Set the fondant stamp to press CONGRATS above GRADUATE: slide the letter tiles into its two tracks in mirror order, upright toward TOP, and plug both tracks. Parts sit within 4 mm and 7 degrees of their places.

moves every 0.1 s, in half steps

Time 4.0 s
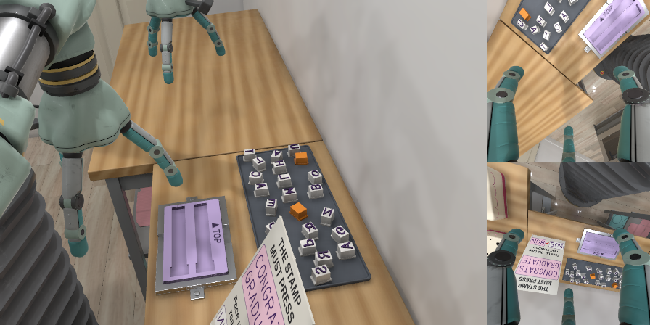C536 R451586354500600500516500599142t500418647i571541647m429541647e443545287 L460588460500600500485500401142t500582647i571459647m429459647e399526495

R496498498 L496496498
hold
L497498501498496499500
L498502506496490498500
L498506510494482498500
L496508516491474496500
L497512518488466497500e485532520
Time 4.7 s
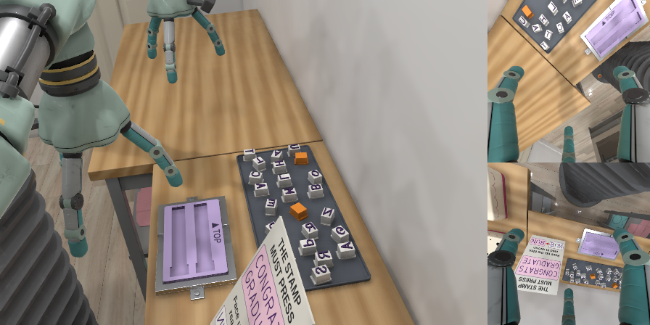C536 R451586354500600500516500599142t500418647i571541647m429541647e443545287 L460589462501600497493497400142t500582647i571459647m429459647e397529497

L496518520484458497500e482540523
L498524521481450499500e481548525
L499530517477444499500e482560527
L503538514473440502500e484572528
L508544508470438505500
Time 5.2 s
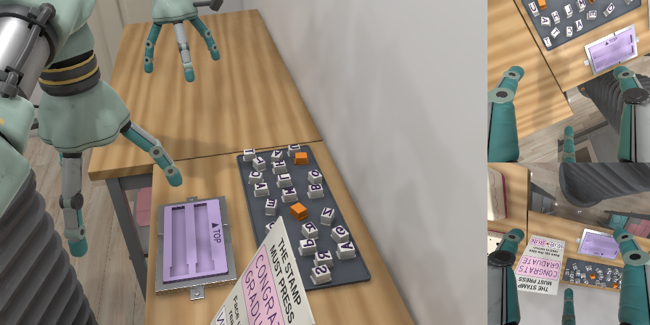C536 R451586355500600500516500599142t500418647i571541647m429541647e443545287 L461595466506598483529482406142t500582647i571459647m429459647e392541503

L512550498466436507500
L518554488465436511500
L524558475465436516500e519600512
L527560462465438522500e533604505
L532560446466442525500e544612499
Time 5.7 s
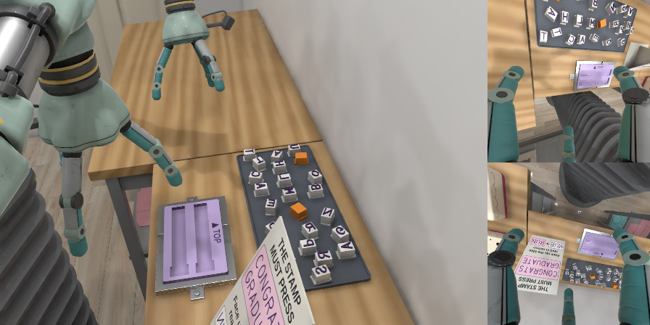C536 R451586355500600500516500599142t500418647i571541647m429541647e443545287 L466607462510592462570466437142t500582647i571459647m429459647e393560507

L536558435469448528500e557606489
L539552423473454532500e568598479
L543546414479458534500e580584469
L545538404485464535500e594576457
L543528399494468534500e596558452
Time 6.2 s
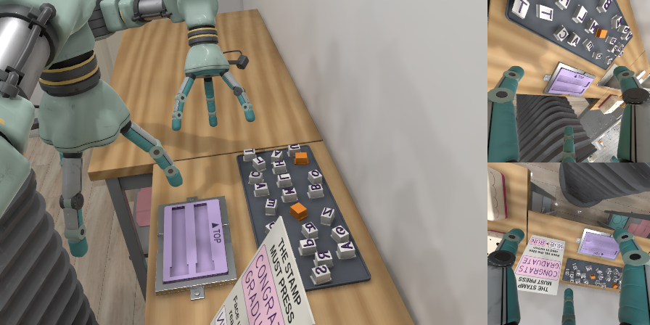C536 R451586355500600500516500599142t500418647i571541647m429541647e443545287 L475618446505585448593477472142t500582647i571459647m429459647e407580503

L542520396499474532500e601540445
L540510395506476531500e604522440
L539500397512478529500e603504435
L538490401518478525500e604492429
L536484405521478522500e598480427
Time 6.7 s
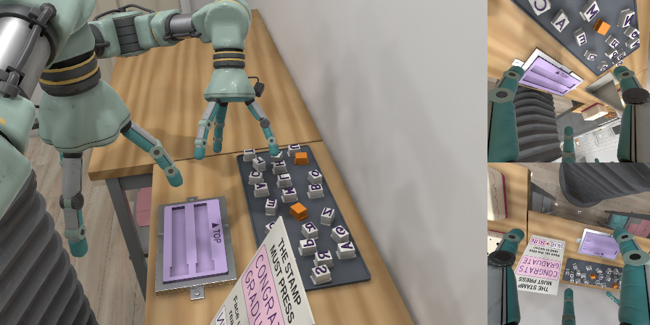C536 R451586354500600500516500599142t500418647i571541647m429541647e443545287 L484621425494587451599501489142t500582647i571459647m429459647e428584490

L534480410525480517500e592464426
L532476418528480512500e587454424
L530472428531478509500e578448424
L529470436533478505500e569446425
L527472446533478503500e562442424
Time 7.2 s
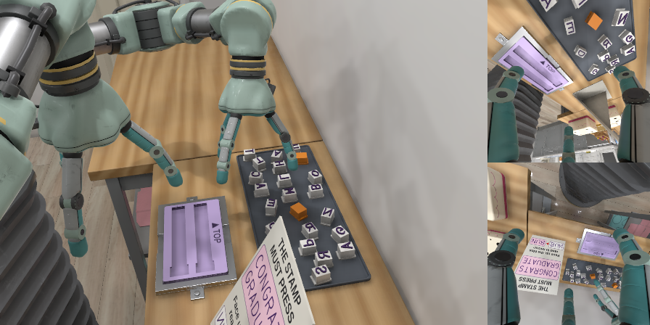C536 R451586354500600500516500599142t500418647i571541647m429541647e443545287 L491617409491595469599511506142t500582647i571459647m429459647e446575475

Re500500500 L528472455533478499500e552440429
L526472465532478496500e543440434
L524472473531480494500e534442441
L520474478526482494500e527448446
L518476484523484492500
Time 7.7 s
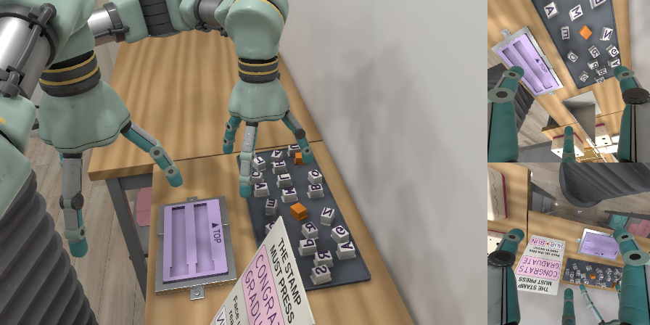C536 R451586354500600500516500599142t500418647i571541647m429541647e443544287 L497613402496599488597507522142t500582647i571459647m429459647e455563462

L514478488518488494500
L510482491513490495500
L507488494508494497500
L502494496505496498500
hold
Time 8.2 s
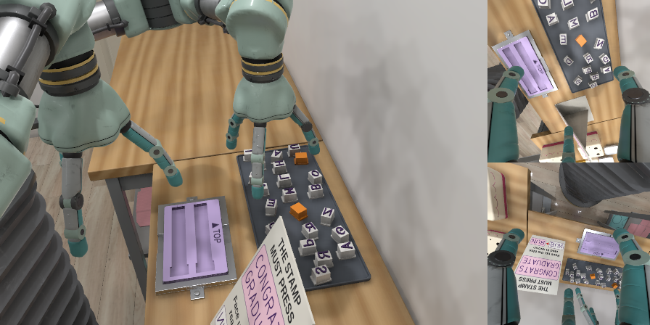C536 R451586354500600500516500599142t500418647i571541647m429541647e443544287 L500609401500600499595500531142t500582647i571459647m429459647e457558456

L496496498
hold
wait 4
L494494498
hold
hold
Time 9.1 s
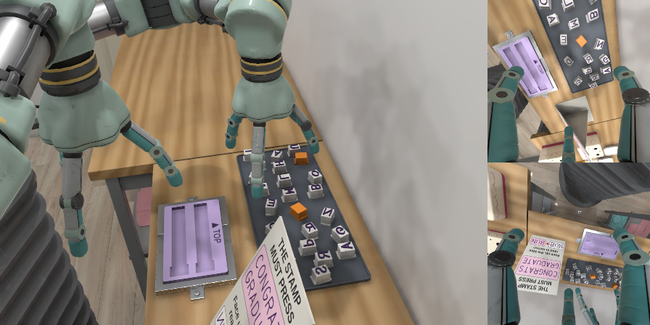C536 R451586355500600500516500599142t500418647i571541647m429541647e443544287 L500609401500600500595500531142t500582647i571459647m429459647e457557456

hold
R497488488 L505504489t500498500i498501500m502501500
R494476478 L513514479t500490500i491505500m509505500
R490460461 L521522470t500488500i490506500m510506500
R489452450 L525528467t500490500i490506500m510506500
R490452452 L528538464t500493500i491505500m509505500
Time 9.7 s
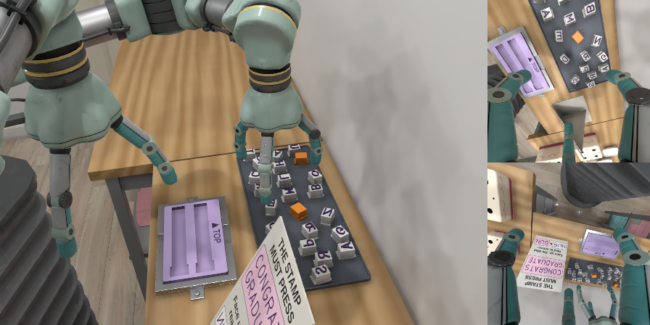C536 R450581350500600500516500599142t500418647i571541647m429541647e440541283 L503612397500600500595500531124t500570647i560465647m440465647e459559452

R490460461 L529548462t500494500i490506500m510506500
R492474477 L532556461t500495500i490506500m510506500
L532560461t500494500i490505500m510505500
L532560461t500493500i490506500m510506500
L532560461501502498500t500492500i490506500m510506500
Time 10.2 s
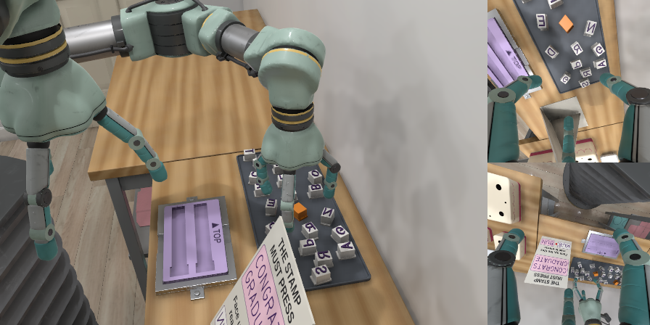C536 R450576344500600500516500599142t500418647i571541647m429541647e437537279 L510624389499600500595501531095t500560647i546473647m454473647e463566441

L529560462t500492500i490506500m510506500
L529560462t500491500i490506500m510506500
L528562464t500491500i489506500m511506500
L527560466t500491500i489506500m511506500
L520552474t500488500i489506500m511506500
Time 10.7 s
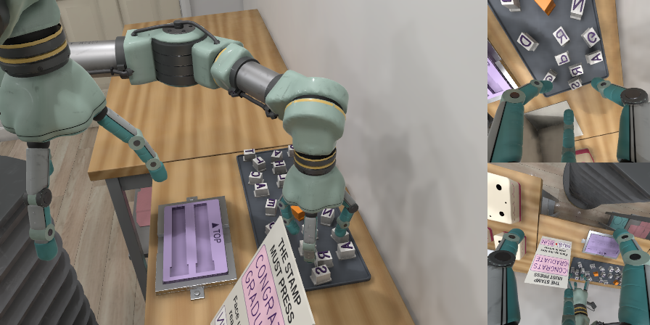C536 R450576344500600500516500599142t500418647i571541647m429541647e437537279 L517638381500600500595500530062t500546647i530483647m470482647e465574429

L512544481t500488500i495503500m505503500
L506534492t500487500i495503500m505503500
L500530496t500487500
L499518497t500491497i487508495m513508495
Lt500497500i499501500m501501500
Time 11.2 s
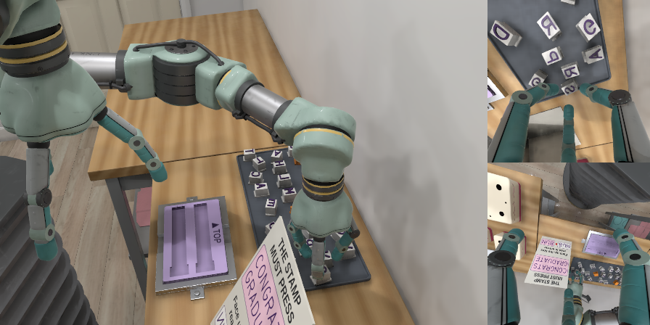C536 R450576344500600500516500599142t500418647i571541647m429541647e437537279 L519646379500600500595500530033t500527646i520488646m480488646e465579424

Lt500499500
Li505497502m495497502
hold
hold
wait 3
R496496498 L497496503
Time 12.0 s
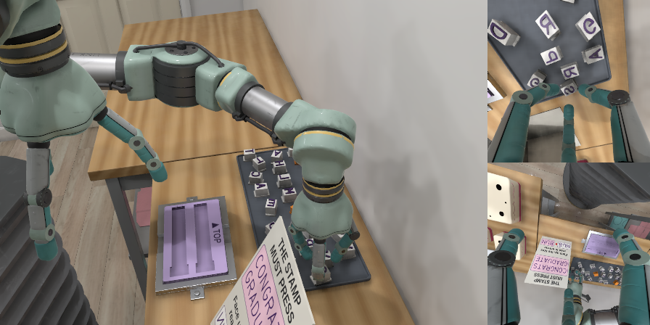C536 R450576344500600500516500599142t500418647i571541647m429541647e437537279 L519647378500600500595500530035t500526646i522488647m478487647e465579424

hold
hold
R496496500
hold
hold
L496510498
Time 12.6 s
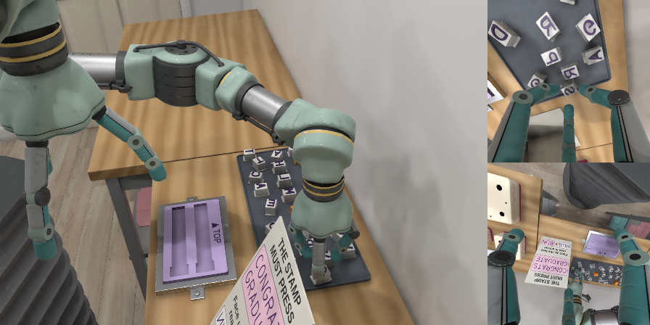C536 R449576344500600500516500599142t500418647i571541647m429541647e437537279 L519646379500600500595500530035t500526646i522488647m478487647e465579424

L497522497
L497530497
L498526499
L498516499
hold
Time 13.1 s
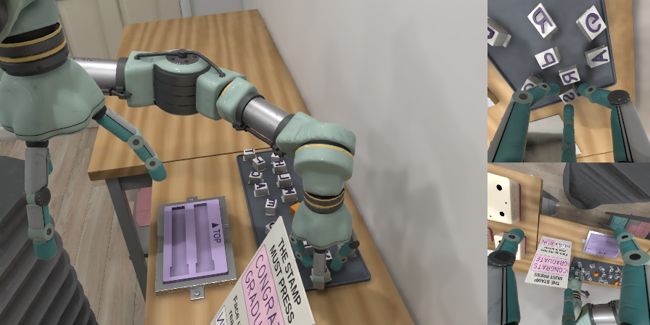C536 R449576344500600500516500599142t500418647i571541647m429541647e437537279 L520652378500600500595500530035t500526646i522488647m478487647e465582423

hold
L496498500
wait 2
L496500500498500499500t500495500i495503500m505503500
L496502500
Lt500495500i495503500m505503500
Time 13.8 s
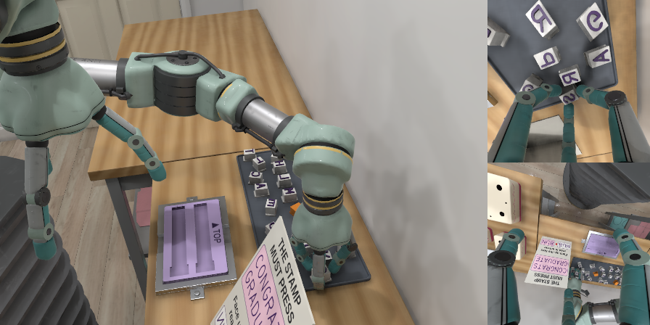C536 R449576344500600500516500599142t500418647i571541647m429541647e437537279 L520653378500600500595500530026t500522646i518490647m482490647e465583423

Lt500495500i495503500m505503500
Lt500495500i495503500m505503500
Lt500499499i497502498m504502498
Lt500496497i492504495m508504495
L496494500t500492496i488506493m512507493
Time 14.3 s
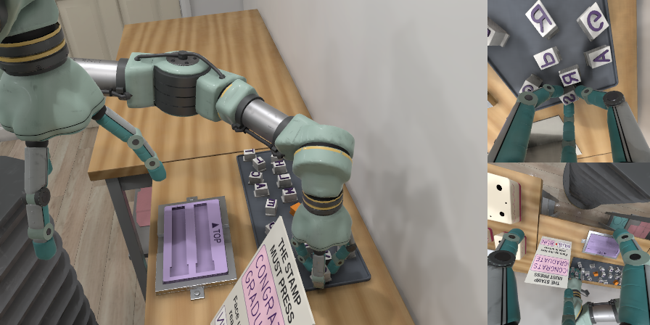C536 R449576344500600500516500599142t500418647i571541647m429541647e437537279 L519653378500600499595500530021t500520646i516491646m484491646e465583423

L496474500t500491496i488506494
L491452501
L470436505500502500500
L438438508500506500500
L403450513500510500500
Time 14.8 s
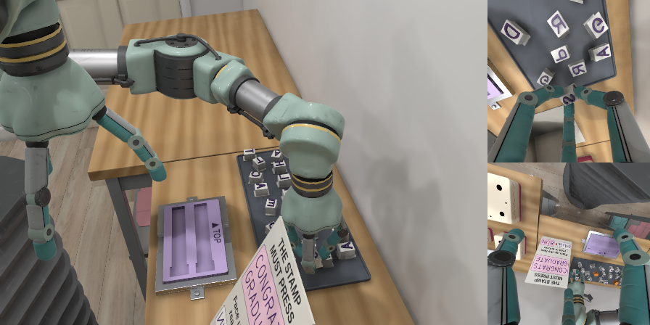C536 R449576344500600500516500599142t500418647i571541647m429541647e437537279 L516644379501600500596500529021t500519646i516491646m484492646e465578429

L375466519500512500500
L358482522499512502500
L349492523501514503500
L347504522501514503500
L352512520501514503500
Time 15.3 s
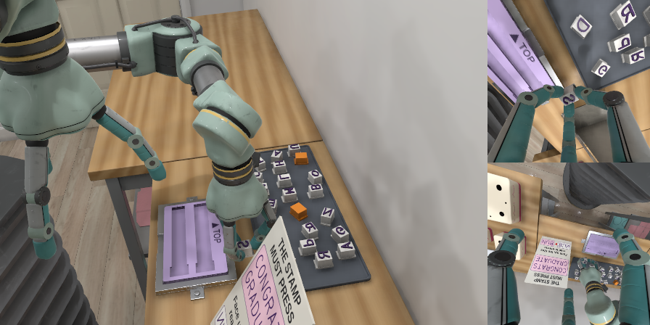C536 R449576345500600500516500599142t500418647i571541647m429541647e437537279 L484641384501600500598499519021t500519646i516491646m484492646e460577449

L376528517499512502500
L408540513499510502500
L445536507
hold
hold
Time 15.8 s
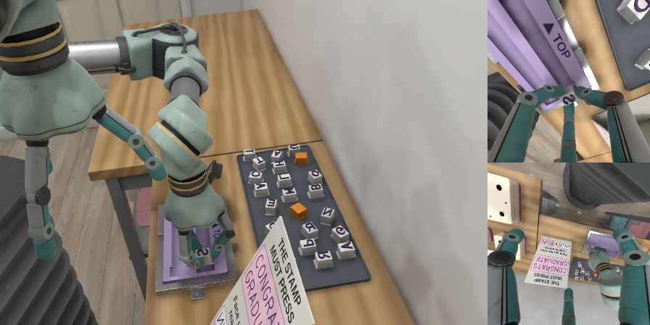C536 R449576345500600500516500599142t500418647i571541647m429541647e437537279 L469647386500600499599500514021t500519646i516491646m484492646e457582455

L496500498
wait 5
L499498497
hold
hold
Lm512505494
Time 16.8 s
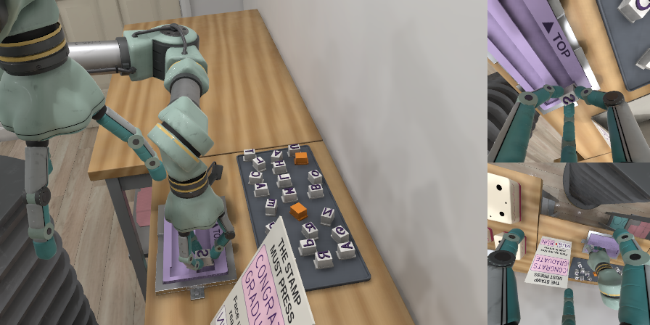C536 R449576344500600500516500599142t500418647i571541647m429541647e437537279 L469647386500600499599500514021t500519646i516491646m484492646e457583455

hold
hold
L497502497507502490500
L498508495515502480500
L496512494516502478500
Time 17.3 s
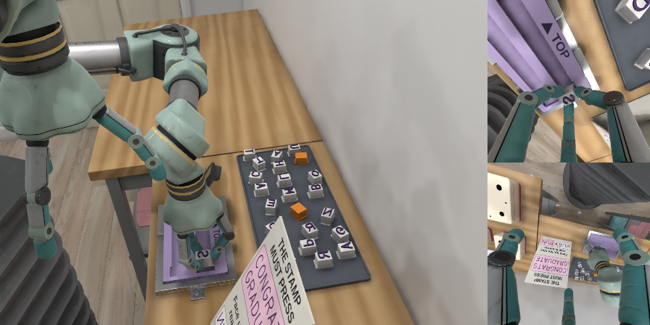C536 R449576345500600500516500599142t500418647i571541647m429541647e437537279 L469648386505600502599495513020t500519646i516492646m485491646e458582453

L496512494513500484500
L492508492
L491504492503500499500
L493502495494500508500
L502502501486500518500
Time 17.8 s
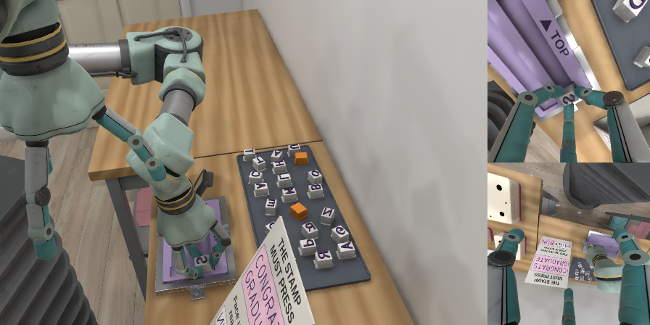C536 R449576344500600500516500599142t500418647i571541647m429541647e437537279 L469650385511599508599488512020t500519646i516492646m485491646e459582449

L507504505484500522500
L506504507486500518500
hold
L501498503496500505500
hold
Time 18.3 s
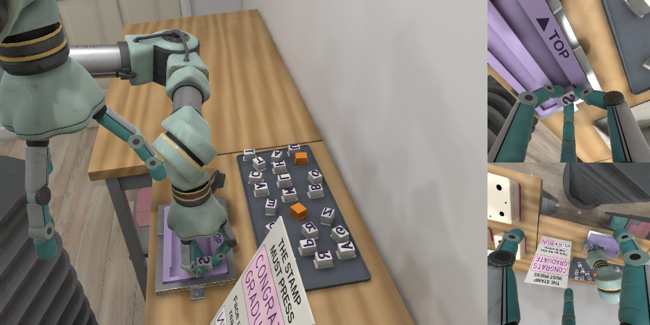C536 R449576345500600500516500599142t500418647i571541647m429541647e437537279 L470651385499600499599501513020t500519646i516492646m485491646e457585454

hold
L498498499
hold
L498498499503500499500t500496499i494503498m506503498
L499498497505500498500t500501500i499500500m501500500
Lt500502500i501499500m499499500
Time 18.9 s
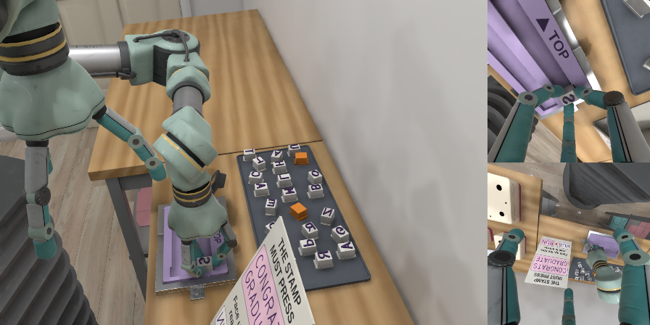C536 R449576344500600500516500599142t500418647i571541647m429541647e437537279 L470651385499600500599501513023t500520646i517491647m484491647e457585454

Lt500503500i502499500m498499500
Lt500504499i503498499m497498499
Lt500503500i503498500m497498500
L499494497513500495500i504498500m496498500
L500486494535500484500t500501501m497498500
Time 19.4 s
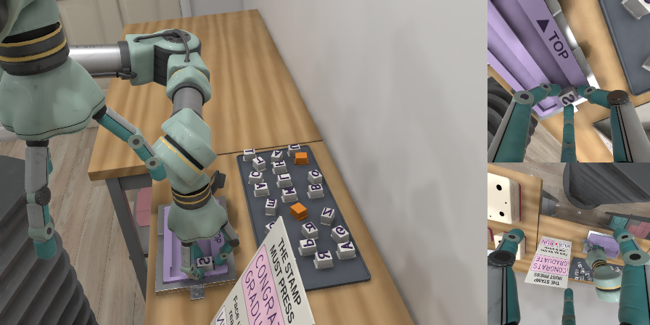C536 R449576345500600500516500599142t500418647i571541647m429541647e437537279 L470651385500600504599499513032t500524646i521488647m480488647e458584453

L505482489556502476500t500501501i502499500
L507480488570502469500i501499500
L507484494562500472500t500501500
L503490508540500482500
L497496527
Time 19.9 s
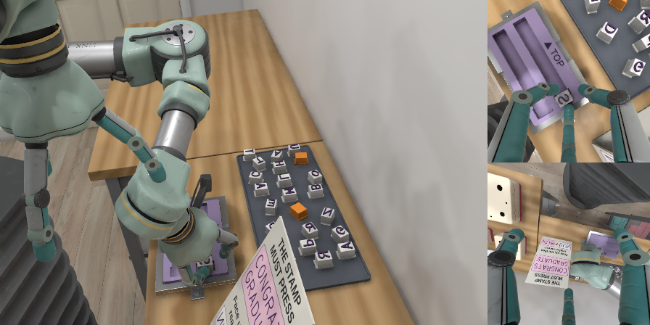C536 R449576344500600500516500599142t500418647i571541647m429541647e437537279 L472648386517589542597478507035t500525646i522487647m478487646e465573428

L493500547503500499500
L491500563
L488500573497500501500
L490490565493500501500
L493470543487500505500
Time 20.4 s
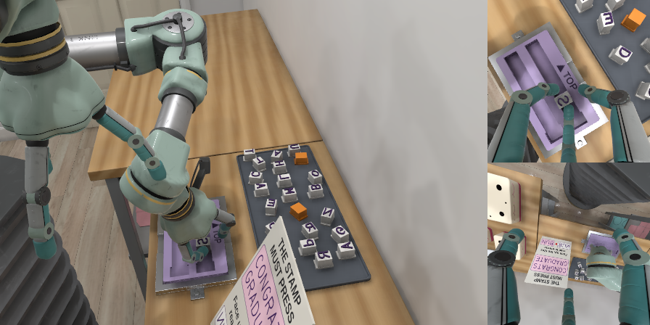C536 R449576345500600500516500599142t500418647i571541647m429541647e437537279 L470649398517590541597478508035t500525646i522487647m478487646e464572439

L503464534485508511500
L514474545487522516500
L528486577489538521500
L541486609489554526500
L552484633486566527500
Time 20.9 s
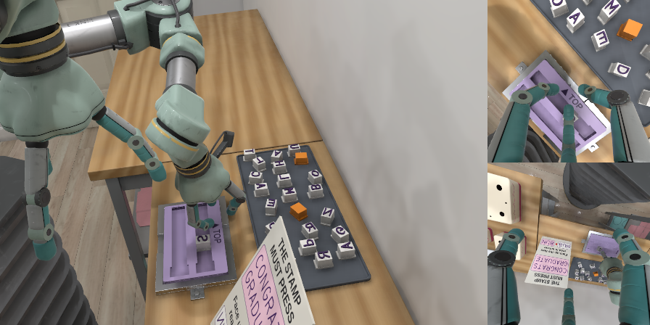C536 R449576344500600500516500599142t500418647i571541647m429541647e437537279 L476644413511595528599493486035t500525646i522487647m478487646e456567459

L556484645485572526500
L557490648484576523500
L558496646484578522500
L557504643483578519500
L555510641481578518500
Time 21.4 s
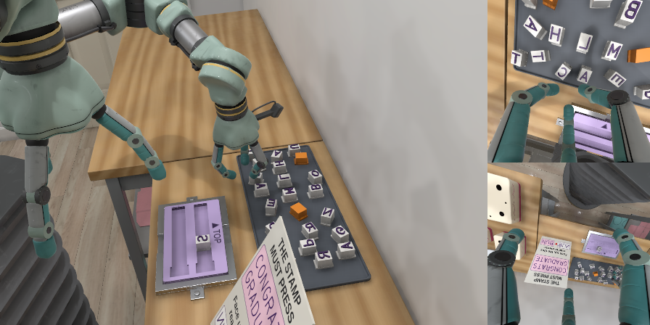C536 R449576345500600500516500599142t500418647i571541647m429541647e437537278 L487643441506599513581503441035t500525646i522487647m478487646e438564483

L549514625481572514500
L539516599483564510500
L525514565487546505500
L511508531493528501500
L502500510
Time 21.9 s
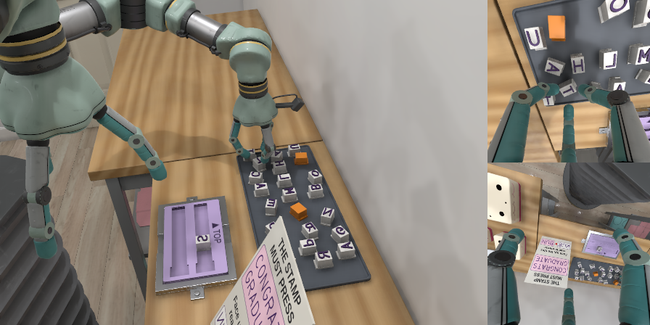C536 R449576345500600500516500599142t500418647i571541647m429541647e437537278 L495647460500600499549499413035t500526646i522487647m478487646e433566488

hold
hold
hold
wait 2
L496510498502502501500
L496524500502504501500
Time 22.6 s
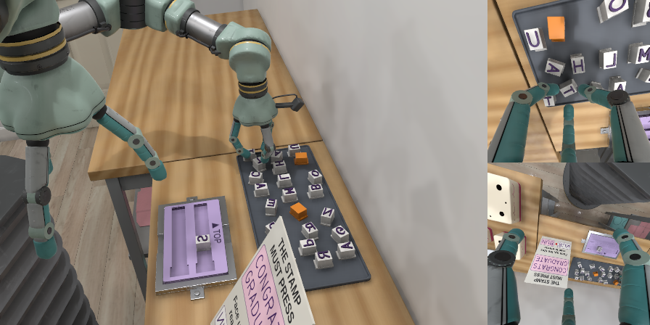C536 R449576345500600500516500599142t500418647i571541647m429541647e437537278 L495647460501600500548499412035t500526646i522487647m478487646e433567488

L496532500
L496528500
L498516499
hold
L499498497500500500500
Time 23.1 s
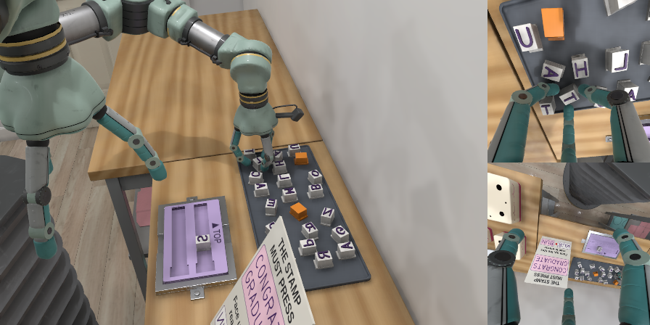C536 R449576345500600500516500599142t500418647i571541647m429541647e437537278 L495653461500600500547500412035t500526646i522487647m478487646e434569488

hold
hold
hold
hold
L496498498500498500500t500496500i496502500m503502500
Li495502500m504502500
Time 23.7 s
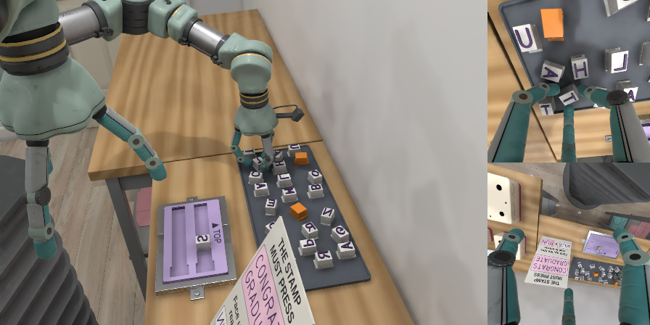C536 R449576345500600500516500599142t500418647i571541647m429541647e437537278 L495653461500600500547500412032t500523646i521488647m479488646e434569487

Lt500496500i495502500m504502500
L496496498500502500500t500496500i495503500m504502500
L496496498500504500500t500496500i495503500m504502500
Lt500495500i495503500m504502500
Lt500498499i497502498m503502499
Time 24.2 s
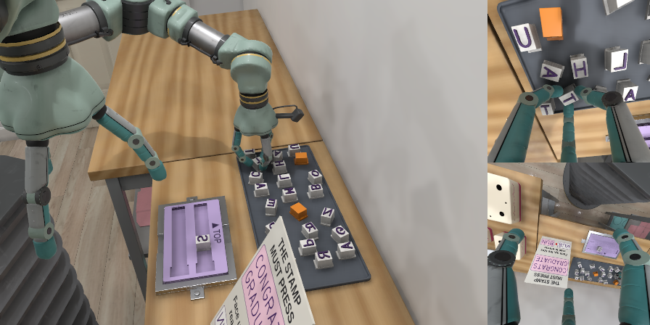C536 R449576345500600500516500599142t500418647i571541647m429541647e437537278 L495653460500600500546500411023t500519647i516490648m483490647e434569488

L496494498t500495497i492505495m507504496
L496474498t500492496i488507493m511507494
L496450494500498500500t500491496m511506494
L488436471500486500500
L477438440500472500500
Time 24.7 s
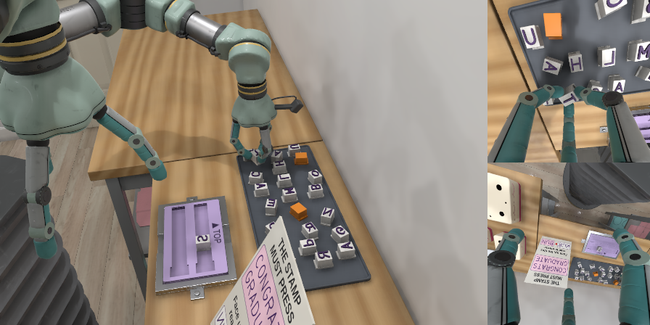C536 R449576345500600500516500599142t500418647i571541647m429541647e437537278 L494646458500600500549500413020t500518646i515491646m484491646e433567488

L465452403500456500500
L458466374500444500500
L452480356500438500500
L453488350500434500500
L452494352500432500500
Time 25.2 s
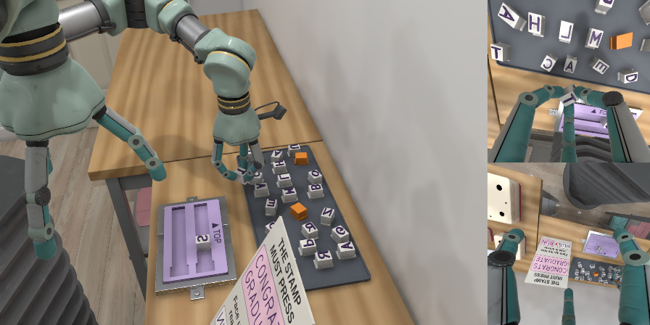C536 R449576344500600500516500599142t500418647i571541647m429541647e437537278 L486641434500600500577500437020t500518646i515491646m484491646e438565484

L449496353499432502500
L448500352499432502500
L446502351500432500500
L448508350500432500500e568522401
L450514357500434500500e563528398
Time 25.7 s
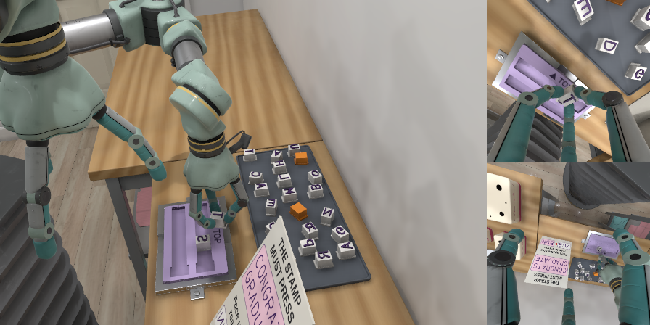C536 R449576345500600500516500599142t500418647i571541647m429541647e437537279 L475641400500600501599500486020t500518646i515491646m484491646e452569467

L461526381498442499500e548536412
L469536415498452499500e531550431
L483528454498468499500e516536457
L489516480
hold
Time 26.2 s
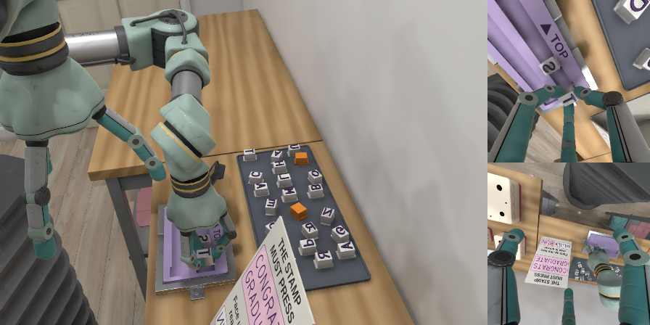C536 R449576344500600500516500599142t500418647i571541647m429541647e438537279 L470647386500600500599500513020t500518646i515491646m484491646e458576454

hold
hold
hold
hold
L496504498509502489500
L493512497516504478500
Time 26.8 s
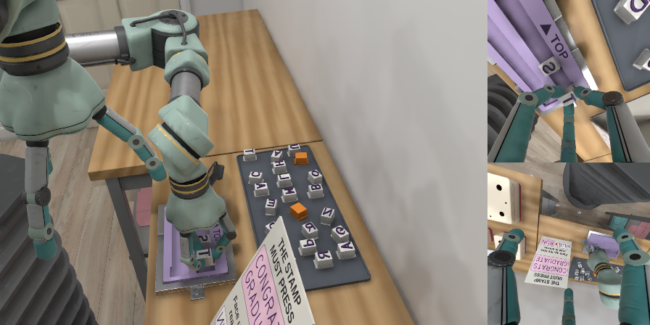C536 R449576344500600500516500599142t500418647i571541647m429541647e438537279 L470647386501600501599499513020t500518646i515491646m484491646e458576454

L491514496516504477500
L492512494511502483500
L492506492
L491504492501500498500i488505495m511505495
L493504497494500508500
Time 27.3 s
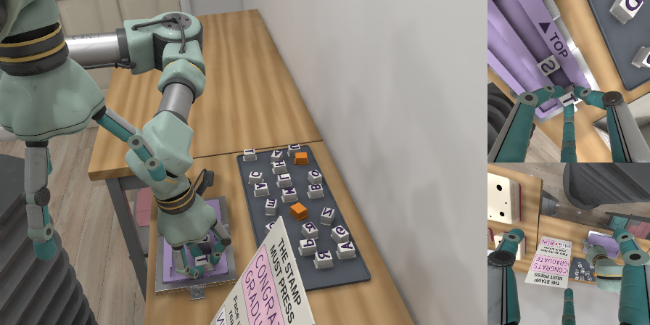C536 R449576344500600500516500599142t500418647i571541647m429541647e438537279 L469650385512599508599487511020t500518646i515491646m484491646e461575448

L499504502486500518500
L506504507484500522500
L506504507488500519500
hold
L500500500496500505500
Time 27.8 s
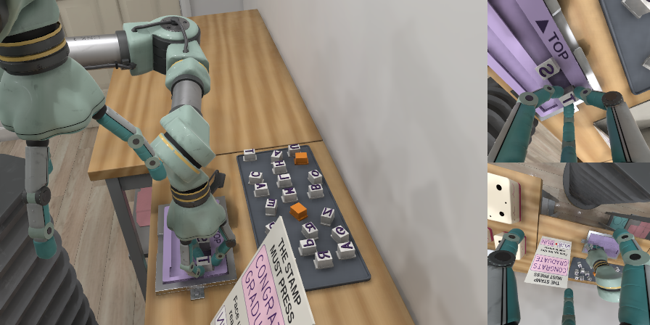C536 R449576345500600500516500599142t500418647i571541647m429541647e438537279 L470652386500600500599500511020t500518646i515491647m484491646e458578453

hold
L498498499
hold
hold
L498498499503500499500t500496498i494503497m506502497
L498498499505500498500t500501500i499500500m501500500
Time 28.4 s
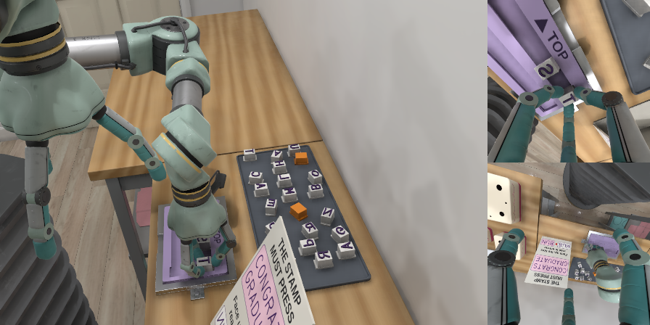C536 R449576344500600500516500599142t500418647i571541647m429541647e438537279 L470652386500600499599500511020t500518646i515491647m484491646e458579454

Lt500502500i501499500m499499500
Lt500503500i502499500m498499500
Lt500504500i503498500m497498500
L498496499505500498500t500504500i506497500m495497500
L500488496524500490500t500504500m495497500
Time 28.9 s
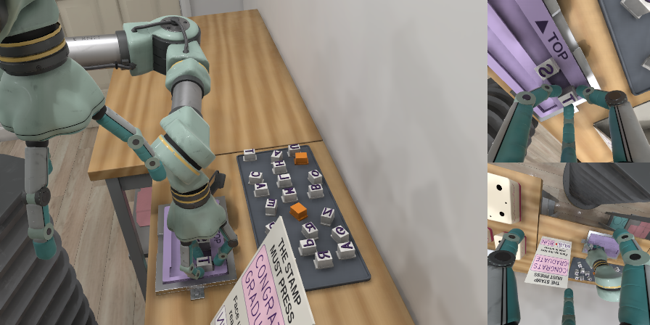C536 R449576344500600500516500599142t500418647i571541647m429541647e438537279 L470652386500600501599499511027t500522646i518489647m481489646e459578452

L503480493545500480500m495497501
L505476487564500473500i501499500
L507480488569500471500t500501501m500500501
L505486498551500478500m501501500
L501494513
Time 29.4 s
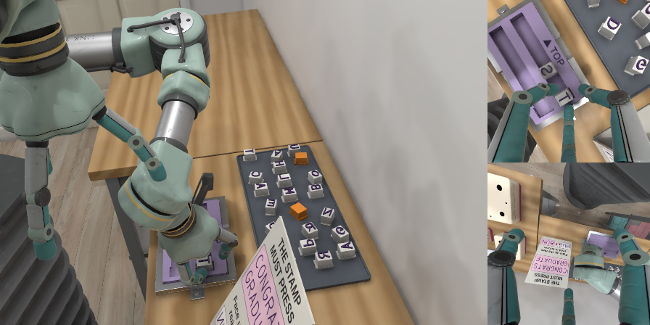C536 R449576344500600500516500599142t500418647i571541647m429541647e438537279 L472648385516591539598479507036t500526647i522487647m477487647e466568427

L495498537
L490502554
L488500569497500501500
L489496571496500500500
L493480553490500502500
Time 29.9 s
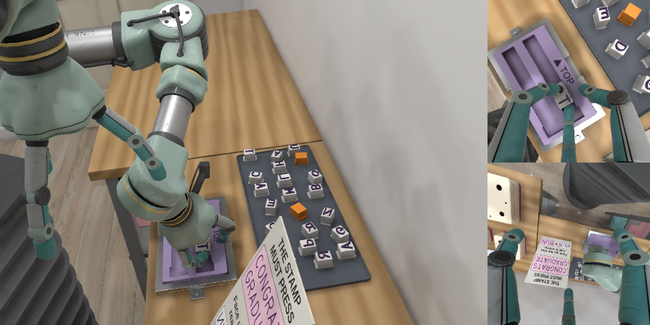C536 R449576345500600500516500599142t500418647i571541647m429541647e438537279 L470649396517589541597478507036t500526647i522487647m477487647e464567435

L500464535484500506500
L516464539481500509500
L539476562478498510500
L563486598474498511500
L582488628469496513500
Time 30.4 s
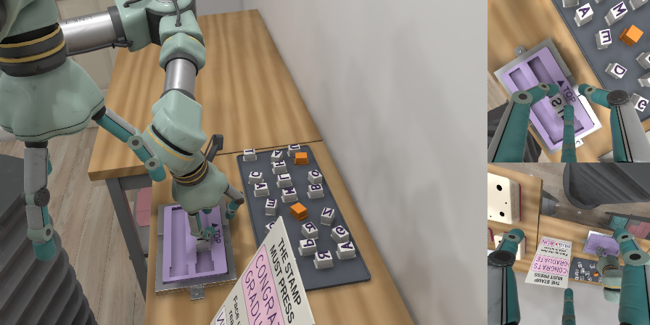C536 R449576344500600500516500599142t500418647i571541647m429541647e438537278 L474644405513594531598484509036t500526647i522487647m477487647e458564456

L593494646466496514500
L593504646463496515500
R496498498 L576514619469496513500
L557520587475496509500
L530514547485498505500
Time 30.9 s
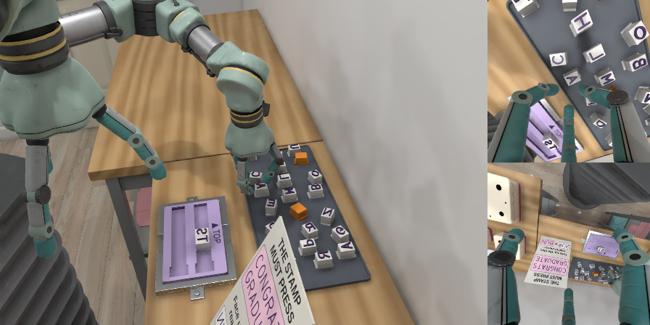C536 R449576345500600500516500599142t500418647i571541647m429541647e438537278 L492645433501600507599498515036t500526647i522487647m477487647e443568478

hold
hold
hold
hold
L498498499500500500500
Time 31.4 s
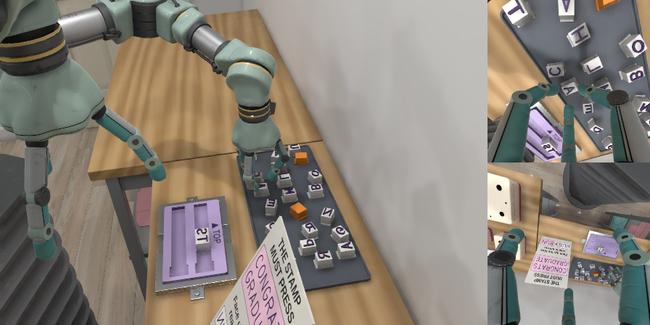C536 R449576344500600500516500599142t500418647i571541647m429541647e438537278 L495647437500600502599500515036t500526647i522487647m477487647e442569479

hold
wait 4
L497496497
hold
hold
L499508497502500501500
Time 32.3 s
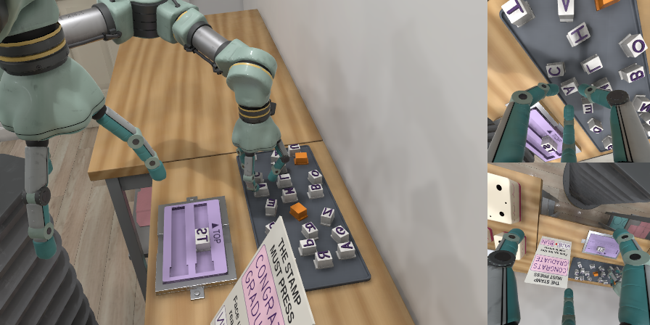C536 R449576345500600500516500599142t500418647i571541647m429541647e438537278 L495647437500600502599500515036t500526647i522487647m477487647e442569479

L499520497
L499528497504500502500
L499526497
L499516497
hold
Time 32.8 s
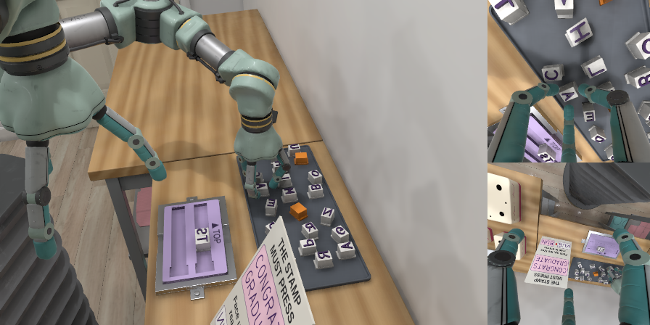C536 R449576345500600500516500599142t500418647i571541647m429541647e438537278 L495652437499600503599501515036t500526647i522487647m477487647e444571477

hold
L496498498
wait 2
L498500499500498500500t500494500i495503500m505502500
L499500502
L499500502498498499500t500494500i495503500m505502500
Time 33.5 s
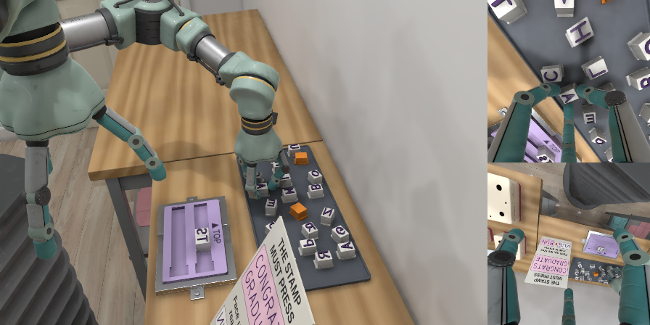C536 R449576345500600500516500599142t500418647i571541647m429541647e438537278 L495653437499600503599501516029t500522647i519489647m480489647e444572477

Lt500494500i495503500m505503500
Lt500494500i495503500m504503500
Lt500498499i498502499m501501499
Lt500496497i494504496m506503496
L496494498t500493496i489506494m510506494
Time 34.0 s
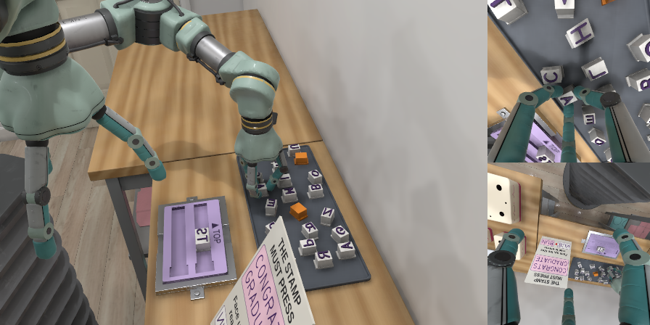C536 R449576345500600500516500599142t500418647i571541647m429541647e438537278 L496653437499600502599501516021t500517647i516491647m483490647e444572478

L498474499t500491496i487507493m512507494
L496452494i488506494
L485436470
L469436439
L450448398m512505495
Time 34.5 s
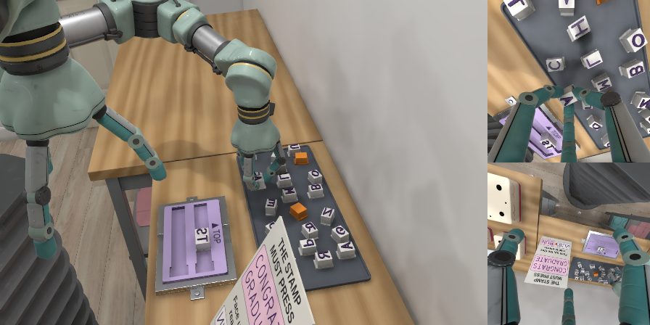C536 R449576345500600500516500599142t500418647i571541647m429541647e438537278 L494644433499600502599500517019t500516646i515491646m484491646e443568478

L435464371500502500500
Re500502500 L424480351e548494438
L421492347e554502423
L421502347497500501500e556512413
L425512353e557520402
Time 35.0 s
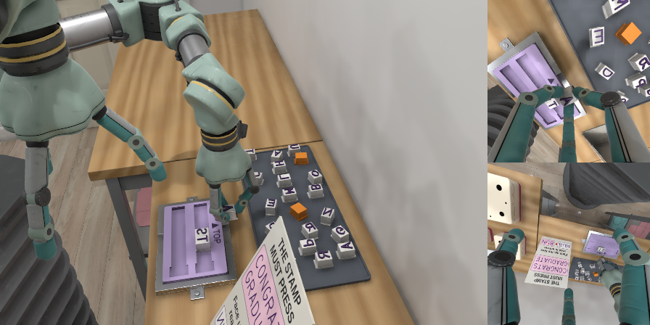C536 R449576344500600500516500599142t500418647i571541647m429541647e437537278 L479640403500600502599500516019t500516646i515491646m484491646e453567465

L439528378497502501500e546530413
L453540411
L474534450
L488518477498500499500
hold
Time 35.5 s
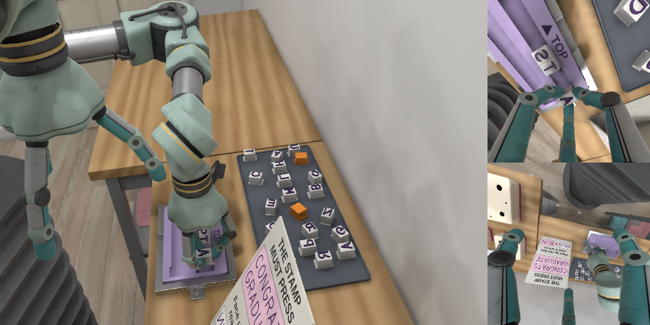C536 R449576344500600500516500599142t500418647i571541647m429541647e437537279 L471647385499600502599501515019t500516646i515491646m484491646e459572452

hold
L497498501
hold
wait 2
Li488505494
L497498501
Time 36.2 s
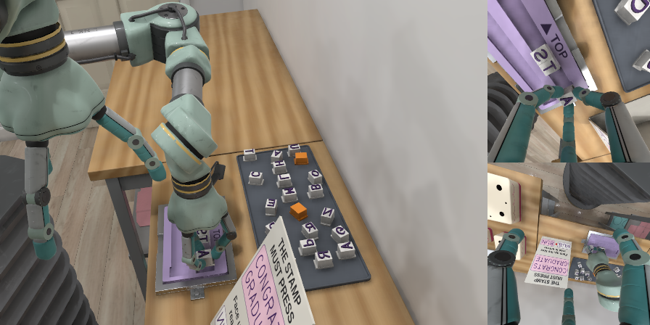C536 R449576344500600500516500599142t500418647i571541647m429541647e437537279 L471647386500600501599500515019t500516646i515491646m484491646e459572452

hold
hold
hold
L494504498508504492500
L493510497515508485500
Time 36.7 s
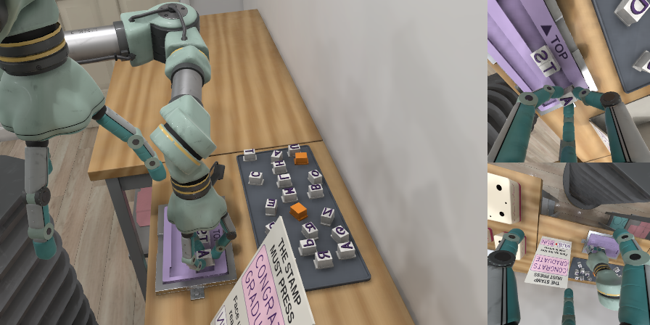C536 R449576345500600500516500599142t500418647i571541647m429541647e437537279 L470648386502600503599498514019t500516646i515491646m484491646e459572452

L491514496516508483500
L491512496513506486500
L490508493508502492500
L488504493503500499500
L493502495494500508500
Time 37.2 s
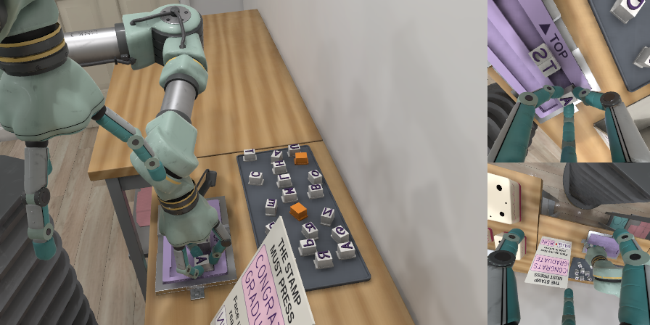C536 R449576344500600500516500599142t500418647i571541647m429541647e437537279 L469650385509599510599490510019t500516646i515491646m484491646e461572446

L501504503486500518500
L504506506484500522500
L504504506488500519500
L502502505493500512500i487504494m513504494
hold
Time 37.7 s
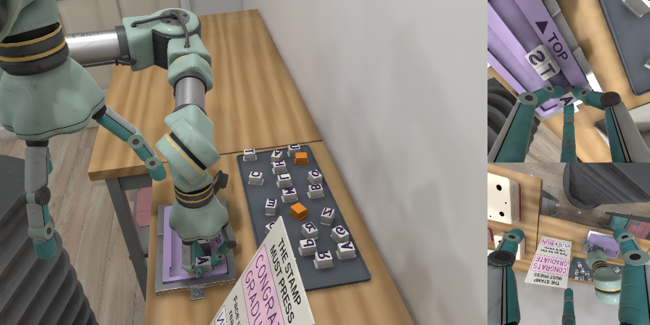C536 R449576345500600500516500599142t500418647i571541647m429541647e437537279 L470651386497600502599503511019t500516646i515491646m484491646e459575451

L498498499
hold
hold
L496498498503500499500t500495498i490504496m510504496
L496498498503500497500t500498499i497501499m503501499
Lt500501500i501500500m499500500
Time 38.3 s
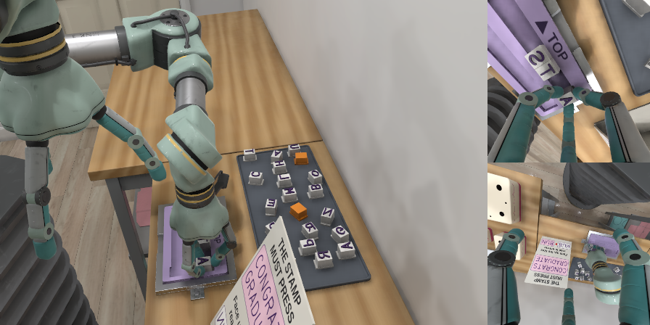C536 R449576344500600500516500599142t500418647i571541647m429541647e437537279 L470652386497600502599503511020t500516646i515491647m484490646e459575451

L496498498503500499500t500502500i502499500m498499500
L498498499t500503500i502498500m497498500
L498496499505500498500t500504500i503498500m497497500
L500488496523500488500t500508500i505497500m494496500
L501480492542502477500m494496500
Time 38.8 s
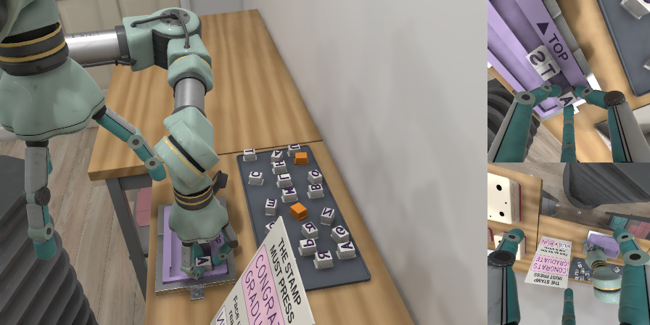C536 R449576344500600500516500599142t500418647i571541647m429541647e437537279 L470651386498600504599502511027t500521646i519489647m481489646e460574449

L504478486560502467500t500504500m497498500
L505480487565502465500m500501500
L504488495548500473500
L500494511m501501500
L496500535
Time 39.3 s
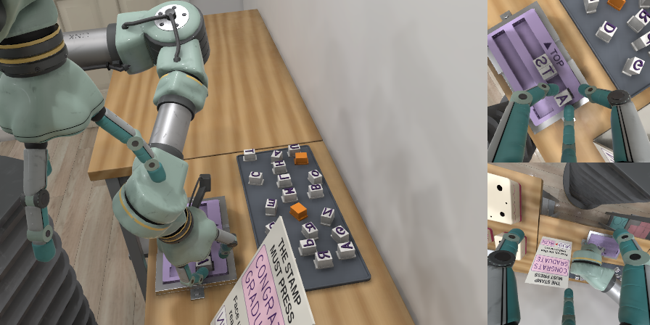C536 R449576344500600500516500599142t500418647i571541647m429541647e437537279 L472648385518589541597477506036t500526646i522487647m477487646e466564424

L492500555500500500500
L489500571497500501500
L487496573495500502500
L491480553491500505500
L498466530487504510500
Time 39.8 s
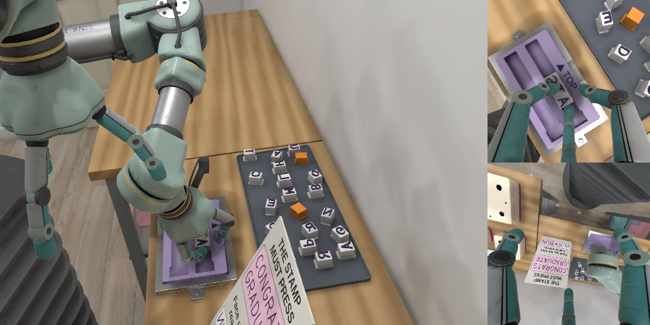C536 R449576345500600500516500599142t500418647i571541647m429541647e437537279 L470648397518590540597478506036t500526646i522487647m477487646e464563437

L525468513487518516500
L553478509489538521500
L591486510488562528500
L616486514487580531500
L633488515485588531500
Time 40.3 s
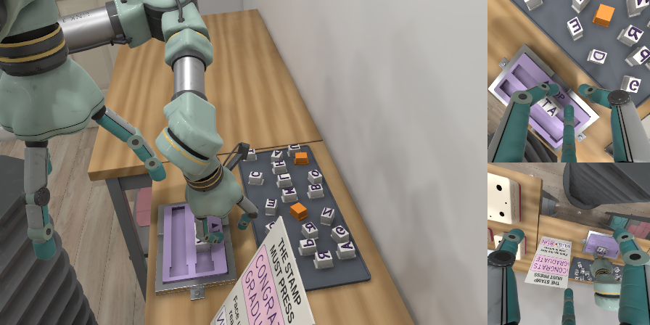C536 R449576344500600500516500599142t500418647i571541647m429541647e437537279 L483644400511596527597495478036t500526646i522487647m477487646e461559447

L634492518484590528500e500496500
L628498515483590525500e506508485
L620504514481588520500e510518476
L606512512482582516500e512538471
L584518512483574510500e516542468
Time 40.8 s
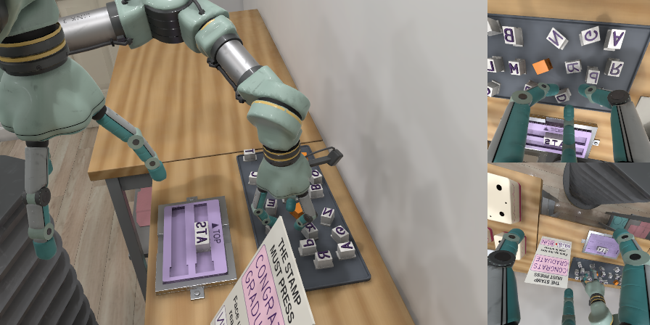C536 R449576344500600500516500599142t500418647i571541647m429541647e437537279 L510644403504600509565504424036t500526646i522487647m477487646e461560446

L558516507486558507500
L531510504
L510502502496516500500
hold
hold
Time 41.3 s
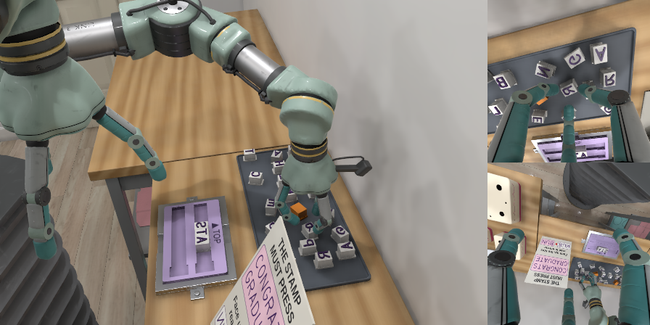C536 R449576344500600500516500599142t500418647i571541647m429541647e437537279 L518647404502600502543501410036t500526646i522487647m477487646e462564443

hold
hold
hold
L496508498
L496520498
L496526498
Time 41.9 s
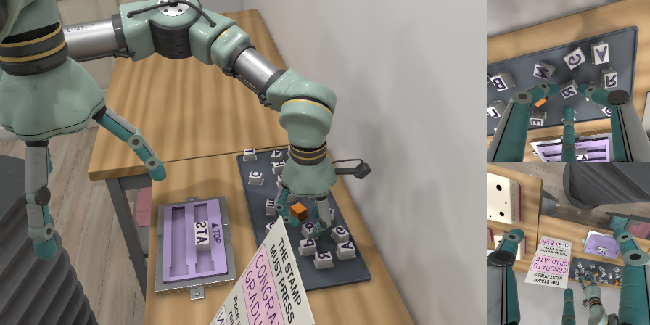C536 R449576344500600500516500599142t500418647i571541647m429541647e437537279 L518649404502600502543501410036t500526646i522487647m477487646e462565443

L496524498
L496516498
hold
hold
hold
L497500501500498500500t500497500i496503499m503502500
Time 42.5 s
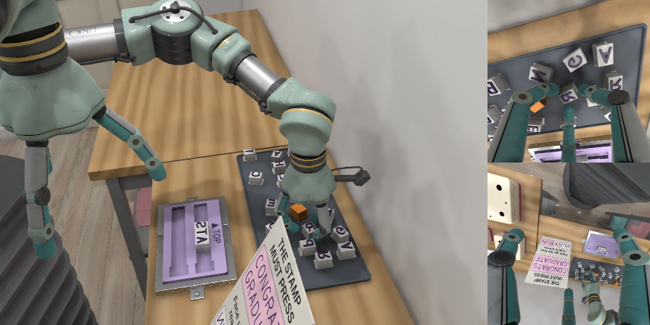C536 R449576344500600500516500599142t500418647i571541647m429541647e437537279 L518652404502600502543501410036t500526646i522487647m477487646e463568443

L497502501t500496500i495503499m504502500
Lt500496500i496503500m504502500
Lt500496500i496502500m504502500
Lt500496500i496502500m504502500
Lt500496500i496502500m504502500
Lt500501500i499500500m501500500
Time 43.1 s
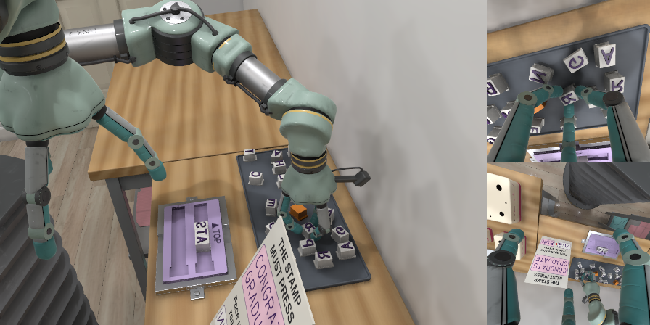C536 R449576344500600500516500599142t500418647i571541647m429541647e437537279 L518653404502600502543501410023t500520647i516490647m483490647e463568442

L496494500t500497498i495503497m505503497
L497474501t500493497i491506495m509505495
L494452500500504500500t500491496i489507494m511506494
L476436490499524502500i489506495
L451436482501550503500i489505495
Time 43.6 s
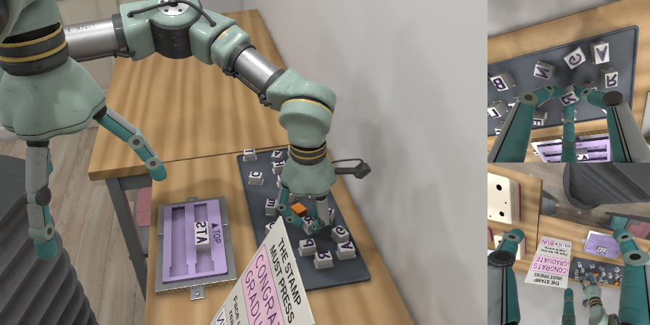C536 R449576344500600500516500599142t500418647i571541647m429541647e437537279 L517647404502600501540501408020t500518646i515492646m484491646e462564444

L421450471501580503500
L398464463501602503500t500493497
L383480457501616503500
L380486456499622502500
L380494456499622502500
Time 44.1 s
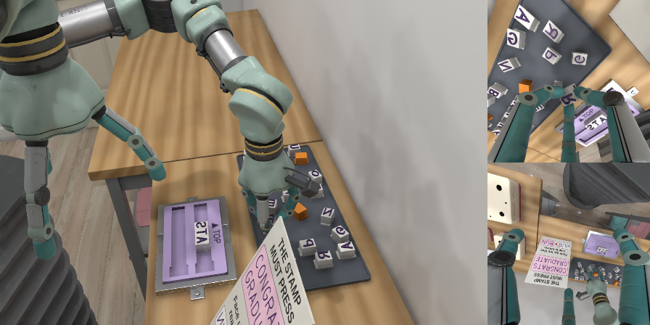C536 R449576345500600500516500599142t500418647i571541647m429541647e437537279 L497640397501600501470502405020t500518646i515491646m484491646e459555451

L381500454499622502500
L381510454499622502500
L387516454499618502500
L407528463499604502500
L431536473499586502500
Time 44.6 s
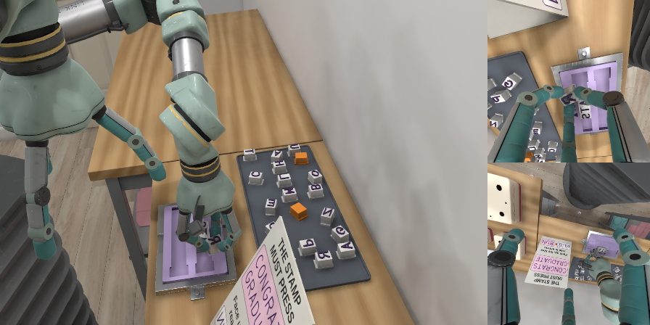C536 R449576344500600500516500599142t500418647i571541647m429541647e437537279 L473643387501600500407501463020t500518646i515491646m484491646e459553449

L461532485499554502500
hold
hold
hold
hold
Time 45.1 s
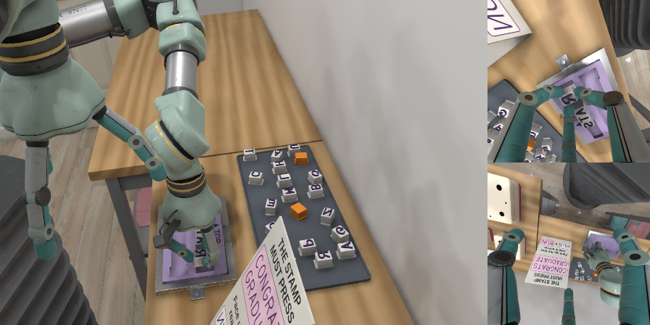C536 R449576344500600500516500599142t500418647i571541647m429541647e437537279 L468647386500600499401500486020t500518646i515491646m484491646e460554448

hold
hold
L501506498504502510500
L503512497507502520500
L504516495508502523500
L504514495506500518500
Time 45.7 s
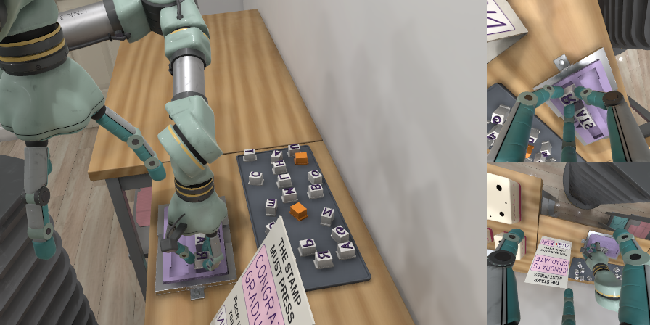C536 R449576344500600500516500599142t500418647i571541647m429541647e437537279 L469648386493600501401494486020t500518646i515491646m484491646e461556445

L504510495
L507504494501500503500
L503502497496500490500
L495502502492500477500
L488504503491500475500
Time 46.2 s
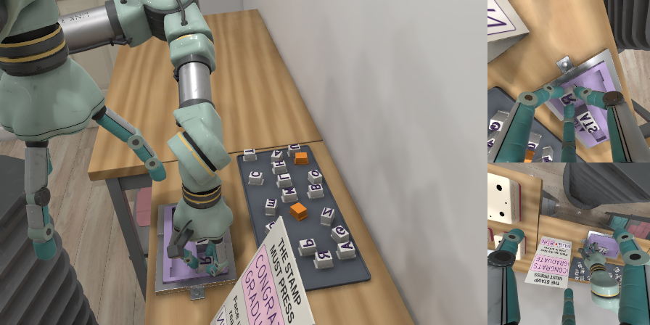C536 R449576344500600500516500599142t500418647i571541647m429541647e437537279 L470651385493600502401493486020t500518646i515491646m484491646e462557444

L487502505494500478500
L490500502497500488500
hold
hold
hold
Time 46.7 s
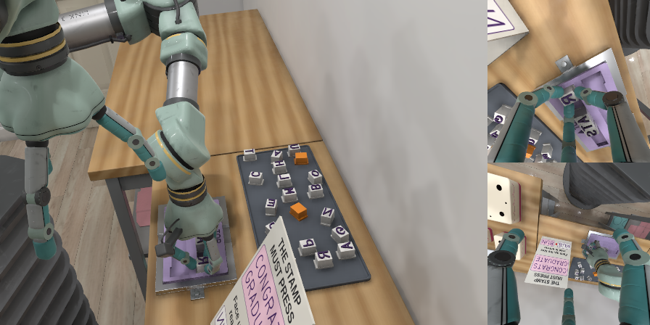C536 R449576344500600500516500599142t500418647i571541647m429541647e437537279 L469651385502600499401502486020t500518645i515491646m484491646e461557447

L496498498502500501500t500495498i492504496m508503497
L496498498503500503500t500498499i497501499m503501499
Lt500501500i501500500m499500500
Lt500502500i502499500m498499500
Lt500504500i503499500m497499500
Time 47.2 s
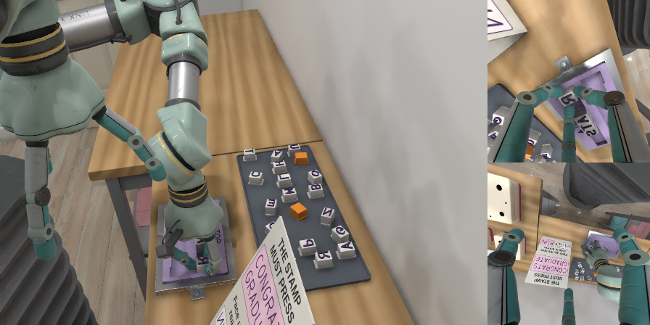C536 R449576344500600500516500599142t500418647i571541647m429541647e437537279 L469652385501600500401501486024t500520646i517490646m482490646e461557446

L499496497504500502500t500504500i503498500m497498500
L497490497520500515500i503498500
L495482491540500530500t500502500i503498500m498499500
L490480487555500545500t500502500m498499500
L489480485560500549500t500502501i502499500
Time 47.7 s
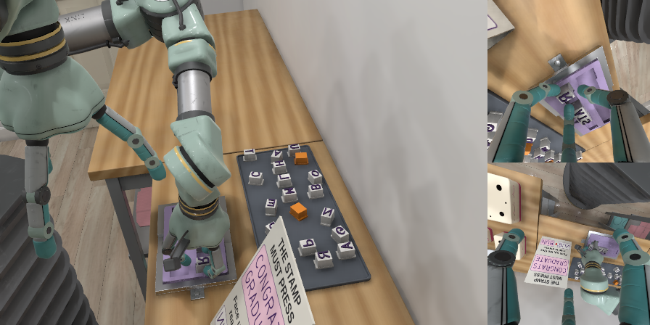C536 R449576345500600500516500599142t500418647i571541647m429541647e437537279 L468650385483596522402486485033t500524646i521488646m479488646e464555433

L490486493543500536500
L490492509
L490498535
L488500554e498504547
L487500571498500499500e495508574
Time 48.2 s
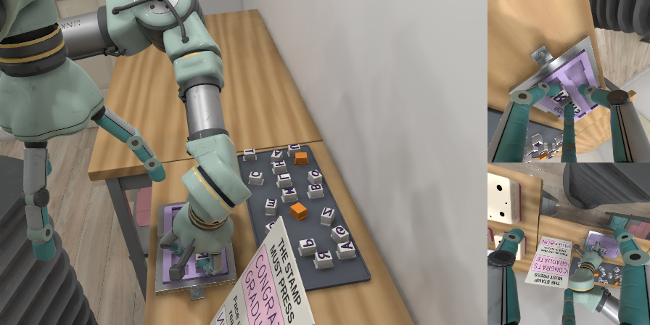C536 R449576344500600500516500599142t500418647i571541647m429541647e437537279 L466648390472589536404477482035t500526647i522488646m478488646e465554423

L488496573497500497500
L492480555492500492500m500499500
L498464530488496488500
L528464505483484480500
L563476494482466471500
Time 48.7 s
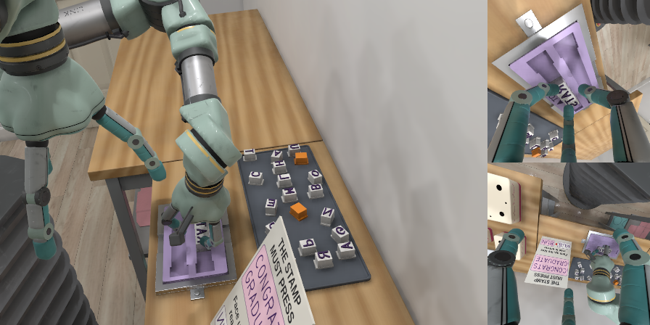C536 R449576344500600500516500599142t500418647i571541647m429541647e437537279 L467644398478594527404484479035t500526647i522488646m478487646e462552439

L613486494477442462500
L649488491472428458500
L662494475471426462500
L654504454472438469500
L614514440481460479500
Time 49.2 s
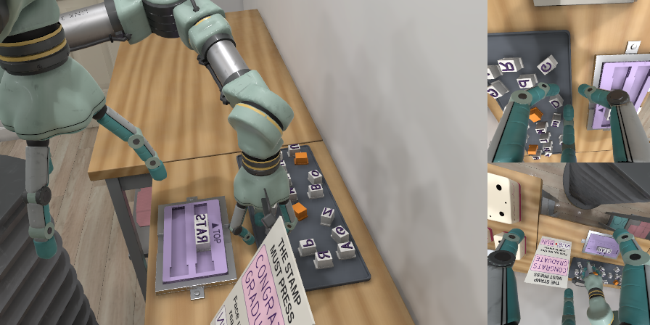C536 R449576345500600500516500599142t500418647i571541647m429541647e437537279 L498644393497600502421499438035t500526647i522488646m478487646e461556445

L572518437
L533512453
hold
hold
L496498498
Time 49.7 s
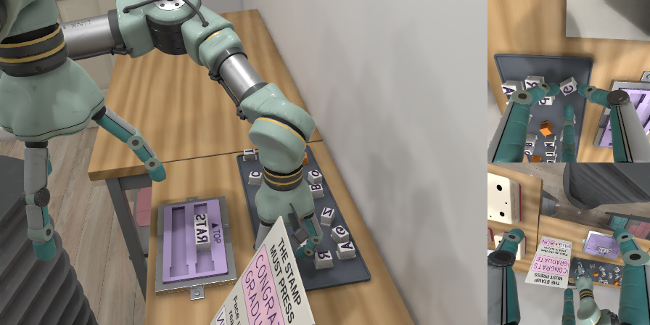C536 R449576344500600500516500599142t500418647i571541647m429541647e437537279 L505646386500600500425500434035t500526647i522488646m478487646e464561437

hold
hold
hold
hold
hold
hold
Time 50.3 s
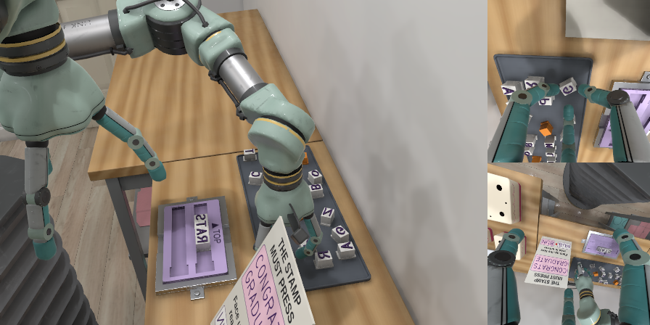C536 R449576344500600500516500599142t500418647i571541647m429541647e437537279 L505646386500600500425500434035t500526647i522488646m478487646e464561437

L498512499500498500500
L499526497
L499534497
L501530498
L498518499
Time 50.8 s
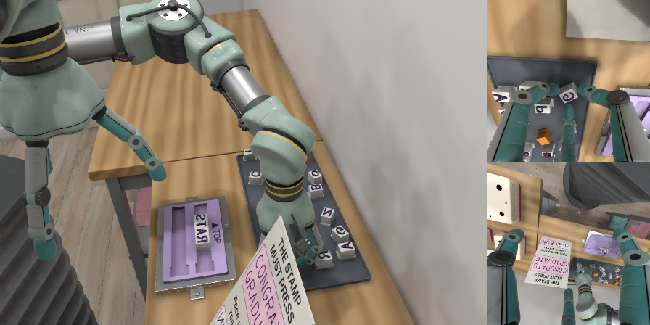C536 R449576344500600500516500599142t500418647i571541647m429541647e437537279 L506652385500600500425500434035t500526647i522488646m478487646e464564436

hold
hold
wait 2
L498498499500498500500t500496500i497501500m503502500
L498498499500496500500t500495500i496502500
L498498499502498501500t500495500m503502500
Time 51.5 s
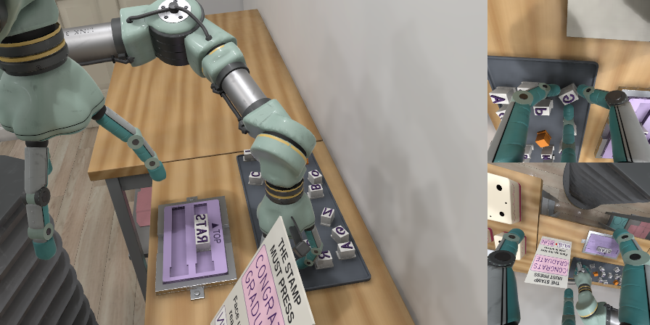C536 R449576344500600500516500599142t500418647i571541647m429541647e437537279 L506653385500600500426500433030t500522647i520488646m480488646e464565436

Lt500495500i496502500m503502500
L497498501500502500500t500495500i496502500m503502500
Lt500495500i496502500m503502500
L496498500500502500500t500497500i496502500m504502500
L496494500t500498499i497502499m503502499
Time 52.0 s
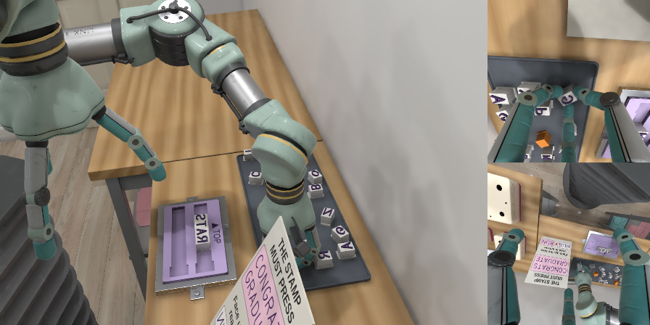C536 R449576344500600500516500599142t500418647i571541647m429541647e437537279 L506653385500600500425500433022t500517647i516490647m483490647e464565436

L496474498t500495497i493504496m507504496
L496454498501496498500t500491495i488507493m511507493
L487440499501476498500i489506494m511506494
L474444500500452500500
L457456499500420500500
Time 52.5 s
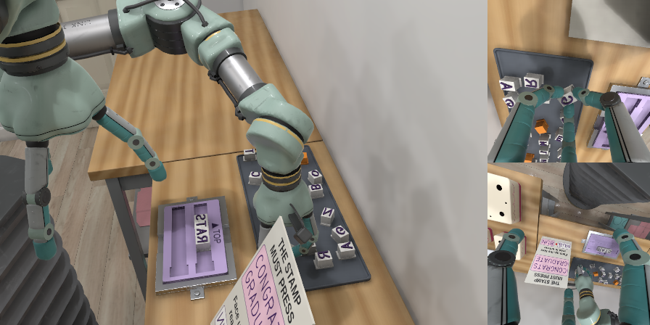C536 R449576344500600500516500599142t500418647i571541647m429541647e437537279 L504645385500600500433500425018t500515646i515491646m484491646e464560438

L446472499500400500500
L439482500500386500500
L437488499499382502500
L437490499500380500500
L437494499500380500500
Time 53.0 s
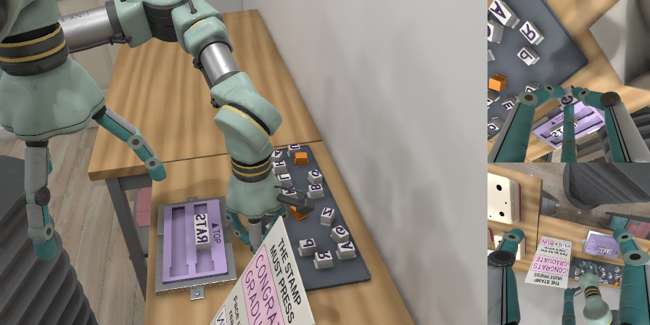C536 R449576344500600500516500599142t500418647i571541647m429541647e437537279 L494641385500600500498500400018t500515646i515491646m484491646e461558444

L436496501502378501500
L437498499499378502500
L437502499499378502500
L437506499500380500500
L439514500502380501500
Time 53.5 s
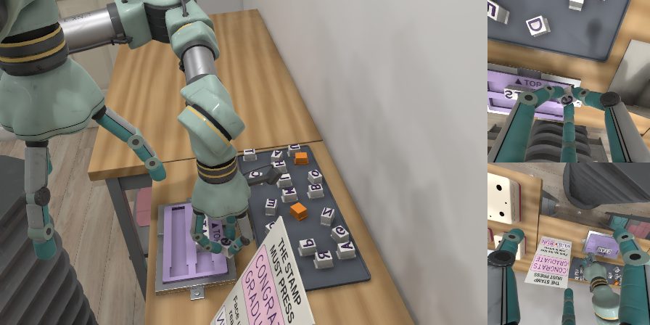C536 R449576344500600500516500599142t500418647i571541647m429541647e437537279 L481641385500600499576500435018t500515646i515492646m484491646e460561450

L442522499502382501500
L451530499500394500500
L463532500500414500500
L478522500500446500500
hold
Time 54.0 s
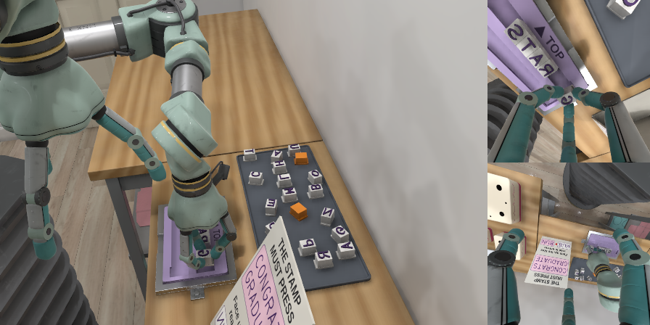C536 R449576344500600500516500599142t500418647i571541647m429541647e437537279 L470647386500600500600500509018t500515646i515492646m484491646e459570453

L494502498500492500500
Lt500493497i489505494m511504495
hold
hold
hold
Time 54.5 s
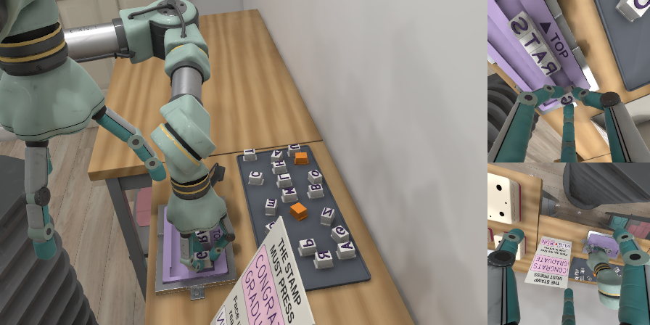C536 R449576344500600500516500599142t500418647i571541647m429541647e437537279 L470648386500600500599500513018t500515646i515491646m484491646e459571453

L499498497508500491500
L499502497514502482500
L497506497518502479500
L495510496513500484500
L492506492
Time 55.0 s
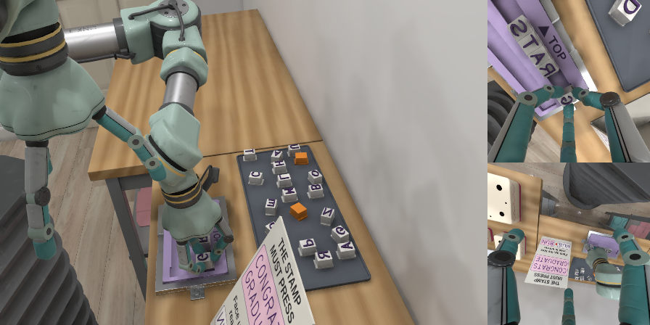C536 R449576344500600500516500599142t500418647i571541647m429541647e437537279 L470649385509599508599490512018t500515646i515491646m484491646e461569448

L489504491503500499500
L493502495494500508500
L501504503486500518500
L504504506484500522500
L506506507488500519500t500494497i488504495
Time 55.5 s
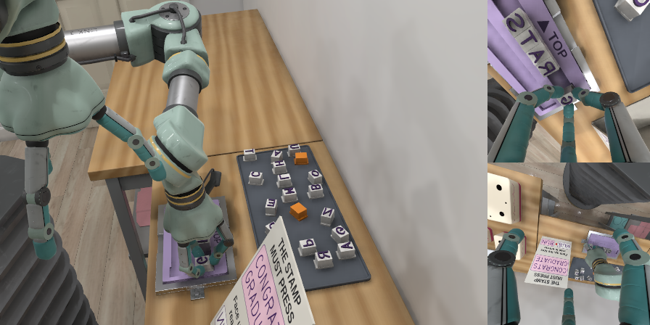C536 R449576344500600500516500599142t500418647i571541647m429541647e437537279 L470650385503600503599497512018t500515646i515492645m484491646e460571450

L503502503493500512500
hold
hold
hold
hold
L498496499503500499500t500497499i494502498m506502498
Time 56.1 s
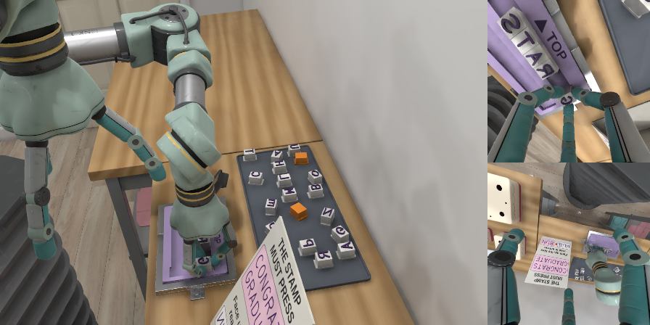C536 R449576344500600500516500599142t500418647i571541647m429541647e437537279 L470651385497600500599503512018t500515645i515491646m484491646e459573452

L496498498503500497500t500501500i499500500m501500500
Lt500502500i501499500m499499500
L496498498503500499500t500503500i502499500m498499500
Lt500503500i503498500m497498500
L498496499505500498500t500507500i505497500m495497500
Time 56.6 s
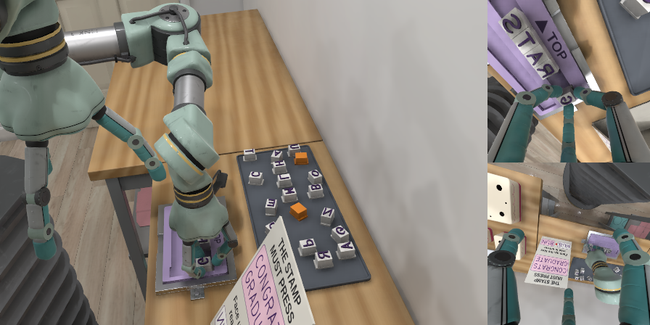C536 R449576344500600500516500599142t500418647i571541647m429541647e437537279 L470651385498600502599501512024t500518646i518490646m482489646e460572451

L500490496523500488500t500507500e520470448
L501484492544502479500t500505501m498499500
L503480488563502470500
L504482491566502467500
L502486501550500475500t500501500
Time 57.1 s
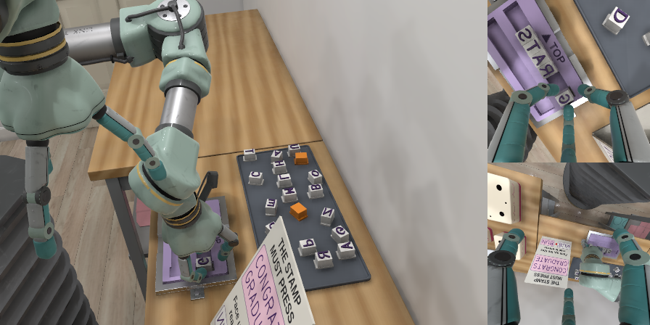C536 R449576345500600500516500599142t500418647i571541647m429541647e437537279 L471649385510596527599487510035t500525647i522487646m478487646e465563430

L500492515
L495498537
L492500555
L490500570497500501500
L488496573495500502500
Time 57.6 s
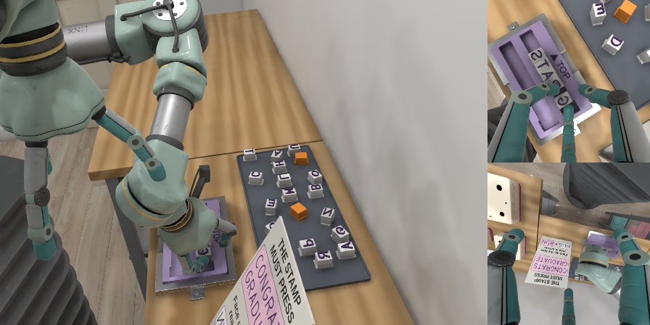C536 R449576344500600500516500599142t500418647i571541647m429541647e437537279 L471648393518589542597477507035t500526647i522487646m478487646e465561429

L490480554490500504500
L498466532485498505500
L529466519480486502500
L565480521477468497500
L611488530473448493500
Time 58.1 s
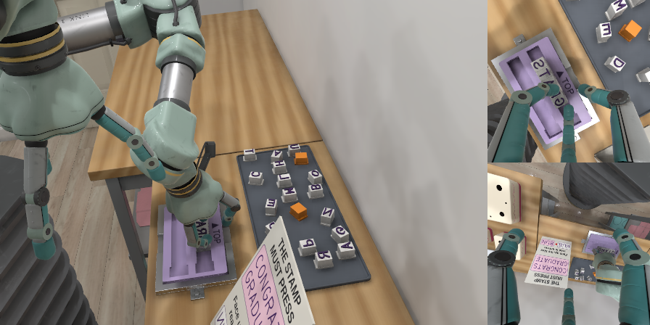C536 R449576344500600500516500599142t500418647i571541647m429541647e437537279 L474644401514594532597480517035t500526647i522487646m478487646e461559445

L644488539469432491500
L665488546466424492500
L668492549466420494500
L653500545469426496500
L636506538472432499500
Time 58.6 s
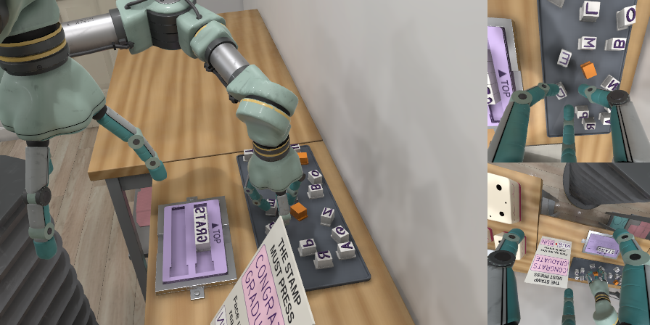C536 R449576345500600500516500599142t500418647i571541647m429541647e437537279 L507643410505599514573487567035t500526647i522487646m478487646e459566452

L618512530476440501500
L598516524480444502500
L573516518482454501500
L540512508489470500500
L514504502
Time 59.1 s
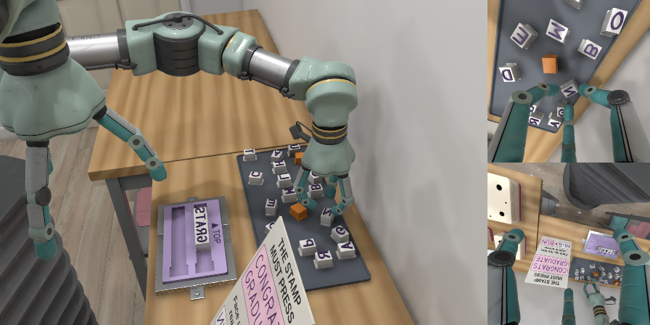C536 R450576344500600500516500599142t500418647i571541647m429541647e437537279 L527647415500600500542500591035t500526647i522487646m478487646e463574442

hold
hold
hold
hold
hold
hold
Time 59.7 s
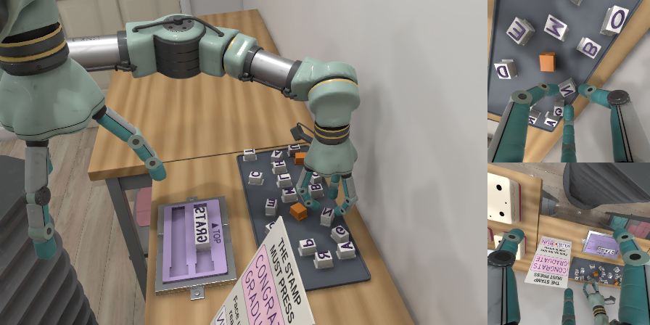C536 R449576344500600500516500599142t500418647i571541647m429541647e437537279 L528647415500600500540500591035t500526647i522487646m478487646e463574441

hold
L494496498
L493496497
hold
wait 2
L494508498500498500500
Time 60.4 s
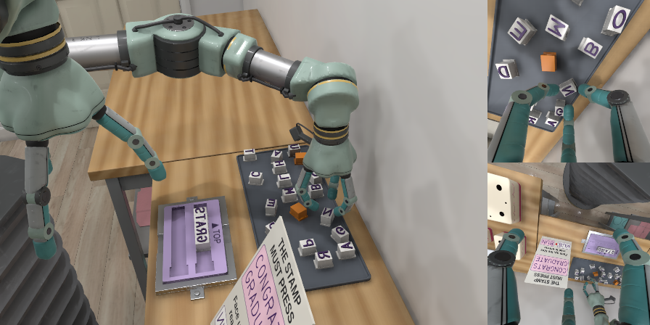C536 R449576345500600500516500599142t500418647i571541647m429541647e437537279 L528647414500600500541500591035t500526647i522487646m478487646e463574442

L495520496499496502500
L493528495
L495526496
L494516498
hold
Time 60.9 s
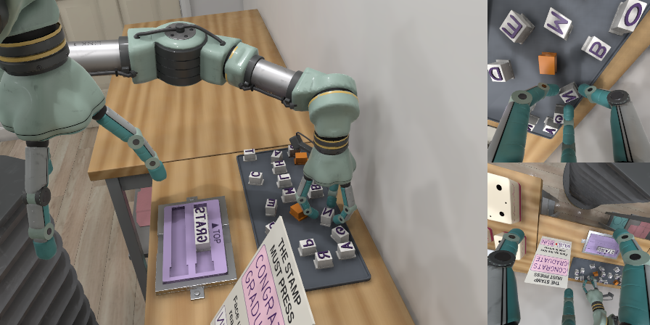C536 R449576344500600500516500599142t500418647i571541647m429541647e437537279 L527652414499600499539501592035t500526647i522487646m478487646e463577440

hold
L496496500
hold
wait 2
L496500498501500498500t500496500i497502500m503502500
L496502498t500495500i496502500
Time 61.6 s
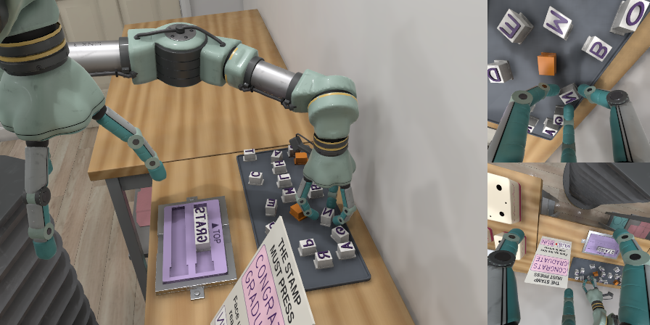C536 R449576344500600500516500599142t500418647i571541647m429541647e437537279 L527652414500600500539500592032t500524647i521488646m479488646e463578440

L496502498t500495500i496502500m503502500
Lt500495500i496502500m504502500
Lt500495500i496502500
Lt500495500i496502500m504502500
Lt500499500i500501500m500501500
L496492498t500497498i495503498m505503498
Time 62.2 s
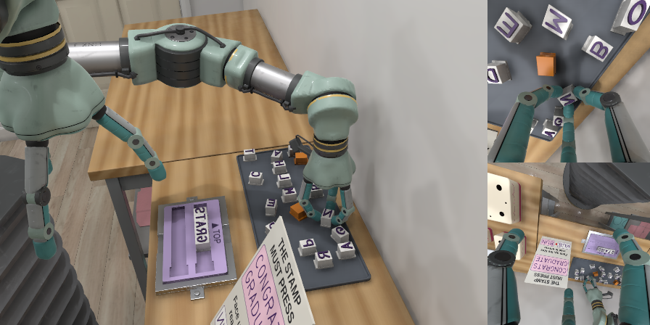C536 R449576344500600500516500599142t500418647i571541647m429541647e437537279 L527653414500600500539500592022t500517647i517490647m483490647e463578440

L496474498t500494496i491505495m509505495
L493452497500502500500t500491496i488507494m512506494
L471436486500512500500i489506494
L444436472500526500500t500493497
L408450455500544500500
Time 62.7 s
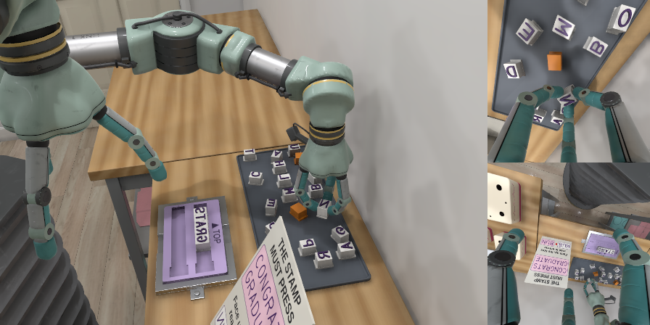C536 R449576344500600500516500599142t500418647i571541647m429541647e437537279 L524645412500600500545500590019t500516646i515491646m484491646e462572445

L381466443500558500500
L365480434500564500500
L361488433500568500500
L360494430499568502500
L358502431499568502500
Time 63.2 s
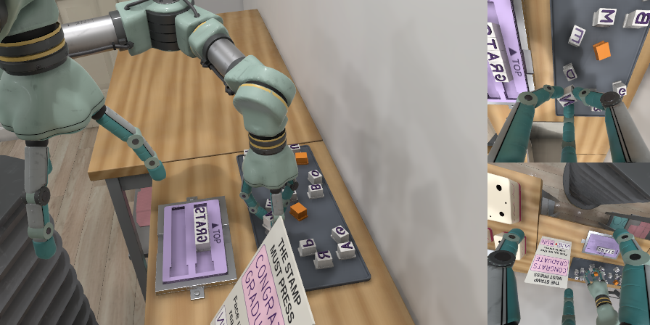C536 R449576345500600500516500599142t500418647i571541647m429541647e437537279 L498640399501600500579499561019t500516646i515491646m484491646e458567456

L357510433499568502500
L363516438499566502500
L389528449499558502500e510508476
L419538461499548502500
L453532478502530501500
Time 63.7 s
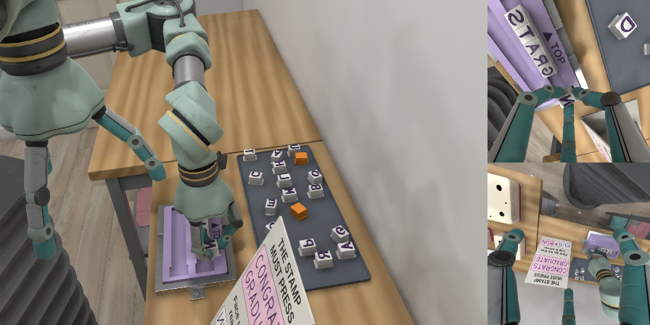C536 R449576344500600500516500599142t500418647i571541647m429541647e437537279 L472645387500600499598500520019t500516646i515491646m484491646e459568454

hold
L493504497500504500500
Li489504495
hold
hold
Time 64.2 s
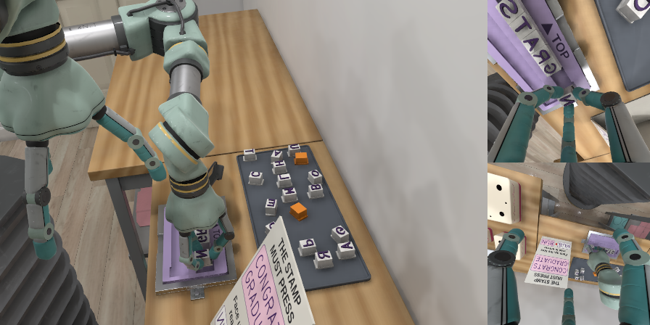C536 R449576344500600500516500599142t500418647i571541647m429541647e437537279 L470647386500600500599500513019t500516646i515491646m484491646e459569453

L498496499
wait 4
L500498500
hold
hold
hold
L499502497508504492500
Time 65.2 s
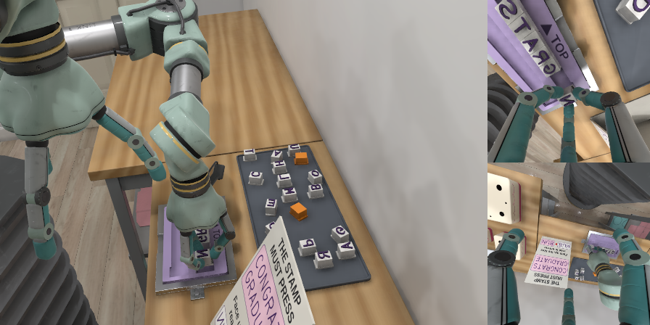C536 R449576344500600500516500599142t500418647i571541647m429541647e437537279 L470647386500600499599500514019t500516646i515491646m484491646e459569453

L498508495515506485500
L496510494516506483500m512504495
L493510495513504486500
L492508492
L491504492
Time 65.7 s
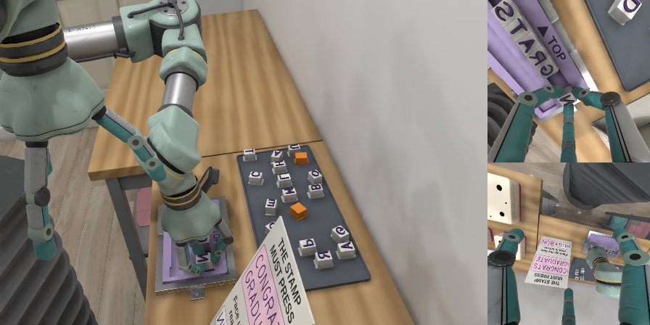C536 R449576344500600500516500599142t500418647i571541647m429541647e437537279 L470650385509599508599490510019t500515646i515491646m484491646e461568447

L493504495494500508500
L500502500486500518500
L507504505484500522500
L507504505488500519500
hold
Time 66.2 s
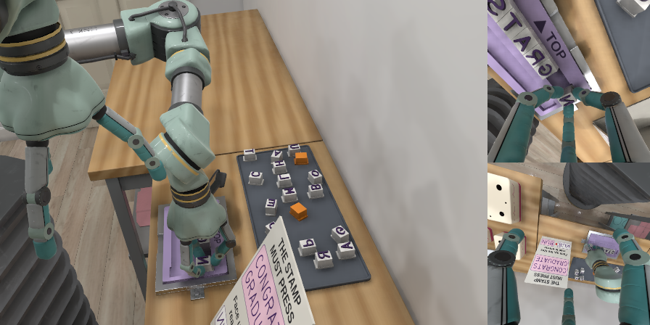C536 R449576345500600500516500599142t500418647i571541647m429541647e437537279 L470651385499600501599501510019t500515646i515491646m484491646e460571451

L500500500496500505500
hold
hold
hold
L498498499503500499500t500496498i491503496m509504496
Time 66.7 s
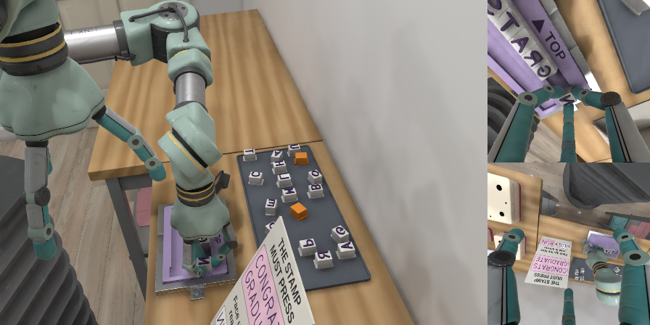C536 R449576344500600500516500599142t500418647i571541647m429541647e437537279 L470651385497600499599503510019t500515646i515491646m484491646e459572452

L498498499505500498500t500499500i497501499m503501499
Lt500501500i501500500m499500500
Lt500502500i502499500m498499500
Lt500503500i503499500m498498500
L496496498505500498500t500504500i503498500m497498500
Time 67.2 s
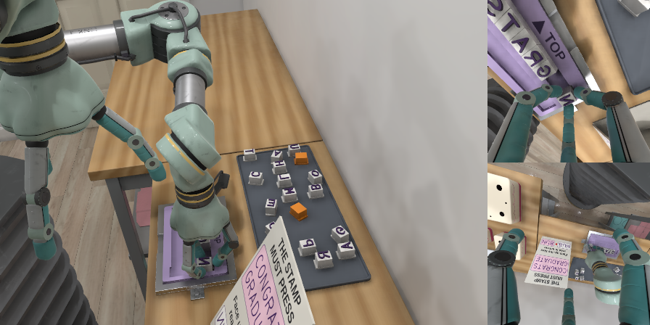C536 R449576344500600500516500599142t500418647i571541647m429541647e437537279 L471651385498600501599502510025t500518646i518490646m482489646e460571451

L498490495523500488500t500507500i504498500m496497500
L501484492544500477500i503498500m497499500
L502480490563500468500m498499500
L504482491569500466500
L500488500550500474500t500501500i501500500
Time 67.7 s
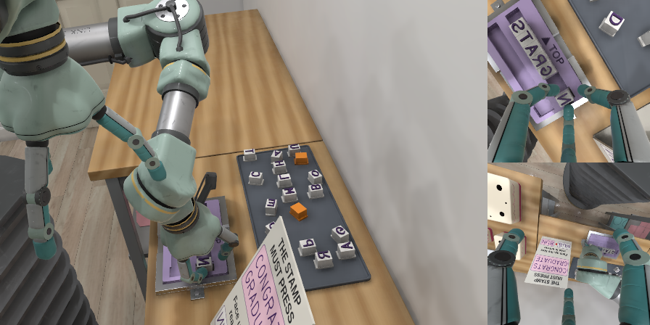C536 R449576344500600500516500599142t500418647i571541647m429541647e437537279 L472649385515592536598482507034t500525646i521487646m478487646e465563430

L498494514t500501500
L495498537t500501501i501500500
L493500553
L491500568497500501500
L489496571497500503500
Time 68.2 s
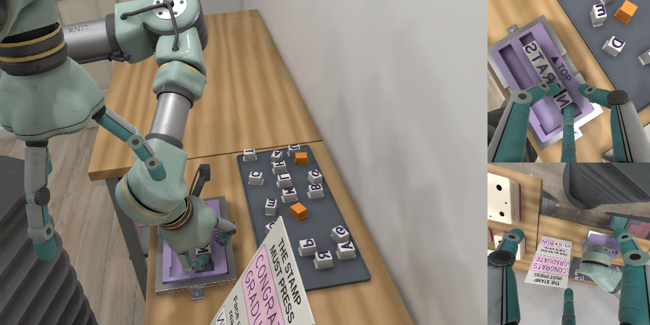C536 R449576344500600500516500599142t500418647i571541647m429541647e437537279 L471649394518589541597477506036t500526647i522487646m478487646e465560428

L493480553491500505500
L499464532484498506500
L522468531478478500500
L548480546476454490500
L581490576472424484500
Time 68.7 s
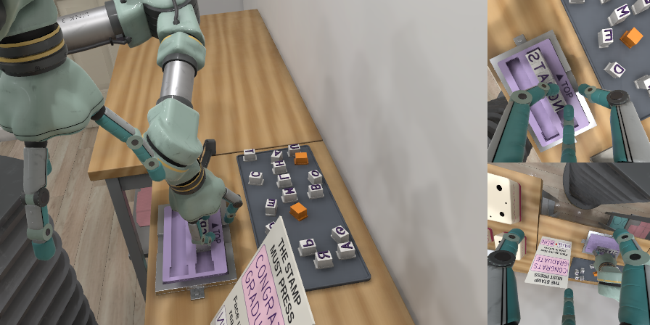C536 R449576344500600500516500599142t500418647i571541647m429541647e437537279 L475644404514594532595478524036t500526647i522487646m478487646e461558446

L607486597469402480500
L622486612466388479500
L627488617467384480500
L627496615468382484500
L627500610471382488500
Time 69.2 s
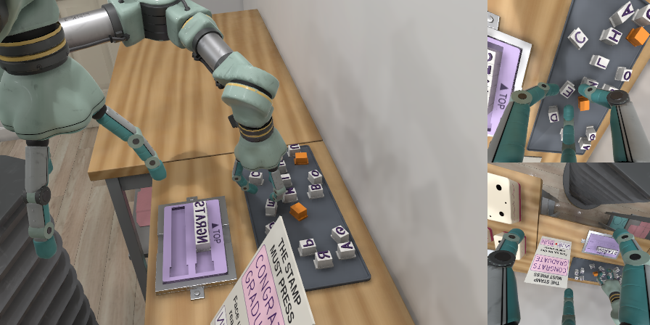C536 R449576345500600500516500599142t500418647i571541647m429541647e437537279 L501643426506599516542483589036t500526647i522487646m478487646e452566467

L620506605473386493500
L612510600476392496500
L593514583479402498500
L570516565483414499500
L541514537489440500500
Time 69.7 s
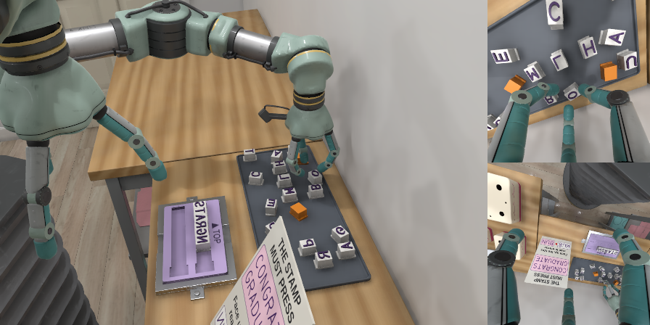C536 R450576345500600500516500599142t500418647i571541647m429541647e437537278 L523646445500600501470499595036t500526647i522487646m478487646e454574463

L517506516494468500500
hold
hold
hold
hold
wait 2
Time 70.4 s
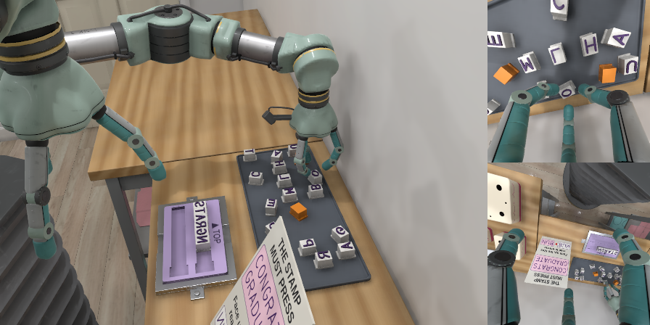C536 R449576345500600500516500599142t500418647i571541647m429541647e437537278 L524647446501600500461501592036t500526647i522487646m478487646e455575461

hold
L495496496
hold
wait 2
L500496494501502498500
L502500490502504494500
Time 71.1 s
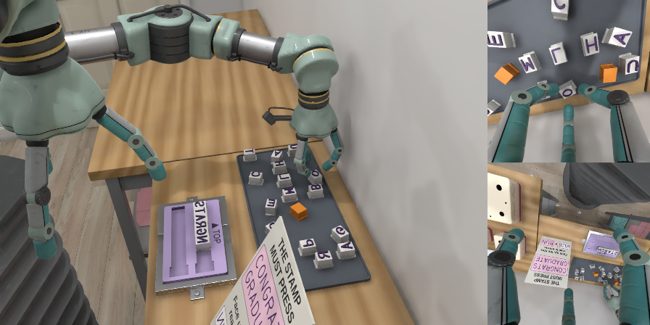C536 R449576345500600500516500599142t500418647i571541647m429541647e437537278 L524647446501600500462501592036t500526647i522487646m478487646e455575461

L502508490
L498518495
L496524498
L496522498
hold
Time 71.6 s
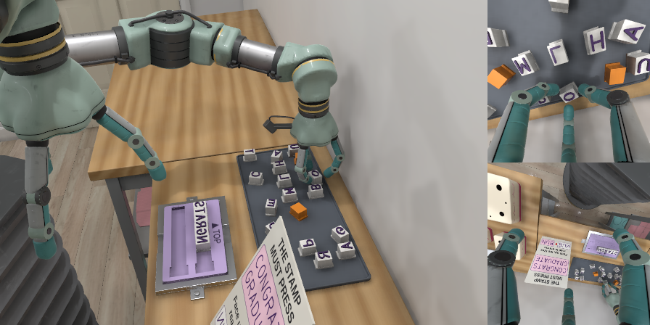C536 R449576345500600500516500599142t500418647i571541647m429541647e437537278 L525652445503600501463501593036t500526647i522487646m478487646e455578460

L496504498
hold
hold
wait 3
L498500499t500495500i496502500m504502500
L498502499498500499500
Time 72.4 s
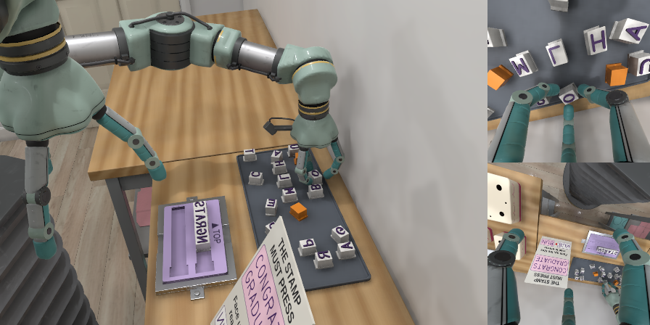C536 R449576345500600500516500599142t500418647i571541647m429541647e437537278 L525652445503600501463501593034t500525647i522488646m478487646e455578460

Lt500494500i496502500m504502500
Lt500495500i496502500m504502500
Lt500495500i496502500m504502500
Lt500495500i496502500m504503500
Lt500498499i499501499m501501499
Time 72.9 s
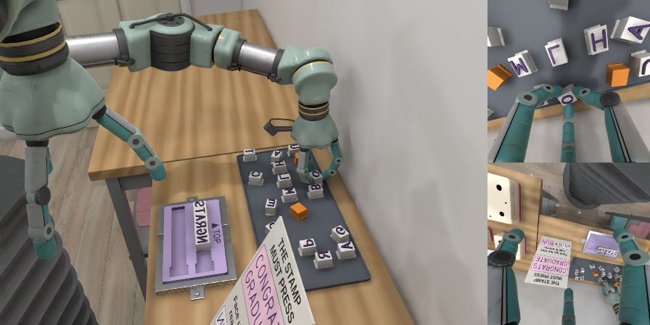C536 R449576345500600500516500599142t500418647i571541647m429541647e437537278 L525653445503600500463502593022t500517647i517490647m483490647e455579460

L496492498t500496497i494503497m505503497
L496474498t500493496i490506495m510506495
L493452495500504500500t500491496i488507494m512507494
L478438475502520501500m511506495
L456438451502540501500
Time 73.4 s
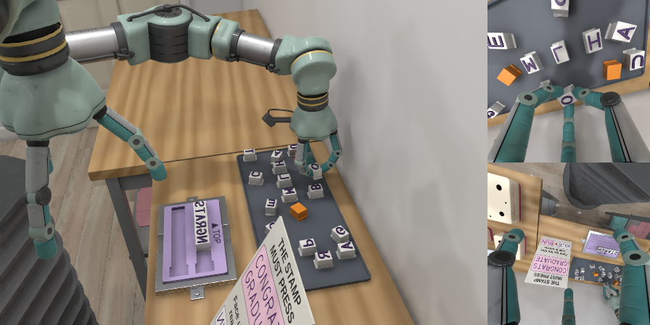C536 R449576345500600500516500599142t500418647i571541647m429541647e437537278 L524646443503600500469501595019t500516646i516491646m484491646e454576462

L427450421502566501500e484458532
L405466401502584501500
L392478387501596503500
L388486381501598503500
L387490378500600504500
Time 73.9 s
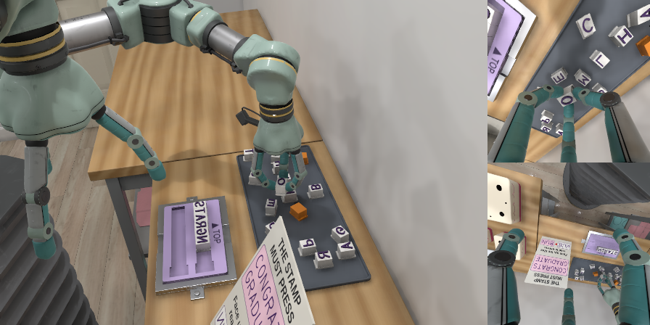C536 R449576345500600500516500599142t500418647i571541647m429541647e437537278 L504640422503600500531500595018t500515646i516491646m485491646e451568469

L387492378501600503500
L388498379501600503500
L388504381501600503500
L389510383499598502500
L395516388499596502500
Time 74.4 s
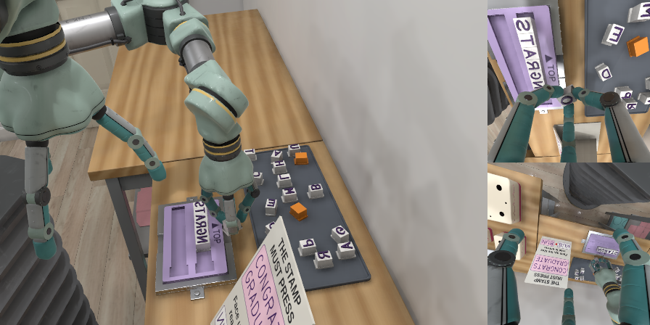C536 R449576344500600500516500599142t500418647i571541647m429541647e437537279 L483641399501600500583499556018t500515646i516491646m484491646e455566462

L413528409499586502500
L435536433499570502500t500493497m511505495
L462530462499544502500
L482516481
hold
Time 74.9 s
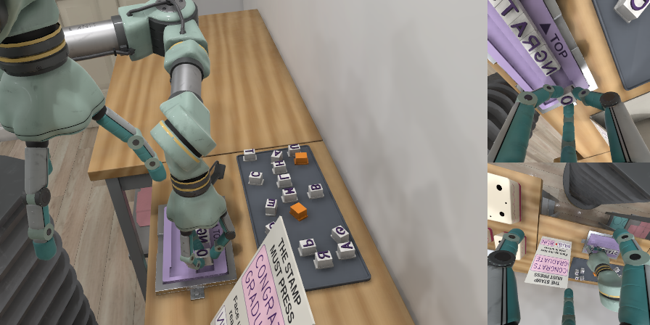C536 R449576344500600500516500599142t500418647i571541647m429541647e437537279 L470647386500600499599500513018t500515646i516491646m485491646e459569453

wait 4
Li488505494m511504495
hold
L499498502
hold
hold
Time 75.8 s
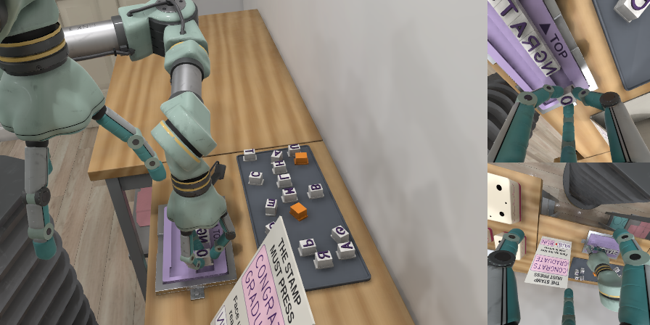C536 R449576344500600500516500599142t500418647i571541647m429541647e437537279 L470647386500600499599501513018t500515646i516491646m485491646e459569453

hold
L498506499508502492500
L496512498514502487500
L495514496515502485500
L495512496512500488500
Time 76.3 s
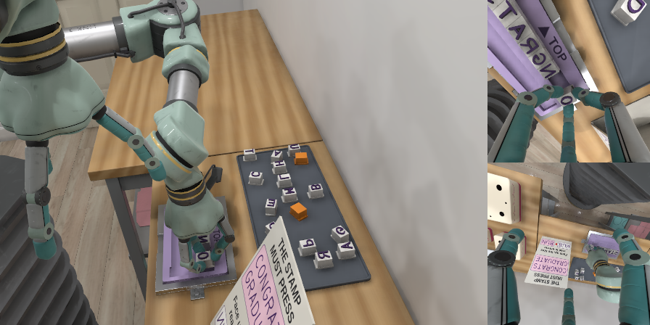C536 R449576344500600500516500599142t500418647i571541647m429541647e437537279 L470649386506600505599493512018t500515646i516491646m485491646e460569450

L492508492
L491504492
L493502495494500508500
L499504502487500516500
L506504507484500522500
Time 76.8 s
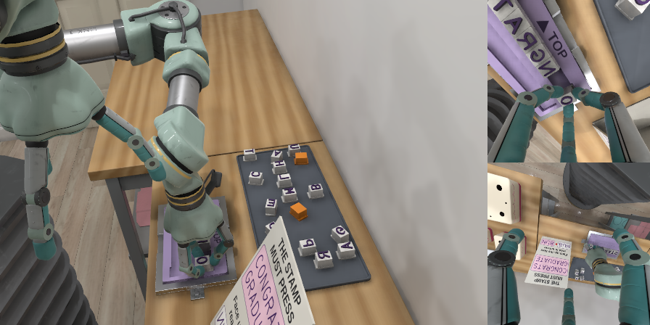C536 R449576344500600500516500599142t500418647i571541647m429541647e437537279 L470651385502600503599497512018t500515646i516491646m485491646e461570449

L506506507488500519500
hold
L500500500496500505500
L498498499
Lt500494497i487505494m512504494
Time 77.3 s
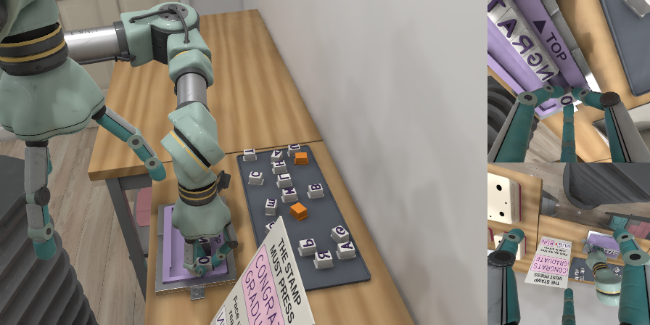C536 R449576344500600500516500599142t500418647i571541647m429541647e437537279 L470652386496600498599505512018t500515646i516491646m485491646e459572452

hold
hold
L498498499503500499500t500497499i494502497m506502497
L498498499505500498500t500500501i500501500m500501500
Lt500502500i501500500m499500500
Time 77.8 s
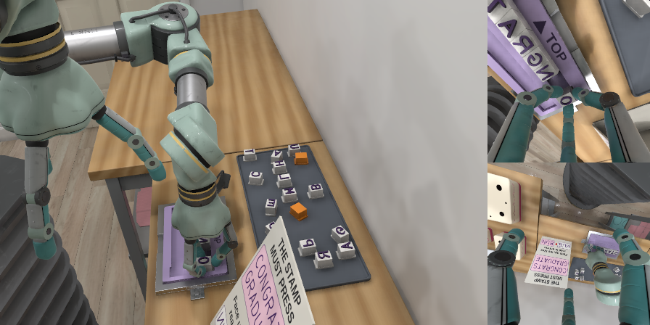C536 R449576344500600500516500599142t500418647i571541647m429541647e437537279 L470652386496600500599504512020t500515646i517490646m483490646e459572452

Lt500503500i502499500m498499500
Lt500505500i503498500m497498500
L498496499503500497500t500509500i505497500m495497500
L498490495523502488500t500510501e521470446
L499482491547502476500t500509501i502499500
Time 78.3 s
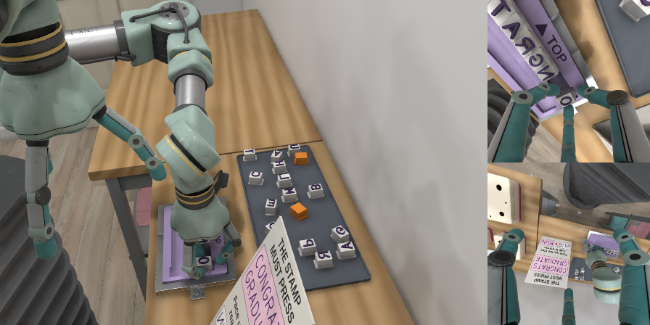C536 R449576345500600500516500599142t500418647i571541647m429541647e437537279 L471651386500600507599500511034t500525646i522487646m479487646e460571450

L502478486566502467500t500503500
L503478488569500464500t500499500
L501486498551500472500
L497492512
L493498532
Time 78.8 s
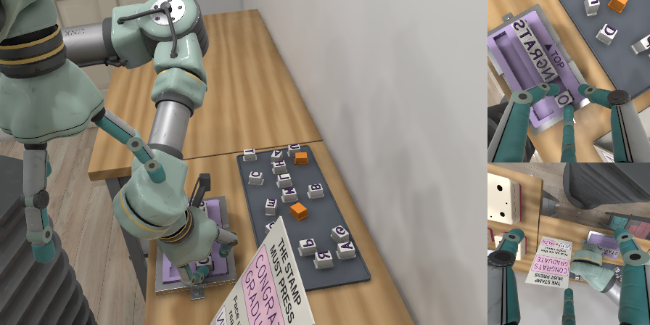C536 R449576344500600500516500599142t500418647i571541647m429541647e438537279 L472648386518589542597477507035t500526646i522487646m478487646e466561422

L492502544
L492502549497500501500
L493500543
L494498530
L496496520
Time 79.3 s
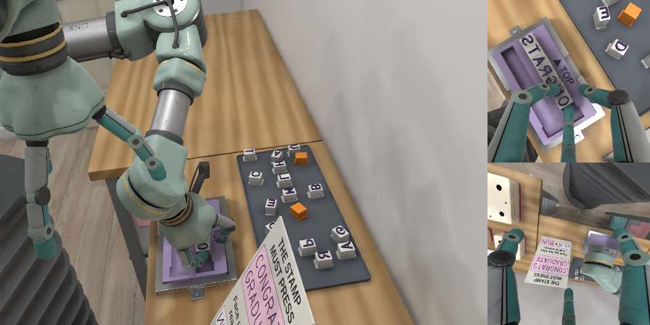C536 R449576345500600500516500599142t500418647i571541647m429541647e437537279 L471649394518589541597477507035t500525646i522488646m478487646e465560430

L498496506i501499500
L499492497499500502500
L500478494493500506500
L502464501486502507500
L512468529483506510500
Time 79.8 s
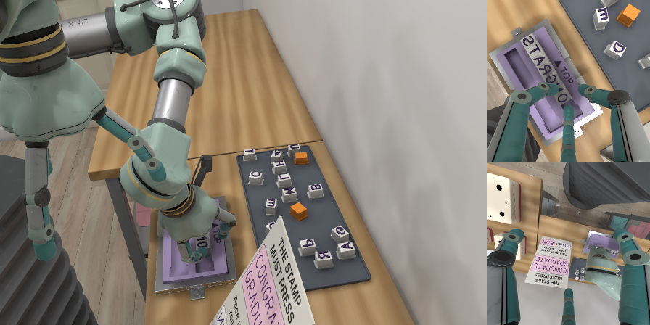C536 R449576344500600500516500599142t500418647i571541647m429541647e437537279 L471646395516591538598480507036t500525646i523487646m478487646e464558434

L523480564482512512500
L540488606480518516500
L553486636478522517500
L561488654475526518500
L563492659473528517500
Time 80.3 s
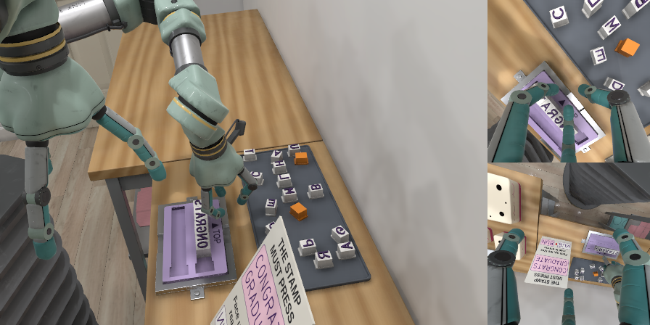C536 R449576345500600500516500599142t500418647i571541647m429541647e437537278 L481643419508598520600493495036t500525646i523487646m478487646e453556463

L561500658474530515500
L558508650475528513500
L548516622478526510500
L536518589482522507500
L520512550488514503500
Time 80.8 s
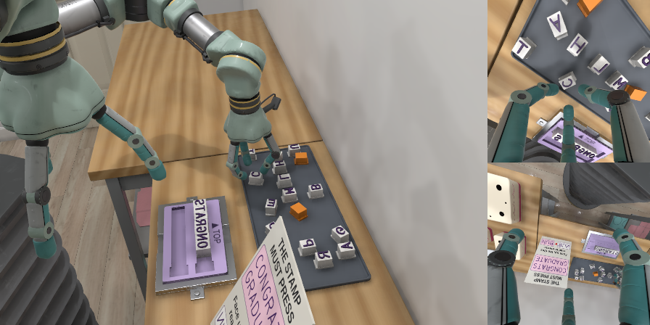C536 R449576345500600500516500599142t500418647i571541647m429541647e437537278 L491646444501600503598500478036t500525646i523487646m478487646e438561483

L508504521
hold
hold
hold
hold
hold
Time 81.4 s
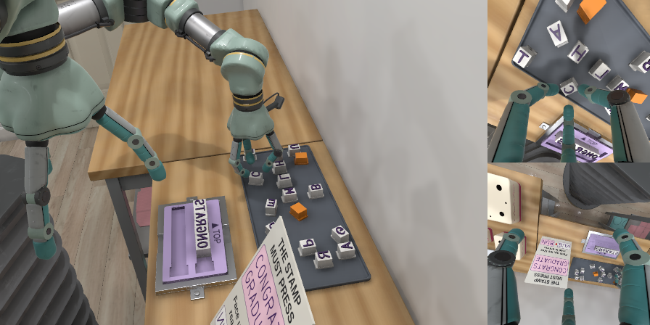C536 R449576345500600500516500599142t500418647i571541647m429541647e437537278 L492647447501600500597499476036t500525646i523487646m478487646e437562484

L498512499
L498524499499500502500
L498532499
L501526498
L498516499
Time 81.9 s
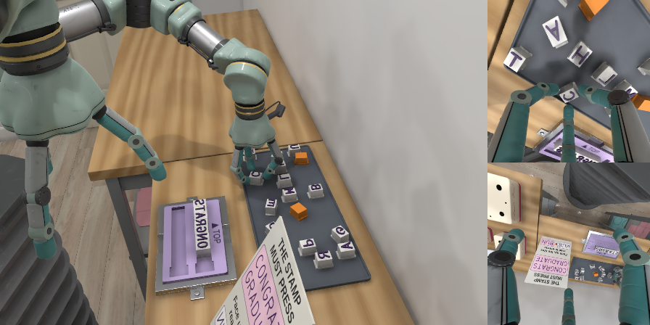C536 R449576345500600500516500599142t500418647i571541647m429541647e437537278 L493652447499600500597500476036t500525646i523487646m478487646e438564483

L498506499
hold
hold
hold
L499498497500498500500t500496500i496502500m503502500
hold
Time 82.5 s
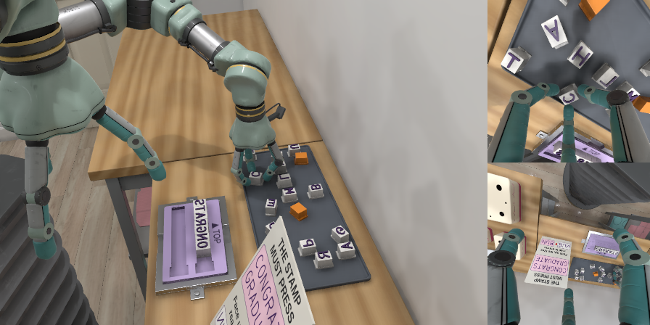C536 R449576345500600500516500599142t500418647i571541647m429541647e437537278 L493653447500600500597500476032t500523646i521488646m479487646e439565483

Lt500496500i496502500m503502500
L496498498501502498500t500496500i496502500m503502500
Lt500496500i496502500m503502500
Lt500496500i496502500m503502500
Lt500496500i496503500m504502500
L498492499t500499499i498501499m502501499
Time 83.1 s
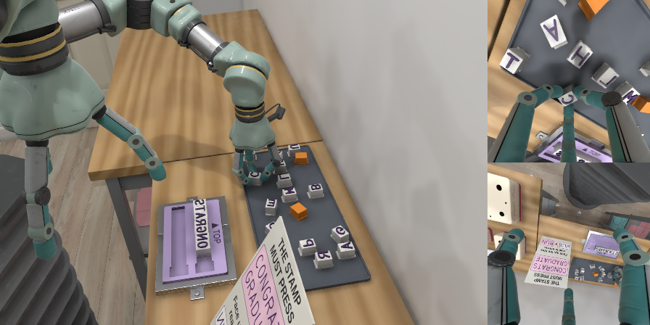C536 R449576345500600500516500599142t500418647i571541647m429541647e437537278 L493653447500600500597500476022t500518647i516490647m483490647e439565483

L498472499t500496498i494504497m506504497e505480493
L496450494t500492496i490506494m510506494e502472496
L488436471500496500500i489506494m511506494
L477436442500490500500
L463450404502484501500m510505496
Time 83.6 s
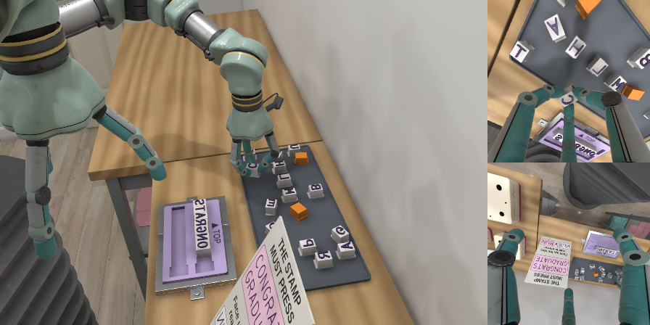C536 R449576345500600500516500599142t500418647i571541647m429541647e437537278 L492646445500600500597500477019t500517646i515491646m484491645e438560483

L453468376502480501500
L447480358502478501500
L445490353499476502500
L446496351499476502500
L445502353498476499500e563508412
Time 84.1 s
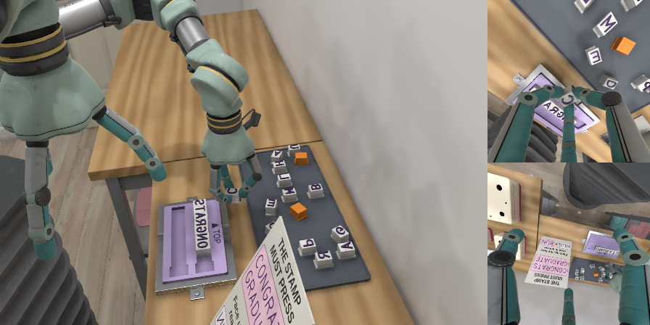C536 R449576344500600500516500599142t500418647i571541647m429541647e437537278 L483640419500600501600500492019t500517646i515491646m484491646e447558472

L443508352500476500500e564508399
L445514357498476499500
L454528383500478500500
L465536413498482499500
L479530452500488500500
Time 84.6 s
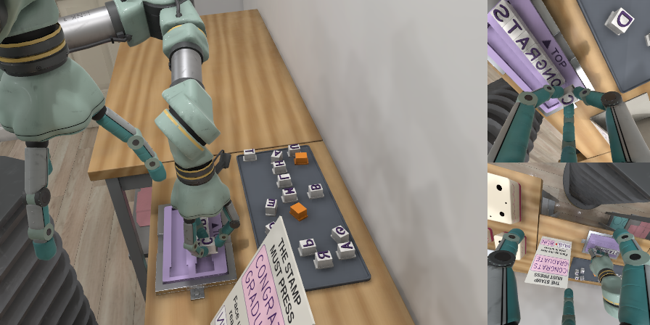C536 R449576344500600500516500599142t500418647i571541647m429541647e437537279 L472645388500600501600500510019t500517646i515491646m484491646e459562453

hold
hold
hold
L498498499498500499500
hold
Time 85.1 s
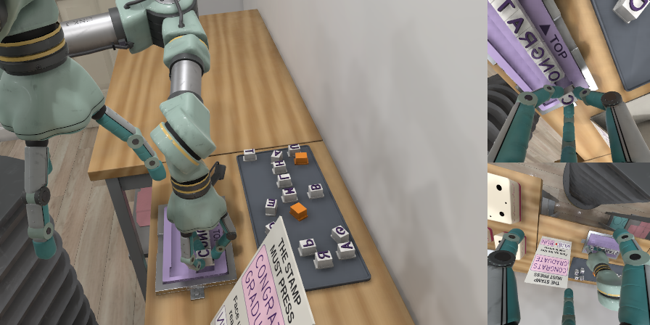C536 R449576345500600500516500599142t500418647i571541647m429541647e437537279 L470647386500600501599500512019t500517646i515491646m484491646e460564450

hold
hold
L494504498508504492500
L491512496513506486500
L489516495514506482500
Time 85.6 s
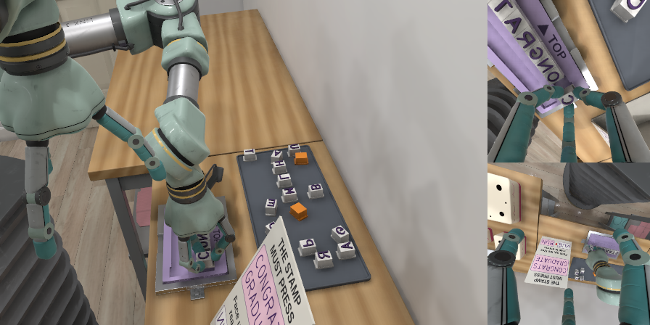C536 R449576345500600500516500599142t500418647i571541647m429541647e437537279 L470649385505600504599495510019t500517646i515491646m484491646e461563448

L491514496512502488500
L490508493508502492500
L491504492503500499500
L493502495494500508500
L500502500486500518500
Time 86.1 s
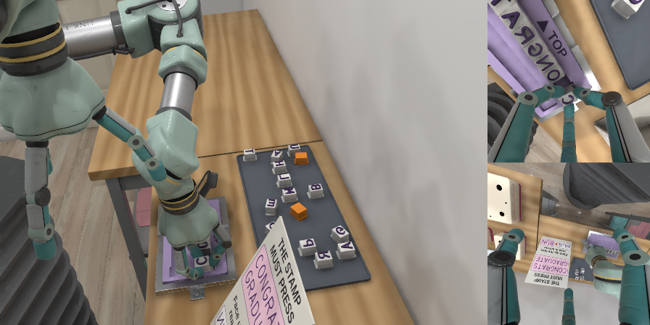C536 R449576344500600500516500599142t500418647i571541647m429541647e437537279 L469650384508599508599491509019t500517646i515492646m484491646e462564444

L504504506484500522500
L504504506486500518500
Lt500492496i489504495m510504495
L500500500496500505500
hold
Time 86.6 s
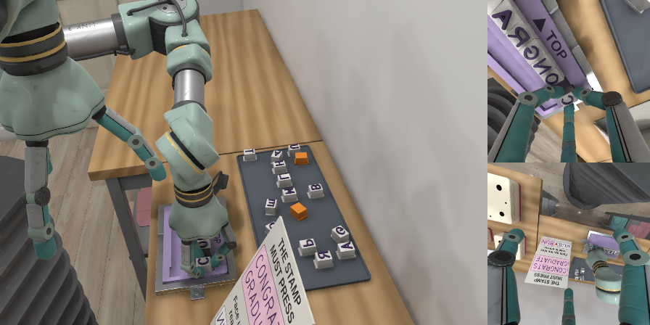C536 R449576344500600500516500599142t500418647i571541647m429541647e437537279 L470652385497600499599503510019t500516645i515491646m484491646e460567450

hold
hold
L498498499503500499500t500495498i492504497m508504496
L496498498505500498500t500498499i497501499m503501499
Lt500501500i501500500m499500500
Lt500502500i502499500m498499500
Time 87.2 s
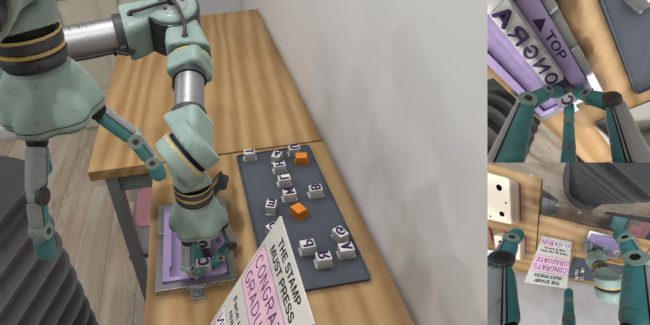C536 R449576344500600500516500599142t500418647i571541647m429541647e437537279 L470652385497600501600502510020t500517645i516491646m483491646e461567449

Lt500503500i502498500m497498500
L498496499503500497500t500504500i503498500m497498500
L500488496523500488500t500505500i505497500m497498500
L503478493544502477500t500505500
L505476489563502468500t500503501
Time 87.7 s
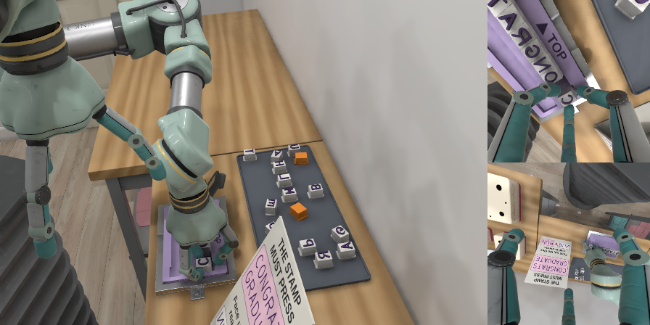C536 R449576345500600500516500599142t500418647i571541647m429541647e437537279 L470651385503599512599496509032t500524646i521488646m479488646e463563442

L507478490567502465500t500502501m499499501
L503486499550500474500
L499494513
L496500529
L495502537500500500500
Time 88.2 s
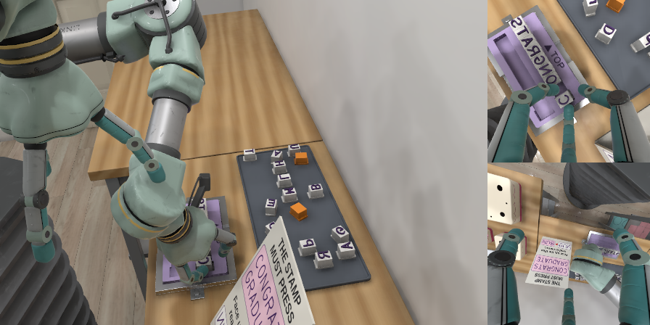C536 R449576344500600500516500599142t500418647i571541647m429541647e437537279 L471648386519589542597478505035t500525647i522487646m478487647e465557420

L496500535497500501500
L497498523
L498498510
hold
L497496497
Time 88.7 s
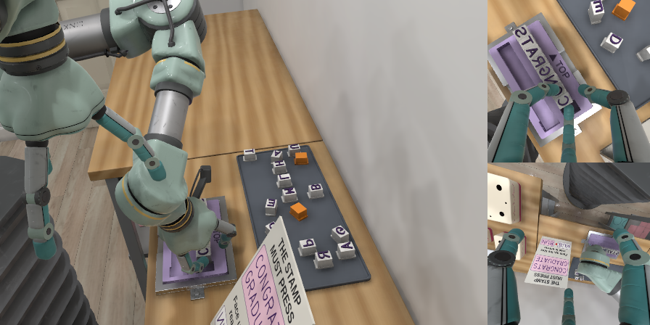C536 R449576344500600500516500599142t500418647i571541647m429541647e437537279 L471648391518589541597478505035t500525647i522487646m478487647e465556425

L497492492497500501500m500500499
L499476493492500503500
L503464499485498505500
L516470520480480502500
L533482540476460496500
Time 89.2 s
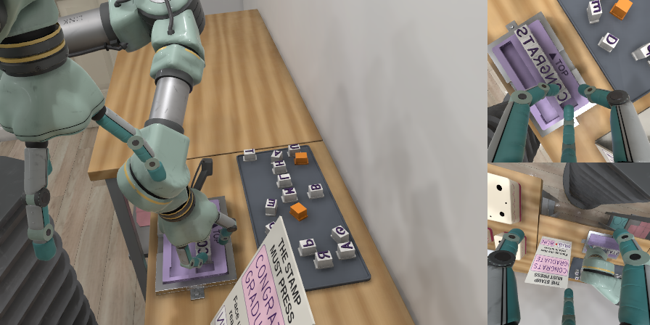C536 R449576344500600500516500599142t500418647i571541647m429541647e437537279 L472644391515592535598480509035t500525647i522487646m478487646e464554431

L556490567470434489500e476518618
L573488585464416487500e464520630
L582488600464404487500e456530634
L585494601465398491500e454540619
L583502600467396495500e456546599
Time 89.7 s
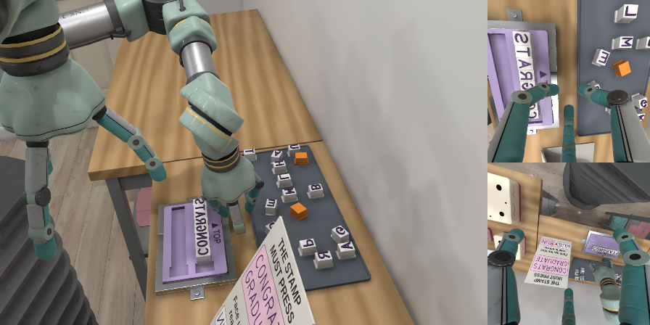C536 R449576345500600500516500599142t500418647i571541647m429541647e437537279 L487643407507598518573483566035t500525647i522487646m478487646e457559457

L581510595468398499500e462546575
L567516578473410502500
L548518557479428504500
L526510531488454502500
L510504513
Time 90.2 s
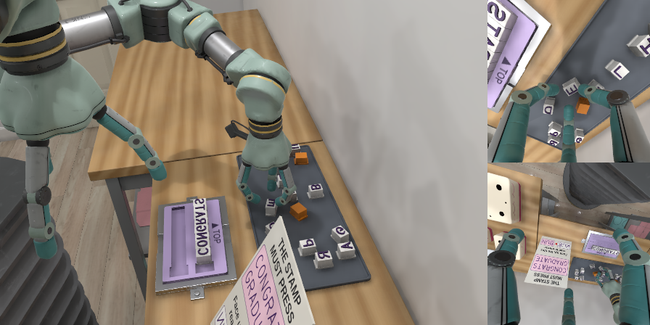C536 R449576345500600500516500599142t500418647i571541647m429541647e437537279 L500646423499600501521499598035t500525647i522487646m478487646e451567469

hold
hold
L496496498500500500500
hold
hold
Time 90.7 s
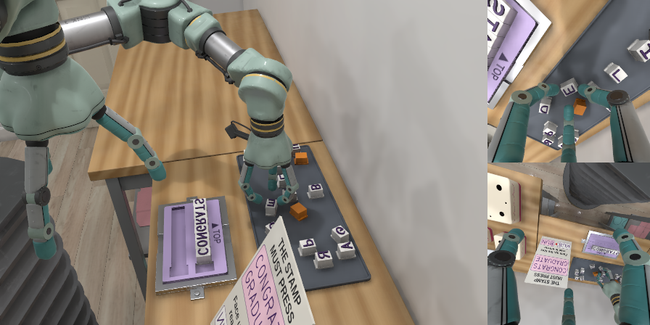C536 R449576344500600500516500599142t500418647i571541647m429541647e437537279 L500647423499600500517500598035t500525647i522487646m478487646e450568469

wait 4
L497496497
hold
hold
L496510498499502497500
L498522499
L498530499
L498526499
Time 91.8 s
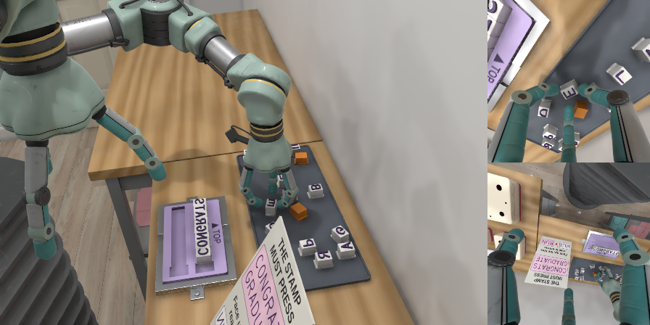C536 R449576345500600500516500599142t500418647i571541647m429541647e437537279 L500650423500600500518500598035t500525647i522487646m478487646e450570469

L496518498
hold
hold
hold
L498500499500502500500t500496500i497502500m503501500
L500502500t500495500m503502500
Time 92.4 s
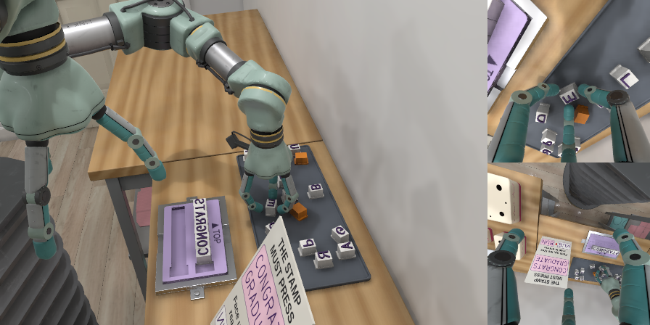C536 R449576345500600500516500599142t500418647i571541647m429541647e437537279 L500652423500600500519500598034t500525647i522487646m478488646e451571469

L500502500t500495500i496502500m503502500
Lt500495500i496502500m503502500
Lt500495500i496502500m503502500
Lt500495500i496502500m504502500
Lt500495500i496502500
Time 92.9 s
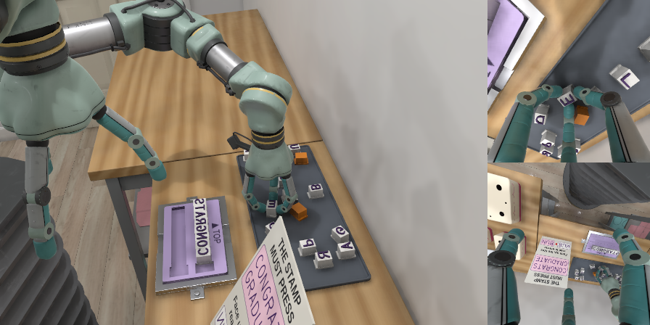C536 R449576345500600500516500599142t500418647i571541647m429541647e437537279 L501653423500600499519501598022t500517647i517490647m482490646e451572469

L498494499t500498499i498501499m502501499
L498474499t500495497i494504496m506503497
L493452495502504501500t500493496i489507494m511506495
L475436476503520499500t500492496i489507494m511506494
L449436452500542500500
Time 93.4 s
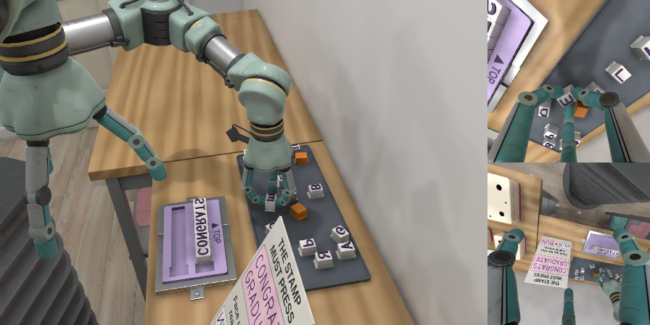C536 R449576345500600500516500599142t500418647i571541647m429541647e437537279 L500647422500600500522500598018t500515646i515491646m484491646e450568469

L418450422500566500500
L392464400500584500500
L378482388500596500500i489505495
L373494383500600500500
L373506385500602500500
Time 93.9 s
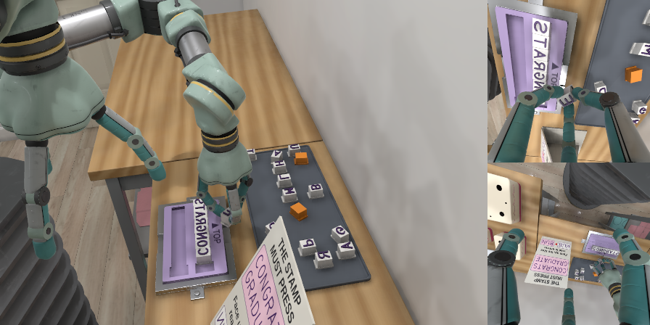C536 R449576344500600500516500599142t500418647i571541647m429541647e437537279 L479641403501600500573499568018t500515646i515491646m484491645e453563465

L376514389499600502500e542496420
L397528409499588502500
L424538433499570502500
L457534462500544500500
hold
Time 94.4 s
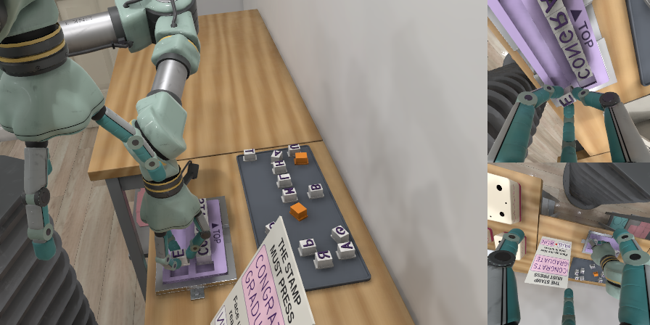C536 R449576344500600500516500599142t500418647i571541647m429541647e437537279 L459647385500600500599500515018t500515646i515491646m484491645e460564451

hold
hold
L498496499
hold
hold
hold
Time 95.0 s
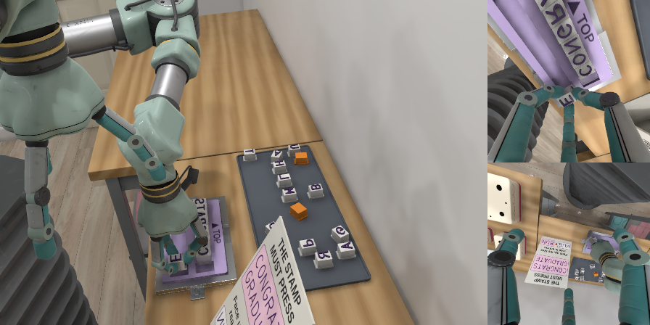C536 R449576344500600500516500599142t500418647i571541647m429541647e437537279 L459647384500600500599500512018t500515646i515491646m484491645e460564450

L498498499
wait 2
L498506499508502491500
L496510498516504483500i488505495m510505496
L495514496518504479500
L496512494513502484500
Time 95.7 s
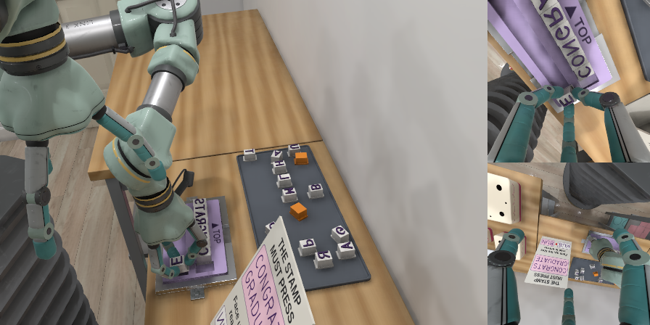C536 R449576344500600500516500599142t500418647i571541647m429541647e437537279 L459649384509599507599490510018t500515646i515491646m484491646e462564445

L492508492
L491504492
L493502497494500508500
L499504502486500518500
L505504504484500522500
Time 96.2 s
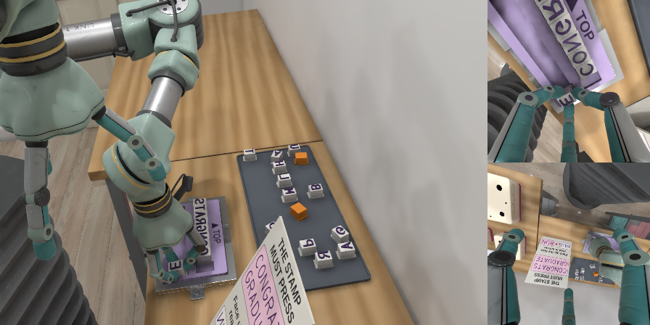C536 R449576344500600500516500599142t500418647i571541647m429541647e437537279 L458651383505600505599494511018t500515646i515491646m484491646e462565444

L507504505488500519500
L503502503493500512500
hold
Li488505494m511504495
L498498499
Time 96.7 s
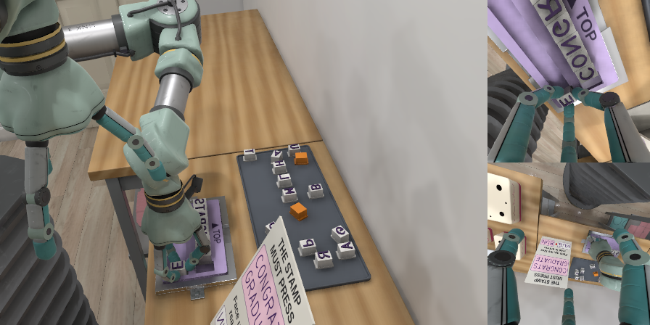C536 R449576344500600500516500599142t500418647i571541647m429541647e437537279 L459652384498600501599502511018t500515646i515491646m484491646e461567449

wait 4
L497500501
hold
hold
L496500500503500499500t500497499i494502498m506502498
L496500498505500498500t500501500i500500501m501500500
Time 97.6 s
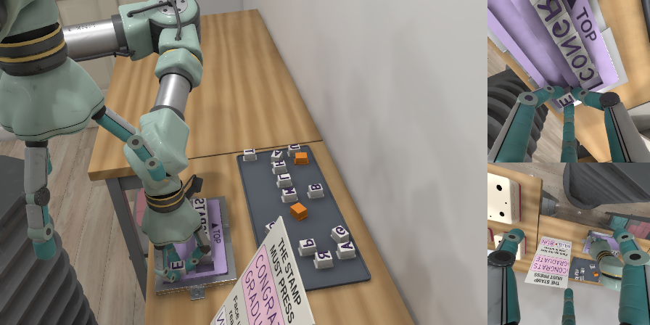C536 R449576344500600500516500599142t500418647i571541647m429541647e437537279 L459652384498600501599501511018t500515646i515491646m484491646e461567449

Lt500502500i501499500m499499500
Lt500503500i502499500m498498500
Lt500503500i503498499m496498500
L498498499503500497500t500508500i505496499m493496500
L499488497523500488500t500510501i505497500m492495501
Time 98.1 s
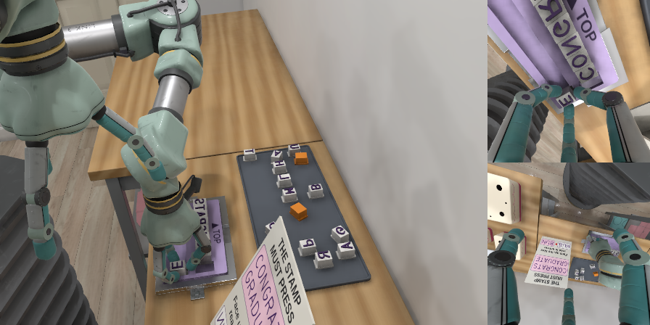C536 R449576344500600500516500599142t500418647i571541647m429541647e437537279 L459652384499600503599500511026t500519645i519489646m481490645e461567447

L500478494544500479500t500510501m492495501
L501476487561500469500t500504501i501500501m494496502
L502480490566500467500t500499500m501500500
L498488499550500475500t500498500m503502500
L496494514m504502500
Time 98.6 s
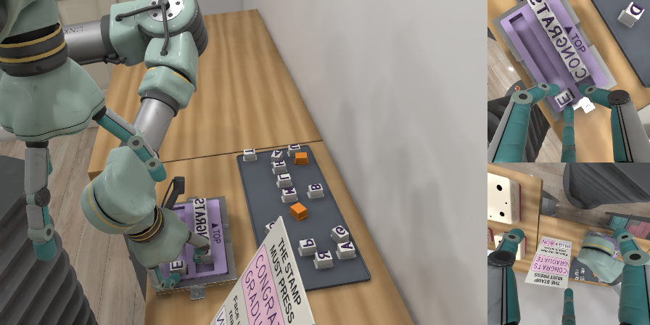C536 R449576344500600500516500599142t500418647i571541647m429541647e437537279 L460648384517591539598479506037t500526647i522487647m475486646e466558419

L494498534e500490506
L492502555500500500500e499492543
L490500570497502501500
L488496573495500502500
L491480553491500505500
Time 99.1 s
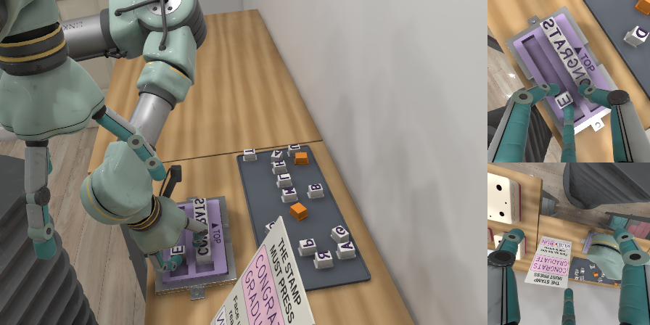C536 R449576344500600500516500599142t500418647i571541647m429541647e437537279 L459649395518590541597477506035t500526647i522487647m478487647e465556426

L496466535486500507500
L509468536484500506500
L523482560486500507500
L540490595486502507500
L552490624483502508500
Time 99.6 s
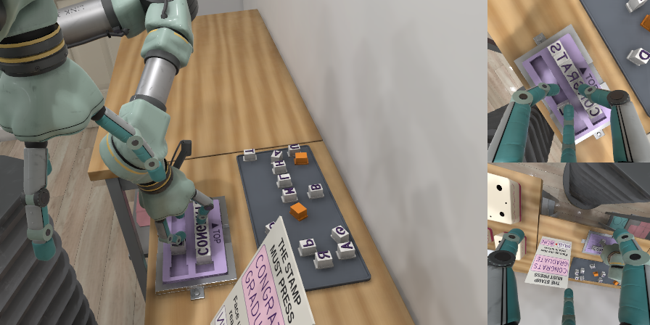C536 R449576344500600500516500599142t500418647i571541647m429541647e437537278 L461644404514594533598483508035t500526647i522487647m478487647e460552447

L558486640482502507500e410506681
L558488646481502509500e395526675
L557490648482502507500e393538650
L558494646482502507500e399538620
L560498645482502507500e411538593
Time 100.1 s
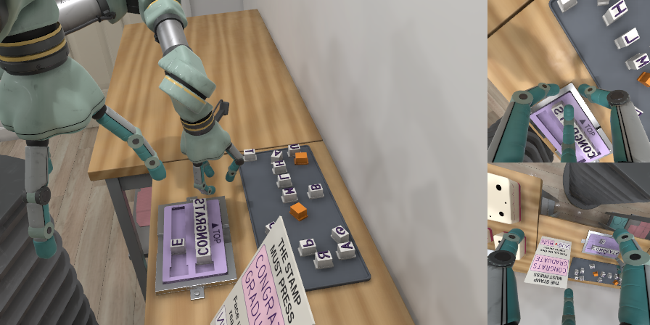C536 R449576345500600500516500599142t500418647i571541647m429541647e437537279 L474643436508598517599491508035t500526647i522487647m478487647e439557482

L559504642482504507500e425536570
L559508642482504507500
L555512636482504507500
L544512612484502506500
L531512580488502503500
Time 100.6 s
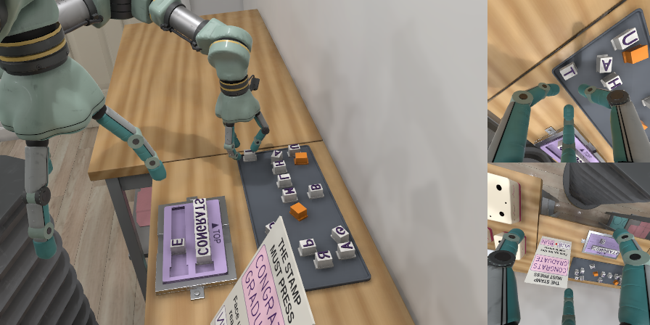C536 R449576345500600500516500599142t500418647i571541647m429541647e437537278 L487645465501600503600499507035t500526647i522487647m478487647e426563493

L516508544
hold
L499498502500500500500
hold
hold
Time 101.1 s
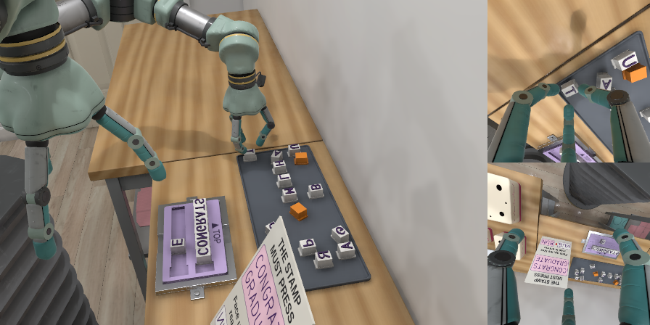C536 R449576344500600500516500599142t500418647i571541647m429541647e437537278 L489647471500600500600500507035t500526647i522487647m478487647e426564493

hold
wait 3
L498494495
hold
hold
hold
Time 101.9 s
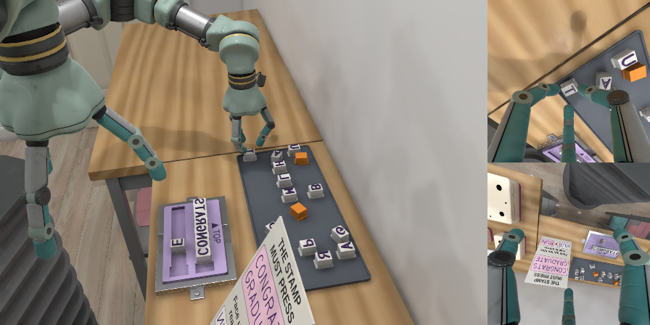C536 R449576345500600500516500599142t500418647i571541647m429541647e437537278 L489646470500600500600500507035t500526647i522487647m478487647e426564493

hold
L500510496
L500522494500502500500
L500528494
L500524496
L496514498
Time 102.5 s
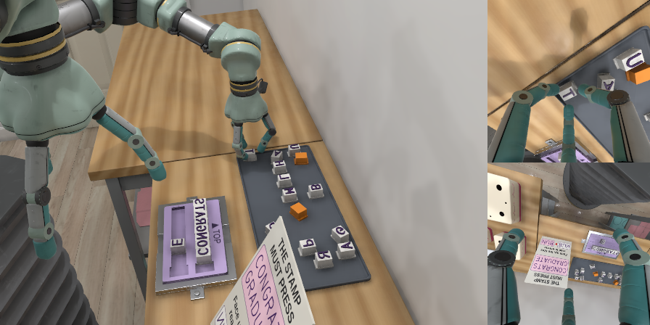C536 R449576345500600500516500599142t500418647i571541647m429541647e437537278 L490651470500600500600500506035t500526647i522487647m478487647e428566492

L496506498
hold
hold
hold
L497500501t500496500i496502500m504502500
L497502501t500495500i495503500
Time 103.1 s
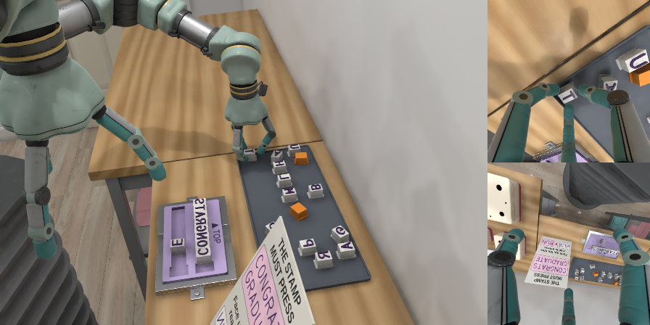C536 R449576345500600500516500599142t500418647i571541647m429541647e437537278 L490652470500600500600500506035t500526647i522487647m478487647e428566492

Lt500495500i495503500m505503500
L496498500t500495500i495503500m505503500
Lt500495500i495503500m505503500
Lt500499500i498501499m501501499
Lt500496498i494503497m506503497
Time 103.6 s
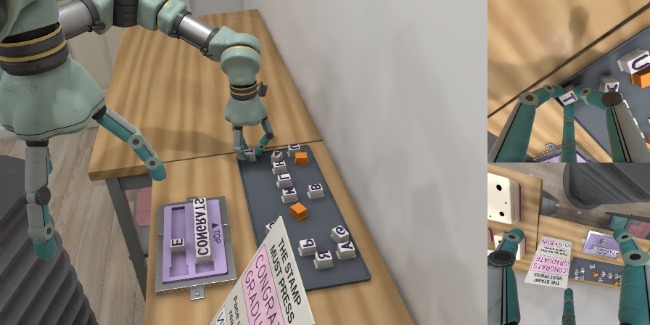C536 R449576345500600500516500599142t500418647i571541647m429541647e437537278 L489653470500600500600500506023t500519647i516491648m483490648e428566492

L498494499t500493496i490506494m510506494
L498474499t500491495i488507493m512507493
L499452493t500492496
L488438467500498500500m511506495
L474440433
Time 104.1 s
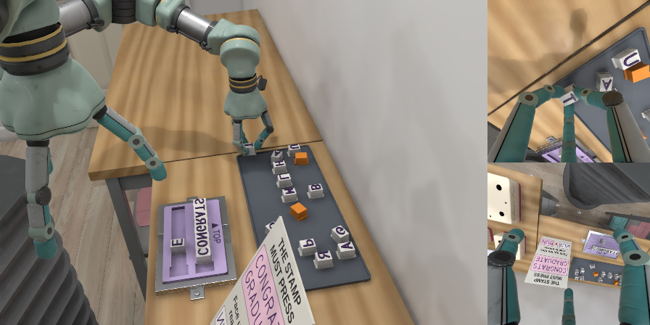C536 R449576345500600500516500599142t500418647i571541647m429541647e437537278 L489647469500600500600500506020t500518646i515492646m484491646e426564493

L458454389e514476488
L446468356500498500500e529482478
L439480335500496500500e546480463
L437486330
L436490327499496502500
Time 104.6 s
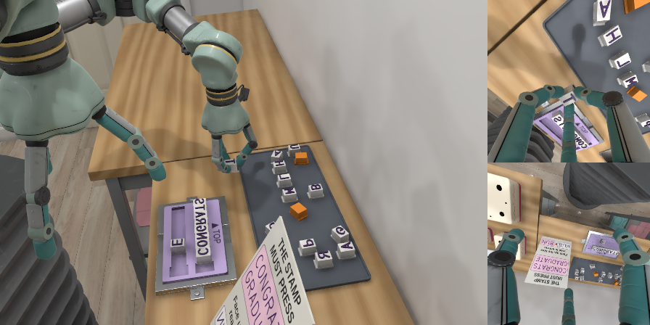C536 R449576344500600500516500599142t500418647i571541647m429541647e437537278 L479641440501600501600499508020t500518646i515492646m484491646e432560488

L436492327499496502500
L435498329499496502500
L435504329498496499500
L435510331497496501500
L438516339497496501500e583518370
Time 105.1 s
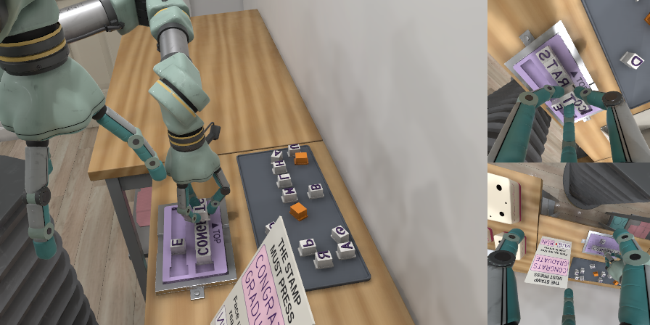C536 R449576345500600500516500599142t500418647i571541647m429541647e437537279 L466641404500600501599500511020t500518646i515492646m484491646e450561469

L448528367499496502500e568526381
L461538403500496500500
L475532446
Li489505495m512505495
hold
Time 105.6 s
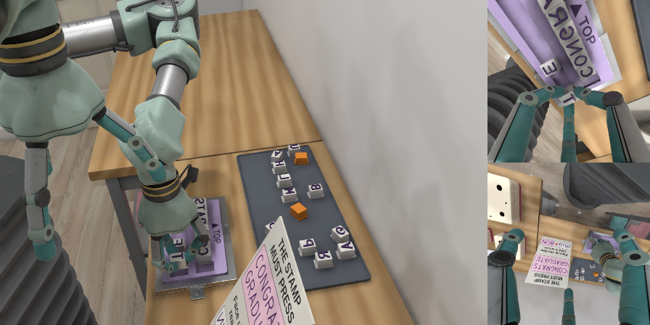C536 R449576344500600500516500599142t500418647i571541647m429541647e437537279 L459647385500600501599500513020t500518646i515492646m484491646e460566451

L498498499498500499500
hold
hold
L498498499
hold
hold
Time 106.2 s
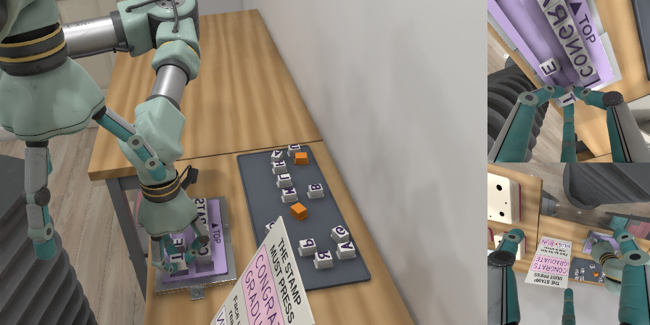C536 R449576344500600500516500599142t500418647i571541647m429541647e437537279 L459647385500600500599500513020t500518646i515492646m484491646e460566451

hold
hold
L497498501
L499498502
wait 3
L495502496506504492500
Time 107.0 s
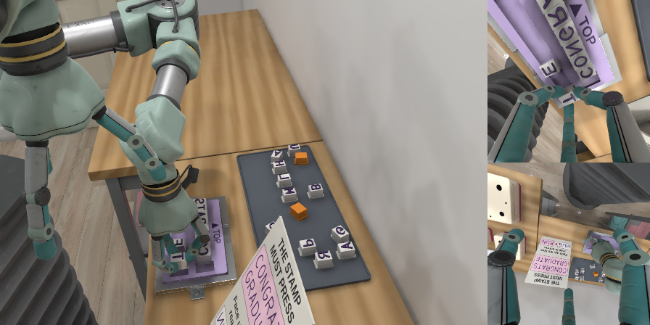C536 R449576344500600500516500599142t500418647i571541647m429541647e437537279 L459648385500600500599500513020t500518646i515492646m484491646e460566451

L492508492513506484500
L491512490514506482500
L491512490513502486500
L491508492i488504494
L489504491503500499500
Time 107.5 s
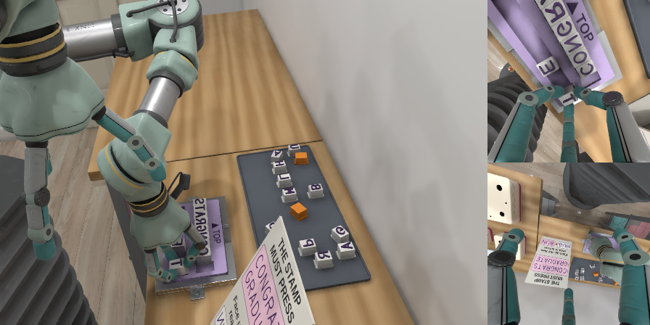C536 R449576344500600500516500599142t500418647i571541647m429541647e437537279 L458650383510599508599490510020t500518646i515491646m484491646e462565443

L493502495494500508500
L500502500486500518500
L505502504484500522500
L506502507486500518500
hold
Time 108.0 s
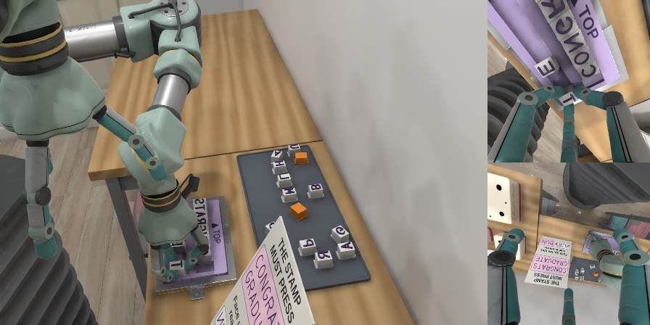C536 R449576345500600500516500599142t500418647i571541647m429541647e437537279 L458651384498600500599502510020t500518646i515491646m484491646e461568449

L502500501496500505500
hold
hold
hold
hold
L496498500503500499500t500497499i494503498m507503497
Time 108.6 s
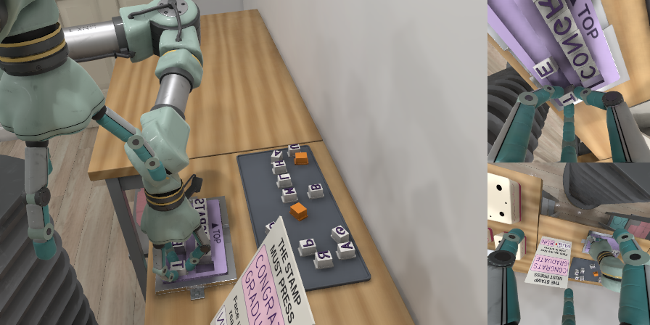C536 R449576344500600500516500599142t500418647i571541647m429541647e437537279 L458651384497600499599503510020t500518646i515491646m484491646e460569450

L496498500505500498500t500501500i500501500m501500500
Lt500502500i501499500m499499500
Lt500502500i502498500m498499500
Lt500503500i503498500m497498500
L498496499503500497500t500504500i505497500m495497500
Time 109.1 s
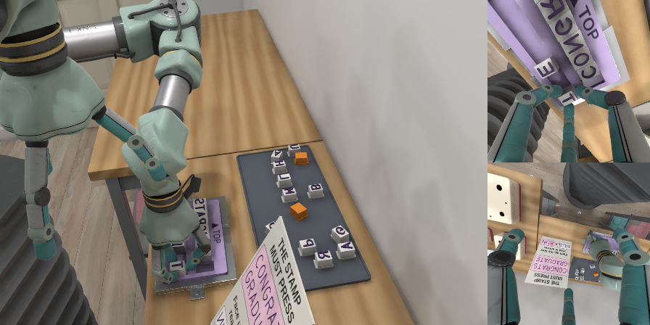C536 R449576344500600500516500599142t500418647i571541647m429541647e437537279 L458651384498600501599502511027t500521646i518490647m481489647e461569449

L502490496523500488500t500504501
L504482491544502477500m498498500
L507478488563502468500
L507480490569500466500t500501500
L504486502552500474500
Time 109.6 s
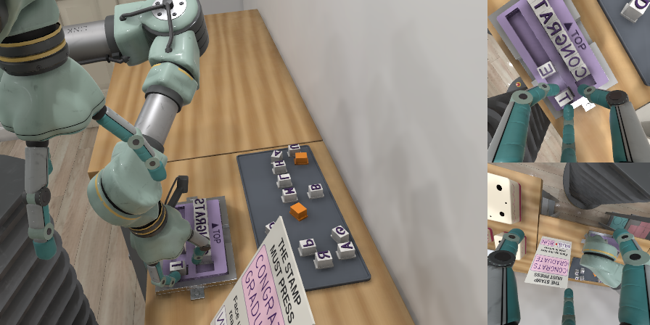C536 R449576344500600500516500599142t500418647i571541647m429541647e437537279 L460648383515592535598481507035t500525647i522487647m478487647e465561426

L498494514t500501500
L495500537509500495500
L492502555
L489500571497500501500
L488496573495500502500
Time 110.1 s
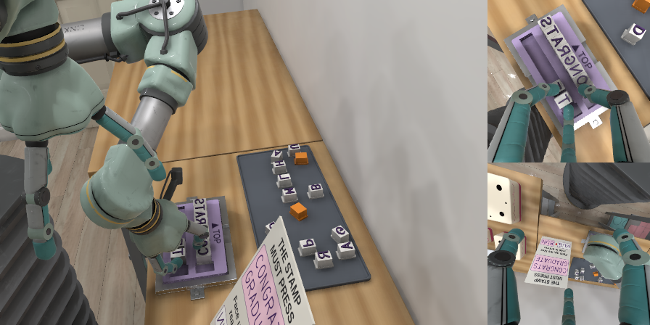C536 R449576344500600500516500599142t500418647i571541647m429541647e437537279 L459648393518589541597478506035t500525647i522487647m478487647e465558423

L490480554490500504500
L500466530486500507500
L529468508483500508500e484476563
L564482497484498506500e487486551
L609490488482498506500e490496539
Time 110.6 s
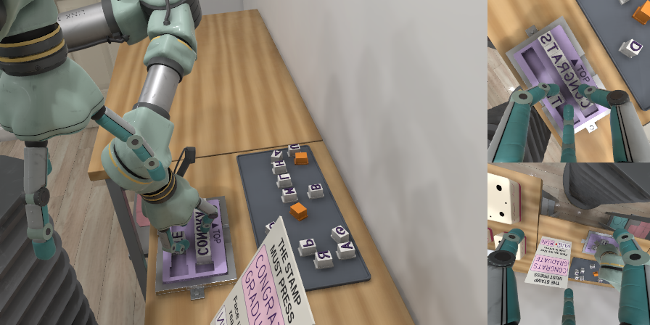C536 R449576344500600500516500599142t500418647i571541647m429541647e437537279 L465644398514594532598483508035t500525647i522487647m478487647e463554439

L644488483481496505500e494502526
L666484483478498506500
L671488486476498505500
L670494487476498505500
L666500488477496503500
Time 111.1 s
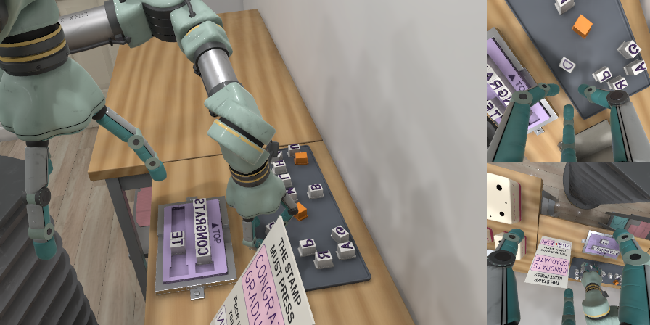C536 R449576344500600500516500599142t500418647i571541647m429541647e437537279 L500643394508598517599490512035t500525647i522487647m478487647e462557441

L646506488479498504500
L627508488481498503500
L611508490484498502500
L593510491486498503500
L576514491486498503500
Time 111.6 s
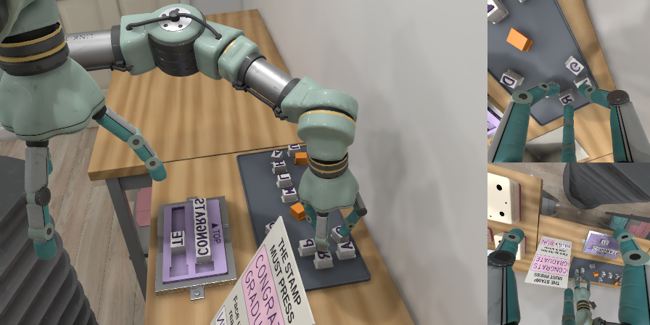C536 R449576344500600500516500599142t500418647i571541647m429541647e437537279 L526645392504600504599495515035t500525647i522487647m478487647e465567428

L546512494
L521506496
L503500497
hold
hold
hold
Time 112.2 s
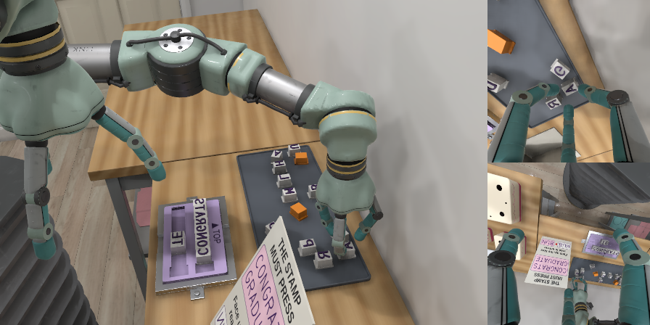C536 R449576344500600500516500599142t500418647i571541647m429541647e437537279 L531647391504600501599496516035t500525647i522487647m478487647e466572420

hold
hold
hold
L491496501
hold
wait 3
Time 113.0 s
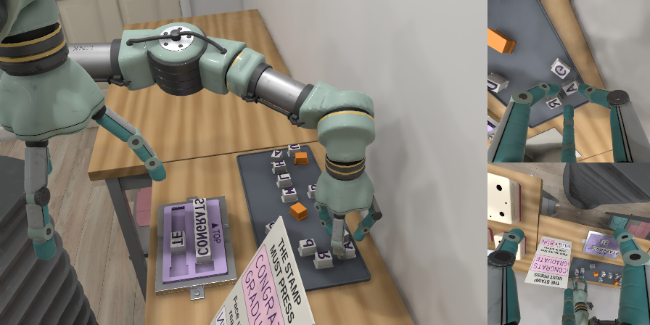C536 R449576344500600500516500599142t500418647i571541647m429541647e437537279 L531647391504600501599496516035t500525647i522487647m478487647e466572421

L497510501498500499500
L502522501497500501500
L502530501
L500524500
L496516500
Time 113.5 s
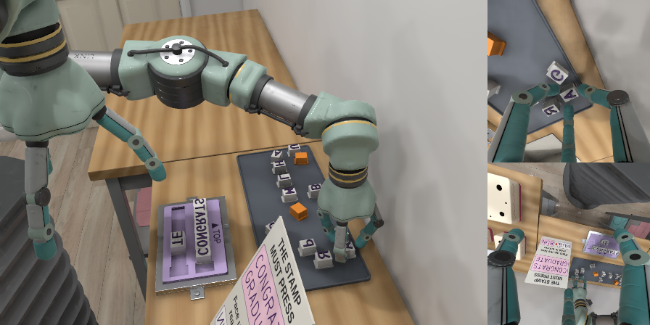C536 R449576344500600500516500599142t500418647i571541647m429541647e437537279 L532652391503600500599497516035t500525647i522487647m478487647e466576417

hold
hold
hold
L493498501t500496500i496502500m504503500
L493500501500498500500t500495500m505503500
Lt500495500i495502500m505503500
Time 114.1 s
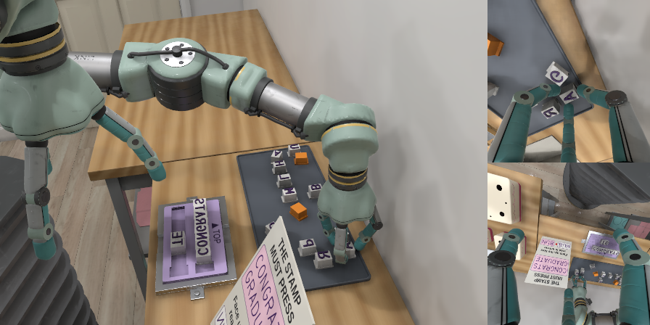C536 R449576344500600500516500599142t500418647i571541647m429541647e437537279 L532652391503600500599497516029t500522647i520489647m481489647e466577417

L493498501500502500500t500495500i495503500m505503500
L494496500t500495500m505503500
Lt500499499i499501499m502501499
Lt500496498i494503497m506503497
L494494500t500493496i490506494m510506494
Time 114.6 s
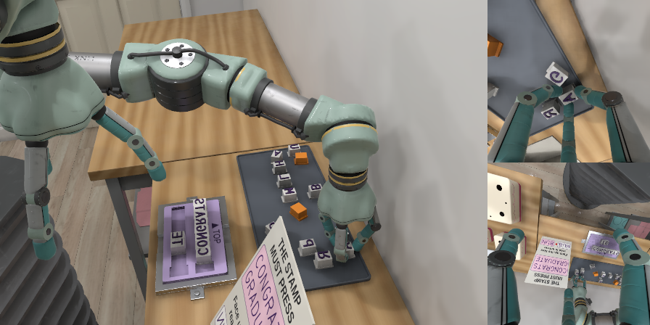C536 R449576344500600500516500599142t500418647i571541647m429541647e437537279 L532653391503600500599497515023t500519647i517490647m484490647e466577417

L494474500t500491496i488507494m512507494
L491452501
L477438499501500498500
L455440498501504498500m511506494
L430456496502526501500
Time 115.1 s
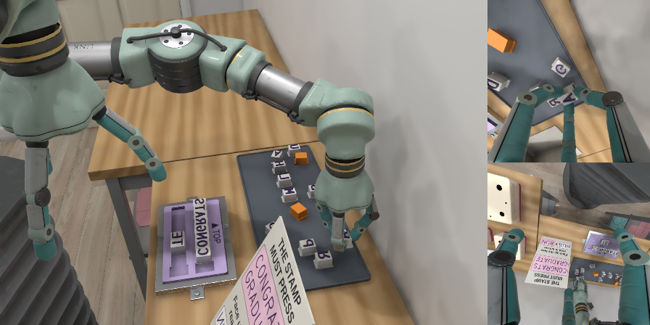C536 R449576344500600500516500599142t500418647i571541647m429541647e437537279 L531646391504600500599496515020t500518646i516491646m485492646e466569424

L413470496502554501500
L401482493503586503500
L397486491503610503500
L398488489503624503500
L398490489503630503500
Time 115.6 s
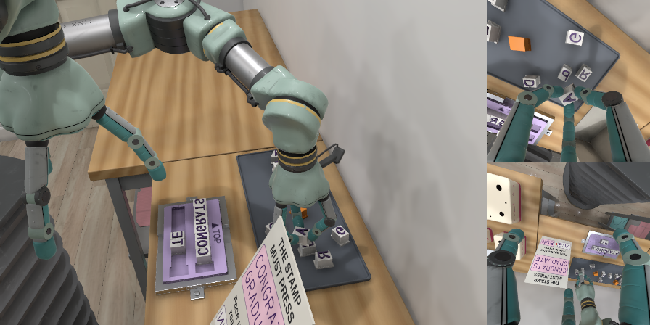C536 R449576344500600500516500599142t500418647i571541647m429541647e437537279 L510640389503600500589497455020t500518646i516491646m485492646e463560440

L401492488503630503500
L401494488503630503500
L400498490501630503500
L400498490501630503500
L398502489500630504500
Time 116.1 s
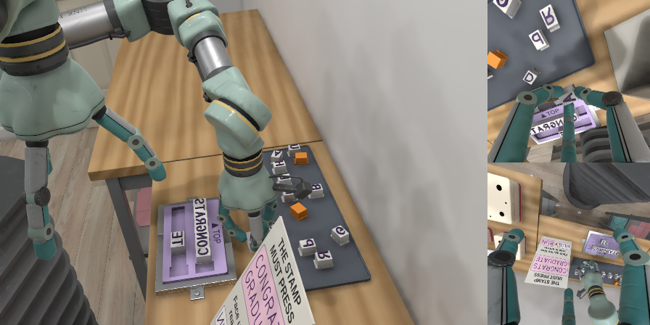C536 R449576344500600500516500599142t500418647i571541647m429541647e437537279 L489640387502600500514499401020t500518646i516491646m485492646e460555447

L398502489501630503500
L398506489501630503500i488505495
L400506490501630503500
L400510490501630503500e502482486
L404514490498628504500e503486482
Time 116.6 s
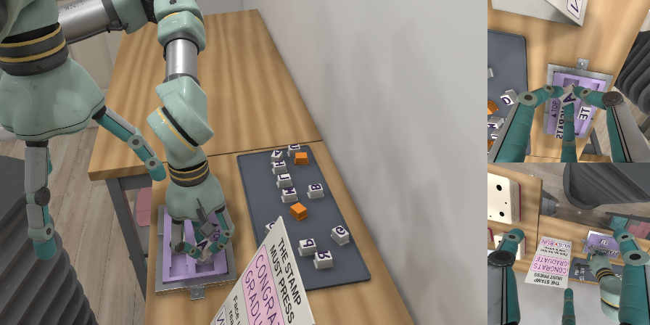C536 R449576344500600500516500599142t500418647i571541647m429541647e437537279 L468642385500600500427500432020t500518646i516491646m485492646e459551447

L421526492498612504500e506494474
L441532495499592502500e509506480
L467526497499558502500
hold
hold
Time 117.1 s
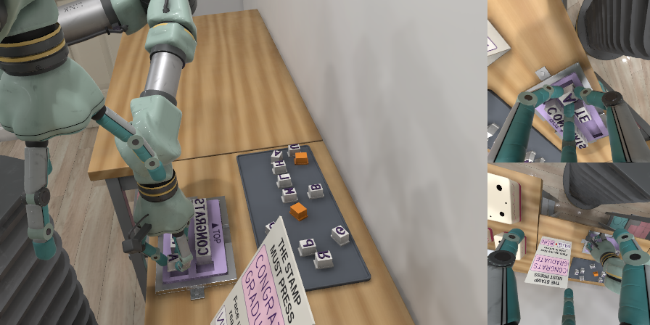C536 R449576344500600500516500599142t500418647i571541647m429541647e437537279 L457647384498600500401498487020t500518646i516491646m485492646e461551444

hold
hold
hold
Lm512505494
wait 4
L500498500
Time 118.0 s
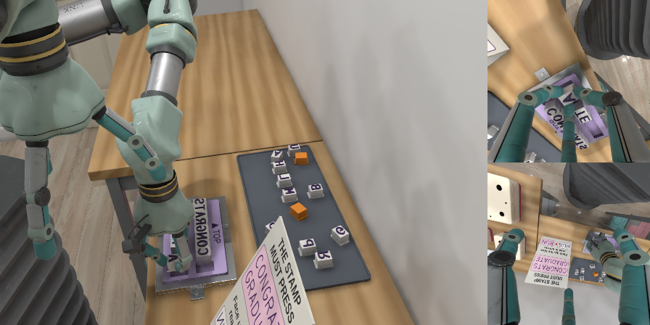C536 R449576344500600500516500599142t500418647i571541647m429541647e437537279 L457647384498600500401498487020t500518646i516491646m485491646e461551444

hold
hold
hold
L503506499504502510500
L505512498508502521500
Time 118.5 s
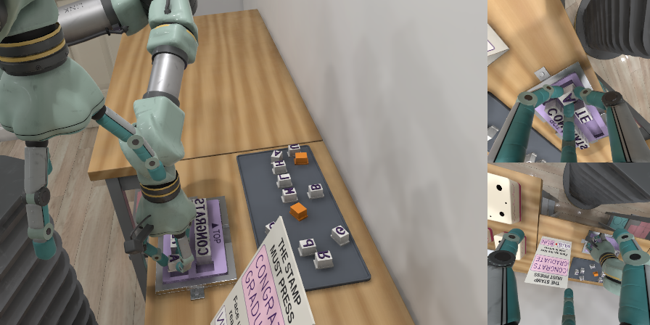C536 R449576344500600500516500599142t500418647i571541647m429541647e437537279 L458648384495600501401495487020t500518646i516491646m485491646e461551444

L506514496509502525500
L504512495507500518500
L507508494
L507504494
L501502498496500490500
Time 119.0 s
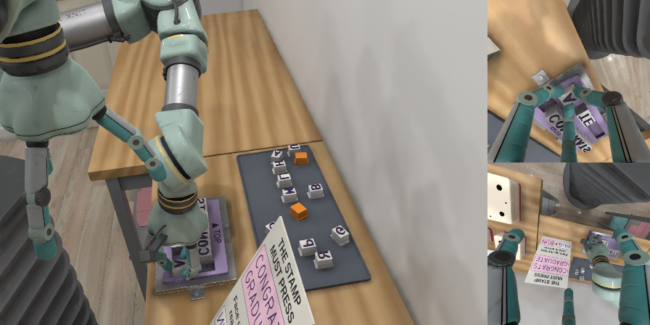C536 R449576344500600500516500599142t500418647i571541647m429541647e437537279 L459650383485599505402486487020t500518646i516491646m485491646e462554440

L495502502492500479500
L490504504491500475500
L490504504494500478500
L491502501
L494500500498500495500
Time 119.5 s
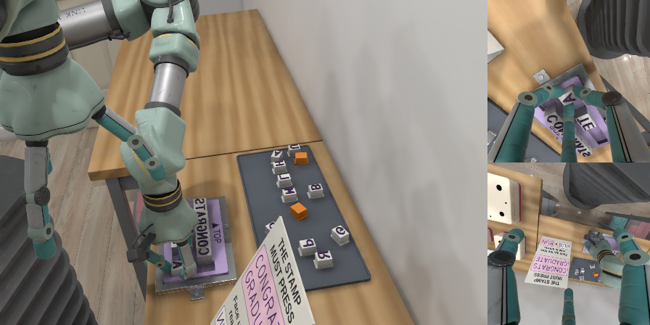C536 R449576344500600500516500599142t500418647i571541647m429541647e437537279 L458651384499600500401499487020t500518646i516491646m485492646e462554442

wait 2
Li488505494m512504495
hold
Lt500496498i494503497m506502497
L498498499502500501500t500501500i500501500m500501500
L498498499504500502500t500502500i501499500m499500500
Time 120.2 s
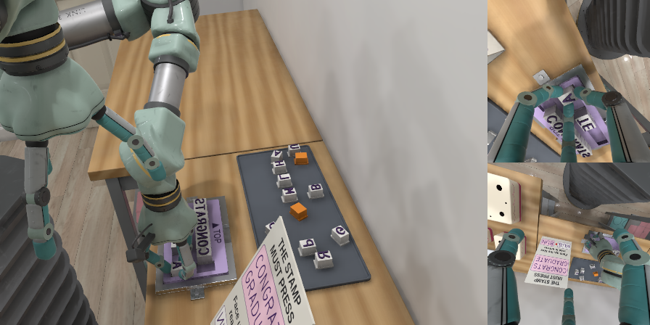C536 R449576344500600500516500599142t500418647i571541647m429541647e437537279 L458651384499600500401499487021t500518646i517491646m484491646e462554442

Lt500503500i502499500m498499500
Lt500504500i503498500m497498500
Lt500505500i504497500m495497500
L496492498510500507500
L496484494528500521500m497498500
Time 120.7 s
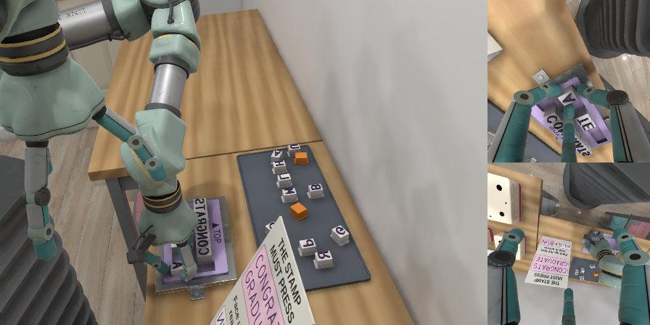C536 R449576344500600500516500599142t500418647i571541647m429541647e437537279 L458651384497600502401498487032t500524646i521488646m479488647e462553441

L493480491546500535500
L490480487558500542500t500501501
L487484490551500539500
L489492500533500525500
L491498522
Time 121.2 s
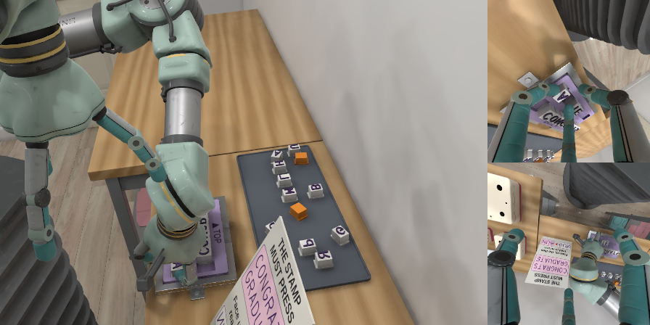C536 R449576344500600500516500599142t500418647i571541647m429541647e437537279 L456648383475591533404479484035t500526647i522487647m478487647e465552418

L490500544502500501500e501512539
L489500563e499512565
L487500573496500498500e495508578
L488490564495500496500e490492574
L491470542491500492500
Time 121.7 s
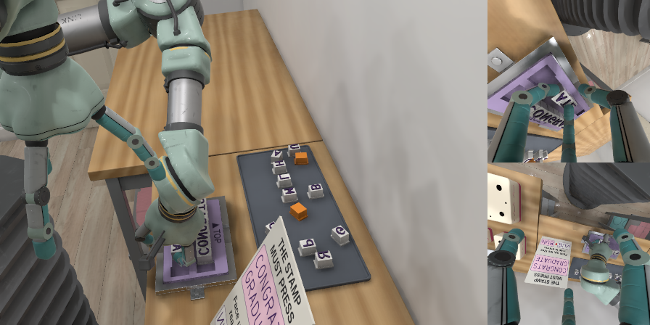C536 R449576345500600500516500599142t500418647i571541647m429541647e437537279 L454648395473590535404478483035t500526647i522487647m478487647e464552430

L501464529491490485500
L516478533495470481500e484498569
L538492553504442476500e481514581
L559496577509416469500e474518593
L574492592511400463500e466510596
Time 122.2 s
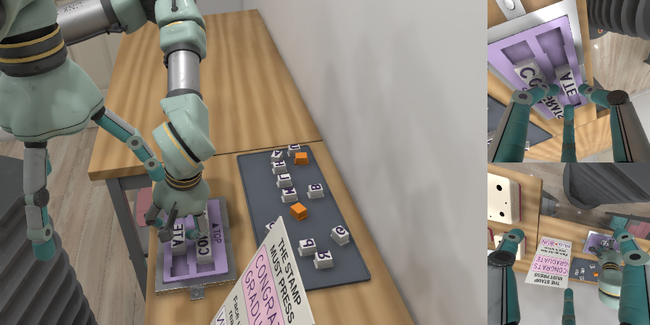C536 R449576344500600500516500599142t500418647i571541647m429541647e437537278 L458645403478594528407489464035t500526647i522487647m478487647e460551447

L577488600511392463500e460514600
L577488600511390463500e459528596
L577490600510390465500
L577492600509390469500
L579494601506388470500
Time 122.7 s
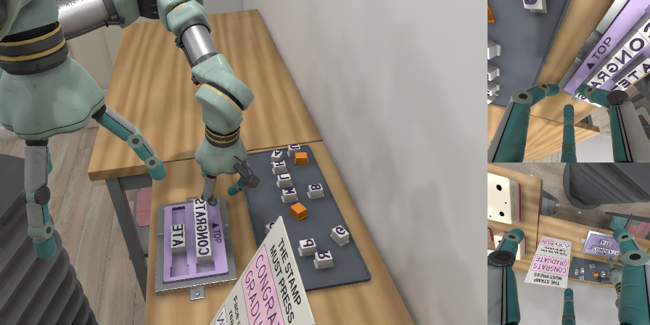C536 R449576345500600500516500599142t500418647i571541647m429541647e438537278 L477643426485597519469514406035t500526647i522487647m478487647e450555467

L580496599505388472500
L580496599505388474500
L578498598504388476500
L578500598501388477500
L576502597500386478500
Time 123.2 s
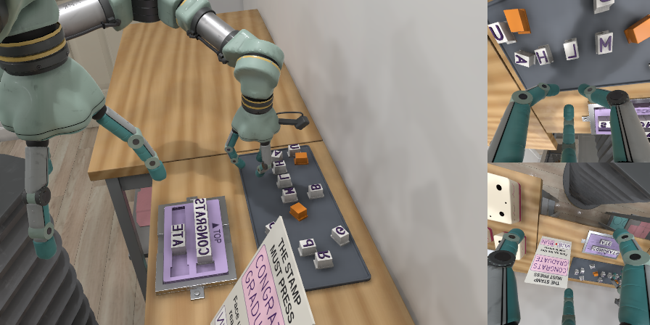C536 R449576345500600500516500599142t500418647i571541647m429541647e437537278 L494643447490599511552514416035t500526647i522487647m478487647e444560477

L577504596498386480500
L577506596497386481500
L577508596496386483500
L566508585495394487500
L550510567494408489500
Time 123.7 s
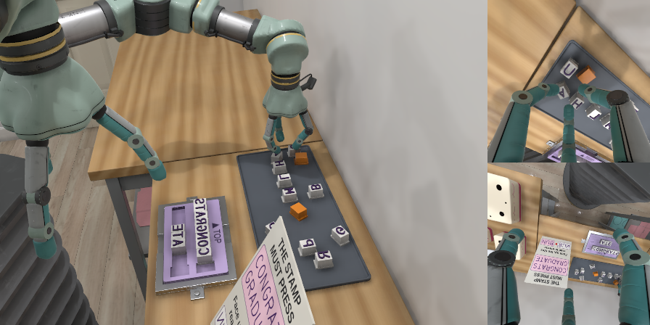C536 R449576345500600500516500599142t500418647i571541647m429541647e437537278 L510645465496600504597505475035t500526647i522487647m478487647e445567476

L530508541495434491500
L516504520498464495500
hold
hold
hold
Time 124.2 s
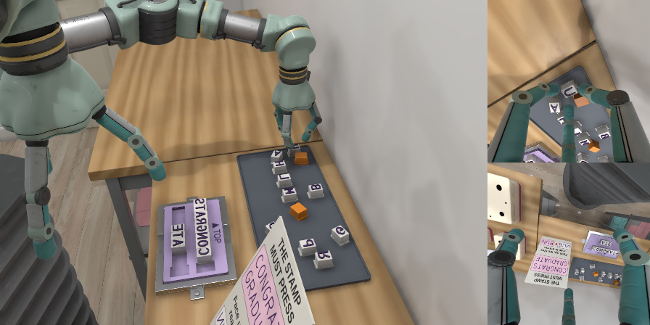C536 R449576344500600500516500599142t500418647i571541647m429541647e437537278 L516647473500600500599500512035t500526647i522487647m478487647e447570474

L495496496500500500500
hold
hold
L496496498
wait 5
L495496496
hold
hold
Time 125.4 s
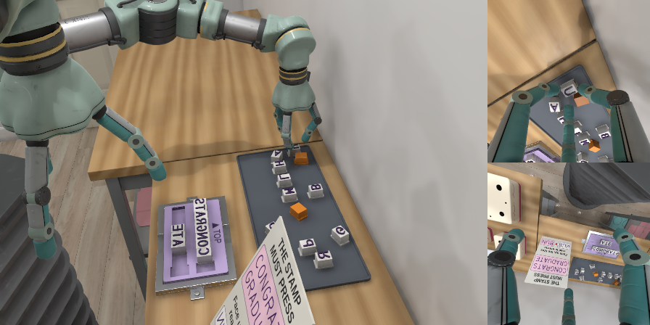C536 R449576345500600500516500599142t500418647i571541647m429541647e437537278 L516647472499600500599501512035t500526647i522487647m478487647e447570474

hold
L495506496501500498500
L496516494
L496524494
L495524496
L497514497
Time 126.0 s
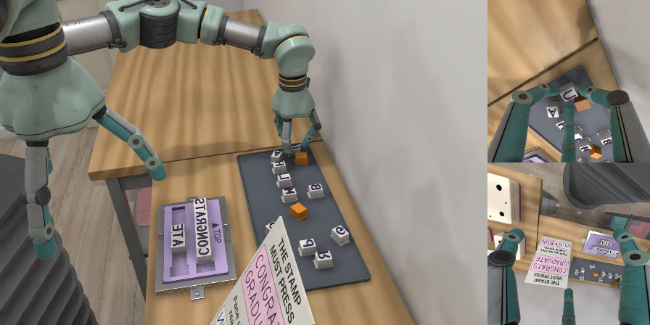C536 R449576345500600500516500599142t500418647i571541647m429541647e437537278 L516651472500600500599500512035t500526647i522487647m478487647e447572473

hold
hold
hold
L496500498t500495500i497502500m504502500
L496502498t500494500i496503500
Lt500494500i496503500m504502500
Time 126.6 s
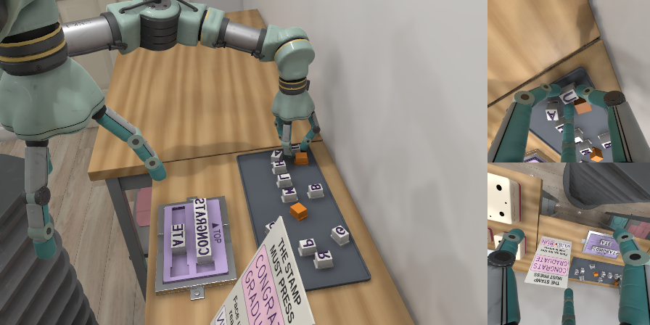C536 R449576345500600500516500599142t500418647i571541647m429541647e437537278 L516652472500600500599500513029t500522647i520489647m480489647e447573473

Lt500494500i496503500m505503500
Lt500494500i496502500
Lt500494500i495502500m505503500
Lt500497498i496502498m503502498
L496494498t500495496i492505495m508504495
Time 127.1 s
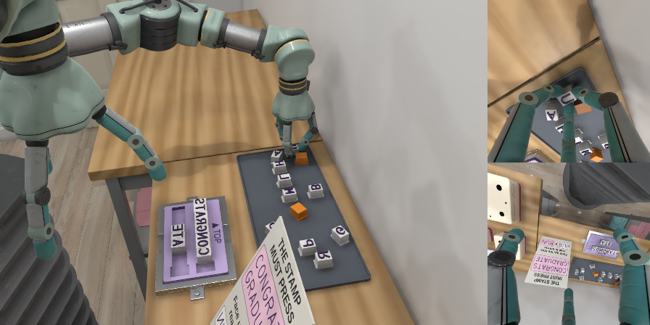C536 R449576345500600500516500599142t500418647i571541647m429541647e437537278 L516653472500600500599500512020t500516647i516491647m484491647e447573473

L496474498t500491495i488507493m512507493
L493452495
L479436472
L458438441
L433452402m512505494
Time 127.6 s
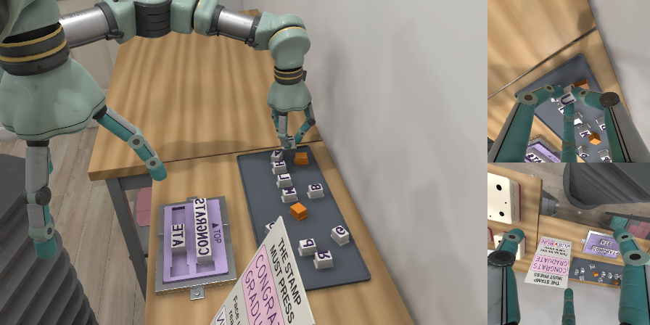C536 R449576345500600500516500599142t500418647i571541647m429541647e437537278 L512643466500600500599500512018t500515646i516491646m484491646e445568477

L415468373
L405480355
L403486350e497484501
L403490348
L402494348
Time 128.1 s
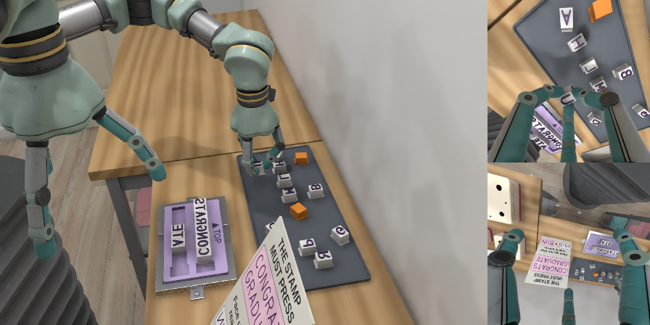C536 R449576344500600500516500599142t500418647i571541647m429541647e437537278 L493640436501600501599499512018t500515646i516491646m485491646e440563481

L402496348
L401500349
L401504349
L401506349
L402510352e565512404
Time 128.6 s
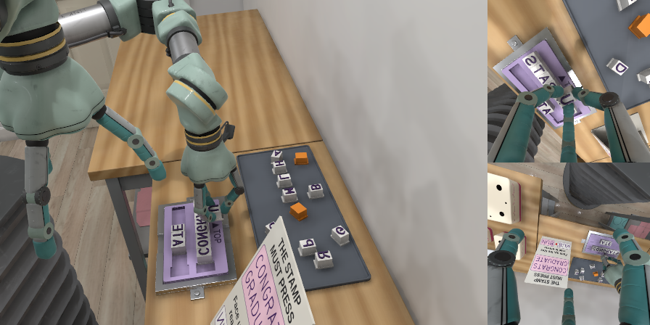C536 R449576345500600500516500599142t500418647i571541647m429541647e437537278 L473641404501600501599499512018t500515646i516491646m485491646e449564470

L406512358e564516390
L421524384t500493497i487505494e552526403
L441534414
L466530453
hold
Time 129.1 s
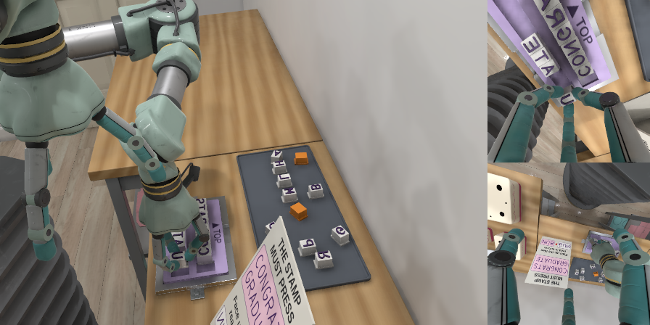C536 R449576344500600500516500599142t500418647i571541647m429541647e437537279 L460646385500600501599500513018t500515646i516491646m485491646e459569452

hold
hold
hold
hold
L498498499500498500500
hold
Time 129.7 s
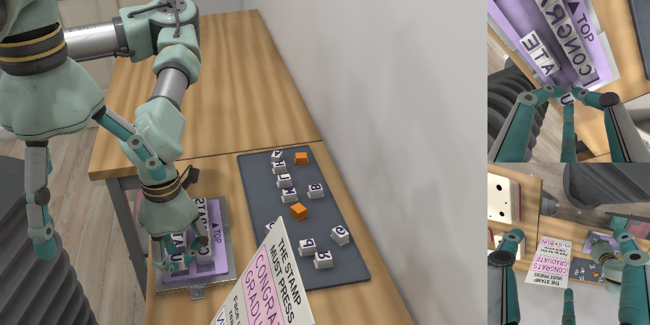C536 R449576344500600500516500599142t500418647i571541647m429541647e437537279 L459647384500600500599500513018t500515646i516491646m485491646e460569452

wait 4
L498498499
hold
hold
L496504498508500491500
L494510498517500481500
L493514495518500479500
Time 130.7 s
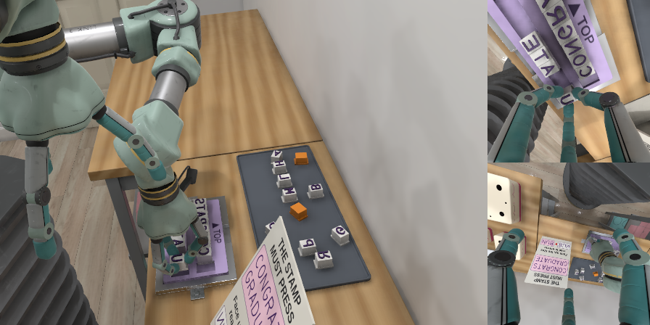C536 R449576345500600500516500599142t500418647i571541647m429541647e437537279 L459648384504600504599495513018t500515646i516491646m485491646e461569449

L494512493513500484500
L492508492
L489504491
L493502497494500508500
L499502502486500518500m512504495
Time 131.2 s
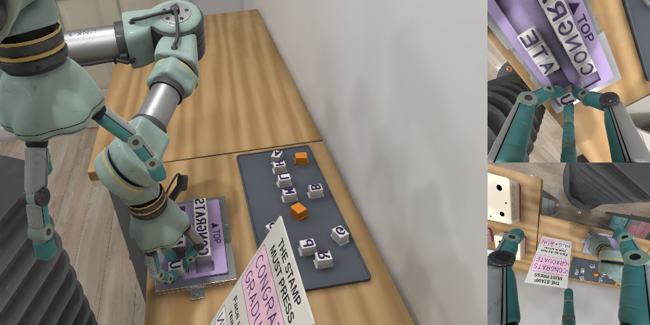C536 R449576344500600500516500599142t500418647i571541647m429541647e437537279 L458650383510599509599489513018t500515646i516491646m485491646e463569443

L506504507484500522500
L506504507488500519500
hold
L502498501496500505500
L498498499
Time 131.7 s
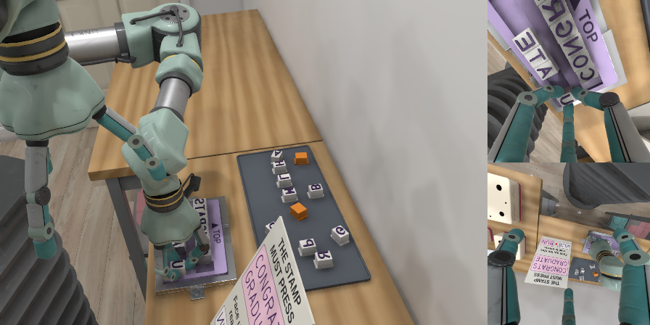C536 R449576345500600500516500599142t500418647i571541647m429541647e437537279 L459651384499600501599501513018t500515646i516491646m485491646e460572450

hold
hold
hold
L498498499503500499500t500497498i493502497m506502497
L498498499505500498500t500499500i499500500m501500500
Lt500502500i501499500m499499500
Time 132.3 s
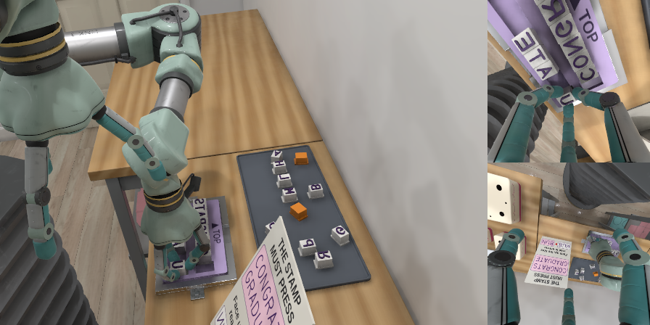C536 R449576344500600500516500599142t500418647i571541647m429541647e437537279 L459651384499600502599501513019t500515646i516490646m484490646e460572450

Lt500503500i502499500m498499500
Lt500504500i503498500m497498500
L498496499503500497500t500508500i506497500m494497500
L500490496522500490500t500507500i505497500
L501484492544500479500t500505500i502499500m497499500
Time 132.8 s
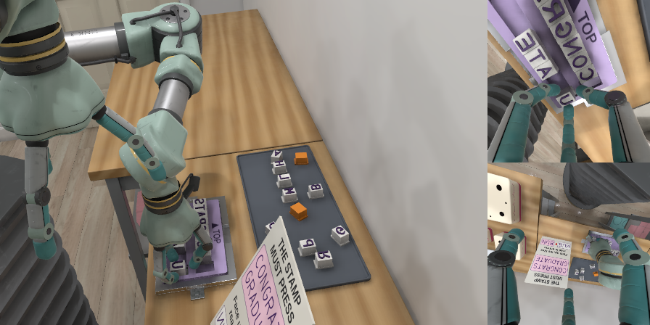C536 R449576345500600500516500599142t500418647i571541647m429541647e437537279 L459651384501600506599498513033t500523646i522487647m479487646e461571447

L503480488562500472500
L502482490567500470500
L501488498549500477500t500501500
L496494514527500488500
L493500536508500497500
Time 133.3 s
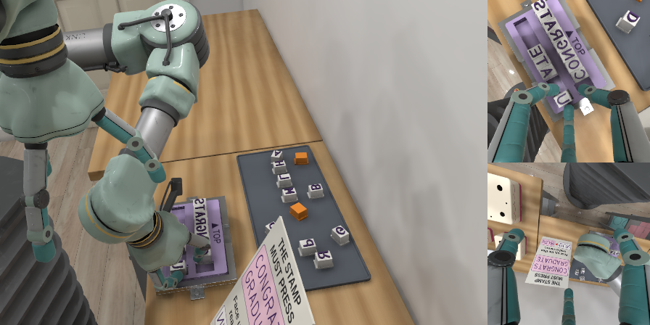C536 R449576344500600500516500599142t500418647i571541647m429541647e437537279 L460648384517590541597478509035t500525646i522487647m478487647e466562419

L489502556
L490500570497500501500
L491496572495500502500
L494480554490500504500
L501464533486504507500
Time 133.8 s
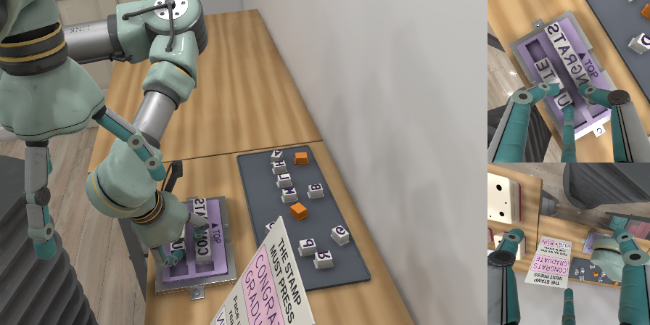C536 R449576344500600500516500599142t500418647i571541647m429541647e437537279 L459649396517590541597478509035t500526646i522488646m478487647e465561433

L528464516485522515500
L560476517485544524500e477466569
L594486520483564530500e474466572
L615488525482576532500e474472567
L624490526479582530500e476482557
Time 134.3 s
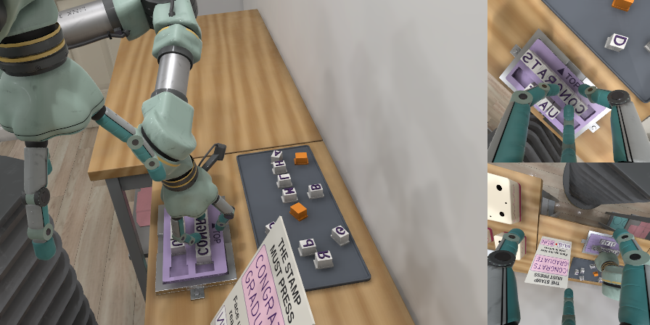C536 R449576344500600500516500599142t500418647i571541647m429541647e437537279 L472644401510596525598495479035t500526646i522487647m478487647e460554448

L622498525478584526500e484504543
L620504525477584523500e494520526
L608510522478582517500e497528516
L590518519477578514500
L560518512482560507500
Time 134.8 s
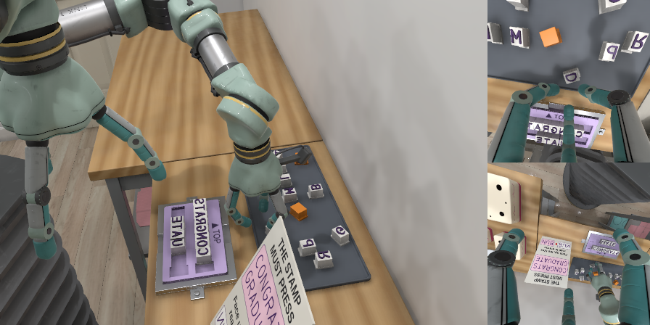C536 R449576344500600500516500599142t500418647i571541647m429541647e437537279 L497645405502600505569502428035t500526646i522487647m478487647e458557454

L532508507
L510500502496514500500
hold
hold
hold
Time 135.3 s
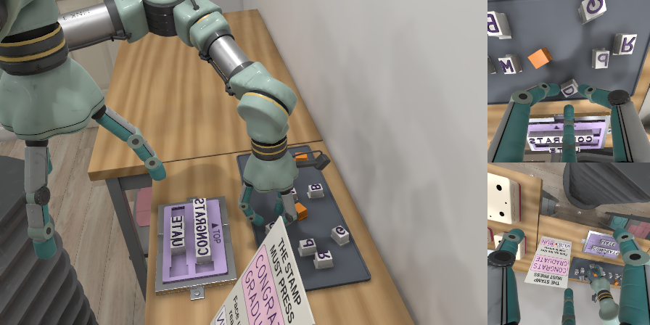C536 R449576344500600500516500599142t500418647i571541647m429541647e437537279 L501647406500600500557500418035t500526646i522487647m478487647e458559455

hold
L495510496
L493520495
L493528495502500501500
L494524498
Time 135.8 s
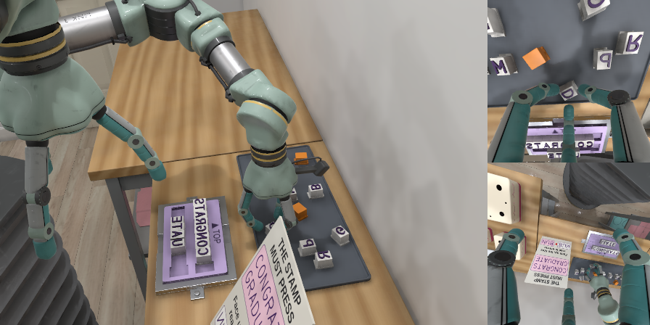C536 R449576345500600500516500599142t500418647i571541647m429541647e437537279 L501651406500600500557500418035t500526646i522487647m478487647e458561454

L496516498
hold
hold
hold
L498498499500498500500t500497500i497502500m504502500
L498500499500496500500t500496500i496502500
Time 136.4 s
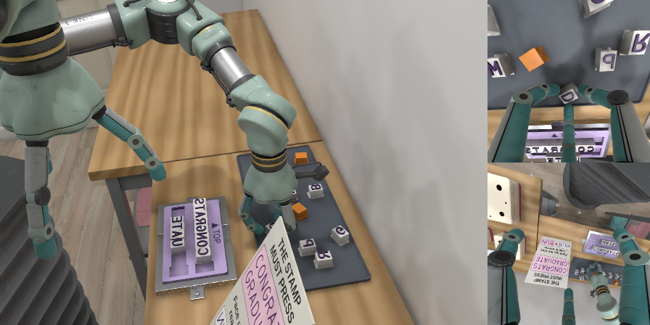C536 R449576345500600500516500599142t500418647i571541647m429541647e437537279 L501652406500600500558500418034t500525646i521488647m478488647e459562454

L498500499498498499500t500496500i496502500m504502500
L498498499t500496500i496502500m504502500
L497496501498502499500t500496500i496502500m504502500
Lt500496500i496503500m504503500
Lt500499500i498501499m502501499
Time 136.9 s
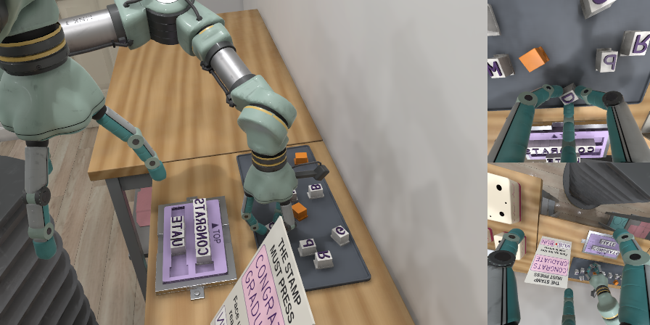C536 R449576345500600500516500599142t500418647i571541647m429541647e437537279 L501653406500600499558499418023t500520647i517490647m483490647e458563454

L498494499t500497498i494503497m506503497
L498474499t500493496i490506494m510506494
L494452498501504498500t500491496i488507494m512507494
L482438490501522498500i489506494
L465438481502546501500m511506495
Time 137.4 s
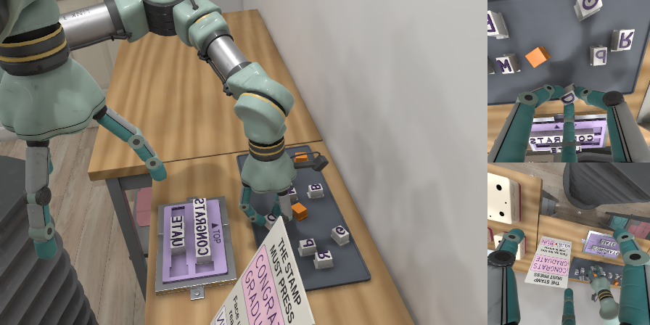C536 R449576345500600500516500599142t500418647i571541647m429541647e437537279 L500646405501600499552499415020t500518646i515492646m484491646e457559455

L443452471502574501500
L424468464502594501500
L415480460500606500500
L412488456500610500500
L410492455499612502500
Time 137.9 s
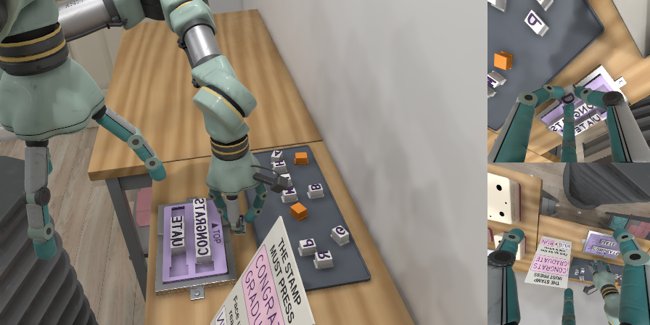C536 R449576344500600500516500599142t500418647i571541647m429541647e437537279 L484640398501600500484500401020t500518646i515492646m484491646e456552456

L411496454499612502500e507476473
L413500454499612502500e510478467
L413504454500612500500e512482462
L414510457500610500500
L416516458500608500500
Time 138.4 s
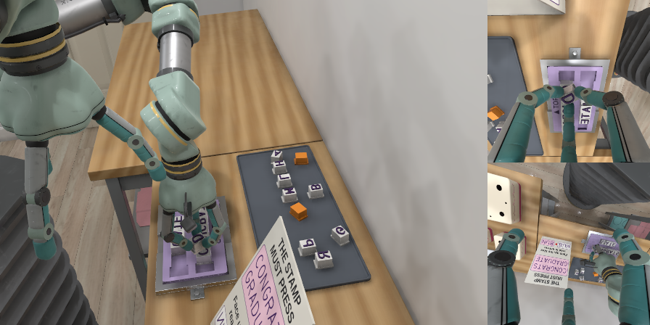C536 R449576344500600500516500599142t500418647i571541647m429541647e437537279 L466641388500600500416500445020t500518646i515492646m484491646e458547450

L430528466500596500500
L447534476500580500500
L471528486499550502500
hold
L494502498
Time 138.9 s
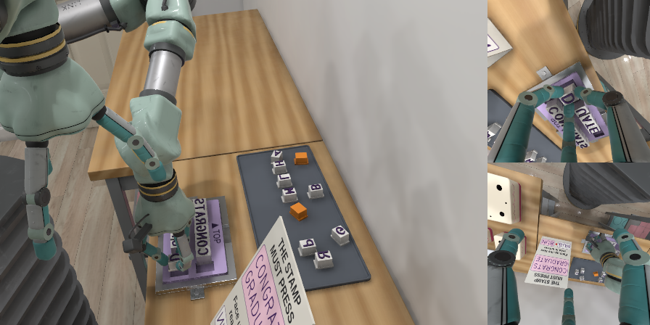C536 R449576344500600500516500599142t500418647i571541647m429541647e437537279 L458647384500600500401499486020t500518646i515492646m484491646e460549443

hold
hold
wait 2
L501508498506502511500
L503516497510504522500
L503518497511504524500
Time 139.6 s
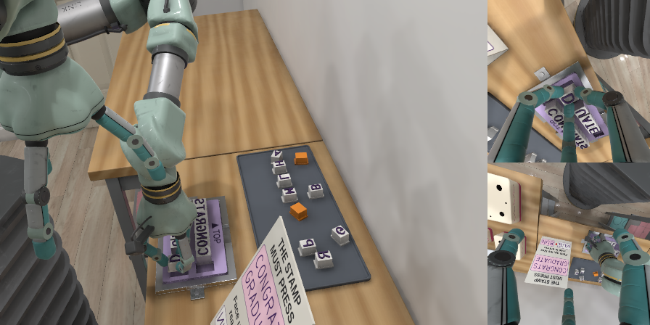C536 R449576344500600500516500599142t500418647i571541647m429541647e437537279 L458648384494600502401494487020t500518646i515492646m484491646e461550441

L504514495507502518500
L504508495504500510500
L507504494501500503500
L502502496498500490500
L496504500492500477500
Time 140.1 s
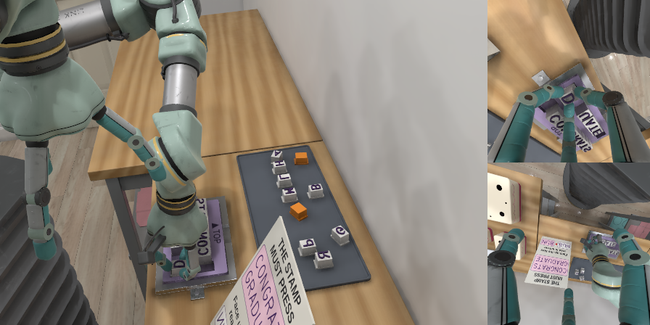C536 R449576344500600500516500599142t500418647i571541647m429541647e437537279 L459650383487599505402488488020t500518646i515492646m484492646e462552438

L488504503491500475500i489504496m512505495
L488504503492500477500
L490502502e500510506
Li489505494e500510504
L496500500
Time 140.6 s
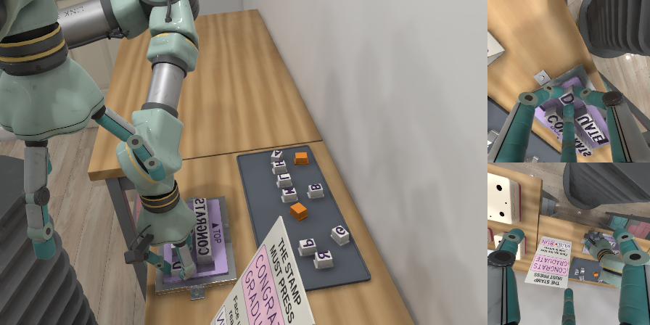C536 R449576344500600500516500599142t500418647i571541647m429541647e437537279 L458651384501600501401501488020t500518646i515491646m484491646e462552441

hold
hold
hold
L498498499502500501500t500497499i494503498m506503498
L496498498503500503500t500501500i499500500m501500500
Lt500502500i501499500m499499500
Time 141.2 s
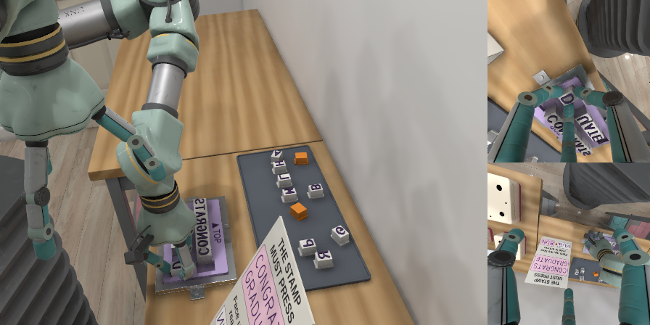C536 R449576344500600500516500599142t500418647i571541647m429541647e437537279 L458651384500600502401500488022t500519646i516491646m483490647e462552440

Lt500503500i502499500m498499500
L498500499502500501500t500504500i503498500m497498500
L498498499504500502500t500504500i504498500m495497500
L497490497520500515500t500503501i504497500
L495482491538500529500t500503501i505497501
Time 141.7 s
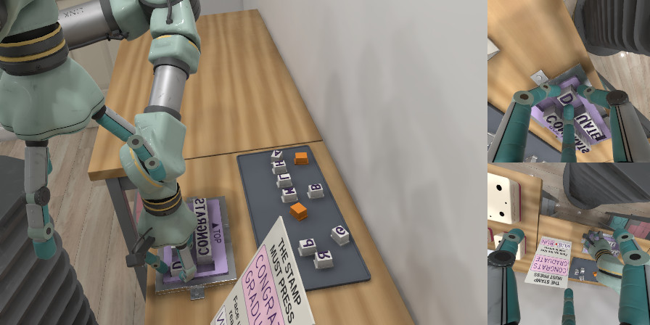C536 R449576345500600500516500599142t500418647i571541647m429541647e437537279 L457651384495600508401496488033t500524646i521488646m478487647e462552438

L492478488555500540500
L489482489557500544500i501500500
L488488497541500532500e508516414
L488496512e505524472
L490500535e504524528
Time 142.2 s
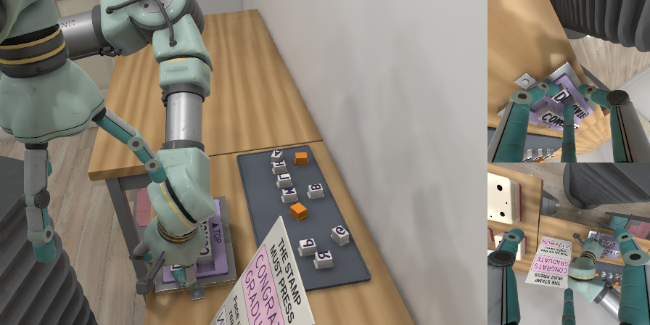C536 R449576344500600500516500599142t500418647i571541647m429541647e437537279 L455648384473589536404477484036t500525647i522487646m478487647e465552418

L490502554
L487502571498500499500
L488498573497500497500e492502579
L490480554492500492500e488498584
L495466533489498489500
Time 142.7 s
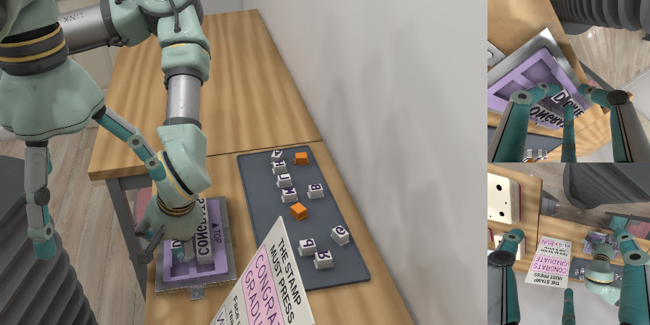C536 R449576344500600500516500599142t500418647i571541647m429541647e437537279 L453648397475591534403479485036t500525647i522487646m478487647e464553432

L514468534488490486500
L534482553492480483500
L560490588493468480500e465498609
L579488616494458478500e451510631
L592486632493452475500e438520641
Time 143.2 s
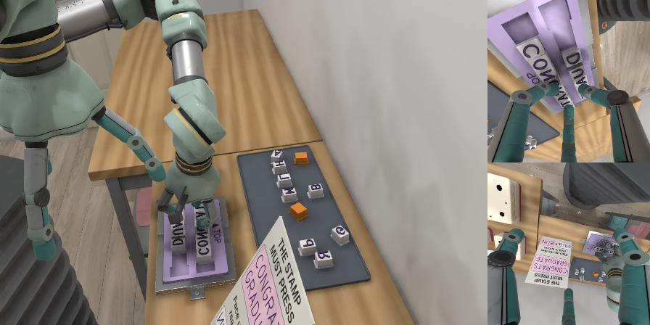C536 R449576344500600500516500599142t500418647i571541647m429541647e437537278 L465644412482595524406490467036t500525647i522487646m478487647e457551453

L596486638490450476500e434532631
L597490641490450476500
L598492639490448478500
L598498639490448478500
L596504636489448480500
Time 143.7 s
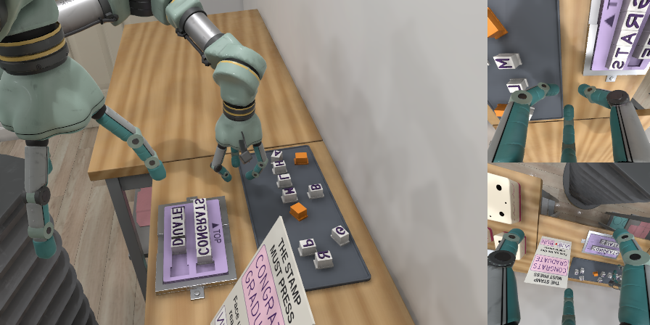C536 R449576345500600500516500599142t500418647i571541647m429541647e437537278 L486643442491599510425500434036t500525647i522487646m478487647e443557477

L597508635488448482500
L591512628487450484500
L577512606488456486500
L553512579490464487500
L528506542495476491500
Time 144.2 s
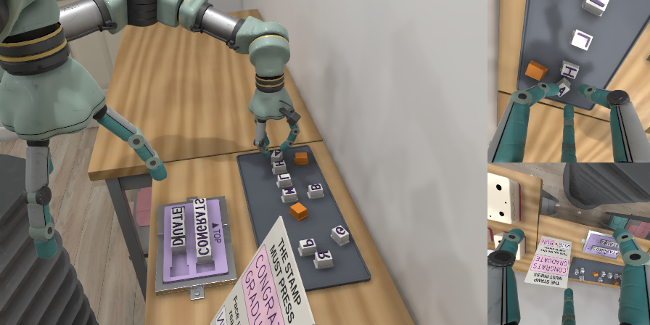C536 R449576345500600500516500599142t500418647i571541647m429541647e437537278 L504646465499600499450499413036t500525647i522487646m478487647e439563482

L510500517498488495500
hold
L499496497
hold
hold
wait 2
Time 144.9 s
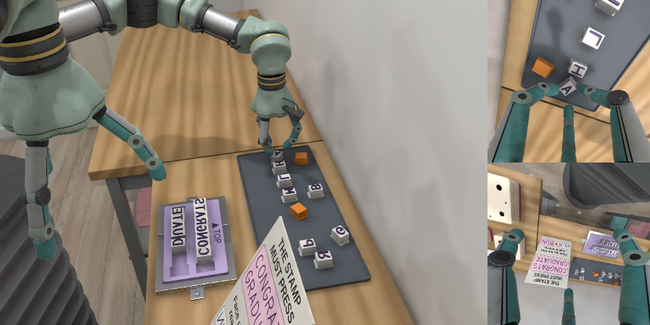C536 R449576345500600500516500599142t500418647i571541647m429541647e437537278 L505647466500600499453499412036t500525647i522487646m478487647e439564483

hold
hold
L497494497
hold
hold
L497496497
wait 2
L498510499497494501500
L502522501493488501500
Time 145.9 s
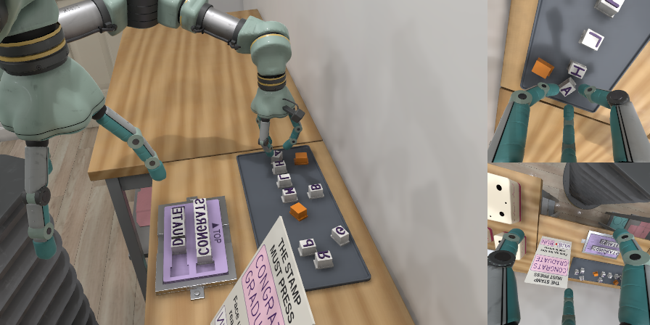C536 R449576345500600500516500599142t500418647i571541647m429541647e437537278 L505647466500600498455498411036t500525647i522487646m478487647e439564483

L502530501493488501500
L501528498
L497516497
L497506497
L496498498500500500500
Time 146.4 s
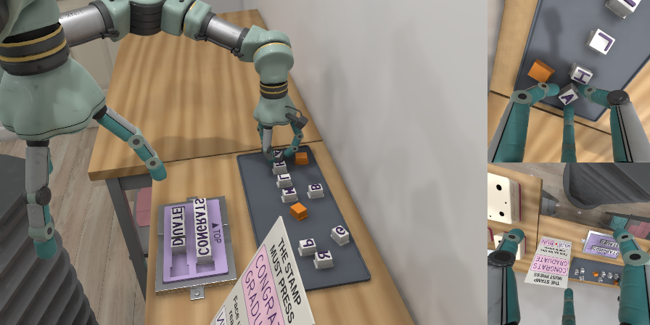C536 R449576345500600500516500599142t500418647i571541647m429541647e437537278 L505652466499600495458496409036t500525647i522487646m478487647e440568482

hold
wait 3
L498498499500498500500t500496500i497502500m504502500
L498500499500496500500t500495500i496502500m505503500
Lt500495500i496502500
L498498499503500499500t500495500i496502500m505503500
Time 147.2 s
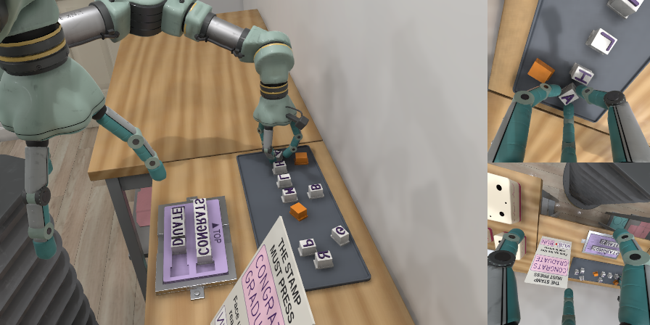C536 R449576345500600500516500599142t500418647i571541647m429541647e437537278 L505653466499600495460495409027t500521647i519489646m482489647e440568481

Lt500495500i496502500m505503500
Lt500495500i496502500m505503500
Lt500498499i498501499m503502498
L496492498t500495497i493504496m507504496
L496474498t500492496i489507494m511506494
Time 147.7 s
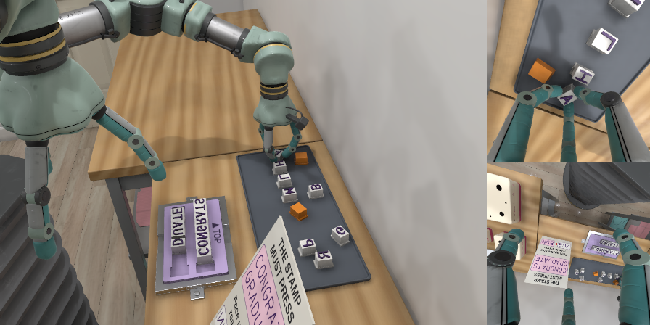C536 R449576345500600500516500599142t500418647i571541647m429541647e437537278 L505653466499600496459496409021t500517647i517490647m485491647e440568481

L493452495500498500500t500491496i488507494m512507494
L483440473500482500500
L466440447502460501500m511506494
L445456409501436503500e486488513
L431468386503418503500e486510513
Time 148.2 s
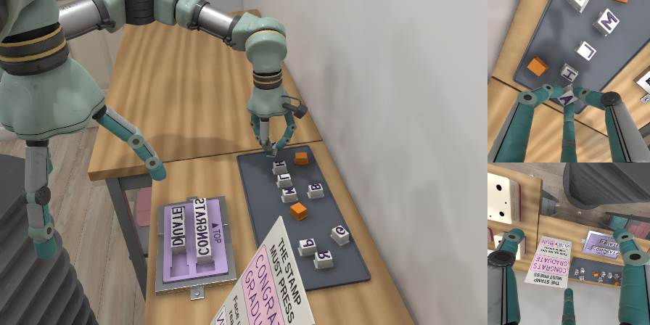C536 R449576345500600500516500599142t500418647i571541647m429541647e437537278 L501643459500600497477497403019t500517646i517491646m485492646e437563484

L425480370503410503500
L424484368504406502500
L423488363502404501500
L421490358502400501500
L420494355499398502500
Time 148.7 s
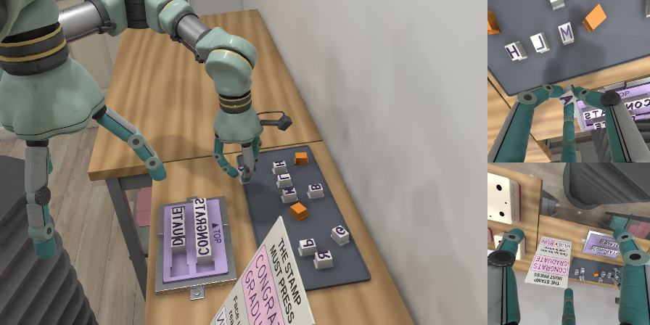C536 R449576345500600500516500599142t500418647i571541647m429541647e437537278 L485640431500600499543499410019t500517646i517491646m485492646e439565483

L418498355499398502500
L417504356500400500500
L417508358502400501500
L417510363500400500500
L417512367500400500500
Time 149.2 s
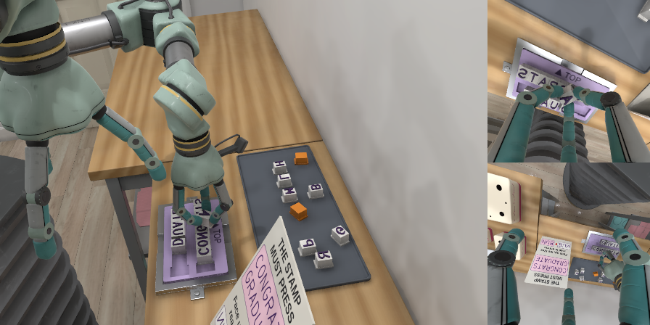C536 R449576345500600500516500599142t500418647i571541647m429541647e437537279 L468641401501600500593499462019t500516646i517491646m485492646e451572468

L430522388500408500500e551542406
L448534413500422500500
L470532448500448500500
L484520476
hold
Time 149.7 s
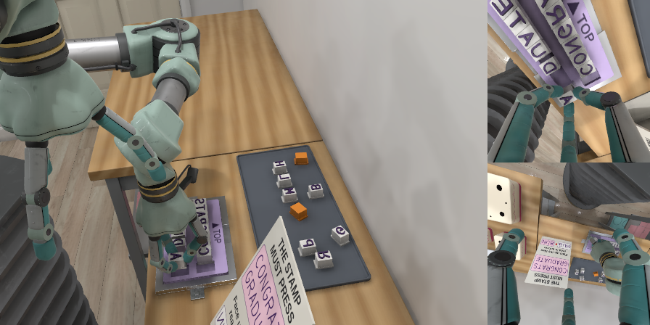C536 R449576344500600500516500599142t500418647i571541647m429541647e437537279 L458647384501600501599499510019t500516646i517491646m485492646e458580453

Li488505494m511504495
hold
hold
hold
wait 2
L499498502
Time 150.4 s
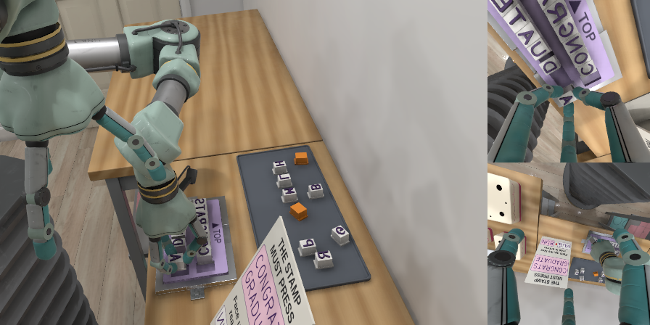C536 R449576344500600500516500599142t500418647i571541647m429541647e437537279 L458647384501600500599499512019t500516646i517491646m486491646e458580453

hold
hold
hold
L499504497508500486500
L499510493515500474500
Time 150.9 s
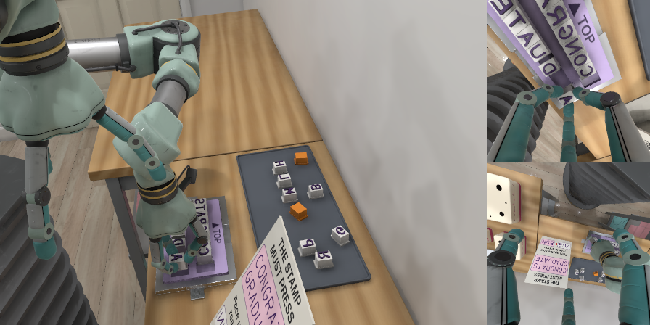C536 R449576345500600500516500599142t500418647i571541647m429541647e437537279 L459648385504600503599495512019t500516646i517491646m486491646e458580453

L497512492518502473500
L497510492512500481500
L492506492
L491504492
L495502496494500508500i487504494
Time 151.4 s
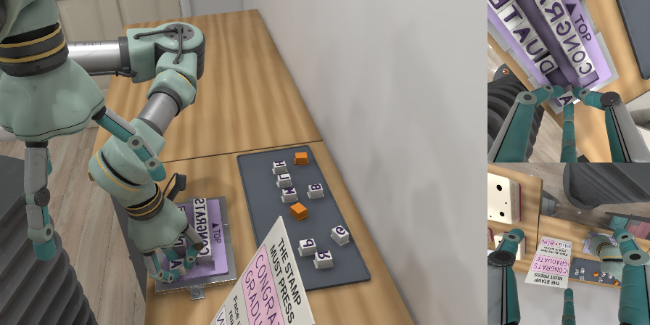C536 R449576344500600500516500599142t500418647i571541647m429541647e437537279 L458650383515598509598484511019t500516646i517491646m486491646e461579445

L501504503488500519500
L506504507484500522500
L506504507488500519500
hold
L500500500496500505500
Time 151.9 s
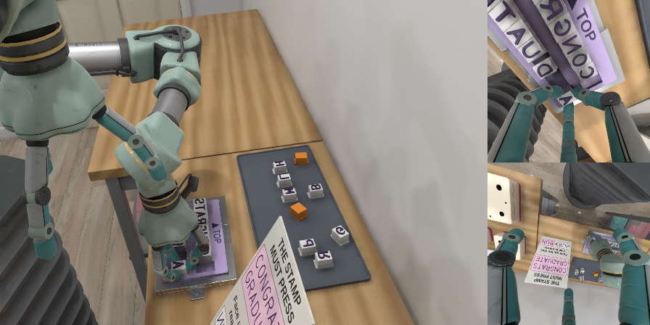C536 R449576345500600500516500599142t500418647i571541647m429541647e437537279 L459651384503600501599497512019t500516646i516490646m485491646e458582452

L498498499
hold
hold
L498498499503500499500t500495498i491504496m509503496
L498498499505500498500t500498499i497501499m503501499
Lt500501500i501500500m499500500
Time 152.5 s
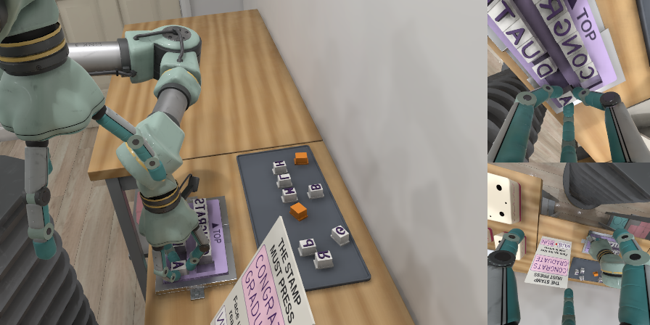C536 R449576344500600500516500599142t500418647i571541647m429541647e437537279 L459652384503600502599497512019t500516646i517490646m485491646e458582452

Lt500502500i502499500m498499500
Lt500503500i502498500m497498500
L498496499505500498500t500504500i503498500m496498500
L500490496523500492500t500507500i505497500m494496500
L503482493544500484500i503499500m494496500
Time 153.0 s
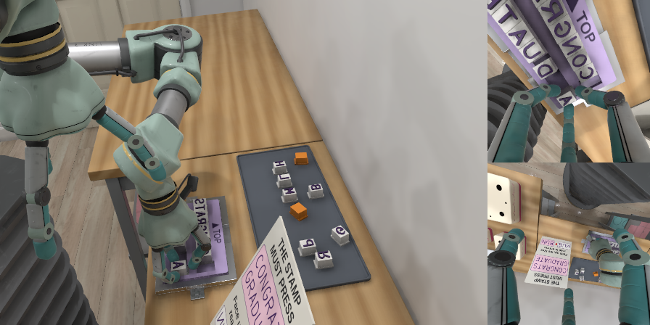C536 R449576345500600500516500599142t500418647i571541647m429541647e437537279 L459651384504600506599495512030t500521646i521488646m481489646e460581449

L504478491560500477500t500504500m497498500
L505480493566500473500m499500500
L501486503549500482500
L498494514526500489500
L493500536
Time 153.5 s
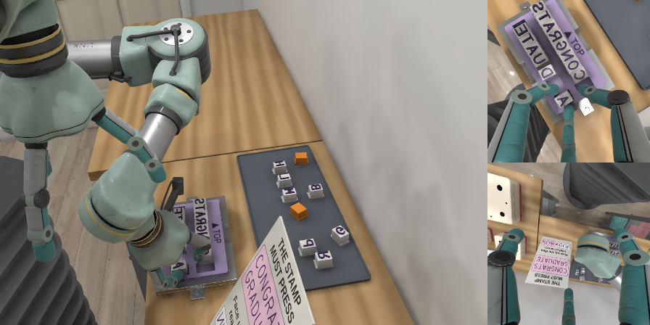C536 R449576344500600500516500599142t500418647i571541647m429541647e437537279 L461648384517590541597478507036t500525646i522487646m477487646e466571424

L490502554
L490502570497500501500
L489496571495500502500
L491480553490500502500
L498464530486498503500
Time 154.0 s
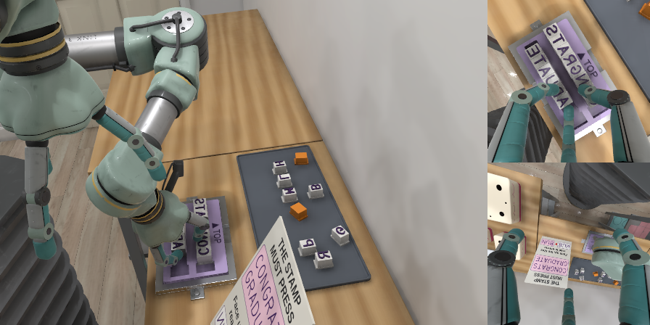C536 R449576344500600500516500599142t500418647i571541647m429541647e437537279 L459648397517590540597478507036t500525646i522487646m477487646e464570437

L526466506481482499500
L556480496478462495500
L597488487474438489500
L627488482469422485500
L645486481468412484500
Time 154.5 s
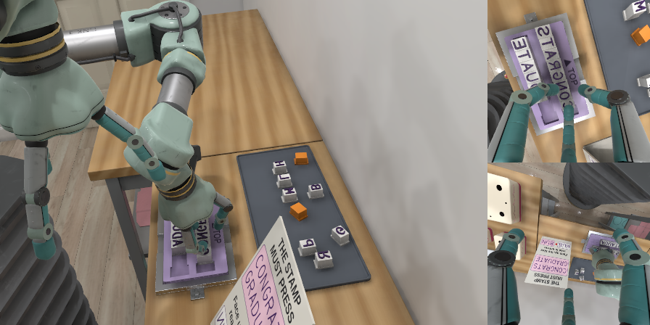C536 R449576344500600500516500599142t500418647i571541647m429541647e437537279 L473644396511595528589478539036t500525646i522487646m477487646e461571447

L649490481469408487500
L649494481470406489500
L648498480471406492500
L643504480472408495500
L636510482475410498500
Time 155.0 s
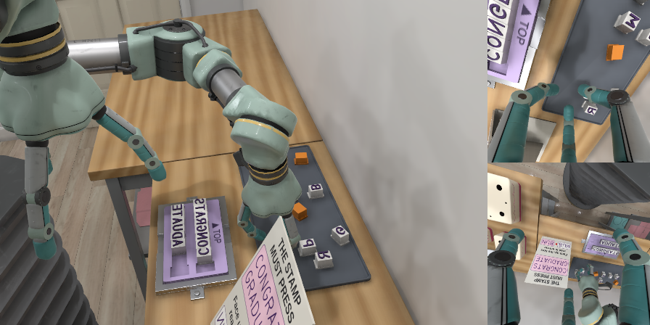C536 R449576344500600500516500599142t500418647i571541647m429541647e437537279 L505643392503599512541488590036t500525646i522487646m477487646e462578442

L611514484478418500500
L582518487482430501500
L545514491488454502500
L519508495494476500500
hold
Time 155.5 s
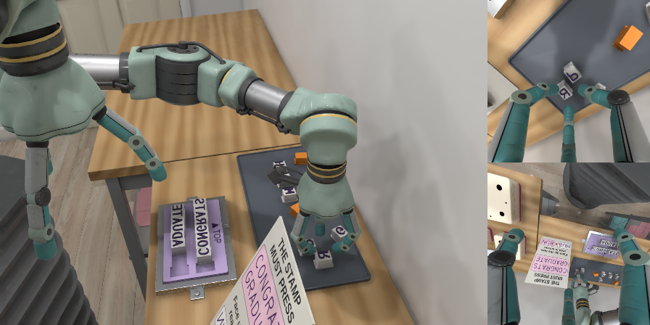C536 R449576344500600500516500599142t500418647i571541647m429541647e437537279 L522647389499600500497500600036t500525646i522487646m477487646e464582430

hold
hold
hold
hold
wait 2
L494494498
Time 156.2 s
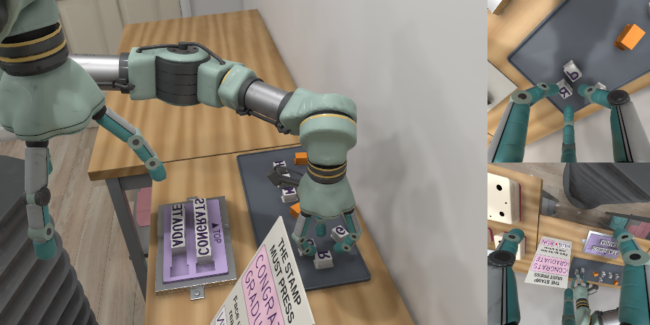C536 R449576344500600500516500599142t500418647i571541647m429541647e437537279 L522647389500600500496500600036t500525646i522487646m477487646e464583430

hold
hold
hold
L496510498500496500500t500503500i502499500m498499500
L496524498500492500500
L496532498500492500500
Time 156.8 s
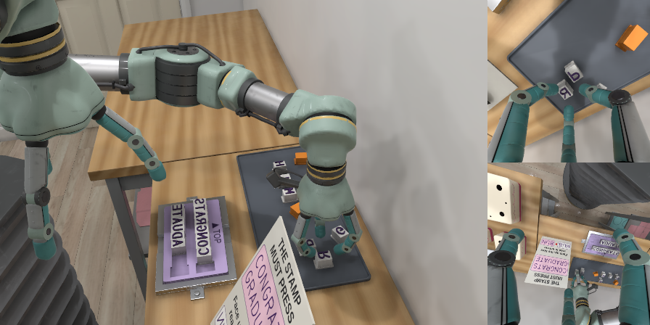C536 R449576344500600500516500599142t500418647i571541647m429541647e437537279 L522648389500600500495500600039t500527646i523486646m476486646e464583430

L496530500
hold
hold
hold
hold
L498500499t500496500i496502500m504502500
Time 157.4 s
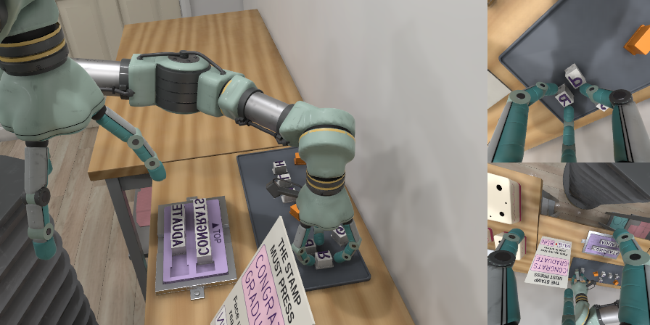C536 R449576344500600500516500599142t500418647i571541647m429541647e437537279 L522652389500600500492500600040t500528646i524486646m475486646e464586429

L498502499
L498502499t500496500i496502500m504502500
Lt500496500i496502500m504502500
Lt500496500i496502500m504502500
Lt500496500i501500500m500500501
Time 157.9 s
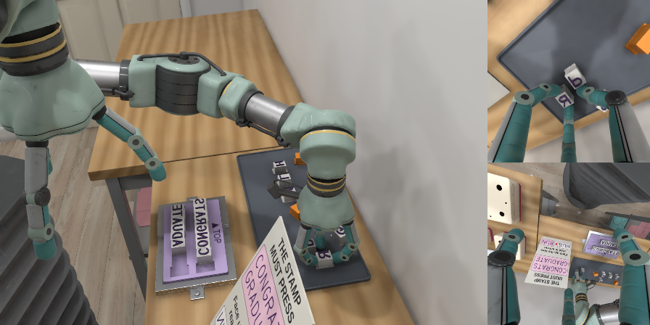C536 R449576344500600500516500599142t500418647i571541647m429541647e437537279 L522653389500600500492500600029t500522646i520489647m480489647e464586429

L496498500501500498500t500496501i501500500m499500500
Lt500496501
Lt500495500m500500499
Lt500494500
Lt500494500
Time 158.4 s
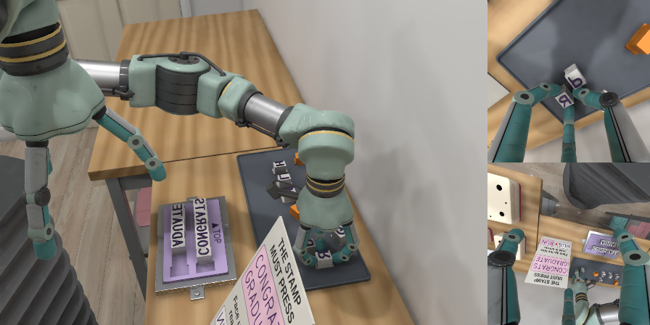C536 R449576344500600500516500599142t500418647i571541647m429541647e437537279 L522653389500600500493500600025t500515647i521489647m479489646e464586429

Lt500495500
Lt500494500
L496492498t500494500
L498472499i499500499
L496452500500504500500t500496497i492504497m507503498
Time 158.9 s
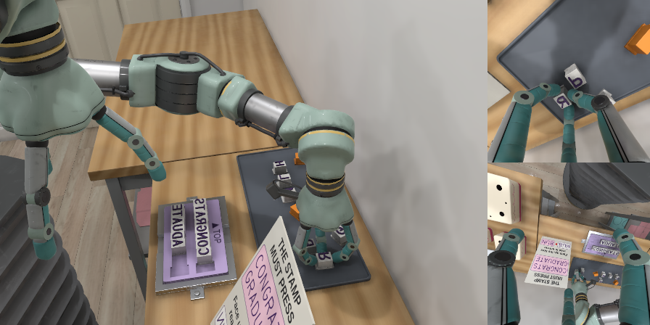C536 R449576344500600500516500599142t500418647i571541647m429541647e437537279 L522653389500600500492500600020t500507647i521489647m479489646e464586429

L483440499500522500500t500493494i486507494m513507494
L465442496500546500500t500494495i488507495m511506495
L442458493500576500500i489505495
L426472490500596500500
L415484490499608502500i489505495m511505495
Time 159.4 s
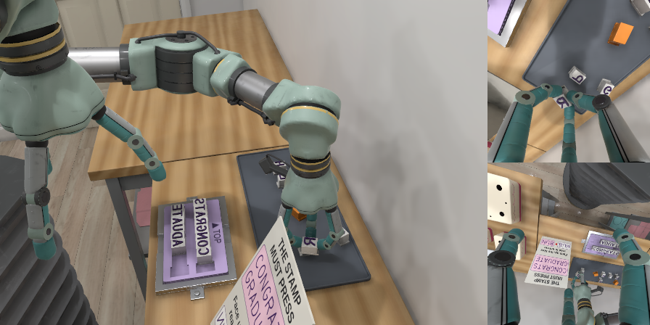C536 R449576344500600500516500599142t500418647i571541647m429541647e437537279 L514642388501600500529500596015t500505645i518491646m481490646e463580437

L413486489499612502500t500494497i488506495m512505495
L413488491499614502500t500493496i486506494m513506494
L413490491500614500500t500492495i485507492m515507493
L413492491500614500500
L413494489500612500500
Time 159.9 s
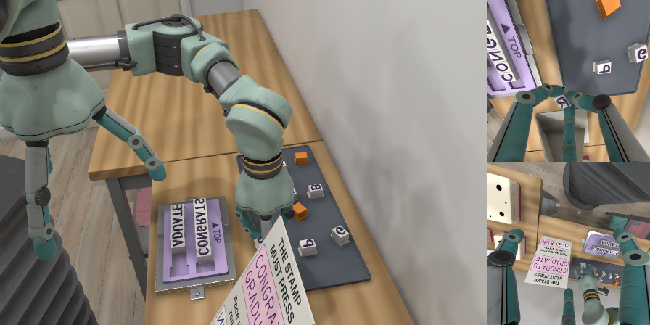C536 R449576344500600500516500599142t500418647i571541647m429541647e437537279 L498641386501600500587499550015t500505644i518491645m481491645e461575447

L415498490501612503500t500492496i485507493
L415500490501612503500
L415500490499614502500
L414502488500614500500
L414504488500614500500
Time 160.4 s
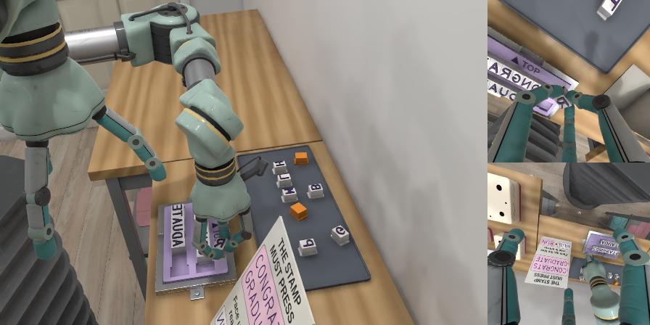C536 R449576344500600500516500599142t500418647i571541647m429541647e437537279 L479641384500600499592500461014t500504645i518491645m481491645e460571451

L413506489500612500500
L415510490499612502500
L421516492499610502500
L433526493500598500500
L452530495500580500500
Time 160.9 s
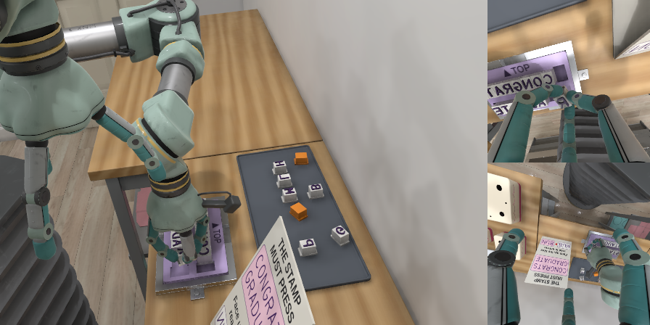C536 R449576344500600500516500599142t500418647i571541647m429541647e437537279 L463643382500600500541500409014t500504645i518491645m481491645e460569450

L471524496500552500500
Lt500493496
hold
hold
hold
hold
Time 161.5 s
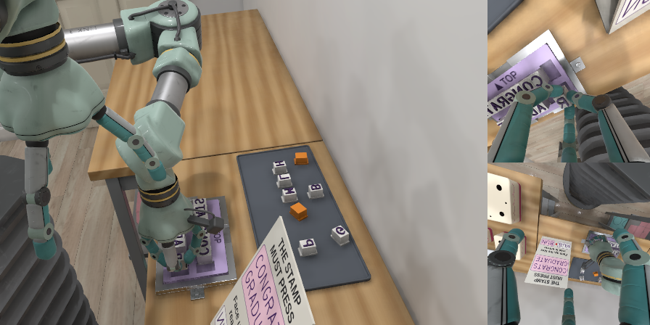C536 R449576344500600500516500599142t500418647i571541647m429541647e437537279 L458647382500600500512500401014t500505645i518491645m481491645e460570449

hold
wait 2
L498498499t500494496i484507492m515508492
hold
hold
L498506495523498492500
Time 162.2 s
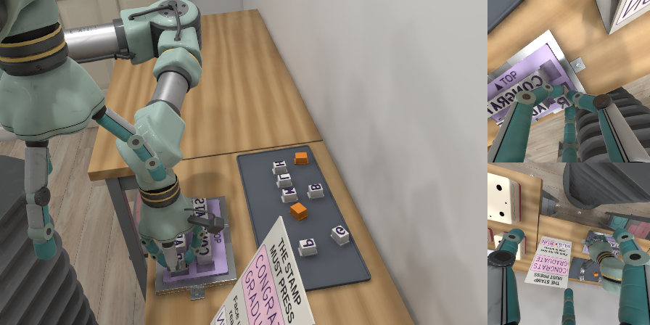C536 R449576344500600500516500599142t500418647i571541647m429541647e437537279 L459648382500600500513500401015t500505645i518491645m481492645e460570449

L498514488540498487500
L497516486541498485500
L496512490527498488500
L492508492512498492500
L490504493503500497500
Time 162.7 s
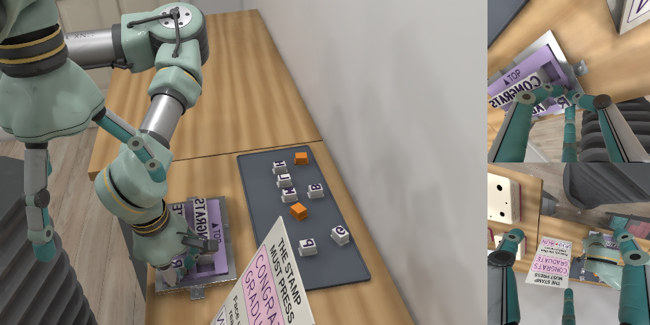C536 R449576344500600500516500599142t500418647i571541647m429541647e437537279 L458651380508597521515520403015t500505645i518491645m481492645e465567433

L494502498494500508500
L499502502487500516500
L505500504485500520500t500494497m515506493
L505500504486500518500
L503500503
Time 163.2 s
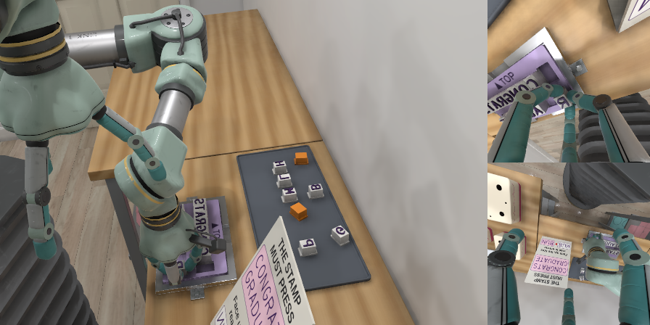C536 R449576344500600500516500599142t500418647i571541647m429541647e437537279 L459652380497599513513514402015t500505645i518492645m481492645e464570438

hold
hold
hold
L498498499502500501500t500495498i488505494m512505495
L498498499504500500500t500498499i496502498m504502498
Lt500501500i501500500m499500500
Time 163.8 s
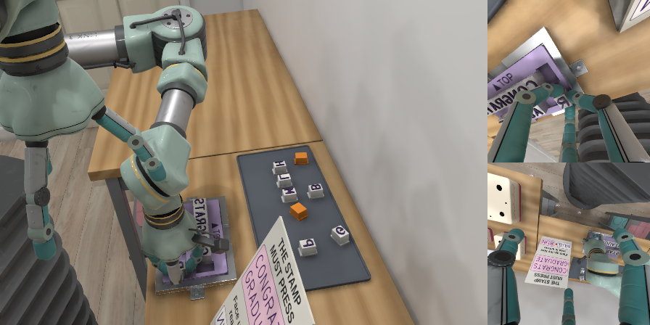C536 R449576344500600500516500599142t500418647i571541647m429541647e437537279 L459652381496599513513514402015t500506645i518492645m481492645e464570439

Lt500502500i502499500m498499500
L498498499502500501500t500504500i502498500m498498500
L498496499504500502500t500505500i503498500m497498500
L499488497517500501500t500517501i506495501m493495501
L497478497532502501500i505496501m495495501
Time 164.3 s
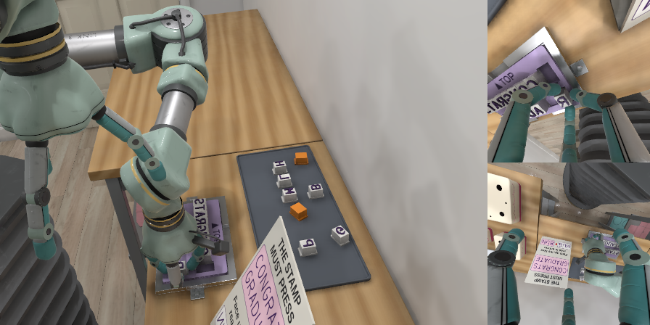C536 R449576344500600500516500599142t500418647i571541647m429541647e437537279 L459651381495598517513518402028t500514645i523489646m476489646e464570436

L496476505547502502500t500511501i501498501m498497501
L493482517551502502500i498500500m502500500
L494490526539500501500t500502500m504501500
L492496529t500501500
L493500538i499500500
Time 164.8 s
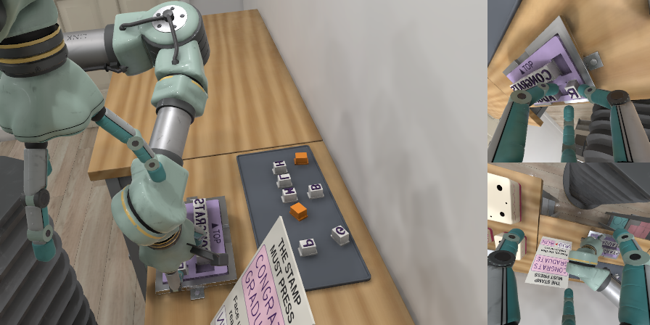C536 R449576344500600500516500599142t500418647i571541647m429541647e437537279 L458648384494589544512545411037t500525646i523487646m477487646e466563421

L491500546500500500500
L492500549
L491498542497500501500
L494498530
L494498519
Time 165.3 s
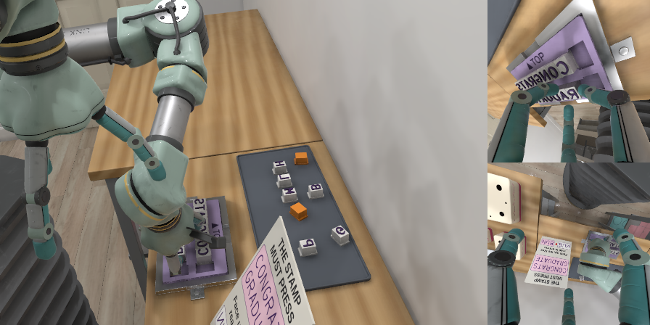C536 R449576344500600500516500599142t500418647i571541647m429541647e437537279 L457649393494590544512544411036t500525646i523487646m478487646e465563429

L498496506
L498492495
L499476493494500500500
L500464496490496498500
L514470502489480489500
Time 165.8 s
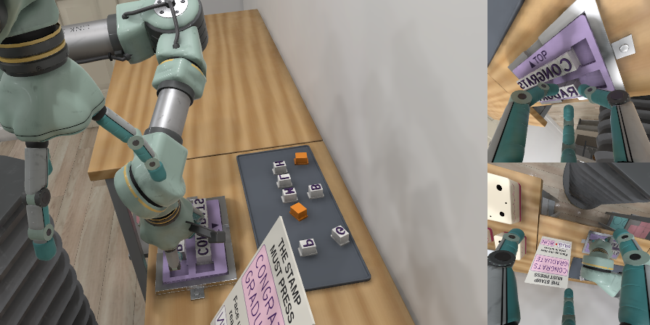C536 R449576344500600500516500599142t500418647i571541647m429541647e437537279 L457646393494591541512542410036t500525646i523487646m478487646e465561432

L531488504492456479500
L553496507494430469500
L570496510494408463500
L580490510493396460500
L582490511491392459500
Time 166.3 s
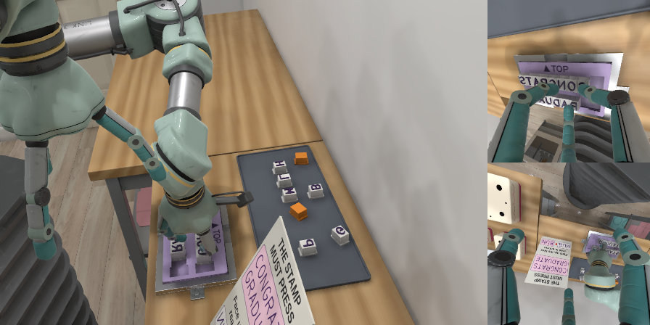C536 R449576344500600500516500599142t500418647i571541647m429541647e437537279 L468644395495594533562529427036t500525646i523487646m478487646e463562440

L583490509491392459500e492528534
L583490509492390462500e494532524
L583490509491390464500
L582492511490388467500
L584494512489388469500
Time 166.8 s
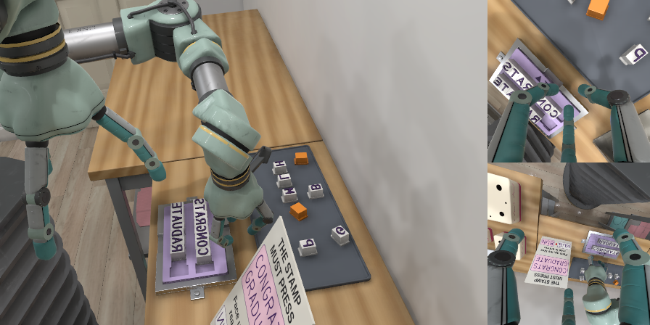C536 R449576344500600500516500599142t500418647i571541647m429541647e437537279 L485643396497597525599506488036t500525646i523487646m478487646e462568446

L584498512488388471500
L584500512488388473500
L585500510487386475500
L585500510488386477500
L584502507487386479500
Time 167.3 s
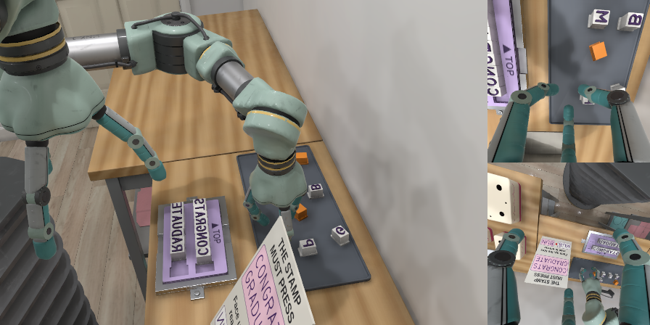C536 R449576344500600500516500599142t500418647i571541647m429541647e437537279 L505643399500599514568490572036t500525646i523487646m478487646e462575445

L583506509485386483500
L584506507485386485500
L583508509484386487500
L577508509485388489500
L563510509487400490500
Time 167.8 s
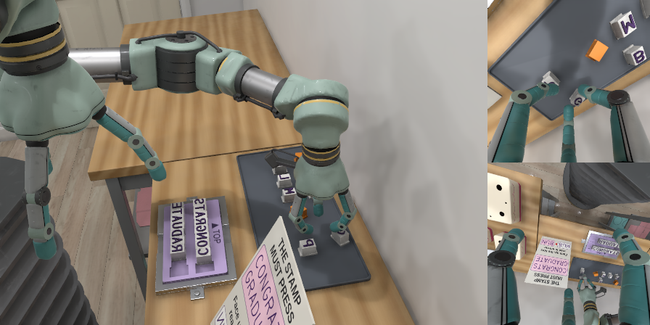C536 R449576344500600500516500599142t500418647i571541647m429541647e437537279 L522645400502600505498495600036t500525646i523487646m478487646e463581437

L543510505488418493500
L523506501493448495500
hold
hold
hold
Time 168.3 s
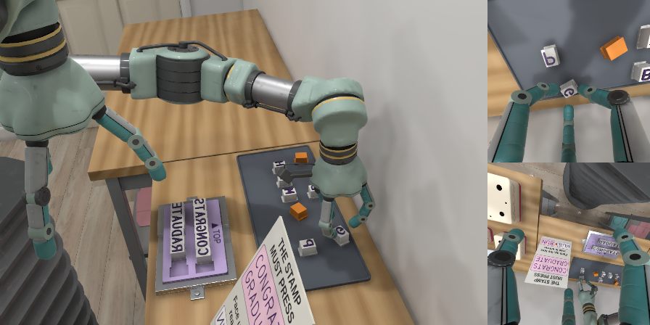C536 R449576344500600500516500599142t500418647i571541647m429541647e437537279 L530647401505600500454502589036t500525646i523487646m478487646e464583432

hold
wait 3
L496496500
L494496500498500499500
hold
hold
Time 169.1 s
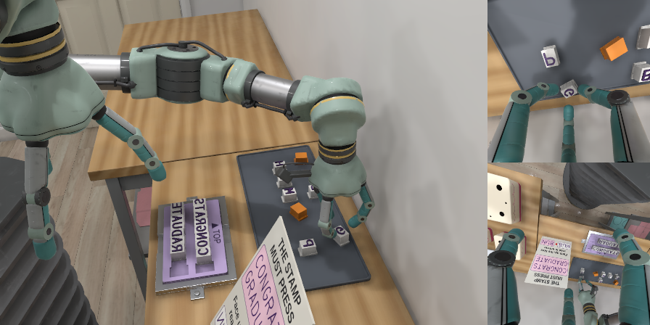C536 R449576344500600500516500599142t500418647i571541647m429541647e437537279 L530647401505600500454502589036t500525646i523487646m478487646e464584433

L496496500500500500500
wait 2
L501498498502500496500
L505502498502500494500
L503512499502500494500
L500520500
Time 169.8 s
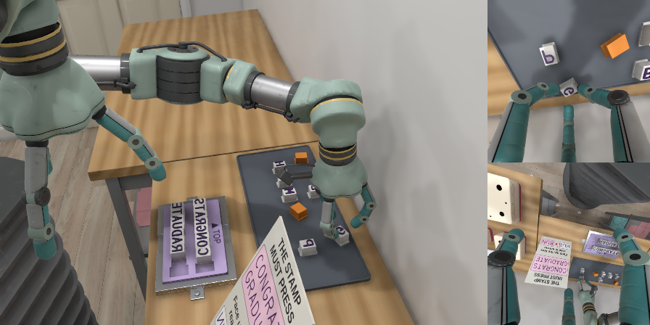C536 R449576344500600500516500599142t500418647i571541647m429541647e437537279 L531648401507600501454503589036t500525646i523487646m478487646e464584433

L496524500
L496522500
hold
hold
L496498498
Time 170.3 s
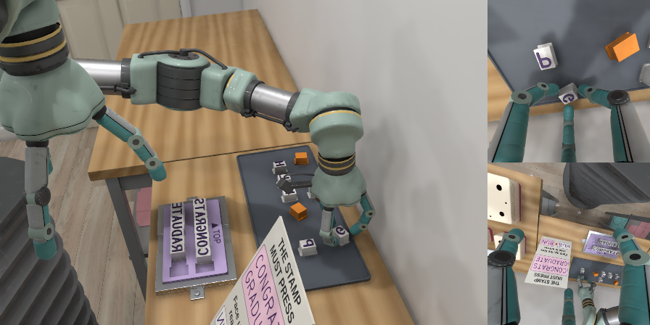C536 R449576344500600500516500599142t500418647i571541647m429541647e437537279 L531652401508600501454503589036t500525646i523487646m478487646e463587432

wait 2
L498500499t500497500i497502500m503502500
L499502497498500499500t500496500i496502500
Lt500496500i496502500m504502500
Lt500496500i496502500m504502500
Lt500496500i496502500m504502500
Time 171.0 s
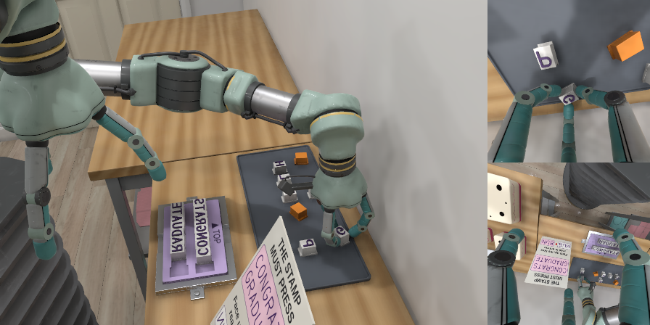C536 R449576344500600500516500599142t500418647i571541647m429541647e437537279 L531653401508600500454503589026t500521646i518489647m482489646e463587432

Lt500496500i496503500m504502500
L496496500t500498500i496503500m504503500
L496492500t500498499i496502498m504502498
L496474500t500495497i492504495m508505495
L494452498501504498500t500491495i488506493m511506493
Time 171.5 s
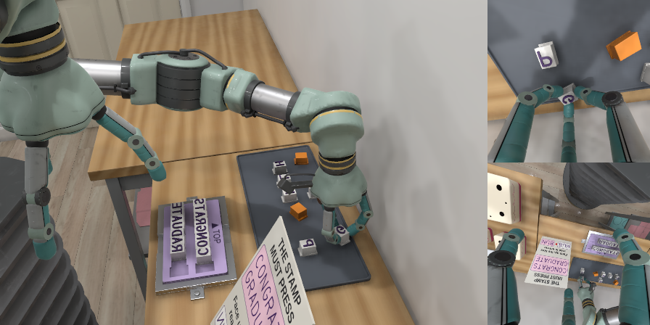C536 R449576344500600500516500599142t500418647i571541647m429541647e437537279 L531651401508600500454504589021t500518646i516491646m484491646e463587432

L486440496503524499500t500492496i489506494
L473444493504548500500m510505495
L456460490506580502500
L445474487507602503500
L436484486509614504500
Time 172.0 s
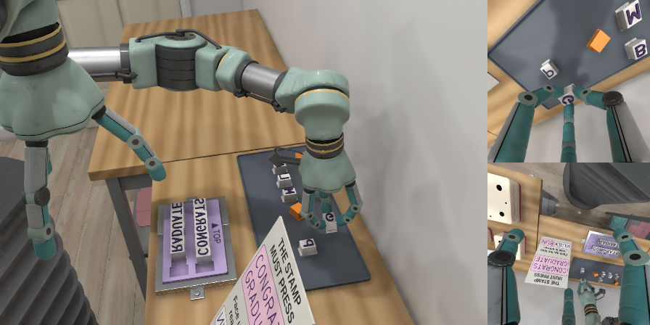C536 R449576344500600500516500599142t500418647i571541647m429541647e437537279 L525642399508600500500500600020t500517645i516491646m484491645e463581440

L435488485510618502500
L435490485509620504500
L435490485509620504500
L433492485509620504500
L435492485507620503500
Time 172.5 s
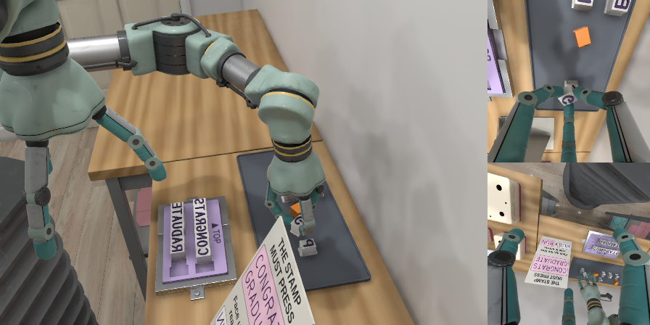C536 R449576344500600500516500599142t500418647i571541647m429541647e437537279 L511641396506600501577494563020t500517645i516491646m484491645e461576448

L435494483507620505500e496484516
L437492484507620505500e494486515
L435494483507620505500
L436494486507620503500
L436498486507620503500
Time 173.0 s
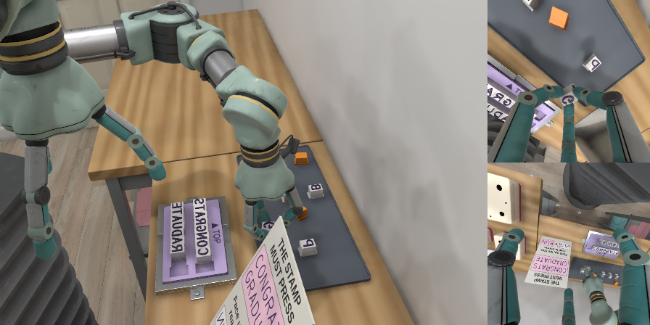C536 R449576344500600500516500599142t500418647i571541647m429541647e438536278 L498640393505600502598496480020t500517645i516491646m484491645e459572452

L436498486507620505500
L435498485507620505500
L435500485505622504500
L435500483505622504500
L435500483504620506500
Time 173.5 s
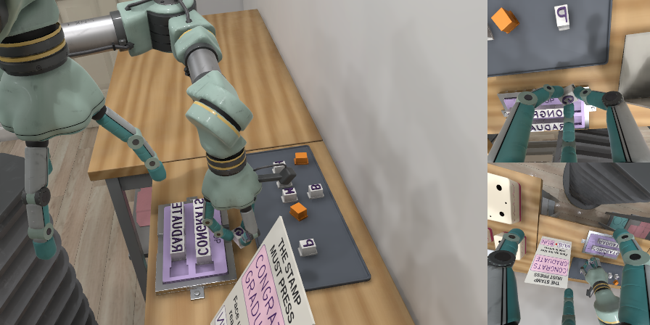C536 R449576344500600500516500599142t500418647i571541647m429541647e438537278 L485640390504600502545500411020t500517645i516491646m484491645e459567454

L435500483505620504500
L435502483504620506500
L435504485505620504500
L435504483504620506500
L435504485502620505500
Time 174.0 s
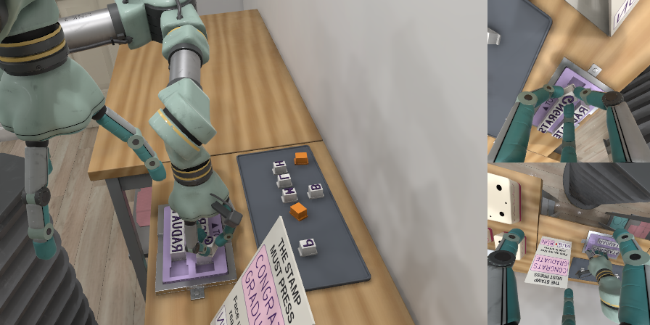C536 R449576344500600500516500599142t500418647i571541647m429541647e438537278 L471642387502600503459504409020t500517645i516491646m484491645e459562452

L435504485502620505500
L435508485502620505500
L439514485502618505500
L449522487502604505500
L463526491503586503500i489504495m510505496
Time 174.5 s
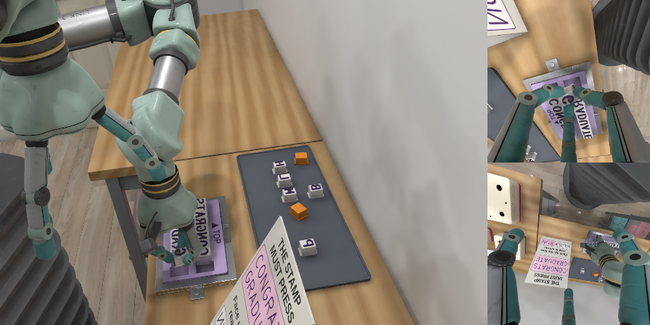C536 R449576344500600500516500599142t500418647i571541647m429541647e438537278 L459645384501600503405502470020t500517645i516491646m484491645e461559447

L478520495501554503500
hold
hold
hold
L498498499500500500500
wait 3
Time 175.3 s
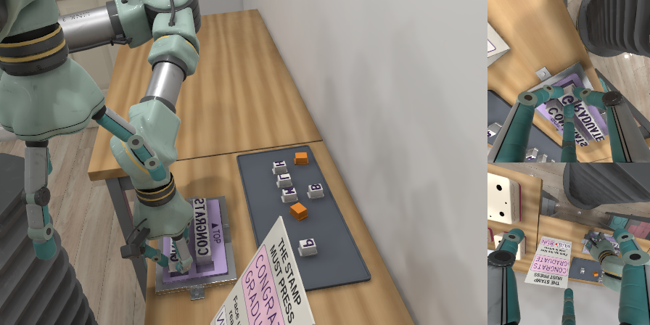C536 R449576344500600500516500599142t500418647i571541647m429541647e438537278 L457647384501600503401501487020t500517645i515491646m484491646e461559445

hold
hold
L498498499
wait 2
L500506500507502509500
L501512498513504516500
L503514499514504519500
L502512496509502515500t500494498i489505495m511504495
L504508495
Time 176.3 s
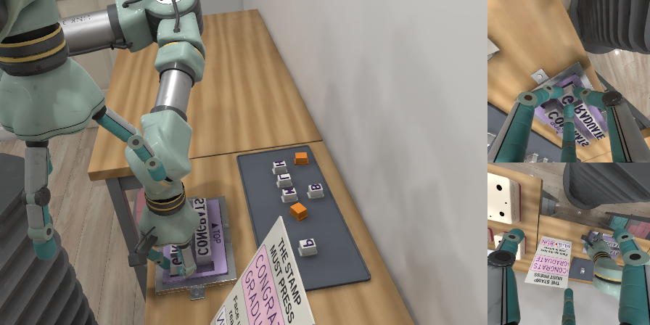C536 R449576344500600500516500599142t500418647i571541647m429541647e438537278 L458650384492599510401493488020t500517645i515491646m484491646e463560441

L506504496
L503502499496500490500
L495504502492500477500
L490504504491502475500
L490504504494500478500
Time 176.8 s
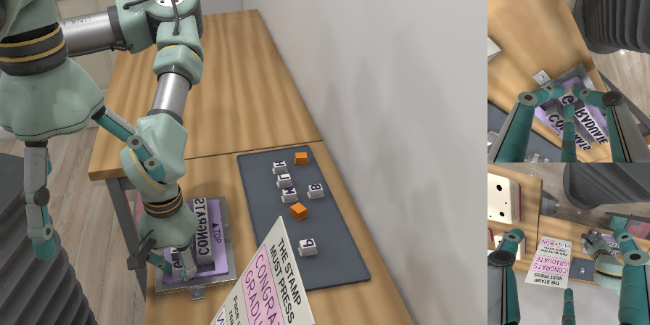C536 R449576344500600500516500599142t500418647i571541647m429541647e438537278 L458651383499600507401500489020t500517646i515491646m484491646e463561442

L493502501497500488500
hold
hold
hold
L498498499502500501500t500495498i491504496m508503496
L498498499503500503500t500499499i497501499m503501499
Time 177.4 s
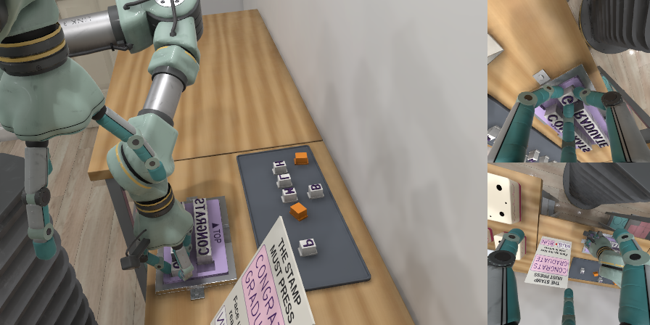C536 R449576344500600500516500599142t500418647i571541647m429541647e438537278 L458652384505600506401505489020t500517646i516491646m484491646e463561442

Lt500501500i501500500m499500500
Lt500502500i502499500m498499500
Lt500503500i503498500m498498500
L496498498504500502500t500504500i504498500m497498500
L495490496517498516500t500505500i505497500m496497500
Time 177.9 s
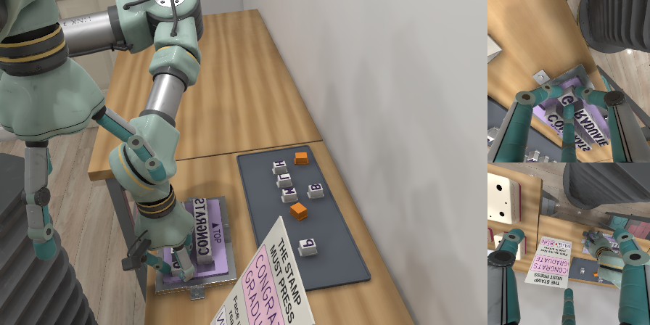C536 R449576344500600500516500599142t500418647i571541647m429541647e438537278 L458652384503600507401504489025t500520646i518490646m482489646e463561441

L494480493534498532500t500505501i506497501
L494478489546498545500
L492480488548498551500i501499501
L491488496534498538500
L492494509517498520500
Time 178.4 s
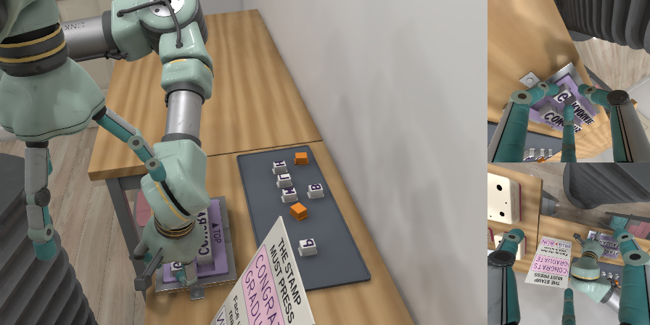C536 R449576344500600500516500599142t500418647i571541647m429541647e438537278 L456649383478592532403482486036t500525646i523487647m478487646e465558423

L491498527
L491500535
L493500532499500497500
L495500522
L496498509499500497500
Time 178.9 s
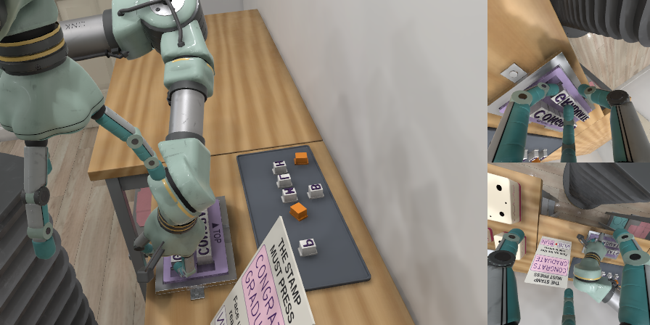C536 R449576345500600500516500599142t500418647i571541647m429541647e438537278 L455649388473589536404477484035t500525646i523487647m478487646e465558427

hold
L498496495
L499492493498500499500
L499476493494500493500
L501464498489500489500
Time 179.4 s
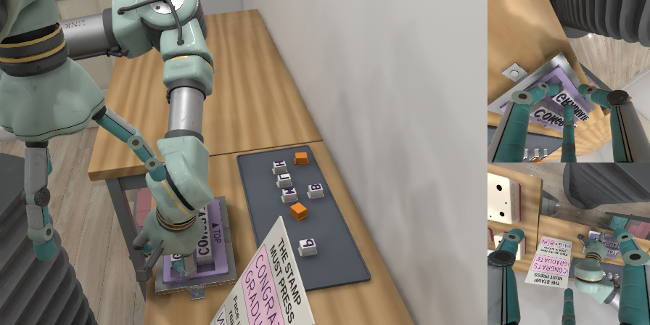C536 R449576344500600500516500599142t500418647i571541647m429541647e438537278 L455648388474590534404479484035t500525646i523487647m478487646e465557427

L521470513488494486500
L548484529490488487500
L586492549488478486500
L613490561487472484500
L628486572485468483500
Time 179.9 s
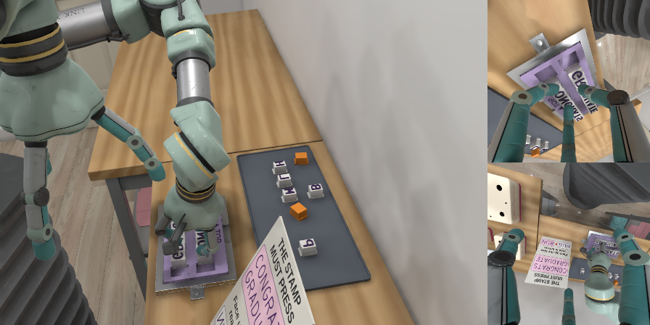C536 R449576344500600500516500599142t500418647i571541647m429541647e438537278 L464644393480595526403486478035t500525646i523487647m478487646e462553439

L631488575485466483500
L631494575485466485500
L631500575485466485500
L632508573485466485500
L626512571484466487500
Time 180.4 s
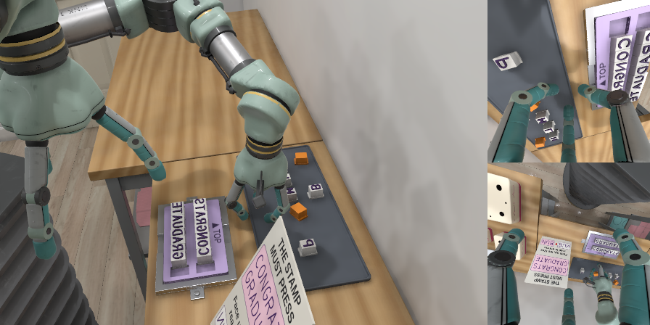C536 R449576345500600500516500599142t500418647i571541647m429541647e438537278 L496643410487599509412493453035t500525646i523487647m478487646e459556451

L601516558485470489500
L573514544487476490500
L537508525492484492500
L515502511
hold
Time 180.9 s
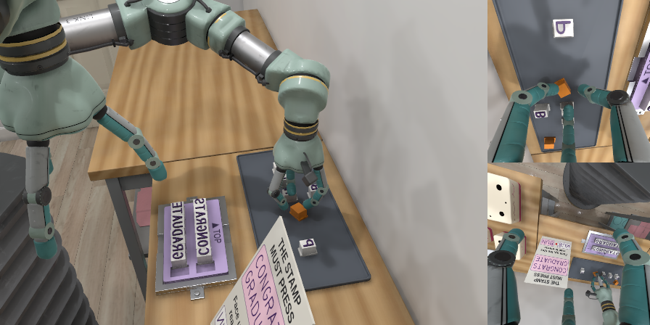C536 R449576345500600500516500599142t500418647i571541647m429541647e438537278 L512647418492600499420493440035t500525646i523487647m478487646e459563453

hold
hold
hold
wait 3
L495496496
hold
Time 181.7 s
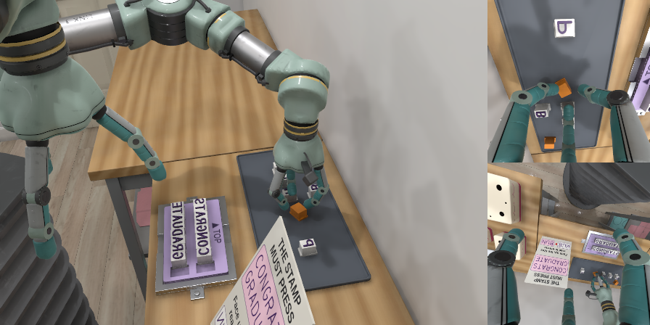C536 R449576345500600500516500599142t500418647i571541647m429541647e438537278 L512647418492600499420493440035t500525646i523487647m478487646e459563453

hold
hold
hold
L497508497500506500500
L497520497499510502500
L497528497499510502500
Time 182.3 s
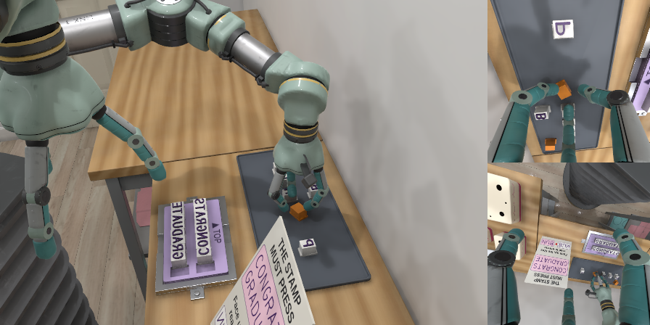C536 R449576345500600500516500599142t500418647i571541647m429541647e438537278 L512647418492600499419493441035t500525646i523487647m478487646e459564452

L498526499
hold
L496506498
hold
hold
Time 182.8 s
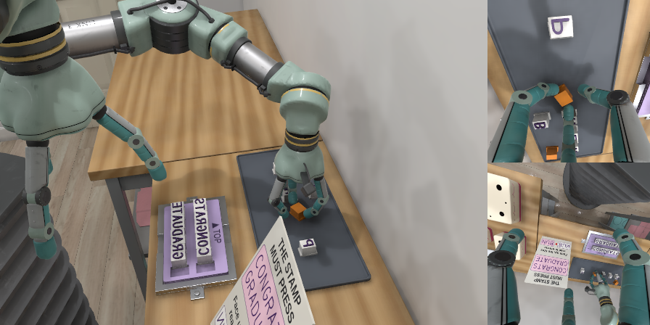C536 R449576345500600500516500599142t500418647i571541647m429541647e438537278 L512652418491600499418492444035t500525646i523487647m478487646e460566451

L496500498501500498500t500495500i495503499m503502500
L498502499
L497502501t500495500i495503500
Lt500495500i501500500m499500500
Lt500495500i501499500
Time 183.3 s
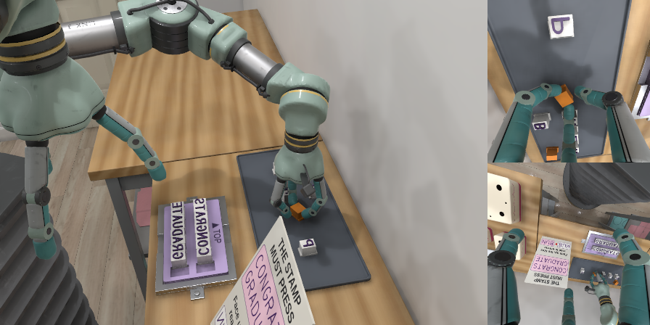C536 R449576344500600500516500599142t500418647i571541647m429541647e438537278 L512653418492600499417493444027t500518647i520489647m479489646e460566452

Lt500495500
L496498498t500495500
Lt500495500
Lt500495500m500499500
Lt500495500
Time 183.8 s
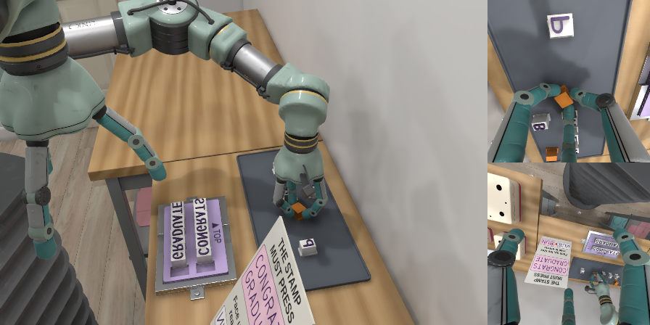C536 R449576345500600500516500599142t500418647i571541647m429541647e438537278 L512653418492600499417493444023t500510647i520488647m479488646e460567452

Lt500495500
Lt500495500
Lt500497499i495502499m504502499
L498492499t500493496i489506495m511506496
L496474498t500499500i498501500m501501500
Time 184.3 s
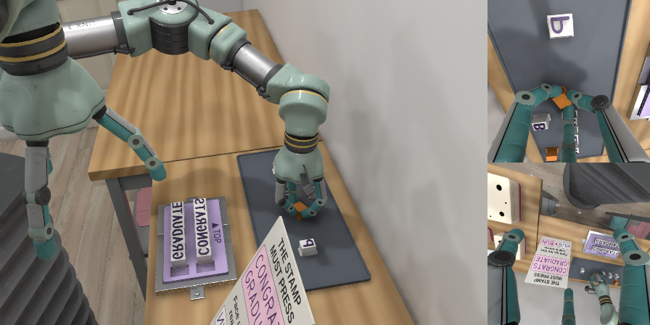C536 R449576345500600500516500599142t500418647i571541647m429541647e438537278 L512653418492600499417493444017t500505646i518489646m480488646e460567452

L493452495500496500500t500496498i495503498m504503498
L473436478501482498500t500491496i489506495m510506495
L449436457503464497500t500488493i484509491m516509492
L417450430505442498500m515508493e487484525
L394466412506428496500i485508492e491510522
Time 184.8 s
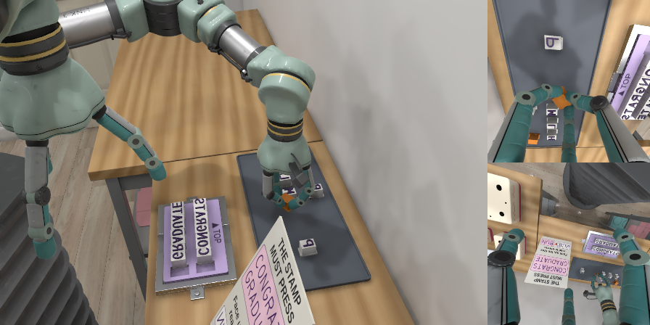C536 R449576345500600500516500599142t500418647i571541647m429541647e438537278 L505642412494600499428495431014t500503645i518490646m481489645e458559455

L381480402506418496500e498526510
L379488397506414496500m515508493e507522490
L378498394504412495500e514520471
L376510393504412495500
L392518411503418497500
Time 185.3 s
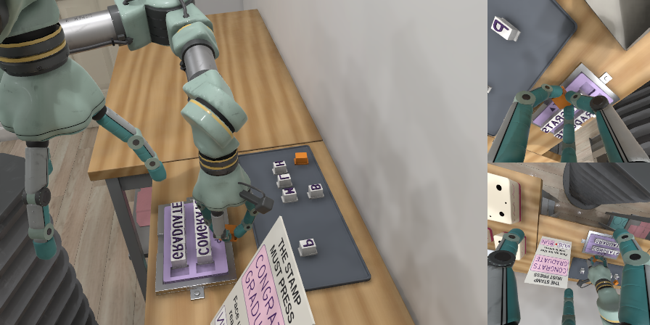C536 R449576345500600500516500599142t500418647i571541647m429541647e438537278 L480641391497600501481500402014t500502645i517490646m481489645e458564454

L418520433502430496500
L449516461501452498500
hold
hold
hold
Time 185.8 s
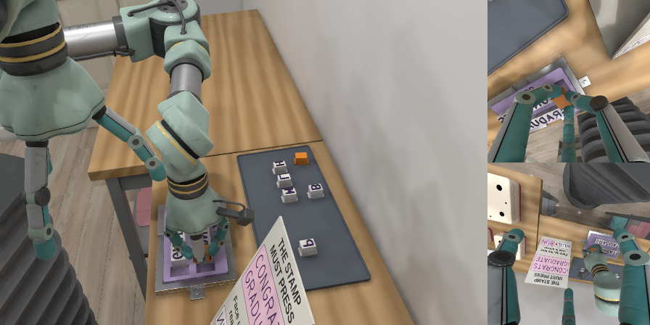C536 R449576344500600500516500599142t500418647i571541647m429541647e438537278 L470644382499600501514501401014t500502645i517490646m481489645e461568449

hold
L498498499
hold
Lt500491495m516507493
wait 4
L497498501i484507492
hold
hold
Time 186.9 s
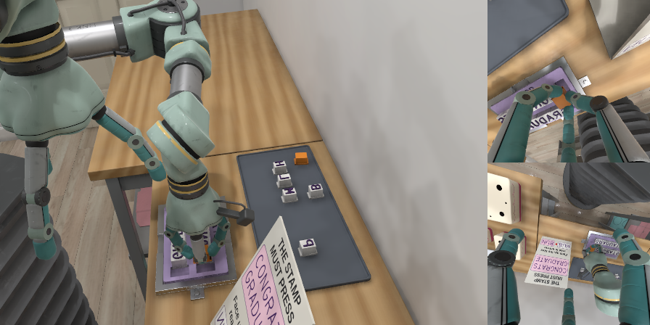C536 R449576344500600500516500599142t500418647i571541647m429541647e438537278 L470644382499600501514501401014t500502645i518490646m481489646e461569449

hold
L502510494506502507500
L506520492511502515500
L505526493514502519500
L503524499513500516500
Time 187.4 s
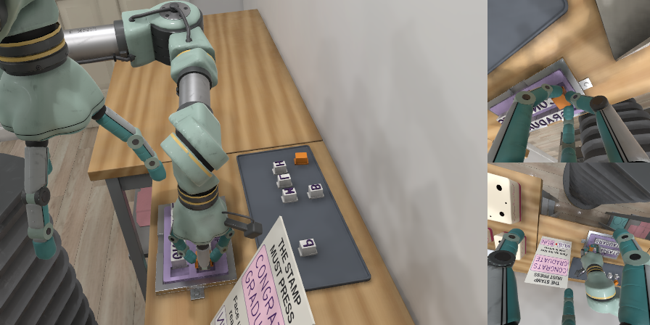C536 R449576344500600500516500599142t500418647i571541647m429541647e438537278 L470648381491599507513508401014t500502645i518490646m481489646e462570445

L500520500507500509500
L499516502502500505500
L503510499
L508504497500500500500t500492495i484506492m516507492
L507500494501500492500
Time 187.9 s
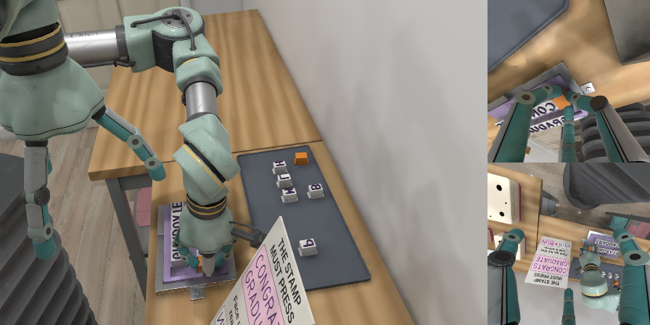C536 R449576344500600500516500599142t500418647i571541647m429541647e438537278 L471651381487599508513510401014t500502645i517490646m481489645e463572442

L500500496501500483500
L496498498494502478500
L495498502487500479500
L494498504485500483500
L496500505488500488500
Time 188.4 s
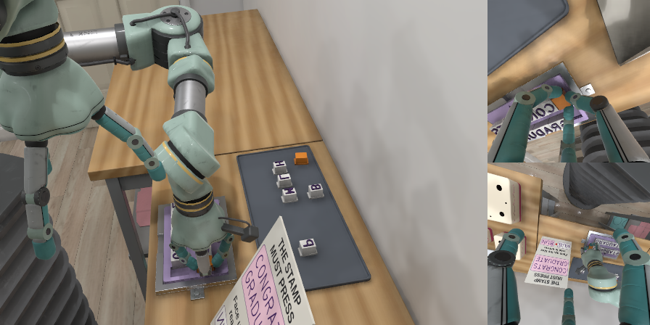C536 R449576344500600500516500599142t500418647i571541647m429541647e438537278 L471651382499600503513503401014t500502645i517489646m481489645e462572446

hold
Lt500493496i484507492m517506492
hold
hold
hold
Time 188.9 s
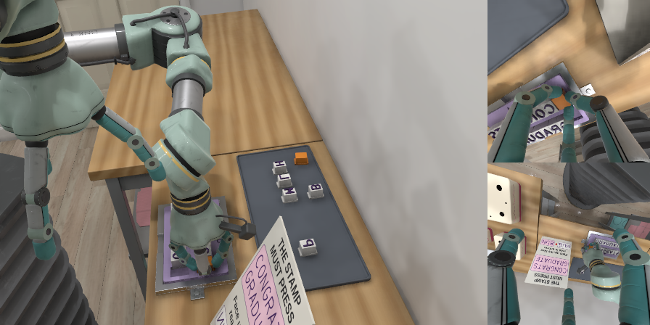C536 R449576344500600500516500599142t500418647i571541647m429541647e438537278 L471652382501600501513501401014t500502645i517489646m481489645e461573448

hold
hold
L498500499
L498504499
L500508500
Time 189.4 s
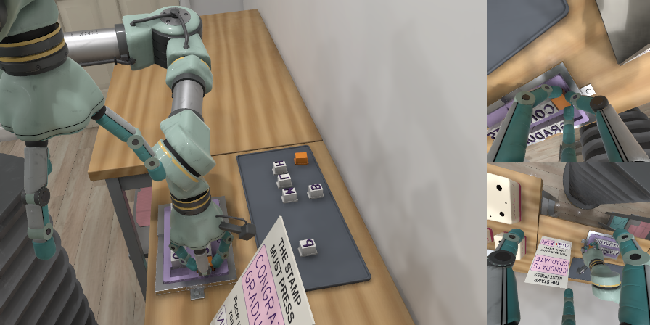C536 R449576344500600500516500599142t500418647i571541647m429541647e438537278 L471652382501600501513501401014t500502645i517489646m481489645e461573448

L500510500
Lt500494497m517505493
hold
hold
L500504500t500496498i488505495m513504495
L500502500t500499499i496502498m505501498
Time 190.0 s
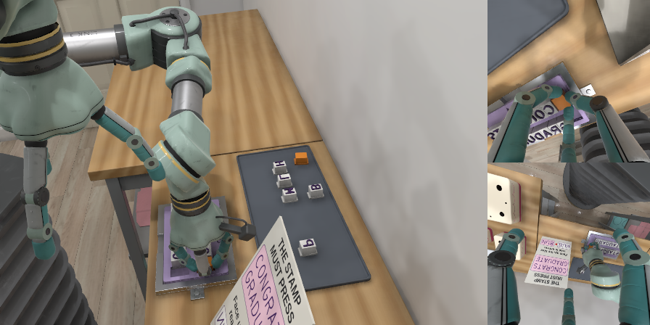C536 R449576344500600500516500599142t500418647i571541647m429541647e438537278 L471652382501600501513501401014t500502645i517489645m480489645e461573448

Lt500501500i501500500m499500500
Lt500502500i502499500m499499500
Lt500503500i503498500m498499500
L498500499t500505500i504498500m497498500
L498496499t500521501i513493501m489493501
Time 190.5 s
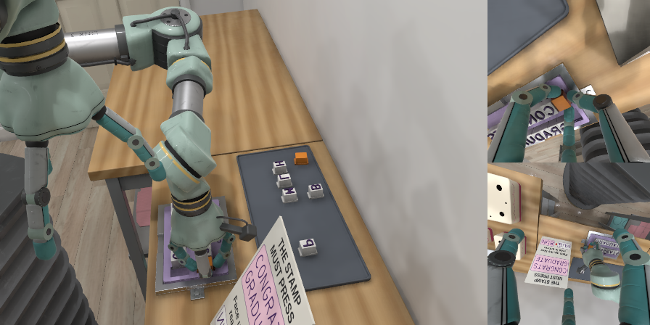C536 R449576344500600500516500599142t500418647i571541647m429541647e438537278 L471652382501600501513501401022t500507645i520488645m477487644e461573448

L498492499t500521502i515492502m486491502
L496482500t500517501i514493501m486491502
L496470500i507497501m489493502
L496458500t500503500i498502500m493495501
L498454504500496500500i493504500
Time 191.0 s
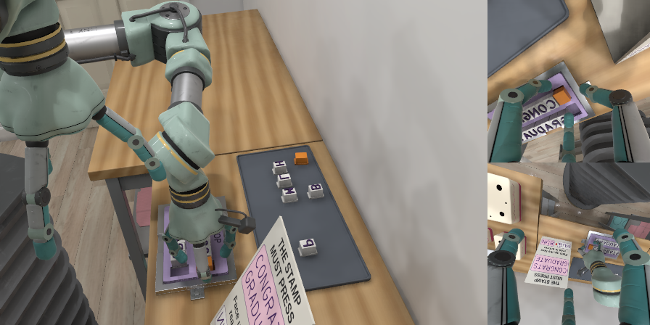C536 R449576344500600500516500599142t500418647i571541647m429541647e438537278 L471647382501600501513501401058t500528646i532482647m461477647e461571448

L510468522500476500500i491505500m502500500
L526484546500450500500m507504500
L544494580502418501500m510506500
L560492604503396499500m510506499
L569490620503382497500m508505499
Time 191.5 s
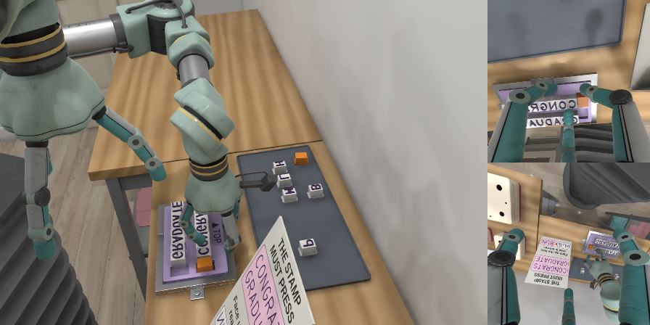C536 R449576344500600500516500599142t500418647i571541647m429541647e438537278 L479644395501600502558501419045t500528646i525486647m470483647e457570457

L571488624502378496500m507504500
L570490623502378496500
L570490623502378494500
L570492623504378495500m501501500
L571494624504378495500
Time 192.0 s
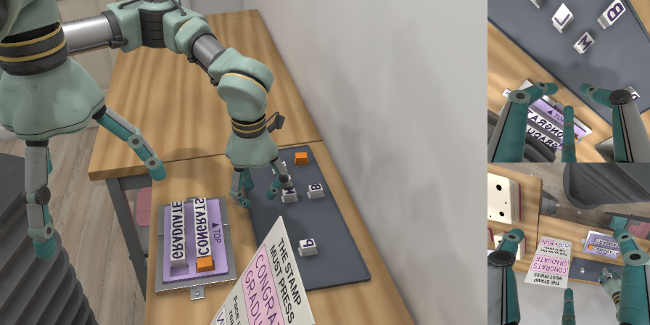C536 R449576345500600500516500599142t500418647i571541647m429541647e438537278 L493643420500600504599500487041t500528646i525486647m476486647e449571471

L571498624504378495500
L571502624503378493500
L570504623504378491500
L570506623504378491500
L568508622504378491500
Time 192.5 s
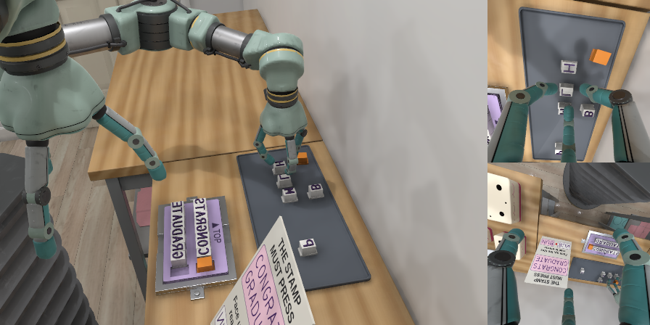C536 R449576345500600500516500599142t500418647i571541647m429541647e438537278 L510644449500600506564495576041t500528646i525486647m476486647e446574475

L566508617504380491500
L550510597504394491500
L536510569505414493500
L519506538504446495500
L507502514
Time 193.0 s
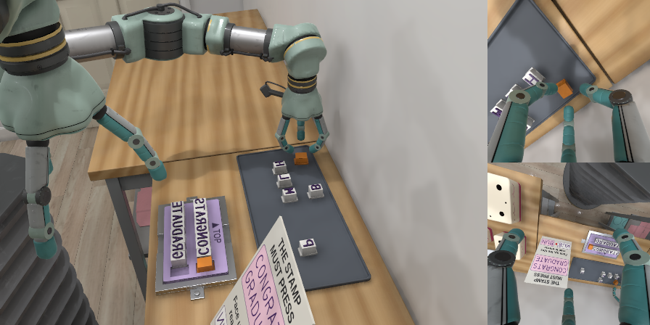C536 R449576345500600500516500599142t500418647i571541647m429541647e438537278 L520646466499600508506492600041t500528646i525486647m476486647e450578469

hold
hold
hold
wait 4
L495494496
hold
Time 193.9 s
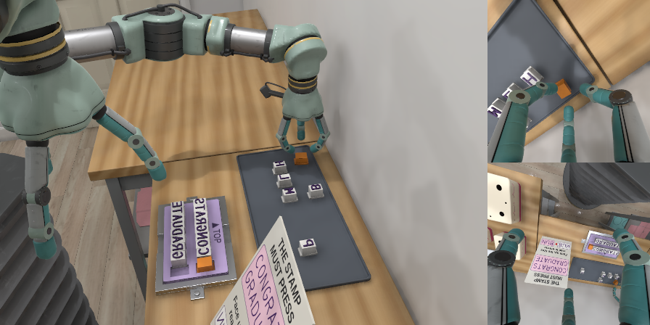C536 R449576345500600500516500599142t500418647i571541647m429541647e438537278 L520647466500600509503491600041t500528646i525486647m476486647e450578469

hold
hold
L494510498
L493522497501498498500
L493530497
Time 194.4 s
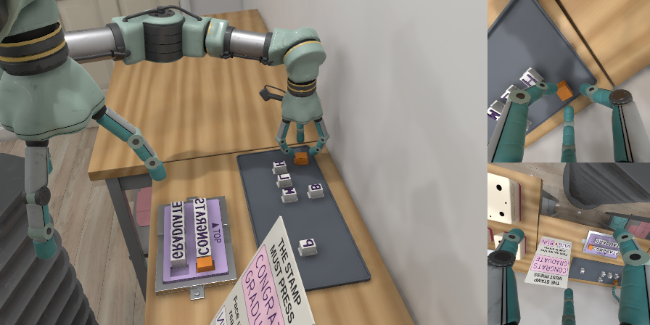C536 R449576345500600500516500599142t500418647i571541647m429541647e438537278 L520648466500600509503491600041t500528646i525486647m476486647e450579469

L494524498
L494514498
hold
hold
hold
L498500499t500497500i496502500m504502500
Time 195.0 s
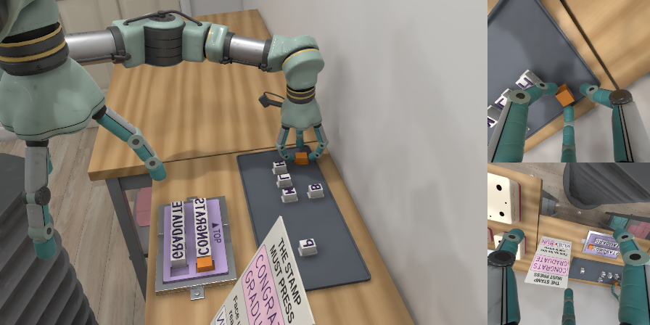C536 R449576345500600500516500599142t500418647i571541647m429541647e438537278 L519652466500600509502491600041t500528646i525486647m476486647e449581469

L498502499t500496500m505503500
Lt500496500i496502500
L497500497t500496500i496502500m505503500
L497498497498500499500t500496500i496502500m505503500
Lt500496501i499500500m501500500
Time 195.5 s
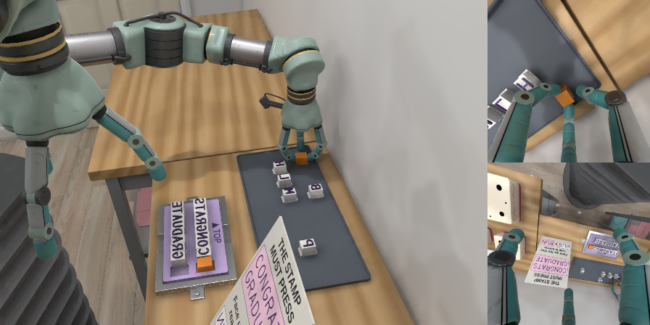C536 R449576345500600500516500599142t500418647i571541647m429541647e438537278 L520653466501600508502492600028t500521646i520489647m481490647e450581468

Lt500496500
Lt500495500i500499499
Lt500495500
Lt500495500
Lt500495500
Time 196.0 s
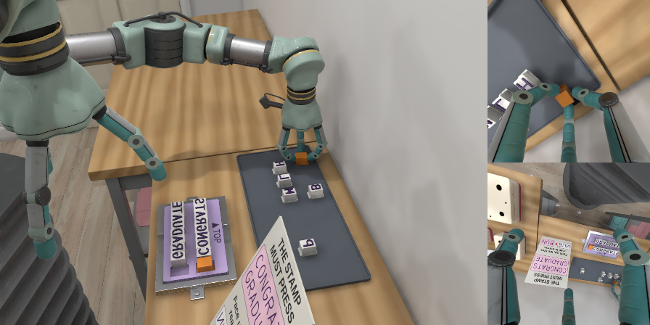C536 R449576345500600500516500599142t500418647i571541647m429541647e438537278 L520653466501600508502492600024t500514647i521488646m481489647e449581469

Lt500495500i500499500
Lt500495500
L496492498t500495500
L496472498t500499499i499500500m502501499
L493450495500504500500t500496497i493505497m509505496
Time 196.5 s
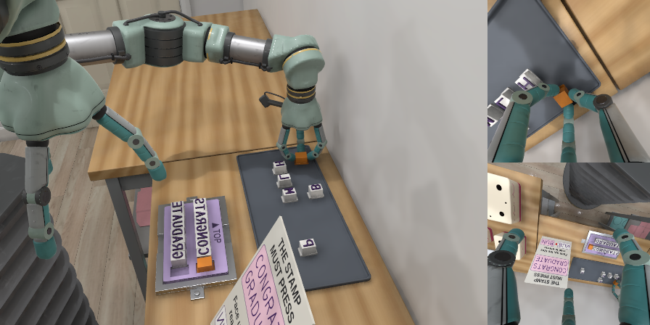C536 R449576345500600500516500599142t500418647i571541647m429541647e438537278 L520651466500600508502492600021t500509646i521487646m481489647e449581469

L480436476501524503500t500492495i486509494m515509493
L462438451500550504500t500489494i483510492m517510491
L440454416499582508500i484508492m516508492
L423470394496604509500
L413480378496616509500
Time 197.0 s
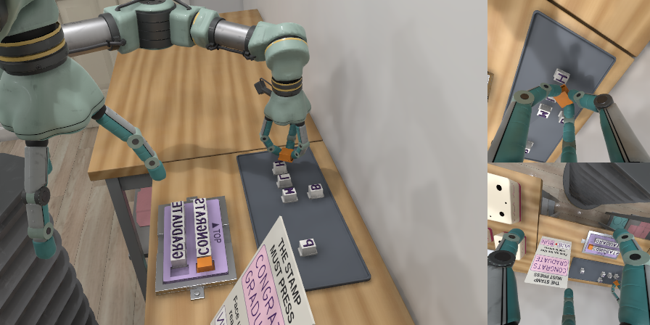C536 R449576345500600500516500599142t500418647i571541647m429541647e438537278 L510641452500600507549494587017t500507645i520490646m483491646e446574475

L408486374496620509500
L404488373496622509500i484507493
L404490373496624509500
L404492373497624507500
L404496373495622507500
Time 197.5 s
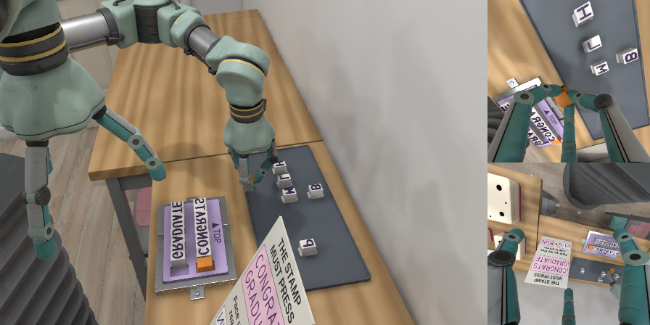C536 R449576345500600500516500599142t500418647i571541647m429541647e438537278 L492640428500600505597498524017t500507645i520489646m483491646e445571476

L405500371495622507500
L407502371495622507500
L409504372496622505500
L409506372496622505500
L408508374497622503500
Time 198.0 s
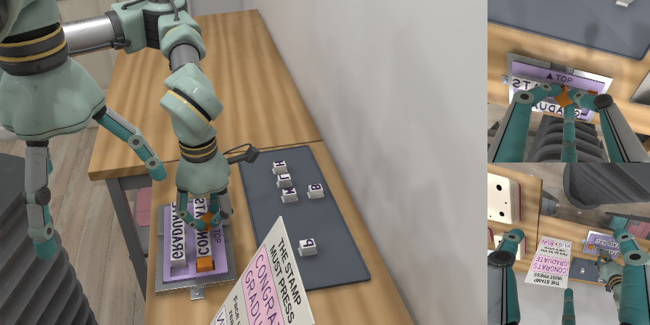C536 R449576345500600500516500599142t500418647i571541647m429541647e438537278 L471641398500600502573502431017t500507645i520489646m483491646e453570465

L412510380497620503500t500491495i484507492m517506492
L426512403497606501500
L445516429497586501500
L469512461497554501500
L485506483
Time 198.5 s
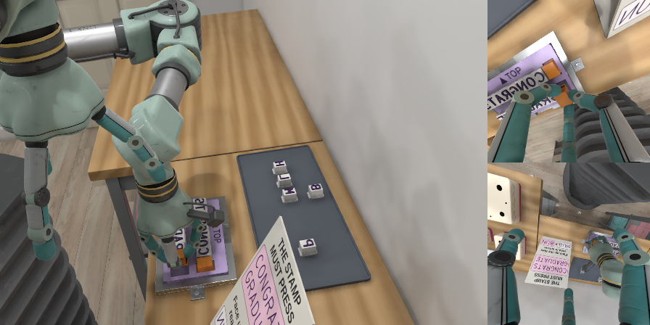C536 R449576344500600500516500599142t500418647i571541647m429541647e438537278 L459644381500600501517501402017t500507645i520489646m483491646e461570449

hold
hold
Li483506492
L498496499500500500500
hold
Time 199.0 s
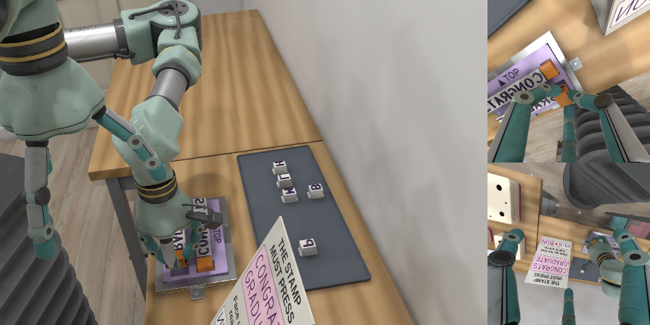C536 R449576344500600500516500599142t500418647i571541647m429541647e438537278 L458644381500600500514500401017t500507645i520489646m483491646e461570449

hold
L498498499
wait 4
L497498501
hold
hold
L498510499510502491500
L497520497520504484500
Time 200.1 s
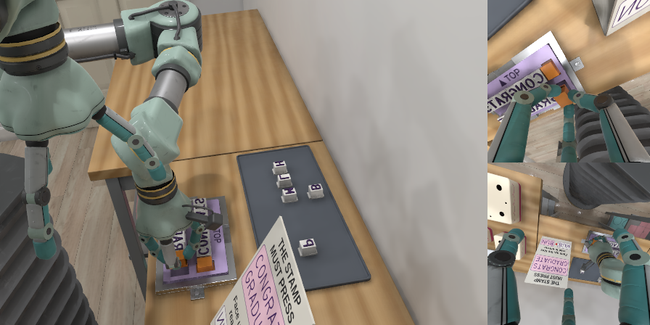C536 R449576345500600500516500599142t500418647i571541647m429541647e438537278 L459645381502600503514503401017t500507645i519489646m483491646e461570448

L496524498523504482500t500492496i482506491
L496522500517502485500
L497520503508500491500
L495518502505500493500
L491510496m518505491
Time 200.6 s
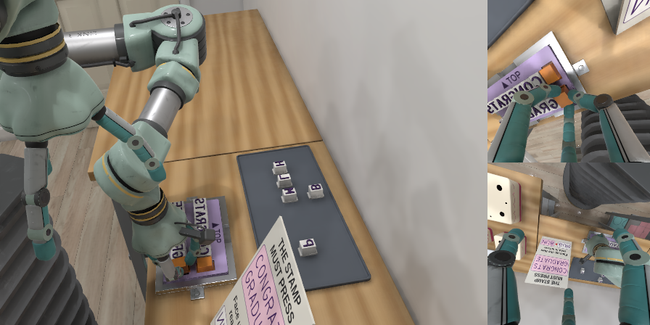C536 R449576344500600500516500599142t500418647i571541647m429541647e438537278 L459650381510599512513511401017t500507645i519489645m483491646e463570440

L488504493500500500500
L491500492497500507500
L498500495494500515500
L504498500488500519500
L505498504482500516500
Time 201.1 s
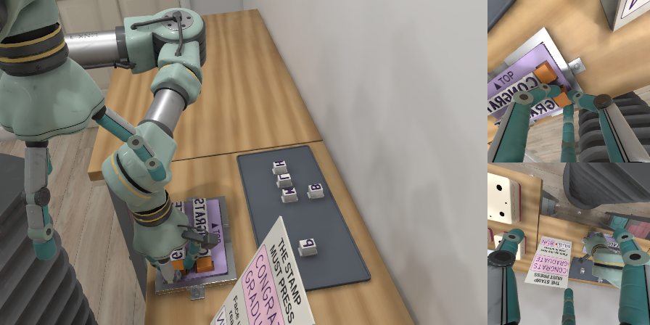C536 R449576344500600500516500599142t500418647i571541647m429541647e438537278 L458651380503600509512508401017t500506645i519488645m483490646e463572441

L504500506483500510500t500494497
L502500505487500505500
hold
hold
hold
hold
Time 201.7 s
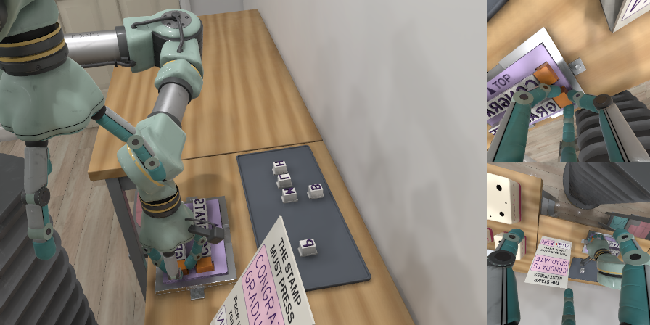C536 R449576344500600500516500599142t500418647i571541647m429541647e438537278 L458651381499600502512502401017t500506645i519488645m483490646e461574448

hold
hold
hold
L498498499500498500500t500497498i490504496m510503496
L498498499500496500500t500499500i499500500m501500500
Lt500501500i501499500m499499500
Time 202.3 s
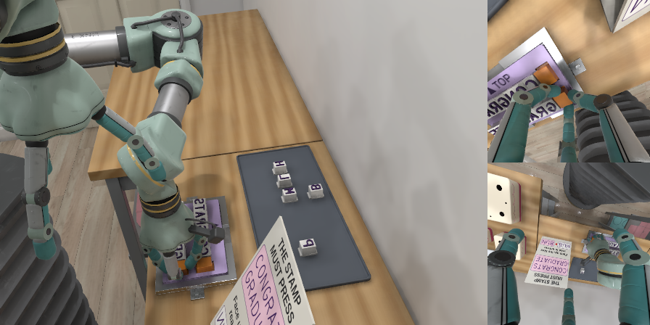C536 R449576344500600500516500599142t500418647i571541647m429541647e438537278 L458651381499600501513502401018t500507645i520488646m482490646e461574448

Lt500503500i502499500m498499500
Lt500504500i503498500m497498500
Lt500513500i508496500m494496499
L498492499t500515501i510494501m493496500
L497486501t500513501i511494501m496498500
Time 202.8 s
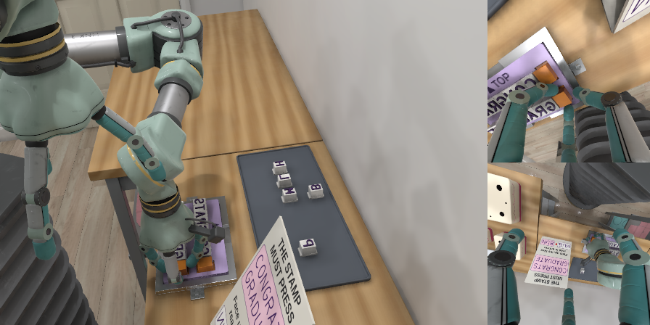C536 R449576344500600500516500599142t500418647i571541647m429541647e438537278 L458651381499600501514502401034t500519646i524485645m476486646e461574448

L498476504498502499500i511495502m501501501
L498472506496504498500i510496501m503502500
L500476506
Li503500500
L497494501i495503500
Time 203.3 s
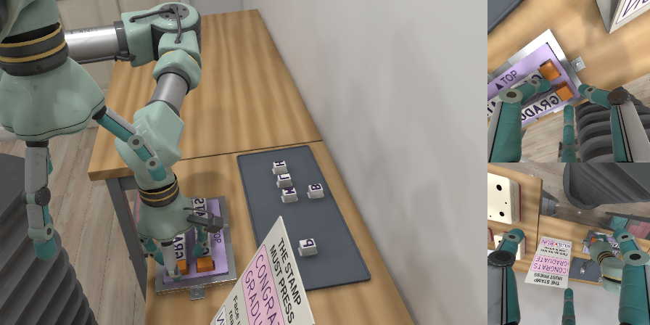C536 R449576344500600500516500599142t500418647i571541647m429541647e438537278 L458647382500600500512500401046t500526647i535480647m477487647e460572450

L496496498i491505500
Li490505500
Li492504500
L497498503t500495500m504502500
L496498509i496502500
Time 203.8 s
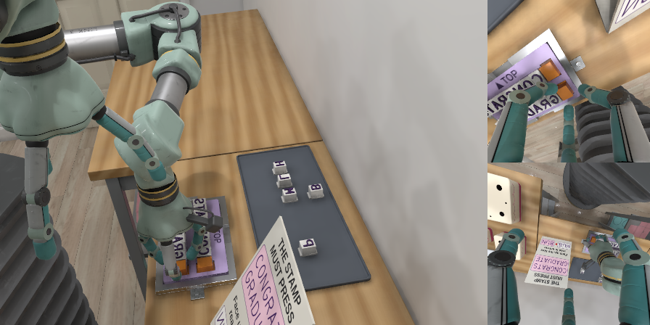C536 R449576344500600500516500599142t500418647i571541647m429541647e438537278 L458647382500600500512500401036t500525647i524486647m478487646e460572450

L497498512t500495500i496502500m504502500
L496498509t500495500i496502500m504502500
Lt500495500i496503500m504502500
Lt500495500i496503500m504503500
Lt500495500i496503500m504503500
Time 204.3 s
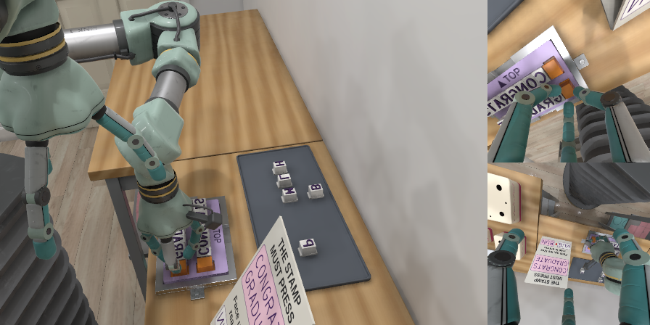C536 R449576344500600500516500599142t500418647i571541647m429541647e438537278 L458647384500600500512500401022t500516647i519490647m484491647e459571452

L498498499t500495500i495502500m504503500
L498500499t500495500i495502500m505502500
L498504499t500495500i495502500m505502500
L498508499t500495500i495503500m505503500
L498510499t500495500i495503500m505503500
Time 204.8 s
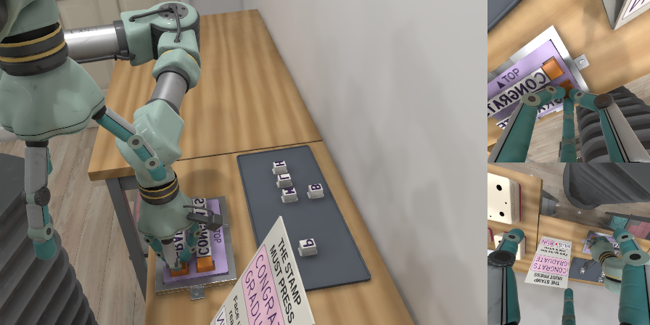C536 R449576344500600500516500599142t500418647i571541647m429541647e438537278 L458648384500600500512500401008t500509647i513492647m490494647e459572452

L498510499t500496500i495503500m505503500
L498510499t500497500i495503500m505503500
L498512499i495503499
Lt500496498i496502498m504503498
Lt500491495i490506493m511507493
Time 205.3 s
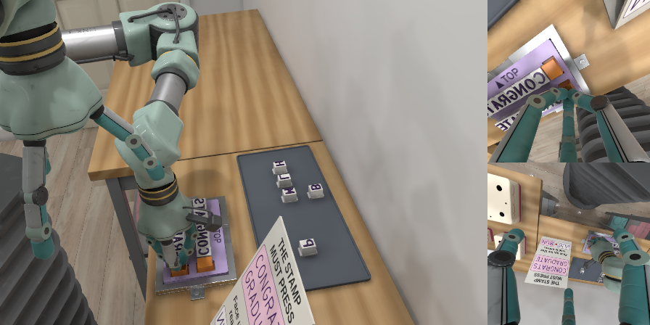C536 R449576344500600500516500599142t500418647i571541647m429541647e438537278 L458648384500600500512500401000t500506648i508495647m493496648e459572452

Lt500486492i484509489m516510489
Lt500485492i483510489m518511488
hold
L501510503501500498500t500487493i485510490m516511489
L501502503t500507502i502500500m499501500
L501492503t500548508i537480507m463480507
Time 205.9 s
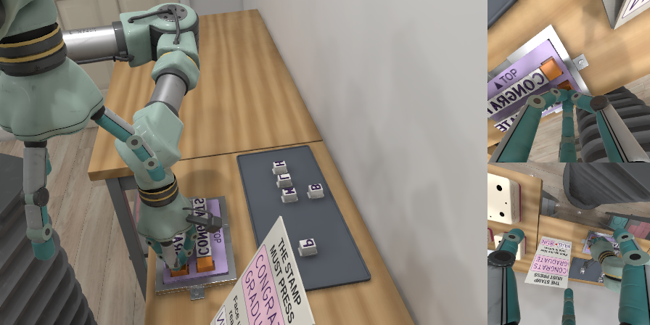C536 R449576344500600500516500599142t500418647i571541647m429541647e438537278 L458649383500600500512500401000t500505647i507495646m494495647e460573451

L499480502t500571502i561465501m442468503
L497468501t500568497i564463496m436464497
L498448499t500537492i549472490
L503432503i541477487m483490494
L499414502i508495496m496498498
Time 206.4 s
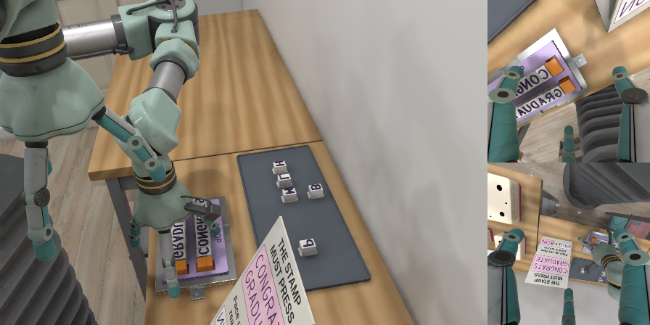C536 R449576344500600500516500599142t500418647i571541647m429541647e438537278 L458641384500600500512500401142t500582647i575456645m428459647e459567452

L497406501i497502501
L496408500t500499500i493504504m501500500
L496416498
L496432498
L496450498
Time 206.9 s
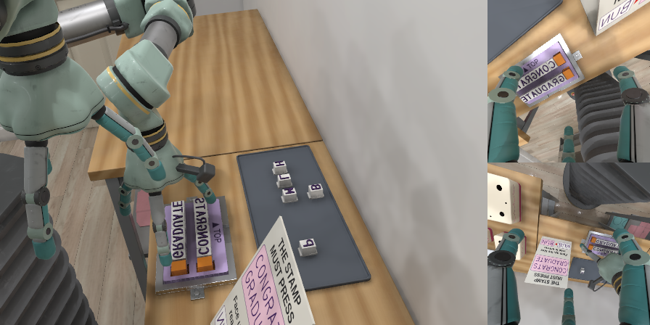C536 R449576344500600500516500599142t500418647i571541647m429541647e438537278 L458624384500600500512500401142t500582647i572458647m429459647e458556453

L498470499
hold
hold
hold
hold
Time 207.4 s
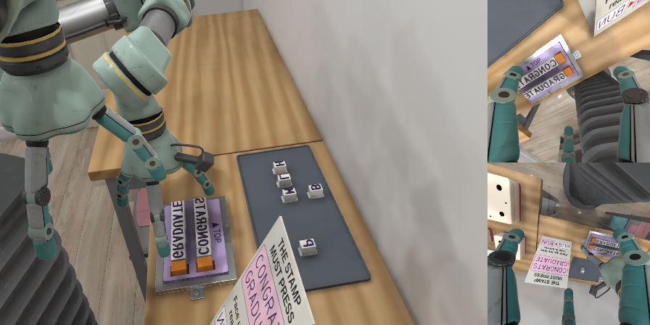C536 R449576344500600500516500599142t500418647i571541647m429541647e438537278 L458620384500600500512500401142t500582647i571459647m429459647e458554454

hold
hold
hold
hold
hold
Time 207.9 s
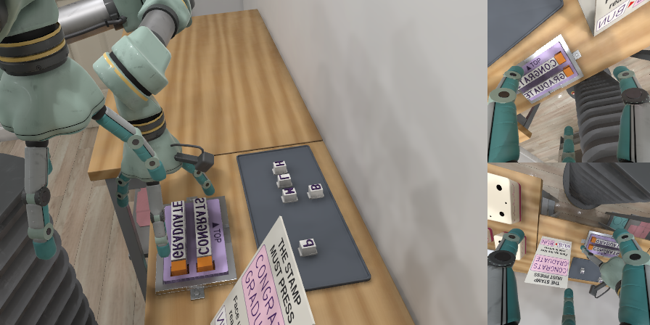C536 R449576344500600500516500599142t500418647i571541647m429541647e438537278 L458620384500600500512500401142t500582647i571459647m429459647e458554453

done
